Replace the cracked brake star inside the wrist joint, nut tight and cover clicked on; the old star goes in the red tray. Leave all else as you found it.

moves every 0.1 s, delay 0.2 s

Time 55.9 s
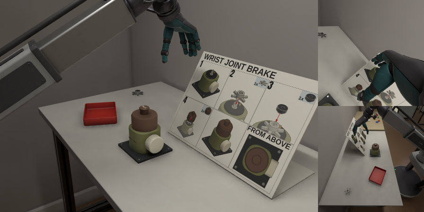C523 R516551483500600500566500575093t515490622i521603619m504605623r487605619l472601598e481513450

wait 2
Ri501500500r500493502l500498501
Ri502500500m501500500r500464501l501481507
Rm502500500r501442485l504457503
Rm502500500r503438464l509439482
Ri501500500r504460461l509450468
Rr503483471l507473470
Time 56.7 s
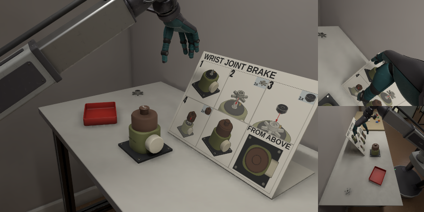C523 R516551483500600500566500575093t515490622i523603619m505605623r487560616l473572605e481513450

Rl503492483
Rr500498494
R498501498500502500500t500504500i500497501m500496500r500499497l501499497
R495501495500505500500t500507500i500494502m500493500
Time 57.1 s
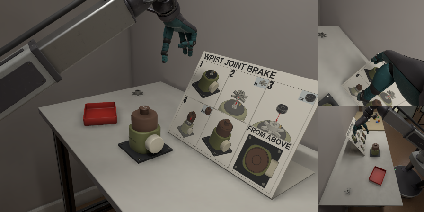C523 R516550483500600500566500575093t515490622i524603619m506605623r491532580l481533572e481513450

R490501490500508500500t500510500i500491503m500490500l501500499
R486502486500511500500t500511500i500492502m500489500
R483503483500513500500t500511500i500491502m500489500
R483503483500514500500t500512500i500491501m500489500
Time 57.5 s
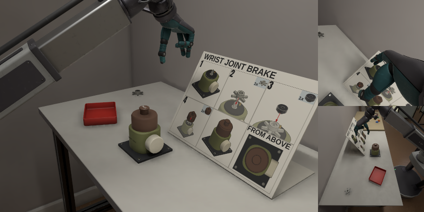C523 R512551479500600500572499569083t515498622i524596621m506597623r491531578l481532571e474514448

R484503484499514500500t500509500i500490501m500495500
R484503484499513501500m500495500
R483503483499513501500t500499500m500497500
R483504482499514500500t500498500
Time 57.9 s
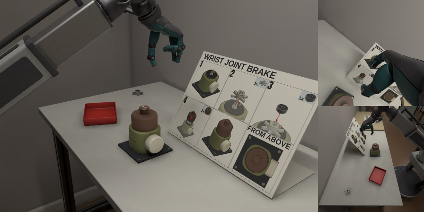C523 R505552472501600500585499552060t515511622i524585623m506586623r491531578l481532571e463516444

R483504483500514500500t499500500
R483503484500513500500t500504500i500498500m500497500
R484503485499512501500t501518497i499491499m500490498r500499496l501500497
R486504487499511501500t500502500i500501500m500499500r500500499l501500500
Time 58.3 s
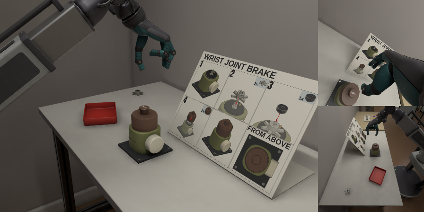C523 R496554463501600501595499530056t515511622i524583623m506583623r491531578l481532571e452518441

R489503490499509500500t500497500i500502500m500503500r500500501
R492501492500507500500r500501502
R496501495
R499501499499501501500
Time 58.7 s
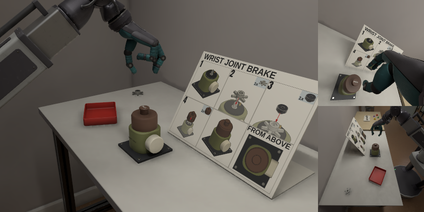C523 R490555458501600501599499516053t515514622i524582623m506582623r491531578l482532570e446520440

hold
hold
R501500500500500500500
hold
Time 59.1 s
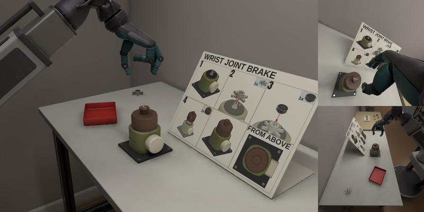C523 R490555457500600500599500515055t515513622i524582623m506583623r491532578l482532570e445519440

hold
R502500501
hold
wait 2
R501503500
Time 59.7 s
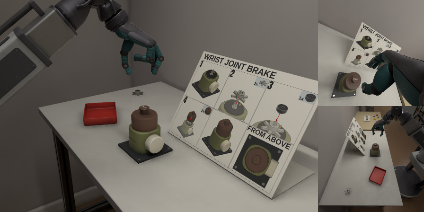C523 R490555457500600500599500515055t515513622i524582623m506583623r491532578l482532570e445519440

R501510500e500510500
R501518501e500518500
R501523501e500523500
R501526501e499525500
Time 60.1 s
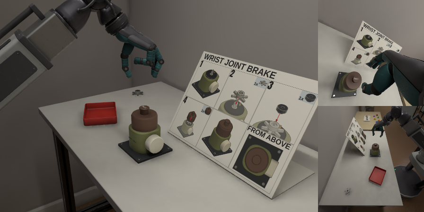C523 R490561457500600500599500515055t515513622i524582623m506583623r491532578l482532570e446524440

R501525500e499524500
R501522500e500522500
R501519501e500519500
R500513501e500514501
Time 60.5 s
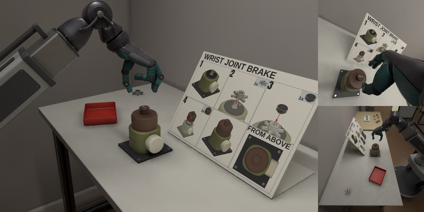C523 R490570457500600500599500515055t515513622i524582623m506583623r491532578l482532570e445535440

hold
R501501500
hold
hold
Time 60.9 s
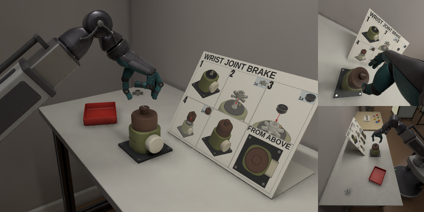C523 R490573457500600500599500515055t515513622i524582623m506583623r491532578l482532570e445538440

hold
R501503501
R502506502
R503510502
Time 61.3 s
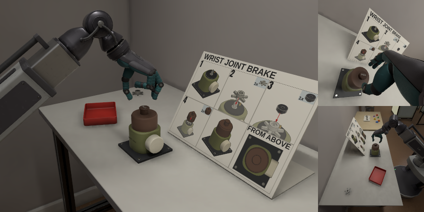C523 R490574457500600500599500515055t515513622i524582623m506583623r491532578l482532570e446539440

R503513502
R502514502
R502514501
R501513501
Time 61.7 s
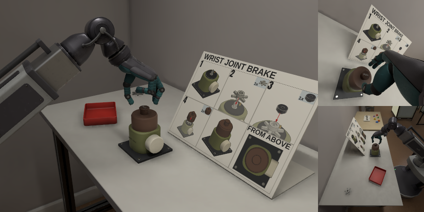C523 R491579458500600500599500515055t515513622i524582623m506583623r491532578l482532570e446543440

R501511501
R501509500
R501506500
R501503500
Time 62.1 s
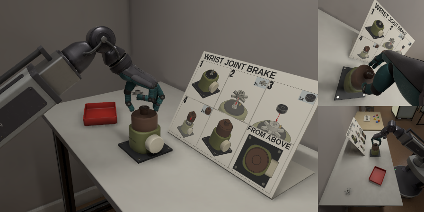C523 R491584458500600500599500515055t515513622i524582623m506583623r491532578l482532570e446547440

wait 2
Rt500501500i500499500m500498500
Rt500504500i500496500m500495500
hold
Rt500504500i500496500m500495500
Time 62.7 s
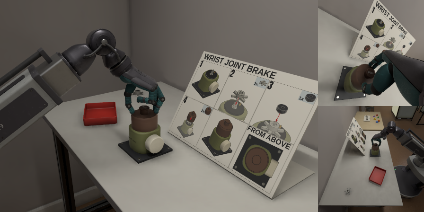C523 R491585458500600500599500515053t515514622i524581623m506581623r491532578l482532570e446548440

Ri500496500m500495500
Ri500495500m500495500
Rt500502500i500495500m500495500
Rt500502500i500494500m500495500
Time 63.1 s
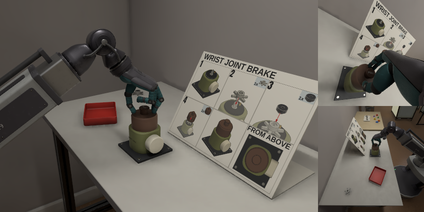C523 R491585458500600500599500515043t515517622i524576623m506575623r491532578l482532570e446548440

Rt500503500i500494500m500495500
Rt500504500i500494500m500495500
Rt500505500i500494500m500495500
Rt500505500i500494500m500495500
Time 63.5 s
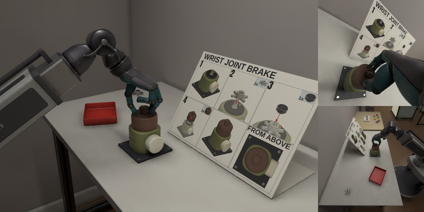C523 R491585458500600500599500515032t515521622i524568623m506568623r491532578l482532570e446548440

Rt500505500i500499500m500495500
Rt500505500m500495500
Rt499505500m500501500
Rt499505500
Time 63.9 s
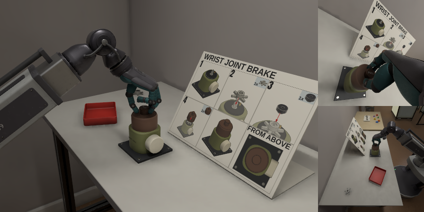C523 R491585458500600500599500515024t516527622i524567623m506564623r491532578l482532570e446548440

Rt500505500
Rt501509497i499491498m500492497r500499499
Rt503527488i498480495m500482493r500499496l501500497
Rt506541475i496471490m499474487l502499496
Rt507544471i495471489m498474486r500499496
Rt507544472i495473490r500499496l502499496
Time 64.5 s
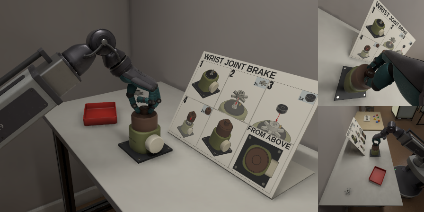C523 R491585458500600500599500515017t515531621i524563623m506563622r492531576l483531567e446548440

Rr500499496l501499496
Rr500499496
Rr500499496l501499496
hold
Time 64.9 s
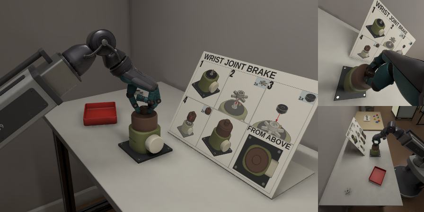C523 R491585458500600500599500515017t516531622i524564623m507563622r492529571l483530562e446548440

Rr500499496l501500497
R501498501r500499496
R501496501
R500495500r500500496l500501499
R500494500
R501497501
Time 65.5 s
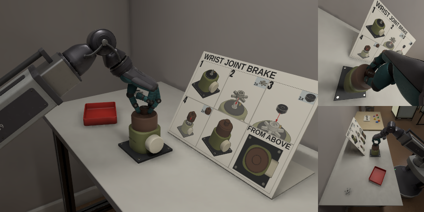C523 R491584458500600500599500515017t516531622i524563623m507563622r492528567l484530558e446547440

R501498501r500500497l500501499
R501497500
R501497500
R501497500
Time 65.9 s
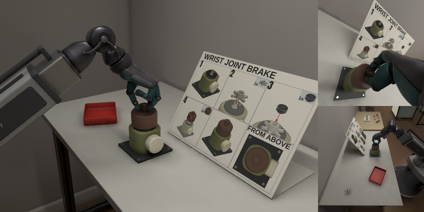C523 R491582458500600500599500515017t516531622i524563623m507563622r492529565l483531556e446546440

R501496501
R501496501i497477491r500500498
R501495501
R501494500
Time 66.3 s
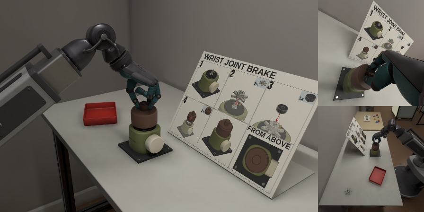C523 R491581458500600500599500515016t518531622i523561622m507563623r492529564l483531556e446544440

R501493500
R500492500t502543472i499475491
R501491501
R501491501
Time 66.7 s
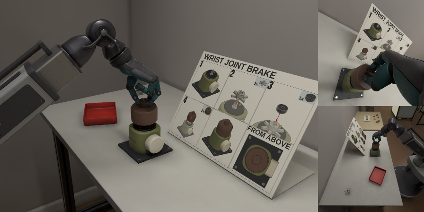C523 R491577458500600500599500515016t519531621i521562623m507563623r492528564l483531556e446541440

R501490501t501543472i497477491
R500490500
R500491500i495480493
R501492501i493491497m497471484
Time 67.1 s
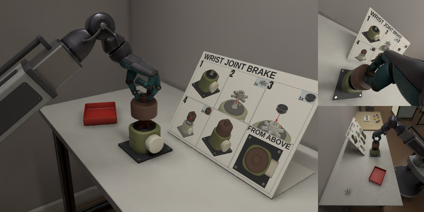C523 R491573458500600500599500515013t516532621i529554621m507565623r492528564l483531556e447538440

R501494501t506542473m497469483
R501497501i496487495
hold
hold
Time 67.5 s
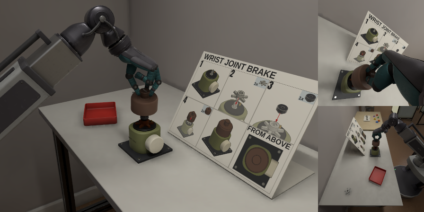C523 R491570458500600500599500515013t512533621i525555621m506566624r492528564l483531556e447535440

R501500500
hold
R501500499t510541473m499468482
R503500494
R506500488499500500500
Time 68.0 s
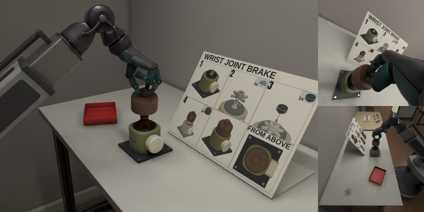C523 R491570457500600500599500515013t512533621i524556621m505566624r492528564l483531556e447535440

R510499480498500499500i496485494
R513499474497500499500
R514500471496500499500
R514500470496500499500t508540474i497483493
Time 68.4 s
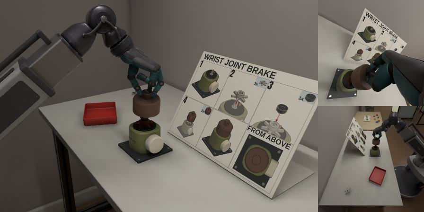C523 R495570449501600497599499515013t514533620i524558622m505566624r492528564l483531556e450535434

R513501470497500499500
R513503471497500499500
R513506472497500499500i494485494m499469481
R513508473498500499500
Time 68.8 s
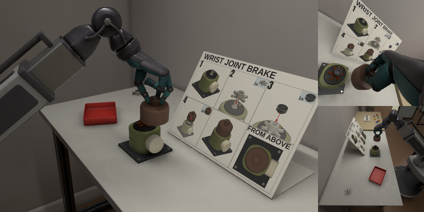C523 R500570437502600494599499516013t516533620i526556621m505565624r492528564l483531556e454536425

R513510473498500499500
R513511473498500499500t505540474i497482493
R513512473498500499500
R513513473497501499500
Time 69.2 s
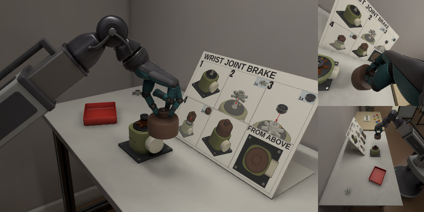C523 R506575422504599490599498516013t517533620i523558622m505565623r492528564l483531556e458539415

R513512474i495484494
R512512474498500499500
R512512474498500499500
R513513475498500499500
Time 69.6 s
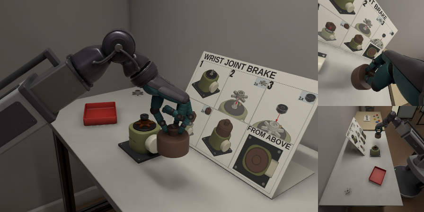C523 R512581410505599488599497516013t517533620i526557622m506565623r492528564l483531556e462544406

R512515478497500499500
R510517481
R507521486
R505525491
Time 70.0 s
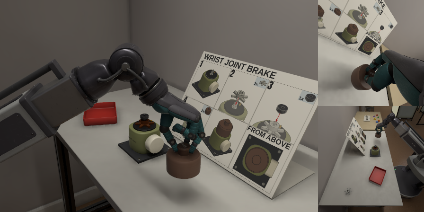C523 R517586401506599485599497516013t517533620i525557622m506565623r492528564l483531556e466550399

R503525496
R501524499
R500519501
R501512501
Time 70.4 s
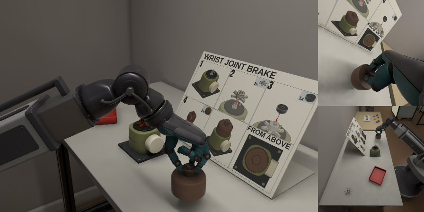C523 R518597397506599485599497516013t517533620i525557622m506565623r492528564l483531556e466559397

R501506501
R500502501
R500500501t503540475m498469481
hold
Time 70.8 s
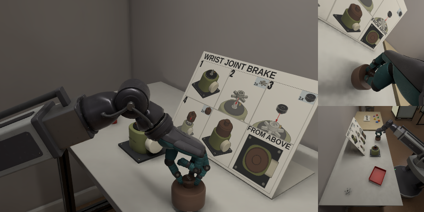C523 R519602397506599485599497516013t517533620i525557622m506565623r492528564l483531556e466562397

hold
hold
hold
R500500502
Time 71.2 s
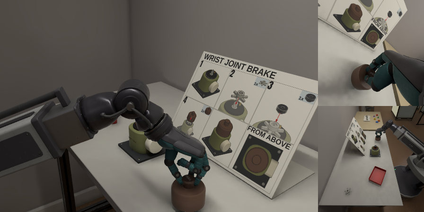C523 R518602397506599485599497516013t517533620i525557622m506565623r492528564l483531556e466562397

hold
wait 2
R501502501
R501504501m498468480
R501504501
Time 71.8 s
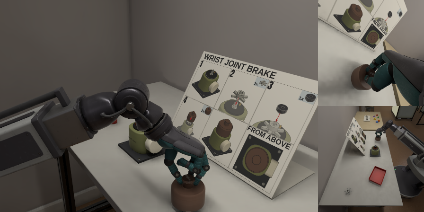C523 R518602397506599485599497516013t517533620i525557622m506565623r492528564l483531556e466563397

R500504501
R500504500
R501503500
hold
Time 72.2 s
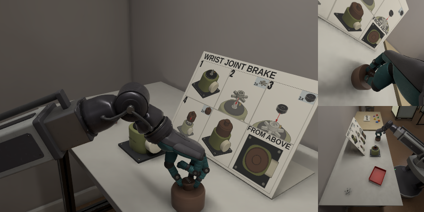C523 R518604397506599485599497516013t517533620i525557622m506565623r492528564l483531556e466564397

hold
Rt502532483i496488496m499475486r500500499
Rt500512496i498496499m500491497r500500499
Rt500499500i500501500m500501500r499500500
Rr499500500
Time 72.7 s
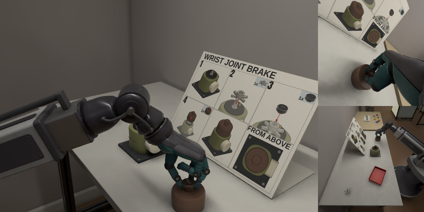C523 R519604397506599485599497516014t516533621i525558622m506565623r492529564l483531556e466564397

Rt500499500m500501500r500500499
Ri500501500r501500500
Rt501498499i500503500m500502499
Rt501494500i500509501m500506499r500500503l500499504
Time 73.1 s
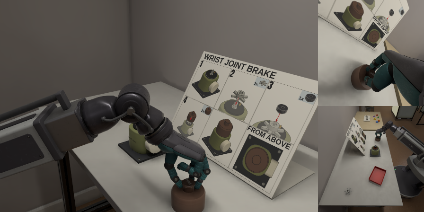C523 R519604397506599485599497516018t516531621i525559622m505568624r493528564l483531556e466564397

Rt500490500i500516500m501510498r499500503l499500505
Rt499489501i499517500m501510499r499501509l500500509
Rt499490501i498517498m501510500r499501506l500501505
Rt499493501i498509499l500501508
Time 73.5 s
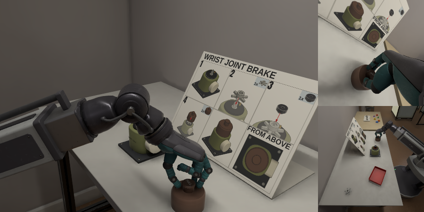C523 R519604397506599485599497516040t516522621i525575623m506578622r492529570l482531563e466564397

Rt499494501i499502500m500502500r500501503l500501506
Ri500498501m500499500r500501503l500501506
Rt499496501m500497500r500501503l500501502
Rt500496501r499501502l500501502
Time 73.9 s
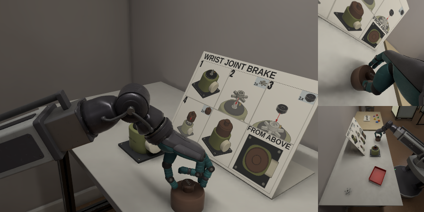C523 R519604397506599485599497516049t515517622i523580623m507582623r492530575l482531569e466564397

Rr499501502
hold
hold
R500494501
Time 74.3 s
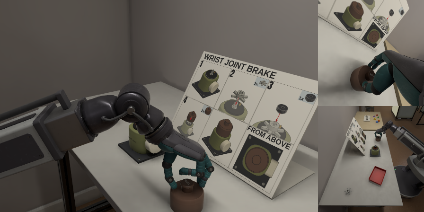C523 R519604397506599484599497516049t515516622i524579623m507580623r491531578l481532570e466564397

R499484502
R499474503t500501500
R499468505500501500500
R497470511501506500500
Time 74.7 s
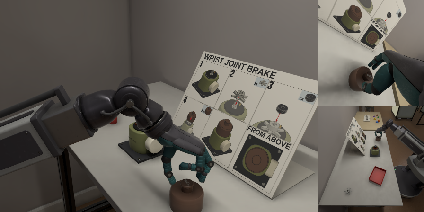C523 R518597397506599484599497516051t515514622i524579623m507579623r491532578l481532570e466558397

R494475519502512501500
R491480526503514501500
R490483529504515501500
R490484530504516501500
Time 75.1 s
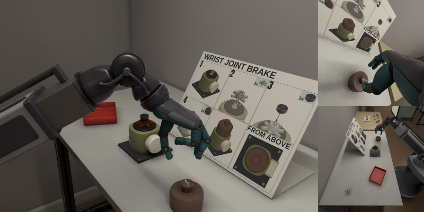C523 R515586405503599487600497501049t515515622i524579623m507579623r491532578l481532570e464549406

R489484529503515501500
R488487529503515501500
R488489530504515501500
R488493532503515501500
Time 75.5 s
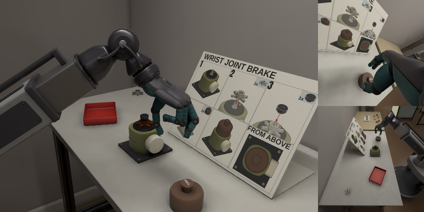C523 R509578419500600493596499474049t515515622i524579623m507579623r491532578l481532570e462542420

R487497534502516500500
R486500534501516499500
R486501533501515500500
R486502534502515500500
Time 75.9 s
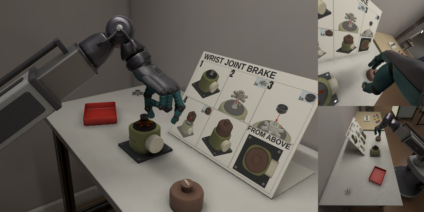C523 R502577434499600496587499451049t515515622i524579623m507579623r491532578l481532570e458540436

R485502534502516500500
R485502534501516500500
R486502533501515500500
R488504529501514500500
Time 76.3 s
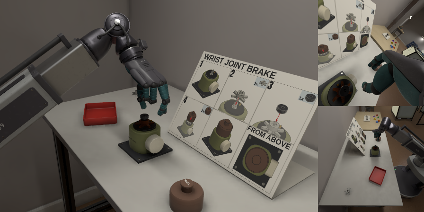C523 R495578449500600498572499431049t515515622i524579623m507579623r491532578l481532570e455540452

R490506523501512500500
R494508515501509500500
R497507509500506501500
R499505504500503501500
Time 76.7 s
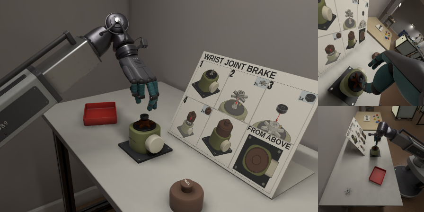C523 R491580458501600500560499420049t515515622i524579623m507579623r491532578l481532570e454542464

hold
hold
hold
R501502500t500503499i500496500m500497500
R501505500t500505499i500495500m500495500
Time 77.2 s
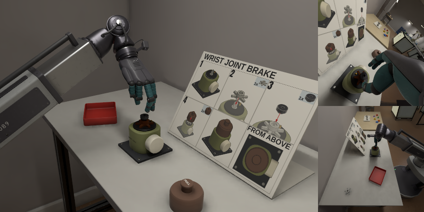C523 R491581458500600500558499419049t515515622i524579623m507579623r491532578l481532570e454543465

R501508500t500504500
R501510500
R502511501t500501500
R502511501t500502500
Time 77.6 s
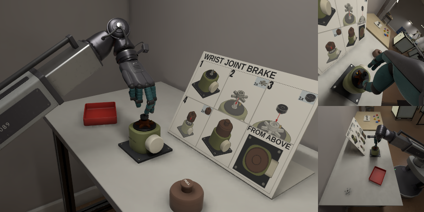C523 R491584458500600500558500419040t515519622i524574623m507575623r491532578l481532570e454546465

R501510500t500507498i500496499m500496499r500499498l501500499
R500509500t499500500i500499500m500499500r500500499l501500500
R500507500t500499500
R501505500t500498501i500502501m500502501
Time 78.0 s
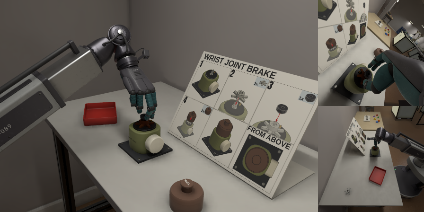C523 R491589458500600500559500419034t515523621i524572622m507572622r491531578l482532570e454550465

Ri500501500
hold
hold
Rt500504500i500495500m500496500
Rt500507500i500491500m500492500
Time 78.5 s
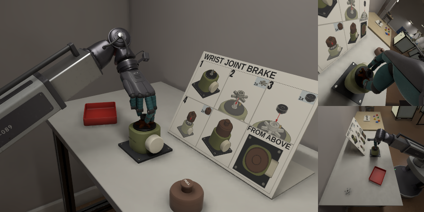C523 R491590458500600500558500419038t515521622i524574623m507574623r491532578l482532570e454551465

Rt500505500i500490500m500494500
Rt500504500i500496500m500494500
Rt500504500i500497500m500495500
Rt500504500i500499500m500496500
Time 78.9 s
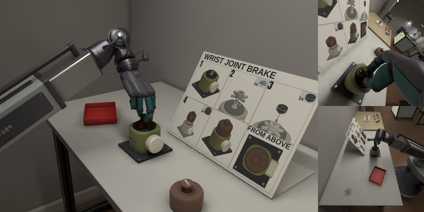C523 R491590458500600500558500419024t515527622i524565623m507567623r491532578l482532570e454551465

Rt500504499i500497500m500497499
Rt501514495i499492498m499492496r500499497l501500498
Rt502522491i498487497m499488495r500499496l502499496
Rt502518492i498490497m499489495
Rt501514495i498491498m500491497r500499496l502500496
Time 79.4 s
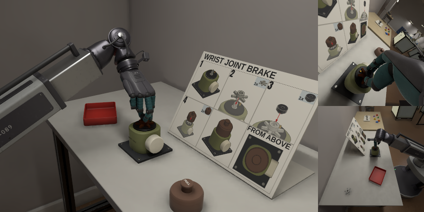C523 R491590458500600500558500419018t515531622i524563623m506564623r491531577l482532569e454551465

Rr500499496l501499496
Rt501515495i499490498m500490497r500499496l501499496
R500500501r500499496l501499496
Rt501513496i499492498m500491497r500499496l501500496
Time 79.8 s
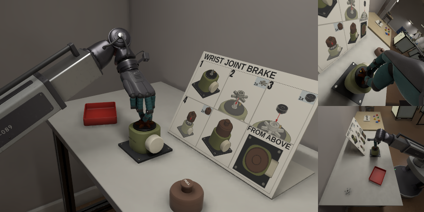C523 R491590458500600499558499419017t515531621i524563623m506564623r491530572l483530562e454551465

Rt501512496m500492497r500499496
Rt500511496i498494498m500493497r500499496l500500498
R500500501500498500500t500509498i499495499m500494498r500500496l500501498
R500500501500494500500t500507498m500495498r500500496
R500500501500489500500i499496499
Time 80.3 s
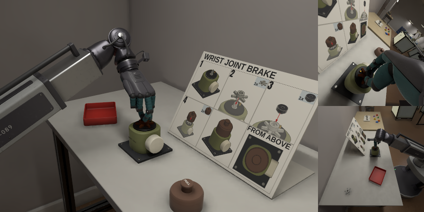C523 R491590458500600499559499419018t515531621i524563623m506564623r492528568l483530558e454551465

R500500501500485500500t500507498i499496499r500500497
R500500501501482500500t499506498m500496498r500501498l501500502
R500500501501481500500t499508498i499494499m500495498
R500500501500481500500t499512496i499491498m500493497
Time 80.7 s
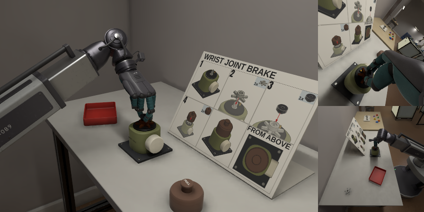C523 R491590458500600500575500434019t516531622i524564623m506564623r492529565l483531557e450551460

R500500501500482500500t499517494i498488497m500491497r500500498l500500501
R500500501500482500500t498516494
R501500502500481500500t497515494
R501500502501481500500t495514495l501500500
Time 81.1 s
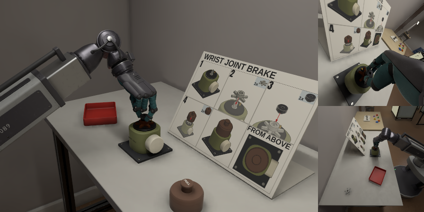C523 R491590458500600500589500454017t518532621i524564623m506563623r492529565l483531557e447552454

R500500501501482500500i499489498m500492497r500500498
R500500501500482500500t494513495i499491498
R500500501500481500500m500492497
R500500501500481500500t493511496i499493498m500493497
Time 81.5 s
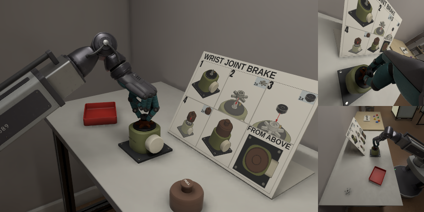C523 R491590458500600500598500480017t519532621i523563623m506564623r492529565l483531557e445552448

R500500501501481500500t493508497i500494499m500495498
R500500500501482500500t493507498i500496499
R500500499500482500500t494505498i500498499m500495498
R500500499500482500500t494504499i500499500m501496499l500500501
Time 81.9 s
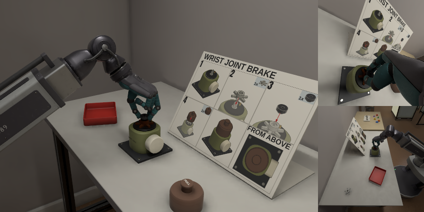C523 R491590459500600500600500508016t518532621i524561623m506564623r492529564l483531556e445552441

R500500499500482500500t495503499i500501500r499501500l500500503
R501500499500481500500t497503499m500496499r499501502l500500504
R501500500500481500500t497503499r500500503l501500505
R501500500500482501500t497502499m500497499r500500503l501500505
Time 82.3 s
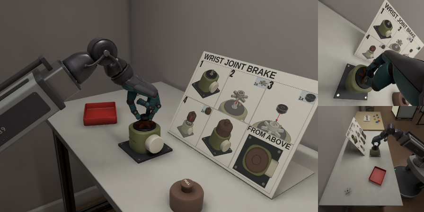C523 R491590458501600500592500539018t516530622i524562623m507565624r492530566l483531558e447552435

R501500499501482501500t498504499m500497499r500500502
R501500500501482500500
R501500500500482500500t499506498i499498499m500496498
R501500500500482500500t499505499r500500498
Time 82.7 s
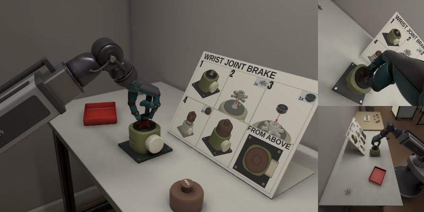C523 R491590458501600500578499563019t515529622i524563623m506565623r492530570l483531562e451552430

R501500500500482501500t499507498i499497499m500496498l501500500
R501500500500482501500t499512496i499494499m500494498r500500497
R501500500500482500500t500518494i499491499m500491497r500499496l501500498
R501500500500482500500t500520493i499490498m500490497l500500498
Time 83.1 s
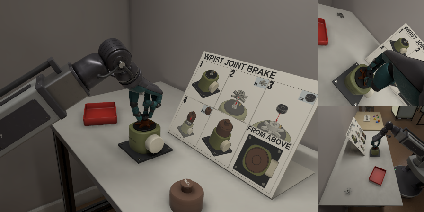C523 R491590458500600500557500582018t516530622i523563623m506564623r492530570l483531561e457552426

R501500501500482501500t499521492i499489497m500490496r500499496l500500498
R501500501500482501500t497518493i499491498r500500496l500500498
R501500501500482500500t495514494i499493498m500493497
R501500500500483500500t493510496i499497499m500496498r499500497
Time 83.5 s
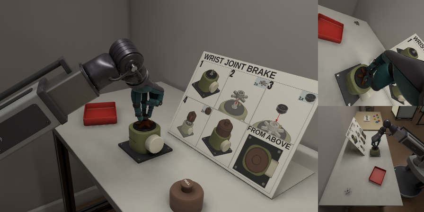C523 R491590458500600500533500594016t519531622i524561623m506563623r492529566l483530558e464551425

R502500500500488500500t492507498i499498500m500497499l501501499
R502500501500494501500t493505498i499499500m500498499l501500500
R501500501r500501499l501500502
R501500501500500500500m500499500r500501501l501500503
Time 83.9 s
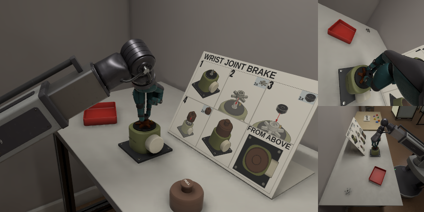C523 R491590458500600500515500599018t517529622i524562623m506563623r492529564l483531557e469551424

Rt496508497m500498499l501500503
Rt497513496i500495499m500496499r500500499
Rt499506498i500498499m500498499r500500499l501500500
Rt500499500i499500500m500499500l500500499
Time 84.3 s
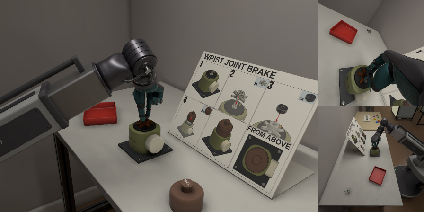C523 R491590458500600500515500599018t516529622i524562623m506563623r492529566l483531559e469551424

Ri499501500m500501500
Rt500499500i500501500
Rt499499500i500501500m500502500
Ri500502500m500502500
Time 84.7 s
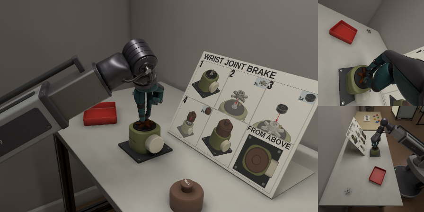C523 R491590458500600500515500599021t516527622i523563623m506564623r492529566l483531558e469551424

Rt499495500i500505500m500505500r500500501l500500501
Rt499494500i500508500m500507500r500500505l500501504
Rr500499506l500501506
Rt500499500r499499506l500501509
Rt500501500r499502507l500501509
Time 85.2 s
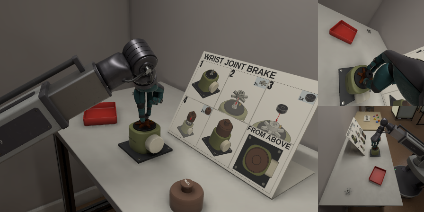C523 R491590458500600500515500599032t515523622i524570623m506570623r492529568l482531560e469551424

Rl500500505
Rr500502504l500501504
hold
Rl500501502
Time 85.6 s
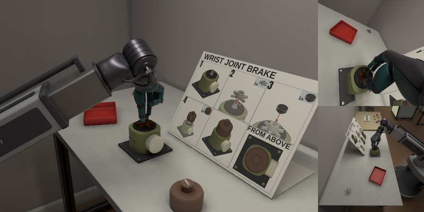C523 R491590458500600500515500599034t515523622i524572623m506572623r492531578l482532570e469551424

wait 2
R501500500500504500500
R501500499500509500500
R501501500500513500500
R501501501500516500500
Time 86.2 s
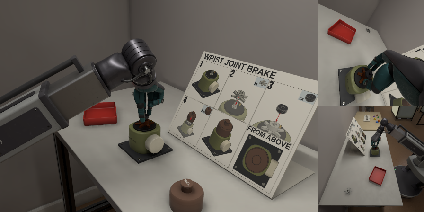C523 R492590457500600500524500597034t515523622i524572623m506572623r492531578l482532570e468551424

R500500500500517500500
R500500500500518500500
R500500501500518500500
R500500501500518500500
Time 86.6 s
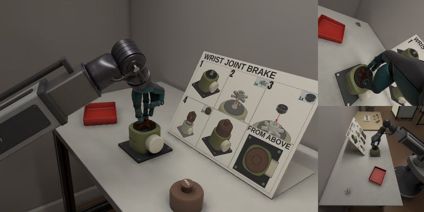C523 R491590457500600501546499589034t515523622i524572623m506572623r492531578l482532570e461551425

R501500500499518500500
R501500501499518500500
R500500501500517499500
R500501501500517499500
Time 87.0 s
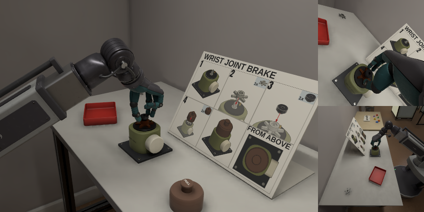C523 R491590458500600500569500572034t515523622i524572623m506572623r492531578l482532570e455552428

R500501501500518500500
R500500501500518500500
R501500501500518500500
R501500500499518500500
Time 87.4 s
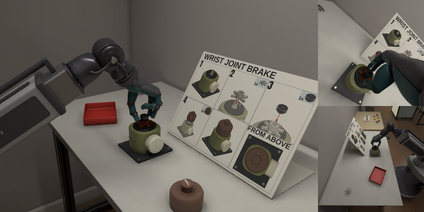C523 R491590458500600501586499551034t515523622i524572623m506572623r492531578l482532570e449552432

R500501501499517500500
R500501501500517500500
R501500501500518500500
R501500501499518500500
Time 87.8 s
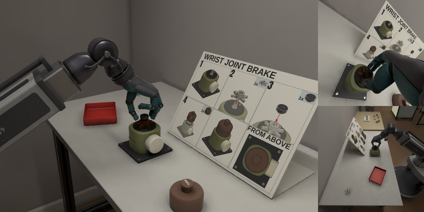C523 R491590458500600501597500526034t515523622i524572623m506572623r492531578l482532570e446552437

R501500501499518500500
R501500501500518500500
R501501501500517500500
R501501501500517500500
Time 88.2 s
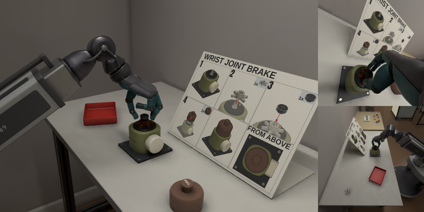C523 R491590458500600501600500494034t515523622i524572623m506572623r492531578l482532570e445552444

R501500501499518500500
R501500501499518500500
R501501501500517501500
R501501500500517501500
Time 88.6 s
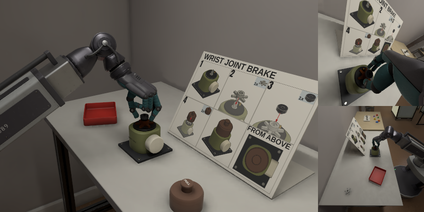C523 R491590458501600500595499470034t515523622i524572623m506572623r492531578l482532570e445552450

R501500501499518500500
R501499501499518500500
R501500501500518500500
R501500501500518500500
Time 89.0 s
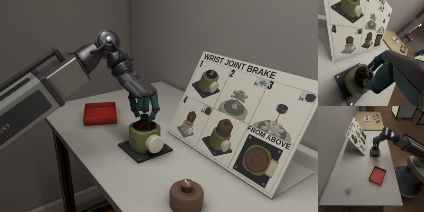C523 R491590458500600500584500445034t515523622i524572623m506572623r492531578l482532570e448551457

R501500501500517501500
R501500500500517501500
R501501500500514500500
R501501500499510500500
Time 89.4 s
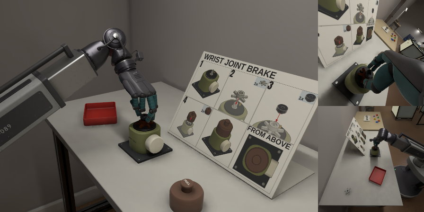C523 R491590458500600500566500425034t515523622i524572623m506572623r492531578l482532570e453550463

hold
R501500501
hold
hold
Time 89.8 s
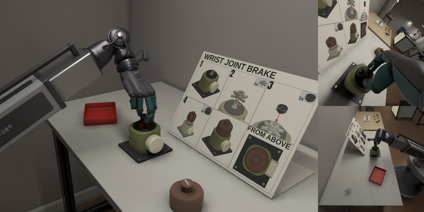C523 R491590458500600500559499419034t515523622i524572623m506572623r492531578l482532570e454551465

Rt500501500i500499500m500498500
Rt500505500i500496500m500495500
hold
Rt500504500i500496500m500495500
Rt500504500i500496500m500495500
Rt500504500i500496500
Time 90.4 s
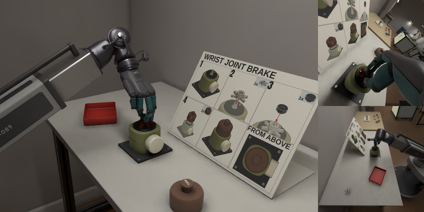C523 R491590458500600500559499419025t515528622i524568623m506566623r492531578l482532570e454551465

Ri500496500m501500500
Rt501511497i499495499m500494498r500500498l501500499
Rt502521491i499490497m499488494r500499496l501499496
Rt502523490i498489497m499486494l502499496
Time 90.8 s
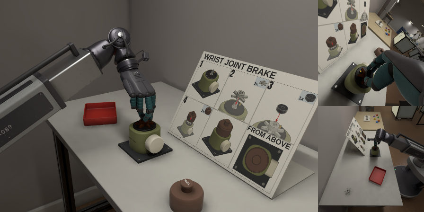C523 R491590458500600500559499419020t516530622i524564623m507566623r492531578l482532570e454551465

Rt502523491i499488497m499485494r500499496l502499496
Rm500486495r500499496l501499496
Rt502522491r500499496l501499496
Rt501520492i498491497m500488495r500499496l501499496
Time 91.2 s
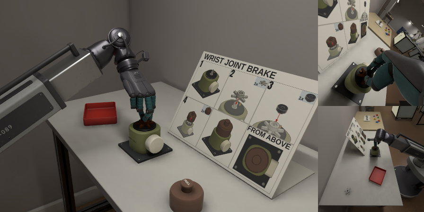C523 R491590458500600500559499419017t516532621i524562623m506564623r492530573l483531564e454551465

Rt501516494i498493498m500490496r500499496l501500496
Rt500512496i499495499m500492497r500499496
R501500500500497500500t500511496i499495499r500499496l500500498
R500500500500492500500i499495499m500492497r500499496l500500498
R500500500500487500500t500510497i499496499m500493498r500500496
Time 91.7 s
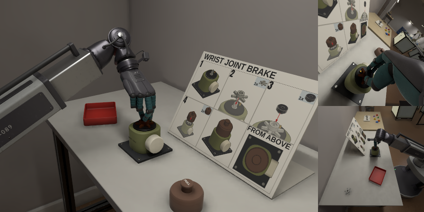C523 R491590458500600499559499420017t516531622i524563623m506564623r492528569l484531559e454551464

R501500501500484500500t499510497l500501499
R501500501500483500500t498512496i499494498
R500500500501482500500i499494499m500493497r500501498
R500500500501482500500t497511496i499495499r500501498
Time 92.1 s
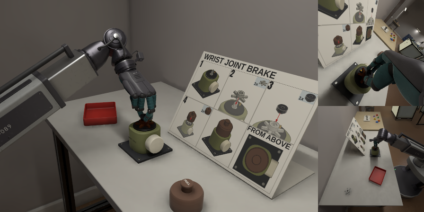C523 R491590458500600499575499433018t517531622i524564623m506564623r492528565l483531557e450551460

R500500500500482500500t497514495i499493499m500491497
R500500500500482500500t496513495m500493497
R501500500500482500500t495514495i499492498m500492497r499500498
R501499501500482500500t494514495i499491498
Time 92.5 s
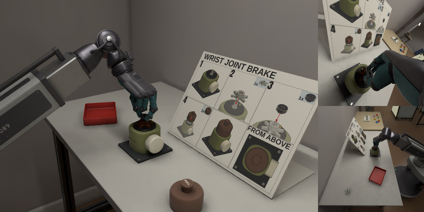C523 R491590458500600500591500459017t519532621i523564623m506563623r492529564l483531557e446551453

R501499501500482500500t493514495i499492498
R501500500500482500500t492513495i499493498
R500500500501483500500
R500499500501483500500t491512495i499495498m501493497
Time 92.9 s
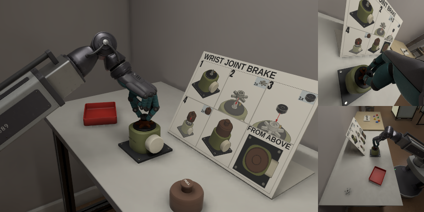C523 R491590458500600499599500486016t520532621i523562623m505563623r492529564l483531556e445552447

R501499500500482500500
R501500500500481500500t492515494i499492498m501492496
R500500500500482500500t494521492i499490498m500488495
R501500500501482500500t498523490i499489497
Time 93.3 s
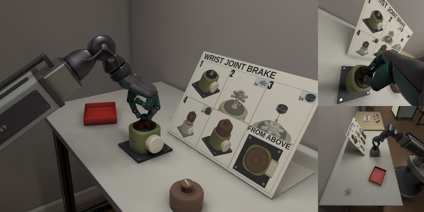C523 R491590458500600499600500509018t516531621i523563622m506563623r492529564l483531556e445552440

R501499500501482500500t498526488i498487496m499486494
R501499501500482500500t498524490i498488497m500488495
R500500502500482500500t500522491i498489497m500489496
R500500502500482500500t500521492m500491496
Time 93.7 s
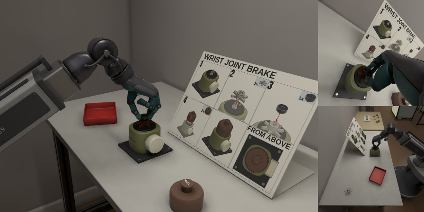C523 R491589457500600500592500539016t514532621i524564623m506561622r492529564l483531556e447552434

R500499502500482501500t501517494i499490498m500493497
R500499502500482501500t501513496i499493498m500496498
R499499503501482500500t500509497i499493499m501498499
R499499503501482500500t499507498i499495499m501500500
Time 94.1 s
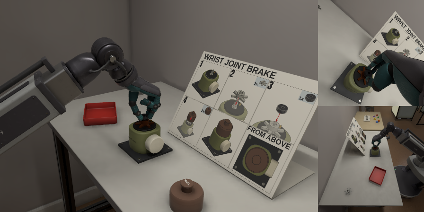C523 R492589457500600500580500560016t513532621i524565623m506560622r492529564l483531556e452552429

R500500502500482501500t499506498
R500500502500482501500t499506498i499497499r500500499l501500502
R500500502500482501500t500505498m500498499r500501500l501500503
R500501501500482500500t501507498i500496499m500497499
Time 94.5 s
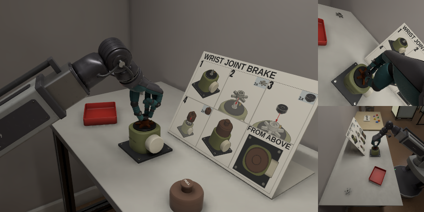C523 R491589457501600500558499581019t513530622i524564623m506563623r492529564l483531556e457551426

R501500500500482500500t502512496i500494499m500495498
R500500501500482501500t502518494i499491498m500492497
R500500501500483501500t501522492i498488497m500489496r500500498l501500500
R500500501500486500500i498489497m500490496
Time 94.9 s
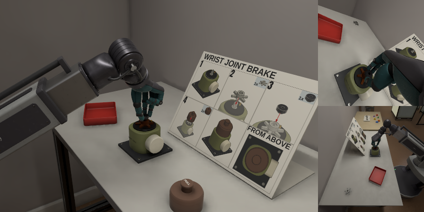C523 R492589457501600500537499593018t515531621i524564623m506563623r492530566l483531558e464551424

R500500501500490500500t500520492r500500497
R500500501500495501500t498518493i499490498m500492497
Rt497516494i499491498m500493497
Rt497515495i499492498m500494498r499500498l500499500
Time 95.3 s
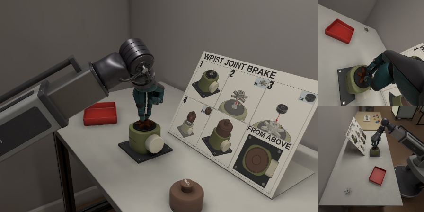C523 R492589457501600501519499598017t517531622i524564623m506562623r492529565l483531557e468550424

Rt496513496i499494498m500495498
Rt497509497i499496499m500497499l501500500
Rt499503499i500498500m500499500r501500500l501501500
Rt501500500i500500501m500500499
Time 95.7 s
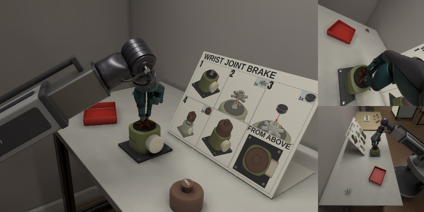C523 R492589457500600501519499598017t517531622i524564623m506562623r492529564l483530557e468550424

Rt500499500m500500499
Ri500501500m500501500l500500501
Rt500499500i500502500m500501500r499500500
Rt500497500i500504500m500503500
Rt499494500i500506500m500508500r499500503l500500502
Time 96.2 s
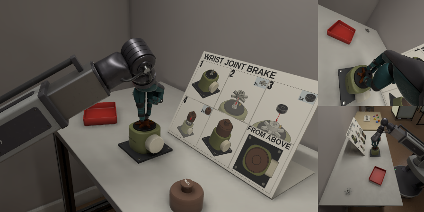C523 R491589458500600501519499598022t517528622i524565623m506565623r493529565l483531557e468550424

Rt498495500l500500507
Rt498498500i499503499m500504500r499501509l500499508
Rl500501507
Rr499501506l500500503
Rr500501503l500501502
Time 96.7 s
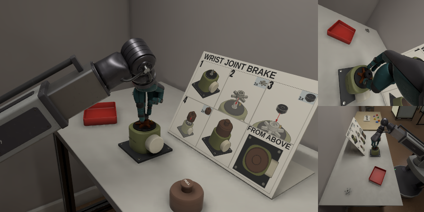C523 R491589457500600501519499598033t516524622i524571623m506572623r492529571l482530563e468550424

Rr500501503l500501502
Rr500501503l500501505
Rl500501505
hold
hold
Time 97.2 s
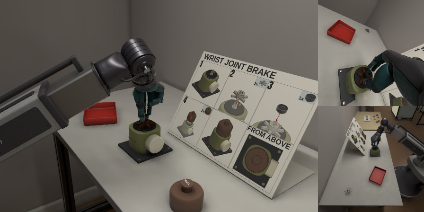C523 R491589457500600501519499598032t515524622i523571623m506572623r491531578l482532570e468550424

R501500500500503500500
R501500500500508500500
R500500501499513500500
R500500501499516500500
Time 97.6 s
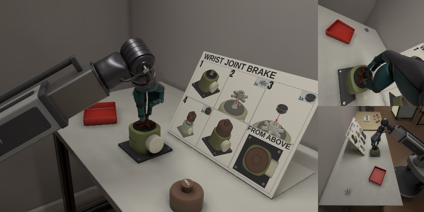C523 R491589457500600501525499597032t515524622i523571623m506572623r491531579l482532570e467550424

R501501500500517500500
R500501500500518500500
R500500501500518499500
R500500502500517499500
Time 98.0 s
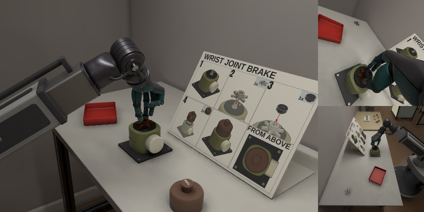C523 R491589457500600500552500585032t515524622i523571623m506572623r491531579l482532570e460551425

R501501501500517500500
R501501501500518500500
R500500501500518500500
R500500501500517500500
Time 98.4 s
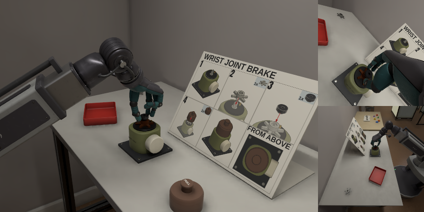C523 R491589457500600500571500571032t515524622i523571623m506572623r491531579l482532570e454551428

R501501501500517500500
R501501501499517500500
R501500501499517500500
R501500500500518499500
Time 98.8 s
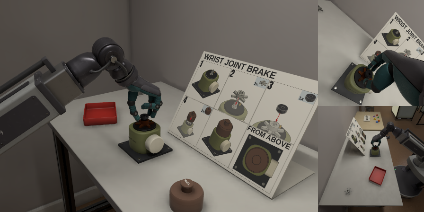C523 R491589458500600500589500546032t515524622i523571623m506572623r491531579l482532570e449552432

R500500501500518499500
R500500501499517500500
R501500501499517500500
R501501501500517500500
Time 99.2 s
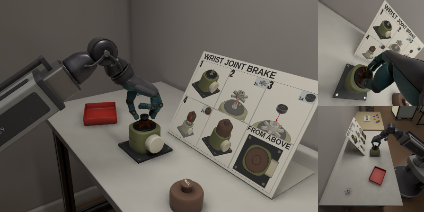C523 R491589458501600500598499521032t515524622i523571623m506572623r491531579l482532570e446552438

R500501501500518500500
R501501501500518500500
R501501500500517501500
R501501501499517501500
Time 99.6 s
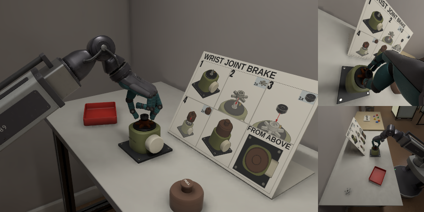C523 R491590458501600501600499496032t515524622i523571623m506572623r491531579l482532570e445552444

R501500501499518500500
R501500501500518500500
R501501500500517500500
R501501500499517500500
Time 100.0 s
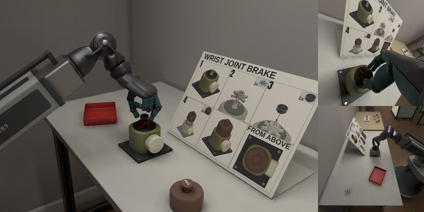C523 R491590458500600501595500469032t515524622i523571623m506572623r491531579l482532570e446551450

R501500501499517500500
R501500501500517501500
R501501501500518501500
R501501501499518500500
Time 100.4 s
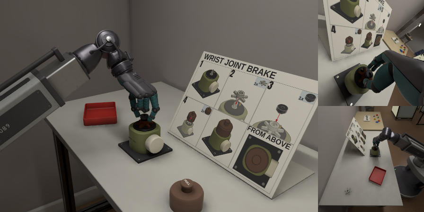C523 R491590458500600500584500445032t515524622i523571623m506572623r491531579l482532570e448551457

R501501501499517500500
R500500500500516500500
R500500500500514501500
R501500501500510501500
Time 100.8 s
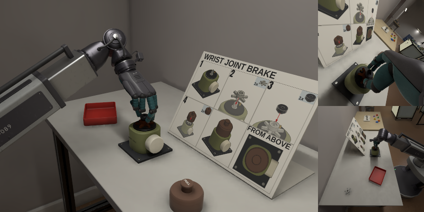C523 R491590458501600500566499425032t515524622i523571623m506572623r491531579l482532570e452551463

R501500501500505500500
hold
hold
hold
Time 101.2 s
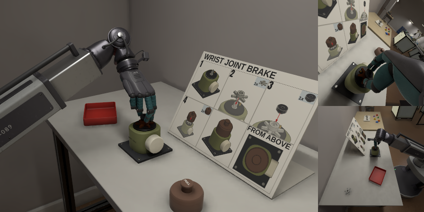C523 R491590458500600500559500419032t515524622i523571623m506572623r491531579l482532570e454551465

hold
Rt500502500i500501500m500498500
Rt500505500i500497500m500495500
Ri500498500m500495500
Rt500505500i500497500m500495500
Rt500504500i500498500m500495500
Rt500504500i500498500m500495500
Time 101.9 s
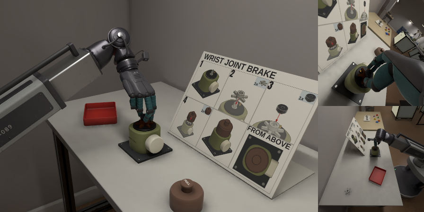C523 R491590458500600500559500419024t515529622i523569623m506566623r491531579l482532570e454551465

Rt500499500i500498501m500500499
Ri500497500m500500499
Ri500496500
Ri500493499
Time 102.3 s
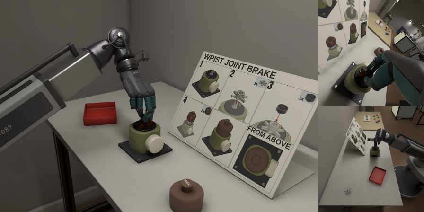C523 R491590458500600500559500419022t515529622i523566623m506566623r491531579l482532570e454551465

Rt501510497i500495499m500496499r500500499
Rt503531487i498485496m499485494r500499496l501500498
Rt504535483i497482494m499483492l501499496
Rt504536481i497480493m499482491r500499496l502499496
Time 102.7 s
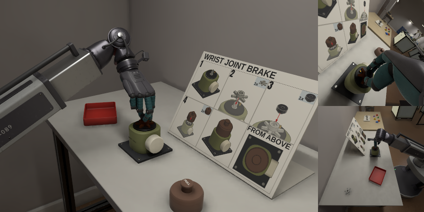C523 R491590458500600500559500419018t516531622i524563623m506564622r491531578l482532570e454551465

R501500500t505537479i496478492m500481490r500499496l501499496
Rm500481491r500499496l501499496
Rr500499496l501499496
Rt504537479r500499496l501500496
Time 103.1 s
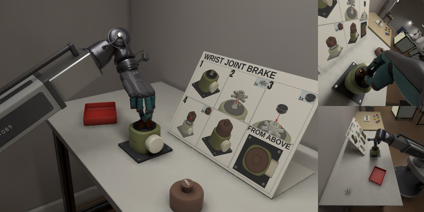C523 R491590458500600500559500419016t516533622i522563623m505563622r492530573l483531563e454551465

Rt506541474i498475491m500479489r500499496l501500496
Rt508546467i498471488m501475486r500499496
R500500500500496500500t507546467i496472488m499475486r500499496l500500498
R502500502500492500500t505547466i493474489r500500496l500500498
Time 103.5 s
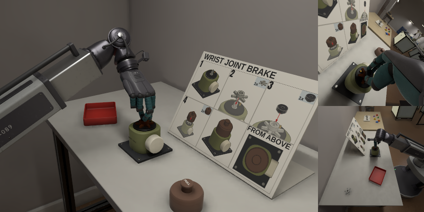C523 R491590458500600500558500419015t518532622i526562623m509563622r492529569l484530559e454551465

R501500500500487500500t506547464i494471487m499474484r500500496
R501500500500484500500t505543470i495474489m500476487r500500496l500501499
R501500499500483500500t503539476i495477491m500479489
R501500499500482500500t503542471i495473489m501476487r500500497
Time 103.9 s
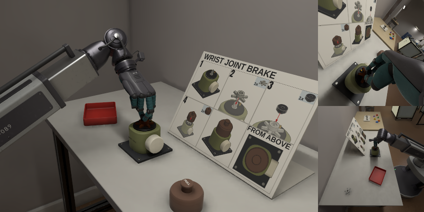C523 R491590458500600500572500431014t519534621i524562623m504563622r492528566l483531557e451551461

R501500500500482500500t503546465i497469486m499474484
R500500500500482500500m496474485
R500500499500482500500t501546466i496471488
R500499499500482500500t499545466i495473488
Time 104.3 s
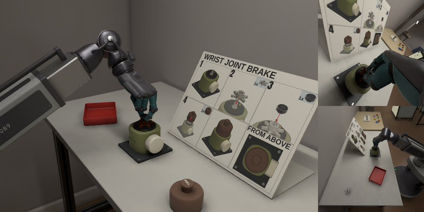C523 R491590458500600500588500453013t522534621i524561622m505562622r492528564l483531556e447552455

R500499499501482500500
R499499498501482500500t496542468i495476489m498473484
R499498498500482500500t495541470
R498498496500482501500t498531475m498474485
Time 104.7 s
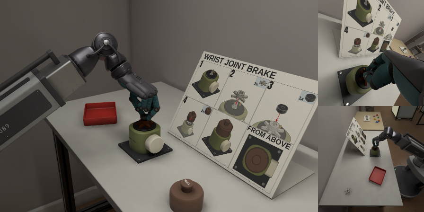C523 R492590459501600500598499482000t526551613i523556621m506562622r492528564l483531556e445552449

R496499495500482500500t498530476i496476489m498472484
R496499495500483500500i496475488
R497499496500483500500t497530475i496474487
R497499497500482501500t497530474i495473487m499472484
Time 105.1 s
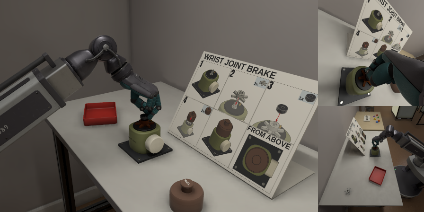C523 R492590459501600500600499506000t528553614i523556621m506559621r492528564l483531556e445552442

R496499497500482501500t496530474
R495499498500483500500t496530473i495472486m499474484
R495499499500483500500t496530474i495471485m499474484
R495499499500482501500t495528475i495470485
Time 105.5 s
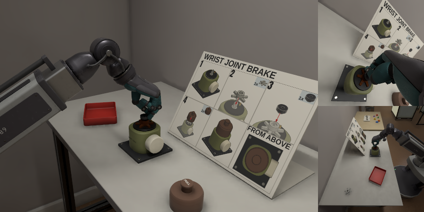C523 R493590458501600500594499533000t530557613i523557622m505555621r492528564l483531556e447552436

R494499499500482501500i494470484m499475483
R494499499500482501500t494527475i494469484
R494499499500482501500t494527475m499476483
R493499499500482501500
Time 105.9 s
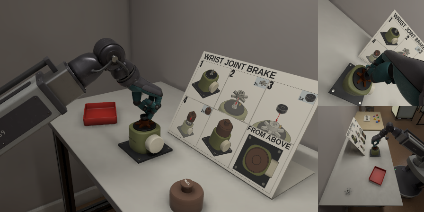C523 R493590458501600500582500557000t532559612i523557622m505551621r492528564l483531556e452552431

R493499499500484500500t493525478i494470484m499480486r500500498l500500499
R493499500500491501500t492519485i494474487m499484490r500500496l500500498
R492499500500497501500t491513491i495478489m499490494
Rt489506496i496483492m500494496l501499498
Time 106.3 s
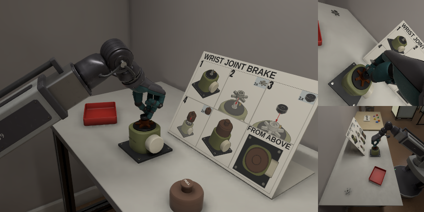C523 R493590458501600500568499573000t532559613i523558622m505547619r492528563l483531555e456552428

R492499500t486499500i494488495m500497498r500499497l501499498
R498499500500500500500t485491505i496493498m500501501
R500499500t489483507i503496499m502504502l501500500
Rt490483507i503497500r499501502l500501504
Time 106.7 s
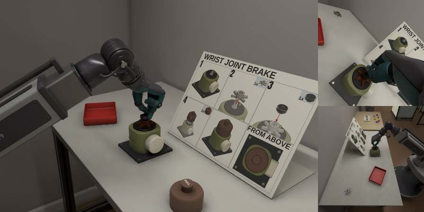C523 R493590458501600500567499574000t528558613i518558621m505549620r492527560l483530552e456552428

Rr499502504l500501507
Ri500498500r499502506l500501508
Rt491484507i501499500m500502500r500500503l500500503
R497498499t492477508i501505501m500509501r500500504l501499505
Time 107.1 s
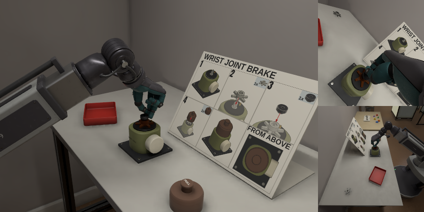C523 R494590458501600500568499574000t529556613i520558622m506552622r492529565l483531557e456552428

R498496499500501501500t490468509i501513502m500517501r500500506l500501509
R498493498500502501500t490465509i502518502m500518501r499502510l500501507
R500495498499503501500t487466507i502512500l500501505
R501496500500505501500t489474503i502505500r500502505l500501502
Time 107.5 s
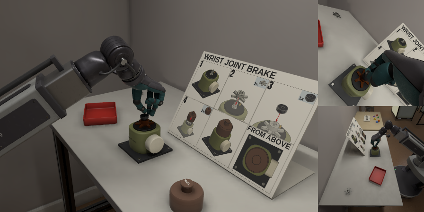C523 R493587458501600501569499573015t523538618i521569624m506567623r492529573l483531565e456550428

R500497501500509500500t492487501r500501502l500501505
R499498501500514500500t499500500i501500500r500501501
R499499500500517500500t502506500
R500500500500518500500t502507500
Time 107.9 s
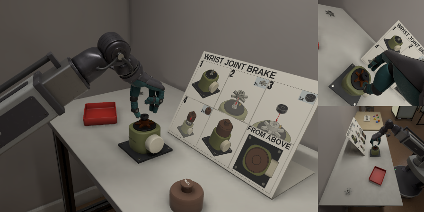C523 R492586458500600501580499560042t513516622i523574623m506573623r491531578l482532570e453549430

R499501501500518500500i500499500
R499501500499518500500
R499501500499518500500
R499501500500518500500
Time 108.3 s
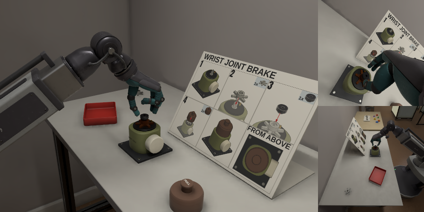C523 R492586458500600500592500538037t515521622i523573623m506573623r491532579l482532570e448549435

R499500500500518500500
R500500500500518500500
R500500501499518500500
R499500500499518500500
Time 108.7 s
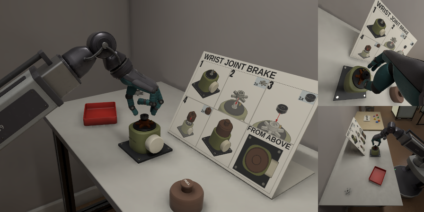C523 R491586457501600501600499507036t515522622i523573623m506573623r491532579l482532570e445549440

R500501500500517500500
R501502501500517501500
R501502501499518501500
R501501501499518500500
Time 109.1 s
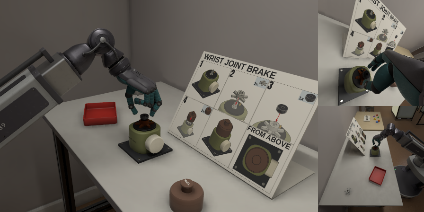C523 R491586457500600501599500483036t515522622i523573623m506573623r491532579l482532570e445549447

R500501501500518500500l500500501
R500501500500518500500
R500502501499517500500
R501504501499517500500
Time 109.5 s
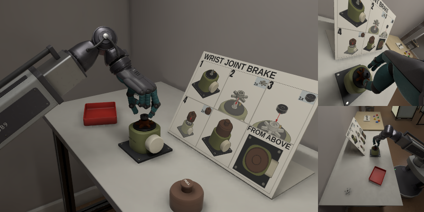C523 R491587457500600500590500456036t515522622i523573623m506573623r491532579l482532570e446549453

R501504501500518500500
R501504501500518501500
R501505501500517501500
R501505501500515500500
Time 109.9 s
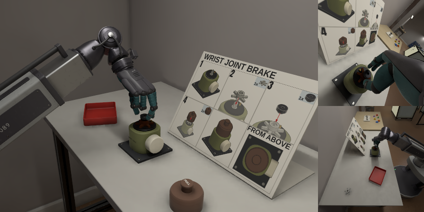C523 R491588458500600500575500434036t515522622i523573623m506573623r491532579l482532570e450550460

R501503501500512500500
R501502501499509501500
R500502501499506501500
hold
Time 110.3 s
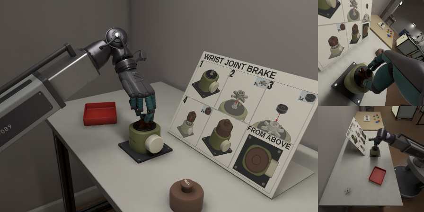C523 R491590458500600500560500420036t515522622i523573623m506573623r491532579l482532570e453551464

R501500500
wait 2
Rt500501500i500495500m500498500
Rt500505500i500491500m500495500
Rt500508500i500491499m500492500
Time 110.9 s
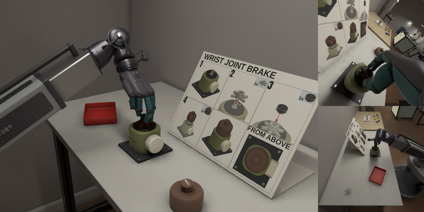C523 R491590458500600499559500419036t515522622i523573623m506573623r491532579l482532570e454551465

Rt500511500i500493499m500495500
Rt500504500i500498500m500495500
Rt500504500m500495500
Rt502517493i499489497m500491496r500499498l500500499
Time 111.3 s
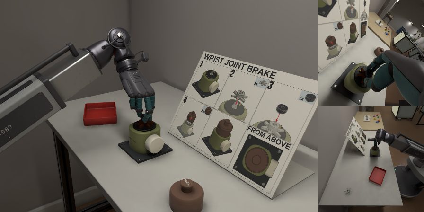C523 R491590458500600499559500419021t515530622i524566623m506566623r491532579l482532570e454551465

Rt505535481i497478493m499482491r500499496l501499497
Rt505534482l502499496
R501500500t505532484i496479494r500499496l502499496
Rr500499496l502499496
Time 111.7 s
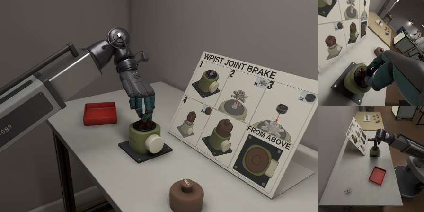C523 R491590458500600499559500419016t514533621i524564623m506562622r491531577l482532568e454551465

Rt505529485i497480494m500485493r500499496l501499496
Rt505529486i498482495m500486494r500499496l501499496
Rt505526488i498484495m500488495r500499496l501500497
R501500500500498500500t504520492i498487497m501491497r500499496l500500497
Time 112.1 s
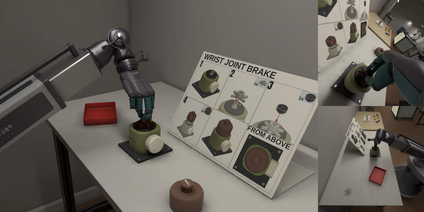C523 R491590458500600499559500419016t514532621i524564623m505562622r492530573l484530563e454551465

R501500500500494500500t503514495i498491498m501495498r500499496
R501500500500490500500t503513496i498490498r500499496l500500498
R501501500500487500500t502511496i498492498m500495498r500500496
R501501500501486500500m500496498r500500496l500501499
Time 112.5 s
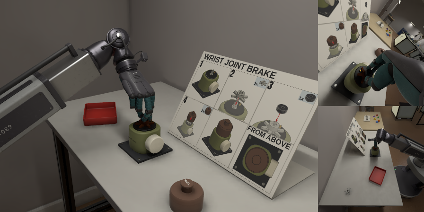C523 R491590458500600499566499424017t515531622i524564623m506562622r492528568l484530559e452551463

R501500500501486500500t500515495i499490498m500495499l500501499
R501500501500486500500t500523491i498486496m500492497r500500497l500501500
R501500501500485500500t501533484i497480494m500487494
R501501501500485500500t500534483i497479494r500501497
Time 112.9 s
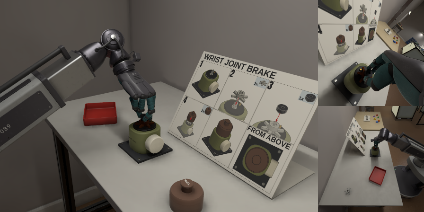C523 R491590457500600500580500440017t518531622i523564623m506561622r492528566l483531557e449551458

R502501501500486500500t499533483
R502500501500488500500t497531484
R501500502500491500500t495529486i499482495m499491496r500500498l501500500
R501500502500495500500t493525489i499484496m499493497
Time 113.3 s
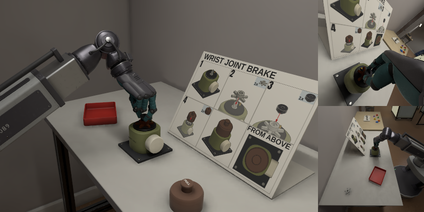C523 R491590457500600500590500456015t521532622i522564623m506560622r492529564l483531557e446552453

Rt491521491i499487497m500495498
Rt490517493i498489498m501497499
Rt490514494i498491498m501498499
Rt493515494i498490498l500500501
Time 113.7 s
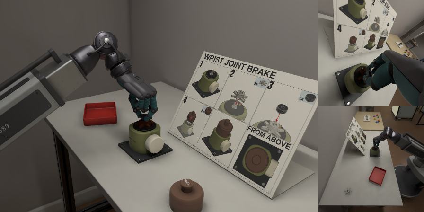C523 R491590457500600500592500461016t517531622i524564623m505561622r492529564l483531556e446552452

Rt499525489i498485496m500492497r499500500l500500502
Rt505529487i497481494m500489495
Rt507530487i497480494m500488495r500500499l501500501
Ri496479494
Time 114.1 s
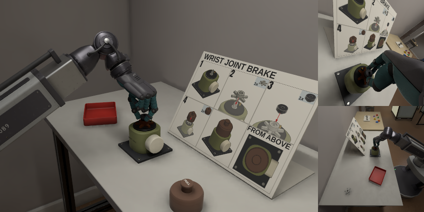C523 R491590457500600500592500461013t509534621i524564623m506560622r492529565l483531557e446552452

R502500503500498500500t508529486
R502500504500497500500t508529486
R502500504500497500500
R502500505501497500500t509530485
R502500505501497500500
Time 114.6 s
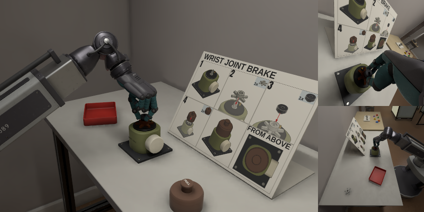C523 R491590457500600499593500463013t509533621i523563623m506560622r492529564l483531556e446552452

R502500505500497500500t510531485
R502500506
hold
Rt511531485
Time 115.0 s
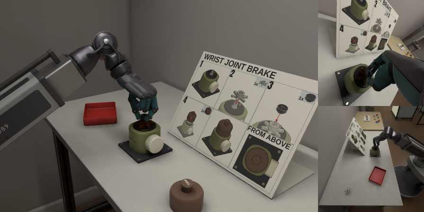C523 R491590457500600499594500466014t510532621i523563623m506559622r492529564l483531556e446552451

hold
R502500505501497500500t512532484
R502500506501486500500t509531485i498481495m499487494
R502501506500474500500
R502501506500467499500
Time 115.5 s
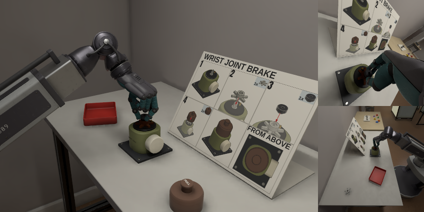C523 R491590457500600500598500479014t512532622i524563623m505558621r492529564l483531556e446552449

R502500506501464499500
R501500506501464500500
R500500506501466500500
R500500506501478500500
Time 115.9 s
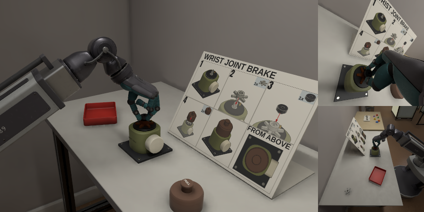C523 R492590457500600499595500531013t515531622i525562623m504556621r492529564l483531556e447552438

R500500506
hold
hold
Rt503539479i495479493m501490493
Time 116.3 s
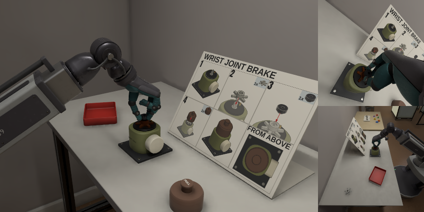C523 R492590457500600499591500542013t517530622i525562623m504554620r492529564l483531556e449552434

R499500506501498500500t506547470i494474490m500484490
R498500506501496500500t506548468i495472489m500484489
R498500506500494500500
R498500507500491500500
R498500507501488500500
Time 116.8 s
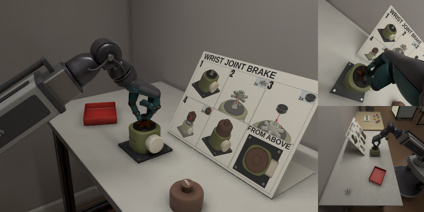C523 R492590457500600499588500547012t519531622i524563623m505554620r492529564l483531556e449552433

R497500507501485500500t504547468
R497500507500484500500
R497500507500487500500
R496500507500490500500
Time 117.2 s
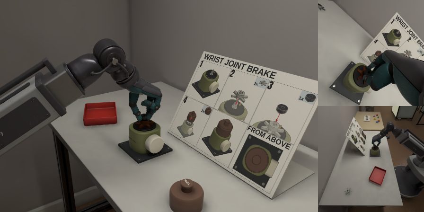C523 R492590456501600500578500562011t522532622i523564623m505552619r492529564l483531556e452552429

hold
R496500507500497501500
hold
hold
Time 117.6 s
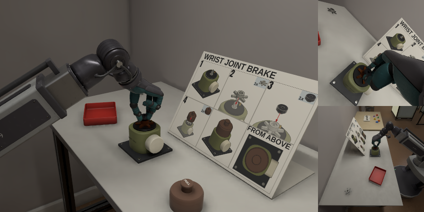C523 R492590456500600500573500569011t522532621i523565623m505552619r492529564l483531556e454552428

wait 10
R497500506t500531485i498481495m500492495
R498500505t500506498i500497499m500499499r500500499
R498500504t500499500i500501500m500501500r500500501l501500500
R499500503r499500500l499500500
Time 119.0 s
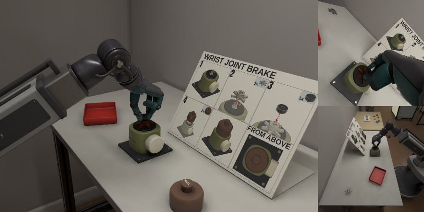C523 R492590456500600500573500569012t522532622i523565623m506552619r492529564l483531556e454552428

R499500502500501500500t499500499i499500500m500502500r500500499l499500500
R500500501500502500500t499500499i500501500r500500499l500500501
R500500501500503500500t499497500i500504500m500505501l501500500
R500500501500505500500t497493500i500507500m501514503r500501506l501500505
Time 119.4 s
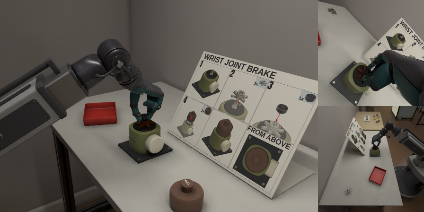C523 R492590456500600500574500568016t522529621i523568623m505553619r492529564l482531557e454552428

R500500500500508500500t495493500m501520503r499501506l500500508
R500500500500511501500t495496501i501502500m501518503l500500506
R500500499500514501500i501499499m501507501r499500503l499501508
R501501499499517500500t498501501i501497500m500500501r500501503l500501506
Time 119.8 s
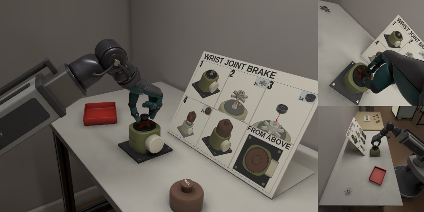C523 R492590456500600500583500556036t517523622i523574623m506573622r492530571l482531563e452552429

R500501500499518499500t499501500i500498500r500501503l500501506
R499500500500518500500r500501503
R499500500500518500500r500501503
R500500501500518500500t499500500l500501502
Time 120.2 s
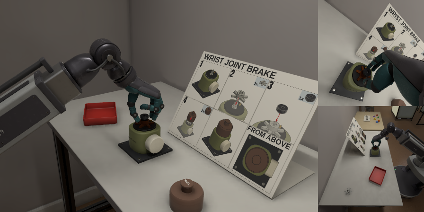C523 R492590455500600500594500535033t516524622i524571623m506571623r492531575l482531568e448552433

R500500501500518500500r500500502l500501502
R499500501499518500500
R499500501499518500500
R499500501500517500500
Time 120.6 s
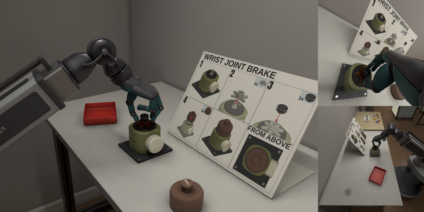C523 R491590455500600500600500504033t515524622i524571623m506571623r492531578l482532570e445552439

R499501501500516500500
R500500501499514500500
R500500501499510500500
R501500500500507501500
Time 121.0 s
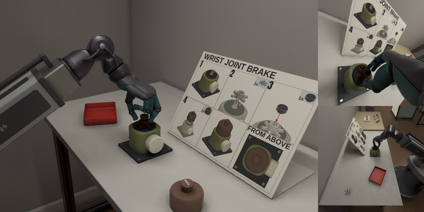C523 R490590456501600500598499481033t515524622i524571623m506571623r492531578l482532570e444552445

R501500500500504501500
hold
hold
Rt500504500i500494500m500496500
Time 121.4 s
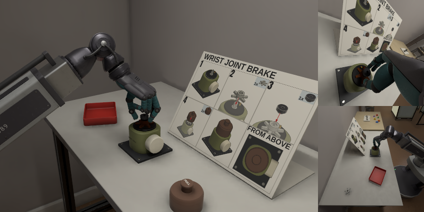C523 R490590456500600500597500476033t515524622i524571623m506571623r492531578l482532570e445552447

Rt500506500i500493500m500495500
Ri500492500m500495500
Rt500505500i500496500m500495500
Rt500505500m500495500
Rt500505500m500495500
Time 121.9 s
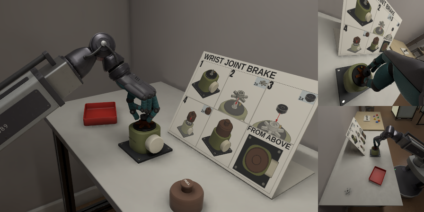C523 R491590456500600500597500476022t515529622i524566623m506566623r492531578l482532570e445552447

Rt500500499m500495500
Rm500495500
Rm500495500
Rm500495500
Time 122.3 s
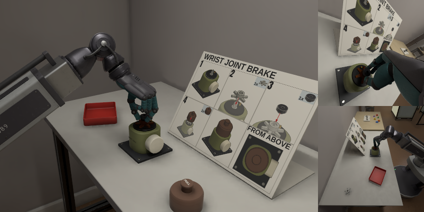C523 R491590455500600500597500476017t515531622i524566623m506560623r492531578l482532570e445552447

Rm500495500
Rm500495500
Rt502515496i498489498m500494497r500500498l501500499
Rt504530487i497481495m499487492r500499496l501499496
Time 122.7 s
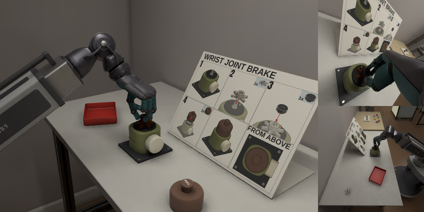C523 R491590455500600500597500476015t515530621i524566623m506554623r492531578l482532570e445552447

Rt506539477i496474491m498483487l502499496
Rt506534481i497475492m499489493r500499496l502499496
Rt508533481i496472490m499491494r500499496l502500496
Rt508534480i495471490m499491495r500499496l501499496
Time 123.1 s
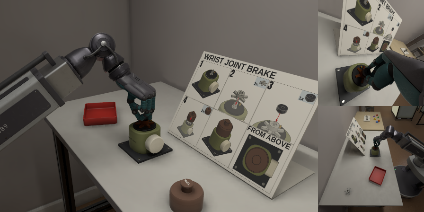C523 R490590455500600500597500476003t513537620i523565623m505544617r492530575l483531567e444552447

Rt508536478m499487493r500499496l501499496
Ri491473490m498486493r500499496l501499496
Rt509537477i491473490m498485492r500499496
Rt509538476i491473489m498484491r500499496l500500498
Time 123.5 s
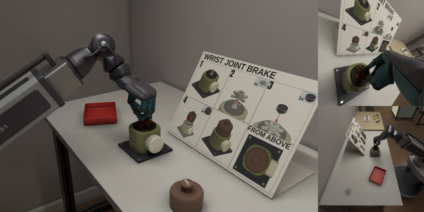C523 R491590454500600500597500475000t513539620i528562623m505544618r492529571l484530562e445552447

Rr500499496l500500498
R499500505500496500500
R500500505500491500500
R501500505501486500500t508539475i491471488m498485489r500500497l500501499
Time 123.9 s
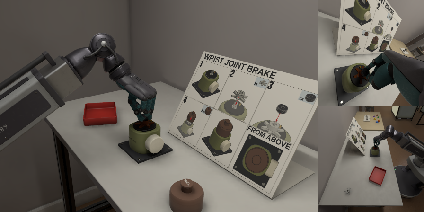C523 R491590454500600500597500476000t513539620i527562623m505543620r492528567l484530558e445552446

R501501506501483500500
R501501507500482500500
R502500507500481500500r499501498
R501500508501480500500
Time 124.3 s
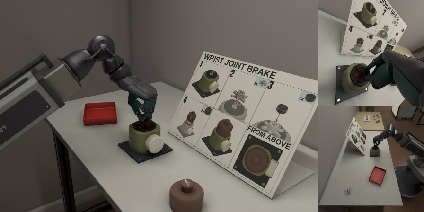C523 R492590454500600499600500499000t514540620i525562623m505542619r492528565l483531556e445552441

R499500508501480500500
R499500509501482500500
R497500508501486500500t507536476
R496500508501490500500
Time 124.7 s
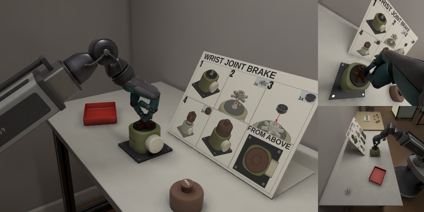C523 R493590454500600499597500524000t514542620i525560622m505542620r492529564l483531556e447552435

hold
R496500509501498501500
hold
hold
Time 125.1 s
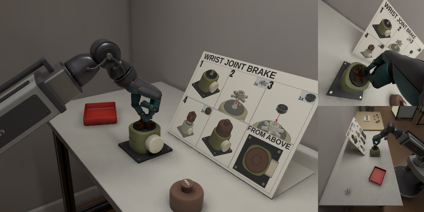C523 R493590454501600499594499534000t514541620i524559622m505542620r492529564l483531556e448552434

R496500507t507532480i495478491m498489492r500501500l500500502
R497500505t503512493i498493497m501507500r500501504
R498500504t501486501i500511501m502528504r500501506l500500509
R498500503t500476502i500518501m502530504r499502512l500501512
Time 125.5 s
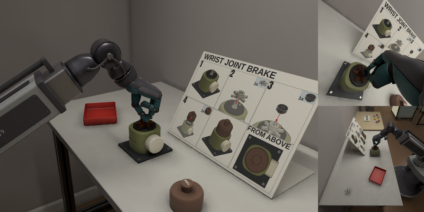C523 R493590454500600500594500534000t514541620i524560622m506547620r492529566l483531558e448552433

R498499503t502473502i501519500m500523502
R499499501t502480501i499512500m499513500
R500499500t501494500i499503500
R500498500t500501500l500501502
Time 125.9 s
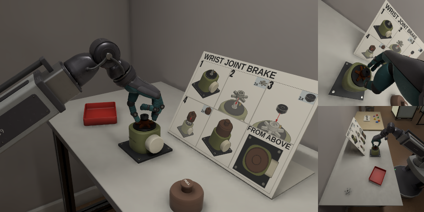C523 R492590455500600500594500535048t515515622i524579623m506575623r491531578l482532569e448552433

R501496501m500502500l500501502
R501493502i500499500
R500490503t500501500
R499488503
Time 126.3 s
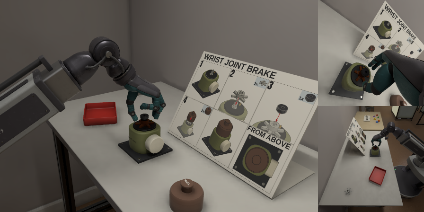C523 R492588455500600500594500535046t515517622i524578623m506578623r491531578l482532570e448550433

R499487504
R500486505
R500489505
R500493504
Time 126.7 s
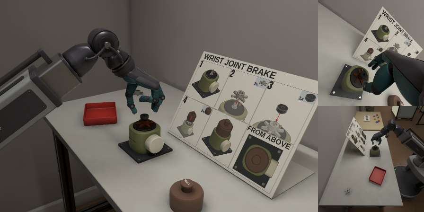C523 R492581457500600500594500535046t515517622i524578623m506578623r491531578l482532570e448545435

R500496503
hold
hold
hold
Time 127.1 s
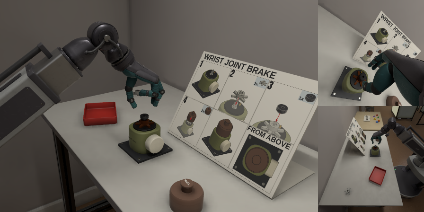C523 R491580458500600500594500535046t515517622i524578623m506578623r491531578l482532570e448543436

Ri500501500m500499500
Rt500494501i498508500m499491497
Rt500484501i496517498m499475487
Rt500477500i493522496m499468478
Rt500479499i494518496m500470469
Rm501482476
Rt500494499
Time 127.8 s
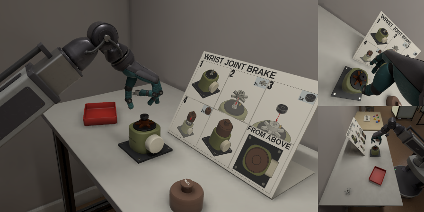C523 R491580458500600500594500535061t515496623i518599620m505545602r491531578l482532570e448543436

Rm501497494
hold
R501501500498501500500t500504500i499497501
R501501501495502500500t500508500i499494502
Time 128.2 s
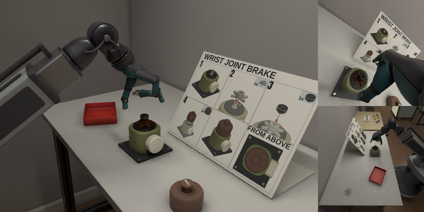C523 R491580458500600500594500535065t515490622i516603619m506537587r491531578l482532570e448543436

R501501502491503500500t500511500i499491502
R501501503487505499500t500511500i500490502
R500502503485506499500t500511500i500490502
R501502503484506499500t500511500i500495501
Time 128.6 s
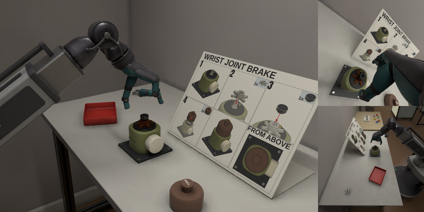C523 R491580457500599490595503531052t515500622i515596621m506537587r491531578l482532570e448543442

R501502503484506499500t500510500i500495501
R501503503485506499500t500507500i500494501
R501503503485505499500t500505500i500491501
R501503503484505499500t500504500i500490500
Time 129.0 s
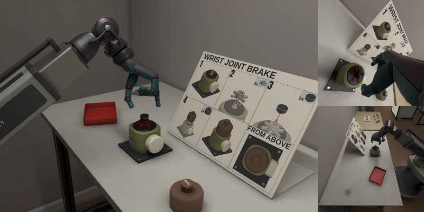C523 R491581458500594467598507521035t515512622i515588622m506537587r491531578l482532570e448544455

R501502503484506499500t500504500i500495500
R501502503484506499500t500504500i500496500
R501503503484506499500t500499500i500494500
R501503503484506499500t501513497i502479497m500499497r500499496l501499498
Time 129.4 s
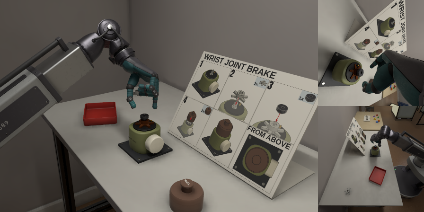C523 R491581458498584446599509510025t515517622i515578623m507537587r491531578l482532570e449547467

R501503502484506499500t500497500i499500500m499500500r501500500l500500501
R501503502485505499500t500499500i499505500m500500501
R502503502485505499500r500500501
R502503502484506500500t500499500
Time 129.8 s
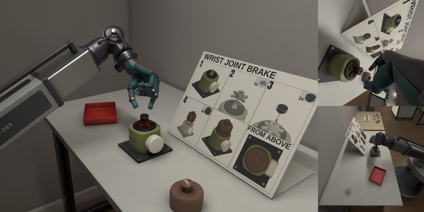C523 R491582458494568427600508499015t515522621i516568622m506536586r492531577l482532569e451554478

R502504502484506500500
R502504502485506499500i500501500
R501504502486506499500
R501504501487505499500
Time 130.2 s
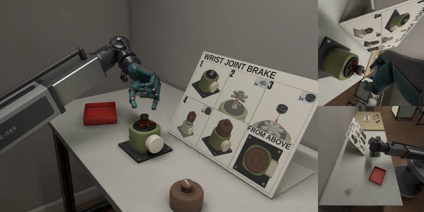C523 R491583458487550414599505488022t515519622i515575623m507536587r491531578l482532570e454562487

R501503500489504499500
R501502500492503500500
R501501500495502500500
hold
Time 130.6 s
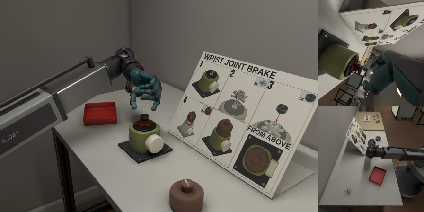C523 R491583459481533407598500480023t515519622i515576623m507536587r491531578l482532570e457570492

hold
hold
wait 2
R501500499
hold
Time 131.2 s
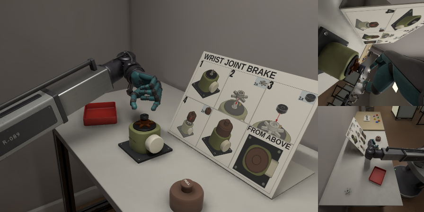C523 R491583458481531407598500479023t515519622i515576623m507536587r491531578l482532570e457571492

hold
hold
R501503500t500503500i500498500
R502506500t500504500i500496500
R502509501t500504500
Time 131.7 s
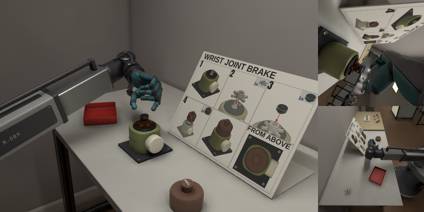C523 R491584458481531407598500479022t515519622i515576623m507536587r491531578l482532570e457571492

R501512501t500500501i500499500
R501512501t500510498i501491499m500499498r500500498l501500499
R501510501t499500500i500501500m499500500r500500499l501500500
R501508501t500504499i500498500
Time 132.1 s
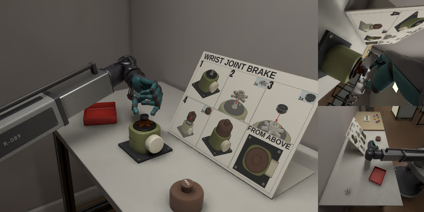C523 R492589459481531407598499479012t515526621i516569622m507536586r491531578l482532570e458575492

R500505500t502517495i502485497m500499497r500499497l501500498
R500503500t504530488i505469490m501498496r500499496l501499496
R501501500m501498496r500499496l502499496
Rt500493502i498508501m500501503r500501502l500501502
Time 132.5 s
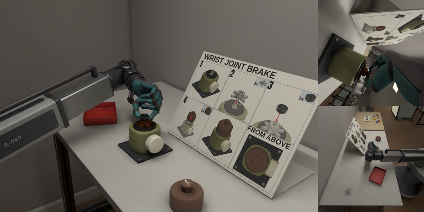C523 R491591459481531407598499479005t515530620i518564622m506535584r491531576l482532568e457577492

Rt500492502i492511501l500501502
Rt501505500i493503500m500502503l500501504
Rt503530489i501475492m500499497r500499497l501500500
Rt507546475i508454480m500498496r500499496l501499496
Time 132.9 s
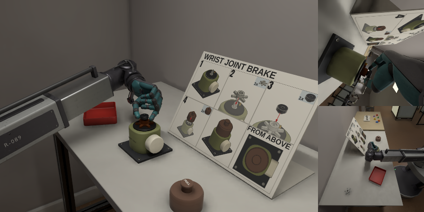C523 R492591459481531407598500479013t515525622i515571623m506536587r491532578l482532569e457577492

Rt507548469i509456475m500498496l501499496
Rm500498496r500499496l501499496
Rm500498496r500499496l501500496
Rt508546470m500499496r500499496l501500496
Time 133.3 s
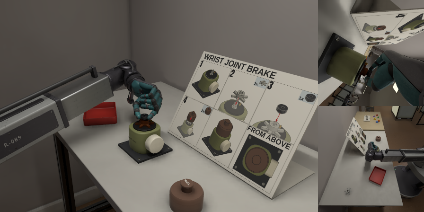C523 R491591458481531407598500479003t515531621i516563622m507534582r492530574l483531565e457577492

Rm500499496r500499496l501500496
Rm500499496r500499496l501500496
Rm500499496r500499496
Rm500499496r500499496l500500498
R502500501500499501500m500499496r500500496
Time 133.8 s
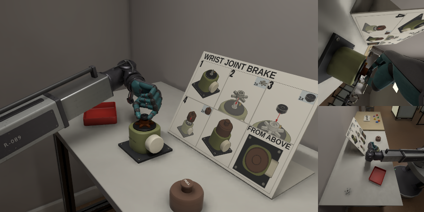C523 R491591458481531407598500479002t515531622i516563622m507532577r492529569l484531559e457577492

R501500502500496501500
R501500502500492500500m500500497r500500497
R500500502500488500500
R499500502500485500500
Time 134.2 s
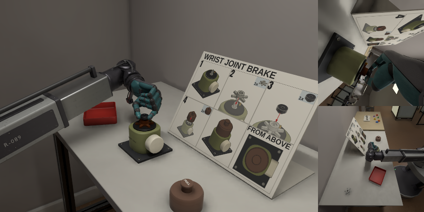C523 R491591458486531406599500485001t515531621i516563622m507532572r492529566l483531557e454577491

R499500502500484500500t507545470i509456475m500501498r500501497
R500500502500484500500
R501500502500486500500t506543472i509454474
R502500501500489500500
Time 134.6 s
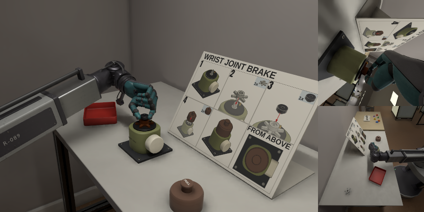C523 R491591458504531405600500504001t516533621i516565622m507532570r492529565l483531557e444577485

R502500501500493500500
hold
hold
R503500502
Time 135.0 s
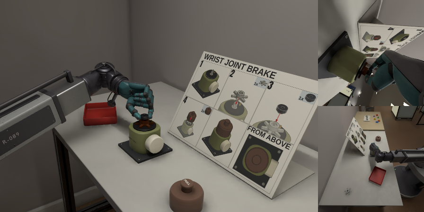C523 R491591458515531406599500516001t517533620i516565622m507533570r492529564l483531557e440577482

R503500504
R503499505
R502499505
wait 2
R502499504500495500500
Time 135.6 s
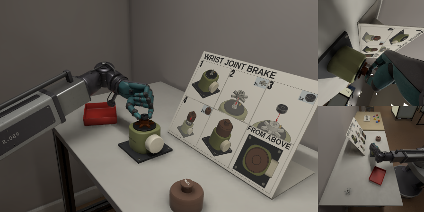C523 R491591459515531406599500516001t517533621i516565622m507533570r492529564l483531557e440577482

R501499504500490500500
R500499504500487499500
R500499503500485499500
R500499501500485500500
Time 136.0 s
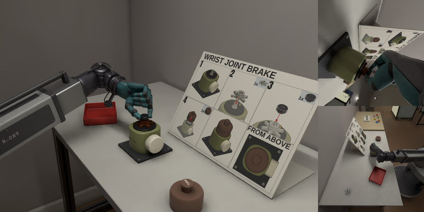C523 R490591459526531408596500527001t517533621i516565622m507533570r492529564l483531557e436578478

R500499500500485500500
R500500499500487500500
R501500498500490500500
R502500497500494500500
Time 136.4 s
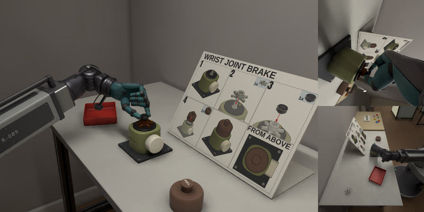C523 R490590460546531416588500548000t517534621i516563622m507533570r492529564l483531557e428578470

Rt504541473
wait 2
R503500498t501523490i504475491r500500499l501500500
R503499498t501500500i500499500r500501500l501500500
R502499498t500499500i501501500r499500500l500500501
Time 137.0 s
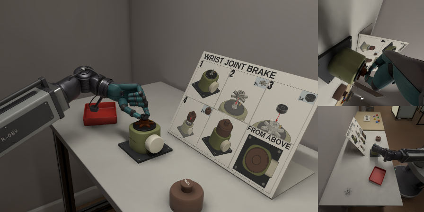C523 R490590460548531418586500551000t517534620i516563622m507533570r492529564l483531557e427578468

Rr499500500l500500501
R503500498500503500500t499501499i501500500r500500499
R504500499500507500500t499500500i500501500r500500499
R505500499500512500500t499496500i499504501m500500501r501500500
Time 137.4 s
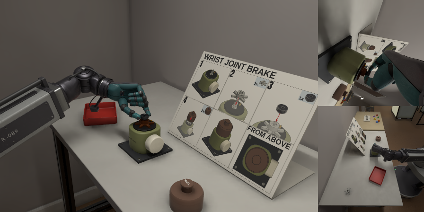C523 R490590460547531417587500549003t518532621i517566622m507533570r492529565l483531557e427578468

R505500499500515500500t498491501i499511501m500502505r499500506l500500502
R505501499500517500500t497488500i498513500m500501510r499501506l500501509
R504501500500518500500t497491501i499508500m500500510l500500506
R504501500500519500500t499497501i500502500m499502509r500501504l500500506
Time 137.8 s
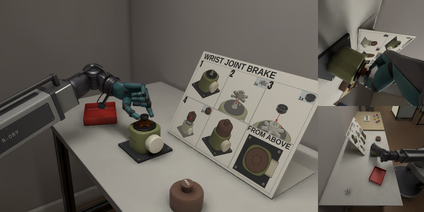C523 R491591459525531408596500526019t516522621i515577623m507534577r492530570l483531562e435577477

R505501499500519500500r500501503l500500503
R505501500499518500500i500498500m500503505r500501503
R504500501499517501500t500501500i500498500r500501503l500501502
R503500501500515501500i500497500r500501503l500501502
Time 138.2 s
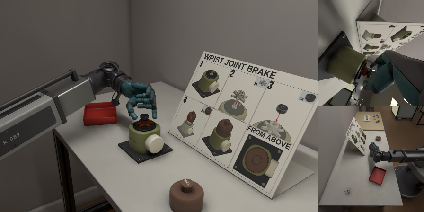C523 R491591459499531405600500499021t515520622i515577623m506536584r492531574l482531565e447577486

R502500500500513500500i500497500m500500502r500500503l500501505
R502499500500509500500
R503499500500506500500
hold
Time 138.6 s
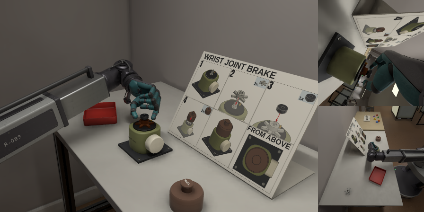C523 R491591459482531407598500482020t515521622i515574623m507536587r492531578l482532570e456577492

hold
hold
Rt500503500i500494500
Rt500505500i500493500
Ri500493500
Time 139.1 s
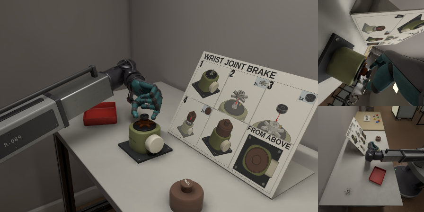C523 R492591459481531407598500480019t515521622i515573623m507536587r492531578l482532570e457577492

Rt500505500i500493499
Rt500505500i500494499
Rt500505500
Rt500502500i500503501
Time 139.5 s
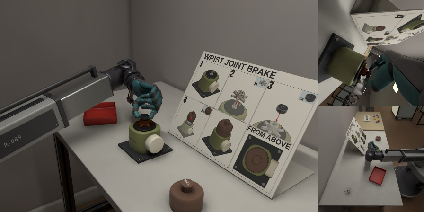C523 R492591459481531407598500480009t515527622i515565622m507536587r492531578l482532570e457577492

Rt502521492i503482495m500499498r500500498l500500499
Rt505540478i507461482m500498496r500499496l501500497
Rt509550463i512448466m500498496l502499496
Rt508549464i511450467m500498496r500499496l502499496
Rt509549464i512449466m500498496r500499496l501499496
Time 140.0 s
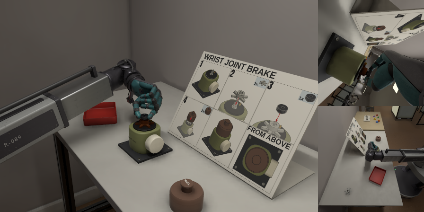C523 R491590458481531407598500480003t515531621i516563622m507535584r492531575l483531567e457577492

Rt509548465m500498496r500499496l501499496
Rm500499496r500499496l501499496
Rm500499496r500499496l501500496
Rm500499496r500499496
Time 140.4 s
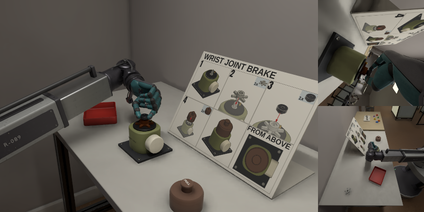C523 R491591458481531407598500480001t515532621i515564622m507533579r492529571l484530562e457577492

Rm500499496r500499496
Rm500499496r500499496l500500498
hold
Rm500500497r500500496l500501499
R503502501
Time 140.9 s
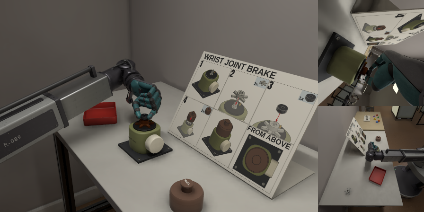C523 R491591458481531407598500480000t515532621i515564622m507531573r492528566l484530557e457577492

R503503501
R503503501i513447465m500501498r499501498
R503503501
hold
hold
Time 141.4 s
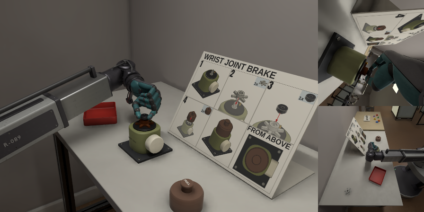C523 R491591458481531407598499480001t514533621i515565622m507533570r492529565l483531557e457577492

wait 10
R503504501
R503505501
R503506500t511546466r500500498
R503506500
hold
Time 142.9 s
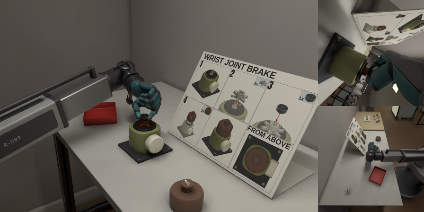C523 R491591458481531407598499480000t512533621i515565622m507533570r492529565l483531557e457578492

hold
R504503501
R504501501
R505500500
R506499499
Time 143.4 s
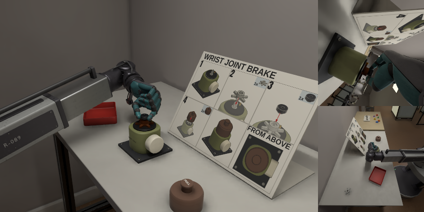C523 R491591458481531407598499480001t513533621i515565622m507533570r492529564l483531557e457578492

R507499498500499501500
R507500498500498500500
Rt511548465i513449467
hold
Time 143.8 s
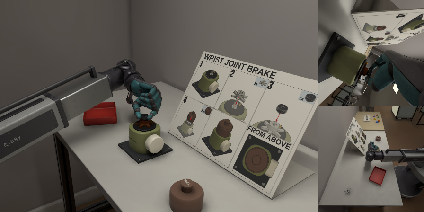C523 R491591458482531407598500481002t514531621i516562622m507533570r492529564l483531557e457577491

hold
R506500498500496500500
R506500498500493500500
R505500498500490500500i512452468
R505500498500487500500
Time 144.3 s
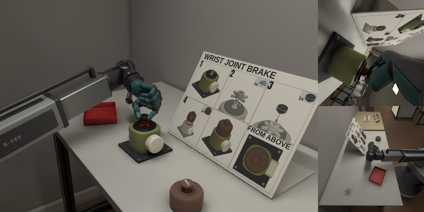C523 R492591458487531406599500486002t516530621i516561622m507533570r492529564l483531557e455577490

R504500498500486499500t510551463i512453469
R503500501500487499500t510551462i511457471
R503500502500489500500
R503500502500491500500
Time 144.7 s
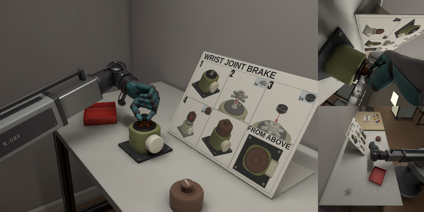C523 R492591456503531405600500503000t517531621i517555620m507533570r492529564l483531557e446577483

R503500504500495500500t509549464i510460472
R503500505500498500500
hold
R503500506
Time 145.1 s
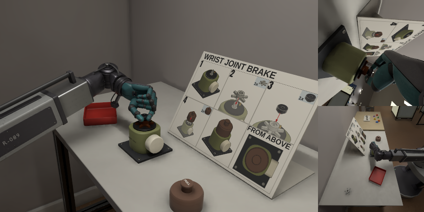C523 R493591455512531406599500513000t517533620i517554620m507533570r492529564l483531557e443577480

Rt507539477i507469482
Rt502515495i502489496r500500499l501500500
Rt500500499i500501500r500500501l501500500
Rt500500499r499500500l500500501
Ri500501500r500500499l500500501
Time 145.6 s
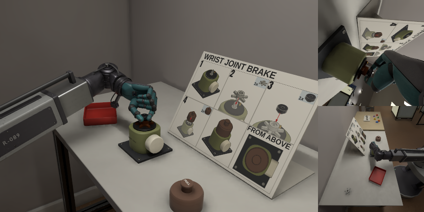C523 R493591455513531406599500514000t516529621i517555620m507533570r492529565l483531556e443577480

Rt501503499r500500499
Rt501502499i500503500
Rt501497499i499512502m500500504r500500503l500500503
Rt500490500i498522503m500500507r499501505l500500504
Rt499486500i498523502m500502512r499501505l500500509
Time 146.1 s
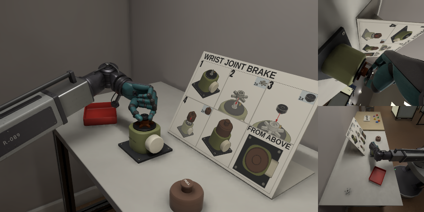C523 R493591456513531406599500514004t516526621i517557620m507533570r492529565l483531557e443577481

Rt499488501
Rt499496501m500502505r500501503l500501508
Ri500501500m499501503r500501503
R501500500i500499500m499502504r500501503l500502505
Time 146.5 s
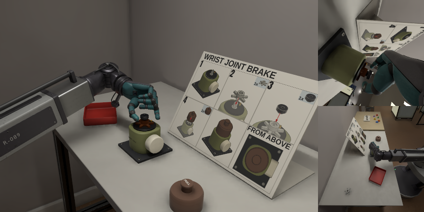C523 R493591456513531406599500514030t516513621i515581623m507534582r491530572l482531564e443577481

R502500500t500501500i500498500m499501503r500501503l500501502
Rm500501503r500501502l500501502
R502501500r500500502
R503501500l500500502
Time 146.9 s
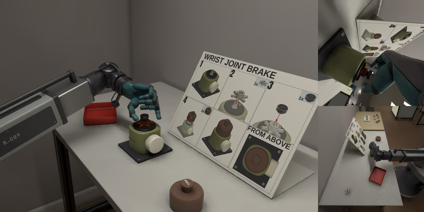C523 R494591456513531406599500514029t515514622i515580623m506536586r492531577l482532569e444577481

R503500500
R503500500
hold
R503501500
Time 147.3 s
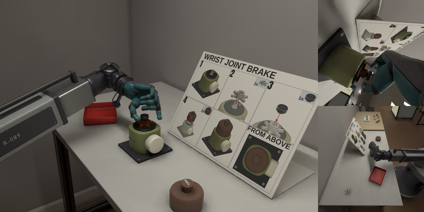C523 R494591456513531406599500514028t515515622i515580623m506536586r492531578l481532570e444577481

R503501500
R504500502
R505500503
R505500503
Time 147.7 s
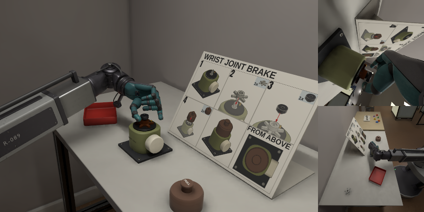C523 R495591456513531406599500514028t515515622i515580623m506536586r492531578l481532571e445577481

R504500504t500502500
R504501504
R504501503t500505499
Rt501507499
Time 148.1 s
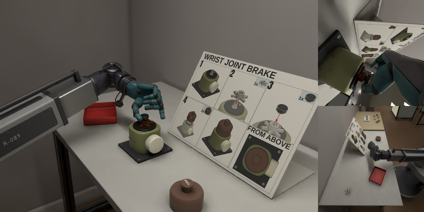C523 R497591457513531406599500514032t515511623i515580623m506536586r492531578l481532571e447577482

Rt501509498
Rt501510498
Rt501511498
Rt501511498
R505500503t502512498
R506500503t502513497
R507501502t502514497
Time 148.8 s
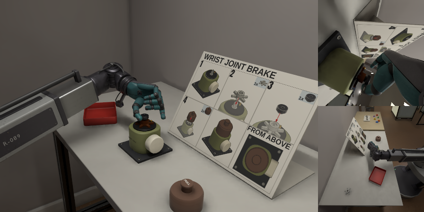C523 R497591457513531406599500514033t514510623i515580623m506536586r492531578l481532571e447577482

R508501501t501516497
R508501500t502517496
R508501499t501518496
hold
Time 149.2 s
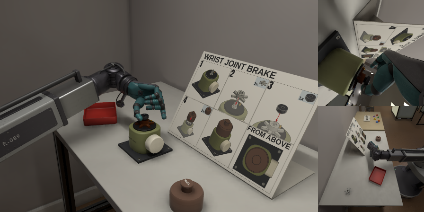C523 R498591457513531406599500514035t515508623i515580623m506536586r492531578l481532571e448577482

hold
hold
Rt500518497
R507501502
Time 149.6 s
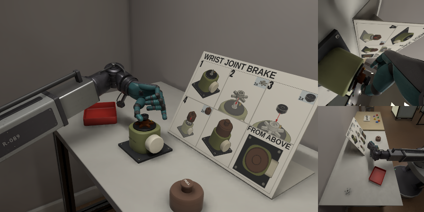C523 R498591457513531406599500514035t515508622i515580623m506536586r492531578l481532571e448578482

R507502502
R506503503
R505504503
R505505503t502518498
R505505503
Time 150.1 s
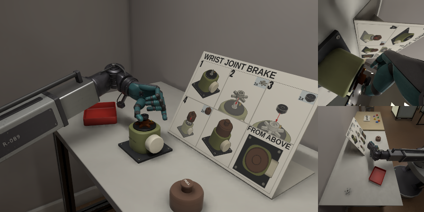C523 R498592457513531406599500514035t512508622i515580623m506536586r492531578l481532571e448578482

R506504503t505518498
Rt507518498
Rt508518498
R505502502t509519498
Rt510519498
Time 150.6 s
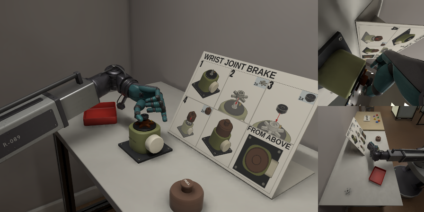C523 R498593457513531406599500514035t510508622i515580623m506536586r492531578l481532571e448579482

Rt511518498
R504502502
R502502501t511519498
R501502500
R501502500t510517498
hold
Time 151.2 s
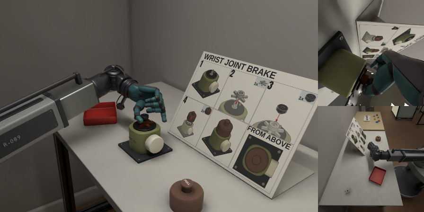C523 R498593457513531406599500514033t514510622i515580623m506536586r492531578l481532571e447579481

Rt508515498
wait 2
R500501501
R498500499
R498498500
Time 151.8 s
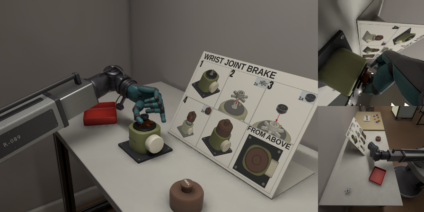C523 R497593456513531406599500514030t515513622i515580623m506536586r492531578l481532571e447579481

R498497502
R498496503
R499496505t503507499
R502498507t500506499
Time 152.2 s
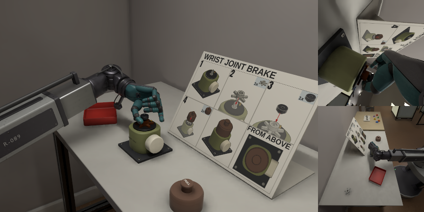C523 R495592456513531406599500514024t520519622i515580623m506536586r492531578l481532571e445578480

R506500509t498506499
R508500510t498506498
R508500510t498509498
R509500510t498513497
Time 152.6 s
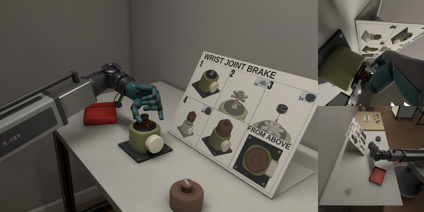C523 R496591457513531406599500514030t519513623i515580623m506536586r492531578l481532571e446578482

R509500510t498515497
R509499510t498519496
R509499510
Rt498523496
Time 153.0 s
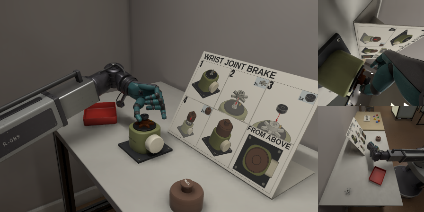C523 R498591459514531406599500514039t517504624i515580623m506536586r492531578l481532571e448578484

hold
Rt498526496
hold
Rt498527496
R507498506
R509498505t498527496
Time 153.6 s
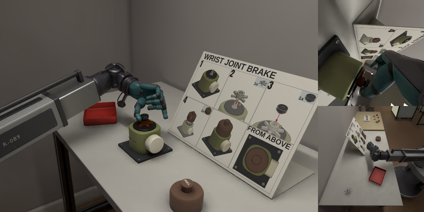C523 R499592459514531406599500515042t515501623i515580623m506536586r492531578l481532571e448578484

R510498504
R510498502t497528496
R511498501t496529497
R511498501
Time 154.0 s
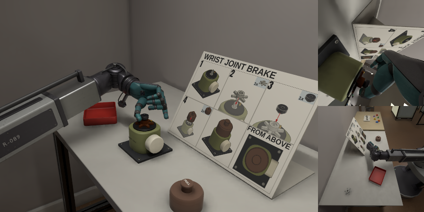C523 R500591459514531406599500514044t516499623i515580623m506536586r492531578l481532571e449578483

R510499501t495530497
Rt494531496
hold
Rt493532496
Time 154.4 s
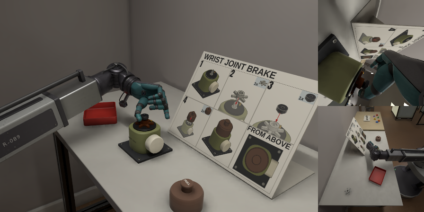C523 R500591458513531406599500514047t516496622i515580623m506536586r492531578l481532571e450578483

hold
Rt493532496
hold
hold
hold
Rt494533496
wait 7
Rt495534496
hold
hold
hold
hold
hold
Rt495535496
R507498502
R504499503
R500499502
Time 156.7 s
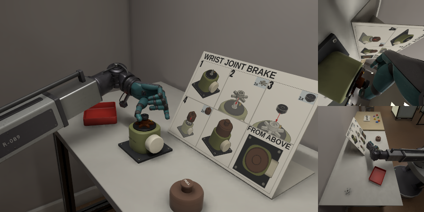C523 R500591458513531406599499514046t515497622i515580623m506536586r492531578l481532571e450578483

R497499501t496533496
R495498501
R495498500
R496498499t498523496
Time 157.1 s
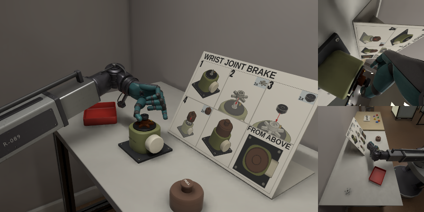C523 R497591458514531406599499514034t514509622i515580623m506536586r492531578l481532571e447578482

R497498498t499519497
R496498501500502501500t499515497
R494499508500504501500t500512498
R495499511500507500500t500508498
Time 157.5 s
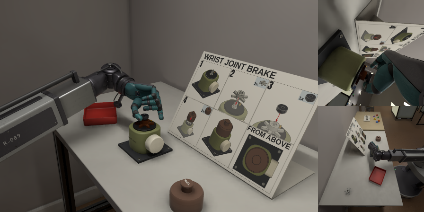C523 R495591457513531406599500514023t513520621i515580623m506536586r492531578l481532571e445577482

R497499507500511500500t502506498
R499500502500515500500t502503499
R501500500500516500500t502500500
R502500500500515501500t502496501
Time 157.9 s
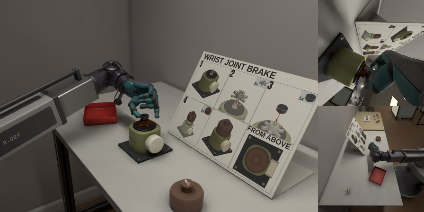C523 R492591459498531405600499498017t513526620i515580623m506536587r492531578l481532571e449577488

R502500500500512501500t501491502
R502500500499507500500t501490502
hold
R501500500500501500500
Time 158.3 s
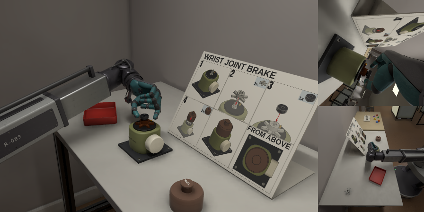C523 R492591459482531407598500481022t515521621i515580623m506536587r492531578l481532571e457577493

hold
Rt500499500
Rt500505500i500496500
Rt500506500i500494500
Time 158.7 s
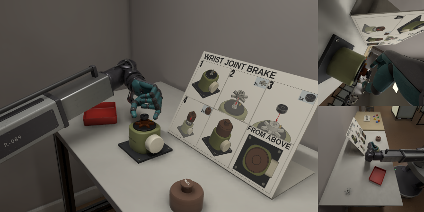C523 R492591459481531407598500480028t515515622i515580623m506536587r492531578l481532571e457577493

Rt500504500i500494500
Ri500495500
hold
Rt500501500i500496500
Rt500504500
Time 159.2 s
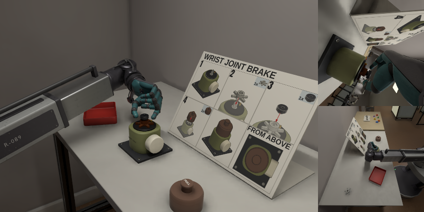C523 R492591459481531407598500480018t515520622i515571623m506536587r492531578l481532571e457577493

Ri500497500
Rt500505500i500497500
Rt500505500i500497500
Rt500505500i500497500
Rt500505500i500496500
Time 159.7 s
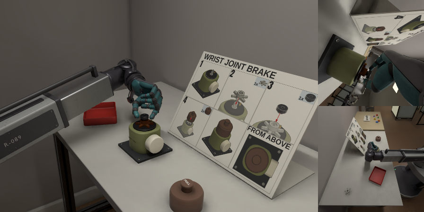C523 R492591459481531407598500480012t515525622i515568623m506536587r492531578l481532571e457577493

Rt499505500i500496500
Rt499500499i500495499
Rt500509497i501491498r500500499l501500500
Rt504531486i506469489m500499497r500499496l501500497
Rt507547470i510452473m500498496l502499496
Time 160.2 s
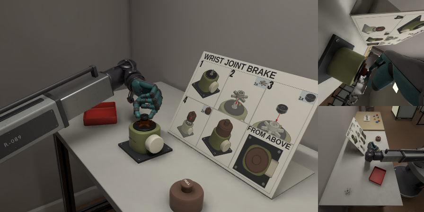C523 R492591459481531407598500480007t515528622i515565622m506536587r492531578l482532570e457577493

Rt509551464i512448466m500498496r500499496
Rm500498496r500499496l502500496
Ri513447465m500498496r500499496l502500496
Rt508547466m500499496r500499496
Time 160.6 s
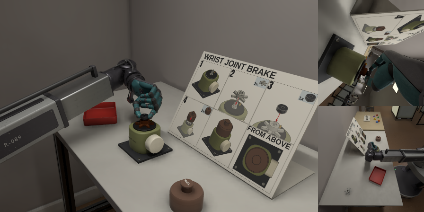C523 R491591459481531407598500480002t516532621i515564622m506534582r492530574l483531566e457577493

Ri513446464m500499496r500499496l501499496
Rm500499496r500499496l500499496
Rm500499496r500499496
Rm500499496r500499496l500500498
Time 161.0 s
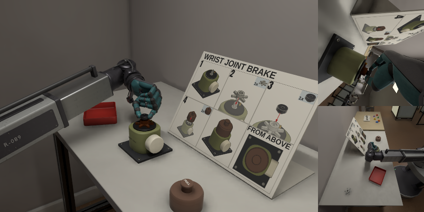C523 R491591459481531407598500480001t516533621i515565622m506533578r492529570l484530561e457577493

Rm500499496r500499496l500501498
hold
R502500501m500500497r500500497
R500500501
R498500502
R497500503500499500500t508544468i513444463m500501498r500501498
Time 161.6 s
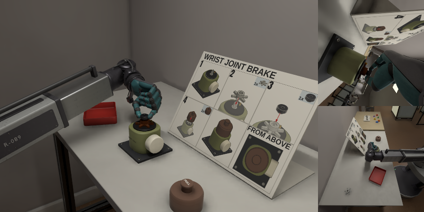C523 R491591459481531407598500480000t516533620i515566622m507532572r492528565l483531557e457577493

R496500503500498500500t508542470i514442462
R496499503500498500500
R496499503500498500500t507538473i515438460r499500498
hold
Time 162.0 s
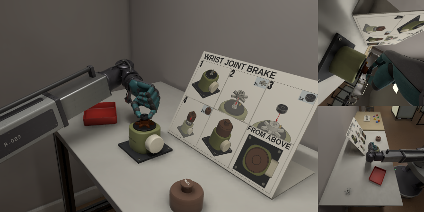C523 R489591460483531406598500482000t516540619i515572623m507533570r492529564l483531557e454577492

Rt506534475
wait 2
R501499501t503520489i507458486r500500499
R504500500t500502499i500496500r500500499l501500500
R505500499t500500499i500501500r500501500l501500500
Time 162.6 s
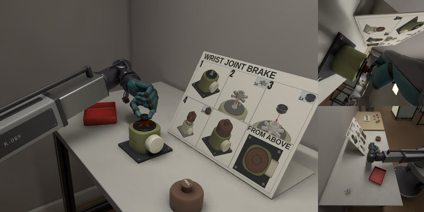C523 R489591460484531406599500483000t516541618i514574623m507533570r492528564l483531557e453577492

R505500499t500502499i499503500r499500500l500500501
R506499499i500503500r499500500l500500501
R506499499t501504499i500503500r500500499
R504499499t500503498i500505500r500500499
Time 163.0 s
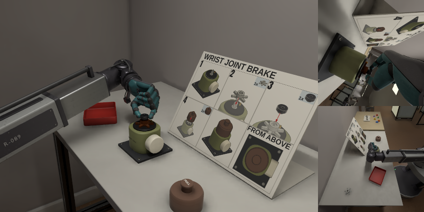C523 R491591460484531406599500483005t516534620i514574623m507533570r492529565l482531557e455577492

R503498499t499494499i500508500m500500506r500500504l500499505
R502494499t499484500i500510500m500501505r500499506l501499507
R501489499500499501500t498478500i500510499m500502511r500502509l500500506
R500483500500498501500t499480501i500509499m500501506l500501504
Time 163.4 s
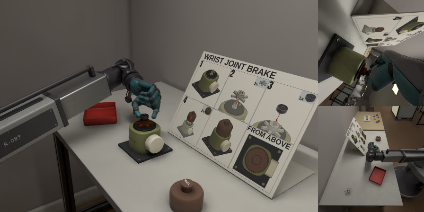C523 R491590459484531406599500483013t516529620i515581623m507533573r492528567l482530559e456576492

R500477500500497500500t500491501i501505499m500503509r500501504l499503506
R500475500500497500500i500502500m500502507r499502504l500502507
R500476499500498500500i500499500
R501481500i500498500l500500502
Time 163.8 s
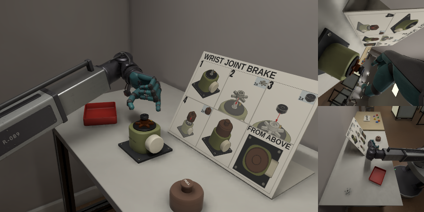C523 R491580459487531406599500487039t515509622i515590622m507535584r492530575l482532567e454567491

R501488501i500497500r500500501l500500501
R501494501i500497501l500500501
Ri500497501
hold
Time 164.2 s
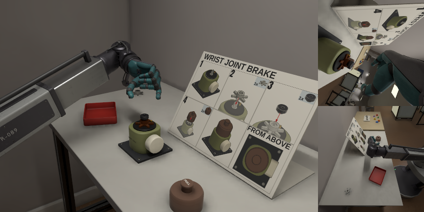C523 R491574459488531406599500487037t515510622i515587622m507536586r491531578l482532570e454562491

R500500500
hold
hold
Rt504502501i500503500m499501502
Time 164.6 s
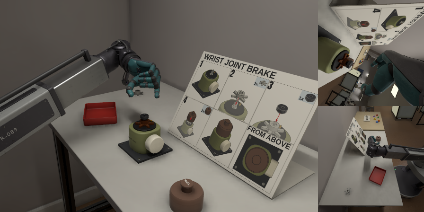C523 R491574459488531406599500487036t515510622i515585623m507536586r491531579l482532570e454562491

Rt526516500i502519496m498511517r499503507l500501502
Rt549539490i503539485m496548536r497522529l497507514
Rt551561473i508547474m498586527r493571537l487538532
Rt526572457i505534477m501595499r493597514l479573520
Rt494562459i508519482m500566482r494587487l482579496
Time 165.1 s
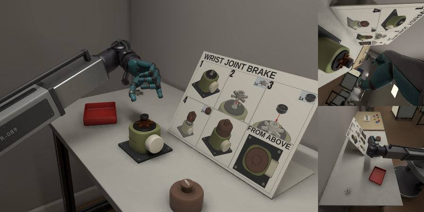C523 R491574459488531406599500487042t563542615i519621610m505578622r488553608l479541586e454562491

Rt483537475l488554480
Rm499510491
Rt492504499m500508491r500505494
R501501500501500498500t496502500l500502497
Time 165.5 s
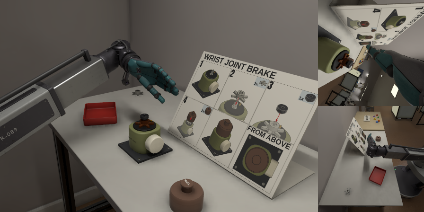C523 R491574459488531406599500487025t560602575i526640593m505643604r482639596l460619583e454562491

R500503499503501495500r500502498
R499506499505503492500
R499508500507504489500
R499509500508505487500
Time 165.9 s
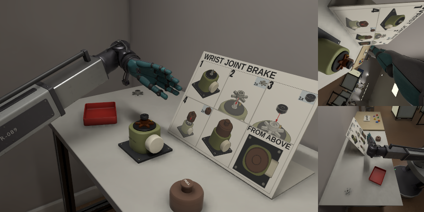C523 R491575459488536407599493485026t556604574i527640593m505649597r482642593l460621581e453563491

R498509499509505486500r500501499l500500501
R498509499509505486500
R498510499508505487500
R498510499508505487500
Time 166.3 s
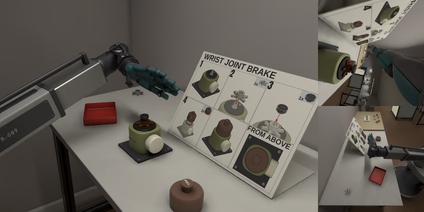C523 R490579459490549413595478477026t556604574i527640593m505650597r482642592l460621581e451565489

R499509499509504486500l500500499
R499509500509504486500
R498509500509505487500
R498510500509505487500
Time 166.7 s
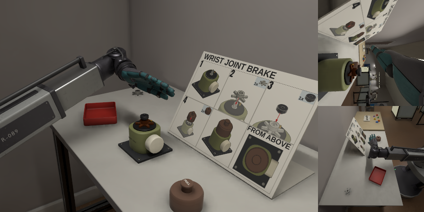C523 R489584459496561421586462466026t556604574i527640593m505650597r482642592l460620581e449568488

R498510499509505486500
R498510499508505486500
R498510499508505487500
R497510499509505487500
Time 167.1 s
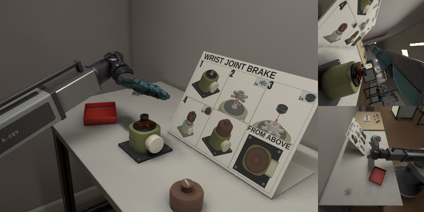C523 R488589459505572430574450454026t556604574i527640593m505650597r482642592l460621581e447572486

R497511499509505487500
R497511500509505487500
R497510500509505486500
R498510499508505486500
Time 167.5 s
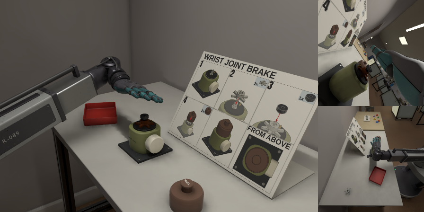C523 R487594459517579441556443440026t556604574i527640593m505650597r482642592l460621581e444575485

R498511499508505487500
R497511500508504488500
R497510500508504489500
R498508500506503491500
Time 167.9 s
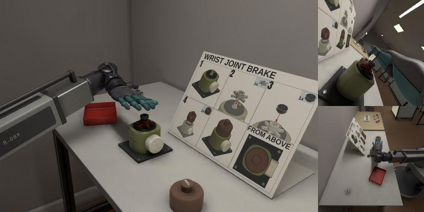C523 R486599459528581449541441430026t556604574i527640593m505650597r482642592l460621581e441580483

R499505500504502493500
R500503500503502496500
R501502500501501499500
hold
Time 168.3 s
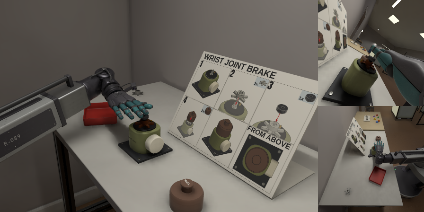C523 R485601459537581454530443424026t556604574i527640593m505650597r482642592l460621581e439582483

hold
R500501502
R499502504501500500500
R498504506
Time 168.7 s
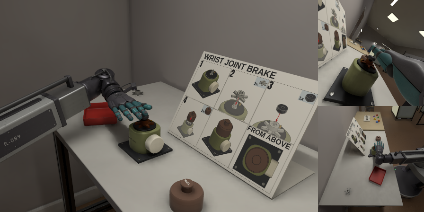C523 R485602459537581454530443423026t556604574i527640593m505650597r482642592l460621581e439582483

R497505507501500500500
R497505507502500500500
R497505507502499500500
R497505508502499500500
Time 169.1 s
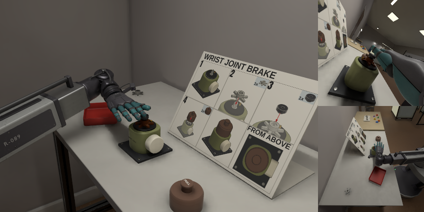C523 R484604462538581456530444422026t556604574i527640593m505650597r482642592l460621581e438583485

R497505507502500500500
R498506505
R499507503
R500508502
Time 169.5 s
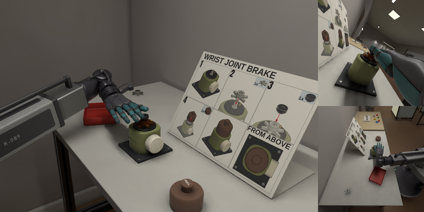C523 R482606465538583458530446421026t556604574i527640593m505650597r482642592l460621581e437584487

R501508501
R501506501
R501504500
R501502498
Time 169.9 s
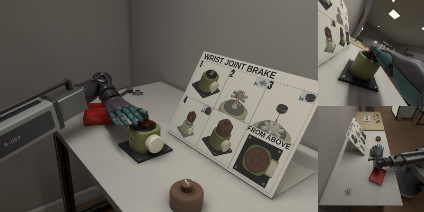C523 R482609466538583458530446421026t556604574i527640593m505650597r482642592l460621581e437587487

R503501496
R504500495
R505500494
R505500493t499500500
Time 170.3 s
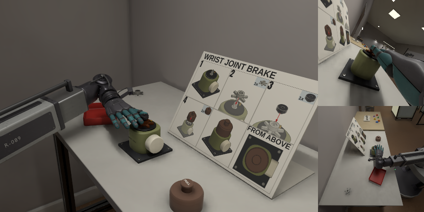C523 R483610464538583458530446421027t557603574i527640593m505650597r482642592l460621581e437587486

R505501492501500500500i500498502
R505501491
R505500492i501499501
R504500493i501502498
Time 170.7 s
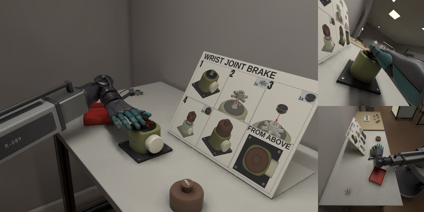C523 R485610461538582458530446421028t562601574i526639594m505650597r482642592l460621581e438588483

R504500494501500499500t492503500i502502497
R503501495t491504500i502502497
R502501497502501500500t489504500i502500499
Rt488505501
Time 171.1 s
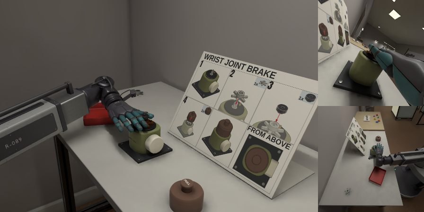C523 R486610460540582458530446422030t564600574i526641592m505650597r482642592l460621581e438588482

Rt487505501i502500499
R501500497t486505501
R502500496502501499500t483506501i502500500
R504500494503502498500i502500500
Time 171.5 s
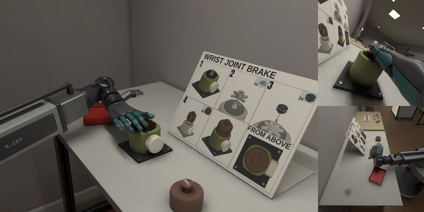C523 R486610460540582459530446421030t564601574i526640591m505650597r482642592l460621581e439588482

R505501492503503497500t482506501
R505501491504504497500t481507501i503500500
R505501491504504498500t479507501
R506501490505504498500
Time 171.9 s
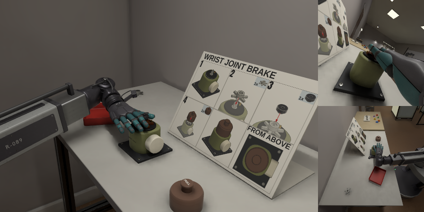C523 R487610459542580458527445421030t565600574i526641591m505650597r482642592l460621581e440589481

R506501490505504498500t475509500
R505501490506503499500t473510500
R503500491t470511499
hold
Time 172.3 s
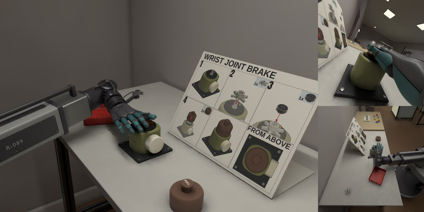C523 R489611458544578457521444420032t566598575i526641590m505650597r482642592l460621581e441590481

Rt466513498
R502499492506502501500t464513498i504499501
Rt462513498
R501499493t461513497i506499502
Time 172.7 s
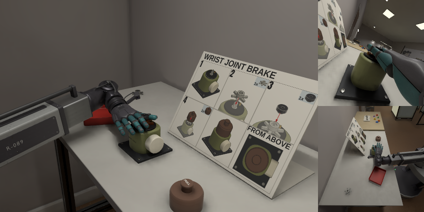C523 R489611458544578456521443420033t567598575i525642590m505650597r482642592l460621581e442591481

R500499494t461512497
R499499496t460512496i507498502
R499499498t462512496i507496505
R498499500i508495506
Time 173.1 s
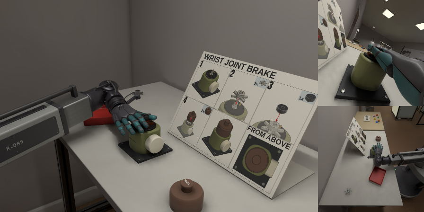C523 R489611458544579457521444420032t564600575i525643589m505650597r482642592l460621581e442590482

R497498502i508496505
R496498504i509496505
R496498505504500499500i509496505
R496498506504499498500
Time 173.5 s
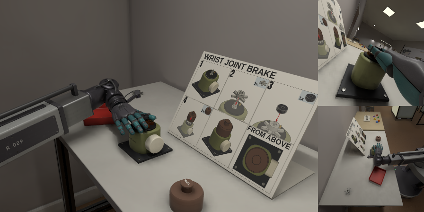C523 R488611459542581459521447418031t563600576i525642591m505650597r482642592l460621581e442589483

R496497507505499498500t464511495i510497503
R496496507505499498500t464511495i510496504
R497496506504498498500t463511495i510496504
R497497505i511496503
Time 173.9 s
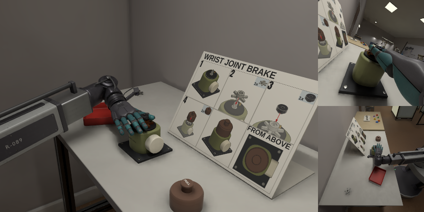C523 R488611462542583464522452415030t561601576i525641592m505650597r482642592l460621581e441586483

R498497504501500497500t463511494
R499497501501500496500
R500497498500500496500i512497502
R502497495500500496500i512496503
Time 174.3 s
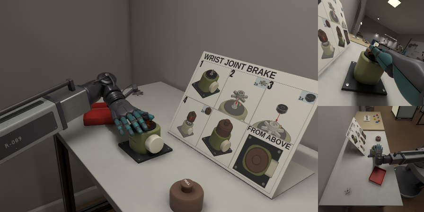C523 R488610463543585469524457413028t561601575i525639594m505650597r482642592l460621581e440585482

R503497494500500495500
R503498492501501495500
R504498491502501496500i512498501
R505497490503501497500
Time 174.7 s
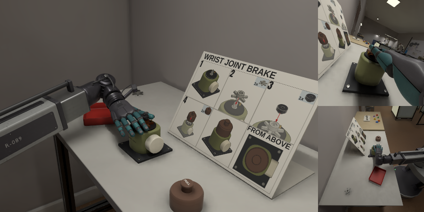C523 R489611462548582469522455414028t562601575i526637595m505650597r482642592l460621581e439587481

R506497489504501497500i511499500
R505498488505501498500t462511495i511499500
R505498488506501499500i511500500
Rt463511495
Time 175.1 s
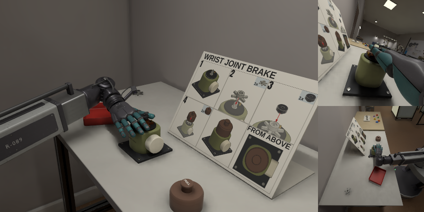C523 R490610461553579468520452415028t563600575i528638595m505650597r482642592l460621581e439589480

Ri510500499
Rt463512494i509499500
Rt464512494i508498501
R504499490508500503500t461512494
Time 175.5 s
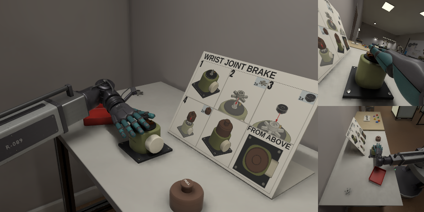C523 R490610461554577467518450415031t563600575i529641591m505650597r482642592l460621581e439590480

R503498490508497503500t464512494i507498501
R503498489508494503500
R503498489508492503500i507499501
R503497489507492503500
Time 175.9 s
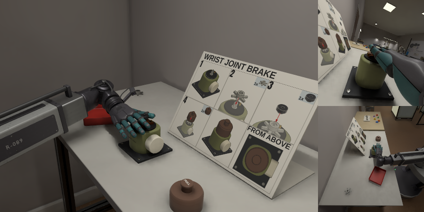C523 R490611461556577470523451416030t563600574i528641591m505650597r482642592l460621581e437590478

R503498489507492503500t461511495i507498502
R504498490508492503500i507498502
R504498491508492504500
R503498491507492504500i507497503
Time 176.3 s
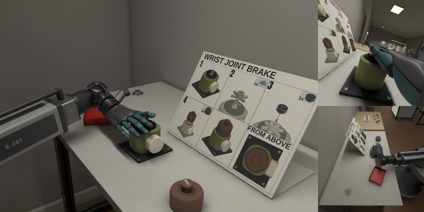C523 R490610460559577477534450420031t563600575i527642590m505650597r482642592l460621581e432590472

R504499491507493504500
R504499492507495504500i508496504
Ri508495505
R505498493i508495505
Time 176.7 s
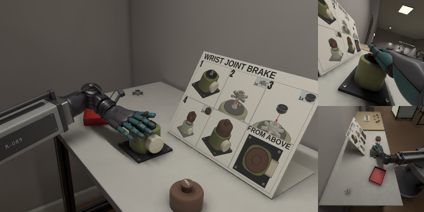C523 R490610460561578485544451424030t564600575i527641591m505650597r482642592l460621581e429590467

hold
Rt462512495i508496504
R505499493506500504500
Ri508497503
Rt462512495
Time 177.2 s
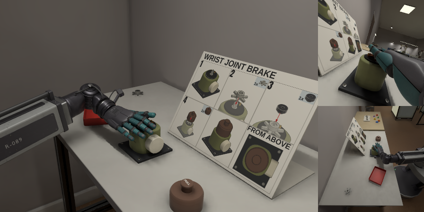C523 R490610460561578485544452424030t565600575i526639593m505650597r482642592l460621581e429590467

R506499493506504504500t463512495
R507499494507507503500
R507499493507507504500t462512495
R507499492507508505500i509498502
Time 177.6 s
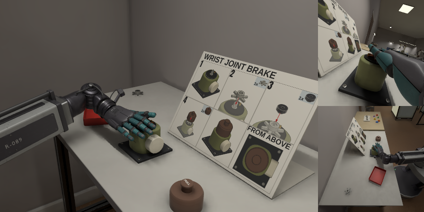C523 R491610460561577483540452422030t565600575i526639593m505650597r482642592l460621581e430590469

R506499492507508505500
R506499492507508505500
R506499491507508505500i509498501
R506500491507508504500
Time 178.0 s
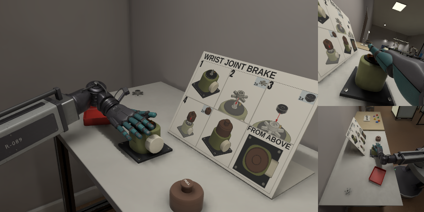C523 R491610460558578477530453417031t566599574i527640592m505650597r482642592l460621581e434589473

R506500491507509504500t460513496
R506499490507509505500i508497503
R505499489508508504500
R505499489508507504500t460512497
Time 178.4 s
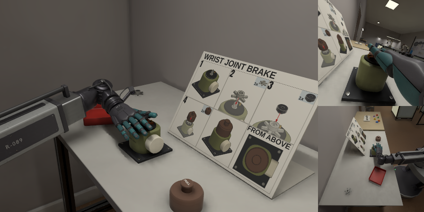C523 R492610460555578471521453414031t567599574i527640592m505650597r482642592l460621581e439588477

R504499489508505504500t460513497i507498502
hold
R504500490t459513497i507499501
Rt459513497
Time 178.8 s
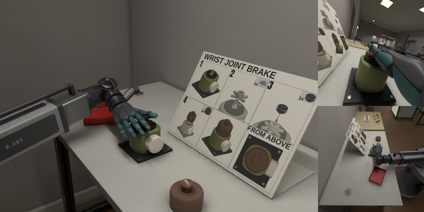C523 R492610459553578468516454413032t568598574i528641592m505650597r482642592l460621581e441588479

hold
Ri506498502
hold
R505500488t459513497
R506500487510500504500i506497502
R506501486
R507501485510501504500i507498501
R507501484511501504500t459513498i506497503
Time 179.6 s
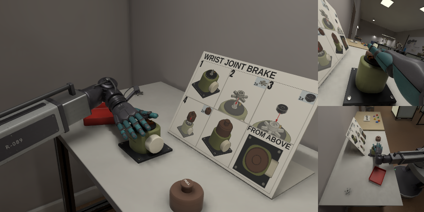C523 R492610459553579469516454412032t568598574i527640592m505650597r482642592l460621581e442588478

R507501484i506498502
R507501483512500504500
R508502483i505498502
R507502483
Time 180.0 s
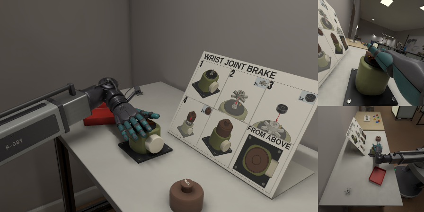C523 R493610458554579470516456412034t571596575i528639593m505650597r482642592l460621581e442587477

R501499498500500500500
hold
R501501497i504499501
Rt462517490
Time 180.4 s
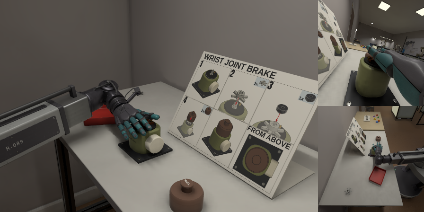C523 R493609458556576467514451414036t565593583i527639593m505650597r482642592l460621581e442590478

hold
Rt468517488
R500501499t465517489
R499501502504501502500t464517490
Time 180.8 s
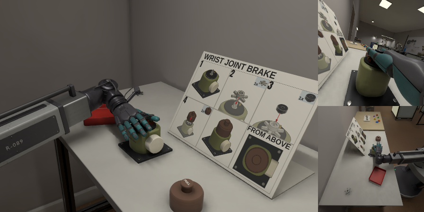C523 R493609458556577468515453413036t565594583i527639593m505650597r482642592l460621581e442589478

R497500507t465516490
R494501512502502502500t466516490
R492501516501502502500i506499502
R491501518t468514491
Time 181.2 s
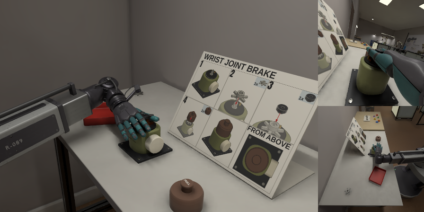C523 R492609460554579470514457411034t561596583i526640592m505650597r482642592l460621581e442587480

R491501517499500501500t470512492i507498503
R490501517
R491500515498500501500t469510494
R492500512i507496505
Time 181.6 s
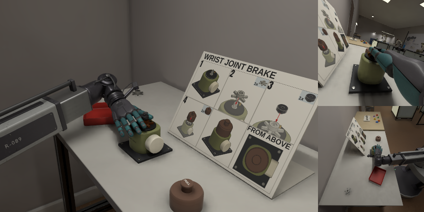C523 R488610467552581471515458410030t556601579i526641591m505650597r482642592l460621581e440586486

R494500509499501500500t474507495
R498501506t483503497
R500501504t505500498i503496504
Rt515497498i503496504
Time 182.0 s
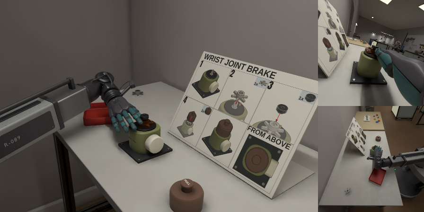C523 R485610471551580469514457411022t538607576i529640593m505650597r482642592l460621581e438587490

Rt516497499
Rt510498499i502499500
Rt506498500i501500499
Ri501501499
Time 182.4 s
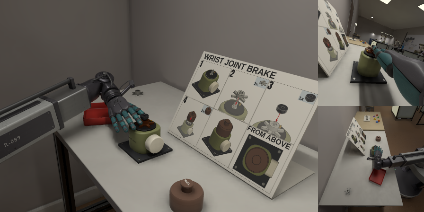C523 R485610471551580469513457411024t553605575i529638594m505650597r482642592l460621581e438587490

Ri501501499
R502500500t501500500i500501499
R502500499 B500501500
R503500498 B500503500
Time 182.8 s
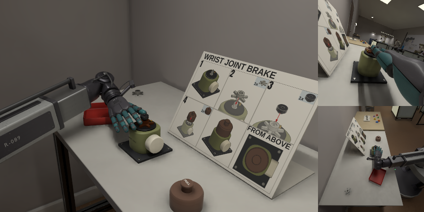C523 R486610471551580469514457411026t556604575i528640593m505650597r482642592l460621581e438587490

R504500498 B500504500
R504500498t501500500i500500501 B500504501
R505500496 B500505501
R506500495 B500507500
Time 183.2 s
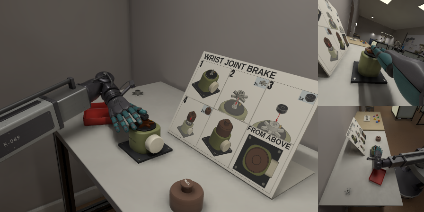C523 R485610471551580470514457411026t556604575i528640592m505650597r482642592l460621581e438587491

R506500496i500499501 B500508500
R507500495t498501500i500499500 B500508500
R508501494t499500500i500499501 B500509500
R509501494t501500500i500501499 B500510500
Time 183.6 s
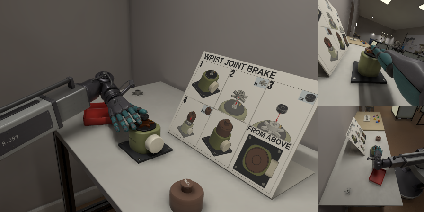C523 R485610471551580469514457411026t557604574i527639593m505650597r482642592l460621581e437587491

R509500493t501500500i501500500 B500511500
R510500492t499500500i500500499 B500512500
R510500492i501501499 B500513500
R510500492i500501499 B500513500
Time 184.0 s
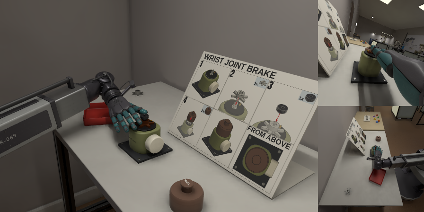C523 R486610471551581469514457411027t557603574i527640592m505650597r482642592l460621581e437587491

R511500491t495502500i500500501 B500513500
R512500490t499501500i500499501 B500514500
R512500490t498501500 B500515500
R512500490t501500500i500499501 B500516500
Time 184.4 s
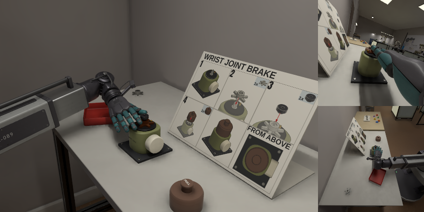C523 R486610471551581470514457411026t554605575i526641592m505650597r482642592l460621581e436587492

R513500490t501500500i500498502 B500516501
R513500490 B500516501
R513501490t502499500i501500499 B500516500
R513501490 B500517500
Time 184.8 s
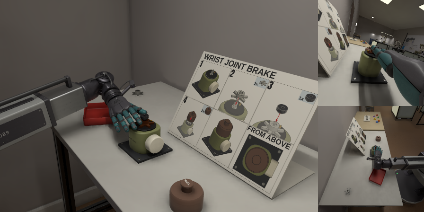C523 R486610471551581470514457411025t555604574i526639593m505650597r482642592l460621581e435586493

R513500489t501500500 B500517500
R513500490i501499501 B500517500
R514500489t499500500i501500501 B500517500
R513500489t501500500i501501499 B500517500
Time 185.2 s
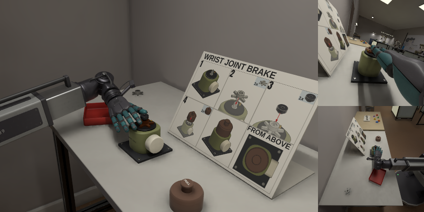C523 R486610471551581470514457411026t556604574i526640592m505650597r482642592l460621581e434587494

R513500489t499500500i501501500 B500516500
R513500489i501500500 B500516500
R513500490 B500516500
R512500491i501499501 B500516501
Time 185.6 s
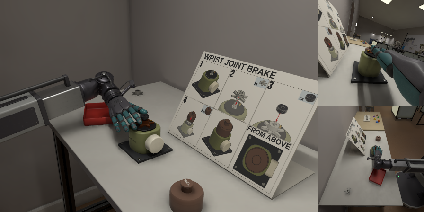C523 R486610471551581470514457411027t556604574i527641591m505650597r482642592l460621581e434586495

R512500490 B500516501
R512500490i501499501 B500515500
R512500491 B500514500
R511501491 B500514500
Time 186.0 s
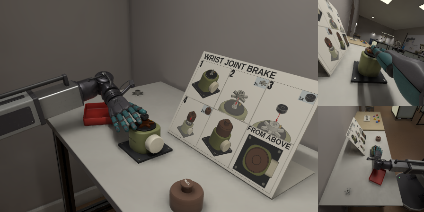C523 R486610471551581470514457411026t555604574i527640592m505650597r482642592l460621581e433586496

R511501492i501499501 B500514500
R510500492 B500513500
R510500493 B500512500
R509500493i500499502 B500511500
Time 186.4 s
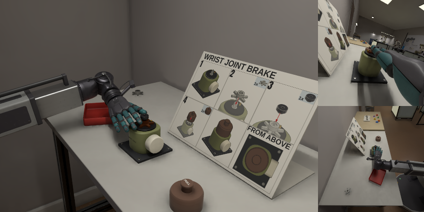C523 R485610472551581470514457411026t555604574i527640592m505650597r482642592l460621581e432586497

R508500494 B500510500
R508500494i501499501 B500509500
R507501495i501500500 B500509500
R506501496 B500508500
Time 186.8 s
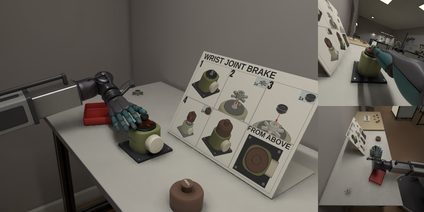C523 R486610471551580470514457411026t555604574i526640593m505650597r482642592l460621581e432586497

R506500496i501499501 B500507500
R506500496 B500506500
R504500497 B500504500
R503501498i501500500 B500503500
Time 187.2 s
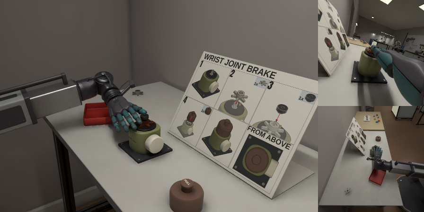C523 R485610472551580470514457411026t555604574i527640593m505650597r482642592l460621581e431586498

R503501499 B500503500
R502500500
Ri501500500
hold
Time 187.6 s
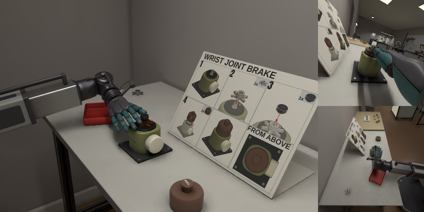C523 R485610472551580470514457411026t555604574i527640592m505650597r482642592l460621581e431586498

hold
R504500495499502502500
R507500489498504504500
R509500488500505503500
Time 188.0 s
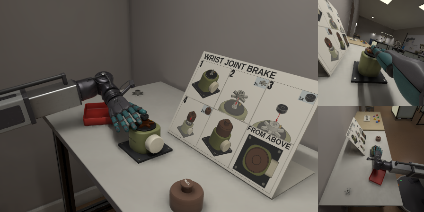C523 R486610470549581468513457411026t555604574i526640592m505650597r482642592l460621581e433586498

R510501489502507500500
R509501490503508498500i502499500
R508501491504509498500t499501500
R508501490504509499500
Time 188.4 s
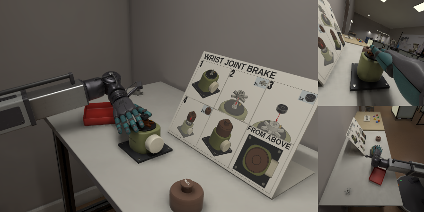C523 R489610466546581465505458409029t561601575i526640592m505650597r482642592l460621581e440586496

R507500489504509499500t495503500i503499501
R505500489504509499500t492504500i503499502
R504500489504510500500
R503500489504510500500t485507500
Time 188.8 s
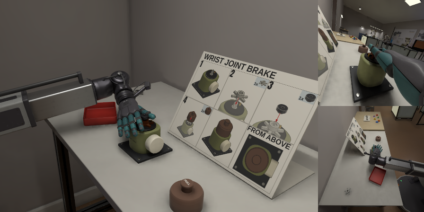C523 R492610463543582462491462408032t568598574i527640592m505650597r482642592l460621581e447585496

R502500489504509500500t485508499
Rt481509499
R500500493504502500500t479510499i503500501
R500500493t477511499
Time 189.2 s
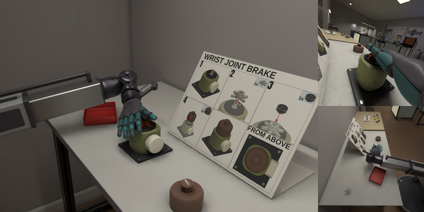C523 R493610461539582457481462410033t570597574i526640592m505650597r482642592l460621581e453584497

Rt475511498
Rt472512498
Rt469513498
Rt468512498
R500502493505497500500t466513497i505497503
R501503492505494500500t464513497
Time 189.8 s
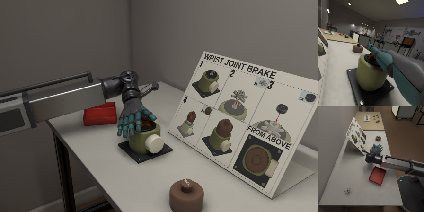C523 R493610461538582457480461410033t568598575i525641591m505650597r482642592l460621581e453584497

R501503492505492500500t463512497i506498502
R502502492505491501500t462512498i507498502
R503502493505490502500t462512498
R504502493505490503500t461511498
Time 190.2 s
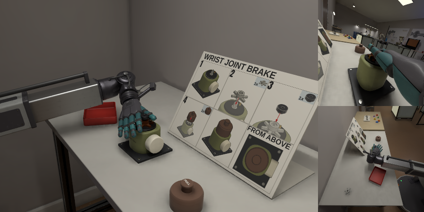C523 R493610461542582461491461409031t565600574i523641591m505650597r482642592l460621581e448585495

R506502493505490504500i509497503
R507502494505489505500t462511497i512497504
R508502495505489505500t461511497i514497504
R509503495504490506500i516497504
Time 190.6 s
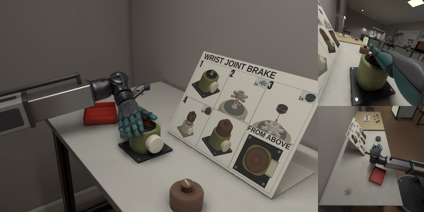C523 R492610461547582466503460408030t563600575i519641590m505650597r482642592l460621581e443585492

R509503495504493507500i517495505
Rt461511496i518495505
Ri519495505
R510503495504497508500i519495505
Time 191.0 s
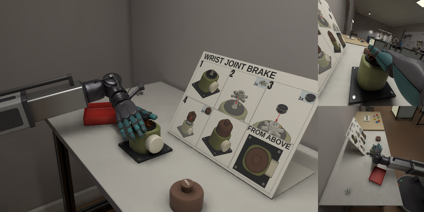C523 R492610461550581470509460409031t563600575i520641590m505650597r482642592l460621581e440585490

Rt462511496i520494505
Ri520493506
R510503496504497509500t462511496i520493506
R510503495504492510500t462512495
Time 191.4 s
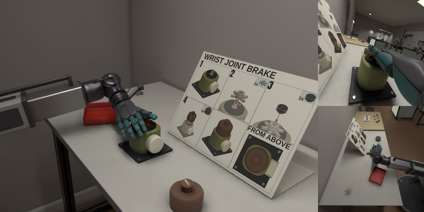C523 R492610461551581470509461409030t564600575i522640591m505650597r482642592l460621581e439586490

R511504495503487511500
R513504496503485511500i519494505
R514504496503484512500t462512496i520493506
R503502500500500500500
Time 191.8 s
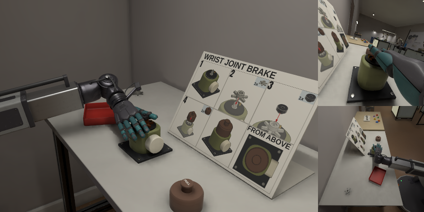C523 R492610461554581477521461411031t565600575i523641591m505650597r482642592l460621581e435586486

R503502501500505500500t462512496i521492506
Rt462513495i516493504
Ri515493505
hold
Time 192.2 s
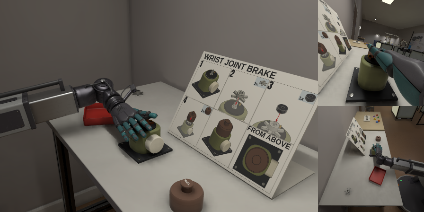C523 R492610461558578476519458411032t567598575i530639593m505650597r482642592l460621581e433587486

Rt460513496i514494504
R506503497502503504500t459513496i514495503
R507504493504507504500i513494504
R507504492505510504500t459514495
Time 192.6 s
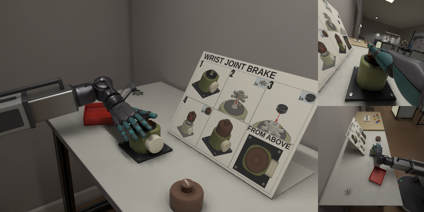C523 R492610461556579476518460410033t568598575i532641592m505650597r482642592l460621581e434587486

R507504491505512505500i510495504
R507503490506513504500t460514495i508494505
R507503490507513504500i507495504
R506504489507513504500t459514495i506495504
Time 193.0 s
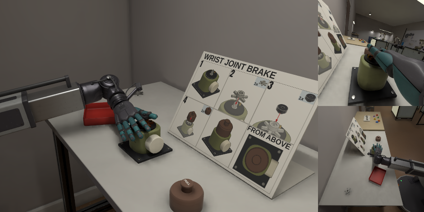C523 R492610461552580469505461408033t568597575i533640592m505650597r482642592l460621581e441586491

R505504488508513504500i506496503
R504503488508514504500t460514495i505496503
R504503487507514503500t460514495i504496504
R503503486508513502500i503497503
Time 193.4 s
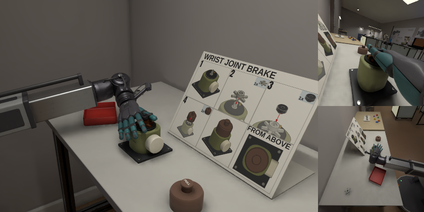C523 R493610460545580460487462408032t568597576i533638594m505650597r482642592l460621581e450585495

R502503486508513502500t460514495i505498502
R501503487508509502500t466514494i505498501
Rt462515493i504499501
Rt468515492i504498502
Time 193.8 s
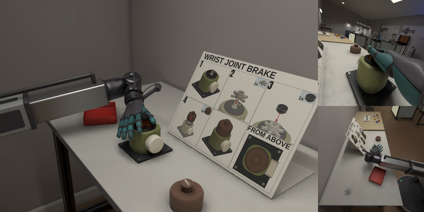C523 R493610459536580452469462413033t565596580i531638594m505650597r482642592l460621581e458585497

Rt464515492i503499501
Ri503499501
Rt464516491i502499501
Rt468516491i502500500
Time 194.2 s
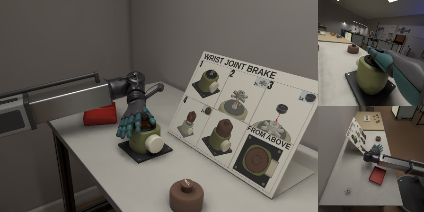C523 R494610459535580452468462413035t565594582i529638594m505650597r482642592l460621581e459585497

R500504488508495501500t464516490i502500500
R500505488508489502500t465515491i502500500
R500505487508486502500t468515491
R501505487508485502500t467515492
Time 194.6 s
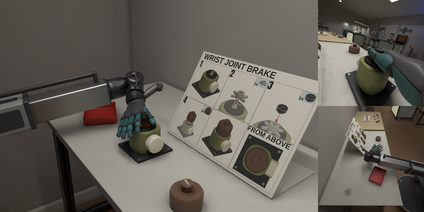C523 R493610459539581456477462410035t564595582i525640592m505650597r482642592l460621581e456585496

R501505487508484502500t464514493i505499501
R502504487507484502500t466514494
R503504488507485502500t463515494i506499501
R504504488508485503500t464515494
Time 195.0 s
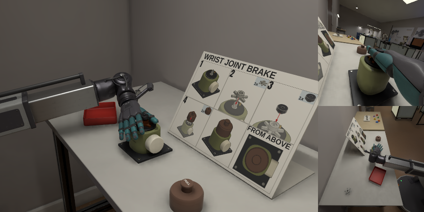C523 R493610459547581464495462408036t567594581i526640592m505650597r482642592l460621581e446585491

R504504488508485504500
R505505488508485504500t463517491
R505505489507486505500t465517491
R505505490506486505500t463518491
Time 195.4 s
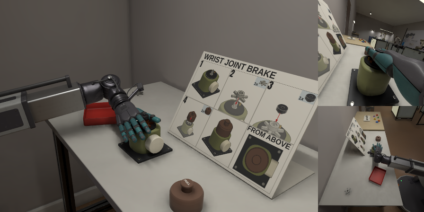C523 R493610458554580476515462409038t567592583i528640592m505650597r482642592l460621581e437585484

R506505491507486505500t462518491
R506505491506486506500t462518491i502499501
R506505492506485507500t460519490i501499501
R507505492506485507500t465519489
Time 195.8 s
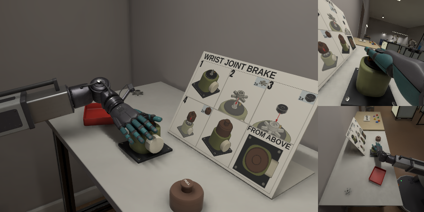C523 R494610458558580487534461414040t568590585i529640592m505650597r482642592l460621581e430586477

R507505493505485506500i501499501
R507505493504485507500t462519488i501499501
R507505493504485507500t463518489
R507506494504485507500t463518489i501500500
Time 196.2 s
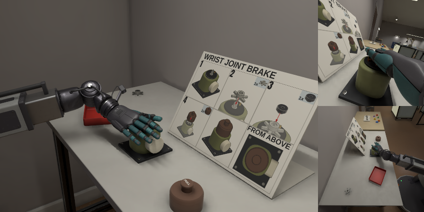C523 R494610459559581500552462423038t565591585i528639593m505650597r482642592l460621581e425586469

R508506494503485508500
R508506495503485507500
R508506495502484507500i501500500
R508506496502484508500
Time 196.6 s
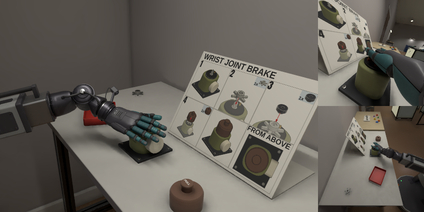C523 R493609459558580514568462438039t566591585i527640593m505650597r482642592l460621581e421586461

R507506497502484508500t464519488
R507506497501484508500t462519488
R508506498500485508500t459519489
R508506498500485507500t460519490i500501499
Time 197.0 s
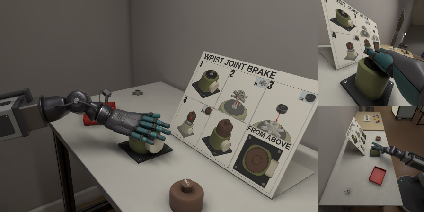C523 R493609459553581525580463452039t567591584i527640593m505650597r482642592l460621581e420586453

R508506498500484507500t462519490
R507506499500484508500t460519490
R508506499500485508500t459520490
R508506500499485507500t464520490
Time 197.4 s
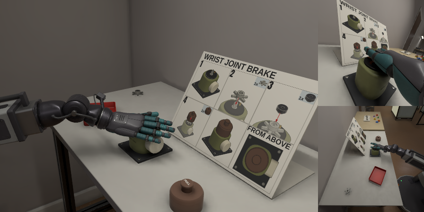C523 R493609460545581537589463473041t569590584i527641591m505650597r482642592l460621581e421586445

R508506500499489507500t460520490i501500500
hold
Rt459520490
Rt459520490i501500500
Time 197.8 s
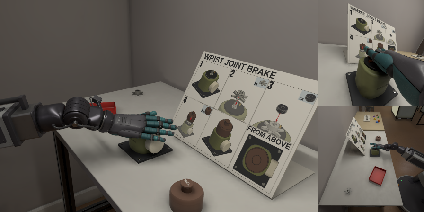C523 R492609460541581542591463483041t569590585i527641591m505650597r482642592l460621581e423586440

hold
Rt460519490
Rt460519489i501500500
hold
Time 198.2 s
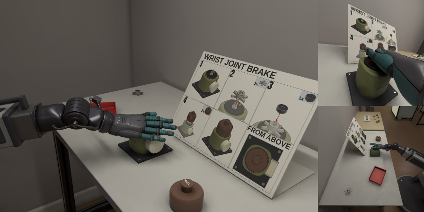C523 R492610460541581542591463483041t567590586i527641591m505650597r482642592l460621581e423586440

Rt462519489
R505505500499499506500t462519489
R496503499499499503500t462519488
R489502498498499501500t462519488
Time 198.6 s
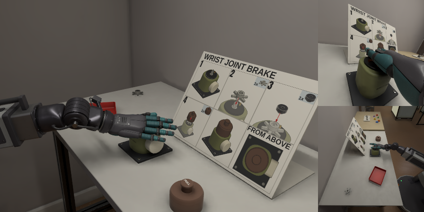C523 R492610460541581542591462483041t566590586i527642591m505650597r482642592l460621581e423586439

R485502497t466519488i503499501
R486499496t468517488i504498502
R489496496499500502500t470515488i505497503
R493490496498501503500t470514488i505496505
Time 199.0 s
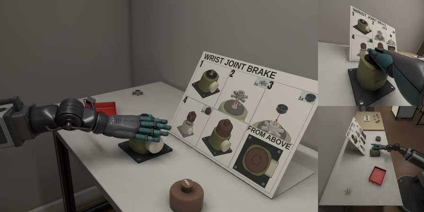C523 R487610459541582541591462485035t558596584i523642589m505650597r482642592l460621581e417586439

R494480497498502505500t471513489
R497473498498505505500t470512491
R503475499498510506500i507498502
R508483501498514508500t497502498i501501499
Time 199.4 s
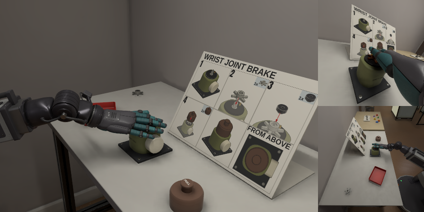C523 R484602458536586535593468481021t538609574i527639594m505650597r482642592l460621581e416577440

R509485502497515508500t509498500i500501499
R508485502496515507500t511497500
R507486503495515507500t509497501i500501499
R507487502496516507500t506498500
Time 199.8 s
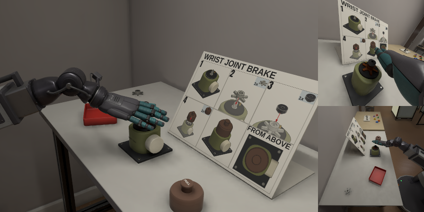C523 R487595457533592523590478462023t547607574i527640593m505650597r482642592l460621581e421567449

R505489502498516506500t505498500
R504491502499516506500t506498500
R503493502499516506500
R503493502499515506500
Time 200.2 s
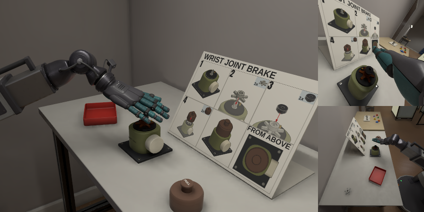C523 R489591457528595513579485441026t554604574i527641592m505650597r482642592l460621581e428559458

R503493502499515507500
R503494502500516507500
R503494502500516506500
R503493502499515506500
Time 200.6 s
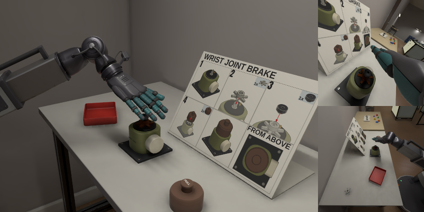C523 R490588458521597507564492423027t556604574i527641592m505650597r482642592l460621581e436553466

R503493501499515507500
R503494501500516507500
R503494501500516507500
R503494501499515507500
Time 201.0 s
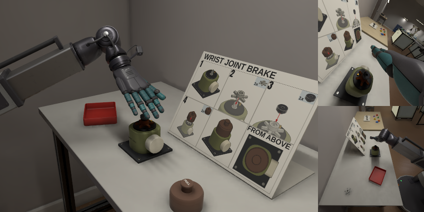C523 R491585458513599503543497410027t556604574i527641592m505650597r482642592l460621581e446547473

R503494502499515506500
R503494502500515506500
R503494501500515507500
R503495500500513506500
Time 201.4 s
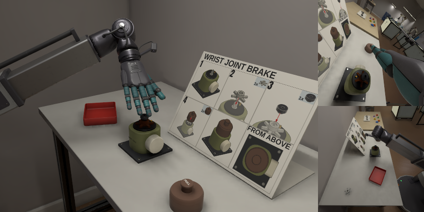C523 R491582458505600500524499403027t556604574i527641592m505650597r482642592l460621581e457543477

hold
hold
hold
hold
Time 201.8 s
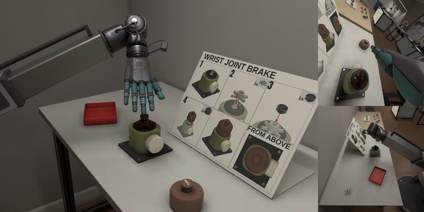C523 R492581458500600500513500401027t556604574i527641592m505650597r482642592l460621581e463541478

hold
R500500501
hold
R499500501
hold
R500500501
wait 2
Rt508494503i499496505m500499502
Rt521471518i498486515m500489511r501484515l500497503
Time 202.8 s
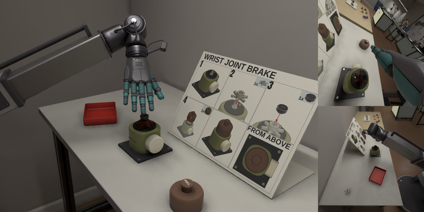C523 R491581458500600500513500401027t556604574i527640592m505650597r482642592l460621581e462541478

Rt515442536i498476521m501474521r503439526l504470520
Rt486418544i498470521m501463522r506407507l513433516
Rt445416533i498476514m501468516r508408472l520421491
Rt447442516m501479507r507444462l515442476
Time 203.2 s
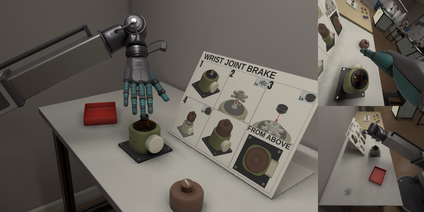C523 R491581458500600500513500401064t566538616i525613615m506620619r485568615l470576602e462541478

Rt461467501
Rt485484496r501495489l507494487
Rt493493497i500498501m500497500l503497492
R500502501t497501498i500495502m500494500
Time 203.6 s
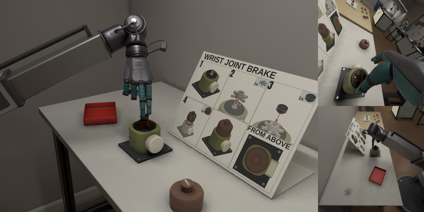C523 R491581458500600500513500401093t518494624i524604619m506606623r491532580l480534576e462541478

R500503501t498507499i500493502m500491500
R500504501t500510500i500491503m500490500
R500506500t500511500i500490502m500489500
R500507500t500511500i500492502m500489500
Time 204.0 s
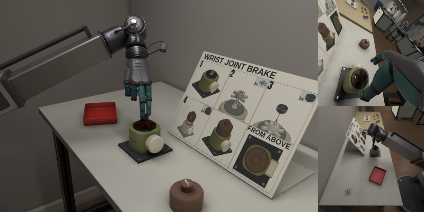C523 R491583458500600500513500401081t515499622i524596622m506596623r491531578l482532570e462542478

R500506501t500511500i500491501m500489500
R500506501t500509500i500491501m500489500
R500506501t500507500i500489500m500489500
R500506501t500505500i500489500m500488500
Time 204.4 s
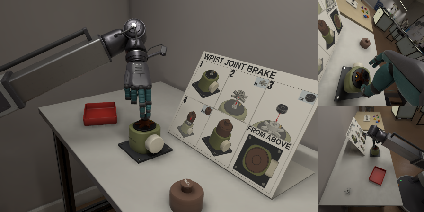C523 R491585458500600500513500401059t515511622i524586623m506584623r491531578l482532570e462544478

R500506501t500505500i500491500m500493500
R500506500t500506500i500496500m500495500
R501506500t500507500i500495500m500496500
R501504501t500507500i500496500m500497500
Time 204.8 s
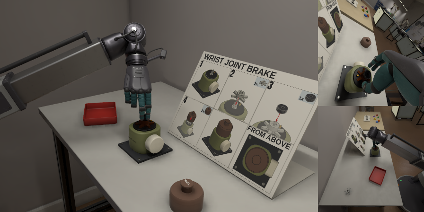C523 R491588458500600500513500401040t515518622i524574623m506573623r491531578l482532570e462547478

R500503501t501507498i499491499m500493498r500500499l501500499
R500502501t500499500i500498500m500499500r499500500l501500500
R501502501t500501500m500501500r499500500
Rt500511497i500496499m500496499r500500499l501500500
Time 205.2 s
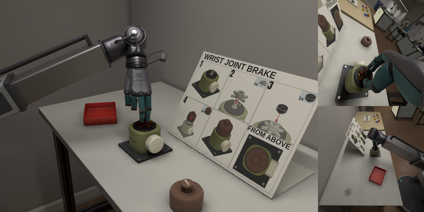C523 R491590458500600500513500401028t516525621i523568623m506567622r491531578l482532570e462548478

Rt500502500i500501500m500501500r501500500l500500501
hold
hold
Rt500501501i500498500m500497501
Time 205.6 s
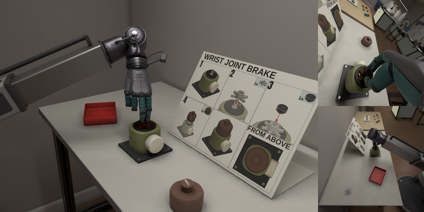C523 R491590458500600500513500401026t515527621i523568623m506568622r492532578l482532570e462549478

Rt500504500i500496500r499500500
Ri500495500m500495500
Rm500499500
Rt501513496i499494499m500493497r500499498l501500499
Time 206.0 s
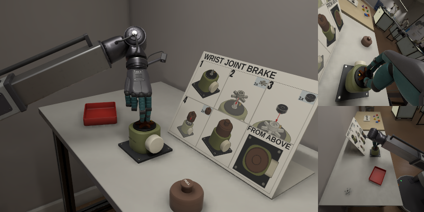C523 R491590458500600500513500401022t515529622i523565623m506566623r491532579l481532571e462548478

Rt503530487i498486496m499484493r500499496l502500497
Rt506541476i497478492m499477488l502499496
Rt505537479i498480493m499479490r500499496l502499496
Rt505535481m501482491r500499496l502499496
Rt504532484i497481494m503486494r500499496l502500496
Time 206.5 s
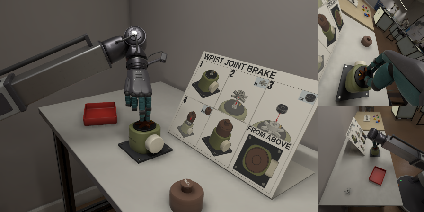C523 R491590458500600500513500401015t515533621i523564623m502560621r491531576l482531567e462549478

Rt503528487i496486496m499487494r500499496l501500496
Rt502520492i497490497m501491497r500499496l501500496
Rt501512496i499494498m501495498r500499496l501499496
R501500500500499500500t501508498i499496499m501497499r500499496l501500497
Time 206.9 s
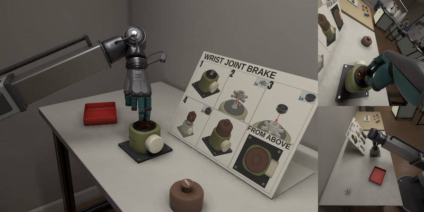C523 R491590458500600500513500401016t515532621i524564623m505562622r491529572l483530562e462549478

R501500500500495500500t501506498i499497499m501498499r500499496l500500498
R501500500500490500500t501506498r500500496l500501499
R501500501500485500500t501510497i499494499m500496499l500501500
R501500501500483500500t501516494i499491498m500493497
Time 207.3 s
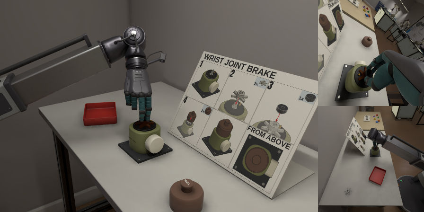C523 R491590458500600500518500402018t515531622i524564623m506563623r492528568l483530558e460549478

R500500500500482500500t502521492i498489497m500490496r500500497
R500500500500482499500t502520492l501500500
R501499501500482499500t502519493i498490498m500492497
R501499501500482500500r500500497
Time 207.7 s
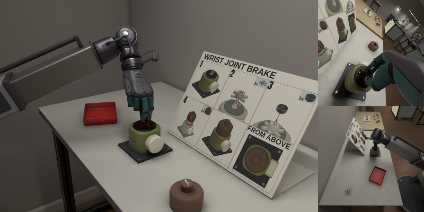C523 R491590458500600500543500410017t515531621i524564622m506563622r492529566l483531558e453549474

R501500500500482500500
R501500500500482500500t502517494i499491498
R501499501500482500500t502515495i499493498m500494498
R500500501500482499500t502514495
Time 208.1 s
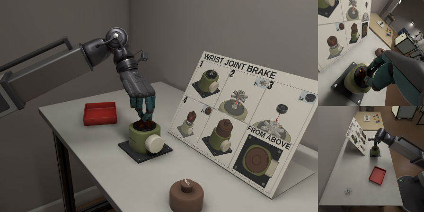C523 R491590458500600500566500425017t515531621i524563623m506563622r492528565l483531557e447549470

R500500501500482499500t502513496i498494499m500495499
R500500501500482500500t501511497i498495499m500496499
R501500501500482500500i499494498
R501500501501482500500t500509497i499495498m500497498
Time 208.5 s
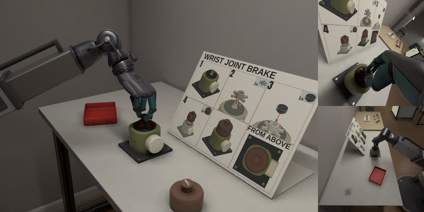C523 R491590458500600499585499447018t516531622i524564623m506563623r492528565l483531557e443550464

R501500501501482500500t500507498i500497499m500498499l500500501
R500500501500482500500t501507498i499496499r500501498
R500500500500482500500t501511497i499494499m500496499r500501499l500500502
R501500500500482500500t502515494i499491498m500493497
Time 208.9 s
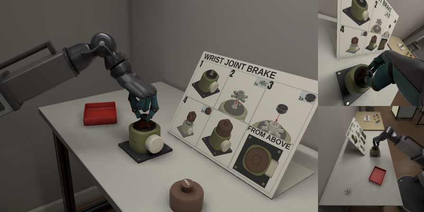C523 R491590458500600500596500472018t515531622i524564623m506563623r492528565l483531557e441550457

R501500501500482500500t501516494m500493497r500500499l501500501
R501500501501482500500t501514495m500494498
R501500501501483500500i498492498l501500500
R501500501500483500500r499500498
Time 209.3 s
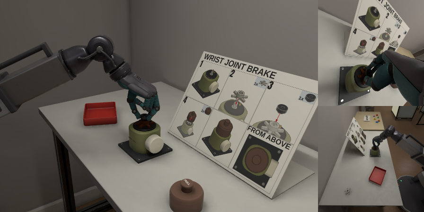C523 R491590457500600500600500500017t516531622i524564623m506562622r492529565l483531557e441550450

R500500501500482500500t501516494i498491498
R500500501500482500500t501517494
R501500501500482500500t500513495i499492498m501495498
R501500501500482500500t500512496i499493498r500500498
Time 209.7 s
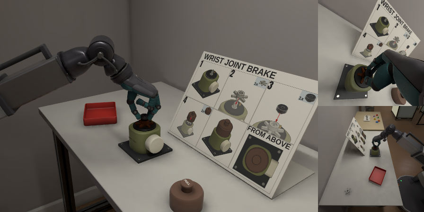C523 R491590457500600500596500527017t516531621i523564623m506563623r492529564l483531557e443550444

R500500501501482500500t500511496m501496498
R500500501500482501500t500512496
R500500501500482501500t501514495i499492498m500494498
R500499501500482500500t501517494i499491498m500493497
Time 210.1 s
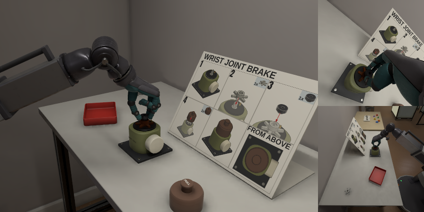C523 R491590457500600500583500556018t515531621i524564623m506563623r492529564l483531557e447549439

R500499501500482500500t502518493m500492497
R500500502500482500500i498490498
R500500502500482500500t502517494
R500499501500484501500
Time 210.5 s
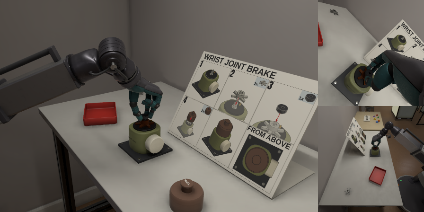C523 R491590457501600500564500577017t515531621i524564623m507563623r492529564l483531557e453549434

R500500501500488501500t502515495i498491498m499493498
R500500502500492500500t502514495i498492498m500494498
Rt501512496i499493498m500495498
hold
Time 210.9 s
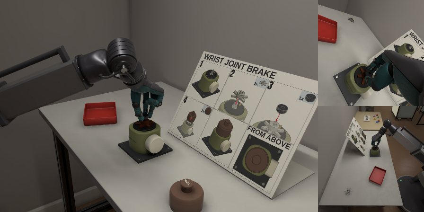C523 R491590457501600500549500587017t515531621i523564623m506563623r492529564l483531557e458549432

Rt501513495
Rt501516495i498491498m500494498
Rt501509497i499495499m500496499r500500499
Rt500501500i500499500m500499500r500500499l500500501
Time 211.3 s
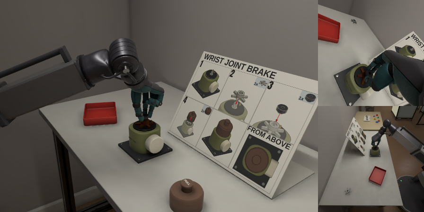C523 R491590457501600500548500588019t515530622i524564623m506563623r492529564l483531557e458549432

Rt500499500i500501500m500501500r499500500l499500500
Ri500501500r499500500l501500500
Rt500499500i500501500m500501500r500500499l501500500
Ri500502500m500501500r501500500l501500500
R500500501t501496500i500505500m500505500
Rt501494499i500505500m500508499r500500503l500499505
Rt500495500m500506500r499501510l500500508
Ri500502500l500500506
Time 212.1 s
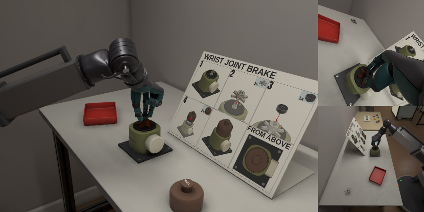C523 R491590458501600500548500588028t516526622i524569623m506569623r493529565l483530557e458549432

R500500501500503501500r499501505l500502509
R500500501500509500500r499502505l500502507
R500500501500517500500t500501500r500501503l500501504
R500500501500525500500r500501503l500501502
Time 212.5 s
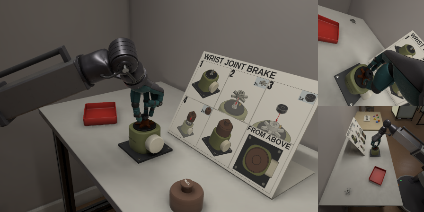C523 R491590457500600500556500583034t515523622i524571623m506572623r491531576l482531568e456549433

R500500501500534500500l500501502
R500500501500542500500
R500500502499547500500l500501502
R501500502499550499500
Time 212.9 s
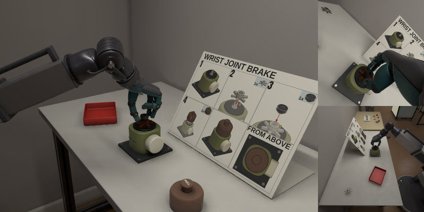C523 R491590458499600501587500548033t515524622i524571623m506572623r492531578l482532569e446549440

R501500501499550499500l500500501
R500500501499549500500
R500500501499549500500
R501500501498550500500
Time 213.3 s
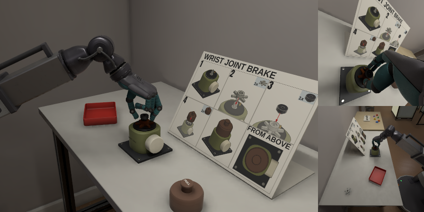C523 R491590458500600501597501475033t515524622i524571623m506572623r492531578l482532570e441550457

R501500501498550500500
R501499501499550500500
R501499501499547501500
R501500501499539501500
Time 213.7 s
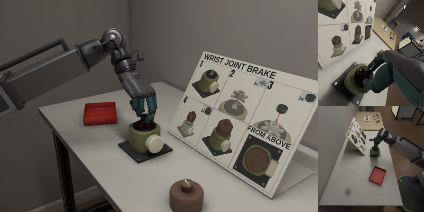C523 R491590458501600501545500411033t515524622i524571623m506572623r492531578l482532570e451549473

R501500501499528501500
R500499501499514501500
hold
R500500501500500501500
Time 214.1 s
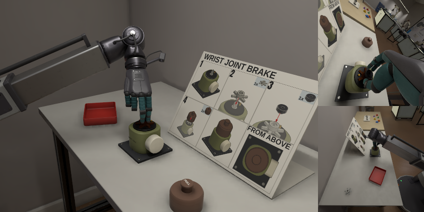C523 R491590458501600500512500401033t515524622i524571623m506572623r492531578l482532570e461548478

hold
R501500500t500503500i500498500m500496500
Rt500505500i500496500m500494500
Ri500496500
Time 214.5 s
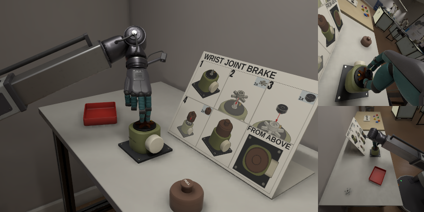C523 R491590458500600500512500401031t515525622i524570623m506570623r492531578l482532570e462548478

Rt500504500i500496500m500494500
Rt500504500i500496500
Rt500505499i500498500m500497499r500500499
Rt502519493i499492498m500491496r500499497l501500498
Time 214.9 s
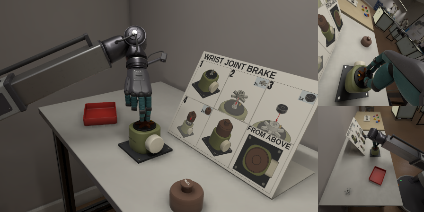C523 R491590458500600500512500401022t515529622i524566623m506564623r492531578l482532570e462548478

Rt504532484i498485495m499484492r500499496l501499496
R500500500500494500500t504532484i498484495m499484492r500499496l502499496
R500500500500481500500t504533484i498484495m499483492r500499496l502499496
R500500500500468500500t503533483i497484495m500482492r500499496l502500496
R500500500500458500500t503531485m500483493r500499496l501499496
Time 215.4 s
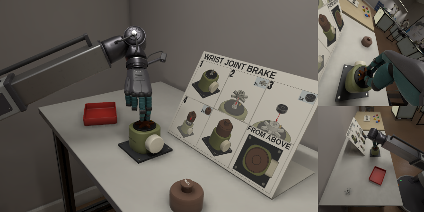C523 R491590458500600500520500402016t516532621i524563622m506563622r492530575l483531566e458549477

R501500500500452500500t502526488i498488497m499487495r500499496l501499496
R501501500500450500500t501521492i499491498m498489496r500499496l500499496
R501501500501450499500t500515495i499494499m499493497r500499496
R501500500501450499500t499510496i499496499m500495498r500499496l500500498
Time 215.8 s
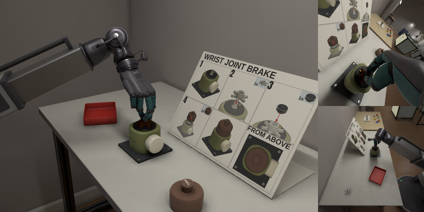C523 R491590458499600499581501442016t516531621i524563623m506563623r492529570l484530560e445549466

R500500500501450499500t499508498i499498500m501497499r500499496l500501498
R500501500501451499500t498506498i500499499m501498499
R501501500500451500500t499509497i500496499m500495498r500501498l500501500
R501501500500450500500t500512496i499494498m500493497r500501498
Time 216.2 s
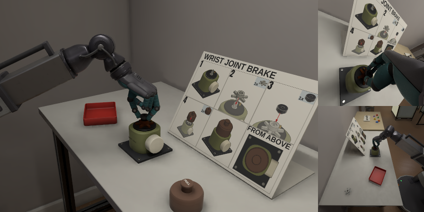C523 R491590458500600500599500514019t516531622i523564623m506564623r492528566l483531557e442550448

R501501500501453500500t500512496
R500501500501460500500t500518494i499492498m500490497r500501497
R500500500501469500500t501525490i498488497m499487495
R500498501501477501500t502528487i498485496m499484493l501500500
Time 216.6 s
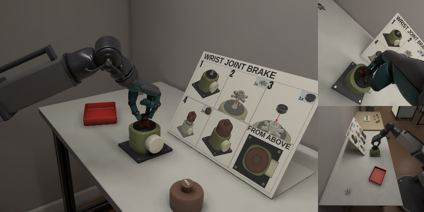C523 R491590457500600499572500569018t516531622i524564622m506563622r492529566l483531557e452549435

R501498501501484501500t502527488i498487496m499485493
Rt501523491i498489497m500487495
Rt500520493i498491498m500490496
R500499501500500500500t500516494i498493498m501492497
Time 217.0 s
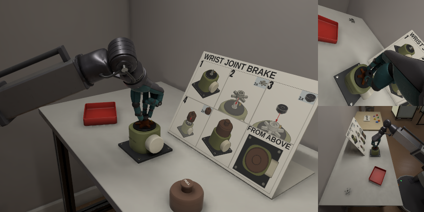C523 R491589457500600500548500588016t516532622i524563623m505563623r492529564l483531557e458549432

Rt499511496i499495499m501494498
Rt499506498i500497499m500496499
Rt500501500i500499500m499499500r500500499l500500501
R500499501t500499500i499500500m499500500r500500501l500500501
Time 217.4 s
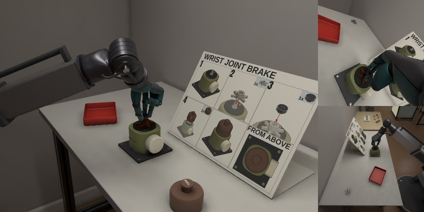C523 R491589457500600500547500588018t516531622i524564623m506564623r492529564l483531557e458549432

Ri500501500r499500500l501500500
Rm500501500r500500499l501500500
Rt500499500i500501500r500500499
Rt500496500i500504500m500505499
Rt500493500i500507500m500508499r499501506l500500506
Rt499495500m501506499r499501507l499500505
Ri500503500r499500505l499501509
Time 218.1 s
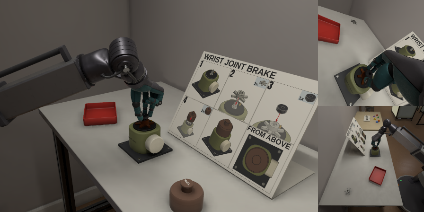C523 R491589457500600500547500588028t516526622i524569623m505569623r493529566l483531558e458548432

Rr500501503l500500505
Rr500501503l500500503
R500500501500503500500r500501503l500501502
R500501501500509500500r499501503l500501502
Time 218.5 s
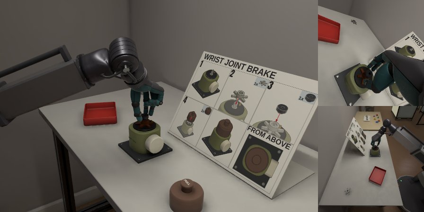C523 R491589457500600500547500588034t515523622i524572623m506572623r492530573l482531565e458548432

R501502501500517500500r499501503l500501502
R501502501500525500500r500501503l500501502
R500500501499534500500l500501502
R500500501499543500500l500500504
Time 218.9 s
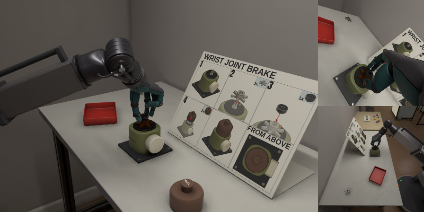C523 R491590457500600501564500577034t515523622i524572623m506572623r491531576l482532567e452549435

R500500501499548500500l500500503
R500500501499549499500
R500499501499549499500
R500499501499550500500
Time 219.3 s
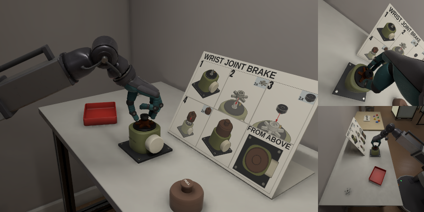C523 R491590457499600500598501522034t515523622i524572623m506572623r492532578l482532570e442550448

R500500502499550500500
R501500502499550500500
R501500501499550500500
R501500501498550500500
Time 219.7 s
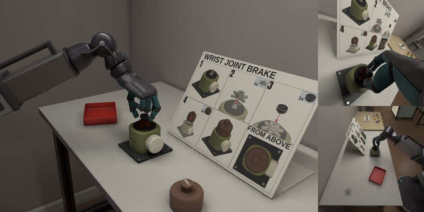C523 R491590458500600501586501449034t515523622i524572623m506572623r492532578l482532570e444549465

R501499502498546501500
R502499501499539501500
R501500501499528501500
R501500501499514501500
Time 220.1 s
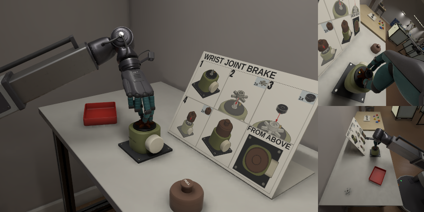C523 R491589458501600500531500405034t515523622i524572623m506572623r492532578l482532570e458548477

hold
hold
Rt500502500i500499500m500499500
Rt500505500i500495500m500496500
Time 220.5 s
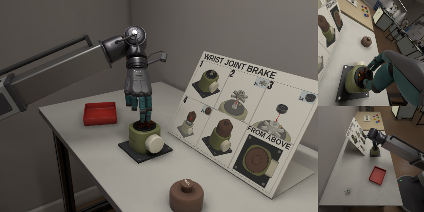C523 R491590458500600500512499401034t515523622i524572623m506572623r492532578l482532570e462548478

Rt500505500
Rt500505500i500495500m500496500
Rt500505500i500495500m500496500
Rm500496500
Rt500503499i500498500m500499500
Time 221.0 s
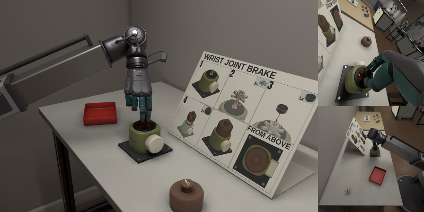C523 R491590458500600499513499401024t515528622i524566623m506568623r492532578l482532570e462548478

Rt502515494i499493498m500494498r500499497l501500498
R500500500500499500500t503526489i498488496m499489495r500499496l501499496
R500500500500488500500t503525489i498488496l502499496
R500500500500474500500t503527488i498487496m499489495r500499496l502499496
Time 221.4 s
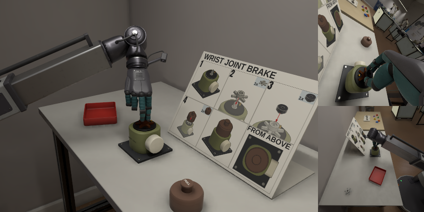C523 R491590458500600500513500401018t515531622i524563623m506565622r492531577l482532569e462548478

R499500500500462500500t504531485i497485495m500487494r500499496l502500496
R499500500500454500500t503532483i497483494m500486493r500499496l501499496
R500500499501451500500t503531484i497484495m500486494r500499496l501499496
R500500499501451500500t502529485i498484495m500487494r500499496l500499496
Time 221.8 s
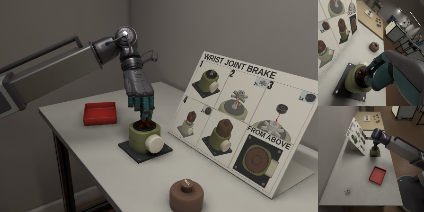C523 R491590458499600500562500422016t517532621i523563622m506564621r492530572l484531563e449549472

R500500499500450499500t501526488i498487496m500489496r500499496
R501500499500450499500t500522491i498489497m500491497r500499496l500500498
R501500499501451499500t499518493i498491498m500493498r500499496l500501498
R501500500501451499500t498515494i499493498m500495498r500500496
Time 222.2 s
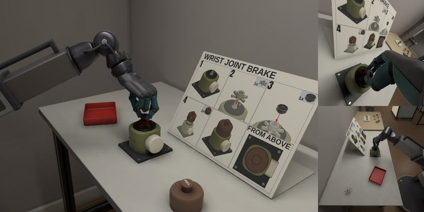C523 R491590458499600499597501476016t517532621i524563622m506564622r492529568l483530559e441549455

R501501500501450500500t498512495i499494498m500496498
R502501500501451500500t498510497i499495499m500497499r500500497
R502501500501457500500t499513495i499494498m500495498
R501500500501464500500t500524490i498488497m500490496r499501499l501500501
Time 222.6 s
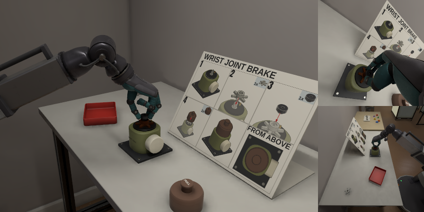C523 R491590458500600499587501549017t516532621i524563622m506564622r492529565l483531557e448549439

R501499500501472500500t502533484i497483495m500486494r499501499
R502498500501480500500t503535482i497482494m500484493
R502499501500489500500r500500498
R502499501t501530485i498484495m499487494
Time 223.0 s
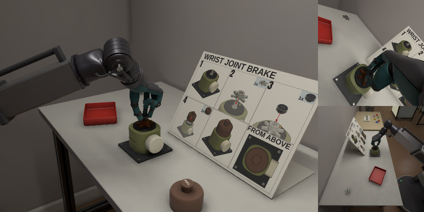C523 R491590457500600500553500585016t516532621i523563623m506564622r492529565l483531557e457549432

Rt500525488i498488496m499490495
Rt499520492i498491498m500493497l501500500
Rt499513495i499494498m500495498
Rt499505498i500497499m500498499r500500499l500500501
Rt500500499i500499500m499500500r500500501l500500501
R501499501t500499500i499500500r500500501
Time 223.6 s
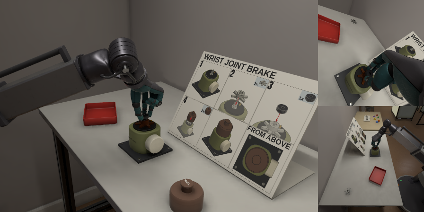C523 R491589457500600500548500588019t516530621i525564623m506565622r492529565l483531557e458549432

Ri499500500m500501500r499500500
Ri500501500r500500499
Rt500499500i500502500m500503500
Rt500493500i500507500m500507501r500500503l500500502
Rt499492500i500508500r499501507l500501505
Rt499495500i500505500r499501505l500500505
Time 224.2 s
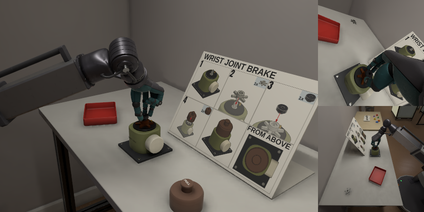C523 R491589457501600500548500588025t516528622i524567623m505568622r492529566l483531557e458548432

Rm501501500l500501509
R501501501500506500500t500501500i500499500r500501503l500500505
R501502501500513500500r500501503
R500501501500521500500r500501503l500501502
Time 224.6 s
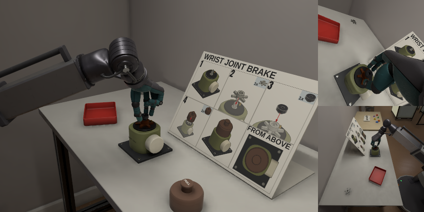C523 R492589457501600500551500586034t515523622i524572623m506572623r492530572l482531565e457549432

R500500501500529500500r500501503l500501502
R500499501500538500500r500501503l500501502
R500499501499546500500l500501502
R499499501499549500500r500500502l500500504
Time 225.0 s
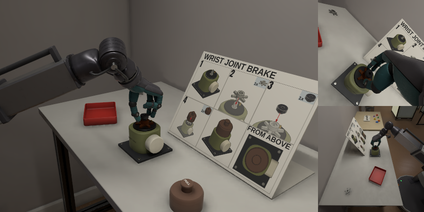C523 R491590457500600501583500556033t515523622i524571623m506572623r492531576l482532567e448549438

R500500502499550499500l500500503
R500500502499550499500
R500499501499550500500
R501500501499549500500
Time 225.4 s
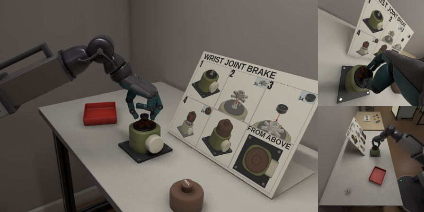C523 R491590458500600501599500484033t515523622i524571623m507572623r492531579l482532570e441550455

R501500501499550500500
R501500501499550501500
R501500501499549501500
R500500501499543501500
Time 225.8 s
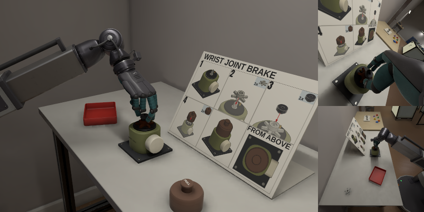C523 R491590458500600501561501420033t515523622i524571623m507572623r492531579l482532570e449549471

R500500501499535501500
R501500501499521501500
hold
hold
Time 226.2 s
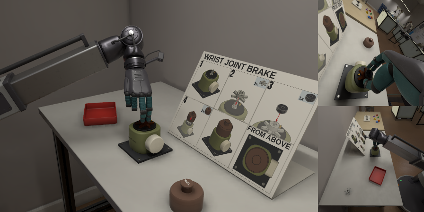C523 R491590458501600500514500401033t515523622i524571623m507572623r492531579l482532570e461548478

Rt500501500m500499500
R500500501t500504500i499496500m500495500
hold
Rt500504500i500496500m500495500
Rt500504500i500495500m500495500
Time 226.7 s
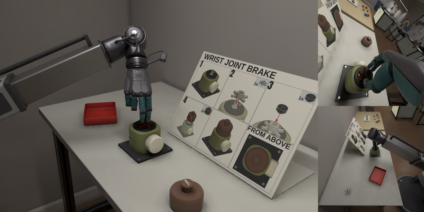C523 R491590458500600500513500401029t515525622i524570623m506569623r492531579l482532570e462548478

hold
Rt500503500
Rt501515495i499493498m499492497r500499498l501500499
Rt504532484i498483495m499483492r500499496l501499497
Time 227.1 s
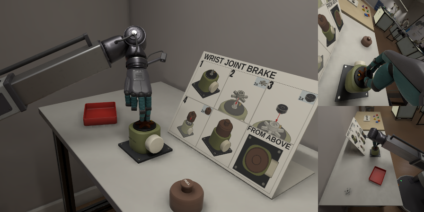C523 R491590458500600500513500401021t515529622i524565623m507564623r492531579l482532570e462548478

Rt505539477i497479492m499479489l502499496
R500499500500499500500t505535481i497481494m499482491r500499496l502499496
R501499500500488500500t504533483r500499496l502499496
R501500501500475500500t504530486i497485496m496484493r500499496l501499496
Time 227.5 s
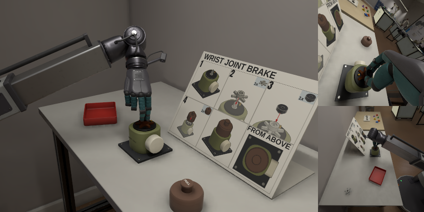C523 R491590458500600500514500401017t515531621i524562622m510563622r492530575l483531566e461548478

R501500500500463500500t503523490i498488497m499488495r500499496l501499496
R501500500500454500500t502516494i499491498m500492497r500499496l501500497
R501500500500451499500t501511496i499494498m500494498r500499496l500500497
R501500500500451499500t501508498i499496499m501496499r500499496
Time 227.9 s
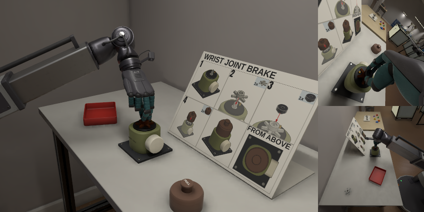C523 R491590458499600500570500428017t515531621i524563623m505562622r492529571l484530561e449549471

R501500501501451499500t500506498i499497499m501498499r500499496l500500498
R500500501501451500500t501510497i499496499m500496498r500500496l500501499
R500500501501451500500t501516494i499493498m500493497
R500500501501451500500t502521492i498489497m499489496l500501500
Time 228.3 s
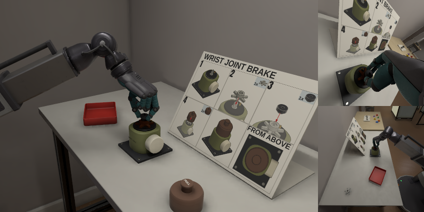C523 R491590458499600499599500486019t516530621i524564623m506563623r492528567l484530558e441549455

R500500501501451500500t503527488i498485496m499486494r500500497
R501500501501451500500t503529487i498484495m499485493
R501500501501457500500i498484496m500486494l501500500
R500500501501465501500t502526489i498486496m501488495r500501498
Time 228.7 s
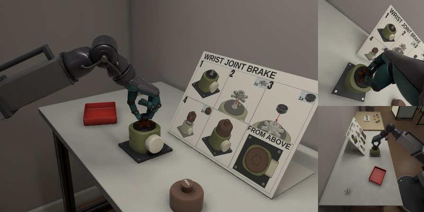C523 R491590457501600499577500564016t516531621i524563623m505561622r492528565l483531557e448549439

R500498501501473501500t502524490i498488497m501490496
R500497501501480501500t501519493i498490497m501491496
R500498501501489501500t501514495i499493498m500494497r499500498
R500498501t501510497i499495499m500496498
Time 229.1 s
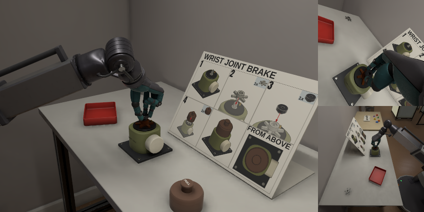C523 R491589457501600500550500587017t515531621i524563623m506562623r493529565l483531557e457548433

R500498501500500500500t500507498i499496499m500497499
Rt500508498m500496499l500500501
Rt500508498r500500499
Rt500503499i500498500m500498499l500500501
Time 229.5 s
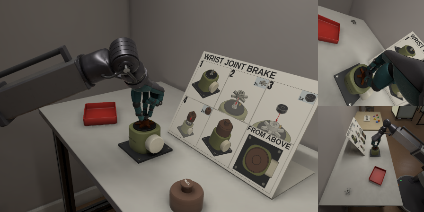C523 R491589457500600500548499588019t515530622i524564623m506563623r492529564l483531557e458548432

Rt500500499i501500500m500500499r501500500l501500500
Ri500501500m500501500r499500500
Rt500499500i500501500m500501500r499500500
Ri500501500m500501500
Rt500497500i500503500m500503500
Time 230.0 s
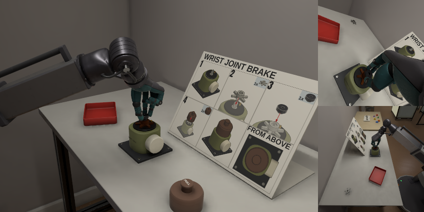C523 R491589457500600500548499588021t515529621i524565623m506565623r492529565l483531557e458548432

Rt500495500i500506500m500506500r500500503l500500502
Rl500500505
Rr500502509l500501510
Rl500501507
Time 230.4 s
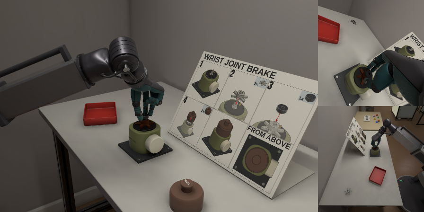C523 R491589457500600500548499588031t515524622i524570623m506570623r492529567l483531558e458548432

Rr500501505
Rr499501503l500500502
R500501501500506500500r499501503l500500502
R500502501500513500500l500501502
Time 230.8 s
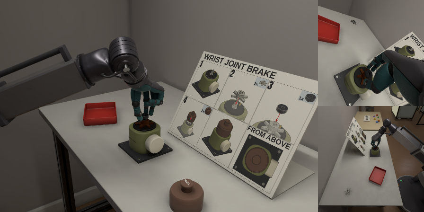C523 R491589457500600500548499588033t515523622i524571623m507571623r492530575l483531565e458548432

R500502501500521500500r500501502l500501502
R500501501499529500500r500500501l500501502
R500500501499538500500l500501504
R500499501500546500500
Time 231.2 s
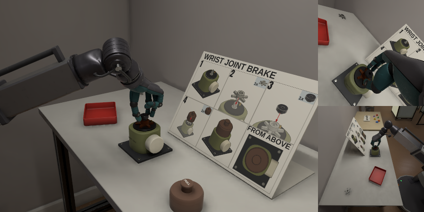C523 R491590457500600500578500563033t515523622i524571623m506571623r491531578l482532568e451549436

R500500501500549500500l500500502
R500500501499550500500
R500500501499550499500
R500500502498550499500
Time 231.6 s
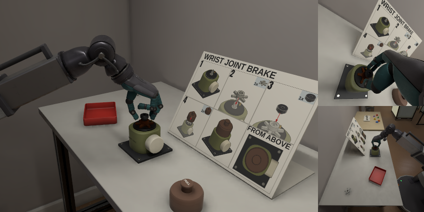C523 R491590457499600501600501493033t515523622i524571623m506571623r491531579l482532570e442549450

R501500502498550500500
R501499501499550500500
R501499501499549500500
R501500500499549501500
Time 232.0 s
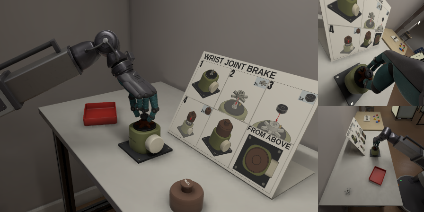C523 R491590458500600501574500433033t515523622i524571623m506571623r491531579l482532570e446549467

R501500501499543501500
R500500501499535501500
R500500501499521501500
hold
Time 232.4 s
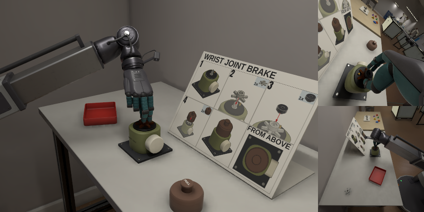C523 R491590458501600500519500402033t515523622i524571623m506571623r491531579l482532570e459548477

R500500501500501501500
hold
Rt500501500i500497500m500498500
Rt500504500i500494500m500494500
Ri500494500
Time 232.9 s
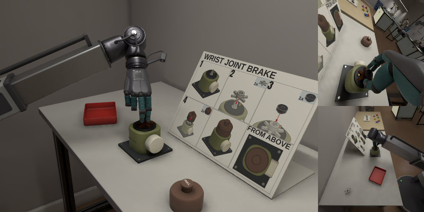C523 R491590458500600500513500401033t515523622i524571623m506571623r491531579l482532570e462548478

Rt500504501i500494500m500494500
Rt500504501
Rt500504500
R500500501500499500500t500504499i499497500m500497499
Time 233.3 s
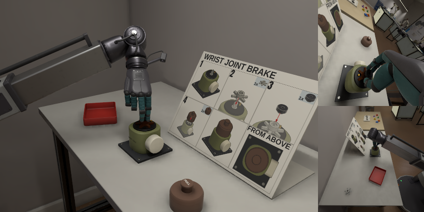C523 R491590458500600500513500401022t515528622i524564623m506564623r491531579l482532570e462548478

R501500501500488500500t501513495i498492498m499492497r500499496l501500498
R501500501500474500500t502518493i498489498m499490496l501499496
R500500500500463500500t501514495i499491498m500492497r500499496l502499496
R500500500500455500500t501514495i499491498m500492497r500499496l502499496
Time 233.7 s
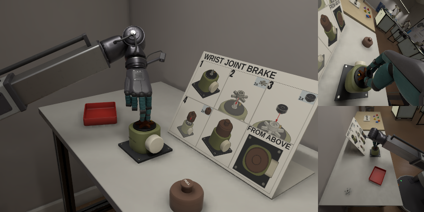C523 R491590458500600500532500405018t515530622i524563623m506562623r491531576l482532568e457548476

R500500500500451499500t501513496i499492498r500499496l501500496
R500500501500451499500t500511497i499494499m500494498r500499496l501499496
R500500501501451500500t500509498m500496499r500499496l501499496
R500500501501451500500t500508498i499495499r500499496l501500496
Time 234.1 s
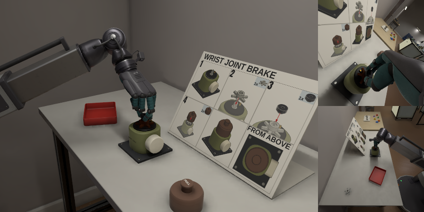C523 R491590458500600499582500442017t516530622i524563623m506562623r491530573l483531563e443549464

R500500501501451499500t500506498i499496499m500496498r500499496l500500498
R500500500501451500500t500505499m500497499r500500496l500501500
R500500500501451500500t500504499i499497500l500501502
R500500500501451500500t499503499m500498499r500501500l500501504
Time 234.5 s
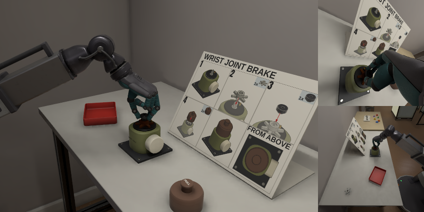C523 R491590458500600499599500514018t515529622i524563623m506563623r492529569l484530559e443549446

R500500500501457500500t499502499i500498499r500501502l500500505
R500500500501465501500r500501503l500500506
R500499500501473501500t499504499
R500497500501480501500t500508498i499495499m500496499l500500502
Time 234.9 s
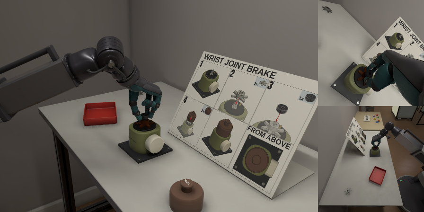C523 R491589458501600499568500573019t515529622i524563623m506563623r492530571l483531562e453549435

R499498500500489501500t501511497i499493499m500494498r500499496l500500498
Rt501510497l501500497
Rt501507498i499494499m500495498r500499496l501500496
Rt501505499i499495499r500499496l501500497
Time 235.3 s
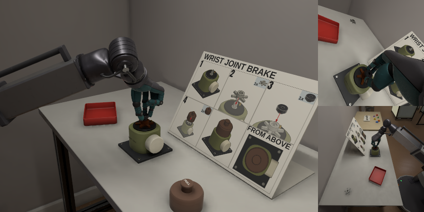C523 R491589457501600500548500588018t515530622i524563623m506563623r492530571l483531563e458548432

Rt500504499i499496499m500497499l500500499
Rt500502500i500499500m500499500r500501500l500500501
Rt500500499i500501500m500501500r500501502l500500502
Rt500499500
R500499501r500500501
Rt500499500i500501500m500501500
Rt500497500i500502500m500502500
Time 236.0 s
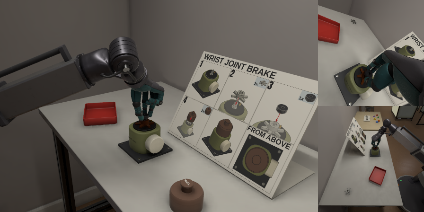C523 R491589457500600500548500588021t514529622i525565623m506565623r492529570l483531561e458548432

Rt500494500i500508499m500508499r500500502l500500502
Rr500501503l500500504
Rt501497500i499505499m500505499r499502504l500500505
Ri499501500m500501500r499502504l500500505
Rl500500504
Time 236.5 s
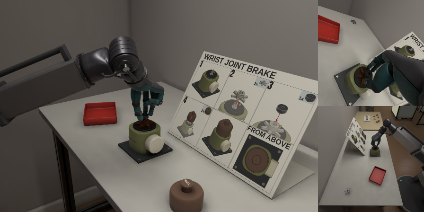C523 R491589457500600500548500588034t514523622i525572622m506572623r492530573l483530564e458548432

Rr500500502l500501503
R500501501500506500500r500500502l500501502
R500503501500513500500l500501502
R500502501500521500500r500500501l500501502
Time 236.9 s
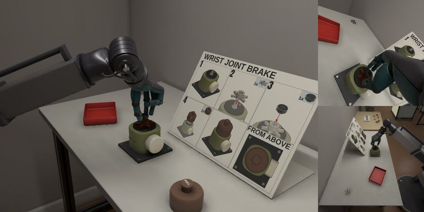C523 R491589457500600500549500587034t515523622i524572623m506572623r491531577l482531568e457548432

R500500501500529500500l500501502
R500500501500538500500
R500500501499546500500
R500499501499549500500
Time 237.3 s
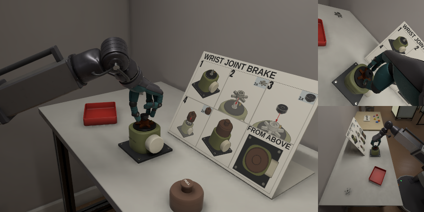C523 R491590457499600501583500556034t515523622i524572623m506572623r491531578l482532570e448549438

R500499502499550499500
R501500502499550499500
R501500501499550500500
R501500501499550500500
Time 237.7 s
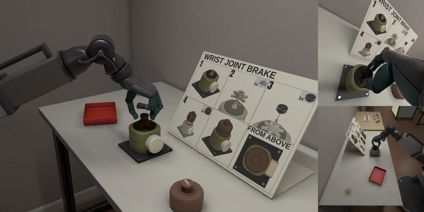C523 R491589458500600501599500484034t515523622i524572623m506572623r491531578l482532570e441549455

R501499501498550500500
R501500501498550500500
R501500501499549501500
R500500501499543501500
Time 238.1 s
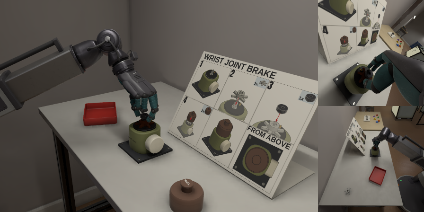C523 R491589458501600501560500420034t515523622i524572623m506572623r491531578l482532570e449549471

R500500501499535501500
R500500501499521501500
hold
hold
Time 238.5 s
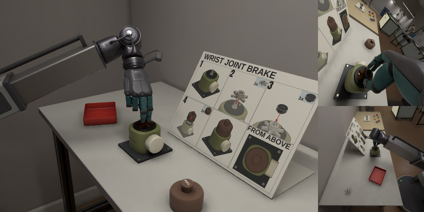C523 R491589458501600500514500401034t515523622i524572623m506572623r491531578l482532570e461548478

R501500501t500501500i500499500m500499500
Rt500505500i500496500m500495500
Ri500496500
Rt500504500i500496500m500495500
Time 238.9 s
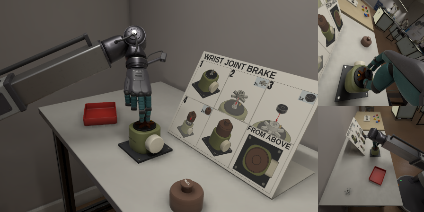C523 R491589458500600500513500401033t515524622i524571623m506572623r491531578l482532570e462548478

Rt500504500i500496500m500495500
Rt500504500i500496500
Rt500503499i500499499m500499499
Rt502518493i499492498m500492496r500499497l501500498
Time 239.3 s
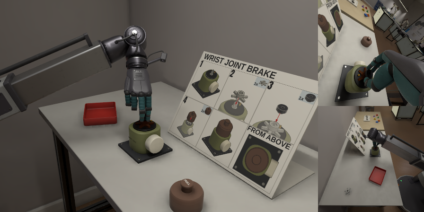C523 R491589458500600500513500401021t515529622i524565623m506564623r491531578l482532570e462548478

R500500500500499500500t504531485i498485495m499485493r500499496l501499496
R500500500500488500500t506540477i497479493m499479490r500499496l502499496
R500499500500474500500t506542473i496477491m499478488r500499496l502499496
R500499500500462500500t505542474i496477492m500478489r500499496l502500496
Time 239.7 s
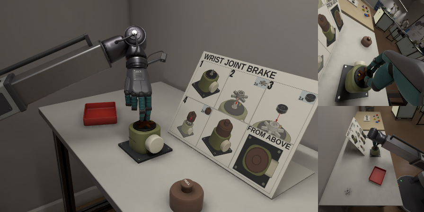C523 R491590458500600500516500401016t516532621i524563622m505563622r491531576l482531567e460548478

R500499500500455500500t504539476i497477492m501480490r500499496l501499496
R500499500500451499500t502536480i500480494m500482492r500499496l501499496
R500500500501450499500t500529486i501484495m500486494r500499496l500499496
R500500500501450500500t497521491i501488497m501491496r500499496
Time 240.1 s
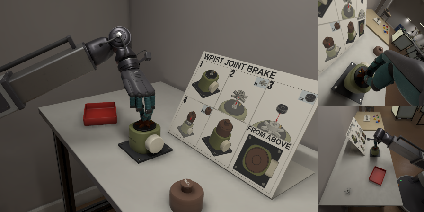C523 R491590458499600500569500428015t518532621i520564623m504562622r492530572l484530562e446549468

R501500500500450500500t495513495i500493498m500495497r500499496
R501500500500451499500t496509497i499496499m500496498r500500496l500501499
R500501500501451499500t497506498i500498499m501497499r500500496
R501500500501451500500t499507498l500501499
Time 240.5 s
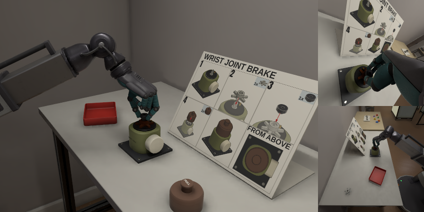C523 R491589458499600499600501495017t515531621i524563622m506563622r492528568l484530558e441549451

R501500500501451500500t500514496i499494499m500493498l500501501
R501500500501457500500t502525490i498488497m499487495r500501498
R501500501501464500500t504534483i497483495m499482492r500501498
R501499501501473501500t504532484i497485495m500484492
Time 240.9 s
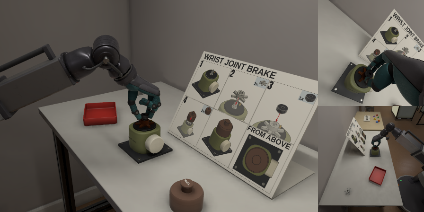C523 R491589458500600499577500563018t514531622i524563622m506563622r492529566l483531557e450549436

R501497501501480501500t503530486i498486496m500485493r500500498l501500500
R501497501500488500500t503527488i498488496m499487494
R500498501500496500500t502523491i498490498m499489496r500500498
Rt501516494i498493498m500492497
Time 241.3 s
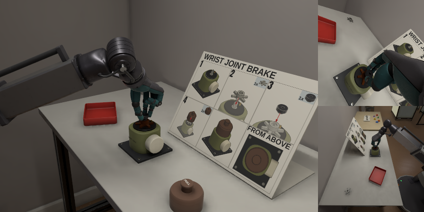C523 R491589457500600500548500588016t515531622i524562622m506563622r492529565l483531557e458548432

Rt500512496i499495499m501495498
Rt500508497i499497499m500496498
Rt500503499i500499500m500498499r500500499
Rt500501500i499500500m499500500r500500501
Rt500501500i500501500r499500500
Rt500500499m500501500r500500499
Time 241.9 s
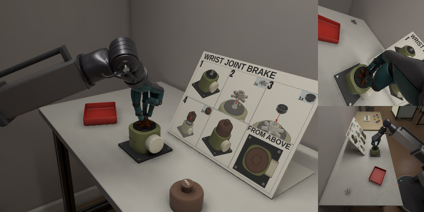C523 R491589457500600500548500588020t514530622i524564623m506564623r492529565l483531557e458548432

Rt500500499i500501500m500501500r500500499
Rt500498499i500502500m500503500
Rt500494500i500506500m500506500r500500503l500500502
Rt501493500i500507500m500506500r499501505l500499506
Rt501496500i500505500r499501505l499501507
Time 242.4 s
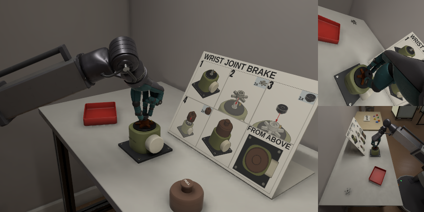C523 R491589458500600500547500588028t514526621i524569623m506569623r492529567l483531558e458548432

R501500501500501500500i500501500m501502500l500500507
R501501501500506500500r500501503l499502508
R500502501500513500500r500501503
R500502501500521500500t500501501r500501503l500501506
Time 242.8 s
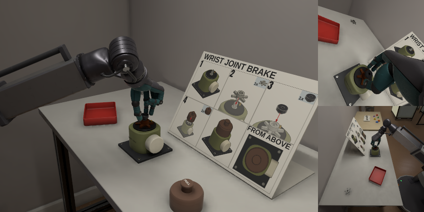C523 R491589458500600500551500586034t515523621i524571623m506572623r492530572l482531565e457548433

R500501501500529500500r499501503
R500500501499538500500
R500499501499546500500r500500502
R500500501499549500500
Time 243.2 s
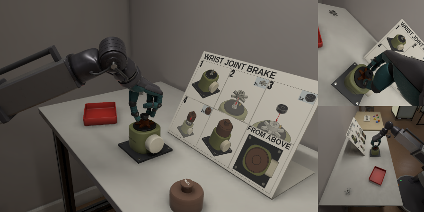C523 R491589458500600500583500556033t515524622i524571623m507572623r491532577l481532570e448549439

R500500501499550499500l501501500
R501500501499550499500
R501500501499549499500
R501500501499549500500
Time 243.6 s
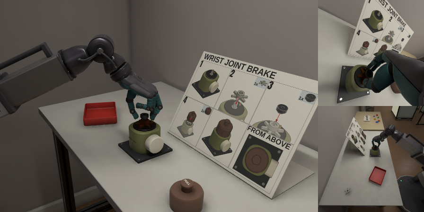C523 R491589458500600501599500484033t515524622i524571623m507572623r492531578l482532570e441549455

R500499501499550500500
R500500501499550501500
R501500502499549501500
R501499502499544501500
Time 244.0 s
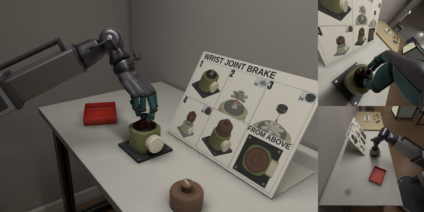C523 R491589458500600501561501421033t515524622i524571623m507572623r492531578l482532570e449549471

R501500501499535501500
R501500501499521501500
hold
hold
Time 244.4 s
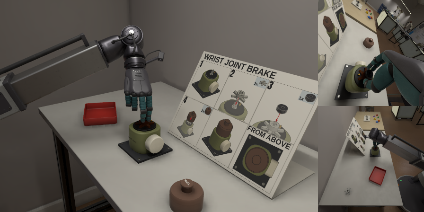C523 R491589458501600500514500401033t515524622i524571623m507572623r492531578l482532570e461548478

Rt500502500i500499500m500498500
Rt500506500i500496500m500495500
R500500500i500496500m500495500
Rt500506500i500496500m500495500
Ri500496500m500495500
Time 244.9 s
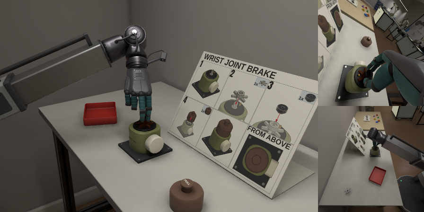C523 R491589458500600500513500401025t515528622i524568623m507568623r492531578l482532570e462548478

Rt501511496i499496499m499495498r500499499l501500499
Rt503525489i498489497m499489495r500499496l501499497
Rt502522491i498491498m499491496l502499496
R500500500500499500500t503525489i498489497m500489495r500499496l502499496
R500500500500488500500t504530485i498485496m500486494r500499496l502499496
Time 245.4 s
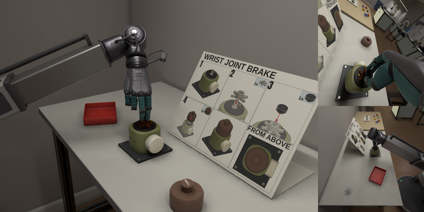C523 R491589458500600500513500401017t515532622i523564622m506564622r492531576l482532568e462548478

R500500500500474500500t503529486i498486496r500499496l501499496
R500500500500462500500t503527487i499487496m499487494r500499496l501499496
R501500500500455500500t502524489i499488496m499489495r500499496l501499496
R501500499500452499500t501520491i499491497m499491496r500499496
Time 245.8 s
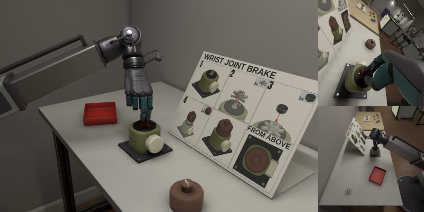C523 R491589458500600500539500408017t516532621i523564623m506564622r492530572l484530563e453548474

R501500499500450499500t501517493i499493498m500493497r500499496l500500498
R500500500500450499500r500499496
R501500500501451500500t501521491i499491498m500492497r500500496l500501499
R501500500501451500500t502525489i498488497m500489495l500501499
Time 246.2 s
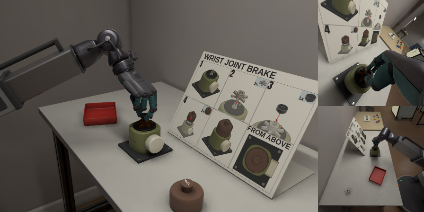C523 R491589458499600499591500459017t516532621i524564622m505563622r492528568l484530559e442549459

R501500500501450499500t502530485i498485495m500486493r500500497l500501499
R501500500501450499500r500500497
R501500500501452500500t502531485i497484495m500485494
R501500500501457500500t503532484m500484493l501500500
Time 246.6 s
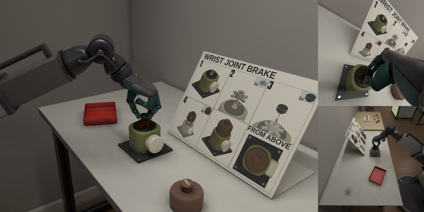C523 R491589458500600499595500533016t516532621i524563622m505563622r492528565l483531557e445549442

R501500501501464500500t503531485m500484494
R501498501501473501500t502528487i498486496m500486494
R501497501500480501500t501524490i499488497m499489496r499501498
R501497501500489500500t500520493i499491498m499491497
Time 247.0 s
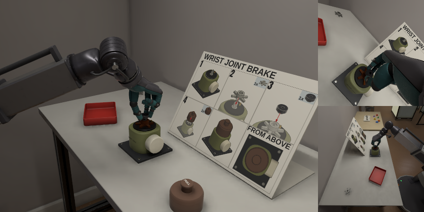C523 R491589457501600500559500581016t516532621i523564622m506563622r493528564l483531557e455549433

Rt499515495i499493499m500493498
Rt499512496i498495499m500495498
Rt498508497i499496499m500496498
Rt499506498i499498499m500498499r500500499
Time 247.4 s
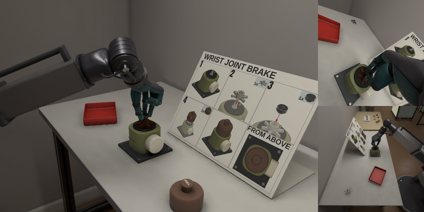C523 R491589457501600500548500588018t515532622i524564623m506564623r492529564l483531556e458548432

Rt499502500i500499500m500499500l500500501
Rt500501500i501500500m501500500r499500500l501500500
Rt500500499m500501500r499500500l501500500
Rt500500499i500501500r500500499l501500500
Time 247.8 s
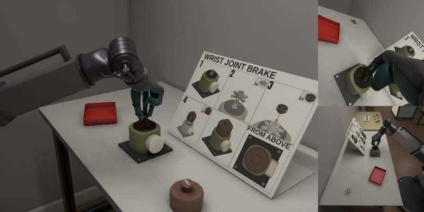C523 R491589457501600500548500588020t515530622i524565623m506565623r492529564l483531557e458548432

Rt500500499m500501500r500500499
Rt500498500i500503500m500503500
Rt500493500i500506500m500506500r500500503l500500502
Rr500501506l500500505
Rt500496500i499503500l499501510
Rr499502509l500500507
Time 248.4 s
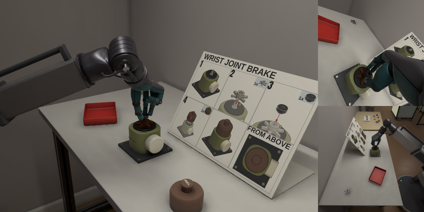C523 R491588457501600500548500588032t515524622i524571623m506570623r492529567l483531558e458548432

hold
Rr499501506l500500505
R500501501500506500500l500502506
R500502501500513500500r500501502
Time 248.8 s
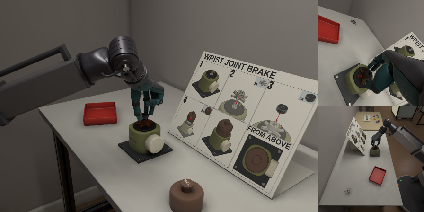C523 R491588457501600500548500588033t515523622i524571623m506572623r491531575l482531565e458548432

R500502501500521500500l500501502
R500501502500529500500l500501501
R500500501500538500500
R500500501499546500500
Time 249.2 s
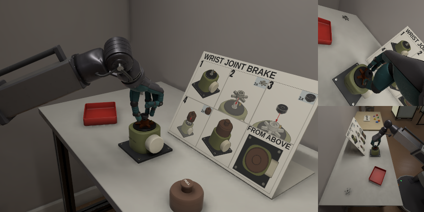C523 R491589457500600500568500573033t515523622i524571623m506572623r491532578l482532570e451549436

R500500501499549500500l500500501
R500500502499550500500
R500500502499550499500
R501499501499550499500
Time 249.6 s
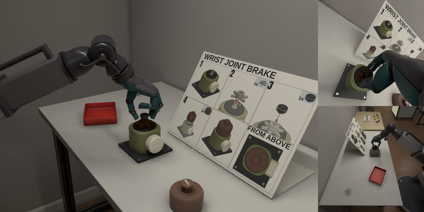C523 R491589458499600501599501513033t515523622i524571623m506572623r491532578l482532570e442549450

R501499500499550500500
R501500501499550500500
R501500501499550501500
R501500501499549501500
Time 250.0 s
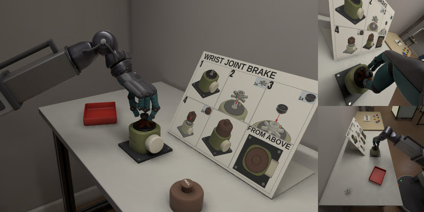C523 R491589458501600501574500433033t515523622i524571623m506572623r491532578l482532570e446549467

R501500501498543501500
R500500501499535501500
R500500501499521501500
hold
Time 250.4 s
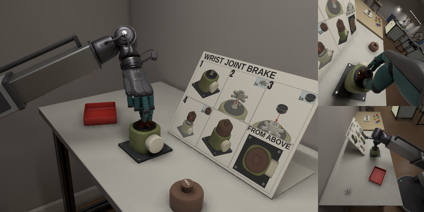C523 R491589458501600500525500403033t515523622i524571623m506572623r491532578l482532570e460548477

hold
Rt500501500i500499500m500498500
Rt500505500i500496500m500495500
Ri500495500m500495500
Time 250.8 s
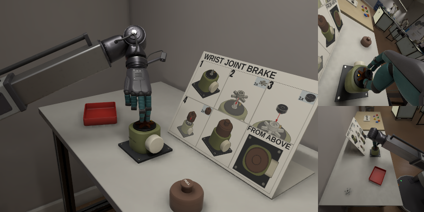C523 R491589458500600500513500401032t515524622i524571623m506571623r491532578l482532570e462548478

Rt500505500i500495500m500495500
Rt500504500i500495500m500496500
Rt500504500
Rt501510497i499495499m500495498r500499498l501500499
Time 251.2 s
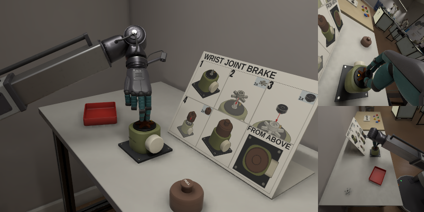C523 R491589458500600500513500401022t515528622i524565623m506565623r491532578l482532570e462548478

Rt503524490i498489497m500489495r500499496l501499496
R501500501500499500500t504530486i498485495m499485493l502499496
R501500500500488500500t503526488i498487496m499488494r500499496l502499496
R501500500500474500500t503526488i498485496m499486494r500499496l502500496
R501500500500462500500t503526489i498486496m500487495r500499496l501499496
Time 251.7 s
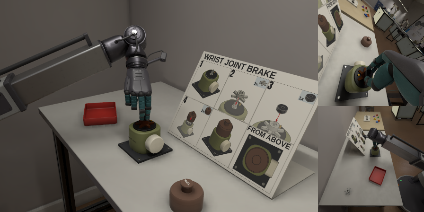C523 R491589458500600500516500401017t515532621i523563623m506563622r491531575l483531567e460548478

R501500500500455500500t503524490m500488496r500499496l501499496
R500500500501452500500t503522491i499489497m501490496r500499496l501499496
R500500500501451499500t502516494i499492498m501493497r500499496
R500500500501450499500t501512496i499494499m501496498r500499496l500500498
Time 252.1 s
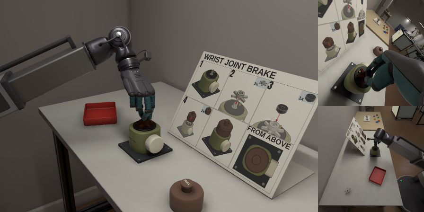C523 R491589458499600500576501435017t515531622i523563623m505562622r492529571l484530561e446549468

R501500501500450499500t500509497i499496499m500497499r500499496l500500498
R501500501500451499500t499507498i499496499m500497499r500500496l500501499
R500500501501451500500t500508498l500501499
R500500501501451501500t500512496i499493498m500495498r500500497
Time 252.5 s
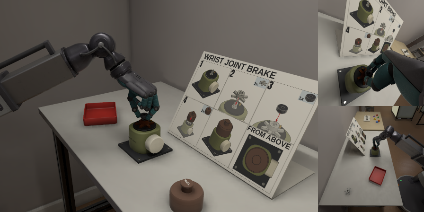C523 R491589458500600499600500496018t516530622i523564623m506563623r492528567l483530558e441549451

R500501501501451501500t501517494i499490498m499492497r500500497
R500501501501457500500t501518494m499491497
R500500501501465500500t502520492i499489497m499490496
R500499501501473501500t502519493
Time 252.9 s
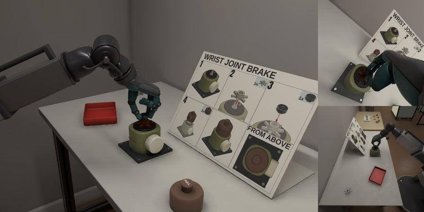C523 R491589457501600499572500569017t515531622i524563623m506563623r492529565l483531557e450549436

R500498501501480501500t502516494i498491498m500492497
R500498501501489501500i498492498m501493497
Rt502515495
Rt501514495i499492498m500494497l501500500
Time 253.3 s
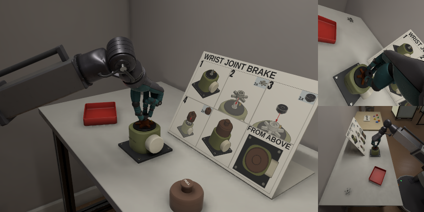C523 R491589457501600500548499587017t515531622i524564623m505563623r492529565l483531557e458548432

Rt501513496m500494498r500500498
Rt501510497i499494499m500495498
Rt500504499i499498500m500498500r500500499l500500501
R500500501t500500499i499500500m501500500r500500501l500500501
R500500501499501500500t500499500i500501500m500501500
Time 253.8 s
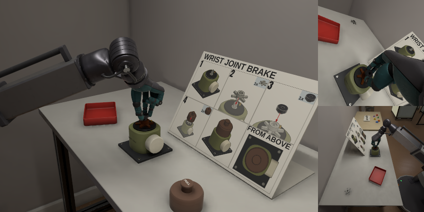C523 R491589457500600501548499588019t515530622i523564623m506564623r492528564l483531556e458548432

R500501501499502500500
R500501501500504500500t500499500i500501500m500501500
R501501501500507500500t500498500i500503500m500503500r500500499
R501500502500511500500t500494500i500507500m500508500r500500503l500500502
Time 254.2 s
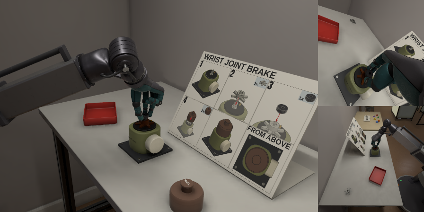C523 R491589457500600500551500586022t515529622i524565623m506565623r492528565l483531557e457548432

R502500503500515500500t500491500i500509500m500510500l500500508
R502500503500517500500t500489500i500511499m500511499r499502509l500500506
R502500502500517500500t500489500i500511499m500511500l500500506
R502500502500517500500t500489500i500512499m500511500r499501505l500501507
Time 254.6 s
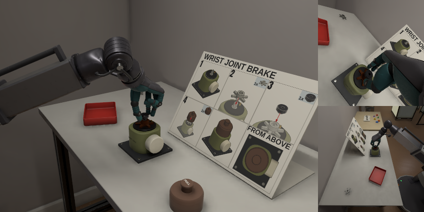C523 R492589458500600500568500574039t515520622i523575624m506575623r492529570l483531562e453549435

R503500503499517500500t500489500i500512499m500511500r500501504l499502507
R503499502499517499500t500488500i500511499m500511500r500501503
R503499501500517499500t500488500i500511498m500511500l500501502
R503500502500517500500t500488500i500511498m500511500l500500502
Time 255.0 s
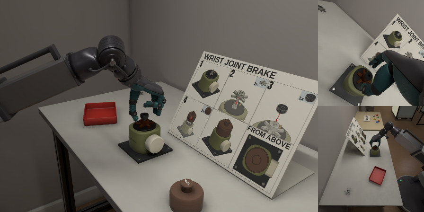C523 R493589458500600500585500553067t515507622i524589622m506588623r492531577l482532569e449549440

R504500501500517500500t500489500i500510498m500512500
R504500500499517500500t500490500i500508498m500510500
R504500500499517500500t500494500
R503500500500516500500
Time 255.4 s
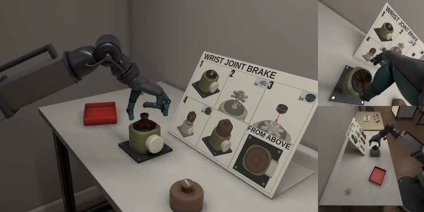C523 R495589458500600500597500526093t515492622i524602620m507604623r492531578l482532571e446549445

R503500499500516500500
R504500499499517500500
R504500499499517500500
R503500497499517500500
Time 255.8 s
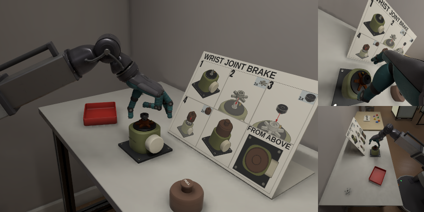C523 R496589458500600500600500500093t515490622i524603619m507605623r492531578l482532571e446549451

R502500497500516500500
R503500498500511500500
R503500499499506500500
R503500499499504500500
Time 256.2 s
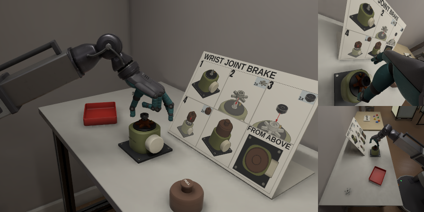C523 R497589456500600500598500480093t515490622i524603619m507605623r492531578l482532571e447549455

R503501499500503500500
R504501500
R504500500
R503500500
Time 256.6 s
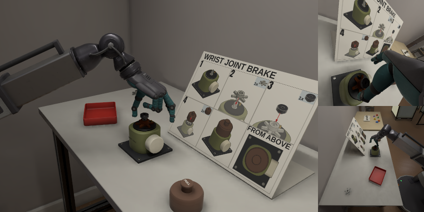C523 R499589456500600500597500476093t515490622i524603619m507605623r492531578l482532571e448549455

hold
hold
R503500499
R506500497
R506500496
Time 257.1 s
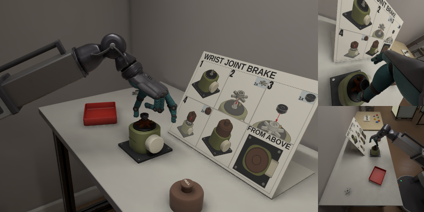C523 R499589456500600500597500476093t515490622i524603619m507605623r492531578l482532571e449549455

R504500495
R505500493
R506500493
R507500495t500504501
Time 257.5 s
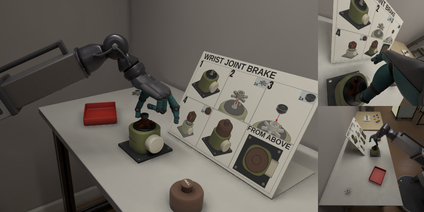C523 R502589453500600500597500476093t515487621i524603619m507605623r492531578l482532571e451549453

R508500496t500505501
R509500498t502506501
R509500501
R509500503t504504501
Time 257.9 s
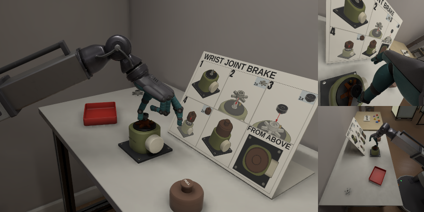C523 R505589450500600500597500477093t512490622i524603619m507605623r492531578l482532571e454548451

R508500505t504502501
R506500507500501500500t505500501
R504500509t505498500
R502500511t506497500
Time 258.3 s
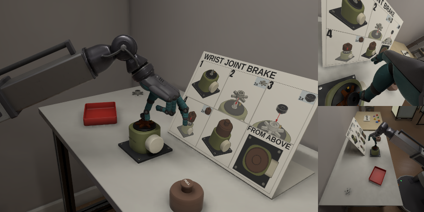C523 R508589451500600500597500477093t512494623i524603619m507605623r492531578l482532571e457548452

R500500512t507495499
R498500511t507493499
R495500510t506491498
R493500508t504490498
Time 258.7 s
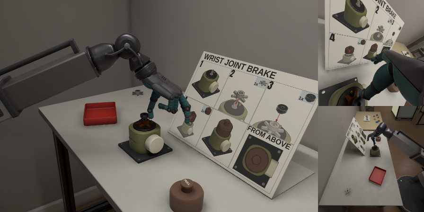C523 R509589455500600500597500476092t515497623i524603619m507605623r492531578l482532571e458548455

R491500506t501489497
R491500503t498493498
R492500501t497497499
R493499499t496503501
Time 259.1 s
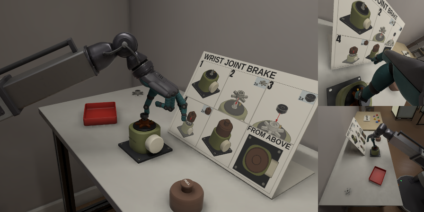C523 R506589458500600500597500476093t520487621i524603619m507605623r492531578l482532571e455548457

R493499497t496504501
R494500495t497504501
R495500494t497503501
R494500495t497503501
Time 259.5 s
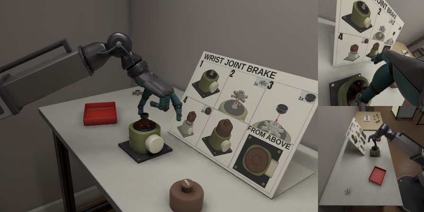C523 R502589457500600500597500476093t517488622i524603619m507605623r492531578l482532571e452548456

R493500496t497504501
R495500499t499502500
hold
Rt501499500
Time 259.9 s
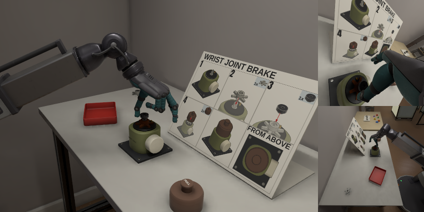C523 R499589455500600500597500476093t514491622i524603619m507605623r492531578l482532571e449548454

Rt501499500
R501501500
R503501499
R505501498
R507501497
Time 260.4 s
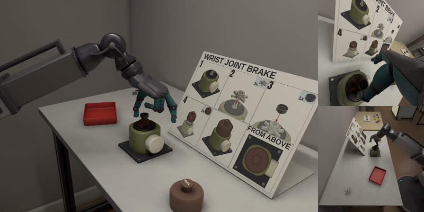C523 R500589454500600500597500476093t515490622i524603619m507605623r492531578l482532571e449548454

R508500496
R507500496
R507500496t499505501
R507500497t500507501
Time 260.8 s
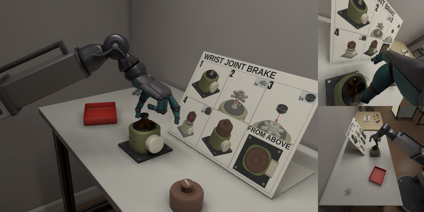C523 R502589453500600500597500476093t515485621i524603619m507605623r492531578l482532571e452548453

R508500499t502507501
R508500501t504507501
R508500502t506505501
R507500504t507503501
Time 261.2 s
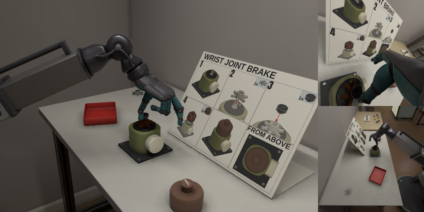C523 R505589451500600500597500476093t510491621i524603619m507605623r492531578l482532571e454548451

R507500506t508501501
R505500508t509499501
R503500510t510498501
R501500511t511495500
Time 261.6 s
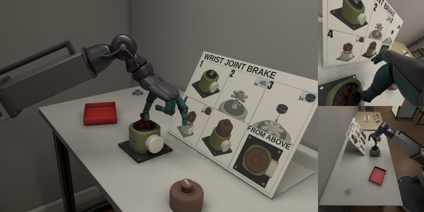C523 R507589452500600500597500476093t510495622i524603619m507605623r492531578l482532571e457548452

R499501511t512492499
R497501510t511489498
R496501509t508487497
R494500506t501488497
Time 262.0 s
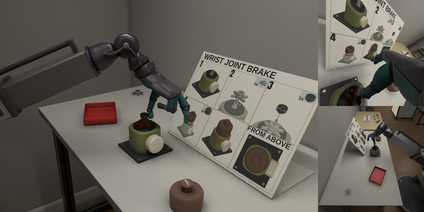C523 R508589456500600500597500476093t522497624i524604619m507605623r492531578l482532571e457548455

R494500503t497494498
R494500501t493501500
R494500501t492504501
R494500500t492505501
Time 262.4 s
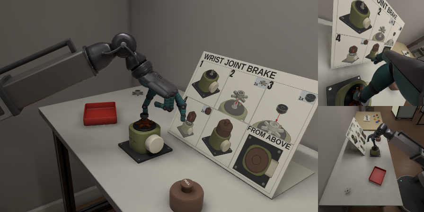C523 R505589457500600500597500476093t522486621i524604619m507605623r492531578l482532571e455548457

R495500497t492504501
R497500495t492503501
R497500494t491504501
R493499495
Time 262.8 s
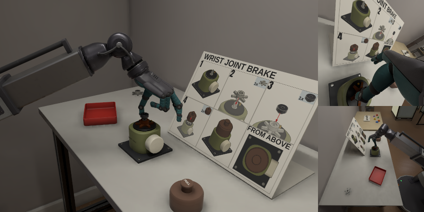C523 R503589456500600500597500475093t519488622i524604619m507605623r492531578l482532571e452548456

R491499497t494507501
R494500499t499505501
Rt503500500
R500500501t505498500
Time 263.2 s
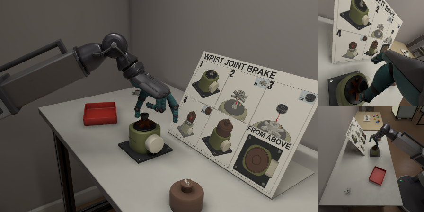C523 R499589454500600500597500476093t510492622i524604619m507605623r492531578l482532571e449548454

hold
hold
hold
R497500502500503500500t500503500i500497501m500497500
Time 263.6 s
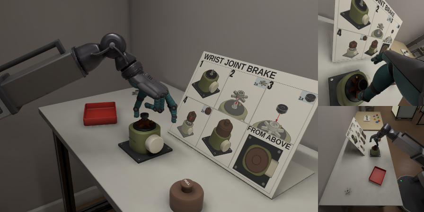C523 R499588454500600500597500476093t515491622i524604619m507605623r492531578l482532571e449548454

R495500503500507500500t500506500i500494502m500493500
R494500504499511500500t500509500i500491503m500490500
R495500504499514500500t500510500i500490503m500489500
R495500504500516500500t500510500i500489502m500489500
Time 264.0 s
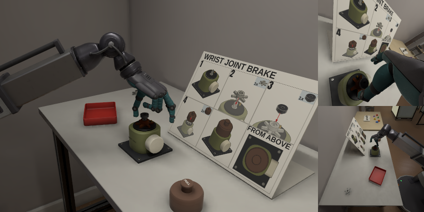C523 R497588455500600500594500466087t515496623i524598621m507599623r492531578l482532571e448548457

R495501503500516500500t500510499i500489501m500489499
R494501504500515500500t500509500i500489501m500489500
R494500504500515501500t500508500i500489500m500489500
R494500503499516501500t500507500i500489500m500488500
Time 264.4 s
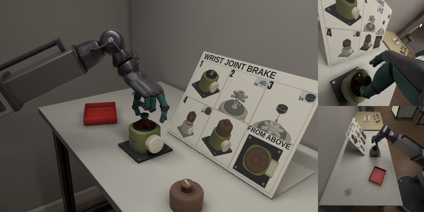C523 R495589456501600500585500447065t515507622i523586623m506587623r492531578l482532571e447548464

R494500503499516500500t500506500i500491500m500490500
R495500503500515500500t500506500i500496500m500495500
R495501503500515500500t500507500i500497500m500497500
R497501503500515501500t500501500i500498500m500499500
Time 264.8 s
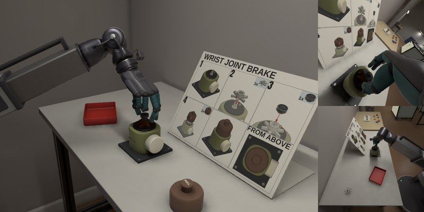C523 R492589457501600500567500426042t515516622i523573623m506573623r492531578l482532571e448548470

R499500501500515501500t501511497i499491499m500491498r500500498l501500499
R501499500500516500500t500500499i500499500m500499500r499500500l501501500
R501500501499516500500t500503500m500501500
R501501501499515501500i501504500r500500501
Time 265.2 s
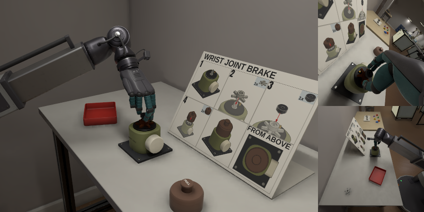C523 R491589458500600500550500414030t516523621i523568623m506568622r492531577l482532570e452548474

R501501501500515501500
R500500501500516500500
R500499500500515500500r500500499
R500500500500511501500
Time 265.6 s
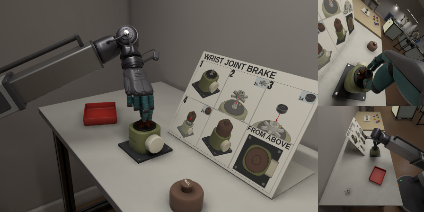C523 R491589458500600500528500404033t515523622i524571623m506571623r491531579l482533570e458548477

R501500501500507501500
hold
R500500501500501500500
hold
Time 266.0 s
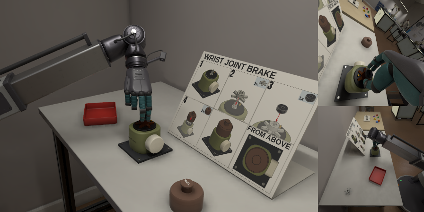C523 R491589458500600500513500401033t515523622i524571623m506572623r491531578l482533570e462548478

hold
Rt500502500m500499500
Rt500505500i500497500m500496500
hold
Rt500505500m500496500
Rt500504500i500497500m500496500
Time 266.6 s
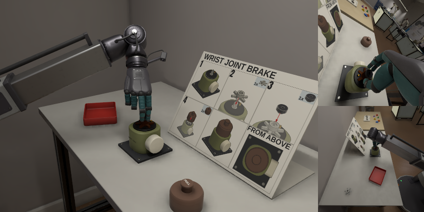C523 R491589458500600500513500401029t515526622i524570623m506569623r491531578l482533570e462548478

Rt500504500i500497500m500496500
Rt500499500i500497500
Ri500497500
Rt500510497i499497500m500496499
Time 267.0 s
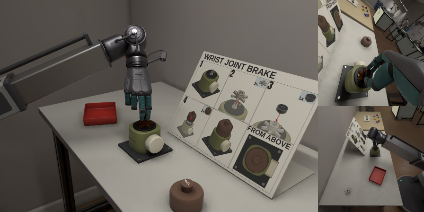C523 R491589458500600500513500401021t515530622i524566623m506565623r491531578l482533570e462548478

Rt503528489i498489497m499487495r500499496l501499497
Rt505539480i497482494m499481491l501499496
Rt504533483i498484494m499483491r500499496l502499496
R501500500500498500500t503530485i498485495m499483492r500499496l502499496
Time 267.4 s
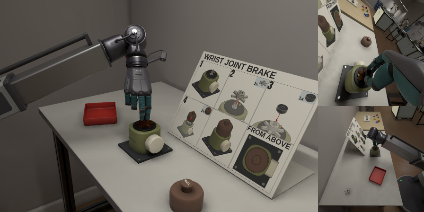C523 R491589458500600500513500401017t516532621i523564623m506563623r491531576l482532568e462548478

R501500500500486500500t503528487i498486496m498485493r500499496l501500496
R500499500500473500500t503525489i498489497m499487495r500499496l501499496
R500500500500462500500t503523491i499491498m500489496r500499496l501499496
R500500500500454500500t502518493i499493498m500491496r500499496l501500496
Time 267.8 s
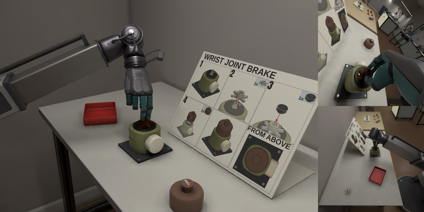C523 R491589458500600500534500406016t515532622i524564622m505563622r492530572l483531563e456548476

R500500500500451499500t501514495i499495499m500492497r500499496l500500497
R500500500500451499500t500511497i499496500m500494498r500499496
R500500500501451499500t500510497i499496499r500500496l500500498
R501500500501450500500t500512496i499494498m500493497r500500496
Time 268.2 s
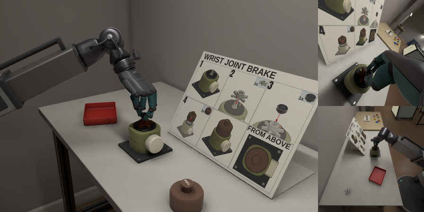C523 R491589458499600499592500460018t515531622i524565623m506564623r492528567l483530558e443549463

R501501500501450500500t500509497i499497499m500495498
R501501500501451499500m500494498r500500497
R501500500501451499500t501514495i499494499m500492497r500501498l501500501
R501500501501451500500t502521492i499490497m499488495
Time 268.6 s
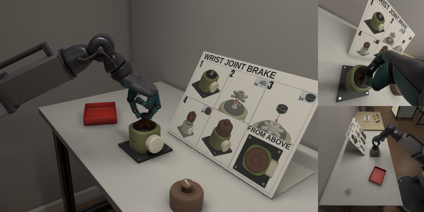C523 R491589458500600499597500525018t515531622i523565623m506564623r492528565l483531556e443549446

R501500501501457500500
R501500501501465500500
R500499501501474501500t502522491l500500501
R501497500501481501500t502526489i498489497m500487494
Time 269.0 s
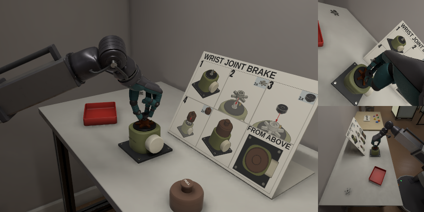C523 R491589458501600499562500578017t515531622i524563622m505563622r492529565l484531557e453548435

R501498500500490501500t502527488
R500499501500497501500i498488497m500486494r500500498
hold
Rt502525490
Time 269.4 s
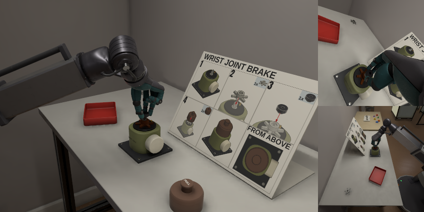C523 R491588457500600500547500588016t515532621i523564622m505563622r492529565l483531557e458547432

Rt501520492i499490497m501489495
R500499501t501517494i499493498m501491496
R500497501t500514495i499495499m501492497
R500495501t500513496m500493497
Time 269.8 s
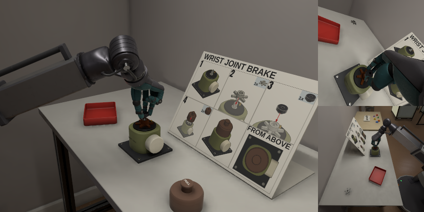C523 R491588457500600500547500588017t515532622i524564622m506564623r492529564l483531557e458547432

R500494501t500512496m499492497
R499493503
R497492506
R494494511t501514496i499494499m500491497
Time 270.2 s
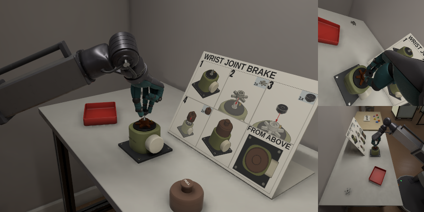C523 R491585458500600500547500588018t515531622i524564623m506564623r492529564l483531557e458545432

R490496516t501515495i499493498m500490496
R488499520t501516494
R487502521t501514495m500492497
R487504521i499494499
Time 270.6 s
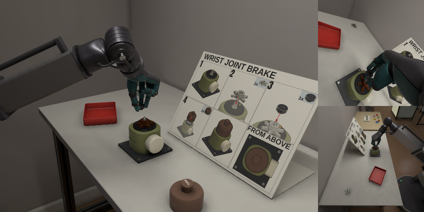C523 R487583464500600500547500588018t515531622i524564622m506564623r492529564l483531557e454544438

R487505520t501517494i499493498m500490496
R487504521t501518493i499492498m500489495
R486503521t501517494m500490496
R487504520
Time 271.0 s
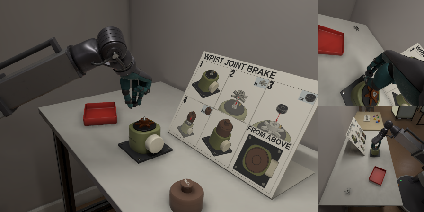C523 R480585474500600500548500588017t515532622i524564622m506563623r492529564l483531557e448545445

R488506519
R490510517
R492514513
R495518510
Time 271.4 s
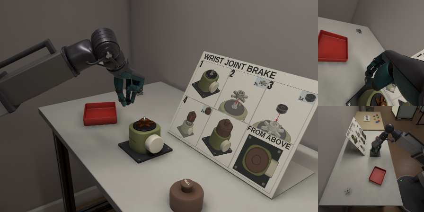C523 R475588481500600500548500588017t515531622i524564622m506564623r492529564l483531557e443548452

R496522507
R497524506
R498524505
R499524503
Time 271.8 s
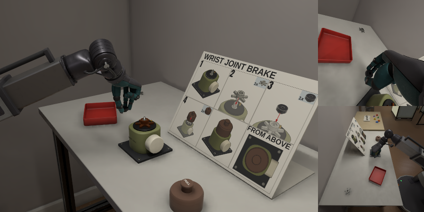C523 R473599484500600500548500588017t515532622i524564622m506564623r492529564l483531557e440556455

R499524502
R499522501
R500519501
R501514501
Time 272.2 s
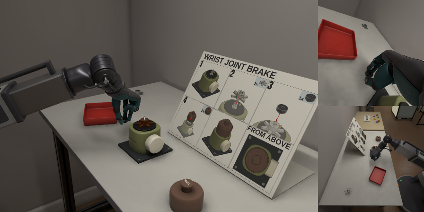C523 R472609485500600500547500588017t515532622i524564622m506564623r492529564l483531557e439566455

R501509501
R500505500
hold
hold
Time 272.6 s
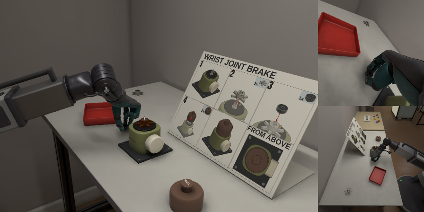C523 R473613485500600500548500588017t515532622i524564622m506564623r492529564l483531557e439569455

hold
R500502501
R500504501
R500505501
R501504501
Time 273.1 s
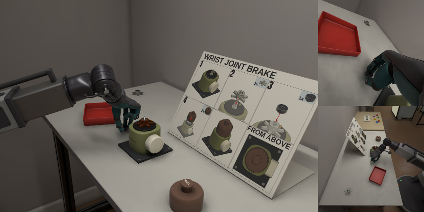C523 R472614485500600500547500588017t515532622i524564622m506564623r492529564l483531557e439570455

hold
R500501500
Rt502516494i498493499
hold
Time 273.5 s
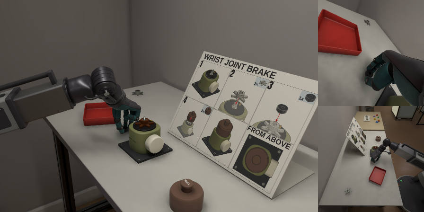C523 R472615485500600500547500588017t515532622i524564622m506564623r492529564l483531557e439571455

hold
Rt501509497i500496499m500495498r500500499
Rt499500500i501500500m500501500r500500499l501500500
Rt499499500r499500500l500500499
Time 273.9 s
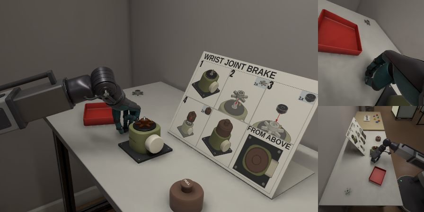C523 R472615485500600500547500588018t515531622i523564623m506564623r492529564l483531557e439571455

Ri500501500m500501500r499500500l499500500
Rt500499500r499500500l500500501
Ri500502500m500501500r501500500
Rt500495500i500505500m500505500r501500501
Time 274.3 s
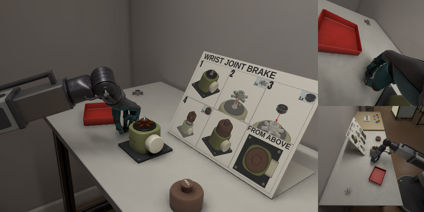C523 R472615485500600500547500588022t515529622i524566623m506565623r492529565l482530557e439571455

Rt500490500i500509500m500510500r500501506l501499505
Rt500489500i500509500r499501507l500501509
Rt500494500i500505500m500505500r499500504l500501506
Rr499501503l499503506
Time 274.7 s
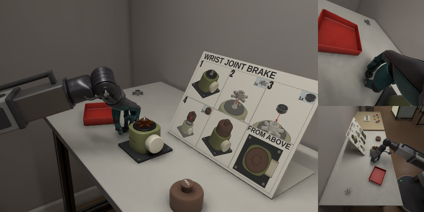C523 R472615485500600500547500588037t515521622i524574623m506574623r492530570l483530561e439571455

Rt500501500r500501503l500501506
R500499501r500501503l500501506
R501497501r500501503
R501493501r499501503
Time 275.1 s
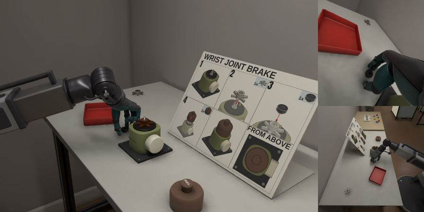C523 R472614485500600500548500588040t515520622i524575623m506575623r492531575l482532568e439571455

R500488501l500501502
R500485500500501500500
R501484499500502500500
R502479499500504500500
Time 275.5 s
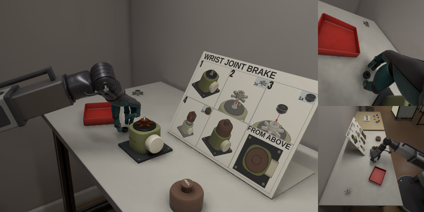C523 R472610485500600500548500588040t515520622i524575623m506575623r491532578l482532570e439567455

R502471498500505500500
R502467498500506500500
R502466498500507500500
R503469497500508500500
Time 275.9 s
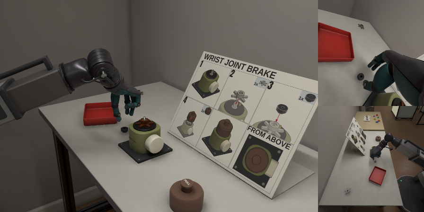C523 R473596484500600500556499583040t515520622i524575623m506575623r491532578l482532570e438557455

R505476493500510500500
R508484489500513500500
R511490485500516500500
R513493483499518500500
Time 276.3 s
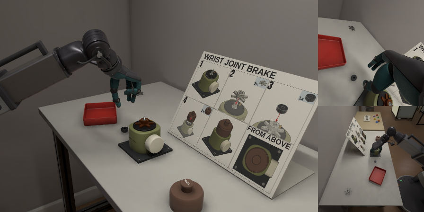C523 R476586480500600501569499572040t515520622i524575623m506575623r491532578l482532570e437547454

R512494483499518500500
R512495482500518500500
R512495482500518500500
R512495483499517500500
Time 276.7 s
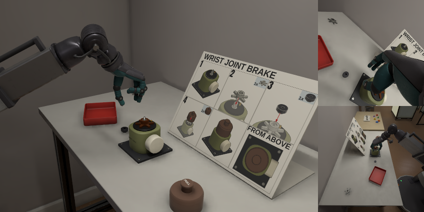C523 R481583471500600501587500550040t515520622i524575623m506575623r491532578l482532570e437545452

R512495484499517499500
R513496484499518499500
R513498484499518500500
R512504486500515500500
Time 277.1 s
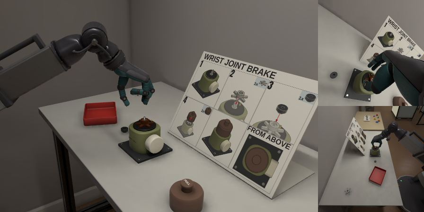C523 R487581464500600500597500524040t515520622i524575623m506575623r491532578l482532570e438543451

R510510488500510500500
R508513491499506500500
R506512493499504500500
R503508496
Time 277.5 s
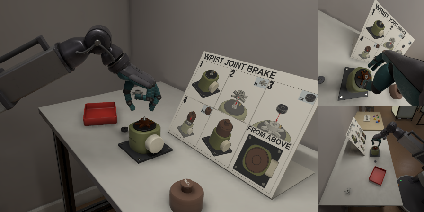C523 R490585459500600500599500511040t515520622i524575623m506575623r491532578l482532570e441545450

R501503499500501500500
hold
hold
R501501502500504500500
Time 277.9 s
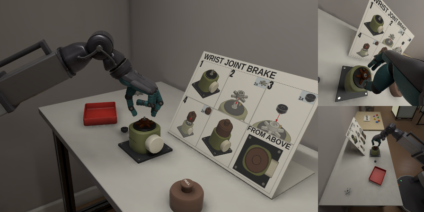C523 R491587458500600500600500509040t515520622i524575623m506575623r491532578l482532570e441547449

R500502502500509500500
R500503502500514500500
R500504501499517500500
R501505502499518500500
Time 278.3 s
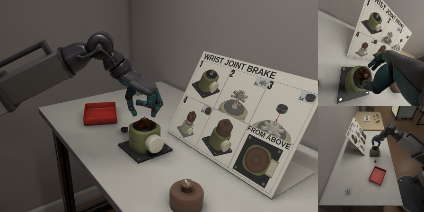C523 R491588458500600501600500492040t515520622i524575623m506575623r491532578l482532570e441548452

R501505501500518500500
R500505501500517500500
R500505501499515500500
R501505501499511500500
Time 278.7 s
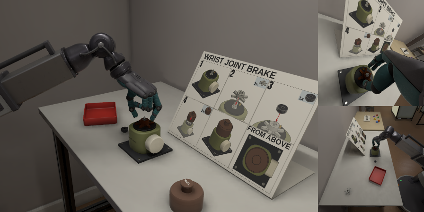C523 R491590458500600500594500466040t515520622i524575623m506575623r491532578l482532570e441550459

R501505501500506500500
R500504501500503500500
R500503501
R500503501
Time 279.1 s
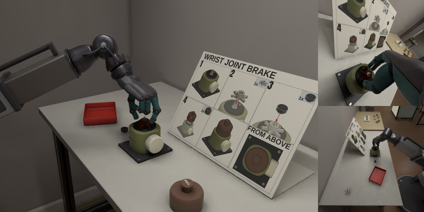C523 R491592458500600500591500458040t515520622i524575623m506575623r491532578l482532570e442551462

hold
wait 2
Rt500504500i500496500m500496500
Rt500508500i500492500m500493500
Rt500510500i500490500m500490500
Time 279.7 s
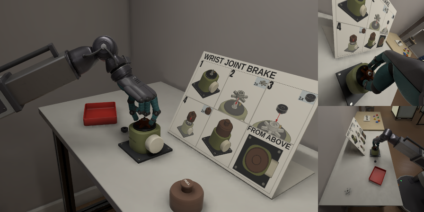C523 R491593458500600500591500458040t515520622i524575623m506575623r491532578l482532570e442552462

Rt500505500i500494500m500495500
Rt500504500i500494500m500495500
Rt501509497i499494499m500495498r500499499
Rt503529488i497484496m499484494r500499496l501499497
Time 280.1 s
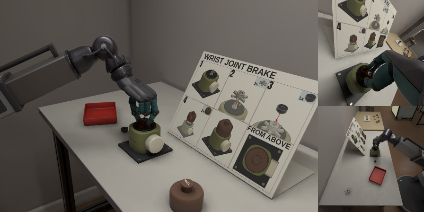C523 R491593458500600500591500458022t515529622i524565623m506566623r491532578l482532570e442552462

Rt505538479i497480493m499479490l502499496
Rt504533483i497483494m499482491r500499496
Rt502525489i498486496m500485494r500499496l502500496
Rt501520492i498490497m499488495r500499496l501500496
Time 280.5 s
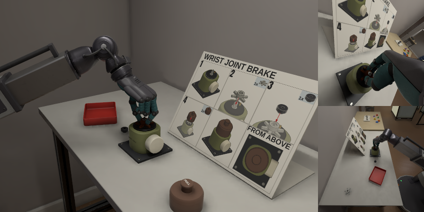C523 R491593458500600500591500458015t516533621i524562622m506564623r491531575l482531567e442552462

Rt501518493i499490498m500489496r500499496
R500500500t500511496i499494499m499493497r500499496l501499496
Rt500506498i499497499m500495498r500499496l501500496
Rt499504499i499498500m500496499r500499496
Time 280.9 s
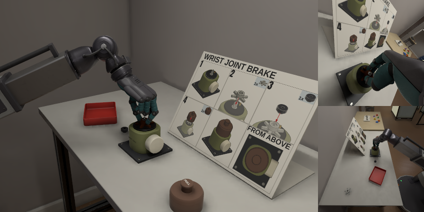C523 R491593458500600500591500458016t516532622i524562623m506564623r491530572l483531563e442552462

R501498501t499504499i499499500m500497499r500499496
R501496501r500500497l500500501
R500495500t499504499r500501499l500500503
R500495500t500504499r500501500l500500504
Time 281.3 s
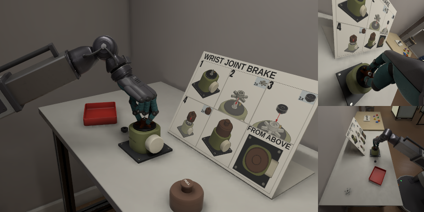C523 R491592458500600500591500458018t515530622i524562623m506564623r492529568l483531559e442551462

R500494500i500499500r500501501
R500494501l501500503
R500494501
R500492501
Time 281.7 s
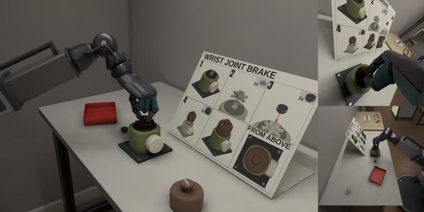C523 R491589458500600500591500458019t515530622i524562623m506564623r492530570l483531561e442549462

R501492501
R501492501
R500492501t500505498
R500493501t500506498
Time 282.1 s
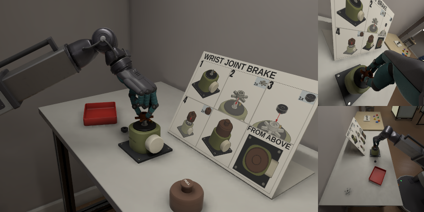C523 R491586458500600500591500458019t515530622i524562623m506564623r492530570l483531562e442546462

R501495501t500507498i500498500m500496499r500500497l501500500
R501497501t500510497i499496499m500494498r500499496l501500499
Rt501512496i499495499m500493497l501500497
Rr500499496
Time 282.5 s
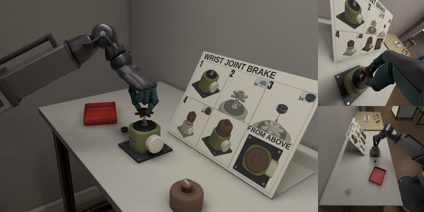C523 R491584458500600500591500458018t515531622i524562623m506565623r492530570l483531562e442544462

R500500501t502514496i499495499m499491497r500500496l500500498
Rt502515495i499494498r500500496
Rt502513496i499495499l500500499
R498499504500499500500t501510497i499496499m500494498
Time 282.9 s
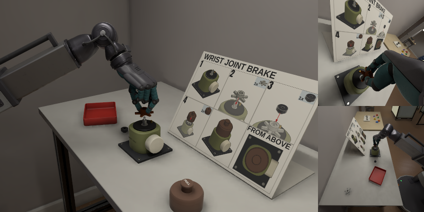C523 R491584458500600500591500458016t514532622i524562623m506564623r492529566l483531558e442544462

R494499508500496500500m500493497
R490500515500494500500
R486499522500491500500t501508498i500498500m500495498
R483499525500489500500t500506499i500499500m500496499
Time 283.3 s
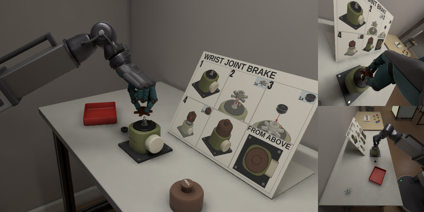C523 R489584461500600500592500462017t515531622i523562623m506564623r492529564l483531557e439544464

R482499525500489501500t500505499m500497499l501500502
R482500525500489501500t500504499i500501500r499501501l501500503
R483502525500489500500t500503499m500497499r499501503l501500505
R482504525500489500500t500502499r499501504l500501506
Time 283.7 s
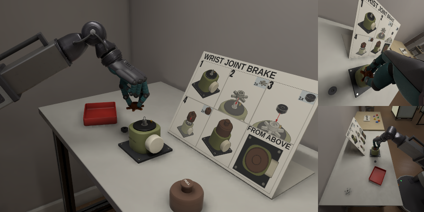C523 R481583471500600500597500477018t514531622i524562623m506565623r492529565l483531557e431545469

R482505524500489500500m500498499r500500504l500501506
R482506524501489500500t500502499r500500503l500501505
R481507525501489501500t501505499i500498500m500497499
R481508526500488501500t501508498i499496499m500494498r500500498l501500500
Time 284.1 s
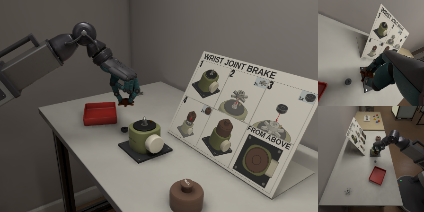C523 R473585482501600499600499494019t514530622i524563623m506565623r492530571l482531563e423547473

R482508525500488500500t501512497i499495499m500493498r500499496l501500497
R482507524500489500500t501511497
R482506524501489501500t501512496i499495499m500492497r500499496l501500496
R482506524501488501500t501510497m500493497r500499496l501500496
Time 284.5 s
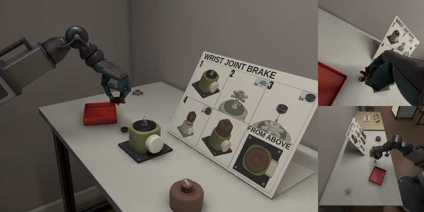C523 R465589493501600499599499512017t515531622i524562623m506564623r492529570l483531562e416550478

R482506523500488500500t501507498i500497499m500494498r500500496
R482506524500489500500t500505499i500499500m500496499l501500499
R482507524501489501500t500504499r500501499l501500502
R483509523500489501500t500503499i499500500m500497499r499501502l501500504
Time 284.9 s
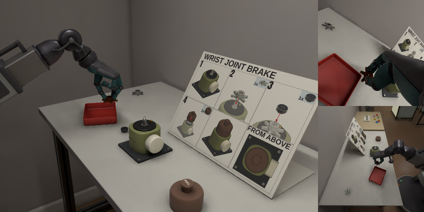C523 R456591503501600500596499529017t515531622i524561623m506564623r492528566l483531558e410553483

R485512520500491500500r499501503l500500505
R488517517501494500500t500503499r499501504l500500506
R491523513t500503499i501500500m500498499r500501504l500500505
R494525510l500501505
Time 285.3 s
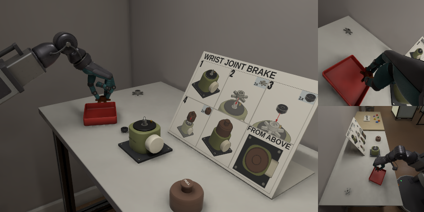C523 R449596513501600500590500543018t514530622i523562623m506564623r492529569l483531561e405558487

R496524506t501502499r500500502
R498520504
R500515501t501504499i499500500m500497499
R501510500t500508498i499498499m500496498r500500498l501500500
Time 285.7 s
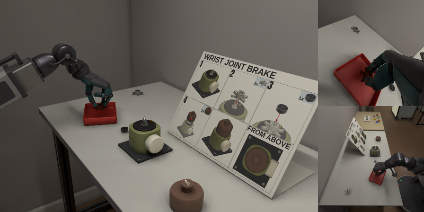C523 R446607517500600500590500544019t515530622i524562623m506564623r492530573l482532566e403567489

R501507500t500511497i499496499m500494498r500499496l501499497
R500504500t500512497i499495499m500493498l502500496
R500503500t501516494i499492498m500490496r500499496
Rt502518493i499491498m499489495r500499496l501500496
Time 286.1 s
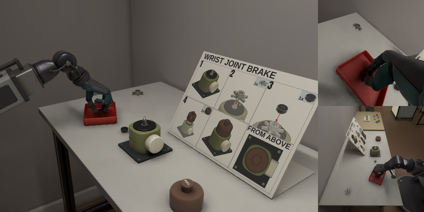C523 R446611517500600500590500544017t515531622i524562623m506564623r492529571l483531564e403569488

R501501501t502515494i499493498m499491496r500499496l501500496
Rt501512496i499495499m499492497r500499496
Rt501510497i499497499m500493498r500500496l500500497
hold
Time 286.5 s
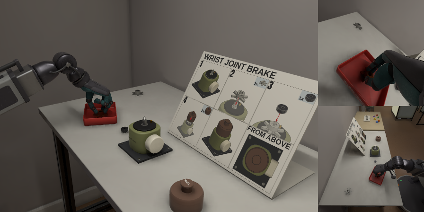C523 R446612517500600500590500544016t515532622i524561622m506564623r492528568l483531559e403570488

Rt501505499i500498500m500496499r500500499l501500500
R501501500t500501500i500499500m500500499r500500502l500500502
Rt500499500i501500500
R500501500i500501500m500501500l500500501
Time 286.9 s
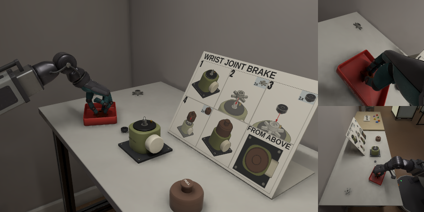C523 R446612517500600500590500544017t515531622i524562623m506564623r492528566l483531557e403570488

Rt500499499m500501500
Ri499502500
Rt500496500i500505500m500505500l500500501
Rt500492500i500510500m500508500r500500503l500500502
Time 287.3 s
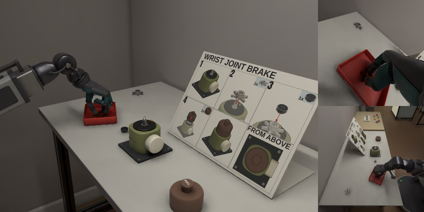C523 R446612517500600500590500544020t515529621i524563623m506566623r492528567l483531559e403570488

R501497500t500490501i500512500m500509500r500500505l500499506
R501494500r499502508l500500505
R501490500r499503507l499501507
R501486501
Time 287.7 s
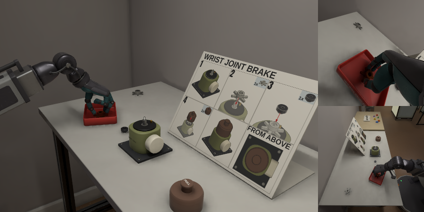C523 R446611517500600500590500544037t515522622i524573623m506574623r492528571l483530562e403569488

R503484505499499500500r500501503l500502506
R506483511500497500500l500501504
R510486518500495500500r500500501
R513492524500492500500
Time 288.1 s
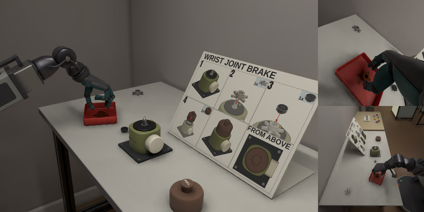C523 R447604519500600500589499546042t515519622i524576623m506576623r492531578l482532569e405563490

R514497528500490500500
R515500530500490500500
R516501531500490500500
R517500531501489500500
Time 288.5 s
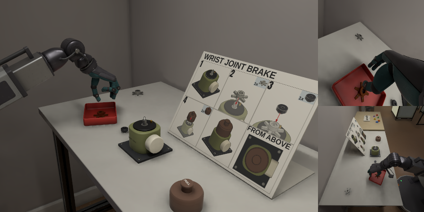C523 R452602529500600500583500556042t515519622i524576623m506576623r491531579l482532570e413560499

R517500530501490500500
R516500529501490500500
R515500529501490500500
R515500529501490500500
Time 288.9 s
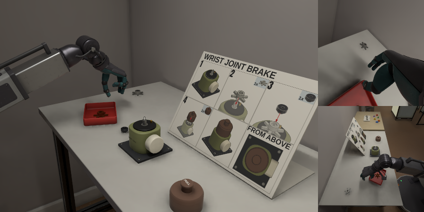C523 R459602543500600500573500568042t515519622i524576623m506576623r491531579l482532570e424560509

R515500529500490500500
R515500529500490500500
R515499530501490500500
R515499529501490499500
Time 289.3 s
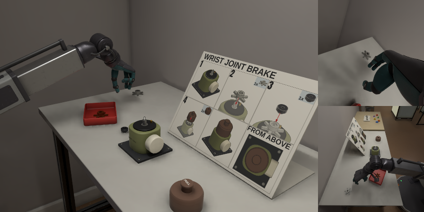C523 R465602556500600499561501579042t515519622i524576623m506576623r491531579l482532570e434559519

R516500529501490499500
R516502528501490500500
R514506525500492500500
R511510521
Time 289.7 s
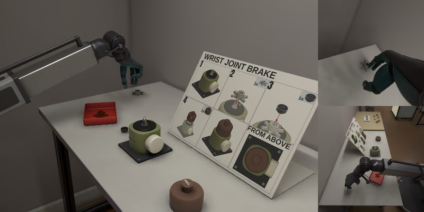C523 R472601569500600500548500588042t515519622i524576623m506576623r491531579l482532570e444558530

R508511517
R506510512501500500500
R504507507
R501503503
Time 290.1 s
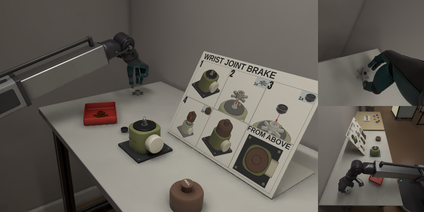C523 R477606578500600500543500590042t515519622i524576623m506576623r491531579l482532570e449562537

hold
hold
hold
hold
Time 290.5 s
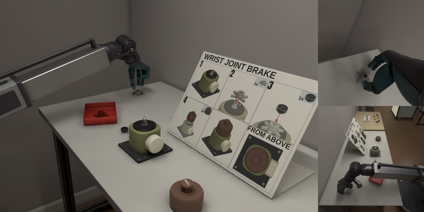C523 R477607579500600500543500590042t515519622i524576623m506576623r491531579l482532570e449563537

hold
R501503500
R502506500
R502508501
R501509501
R500510500
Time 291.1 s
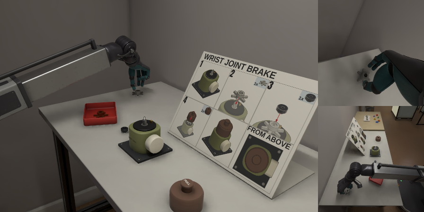C523 R477609579500600500543500590042t515519622i524576623m506576623r491531579l482532570e450565537

R500509500
R501507500
R501504500
R500502500
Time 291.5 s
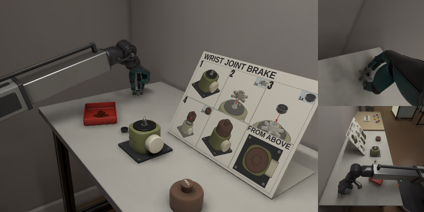C523 R478613579500600500543500590042t515519622i524576623m506576623r491531579l482532570e450568538

R500501500
hold
hold
Rt500503500i500499500m501498500
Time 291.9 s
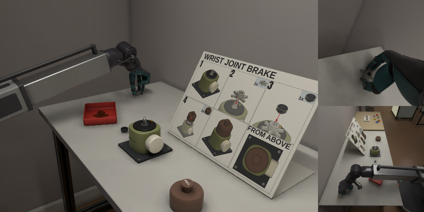C523 R478614579500600500543500590042t515519622i524576623m506576623r491531579l482532570e450569538

Rt500506500i500495500m501494500
Rt500509500i500492500m500491500
Rt500511500i500490500m500490500
Rt500505500i500495500m499500500
Rt500500499i500495500m500502499
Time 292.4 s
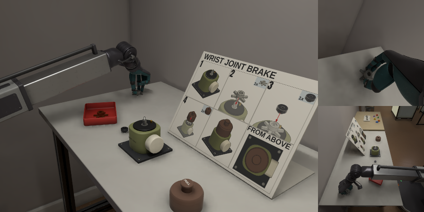C523 R478614579500600500543500590028t515526623i524568623m506570624r491531579l482532570e450569538

Rt501509497i499497499m500494498r500500499
Rt501510497i499496499m500492498r500499497l501500499
Rt501511497m500491498r500499496l501500498
Ri499494499r500499496l501499497
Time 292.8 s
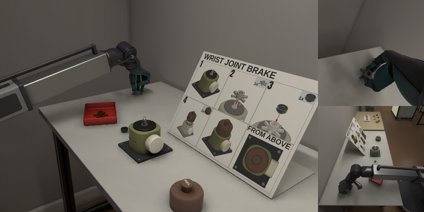C523 R478614579500600500543500590019t515531621i523565623m506565622r491531578l482532570e450569538

Rt501509497i499492498m500496499r500499496l501499497
Rt501511496m500495498r500499496l501500497
Rt501512496i499491498m500494498l501500498
Rt501514495i499491498r500500497
Rt501515495i499490498m499494498r500500497l501500499
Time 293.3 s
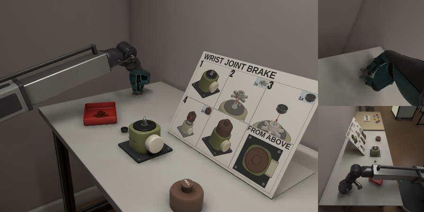C523 R478614579500600500543500590017t515532621i523565623m506563622r492530573l483531565e450569538

Rt502516495m499493498r500500497
Rt502517493i499489497r500500497l501500499
Rt502519493i498488497m500492497r500500497l501500499
Rt502520492i498487496m500491496r500500497l501500499
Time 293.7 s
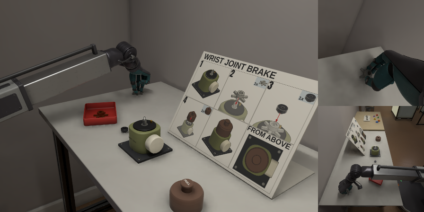C523 R478614579500600500543500590016t515532621i524564623m506562622r492530571l483531563e450569537

R500500499t502521492i498486497r500500496l501500498
Rt503522491i498485496m500490496
Rt503523490r500500496l501500498
Rr499500496l500500498
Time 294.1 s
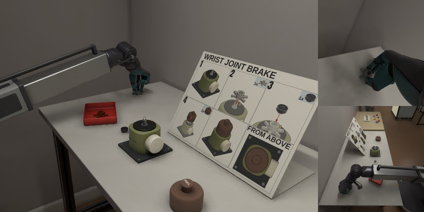C523 R477614579500600500543500590015t515533621i524564623m506561622r492529568l483531561e450569537

R500499500t502519492i498489497m500492497r499500496l500500498
R500497500t502517493i498490497m500493497r499500496l500500498
R500495500t502515495i498491498m500494498
R500494500t501513496i498492498m499495498
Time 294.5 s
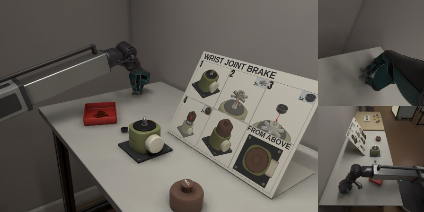C523 R477613579500600500543500590015t515533621i524564623m506562622r492529565l483531558e450568537

R500490500t501511496i498491498
R500485498500501500500t501510497i499493498m500496498
R501480494500502500500t501509497i499492498m500497499l501500500
R502474490500503500500t502513496i499490498m500495498
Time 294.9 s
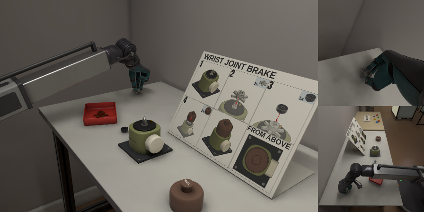C523 R477608578500600500544500590016t515532621i524564623m506562622r492529564l482531557e449564537

R503475483500506500500t502517494i498488497m500493497
R504483475500510500500t502518493m500492497
R504488468500512500500t502517494m500493497
R504491464500512500500t502516494i498489497m500494498
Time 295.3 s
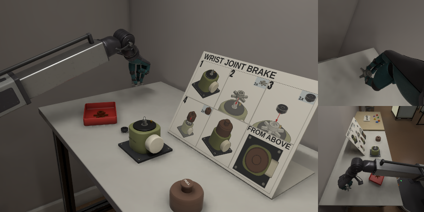C523 R479599569500600501555499584015t515532621i524564623m506561622r492529564l482531557e448556531

R503492464500513500500t502515495m500495498
R504493464499513500500i498490498
R504494464499513500500t502514495
R505494464499513500500
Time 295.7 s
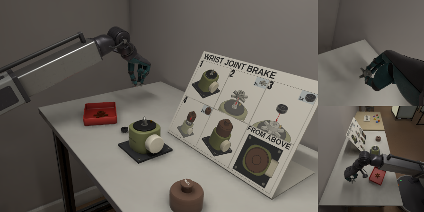C523 R480595555500600501568499573016t515532622i524564623m506561622r492529564l482531557e444554519

R505494464500512500500t502512496i499492498m500496498
R505494464500512500500t501510497i499494499m500497499
R505494463499513500500t501508498i499495499m500498500
R504493465499513501500i498492498m500498499
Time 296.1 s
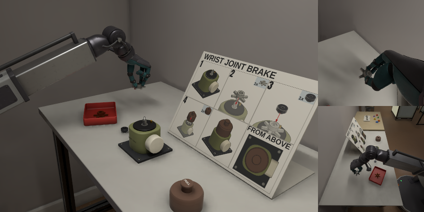C523 R482593539501600501581499559016t515532622i524564623m506562622r492529564l482531557e441552507

R504493466499513501500i499493499
R504493466499513500500t501506498i499495499m500498499r500500499
R504493465500513500500t501507498i499494499m500499500l501500501
R504493466500512500500
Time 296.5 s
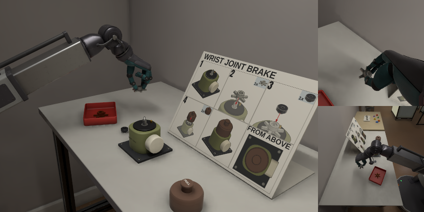C523 R484590523500600500591500541017t515531622i524564623m506562622r492529564l483531557e440549498

R505492465499512500500i499495499
R505492465499513500500t501506498i499496499l501500502
R505493464499513500500t501505498i499497499r500500501
R504493464499513500500t501504499m500500499r500500502l501500503
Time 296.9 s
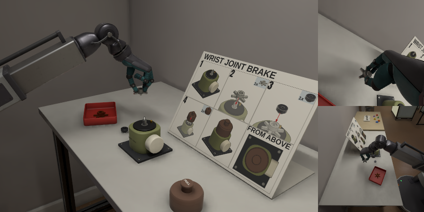C523 R486586505500600501598500520017t515531622i524564623m506562622r492529564l483531557e439546488

R504493464499513500500t501507498i499493499m500498499l501500503
R504494465500513500500t501512496i499491498m500496498r499500500
R504494465500513500500t502520493i498487497m499492497r499500498l501500501
R504494465499513500500t502521492m499492497l501500499
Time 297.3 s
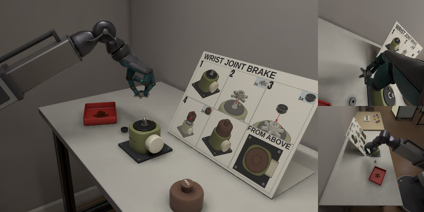C523 R487584491500600501600500502017t515531622i524564623m506562622r492529567l483531559e439544478

R505494464499513500500i498487496r500500497
R505494465499512500500t502518494i499487497r500500497l501500499
R504495465499512500500t502515495i499490498m500494498r500500497l501500499
R503498466499512500500t502514495m500495498
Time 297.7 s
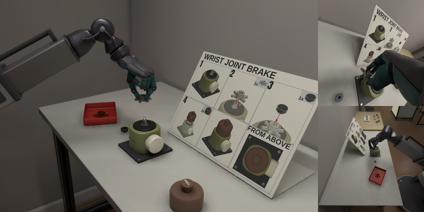C523 R489581473500600500598500481015t515532622i524564623m505561622r492529565l483531558e440542470

R503503470500509500500t502511496i499493498m501497499
R504509475t501508498i499495499m501499500
R503511482t501506498i499496499m501500500
R501509487t501504499r499501500l501500502
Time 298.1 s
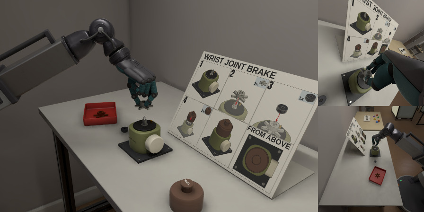C523 R491582461500600501596500471016t515532622i524564623m506561622r492529564l483531557e441543461

R500506493t501503499i499496499r499501502l501500504
R501503498i499495499r499501503l501500505
R501501500t500506498i499493498
Rt501510497i499492498m499497499r500500499l501500501
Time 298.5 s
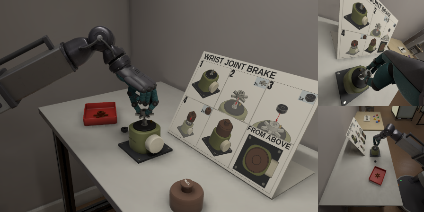C523 R491585457500600500596500471017t515531622i524565623m507562622r492529567l483531559e441546457

Rt501514495i499491498m499495498r500500496l501500499
Rt502517494i498490498m499494498l501500498
Rt502518493i498489497m500494497r500500496l500500498
Rt502517494i498488497
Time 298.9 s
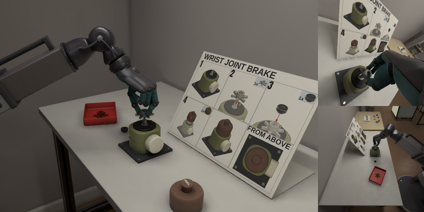C523 R491585457500600500596500471015t515532622i524564623m506561622r492529566l483530559e441546457

Rt502515495i498489497m500495498
Rt502514495l501501499
hold
R501500502
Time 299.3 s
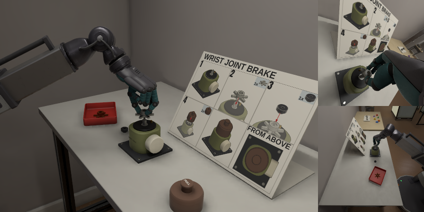C523 R491585457500600500596500471015t515532622i523564623m506561622r492529564l482531557e441546457

Rt502514496i499490498
R500500501t502513496m500496499
hold
Rt502510497i499493499m500497499
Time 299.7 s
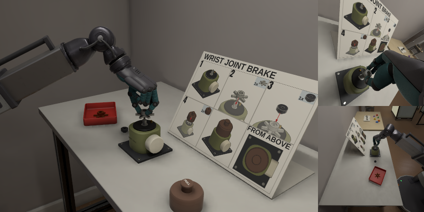C523 R491585457500600500596500471016t515532622i524564623m506561622r492529564l483531557e441546458

Rt501506498i499495499m500499499l501500501
R500502501500497500500t501505499i499496499l501500502
R500504501500494500500t501504499i499497499m501500500r499500502l501500504
R500505501500495500500t501503499m501501500r499500504l501500505
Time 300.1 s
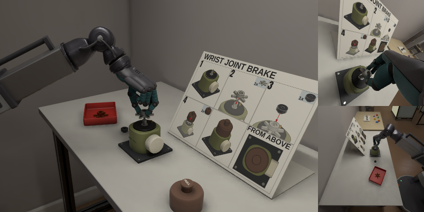C523 R491586457500600500596500472017t515531622i524564623m506561622r492529564l483531557e441546457

R500505501i500498500m500501501r499500505l501500506
R500504501t501503499r500500504l500500506
R501503501t501506499i500496499m500499500r500500503
R501503501t501507498i499495499m500497499r500500499l501501501
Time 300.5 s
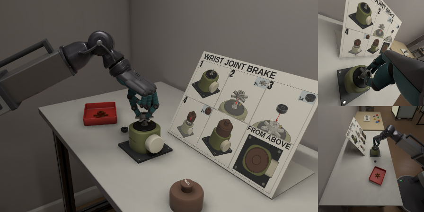C523 R491588457500600500597500477018t515530622i524564623m506562623r492530570l483531562e441548456

Rr500500497
R500500501i499494499l501500498
Rt501507498r500500496
Rl501500499
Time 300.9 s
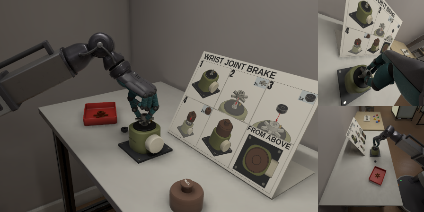C523 R491589457500600500597500477017t515531622i524564623m506562623r492530570l483531562e441549456

Rt501506498i499496499
Rt501505499m500499500r500500499
Rt501504499i499497499r499500500l501500502
Rt501507498i499494499m500498499r499500501
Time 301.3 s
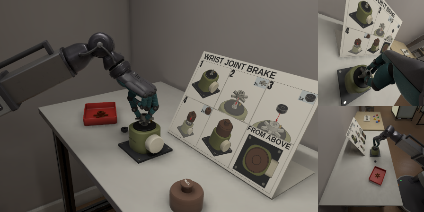C523 R491589457500600500597500477017t515531622i524564623m506561623r492530568l483531561e441549456

R500500500t501508498r499500499l501500501
Rt501509497r500500497l501500499
R500500500r500500496l501500498
Rt501507498i500496499m500499500
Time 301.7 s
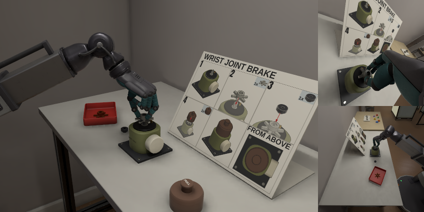C523 R491589457500600500597500477017t515531622i523564623m506561622r492530568l483531561e441549456

R500501501t501505499i500497499r500500499l501500501
R500502501m500500501r500500501l501501503
R500502501t501506498i499495499m500499499
R500502501t501508498i499493499m500497499r499500499l501500501
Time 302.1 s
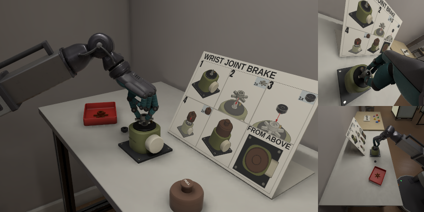C523 R491589457501600500597500477017t515531622i524564623m506562623r492530568l483531561e440549456

Ri499494499m500497499l501500499
Rt501508498i499493499m500497499r500500497
Rt501507498i499495499m500498499r500500497l501500499
Rt501505498i499496499m500499499r500500498l501500500
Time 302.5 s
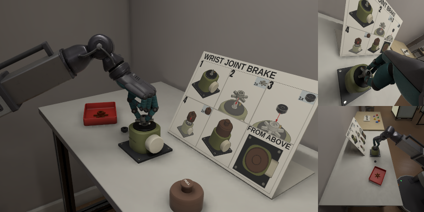C523 R491590457501600500597500477016t515531622i524564623m506561623r492530568l483531560e440550456

Rt501504499r499500500l501500502
Ri499497499m500501500r499500502l501501504
Rt501503499r499500503l501501505
R501501500r500500503
R501503500r500501503l500501504
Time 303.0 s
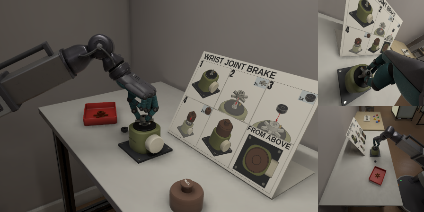C523 R491590457501600500597500477018t515531622i524564623m506562622r492530570l483531562e440550456

R500504501t501505499i500496499m500498500
R500503501t501508498i499494499m500496499r500500498l501500500
R500503501t501510497i499493498r500499496l501500497
R500504500
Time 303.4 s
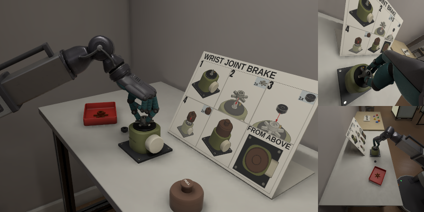C523 R491591457501600500597500477017t515531622i524564623m506562623r492531573l482532565e440551456

R500504500t501508498i499495499r500499496l501500496
R501503501i499494499r500499496
R501502501t501510497i499492498r500499496l501500497
R500502501t501509498i499493499r500500496l501500498
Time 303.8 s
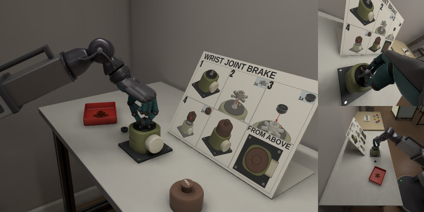C523 R491593457500600500597500477016t515532622i524565623m506561623r492529569l483531561e440552456

Rt501507498i499495499m500498499
Rt501506498l501500501
R501503501t501505498i499495499m500499499r499501500l501500502
Rt501504499i499496499r499501502l501500504
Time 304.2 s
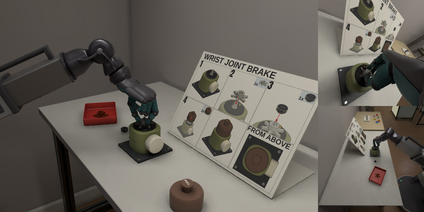C523 R491593457501600500597500477016t515532622i524564623m506561622r492529566l483531559e440552456

Rm499500500r499500503l500500505
Rt501508498i499493499m500498500
Ri499494499r500500499l501500501
R500501501t500503500i500498500m500499500l501500499
R500500502t500499500i500501500m500501500r500500498l501500498
Ri500501500l500500499
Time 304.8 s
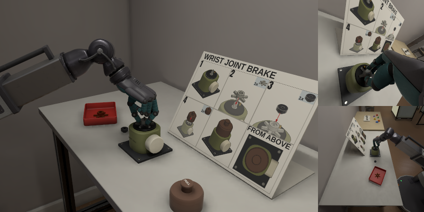C523 R491593457500600501597500477016t515531622i524564623m506561623r492529569l483531562e440552456

Rt500499499i500501500m500501499r500500499
Rt500499500i500501500m500502500
Rt501496500i500503500m500504500
R500499501t501493500i500508499m500508500r500501503l500501502
R501498501t501488500i500509499m500510500r500501506l500501506
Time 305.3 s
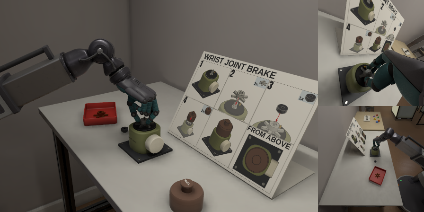C523 R491593457500600500597500477021t515529622i524567623m506564622r492529568l482531560e440552456

R501495501t500492500m500508500r499501507l500501505
R501492502t500496500i500503500l500501504
R500489502499499500500r499501503l500501502
R499486503499497500500r500501503l500501505
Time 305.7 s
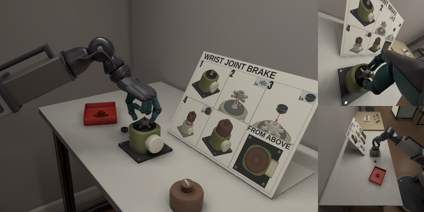C523 R491590458501600500597500477040t515519622i524575623m506574622r491530575l482532566e440550456

R497484507500493500500
R494485511500490500500l500500502
R491491515500487501500l500500501
R488497518500484501500l500500501
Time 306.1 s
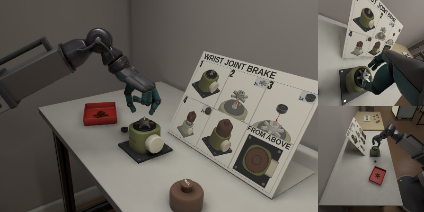C523 R489583461501600500599499489041t515520622i524575623m506575622r491531578l482532569e439545457

R487501519500482500500
R488501519501482500500
R488501519501483500500
R488501519500483500500
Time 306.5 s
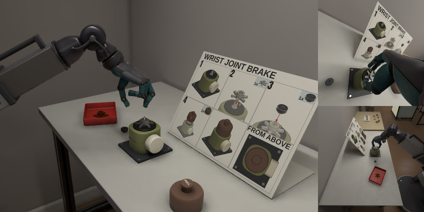C523 R484583468500600500599500513041t515520622i524575623m506575622r491531578l482532570e435545457

R488501519500482500500
R488501519501482501500
R489503519501483501500
R491505517500483500500
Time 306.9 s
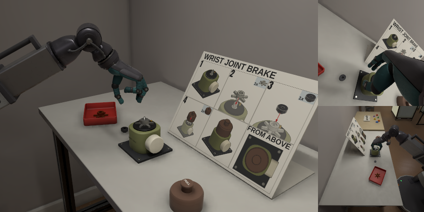C523 R477584477500600500591500542041t515520622i524575623m506575622r491531578l482532570e432545458

R493509513500483500500
R495514509501483501500
R496517506501483501500
R497518505500483500500
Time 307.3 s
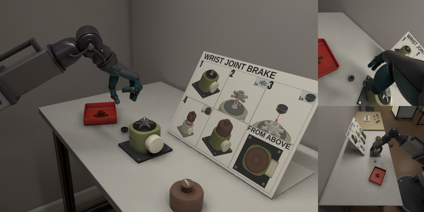C523 R474589482500600500577500564041t515520622i524575623m506575622r491531578l482532570e433548458

R498519505500483500500
R498519504500483501500
R498520504500483501500
R499522504500485500500
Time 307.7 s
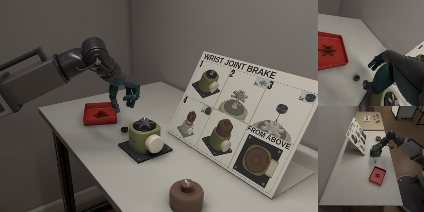C523 R473597484500600500557500582041t515520622i524575623m506575622r491531578l482532570e437555456

R500523503500492500500
R500521502
R500517501
R499512501500500500500
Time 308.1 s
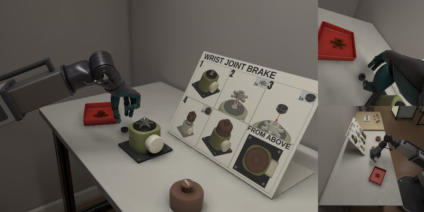C523 R472606485500600500548500588041t515520622i524575623m506575622r491531578l482532570e439563455

R500507501
hold
hold
R500499500
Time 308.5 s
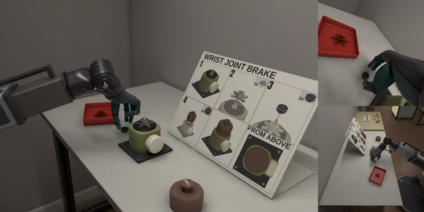C523 R472609485500600500548500588041t515520622i524575623m506575622r491531578l482532570e439566455

hold
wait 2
R501503501
R501507501
R500509501
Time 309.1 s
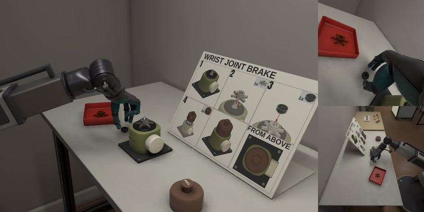C523 R472609485500600500548500588041t515520622i524575623m506575622r491531578l482532570e439567455

R500509501
R500508501
R500506501
R501504500
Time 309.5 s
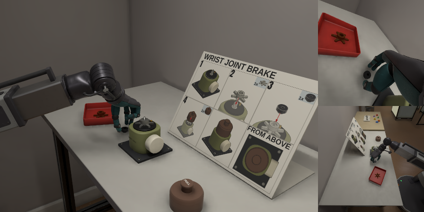C523 R472613485500600500548500588041t515520622i524575623m506575622r491531578l482532570e439570455

R501503500
hold
R500501501
hold
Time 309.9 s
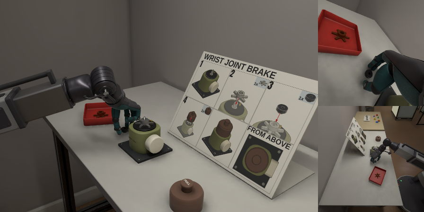C523 R472615485500600500548500588041t515520622i524575623m506575622r491531578l482532570e439571455

hold
Rt500501500i500499500m500499500
Rt500505500i500496500m500496500
Rt500508500i500492500m500492500
Rt500511500i500490500m500490500
Rt500505499i499498500m500498500r500500499
Rt502523492i498489498m500489496r500499496l501500498
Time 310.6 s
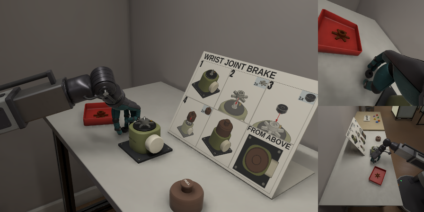C523 R472615485500600500548500588030t515525622i524570623m506569622r491531578l482532570e439571455

Rt500499500i500499500m500499500r500500499l500500501
Rt500501500i500497500m500498500
Rt502521491i499487496m499487495r500499498l501500499
Rt506542475i497477492m499478489r500499496l501499496
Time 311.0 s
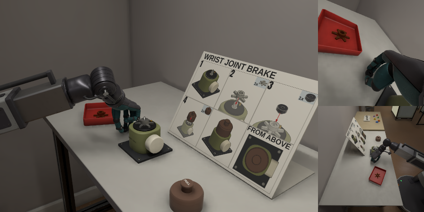C523 R472615485500600500548500588020t516531621i523566623m506566622r491531577l482532569e439571455

Rt508546469i497474490m499475487l502499496
Rt507545470i496474490m497475486r500499496l502499496
Rt507543472i498475491m496476488r500499496l502500496
Rt503539476i503475491m500480490r500499496l501500496
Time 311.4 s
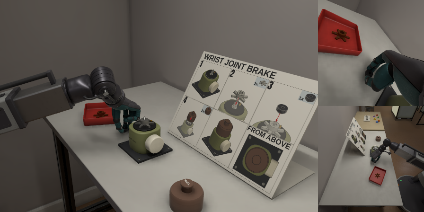C523 R472615485500600500548500588016t518533620i517565622m505562622r492530574l483531565e439571455

Rt500532482i499480493m499484492r500499496l501499496
Rt498525489i499485496m500487495r500499496l500499496
R500498501t497516494i497491498m501491497r500499496l500500496
R500496501t496508497i499495499m501495498r500499496
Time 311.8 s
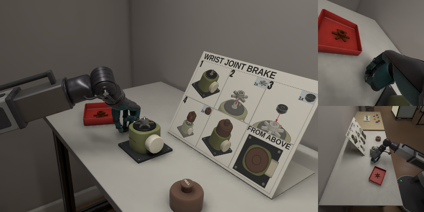C523 R472615485500600500548500588014t518534620i525564622m505563622r492529570l484530561e439571455

R501494501t497506498i499497499m501495498r500500496l500501498
R501492501t499504499i499499500m501496498r500500496
R500489500t500506499i499498500m500494498l501500500
R500486500t502515495i498494499m500490496r500501498l501500502
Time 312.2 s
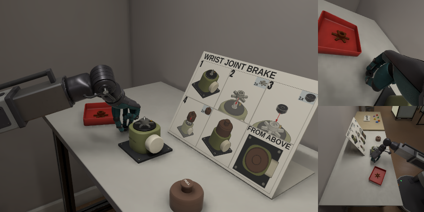C523 R472612485500600500548500588018t514532621i524564622m506565623r492528566l483531557e439569455

R500481501t504526489i498488497m499486494
R501476501t504525489
R502473499t503524490i498488497m500485494l500500501
R503472498t503521491r500500498
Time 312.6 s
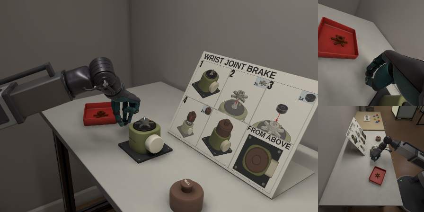C523 R472605485500600500548500588017t514533621i524564623m506565623r492529565l483531557e439562455

R503474496t503520492i498489497m500486495
R505475494t502518493i498491498m499488496l501500500
R506476493t502515494i498492498m499490496
R507478491t501512496i498494499m500492497
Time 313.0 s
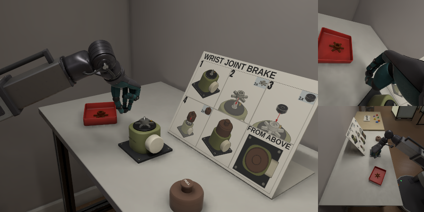C523 R473593483500600500548500588017t515532621i524563623m506564623r492529565l483531557e441551454

R509485487t501509497i499495499m500493497r499500498
R512491483t501508498
R515496480i499496499m500494498
R516498478t500508497
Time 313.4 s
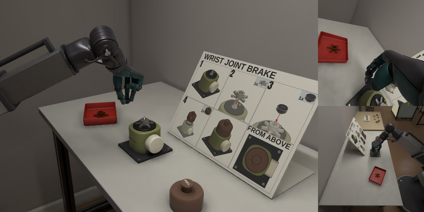C523 R477585478500600500548500588018t515532622i524564623m506564623r492529564l483531557e445545449

R516499478t500509497i499497499
R515499479t501511496i499496499
R515498479t501515495i499494499m500492497l500500501
R515499479t502518493i499491498m500490496
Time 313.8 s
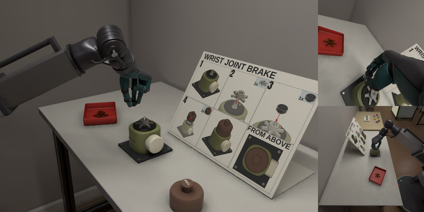C523 R484584468500600500548500588018t515531622i524564623m506564623r492529564l483531557e452544440

R513503482t502519493i499490498m500489496
R509506487t501517494i498491498
R506508492t501516494i498492498m499490496
R504508496t501515495i498493498m499491496l501500500
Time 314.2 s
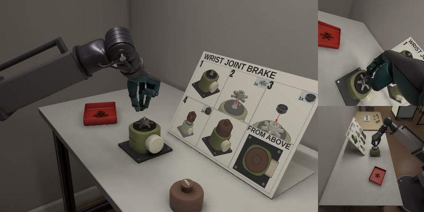C523 R490585459500600500548500588017t516532621i524563623m506564623r492529564l482531557e457544433

R502505499t501513496i499494499m500492497
Rt501512496
Rt501514495
Rt501513496
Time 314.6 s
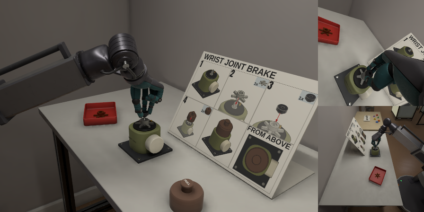C523 R491587457500600500548500588017t516531622i524564623m506564623r492529564l483531556e458546432

Rt500510497i499496499m500494498
Rt500508498i499497499m500495498
Rt500506498i499498499m500496498l501500502
Ri499499500m500497499r500501500l501500503
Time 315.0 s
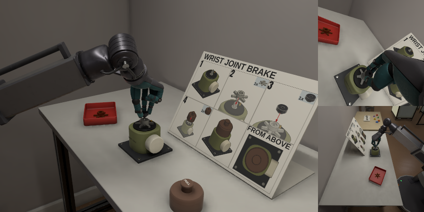C523 R491587457500600500548500588018t516531622i524563623m506564623r492529564l483531556e458546432

R501500501t500505499r500501502l501500504
Rt501510497i499496499m500495498l501500504
R501501501t501515495i499492498m500492497
Rt501514495i499493498r500500497l501500500
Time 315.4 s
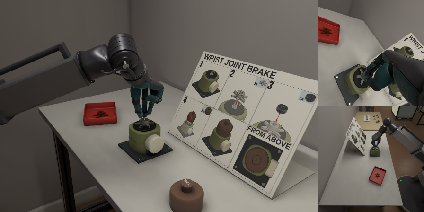C523 R491587457500600500548500588019t516531622i523564623m506565623r492530567l483530559e458546432

R500502501t501514495l501501499
R500502501t502516494i499493498m499491496l501501498
R501502501t502518493i499491498m499490496r500500497
R501502501t502520492i499490498m499489496
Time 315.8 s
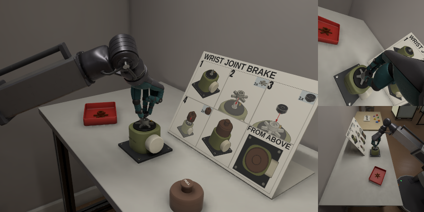C523 R491588457500600500548500588018t516531622i524564623m507564623r492530565l483531558e458547432

R501502501t502522491i498489497m500488495
R500502501t501522491
Rt501521492i498490498m500490496
Rt500519493i498491498m499491496
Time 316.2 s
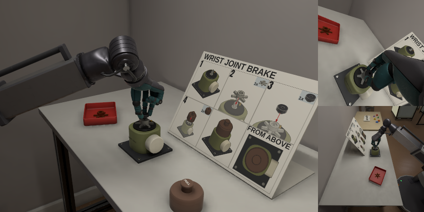C523 R491588457500600500548500588017t517531622i524563623m506563622r492530564l483531557e458548432

Rt500518493i499492498m499491497
Rt500515494i499493498m500493497
Rt500513496i499495499m500494498
Rt500512496
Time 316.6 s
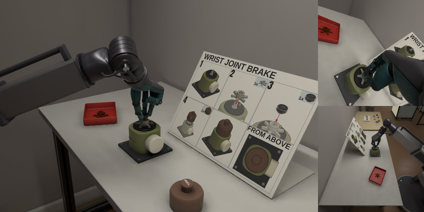C523 R491589457500600500548500588017t516531622i524563623m506563623r492530564l483531557e458548432

Rt500514495i499494499
R501501501500501500500t500513496
R501501501500506500500t500512496i499494499
R501501502500513500500i499495499m500494498
R501501502500519500500t500511496i499496499m500495498
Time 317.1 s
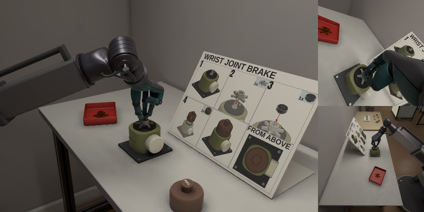C523 R491588457500600500551500586018t516531622i524564623m506564623r492530564l483531557e457548433

R501501501500524500500t500509497i499497499m500496498
R501501501500530500500t500508498i499498500m500497499
R501501501499535500500t501512496i499497499m500496498
R500501501499537500500t502518494i499493499m500493498r499500499l500500502
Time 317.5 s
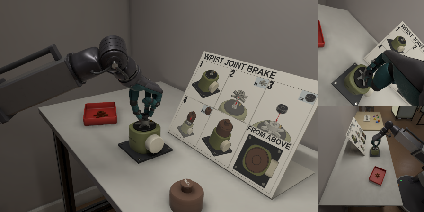C523 R491589458500600501579500562019t515530622i524564623m506564622r492530564l483531557e449548437

R500501501499538500500t503521492i499492498m500491497l500500501
R501501501499538500500t503521492i499491498m499490497
R501501501499537500500t502519493m499490496l501500500
R501501501499537500500t502517494i499492498m499491497
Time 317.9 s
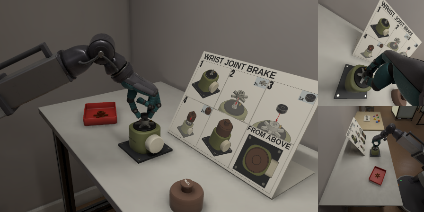C523 R491589458500600500600500502017t515531622i524563623m506564623r492529564l482531557e442549449

R501501501499538500500t502516494i499493498m500492497
R501501501499538500500t502515495i499494499m500493498
R501501501499537500500t502514495
R500501501500537500500
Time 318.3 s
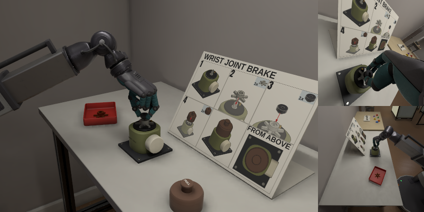C523 R491589458500600500585500447018t515531622i524563623m507564623r492529564l483531557e443549463

R500501501500538501500t502513496i498495499r500499498
R501501501499538501500t502510497i499496499m500495498
R501501501499537501500t501508497i499498499m500496498r500500499
R501501501500532501500t501506498m500497499r500501500l501500503
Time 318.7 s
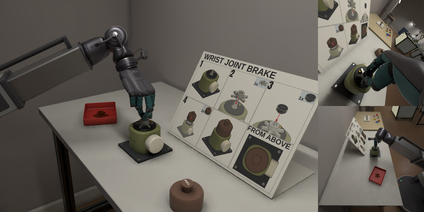C523 R491589458501600500549500413018t515531622i523564623m507564623r492529564l483531557e452548474

R501501500500525501500t501505498i500499499r500501502l501500504
R500501500500514501500t502509498i500498500m499496499r500500502l501500504
Rt503514496i499496499m499494498r499500500l501500502
Rt503520493i499492499m499491497r499500498l501500500
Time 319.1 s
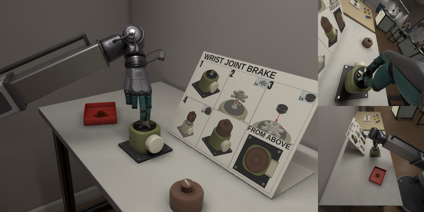C523 R491589458501600500513500401019t515530622i524564623m507564623r492530567l483531559e461548478

R501501501500500501500t503522492i498490498m500490496r500500497l501500499
Rt503520492i499491498m500491496r500500496
Rt502514495i499494498m500494497r500500498l500500499
Rt501505499i500498500m500498500r499500500l500500501
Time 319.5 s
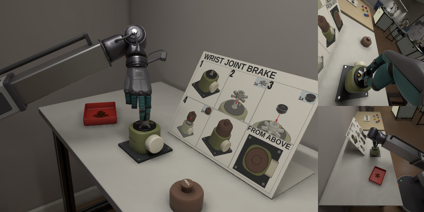C523 R491589458500600500513500401018t516531622i524563623m506564623r492529565l483531558e462548478

Rt500499500i500501500m499500500r500500502
Ri500501500m500501500
Rt500499500i500501500
Ri500502500m500501500
Rt500497500i500504500m500503500
Rt500494500i500507500m500508500r499500503l500500502
R500500500m500507500r499500505l500501505
Rt500497500i500503500m500504500r500500506
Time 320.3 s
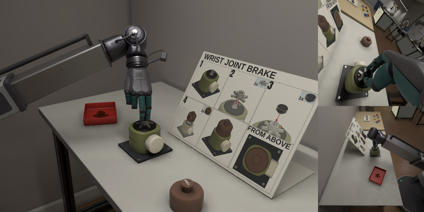C523 R491589458500600500513500401027t516527622i524568623m506568623r492529568l483531559e462548478

Rr500500505l500500506
Rr500501503l500500505
R500500501500499500500r499502504l500501506
R500500501500493500500r500501502l500501502
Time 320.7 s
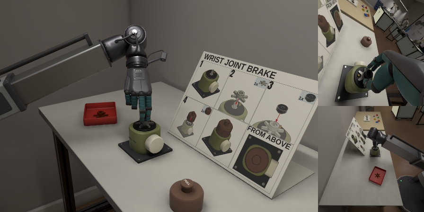C523 R491589458500600500513500401034t515523622i524572623m506572623r492529574l482531566e462548478

R500500501500486500500r500501502l500501502
R500499501500478500500l500501502
R500499500500470500500
R500500500500461500500
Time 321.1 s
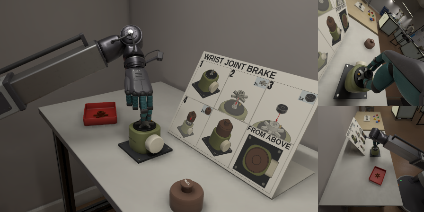C523 R491589458500600500533500406034t515523622i524571623m506572623r492531577l482532569e457548476

R500501500500454499500
R500501500500451499500l500500501
R500500501500451499500
R500500500501451499500
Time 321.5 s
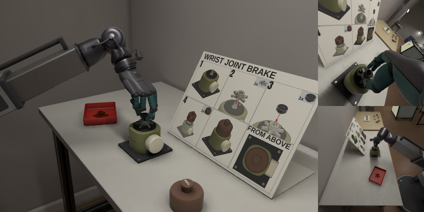C523 R491589458499600499584500446034t515523622i524571623m506572623r492531578l482532570e444549465

R500500499501450500500
R500500499501450500500
R501500500501451500500
R501500500501450500500
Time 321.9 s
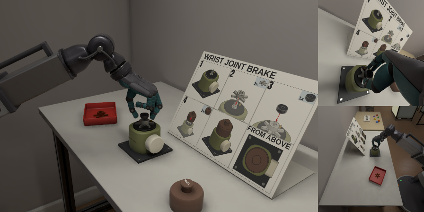C523 R491589458499600499598501519034t515523622i524571623m506572623r492531578l482532570e442549447

R501500500501451500500
R501500500502458500500
R500500500501467501500
R500500500501481501500
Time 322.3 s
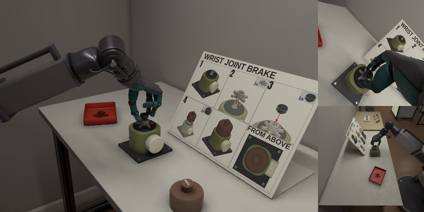C523 R491589458501600500562500578034t515523622i524571623m506572623r492531578l482532570e454548434

R501500501501493501500
hold
R500500501500500500500
Rt500502500i500495500m500498500
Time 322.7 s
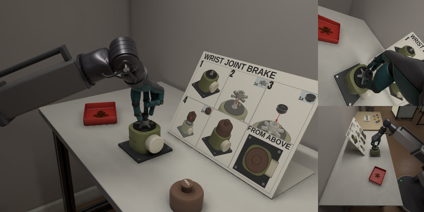C523 R491589458500600500547500588033t515523622i524571623m506572623r492531578l482532570e458548432

Rt500505500i500492500m500495500
Rm500495500
Rt499505500m500495500
Rt499504500m500495500
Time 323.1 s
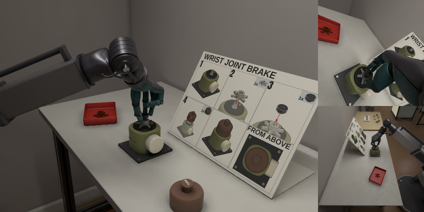C523 R491589457500600500547500588024t516528622i524565623m506568623r492531578l482532570e458548432

Rt500504498i499495499m500498499
Rt502516494i498489498m500493497r500499496l501500498
Rt503523490i498485496m500489495l502499496
R501500501500503500500r500499496
R501500501500515500500t502522491i498485496r500499496l502500496
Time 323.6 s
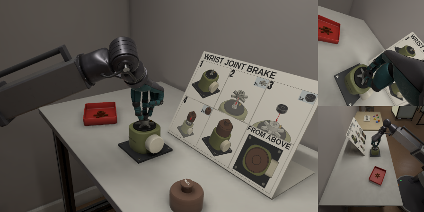C523 R491589457500600500547500588018t515531621i524563623m506564622r492531576l482532568e458548432

R500500501500528500500t502521492i498487497r500499496l501499496
R500500501499540500500r500499496
R501500501499548500500i497489497m499491497r500499496l501499496
R500500501500551500500t504518493i497490497m499493497r500499496l501500496
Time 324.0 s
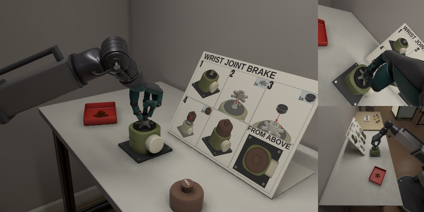C523 R491589458500600500583500555017t514531621i525561623m507563622r492529571l483530563e449549437

R500500500499552500500t504514495i498493498m499495498r500499496
R501500500499552500500t504510497i499494499m500496499r500499496l500500498
R500500500499552499500t503509497m500497499r500500496l500500498
R500500501499553500500
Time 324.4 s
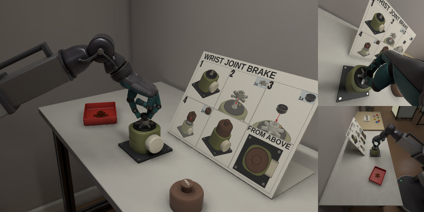C523 R491589458499600501599501489017t515530621i524562623m506564622r492528568l483530559e441549453

R500500501499553501500r500500497
R500500501498552501500t502512496i498493498m500495498r500500497
R500499501498551501500t502514496i498491498
R501499501499545501500t502516495i498490498m499494498
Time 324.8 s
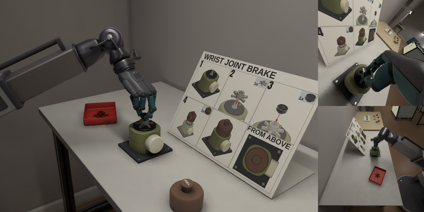C523 R491589458501600501553500415018t515530621i524563623m506564622r492528565l483530557e449548471

R501499501499535501500t503522491i497486496m499490496r499501498l501501500
R500499501499520501500
Rt505519493i498489497m500492497
R499499501500501501500t504517494i498490497m500493497l500500501
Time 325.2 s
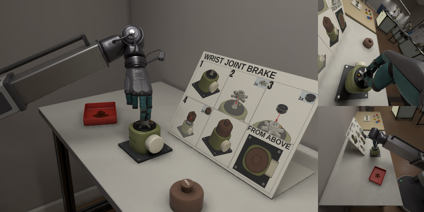C523 R492589458501600500513500401017t514531621i524562623m506563622r492529564l483531556e461548478

Rr500500499
Rt503516494
R500499500t503517494i498488497
Rt501509498i499494499m500496499
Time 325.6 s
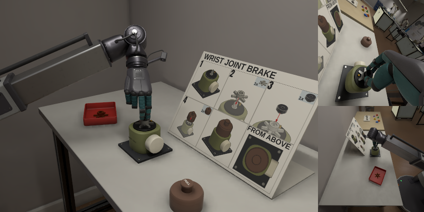C523 R491589458500600500513500401017t516531621i524562623m506563622r492529564l483531556e462548478

Rt499500500i500501500m500501500r499500500l500500499
Rt500499500r499500500l500500499
Ri500501500m500501500r499500500l501500500
Ri500501500m500501500r501500500l500500501
R500500501t500500499i500501500m500501500r501500500
Rt500496500i500506500m500505500
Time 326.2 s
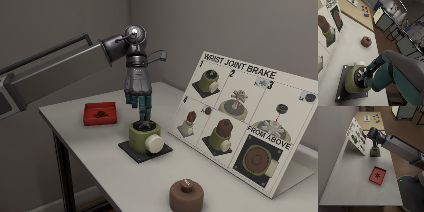C523 R491589458500600500513500401021t515529622i525564623m506565622r491529564l482531556e462548478

Rt500494500i499507500m500505500r500500503l500500505
Rr499501510l500500509
Rt500498501m500502501l500501510
Rl500501505
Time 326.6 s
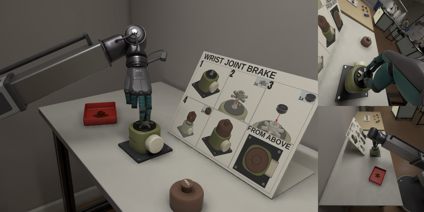C523 R491589458500600500513500401030t515525622i524570623m506570622r492529566l482531559e462548478

Rm500501500r500501503l500501502
R500500501500496500500r500501503l500501502
R500500501500490500500r500501503l500501505
R500500500500482500500
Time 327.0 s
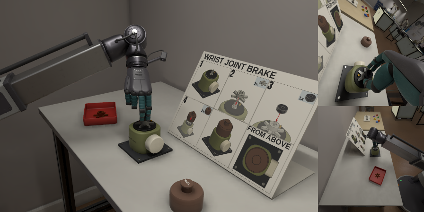C523 R491589458500600500514500401033t515524622i524572623m506571623r492530575l482532566e461548478

R500500500500474500500
R500500500500466500500
R500500501500457500500
R500500501500452499500
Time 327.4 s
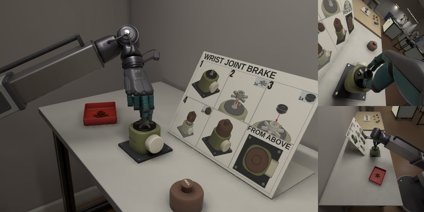C523 R491589458500600500545500411033t515524622i524572623m506571623r491531578l482532570e452548474

R500500500501451499500
R500500500501450500500
R501500500501450500500
R501500500501451499500
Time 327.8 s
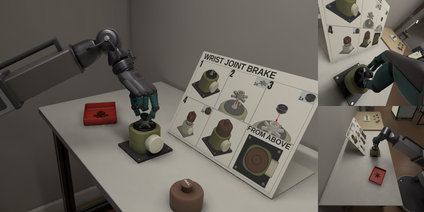C523 R491589458499600499596501472033t515524623i524572623m506571623r491531578l482532570e442549458

R500500500501451499500
R500500500501450500500
R501500500501450500500
R501500500501454500500
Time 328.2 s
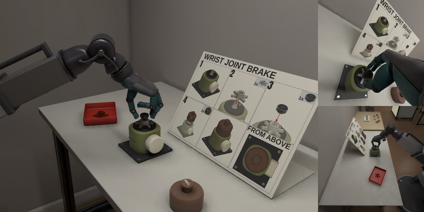C523 R491589458500600499589501546033t515524623i524572623m506571623r491531578l482532570e446549442

R501500500501461500500
R501500500501473501500
R500500500501488501500
hold
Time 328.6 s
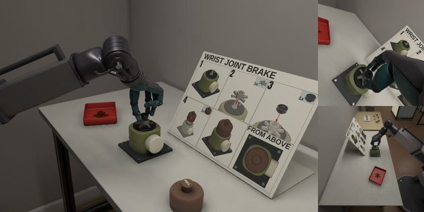C523 R491589458501600499552500585033t515524622i524572623m506571623r491531578l482532570e458548433

hold
hold
Rt500505499i500496500m500497500
Rt500506499i500494500m500496500
Rt500506500i500494500
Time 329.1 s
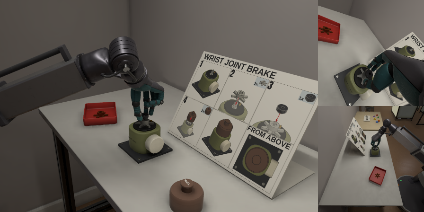C523 R491589457500600500547500588032t515524622i524571623m506571623r491531578l482532570e458548432

Rt500504500i500495500m500496500
Rt500499500m500496500
Rt500501499m500501500
Rt501516495i499492498m500495498r500500498l501500499
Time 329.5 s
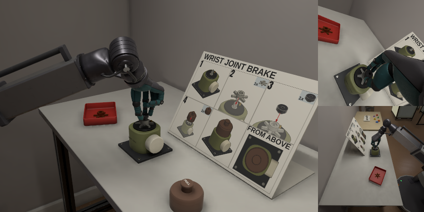C523 R491589457500600500547500588022t515529622i524565623m506566623r491531578l482532570e458548432

Rt503530487i498484495m500488494r500499496l501499496
Rt504533485i497482495m499485494l502499496
Rt505532484i497482494r500499496l502499496
R501500502500508500500t504527487i497484495m500490496r500499496l502500496
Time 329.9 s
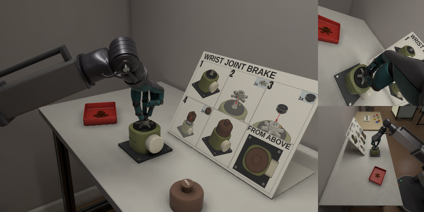C523 R491589457500600500547500588017t515532621i524563623m506563621r492530575l482532567e458548432

R501500502500522500500r500499496l501499496
R501500502500535500500t504526488i498487496m500492496r500499496l501499496
R500500501499545500500t503521491i498490497m500494497r500499496l500499496
R500500501499551500500t503518494i498492498m500496499r500499496
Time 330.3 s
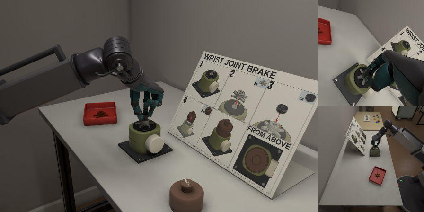C523 R491589457500600501572500570017t514531621i524562623m506563621r492529571l484531562e451549436

R500500501500552499500t503515495i498492498m500496499r500499496l500500498
R501500501499552499500t503513496m500496499r500500496l500501498
R501500501499553500500t503512496r500500496
R501500501499553500500t503515495i498490498m500495498
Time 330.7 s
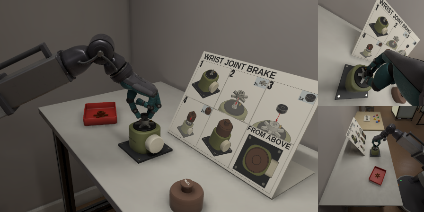C523 R491589458499600501599501489018t514531621i524564623m506564622r492528567l483531558e441549451

R501500501499553500500t504521492i498487497m500492497r500500497
R501500501499553500500t504523490i498485496m500491496
R501500501498552500500i498486496r500501498
R501500501498548500500t504521491i498487496m499493497r500501498
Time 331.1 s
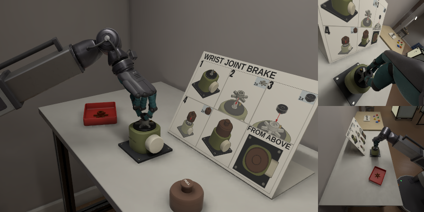C523 R491589458500600501569501427017t515532621i524563623m506564622r492528565l483531557e447548469

R501499500499541501500t504520492
R501499500499528501500
R501499500499513501500
R500499500t504521491
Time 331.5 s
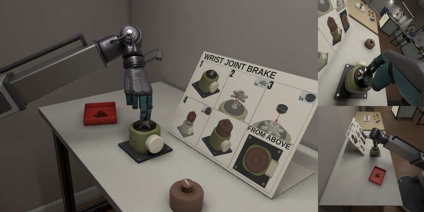C523 R491589458500600500516500401017t515532621i524563623m505564621r492529564l483531557e461548478

R500499500500501500500t504518493i498489497m501494498l501500500
Rt503514495i498491498m501496499
hold
hold
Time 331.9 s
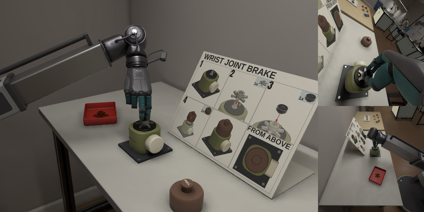C523 R491589458500600500513500401018t515532621i524564623m506564622r492529564l483531556e462548478

Rt502511496i498493498m500497498
Rt501504499i500498500m500499500r500500499
Rt500499500i500501500m500501500r500500501
Rr499500500
Ri500501500m500501500r499500500
Rt500500499i500501500m500501500r500500499
Rt500498500i500503500m500503500
Rt501494500i500506500m500506501r500500503l500499503
Rt501494500i500505499r499501507l500500505
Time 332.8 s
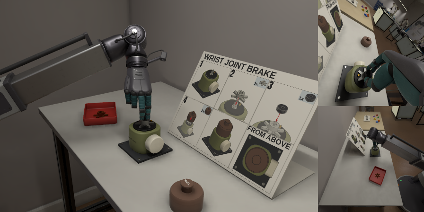C523 R491589458500600500513500401023t514529621i524566623m506567622r492529565l483531556e462548478

Rt500496500i500503499r499501506l499501510
Rm500501500l500501506
Rr500501503l500500503
R500500501500499500500r500501503l500500505
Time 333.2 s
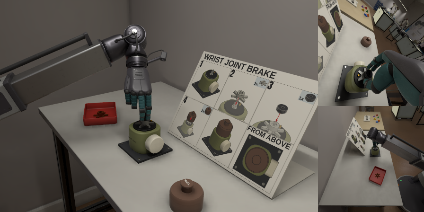C523 R491589458500600500513500401033t515523622i524571623m506572623r492530572l482531564e462548478

R500501500500493500500r500501503
R501501500500486500500r500501503
R501500500500478500500r500501503l500501502
R500500501500470500500l500501502
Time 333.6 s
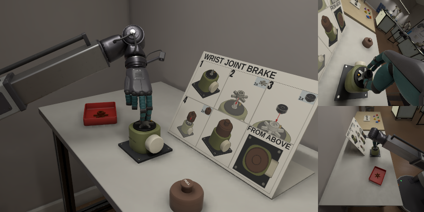C523 R491589458500600500523500403033t515523622i524571623m506572623r492531576l482531568e459548477

R499501501500461500500l500501502
R500501501500454500500
R500500500500451499500
R500499500501450499500
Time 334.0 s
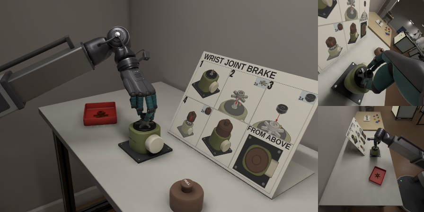C523 R491589458499600500572500431033t515523622i524571623m506572623r492532578l482532570e447549469

R499500500501451500500
R500500500501451499500
R500500500501450499500
R500500500501450500500
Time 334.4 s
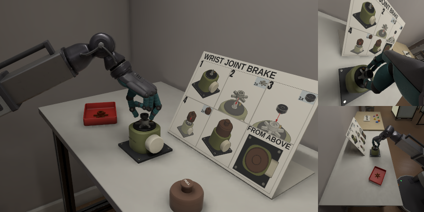C523 R491589458500600499600500510033t515523622i524571623m506572623r492532578l482532570e441549452

R501500500501450500500
R501500500501452500500
R501500500501458500500
R501500500501466501500
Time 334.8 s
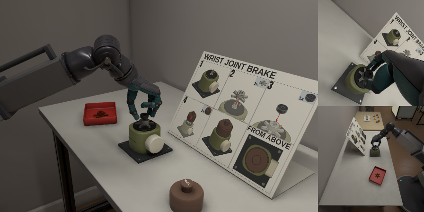C523 R491589458501600499573500568033t515523622i524571623m506572623r492532578l482532570e450549437

R501500500501481501500
R501500500501494501500
R500500501
hold
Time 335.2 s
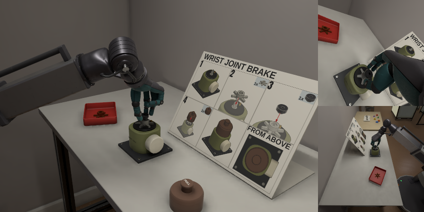C523 R491589457500600500548500588033t515523622i524571623m506572623r492532578l482532570e458548432

Rt500501500m500499500
Rt500504500i500497500m500495500
hold
Rt500504500m500495500
Rt500503500i500497500m500495500
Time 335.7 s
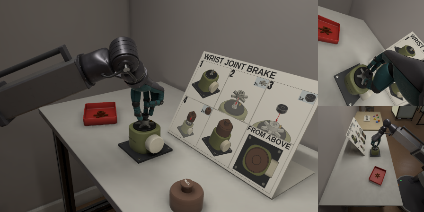C523 R491589458500600500548500588028t515526622i524569623m506568623r492532578l482532570e458548432

Rt500503500m500497500
Rt500503500i500497500m500498500
Rt500504500i500497500m500500499
Rt501500500i499500500m500499500
Rt502519493i498493498m499489496r500499498l501500499
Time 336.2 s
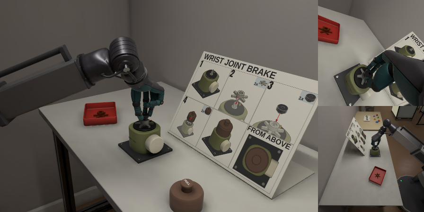C523 R491589458500600500548500588021t515529622i524566623m506565623r492532578l482532570e458548432

Rt504534483i497484495m499481492r500499496l501499496
Rt506540477i497480493m499478489l502499496
R500500501500502500500t505537479i498482494m499480490r500499496l502499496
R500500501500514500500t505537480i498482494m500480490r500499496l502500496
R501500502499529500500t505535481i498481494m503484492r500499496l501499496
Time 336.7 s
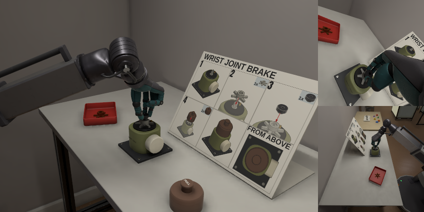C523 R491589457500600501549500587014t515532621i523564622m502560621r492531574l483531566e458548432

R500500503499541500500t503530485i497485495m505490495r500499496l501499496
R500500503500549500500t502523490i498489497m505494497r500499496l500499496
R500501503500551500500t501515494i498493498m503497498r500499496
R499501503499552499500t502511497i499495499m501497499r500499496
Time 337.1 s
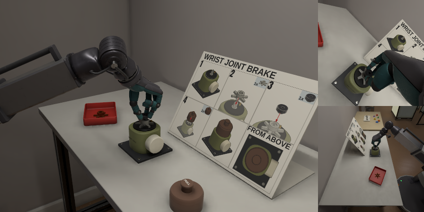C523 R491589457499600500584500555014t514532621i524564622m504560622r492530571l484530561e446549440

R500500503499552499500t504507498i499497499m500498499r500499496l501501498
R500500503499553500500t505505499i499498500m500498500r500500496
R501500503499553500500t505506498i499497499l500501499
R501500503499552500500t505511497i498493499m500495499l500501501
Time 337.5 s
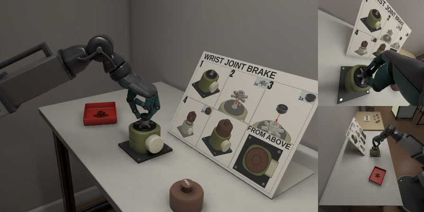C523 R491589457500600501598500479017t511531621i524564622m506562622r492528567l484530558e441549458

R501500502499552500500t506520492i498489497m500491496
R502500502499551500500t507524490i498487496m500489495r499500498
R502500502499545500500m500490496l501500500
R502500502499536501500t507522491i498489497m500491497
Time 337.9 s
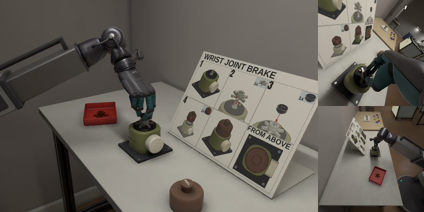C523 R491589458500600501554500416016t512532621i523564623m506561622r492529565l483531558e453548474

R502500502499521501500t507523491i498488497
Rt507522491m500491496r500500498
Rt507520492i499488497m500491496
Rt507516494i499492498m500494497
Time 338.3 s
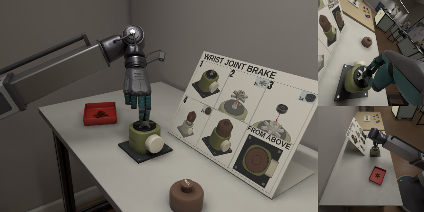C523 R491589458500600500513500401016t513532621i523565623m506561622r492529565l483531557e461548478

Rt505510497i499495499m500496499
Rt501504499i499498500m500499500r500500499l500500501
Rt499500500i499500500m500500501r499500500l500500501
Rt499500500m500500499r499500500l501500500
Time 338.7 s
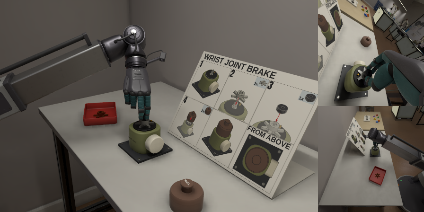C523 R491589458500600500513500401018t513531621i523566623m506562623r492529565l483531557e461548479

Rt500500499i500501500m500501500r499500500l501500500
Rt501499499m500501499r500500499
Rt501497500i500503500m500503500
Rt502493500i500507500m500508500r500500503l500500503
Rt502493501m501509500r500501507l500501509
Rt502496501i501504500m500506500r500501505l499501507
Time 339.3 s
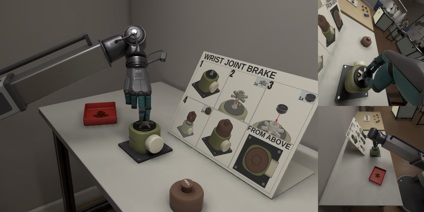C523 R491589458500600500513500401026t513527621i523569623m506567623r492528565l483531557e462548479

R500500500500499500500i501500500m500501500r500501503l500500507
R500500500500493500500r500501503l500500505
R501500501500486500500l500501506
R500500501500478500500i500499500r499501503l500502505
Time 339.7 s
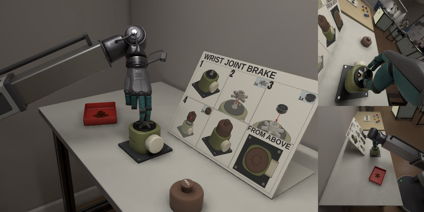C523 R491589458500600500517500402034t515523622i524572623m506572623r492530572l482531565e461548478

R500500500500470500500r499501503l500501502
R500500500500461500500r499501503l501501502
R500500501501454500500
R500499500501451499500r500500501
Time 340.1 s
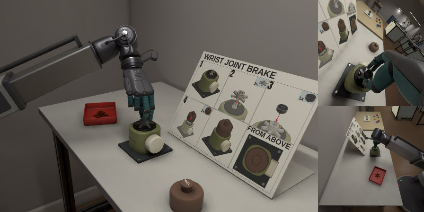C523 R491589458499600500552500414033t515523622i524572623m506571623r491531576l481532569e450548472

R500499500500451499500
R500500500500451499500l500500501
R500500500501450500500
R500500500501450500500
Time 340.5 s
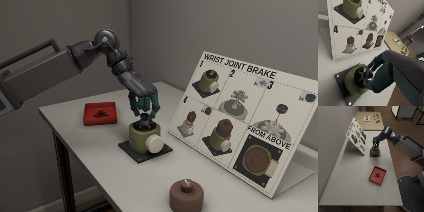C523 R491589458500600499598500481033t515523622i524571623m506571623r491531578l482532570e441549456

R501500500501450499500
R501500500501451500500
R500500500501452500500
R500500500502458500500
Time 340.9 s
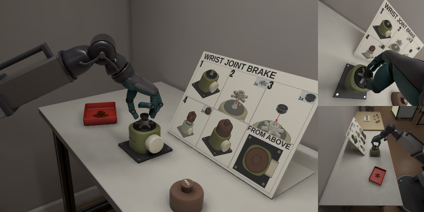C523 R491589458500600499584501554033t515523622i524571623m506571623r491531578l481532571e447549440

R501500500501466501500
R501500500501480501500
hold
hold
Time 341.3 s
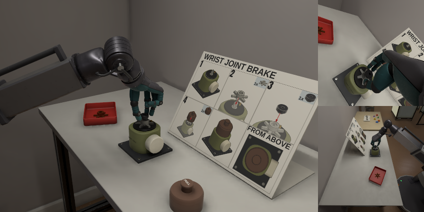C523 R491589458501600500550500587033t515523622i524571623m506571623r491531578l481532571e458548432

hold
Rt500502500i500498500m500498500
Rt500505500i500495500m500495500
Rt500505500i500495500
Rt500505500i500494500m500495500
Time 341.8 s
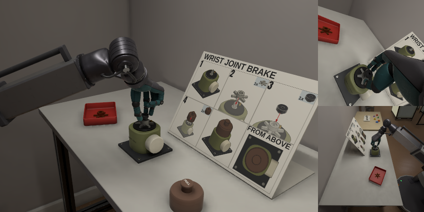C523 R491589457500600501548499588030t515525622i524570623m506569623r491531578l481532571e458548432

Rt500505500m500496500
Rt501513496i499493499m500493498r500500498l501500499
Rt503528488i498486496m500486494r500499496l502499496
Rt504531485i497484495m499485493
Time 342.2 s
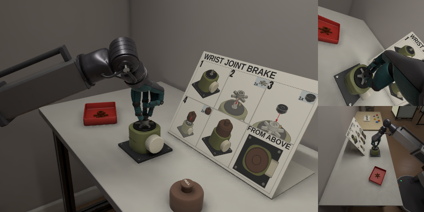C523 R491589457500600501548499588020t515530622i524564623m506564623r491531578l481532570e458548432

R501500501499502500500t503526489i498486496m499488495r500499496l502499496
R501500502499514500500t503524489m499488495r500499496l502500496
R501500502500529500500t503522491i498487497m500489496r500499496l502500496
R500500502500541500500t502519493i498490498m501492497r500499496l501499496
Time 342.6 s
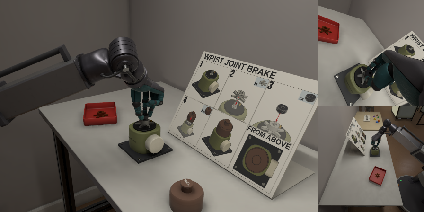C523 R491589457500600500560500580016t515531622i524563623m505562622r491530573l483531564e456548433

R500500501500549500500t502515495i498493498m501495498r500499496l500499496
R500500501499552500500t502511497i499495499m501496499r500499496
R501500501499552500500t502508497i499497499m500497499r500499496l500500498
R501500501499552499500t502506498i499498499m500498499r500499496l501501499
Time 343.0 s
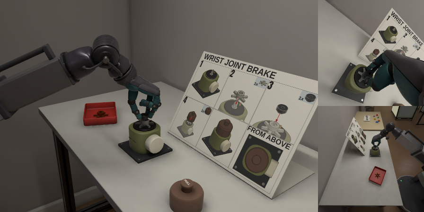C523 R491589458499600501596501528018t514531622i524563623m506563623r492529570l483530560e444549445

R500500501499552499500t502505499i499498500r500500497l500501500
R500500501499553500500r500501499l500501502
R501500501499553500500t502510497i499495499m500495499l500501504
R501500501498553500500t503517494i499491498m500492497r500501499l501500502
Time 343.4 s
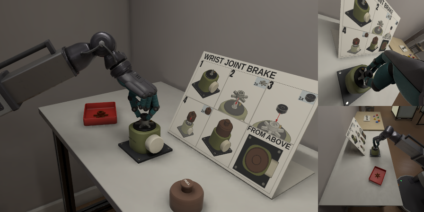C523 R491589458500600501587501451019t515530622i524564623m506564623r492529567l483531559e443549463

R501500501498552501500r500500497l501500500
R501500501499545501500t502516494r500500496l501500498
R501500500499535500500t502514495i498493498
R500500500499520500500r500500496l500500498
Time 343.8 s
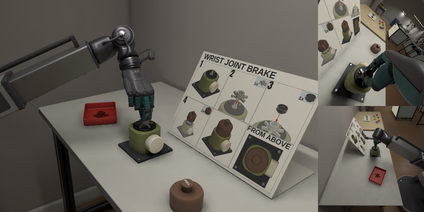C523 R491589458500600501530500405017t515531622i524563623m507563623r492529567l483531559e457548476

Rm499493498
R500500501500502501500t504518494i499492498m499492497
Rt504520493i498490498m499491497
hold
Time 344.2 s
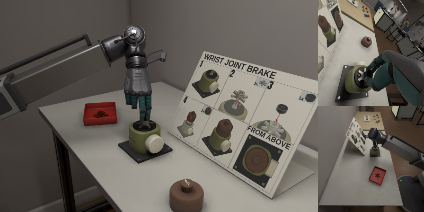C523 R491589458500600500513500401018t515531622i524563623m506563623r492529564l483531557e462548478

Rt502515495i498492498m500493497
Rt500505498i500497499m500498499r500500499
Rt499500500i501500500m500501500r500500501
Rt500499500i500501500r500500501
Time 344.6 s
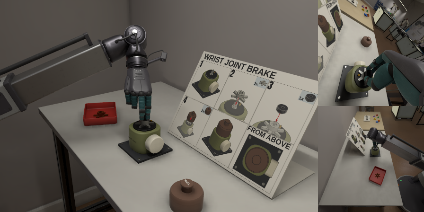C523 R491589458500600500513500401018t516531622i524564623m506563623r492529564l483531557e462548478

Rt500499500i500501500m500501500r500500499
Ri500501500m500501500r500500499
Rt500497500i500503500m500503500
Rt500494500i500506500m500506500r500500503l500500503
Rr500499505l500500505
Rt500497500r499501509l500501510
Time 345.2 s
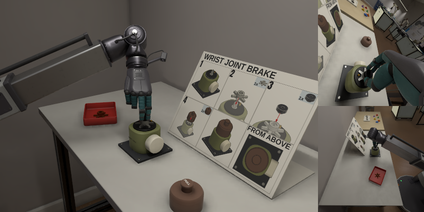C523 R491589458500600500512500401026t515527622i524568623m506568623r493529565l483531557e462548478

Rm501502500l500501506
Ri499501500r499501505
R501500500500499500500r500501503l500501502
R500500500500493500500r500501503l500501503
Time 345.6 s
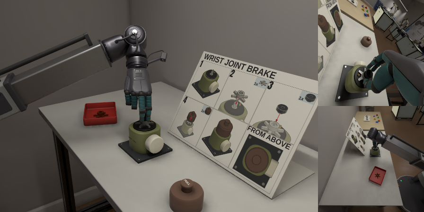C523 R491589458500600500512500401033t515523622i524571623m506572623r492530574l482531565e462548478

R500500501500486500500r500502503l500501505
R500500501500478500500
R500500501500470500500l500500503
R500500500500461500500
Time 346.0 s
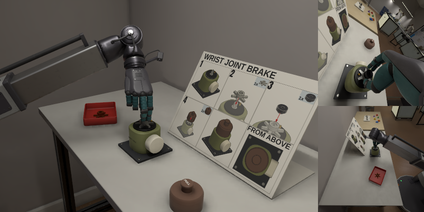C523 R491589458499600500539500408033t515523622i523572623m507572623r492531578l482532569e457548476

R500500500500454499500
R500500500500451499500
R500500500501450499500
R500500500501450500500
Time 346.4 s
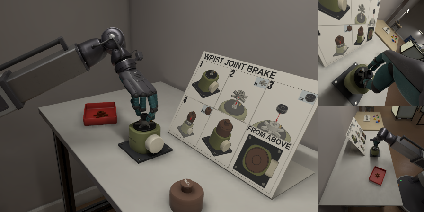C523 R491589458499600499584500446033t515523622i523572623m507572623r492532578l482532570e444549465

R500500500501451500500
R500500500501451499500
R500500500501450499500
R501500500501450500500
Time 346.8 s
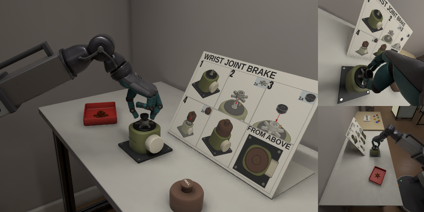C523 R491589458500600499596500528033t515523622i523572623m507572623r492532578l482532570e442549447

R501500500501452500500
R501501500501458500500
R501500500501466501500
R501500500501481501500
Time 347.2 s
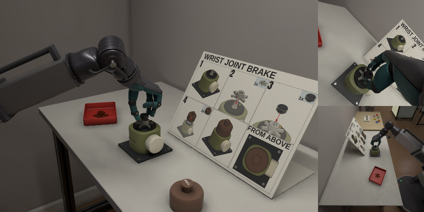C523 R491589458501600499562500579033t515523622i523572623m507572623r492532578l482532570e454549435

R500500500501494501500
R500500501
hold
Rt500502500i500498500m500498500
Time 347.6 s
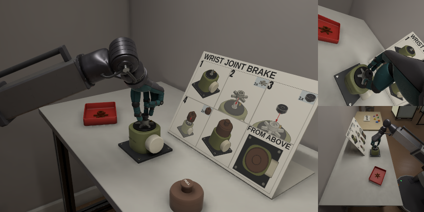C523 R491589457500600500547500588033t515523622i523572623m507572623r492532578l482532570e458548432

Rt500505500i500495500m500495500
Ri500494500
Rt500505500i500494500m500495500
Rt500504500i500496500m500495500
Rt500505498i500497499m500497499
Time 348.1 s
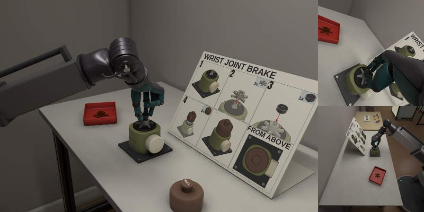C523 R491589458500600500548500588024t515528622i523567623m507567623r492532578l482532570e458548432

Rt502519492i499490497m499491496r500499497l501500498
Rt504532485i498483495m499485493r500499496l501499496
R500500501500502500500t505535482i497481494m499483492l502499496
R500500501500514500500t506538478i497478492m499481490r500499496l502499496
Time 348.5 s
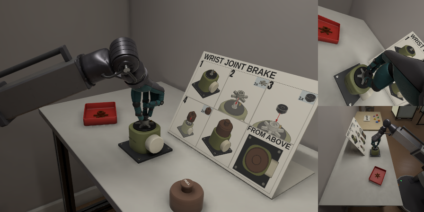C523 R491589457500600500548500588018t515531621i524563622m506564622r492531577l482532569e458548432

R500500502499529500500t505536480i497479493m499483492r500499496l502500496
R500500502499541500500t505533483i497482494m499485493r500499496l501499496
R500500502500548500500t506528487i495487496m498488495r500499496l501499496
R500500502500551500500t507520492i495491498m499492497r500499496l500499496
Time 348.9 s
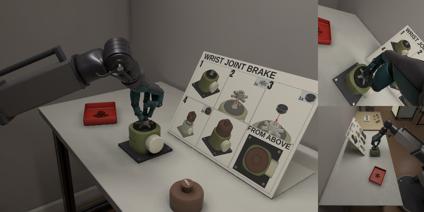C523 R491589457499600500572500569015t512532621i527561622m507563622r492530573l484531564e449549437

R500500502499552500500t507514495i497494498m499495498r500499496
R501500501499553499500t506509497i498495499m500497499r500499496l500500498
R501500501499553499500t504506498i499496498m500498499r500499496l500501498
R500500502498552500500t503504499i499497499m501500500r500500496
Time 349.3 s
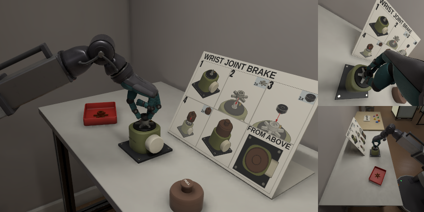C523 R491589458499600501600501499017t515531621i524563623m506563622r492529569l484530559e441549453

R501500502498553501500t502506499i499496499m500499500l500501500
R501501501499553500500t502511496i498492498m500496498
R501501501499551500500t503520492i498488496m500491496r500501498l501500502
R501500501499545501500t504525489i498485496m500489495l501500501
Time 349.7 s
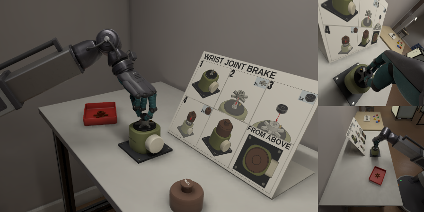C523 R491589458500600501569501427019t516530622i524564623m506564622r492529565l483531557e449549471

R501500501499536501500t504528487i498483495m500488495
R501500501499520501500t505532484i497482494m499486494
R501500500499507501500t505531485r499500498l501500500
Rt506528486i497483494m499487494
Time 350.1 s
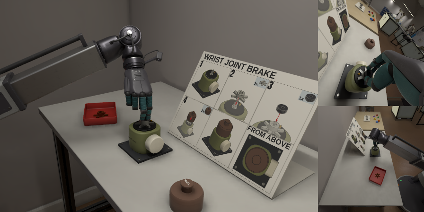C523 R491589458500600500514500401016t514532621i524563623m506563622r492529565l483531557e461548478

Rt505525489i497485496m500489496
Rt504518493i498490497m500493497l500501500
Rt501506498i499497499m500498499r500500499l500500501
Rt499500500i500500499m500500499r500500501l500500501
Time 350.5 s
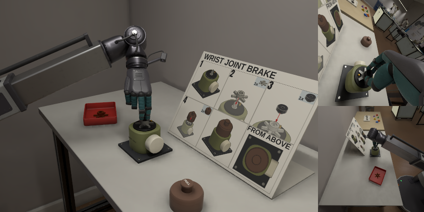C523 R491589458500600500513500401016t515532621i524563623m506563622r492529565l483531557e462548479

Rt499500500i500501500m500501500
Rt499500500l501500500
Rt500500499i500501500m500501500r500500499
Rt500498499i500503500m500503500r500500499
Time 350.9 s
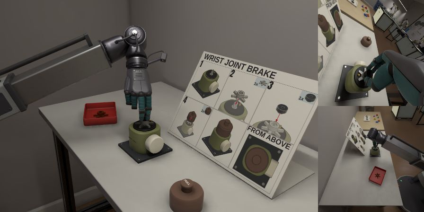C523 R491589458500600500512500401021t514529622i524565623m505564622r492529566l483531557e462548478

Rt500493499i500506500m500508500r500500503l500500504
Rt500493500m500508501l499500505
Rt501496501m501505501r499502509l499501510
R500500501500499500500m501501501l500501506
R500500501500493500500r499502506
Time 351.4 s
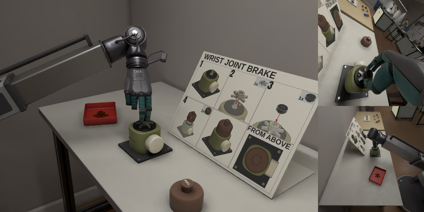C523 R491589458500600499512500401034t515522621i524571623m506572622r492529570l482531562e462548478

R500500501500486500500t500501500r500501503l500501502
R500500501500478500500t500501500r500501502l500501502
R500500500500470500500r500500502l500501505
R500500500501461500500
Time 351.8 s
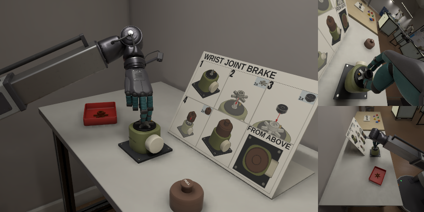C523 R491590458500600500533500406033t515523622i524571623m506572623r491531576l482532567e457548477

R500500501501454500500l500500502
R500500500500451499500l500500501
R500500500500450499500l500500501
R500500500501450499500
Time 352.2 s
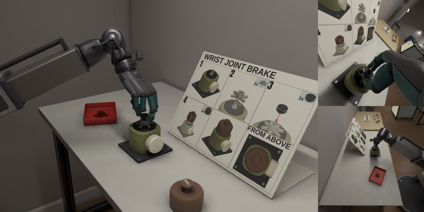C523 R491590458499600500584500446033t515524622i524571623m506572623r491531578l482532570e444549465

R500500500501451499500
R500500500501451500500
R501500500501450500500
R501500500501450500500
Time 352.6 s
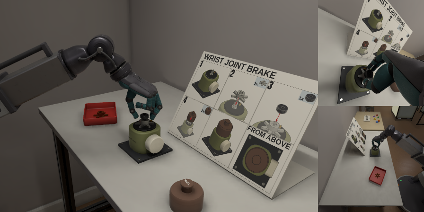C523 R491590458500600499598501519033t515524622i524571623m506572623r491531578l482532570e442549448

R501500500501452500500
R501500500501458500500
R501500500501466501500
R500500500501481501500
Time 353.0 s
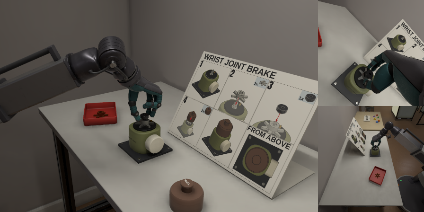C523 R491589458501600499562500579033t515524622i524571623m506572623r491531578l482532570e454549435

R500500500501494501500
R500500501
hold
Rt500501500m500498500
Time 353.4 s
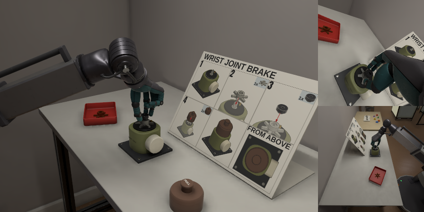C523 R491589457500600500548500588033t515524622i524571623m506572623r491531578l482532570e458548432

Rt500504500i500497500m500495500
Rm500495500
Rt500504500m500495500
Rt500504500i500497500m500496500
Rm500497500
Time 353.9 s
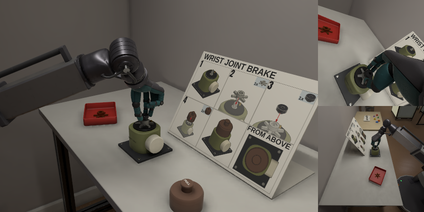C523 R491589457500600500548500588025t515527622i524568623m506567623r491531578l482532570e458549432

Rt500503500i500497500
Rt500499500i500497500m500499500
Rt500510497m500494498r500500499
Rt503526489i498489497m499486494r500499496l501499497
R500500501500502500500t504534483i498485495m499482491
R500500501500514500500t504530486i498486496m499484492r500499496l502499496
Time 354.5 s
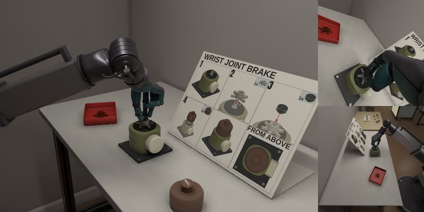C523 R491589457500600500548500588018t515531621i524564623m506564623r491531578l482532569e458549432

R501500501500529500500t503528487m499484493r500499496l502500496
R501500502499541500500r500499496l502500496
R501500501499548500500t503529487r500499496l501499496
R501500501500552499500t503527488i498489497m500486494r500499496l500499496
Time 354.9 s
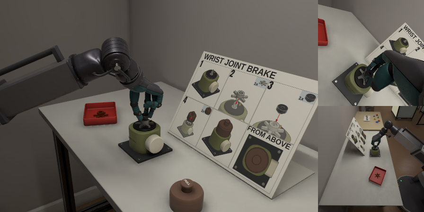C523 R491589458499600500578500563016t516532621i524563622m506563622r492530573l484531564e450549437

R501500501499553499500t502521492i499492498m500489496r500499496l500499496
R501500501499552500500t501516495i499495499m500491497r500499496
R501500501499552500500t500512496i499496499m500493498r500499496l501500498
R501500501499552500500t500509497i499498499m500494498r500500496
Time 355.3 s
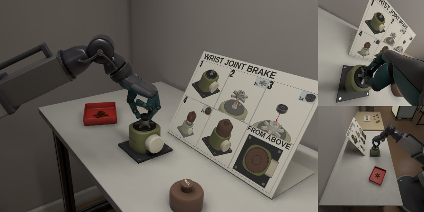C523 R491589458499600501598501479018t516531622i524564623m506563623r492528569l484530559e441549454

R501500501499553500500t500507498i499499499m500496498l500501499
R501501501499553500500t501508498m499494498l500501500
R501500501499551501500t502514496i499495499m499492497r500501498l500501501
R500500501499545501500t503523491i499490498m499487495r500501498l500500502
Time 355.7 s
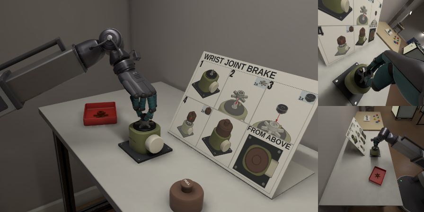C523 R491589458501600501561501421019t515530622i523564622m506564623r492528566l483531557e449549471

R500501501498536501500t504530486i498485496m499483492l500500501
R500500501499520501500t504529486i498487496r500500497
Rt503526488m500484493l501500500
R500500500500501501500t502524490i499488497m500485494
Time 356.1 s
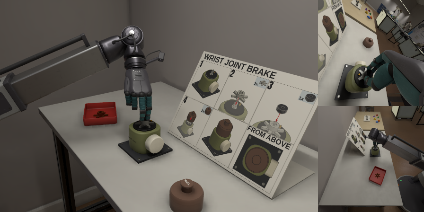C523 R491589458501600500514500401017t515532621i523564622m505563623r492529566l483531558e461548478

Rt502522491i499489497m500486494
Rt501516494i499493498m499491496
Rt500506499i499498500m500497499r500500499l500500501
Rt500500499i499500500m500501500r500500501l500500501
Rt500500499i500501500r500500501l500500501
Rt500500499m500501500r499500500l501500500
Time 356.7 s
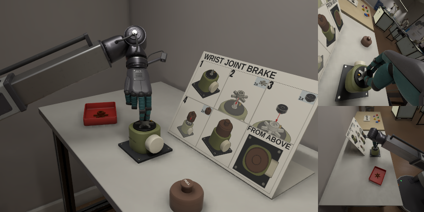C523 R491589458500600500513500401020t516530622i523565623m506564623r492529565l483531557e462548478

Rt500499500i500501500r500500499l501500500
Rt500498500i500503500m500503500
Rt500493500i500507500m500508499r500500503l500500502
Ri500508500m500506499l499501509
Rt500496500i500505500r499502509l499501507
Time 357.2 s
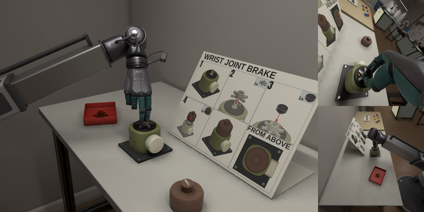C523 R491589458500600500513500401026t516527621i523569623m506568623r492529566l483531557e462548478

R501500501500499500500m500501500l500500505
R501500501500494500500i501499500r499502506l500500505
R500500501500486500500i501498500r500501504l500501506
R500500500500478500500
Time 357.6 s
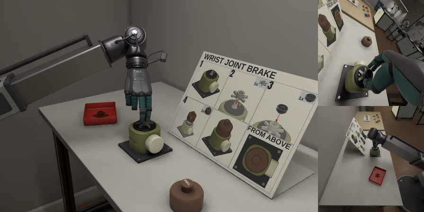C523 R491590458500600500520500402035t516523621i524573623m506572623r491531575l482531566e461548478

R500500500500470499500r500500502
R500500500500461499500l500501502
R500500500500454500500
R500500500500451500500
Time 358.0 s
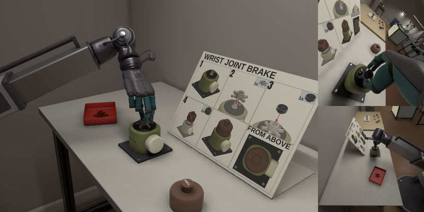C523 R491590458499600500566500425034t516523621i524572623m506572623r491531578l482532570e450549472

R500500501501451499500
R500500500501450499500
R500500500501450499500
R500500500501451499500
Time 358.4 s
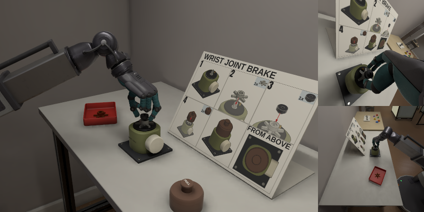C523 R491590458499600499600501491034t516523621i524572623m506572623r491531578l482532570e441549456

R500500500501451500500
R500500500501450500500
R501500500501451500500
R501500499501458500500
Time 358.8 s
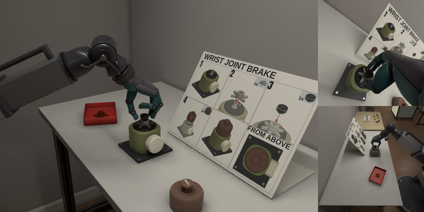C523 R491589458500600499584500554034t516523621i524572623m506572623r491531578l482532570e447549440

R501500499501467501500
R500500500501481501500
hold
R500501501500499501500
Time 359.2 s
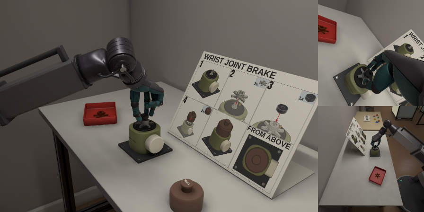C523 R491589457501600500548500587034t516523621i524572623m506572623r491531578l482532570e458549432

hold
Ri500501500m500499500
Rt499504500i500497500m500496500
Ri500493500
Ri500492500m500496500
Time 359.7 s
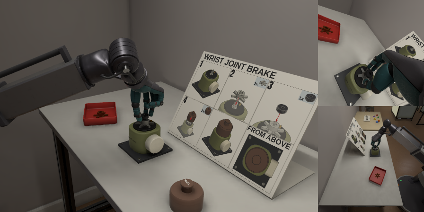C523 R491590457500600500548500588033t515524621i524572623m506571623r491531578l482532570e458549432

Rt500503500i500497500m500496500
Rt500503500i500497500m500496500
Rt500503500
Rt500503500m501500500
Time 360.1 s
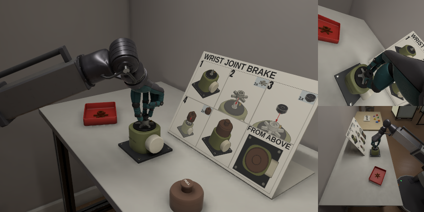C523 R491590457500600500548500588023t515527622i524565623m506566623r491531578l482532570e458549432

Rt501508498i499497499m500496498r500500499
Rt503526489i497487496m499486494r500499496l501499497
R500500501500502500500t506540477i496478492m498477489
R501499501500514500500t506540476i497478492m499478489r500499496l502499496
R501499501500528500500t506539477i497477492m498478489r500499496l502500496
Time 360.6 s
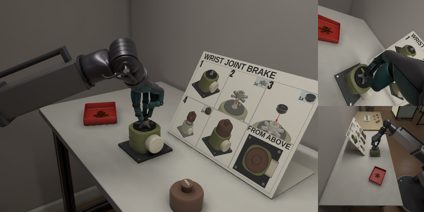C523 R491590457500600500552500586017t516532621i523563622m509564622r492530576l482531568e458549432

R500499501500541500500t505537479i497480493m497479490r500499496l502500496
R501499502499549500500t504531484i496484495m502486494r500499496l501499496
R501500503499551499500t502523489i496488496m502490496r500499496l501499496
R501500502499552499500t502516494i496492498m502494498r500499496l500499496
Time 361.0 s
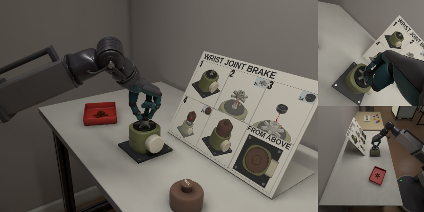C523 R491590457499600500593501537015t515532621i526562622m504561622r492529572l484531562e446549441

R501500502499552500500t502511496i497495498m501496498r500499496
R501500502499552500500t502508498i498496499m501497499r500499496l500500498
R501500501499552500500t501505498i499497499m500498499r500500496l500501498
R501499501499553500500t501507498i499496499m500497499l500501500
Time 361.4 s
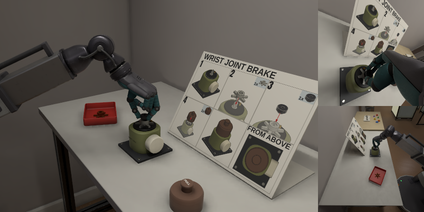C523 R491590458500600501595501469018t515531621i524563622m506563622r492528568l483530559e441549458

R501500501499553500500t502515495i498492498m500493497r500501498
R501500501499551500500t504525490i498487497m500488495
R501499501499545501500t506533484i497482495m499484493r500501498
R501499501499536501500m499484493r500500497l501500500
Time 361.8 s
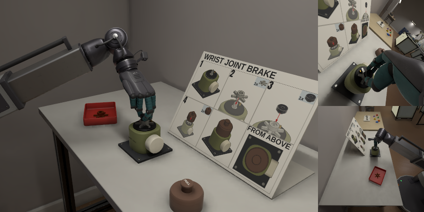C523 R491590458501600501537500407017t513531621i524563623m506563622r492529566l483531558e453549474

R500499501499520501500t506531486
Rt506527489i497485496m501487495l501500499
R500499500500501501500t506521492i498489497m501490496
Rt505515495i499492498m501493498
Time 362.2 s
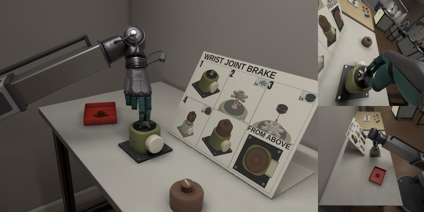C523 R491590458501600500513500401016t513532621i524563623m505562622r492529565l483531557e461548478

Rt504511496i499494498m500495498r500500498
Rt503508498i499495499m500496499
R501500501t501504499i499498500m500498499r500500499
Rt500501500i500499500m500499500r500500501
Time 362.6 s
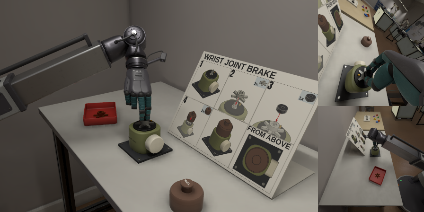C523 R491589458500600500513500401018t514530622i524563623m506563623r492529564l483531556e461548478

Rt500501500i500501500m500500499
Rt500500499m500501500
Ri500501500r500500499
Rt500499500i500501500m500501500r500500499
Rt500495500i500505500m500505500r499500500l500500501
Rt501492500i500507499m500509499r499501506l499500502
Rt501495500i500506500m500506500l499500508
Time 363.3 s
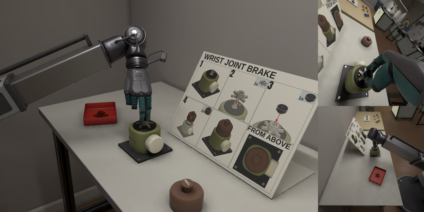C523 R491589458500600500513500401022t514528622i524565623m506565623r493528565l483531557e462548478

Ri500503500l500499508
Rt501501500m500499500r500502508l500501510
Rm500499500
R500500501500497500500r500501503
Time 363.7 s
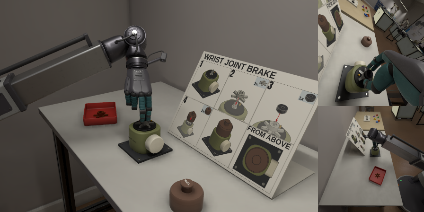C523 R491589458500600500513500401034t514523622i524572623m506572623r492530573l482530565e462548478

R500500501500490500500r499501502l500501502
R500500500500482500500l500501502
R500500500500474500500
R500500500500466500500
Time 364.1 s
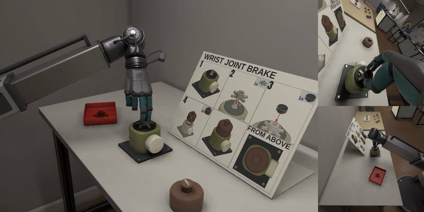C523 R491590458500600500528500404033t515524622i524572623m506572623r491531578l482532569e458548477

R500501501500457500500
R500501500500452499500
R499500500501451499500
R499499500501450500500
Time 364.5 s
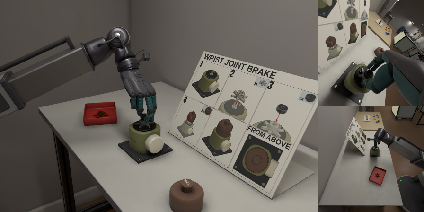C523 R491590458499600500573500431033t515524622i524572623m506572623r491532579l482532570e445549467

R500500500500450499500
R501500500501451499500
R501500500501451500500
R501499500501450500500
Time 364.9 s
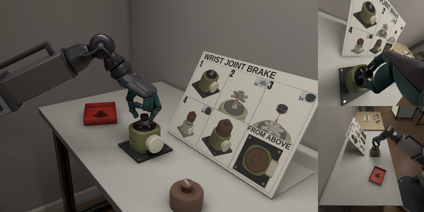C523 R491590458500600499600500500033t515524622i524572623m506571623r491532579l482532570e441550450

R500500500501450500500
R500500500501455500500
R501500500501461501500
R501500500501473501500
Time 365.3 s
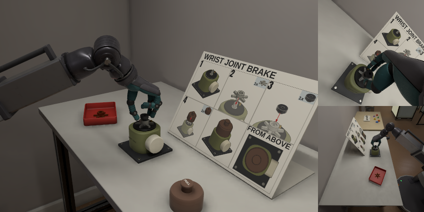C523 R491590458501600499573500568033t515524622i524572623m506571623r491532579l482532570e452549436

R501500500501488501500
hold
hold
Rt500501500i500496500m500498500
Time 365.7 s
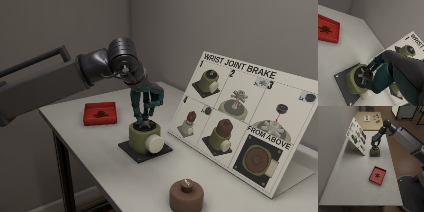C523 R491589457500600500547500588033t515524622i524572623m506571623r491532579l482532570e458549432

Rt500504500i500493500m500495500
Ri500493500
Rt500504500m500495500
Rt500503500m500496500
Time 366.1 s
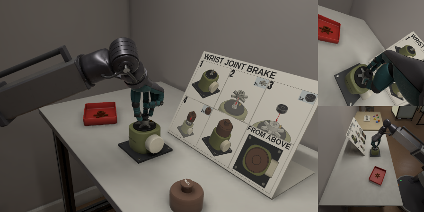C523 R491589457500600500547500588026t515526622i524566623m506568623r491532579l482532570e458549432

Rt500503501i499498500
Rt500503500m500499500
Rt500506498i499494499m500496498r500499499
Rt502518493i498488497m499490496r501499496l501499498
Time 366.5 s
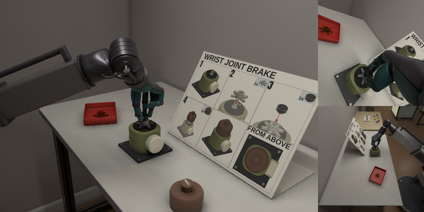C523 R491589457500600500547500588019t515530622i524564623m506564623r491531578l482532570e458549432

Rt503526489i498483496m499486494l501499496
R500500501500502500500t502523490i498485496m499488495r500499496l502499496
R501500501500515500500m500488495r500499496l502500496
R501499501500529500500t502520492i498488497m500489496r500499496l502500496
R500500501500540500500t502516494i498491498m500492497r500499496l501499496
R500500500499548500500t502513496i498494499m500494498r500499496l500499496
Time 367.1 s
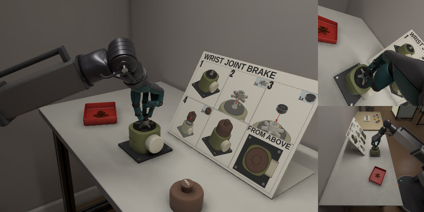C523 R491590458500600500561500579016t515530621i524561623m506563622r492530574l483531565e453549435

R500500500499551500500t502509497i498496499m500496498r500499496l500499496
R500500501499552499500t502506498i499497499m500497499r500499496
R500500501499552499500t502505499r500499496l500501499
R500500501499552500500t502507498i499495499r500500497
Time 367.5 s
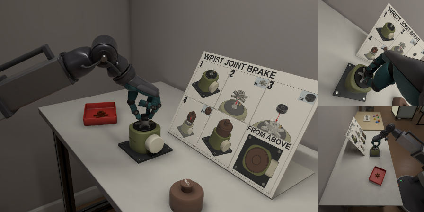C523 R491590458499600501598501518018t515530621i524562623m507564623r492529569l484530559e442549449

R500500501499552500500t502512497i499493499m499493498r500500497
R500500500499552501500t502513496i498492498r500500497l501500500
R500500500499552501500r500500497l501500499
R500500501499551501500t501511496i498493498r500500497
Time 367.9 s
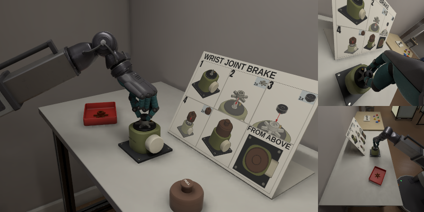C523 R491590458501600501582500443018t515530622i524562623m506563623r492529567l483531558e446549467

R500500501499545501500m500495498
R500500501499535501500t501514495i499491498m500494497r500500497
R500500501499520501500t502518494i498490498m500492497
Rt502522492i498488497m500490496
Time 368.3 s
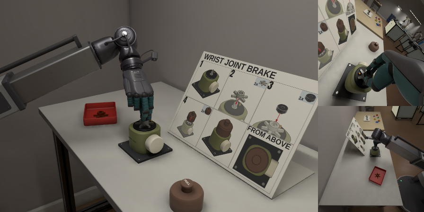C523 R491590458501600501524500403018t515530621i524562623m506563623r492528565l484531557e460548477

Rt502520492
R500500501500500501500t502517494i498491498m500492497
Rt502513496i498493498m500494498
Rt501509498i499495499m500496499r500500499
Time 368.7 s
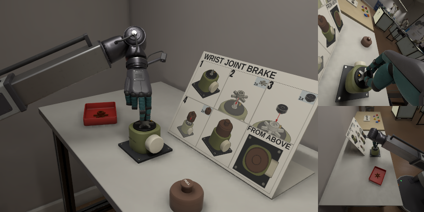C523 R491590458500600500512500401017t515530621i524561623m506563623r492528564l484531556e462548478

Rt500503499i500498499m500498499l500500501
Rt500500499i501500500m500500499r499500500l499500500
Ri500501500m500501500r499500500l501500500
Rt500499500r500500499l501500500
Ri499501500m500501500r501500500l501500500
Rt500497500i499503500m500503500
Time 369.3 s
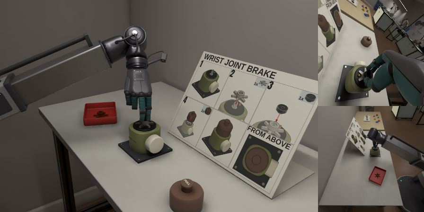C523 R491590458500600500513500401021t515528621i525563623m506565623r492528565l483531556e462548478

Rt500494500i499508500m500507500r500500503l500499504
Rt500495500i499509500r499499505l499500509
Rt500497501i500506500r499502508l499500507
R500500501500499500500t500500501i500502500r499501506l499502510
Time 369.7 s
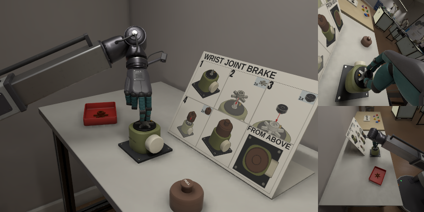C523 R491590458500600500513500401032t515524621i523570623m506570623r493528568l483530560e462548478

R500500501500493500500i500499500
R500500501500486500500i500499500r500501503
R500500500500478500500r500501503
R500499500500470500500l501501502
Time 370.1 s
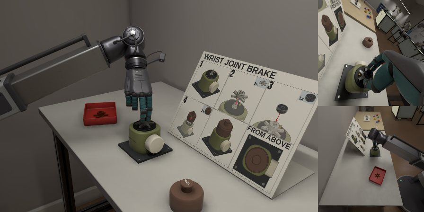C523 R491590458500600500528500404033t515523622i523572623m506572623r492530575l482532569e459549478

R500499500500461500500r499501502
R500500500500454500500
R500501500500451499500l500500501
R500500500501451499500
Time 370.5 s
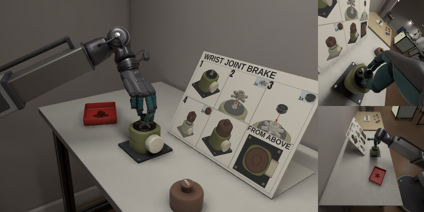C523 R491590458499600499579500439033t515524622i523572623m506572623r491531578l482532570e447549469

R500500500501451499500
R500500500501450499500
R500500500501450500500
R500500500501450500500
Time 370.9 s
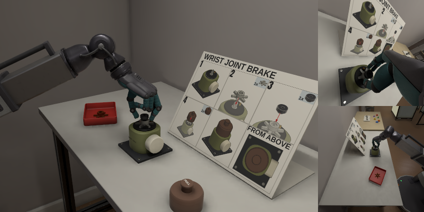C523 R491590458500600499600500510033t515524622i523572623m506572623r491531578l481532570e441550452

R501500501501451500500
R501500500501452500500
R501500500501458500500
R501500500501466500500
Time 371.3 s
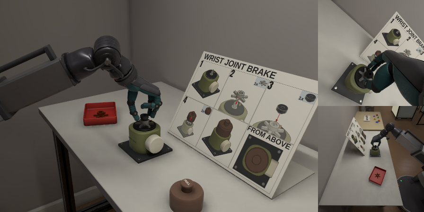C523 R491590458501600499567500574033t515524622i523572623m506572623r491531578l481532570e450549437

R501500501501480501500
hold
hold
Rt500503500i500498500m500498500
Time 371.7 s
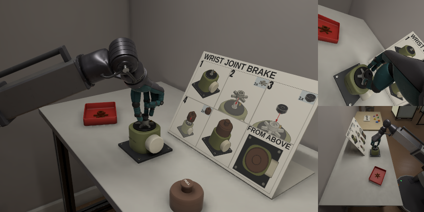C523 R491590458500600500547500588033t515524622i523572623m506572623r491531578l481532570e458549433

Rt500506500i500495500m500495500
Ri500495500m500495500
Rt500506500i500495500m500495500
Rt500505498m500498499
Rt502521491i499490497m499491496r500499497l501500498
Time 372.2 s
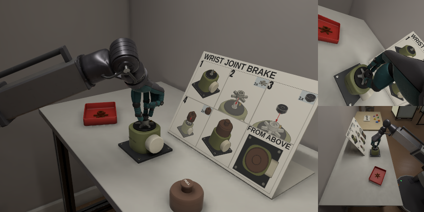C523 R491590458500600500548500588024t515528623i523567623m506567623r491531578l481532570e458549432

R500500501500502500500t505535482i498483494m499484492r501499496l502499496
R500500501500514500500t505536481i498483494m499484492
R501500502500529500500t506539477i497480493m500482491r500499496l502500496
R501499502499541500500t507540475i496479492m500482491r500499496l502500496
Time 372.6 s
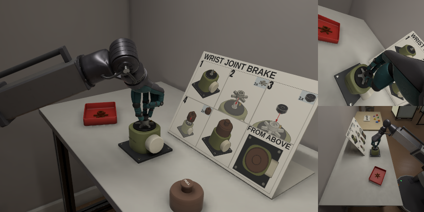C523 R491590457500600500551500586016t515532621i524563622m506563621r492530576l482531568e456549433

R501499502499549500500t507539477i496480493m499483492r500499496
R500500502500552499500t506534482i497484495m497485494r500499496l501499496
R500500502500552499500t505529486i499487496m497489495r500499496l500499496
R501500502499552500500t504523490i499489497m500491497r500499496
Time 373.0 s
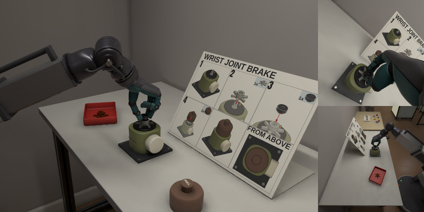C523 R491590458499600501596500528016t514532621i523564622m506563621r492529571l484531562e443550445

R502500501499553500500t504519493i499491498m500493498r500499496l500500497
R502499501499553500500t503516494i498492498m500494498r500499496
R502499501498552500500t503514494i499494498m500496498r500500496
R501500501498552500500t502512496i499495499m500497499l501501499
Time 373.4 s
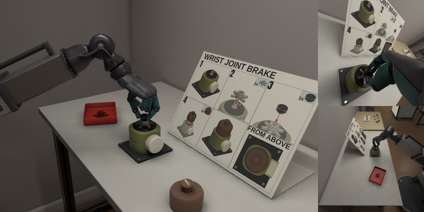C523 R491590458499600501587501451017t515531621i524564623m506563622r492528567l483530558e443549463

R501499501499552500500t502514495i499494499m500496499
R501499501499545500500t503523490i498489497m500491496r500501498l501501501
R501499500499536501500t505533483i497482494m500485493l500500501
R501499500499521501500t505532484i498483494
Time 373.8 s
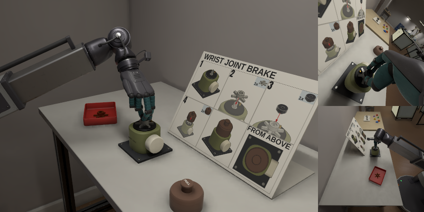C523 R491590458501600501531500405017t514532621i523564623m506564622r492528565l484531557e457549476

Rt506533483i498482494m500485493
Rr499500498
Rt506531485i497484495m499486494l501500500
Rt504522491i497489497m499490496
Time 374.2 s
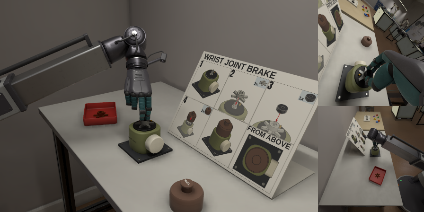C523 R491590458500600500513500401016t514532621i524563622m506563621r492529564l483531557e462548478

Rt501508498i499496499m500497499r500500499l501500500
Rt500499500i501500500m501500500r501500500l500500501
Ri501500500m500501500
Ri500501500
Rt500500499m500501500
Rt500498499i500503500m500503500
Rt501493499i500508500m500508500r499500503l500500503
Rt501488500i500512500m500512500r499501506l500499506
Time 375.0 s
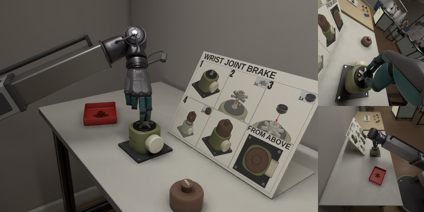C523 R491590458500600500513500401022t514528621i525565622m507566622r493529565l483531557e462548478

Rt501488501i499514501m500513501l500501509
Rr499502509l500501505
Ri499505500m500504501l500501503
Ri500500499r499501505l500501502
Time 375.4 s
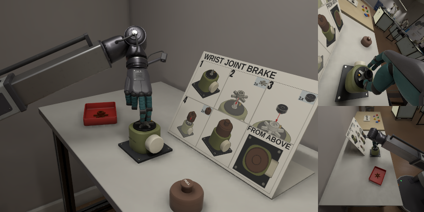C523 R491590458500600500513500401046t515517621i524578623m507578622r492529571l482531564e462548478

R500500501500497500500r500501503l500501506
R500499501500494500500i500499500
R500498500500489500500
R500497500500484500500
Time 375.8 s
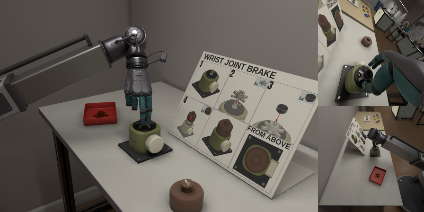C523 R491589458500600500516500401050t515515622i524580623m507581623r491531577l482532568e461548478

R500496501500483500500
R500496501500483500500
R500497501500482500500
R500498501500482499500
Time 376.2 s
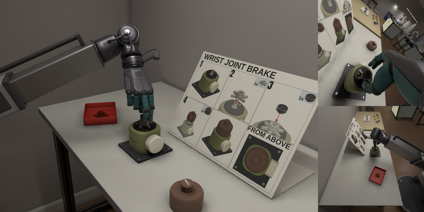C523 R491588458500600500541500409050t515515622i524580623m507581623r492531578l482532570e455547475

R500498500500482499500
R500497500500482500500
R500497500500483500500
R500498500500483500500
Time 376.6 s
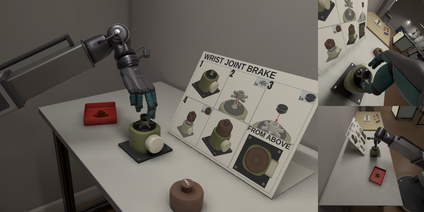C523 R491587458500600499565500424050t515515622i524580623m507581623r492531578l482532570e448546471

R500498500501482500500
R500497501501482500500
R500497500500483499500
R500497500500483499500
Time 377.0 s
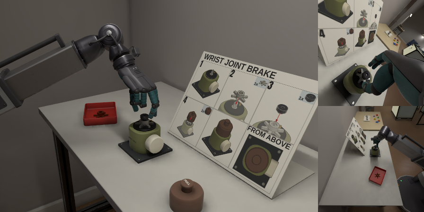C523 R491586458500600500584500445050t515515622i524580623m507581623r492531578l482532570e444546465

R500497501500482500500
R501497501500482500500
R501497501500483500500
R500497501501483500500
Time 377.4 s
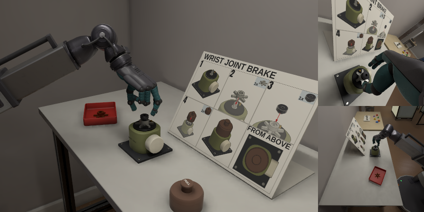C523 R491584458500600499594500467050t515515622i524580623m507581623r492531578l482532570e442545459

R500497500501482500500
R500497500500483500500
R500497501500487500500
R500497501500490500500
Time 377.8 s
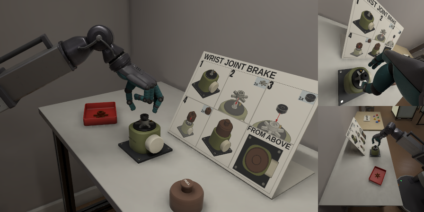C523 R491583458500600500600500493050t515515622i524580623m507581623r492531578l482532570e441544452

hold
hold
R501500501500500500500
hold
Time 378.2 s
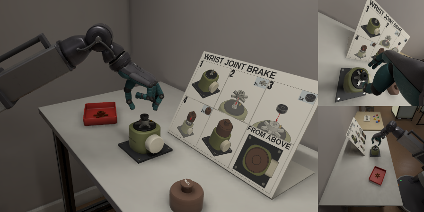C523 R491582458500600500600500505050t515515622i524580623m507581623r492531578l482532570e441543450

R501501500500499500500t500501500i500498500m500498500
R500503500500496500500t500504500i500495500m500494500
R500506501500491500500
R501508501500488500500i500496500m500495500
R501510501500486500500t500502500
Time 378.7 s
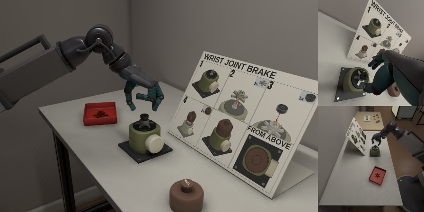C523 R491583458501600500599500513044t515518622i524576623m507576623r492531578l482532570e442544449

R500511501500484500500
R500510501501485500500t500502500i500499500
R500508501501488501500t500502500i500498500m500498500
R500506501500491501500t501511498i499494499m499494498r500499497l500500498
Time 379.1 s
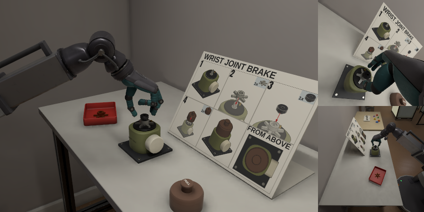C523 R491588458501600500593499537039t515520622i524574623m507574623r492531578l482532570e444548443

R500504500500495500500t500501500i500499500m500500499r500500499l500500501
R500502500500497500500i500502500m500502500
Rt499496501
hold
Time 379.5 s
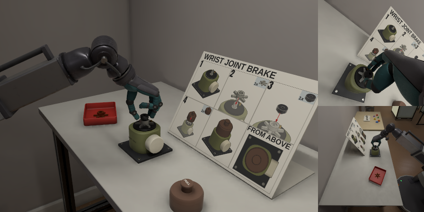C523 R491590458500600500590500544034t515523622i523572623m506572622r492531578l482532570e445549441

hold
Rt500504500i500497500m500497500
Rt500506500i500493500m500493500
Ri500490500m500490500
Rt500505500i500495500m500495500
Rt500504500i500495500m500496500
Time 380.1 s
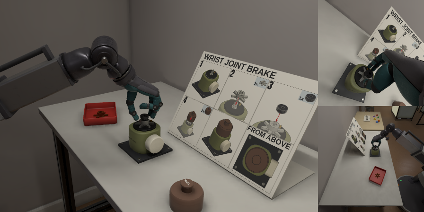C523 R491590458500600500590500544026t515526622i524568623m506567623r492531578l482532570e445549441

Rt500504500m500500499
Rt500504499m500497499l500501500
Rt502518493i498490497m499489496r500499497l501500498
Rt504530486i497483495m499483493r500499496l502499496
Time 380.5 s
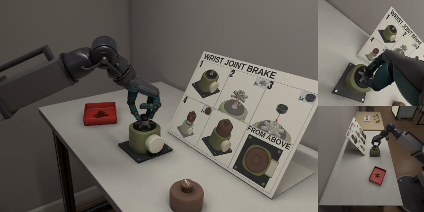C523 R491590458500600500590500544021t515529622i524565623m506566623r492531578l482532570e445549441

Rt502521491i498488496m499488495r500499496l502499496
R501500501500504500500i499488497m500488496r500499496l502499496
R501500501500512500500t502519492r500499496l501499496
R501500501500520500500i499489497m500489496r500499496l501499496
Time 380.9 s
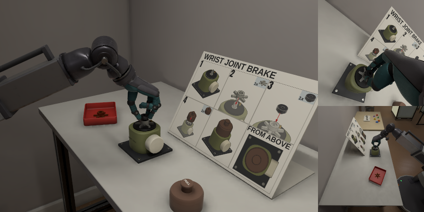C523 R491590458500600500591500542017t515531621i524563623m506563622r492530574l483531566e445550442

R500500501500525500500t502518493i498491498m499490496r500499496l501499496
R500500501499528500500t502518494r500499496l501500497
R500500500499529500500t502518493r500499496l501500497
R501500500499529500500t502519493i498490497r500499496
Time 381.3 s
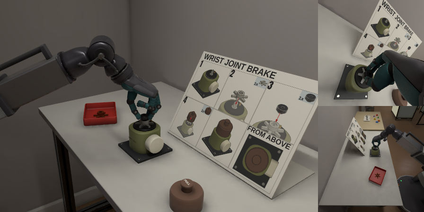C523 R491590458500600501599500512017t515531621i524563623m506563623r492529570l484530561e441550450

R501500500500528500500t502517493r500499496l500501498
R500500500500528500500t502516495i498492498m500491497r500500496
R500500500499529500500t503513496i499494499m500493497l500501499
R500500500499529501500t505515495i498492498m500492497
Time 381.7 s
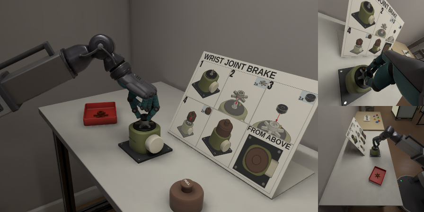C523 R491590458500600501595500469017t513531621i524562623m506563623r492528567l484530558e441550460

R501500501500529501500t506514495r499500497
R501500501500526500500t507513496i498492498m500494498
R501500502499522500500t508512496
R501500502499515500500t509512496m500496498
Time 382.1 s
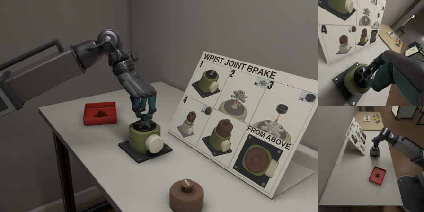C523 R491590457501600500569500428016t510531621i524563623m506561622r492528564l483531557e447549469

R501500502500507501500t510512496
R501500501
Rt509515495i498491498m500493497
Rt509518494i498490498m500492497
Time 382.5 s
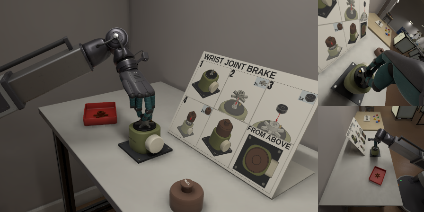C523 R491590458500600500558500419017t512531621i524563623m506563622r492528564l483531557e450549472

Rt504509498i499495499m500496499r500500499
Rt499500500i500500499m499500500r501500500l501500500
Rt500499500i500501500m500501500r500500499l500500499
Ri500502500m500501500r499500500l499500500
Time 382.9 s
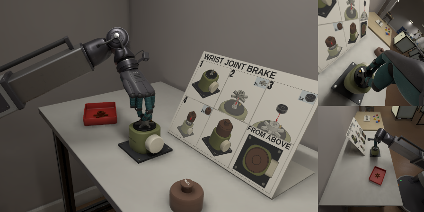C523 R491590458500600500559500419019t511529622i525563623m506563623r492528564l483531556e450549472

Rt501499500m500501500r499500500l500500501
Ri500502500m500501500l500500501
Rt501495500i500505500m500506500r500500501l501500501
Rt502492500i499509500m500510500r500501506l501500505
Rt502491500i499510500m500510500l500501509
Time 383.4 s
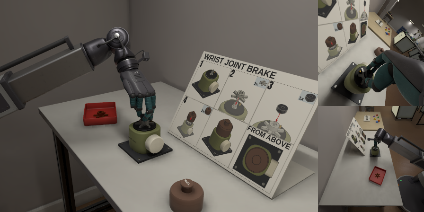C523 R491590458500600500559500419026t512526622i525567623m506567623r492528565l482531557e450549472

Rt502494500l500500507
Rr500502505l500500506
Rt501499500r500502505l500500505
hold
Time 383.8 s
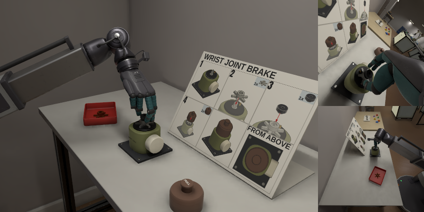C523 R491590458500600500559500419041t514519622i524576623m506575623r492530572l482531564e450549472

Rr499501503
R500499501500499500500r500500502l500501502
R501499501500497500500l500501502
R501498501500492500500r500500501
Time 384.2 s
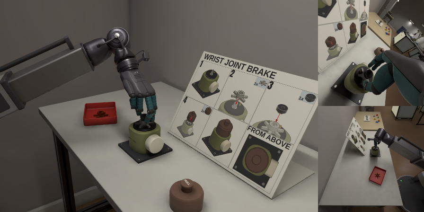C523 R491590458500600500559500419042t514519622i524576623m506576623r491531577l482531568e450549472

R500496501500487500500l500501502
R500495500500485499500
R500496501500484499500
R499496501500483500500
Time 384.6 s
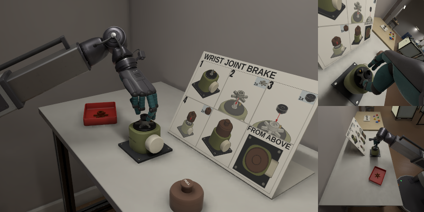C523 R491588458500600500572500431042t514519622i524576623m506576623r491531578l482532570e447548469

R500496500500483500500
R500496500500484500500
R501496500500484500500
R501496500500483500500
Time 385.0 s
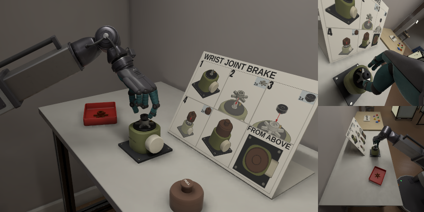C523 R491586458500600500589500454042t514519622i524576623m506576623r491531578l482532570e443547463

R500495501500483500500
R499495501501484500500
R500496501501484500500
R501496500500484500500
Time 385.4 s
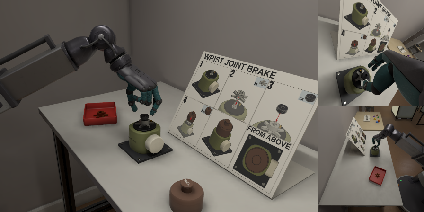C523 R491584458500600500598500479042t514519622i524576623m506576623r491531578l482532570e441545457

R501496500500484500500
R500496500500486500500
R500496501500489500500
R501497501501493500500
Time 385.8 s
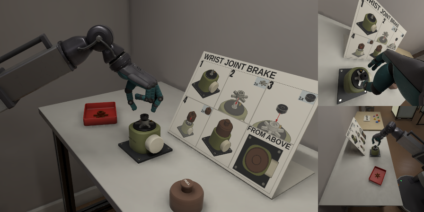C523 R491582458500600500600500501042t514519622i524576623m506576623r491531578l482532570e441543452

hold
hold
R500500501
hold
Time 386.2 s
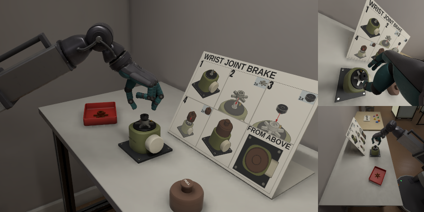C523 R491582458500600500600500505042t514519622i524576623m506576623r491531578l482532570e442543450

Rt505502501i500504500m501501500
Rt529517499i501516499m501512501r499503504l500501502
Rt549537487i502541489m500531500r496523530l497507514
Rt548557470i503554475m499560485r493570538l487536531
Rt522565457i502547471m498559476r492597516l480572520
Rt493555460m498541476r495587487l482578497
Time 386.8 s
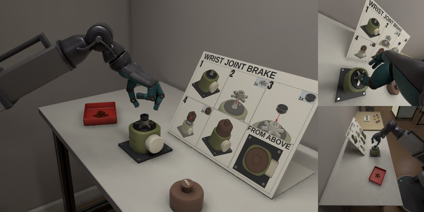C523 R491582458500600500600500505045t562550612i526613614m506607623r488553608l479541586e442543450

Rt482533477l489551485
Rt488512493m499507493
Rt494502501i500501498r500505495l499507493
Rt498500500i500501498m500502498r500502497l499505495 B495500500
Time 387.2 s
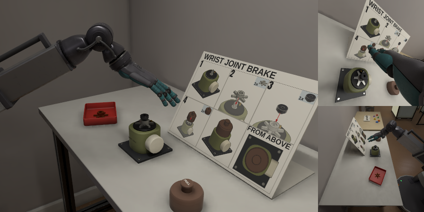C523 R491582458500600500600500505025t557604574i527640593m504648599r483639596l461615587e442543450

Ri500500499 B484500500
Rr500502498 B473500500
Ri500500501 B469500500
Rl500501499 B477500500
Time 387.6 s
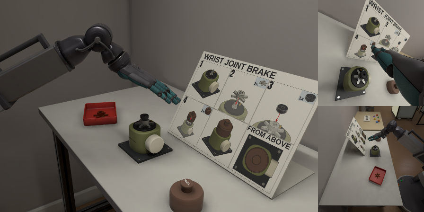C523 R487582453500600500600500505026t555604574i527640592m504650597r483641593l460620581e437543445

Rt500501500l501500500
R503503504499500500500
Ri500500499l500500499
Rl499500500
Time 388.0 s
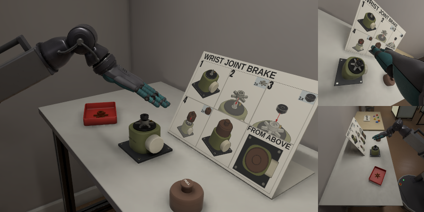C523 R483582448500600500600500505026t556604574i527640592m504650597r483642592l460620581e434543441

Rt501499500i500501499
hold
Rt500499500l501500500
hold
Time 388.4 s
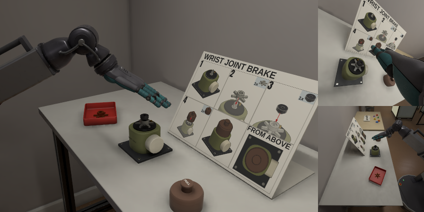C523 R483582448500600500600500505026t555604574i527641592m504650597r483642592l460620581e433543441

Rl500501499
Rt499501500
R500501501
R499503500502498498500
R498506500505497497500t501500500
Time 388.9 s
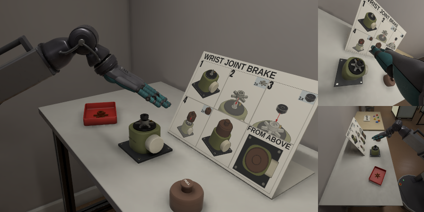C523 R483582448500600500600500505027t555604574i527641591m504650597r483642592l460621580e433543441

R496510499507496496500t501500500
R495513499508494495500
R495514499509494495500
R496514499509495495500t501500500
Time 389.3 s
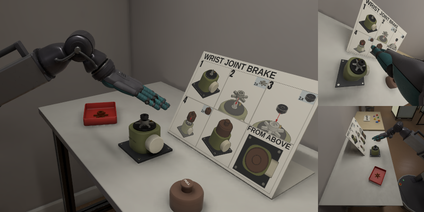C523 R482585448505600508599494511027t556604574i527641591m504650597r483642592l460621580e429549435

R496513499509495494500
R496513499509494494500t499500500
R495513498509494495500t497501501
R495514499509495495500
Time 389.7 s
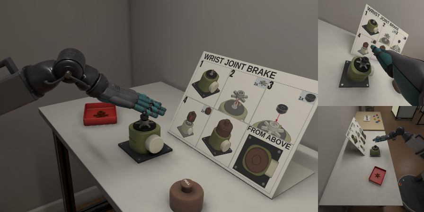C523 R480591448512597522597483518027t558604574i527641591m504650597r483642592l460621580e424559427

R496514499509495495500t495502500
R496514500508494495500t497501500
R497514499508495494500t501500500
R498516501508496495500
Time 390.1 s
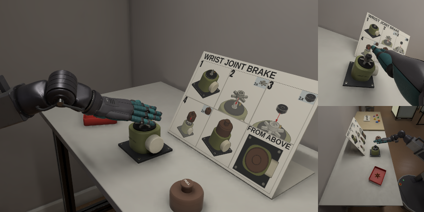C523 R478597447517591536593473523026t554605574i527641591m504650597r483642592l460621580e421569420

R500517504506498496500
R502518506504499496500t498501500
R502517505503500496500t497501500
R502514504503501497500t497501500
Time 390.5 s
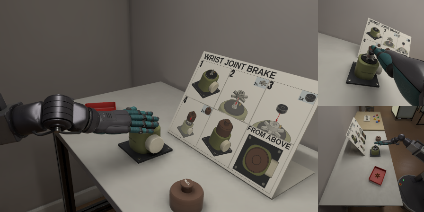C523 R478605449523585547589462525027t556604574i527641591m504650597r483642592l460621580e419579417

R502511503502500498500t499500500
R502507502501500499500t502499500
R501503501
hold
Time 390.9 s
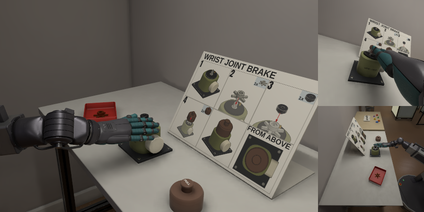C523 R478609450526583550588459523026t553605574i527641591m504650597r483642592l460621580e418585417

hold
R504500506
R509500510499501499500
R511501510500502500500
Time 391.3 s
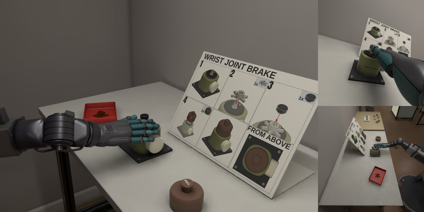C523 R479610450526583550588458523027t555604574i527641591m504650597r483642592l460621580e419585418

R511501510502502501500
R511501510502503502500
R511502510502504503500t498501500i502500500
R510502509501505504500t494503500
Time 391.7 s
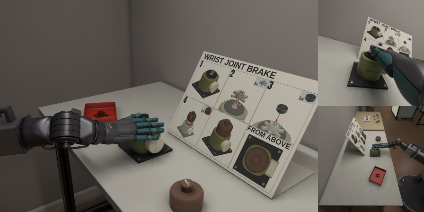C523 R483610454527582551589458520029t560602574i525641591m504650597r483642592l460621580e422586422

R510502508500505504500t491504500i503499500
R510501507500506504500t492504500i504499501
R510502507499507505500t488506500
R510502506499507505500
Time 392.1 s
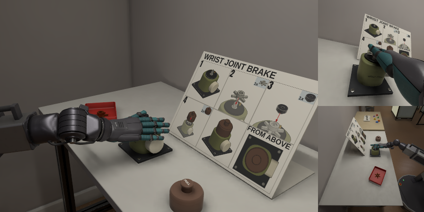C523 R486610457528581551591461512033t567598575i525642590m504650597r483642592l460621580e424586426

R510502506499507504500t482509499i504498502
R510503506499509505500t480510499i504497502
R509504506499510506500t478511499i504497502
R509503505499511506500t475512499i504497502
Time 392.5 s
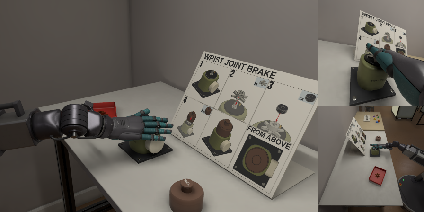C523 R489610459533581548592462501035t571596574i526641591m504650597r483642592l460621580e423586431

R509503504498511506500t473512499i505501499
R510503503498512506500t470513499i504499502
R511503502498512507500t467514499i504502498
R510504501498512507500t465514497i504500501
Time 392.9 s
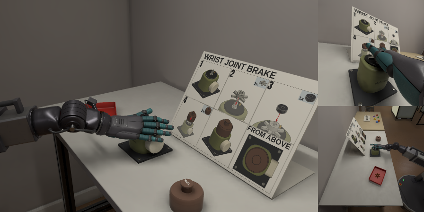C523 R490610460541581543591462484035t571595575i527640591m504650597r483642592l460621580e420586438

R511504501498513507500t465515494i503499501
R510502501499512507500t467515493
R510503500499510507500t461516493i502496504
R510503499499506507500t462515493i503497504
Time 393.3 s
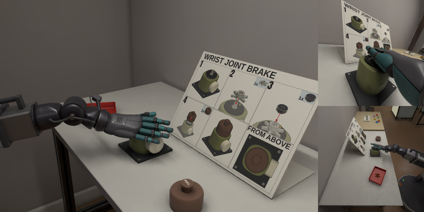C523 R491610460548581535587463467037t566594581i527641591m504650597r483642592l460621580e419586445

Ri504498502
Rt461516491i504498502
Rt465516491
R509505498498501508500t464516491i505497503
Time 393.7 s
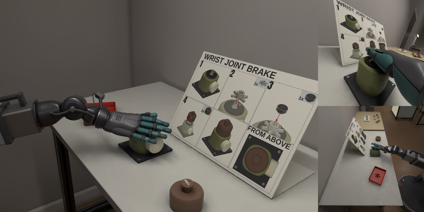C523 R491609460551580532584462460037t564593585i526638594m504650597r483642592l460621580e419586447

R510506498499505508500t465516490i505498502
R510506498499510508500t463517490
R511506497499513508500t464517490i506500501
R511506497499513508500
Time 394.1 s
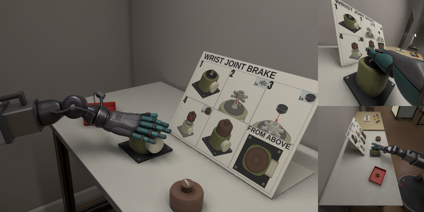C523 R491609460553580528581463454036t564592585i526637595m504650597r483642592l460621580e419586450

R511507496500513508500t465517489i506500500
R511507496500513508500t466518489i506502497
R511507495500513508500t463518489i506502497
R511507494500514508500t466518489
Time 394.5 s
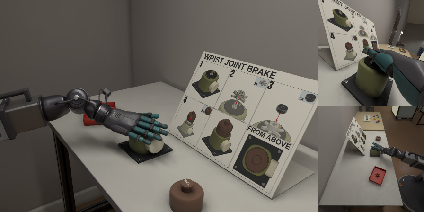C523 R492609460557580518571463440038t565592585i527639593m504650597r483642592l460621580e420585457

R510507493500514508500t464518489i504500500
R510507492501513508500t462518490i504500500
R510507492502513508500t466518490
R510507491502514507500t463518490i503500500
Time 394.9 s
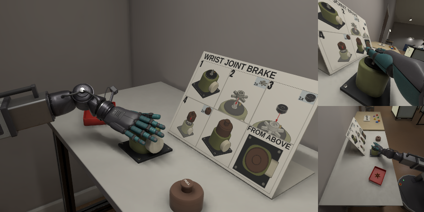C523 R493609460559580507559463428040t566591585i528642590m504650597r483642592l460621580e422585465

R510507491502514507500t462519489
R509506491503514508500t459519489i503499501
R508506490503513508500t464519488
R507507490503513507500t464519488i503498502
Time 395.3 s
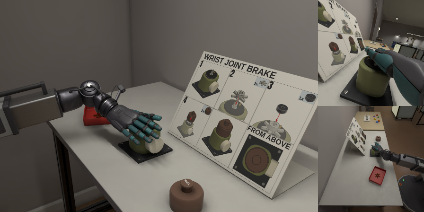C523 R493609459559580494542463417040t565591586i528643589m504650597r483642592l460621580e427585472

R507507489504513507500t466518487i503497503
R506506489505513506500t465518488i502496504
R505506490505513506500t464518488i501496504
R505506490505513506500i500497504
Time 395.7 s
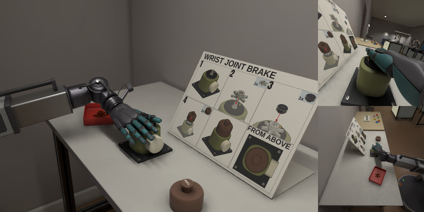C523 R494610458557581484527463411038t565591585i529640592m504650597r483642592l460621580e432585478

R505506490505509505500i500497503
Rt462520488
R504506490t460520487
Ri501499501
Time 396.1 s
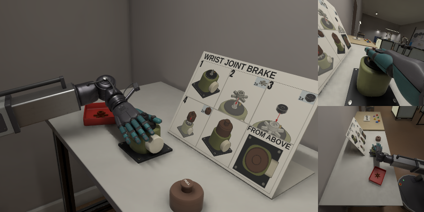C523 R494610458555581479519464409039t568589586i527637595m504650597r483642592l460621580e436584482

Rt461521487i501500501
R505505489505505504500t460521487
R505505488505508504500
R505506488505510504500t460521487i502501500
R505506487506512505500t461522486i502501498
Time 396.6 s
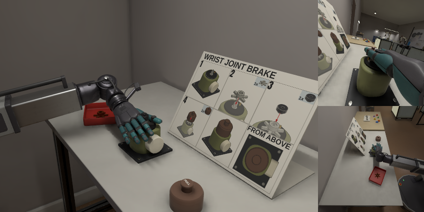C523 R494610458554581477515464408040t569588586i526638595m504650597r483642592l460621580e438584483

R504505487506513505500i502502498
R504505486505513504500i502499500
R503505486506513504500
R502505487506513504500i502500500
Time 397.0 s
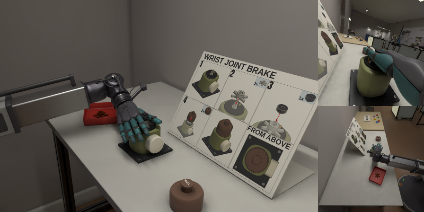C523 R494610457550581468500463407042t570589585i527640592m504650597r483642592l460621580e443584487

R502506487506512504500t461521488i502500500
R501506487507512504500i501501499
Rt460521489
Rt458520490
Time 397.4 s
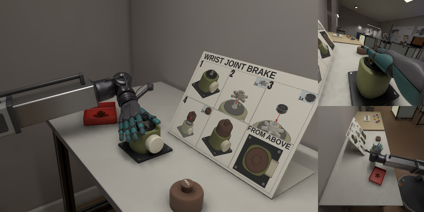C523 R494610457544581461486464408040t569590584i527640592m504650597r483642592l460621580e450584491

Rt460519490
Rt457520489
R501506488506502503500
R500505494504502502500t460520489
R499503501502502502500t463519489
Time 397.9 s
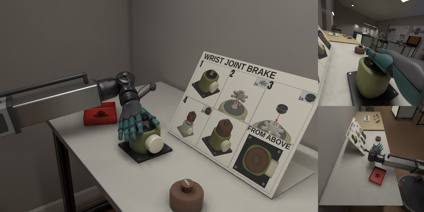C523 R494609457543581460484463408040t567590585i527641591m504650597r483642592l460621580e451584491

R497503507501501503500t462519488i502499501
R497503513500501503500t463519488i503499502
R496504519499501503500t467518488
R496504523498500502500t470516489i505498503
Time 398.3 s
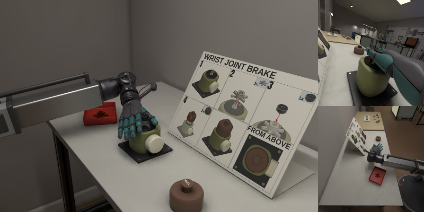C523 R493609459541581458483461409037t562594584i524641590m504650597r483642592l460621580e452584495

R495502525499500502500t469513491
R494496524500500502500t471510493i506497504
R492484521503499503500t470509495i507497504
R491476515506498503500i507496504
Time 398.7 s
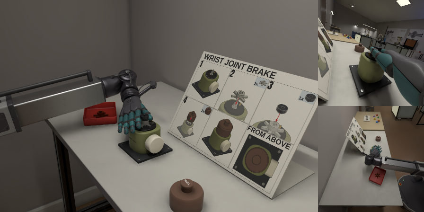C523 R491609471538583458485461409025t547605577i524640593m504650597r483642592l460621580e451584504

R496478503506496504500t494502498i506496503
R501485493505494505500t511498498i502498502
R502485486506492507500t513497499i500502497
R502482482508491509500t511497500i498503497
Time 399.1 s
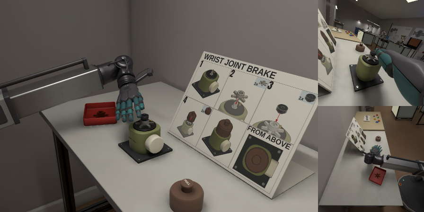C523 R489600472534589469495469405021t543607574i529636596m504650597r483642592l460621580e449572503

R503480481509490509500i498503497
R503480482508489509500t506498500i499502498
R504482480506488509500
R506485477505488508500
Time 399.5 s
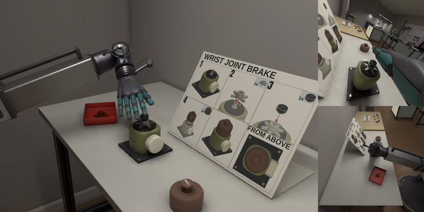C523 R490592464525596485514481403026t553604574i527640592m504650597r483642592l460621580e449559489

R509488474504487508500
R512490472502486507500
R513491471501485506500
R514492471501485506500
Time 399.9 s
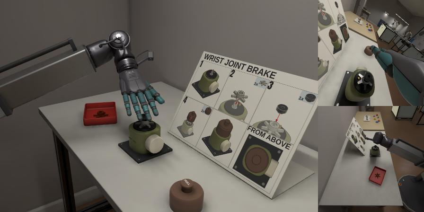C523 R493587454516599494533489406027t555604574i527640592m504650597r483642592l460621580e451550474

R514492471501486507500
R513492472501486507500
R511494475501487505500
R510495479501489504500
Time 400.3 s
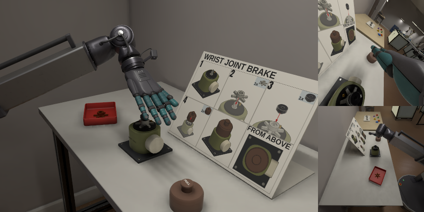C523 R500583439505600499557496418027t555604574i527640592m504650597r483642592l460621580e456544458

R508496484501491503500
R505497489500494502500
R502498495500497501500
hold
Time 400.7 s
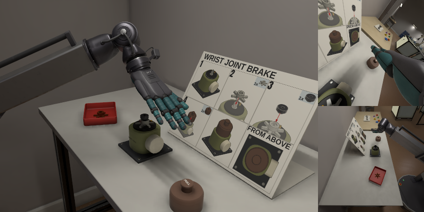C523 R502582433501600500566500425027t555604574i527640592m504650597r483642592l460621580e458542448

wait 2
Rt503498501i500498502
Rt518482511i499491510m500494506r500495506l500499501
Rt521454529i498481518m501480517r501459525l502484515
Rt501426543i498473521m502469522r505412515l510445521
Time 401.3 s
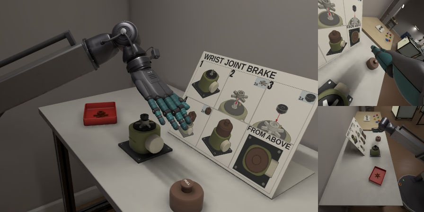C523 R502582433500600500567500425028t560600577i527638595m504649598r483642593l460621580e458541447

Rt459411539i498474517m502466519r508402486l518422502
Rt441428522i498481510m501473510r508429463l518430478
Rt456459506m500484504l519463470
Rt476480497l511491483
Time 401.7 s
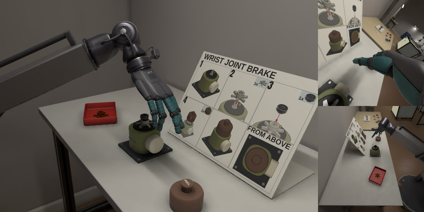C523 R502582433500600500567500425078t552521623i525611616m506616620r488548604l464552598e458541447

Rt491491498r500499497l503498493
R502501498500499500500t495498498i500496502m500496501r500499497l502499496
R503502494500496500500t498505498i500493502m500493500l501499497
R505503490500491500500t499509499i500491503m500490500
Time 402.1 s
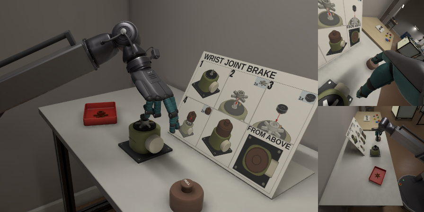C523 R503582432500600500567500426093t516491623i523604619m506605623r491532581l482533572e459542447

R506503485500487500500t500510500i500491503m500489500
R507504482500486500500t500510500i500493502m500489500
R508504482500485500500t500511500i500492501m500489500
R509505481500485500500t500510500i500491501m500489500
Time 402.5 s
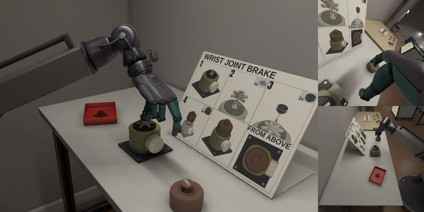C523 R505583427500600500577500437078t515501622i523594622m506594623r491532579l482532571e458543438

R509505480500486499500t500508500m500495500
R508505480500486499500t500506500i500494500m500495500
R508506480500485500500t500505500i500496500m500496500
R509506480500485500500t500498500i500496500
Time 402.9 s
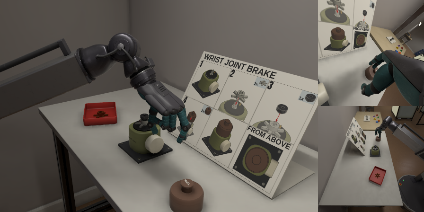C523 R509586417500600500591500458055t515513622i523584623m506583623r491532579l482532570e459545425

R509505480500485500500t500499500i500497500
R508504480500485499500t500501500
R508503481500486499500t500504499i500498500m500497499r500500499
R508505481500486500500t501517497i500491500m500491498r500499496l501500497
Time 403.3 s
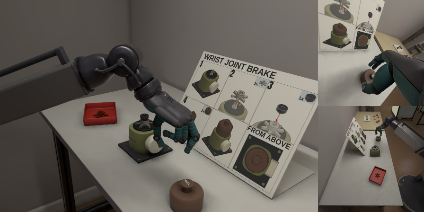C523 R513588407500600500598500481051t515514622i523580623m506579623r491532579l482532570e462547411

R508510482500486500500t500501500i501500500m500501500r500500499l501500500
R507514484500489500500i500502500m500503501l500500501
R506518487500493500500t499492501
R505517489500496500500
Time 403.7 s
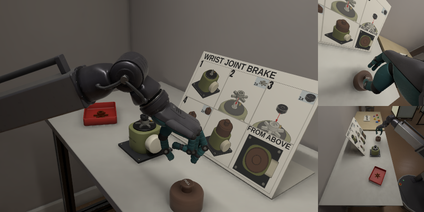C523 R517592399500600500600500501043t516520622i524577623m506577622r492531577l482532570e466550399

R504514493500498500500
R502509496500499500500
hold
R500500501
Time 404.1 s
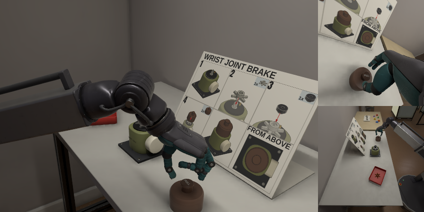C523 R518598395500600500600500505048t515516622i523579623m506579623r491532578l481532570e468556395

hold
hold
R500502501
R500505501
R500507502
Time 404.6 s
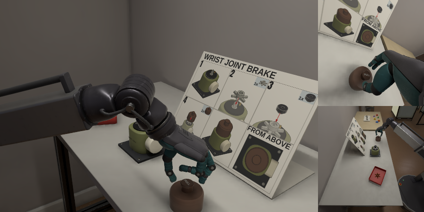C523 R518599395500600500600500506048t515516622i523579623m506579623r491532578l481532570e468556395

R500509502
R500509502
R499508501
R499506501
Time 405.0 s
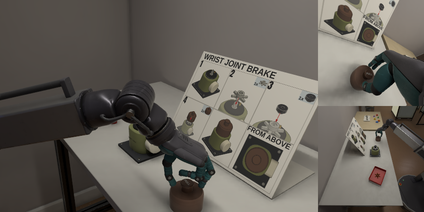C523 R518603395500600500600500506048t515516622i523579623m506579623r491532578l481532570e467559395

R500503501
R500501501
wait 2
Rt500504500i500497500m500496500
Rt500507500i500494500m500493500
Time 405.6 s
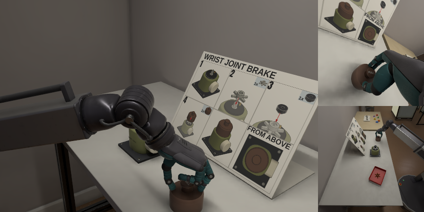C523 R518604395500600500600500506048t515516622i523579623m506579623r491532578l481532570e467561395

Rt500510500i500491500m500489500
Rt500511500i500489500m500487500
Rt500510500i500494500m500494500
Rt500502500i500494500m500495500
Rt500503500m500496500
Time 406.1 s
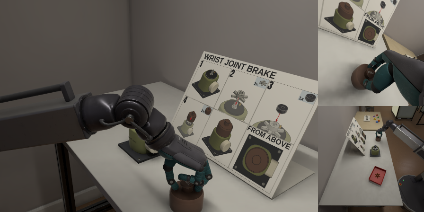C523 R518604395500600500600500506026t515527622i523568623m506568623r491532578l481532570e467561395

Rt501508497i500493499m500494498l501500500
Rt503528488i498483495m499485493r500499496l501500497
Rt506541477i497476492m499478489l502499496
Rt504533484i497481494m499484493r500499496
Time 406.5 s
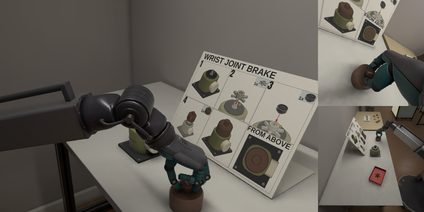C523 R518605395500600500600500506019t515530621i524565623m506564622r492532577l482532570e467561395

Rt503525489i497486496m500488495r500499496l502500496
Rt502520492i497489497m500490496r500499496l502500496
Rt502516494i498491497m501492497r500499496
Rt501513496i499492498m500494498r500499496l501499496
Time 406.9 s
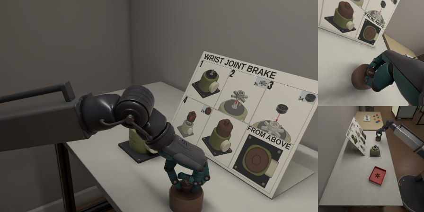C523 R518605395500600500600500505018t515531621i524564623m506564622r492530573l483531564e467561395

Rt501511497i499493499m500495499r500499496l500499496
Rr500499496
Rt502520492i498488497m500490496r500499496l500500498
Rt504532485i497481494m499484493r500500496
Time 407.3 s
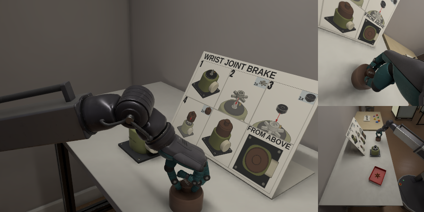C523 R518605395500600500600500505019t515530621i524565623m506564622r492529569l483530560e467561395

R500500501t504535482i497480493m499483492l501501499
R500497501t505536481i497479493m500482491r500500497
R500494501t504534483i497482494m501484492r500500497l501501499
R500491501t503526489i497487496m500488495r500500497l500500499
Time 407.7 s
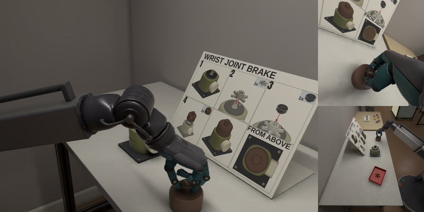C523 R518604395500600500600500506017t515531621i525562622m505563622r492529566l483531557e467560395

R500485502t503524490i496489497m498488496
R499478504t503521492i496491498m498490497
R497475508t503518494i497491498m500492497
R495477513500499500500t502517494
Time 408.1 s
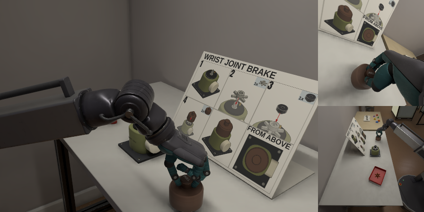C523 R518599395500600500600500505018t515531621i525563623m506564623r492529564l483531556e467555395

R493481519
R491484523500499500500t502520493i498489497m500491496l501500501
R490485526500498500500t503524491i498487497m499489496
R490486526t503527489i498486496m499488495
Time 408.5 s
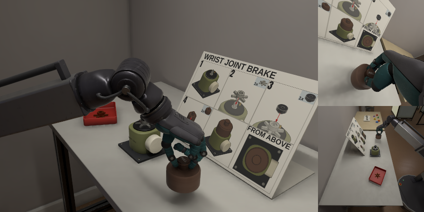C523 R514589403500600500600500507019t515530622i524563623m506563623r492529564l483531556e464547401

R490487527500498500500t504529487i498484495m499487494
R489487526t503527488
R490486526500499500500t503526489i497486496m500488495
R490485527500498500500t504527488i497486496m500488495
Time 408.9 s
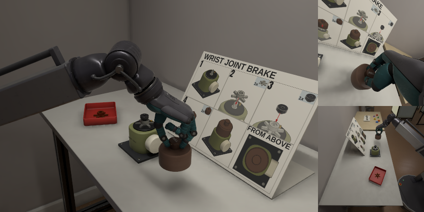C523 R510584412500600500600500509018t515530622i524563623m505563622r492529564l483531556e460543410

R490486527
R489486527500499500500
R489486527500498500500t503526489
R490486527t502525489i497486496m500489495
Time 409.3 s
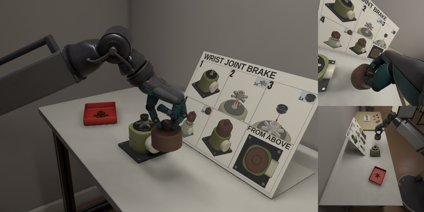C523 R505577425501600500599499511018t516531621i524563623m506563622r492529564l483531556e455537420

R491488526500499501500t502524490
R490491525t502523491i497487497m500489496
R489494526500499500500
R489498529501498500500
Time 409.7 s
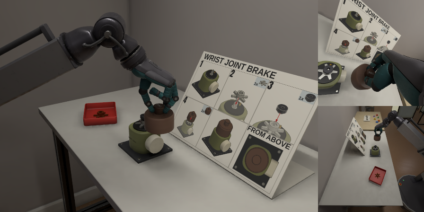C523 R501572435500600500599500513018t515531621i524563623m506563622r492529564l483531556e451533429

R488500530t502521492i499488497m500491496
R487500529t502518493i499490498m500493497
R488501527500499500500t502516494i499492498m500494497
R490502524t502515495i498493498m501495498
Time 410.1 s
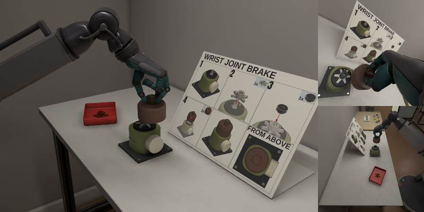C523 R495571449500600500599500515018t515530622i524563623m506563623r492529564l483531556e446533439

R493503519t502514496
R495504513t502515495
R497503508t502517494
hold
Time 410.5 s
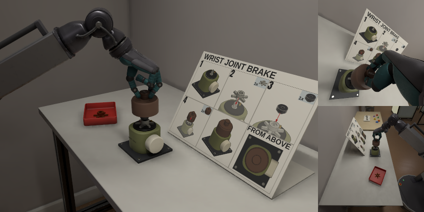C523 R491572457500600500599500515019t515529622i524563623m507563623r492529564l483531556e442534446

Rt502518494i499492498m500494498
hold
Rt502519494i498491498m499493498
Rt502520493i498490498m499492497
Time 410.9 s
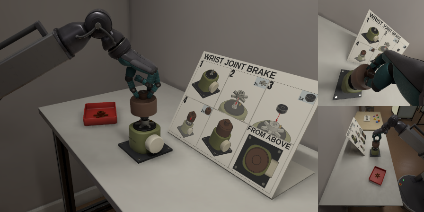C523 R491573458500600500599500515019t515529622i524563623m507564623r492529564l483531556e442534447

Ri498489497m499491496
R501502501499500500500t502519493
R501504501t502517494i498490498m500493497
R501507501498500501500t502518493m500492497
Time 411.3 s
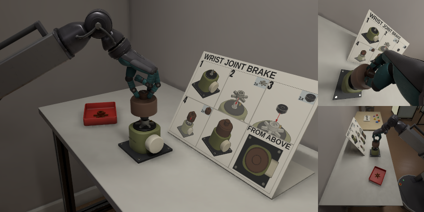C523 R491573458500600500599500515019t515530622i524563623m506564623r492529564l483531556e442535447

R502510501497500501500t503521492i498489497m500491497
R502512501497500500500t503520492
R501513501498500500500t503519493m500492497
R501511501t502519493
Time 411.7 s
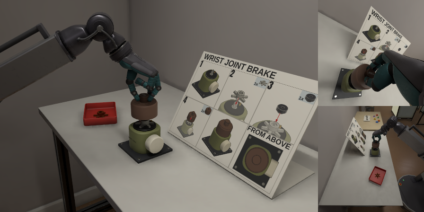C523 R491577458500600497599501515019t515530622i524563623m506563623r492529564l483531556e443538448

R501509501499500500500t502520492
R500508501
R500506501t502521491i498488497m500491496
R500504500t502522491
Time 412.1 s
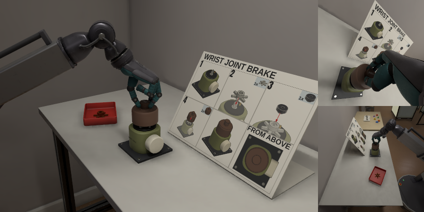C523 R492581458500600495599501516018t515530622i524563623m506564623r492529564l483531556e443542449

Rm500490496
hold
hold
R500500501
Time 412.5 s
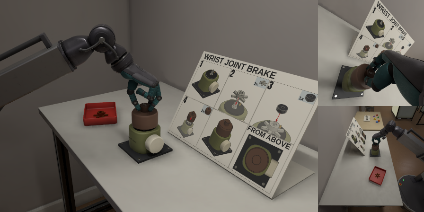C523 R491583458500600495599501516018t515530621i524563623m506564623r492529564l483531556e443543449

R499501501
R499502501t502521492i497488497m500491497
R500503501
R501503502
R500503502t502520493i498488497
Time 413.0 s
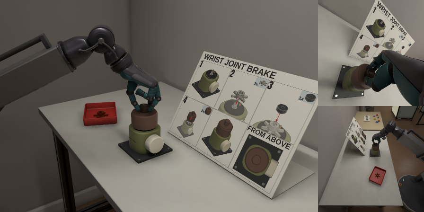C523 R491584458500600495599501515018t515530621i524564623m506564623r492529564l483531556e442544449

R500502501t502519493i498489497m500492497
R500502500t502518493
hold
R501502500
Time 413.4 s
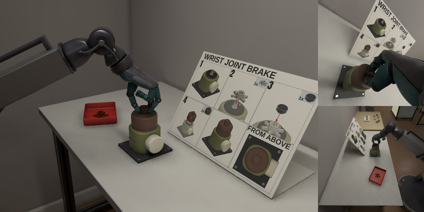C523 R491585458500600495599501516018t515530621i524563623m506564623r492529564l483531556e442544449

Rt503523491i498487497m500490496
Rt503527488i498485496m500488495
Rt504531486i497483495m500486494
Rt504529487
Rt503527488i497484495m499488495
Rt503526489i498485496m499489495
Rt503524490i498486496m499490496
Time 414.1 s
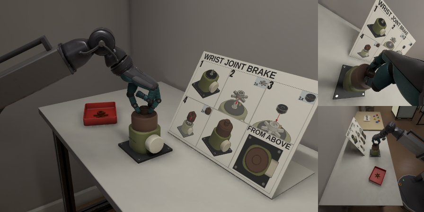C523 R491585458499600495599501516018t515530621i524563623m506563623r492529564l483531556e442545449

Ri497487496
Rt502522491m500491496
R500502500i497488497
R500503500t503523491i498487497m500490496
R500504500t503526489i498485496m500488495
R500505501
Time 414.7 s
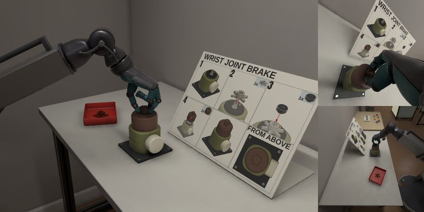C523 R491585458500600495599501516018t515531621i524564623m506564623r492529564l483531556e442545449

R500506501t503525490
R501508501t502523491i497485496m499489496
R500509501
Ri498487497m499488495
R500510501
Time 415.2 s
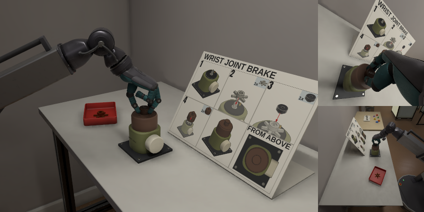C523 R491585458500600495599501515018t515531621i524564623m506564623r492529564l483531556e442545449

Rt503524490i498486496m499487495
hold
Rt503523491m500488495
Rt503525490m500487495
Rt504528488i497484496m500485494
Rt504529487i497483495m500485493
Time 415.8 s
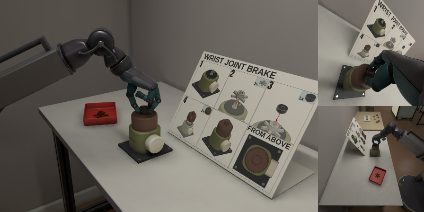C523 R491585458500600496599500515018t515531621i524564623m506564623r492529564l483531556e442545449

hold
Rt503527489i497484496m500486494
R500508501t503526489i497485496
R500506501
R500504500t503524490i497486496m499487495
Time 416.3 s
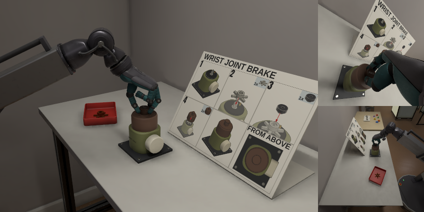C523 R491585458500600495599501515018t515531621i524563623m506564623r492529564l483531556e442545449

R500502500t502522492i498488497m499489496
R500501500t502521492
R500500500t502519493i498489497m500490496
R500499500t502518493i498490497m500491496
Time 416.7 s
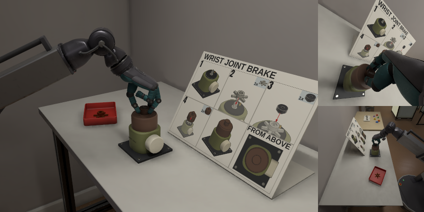C523 R491585458499600495599501515018t515530621i525563623m506563623r492529564l483531556e442545449

R500498500t502517494i498491498m500492497
hold
Rt502524490i497487496m500488495
Rt502525490i497486496
Rt502524490
Rt502526489i497486496m499487494
Rt502528488i497485496m499486494
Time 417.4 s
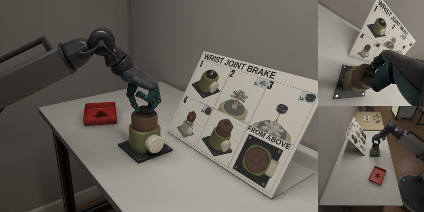C523 R491585458499600495599501516018t515531622i524563623m506563623r492529564l483531556e442545449

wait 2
Rt502526489i497486496m500487494
Rt502524490i497487496m500488495
Rt501517494i498491498m500491497
Rt500506498i500497499m500497499r500500499
R500499500t500499500i501500500m499500500r500500499l500500499
Ri500501500m500501500r499500500l499500500
Rr499500500l500500501
Rt500499500i499501500m500501500r500500501l500500501
Rt500498500i500502500m500503500r501500500
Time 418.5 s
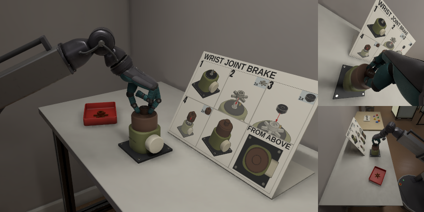C523 R491585458500600495599501516023t516528622i525566623m506566623r492529564l482531556e442544449

Rt500494499i500507499m500507499r500500503l500500502
Rt499491499i499511499m501509499r499501507l500500508
Rt500490500i499512500m501511500r499501506
Rt500489500i499510500m501511500l500501509
Rt500492501i500507501r500501503l500501504
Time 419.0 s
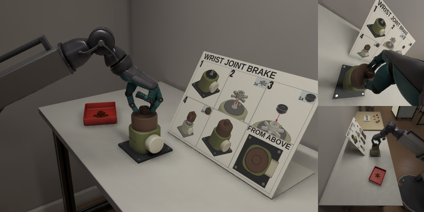C523 R491585458500600495599501515040t515520621i524576623m506575622r492529570l482530562e442544449

Ri500504500m500505500r500501503
Rr500501503l500501502
Rt500497500i500502500m500503500r500501503l500501502
Ri500502500r500501503l500501502
Rl500501502
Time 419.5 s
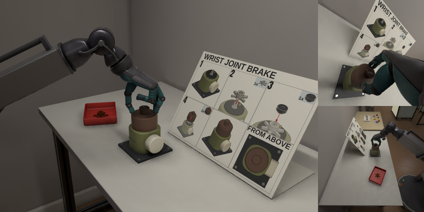C523 R491585458500600495599501515056t515512622i524584623m506583623r492531575l482532567e442544449

Rr500500502l500500503
hold
hold
R501494501t500496500i500503500m500503500
R500486501t500493500i500507499m500507500
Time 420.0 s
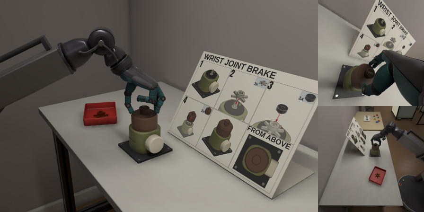C523 R491584458499600495599501515060t515510622i524585623m506585623r492531578l482532570e442544449

R499478502t500490500i500509498m500510500
R499473502t500489500i500510498m500511500
R496472501t500489500i500510497m500511500
R492474502501500500500t500489500i500509497m500510500
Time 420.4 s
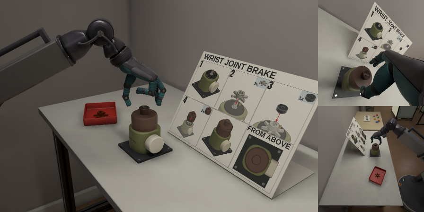C523 R490574458500600495599501515082t515499622i524596621m507596623r492531578l482532570e442536449

R488476503t500493500m500507500
R485478504501500500500
R483478505501500500500
R482478506501500500500
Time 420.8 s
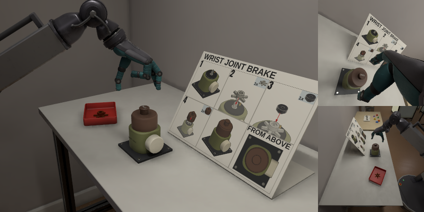C523 R485565459500600497599500515093t515490622i524603619m507605623r492531578l482532570e438527449

R482477506502500500500
R482478505
R484480505
R486483505501500500500
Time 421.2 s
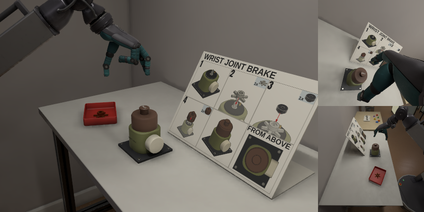C523 R476553461500600499599500515093t515490622i524603619m507605623r492531578l482532570e430519450

R490487503
R494491502
R498496501
hold
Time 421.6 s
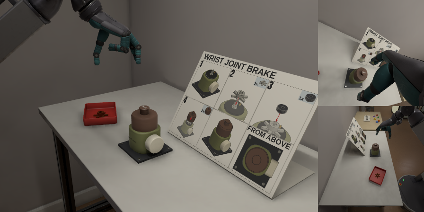C523 R472548462501600500599499515093t515490622i524603619m507605623r492531578l482532570e426514451

hold
hold
hold
hold
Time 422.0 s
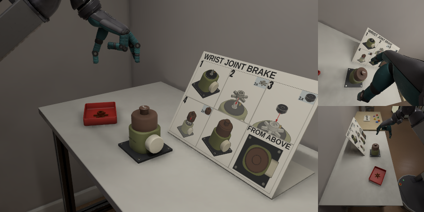C523 R472548462501600500599499515093t515490622i524603619m507605623r492531578l482532570e426513451

hold
hold
hold
hold
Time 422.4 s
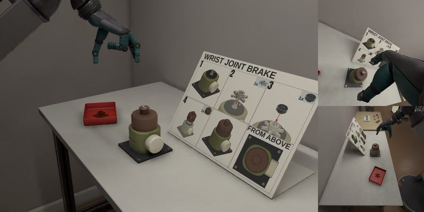C523 R472548462501600500599500515093t515490622i524603619m507605623r492531578l482532570e426513451

done
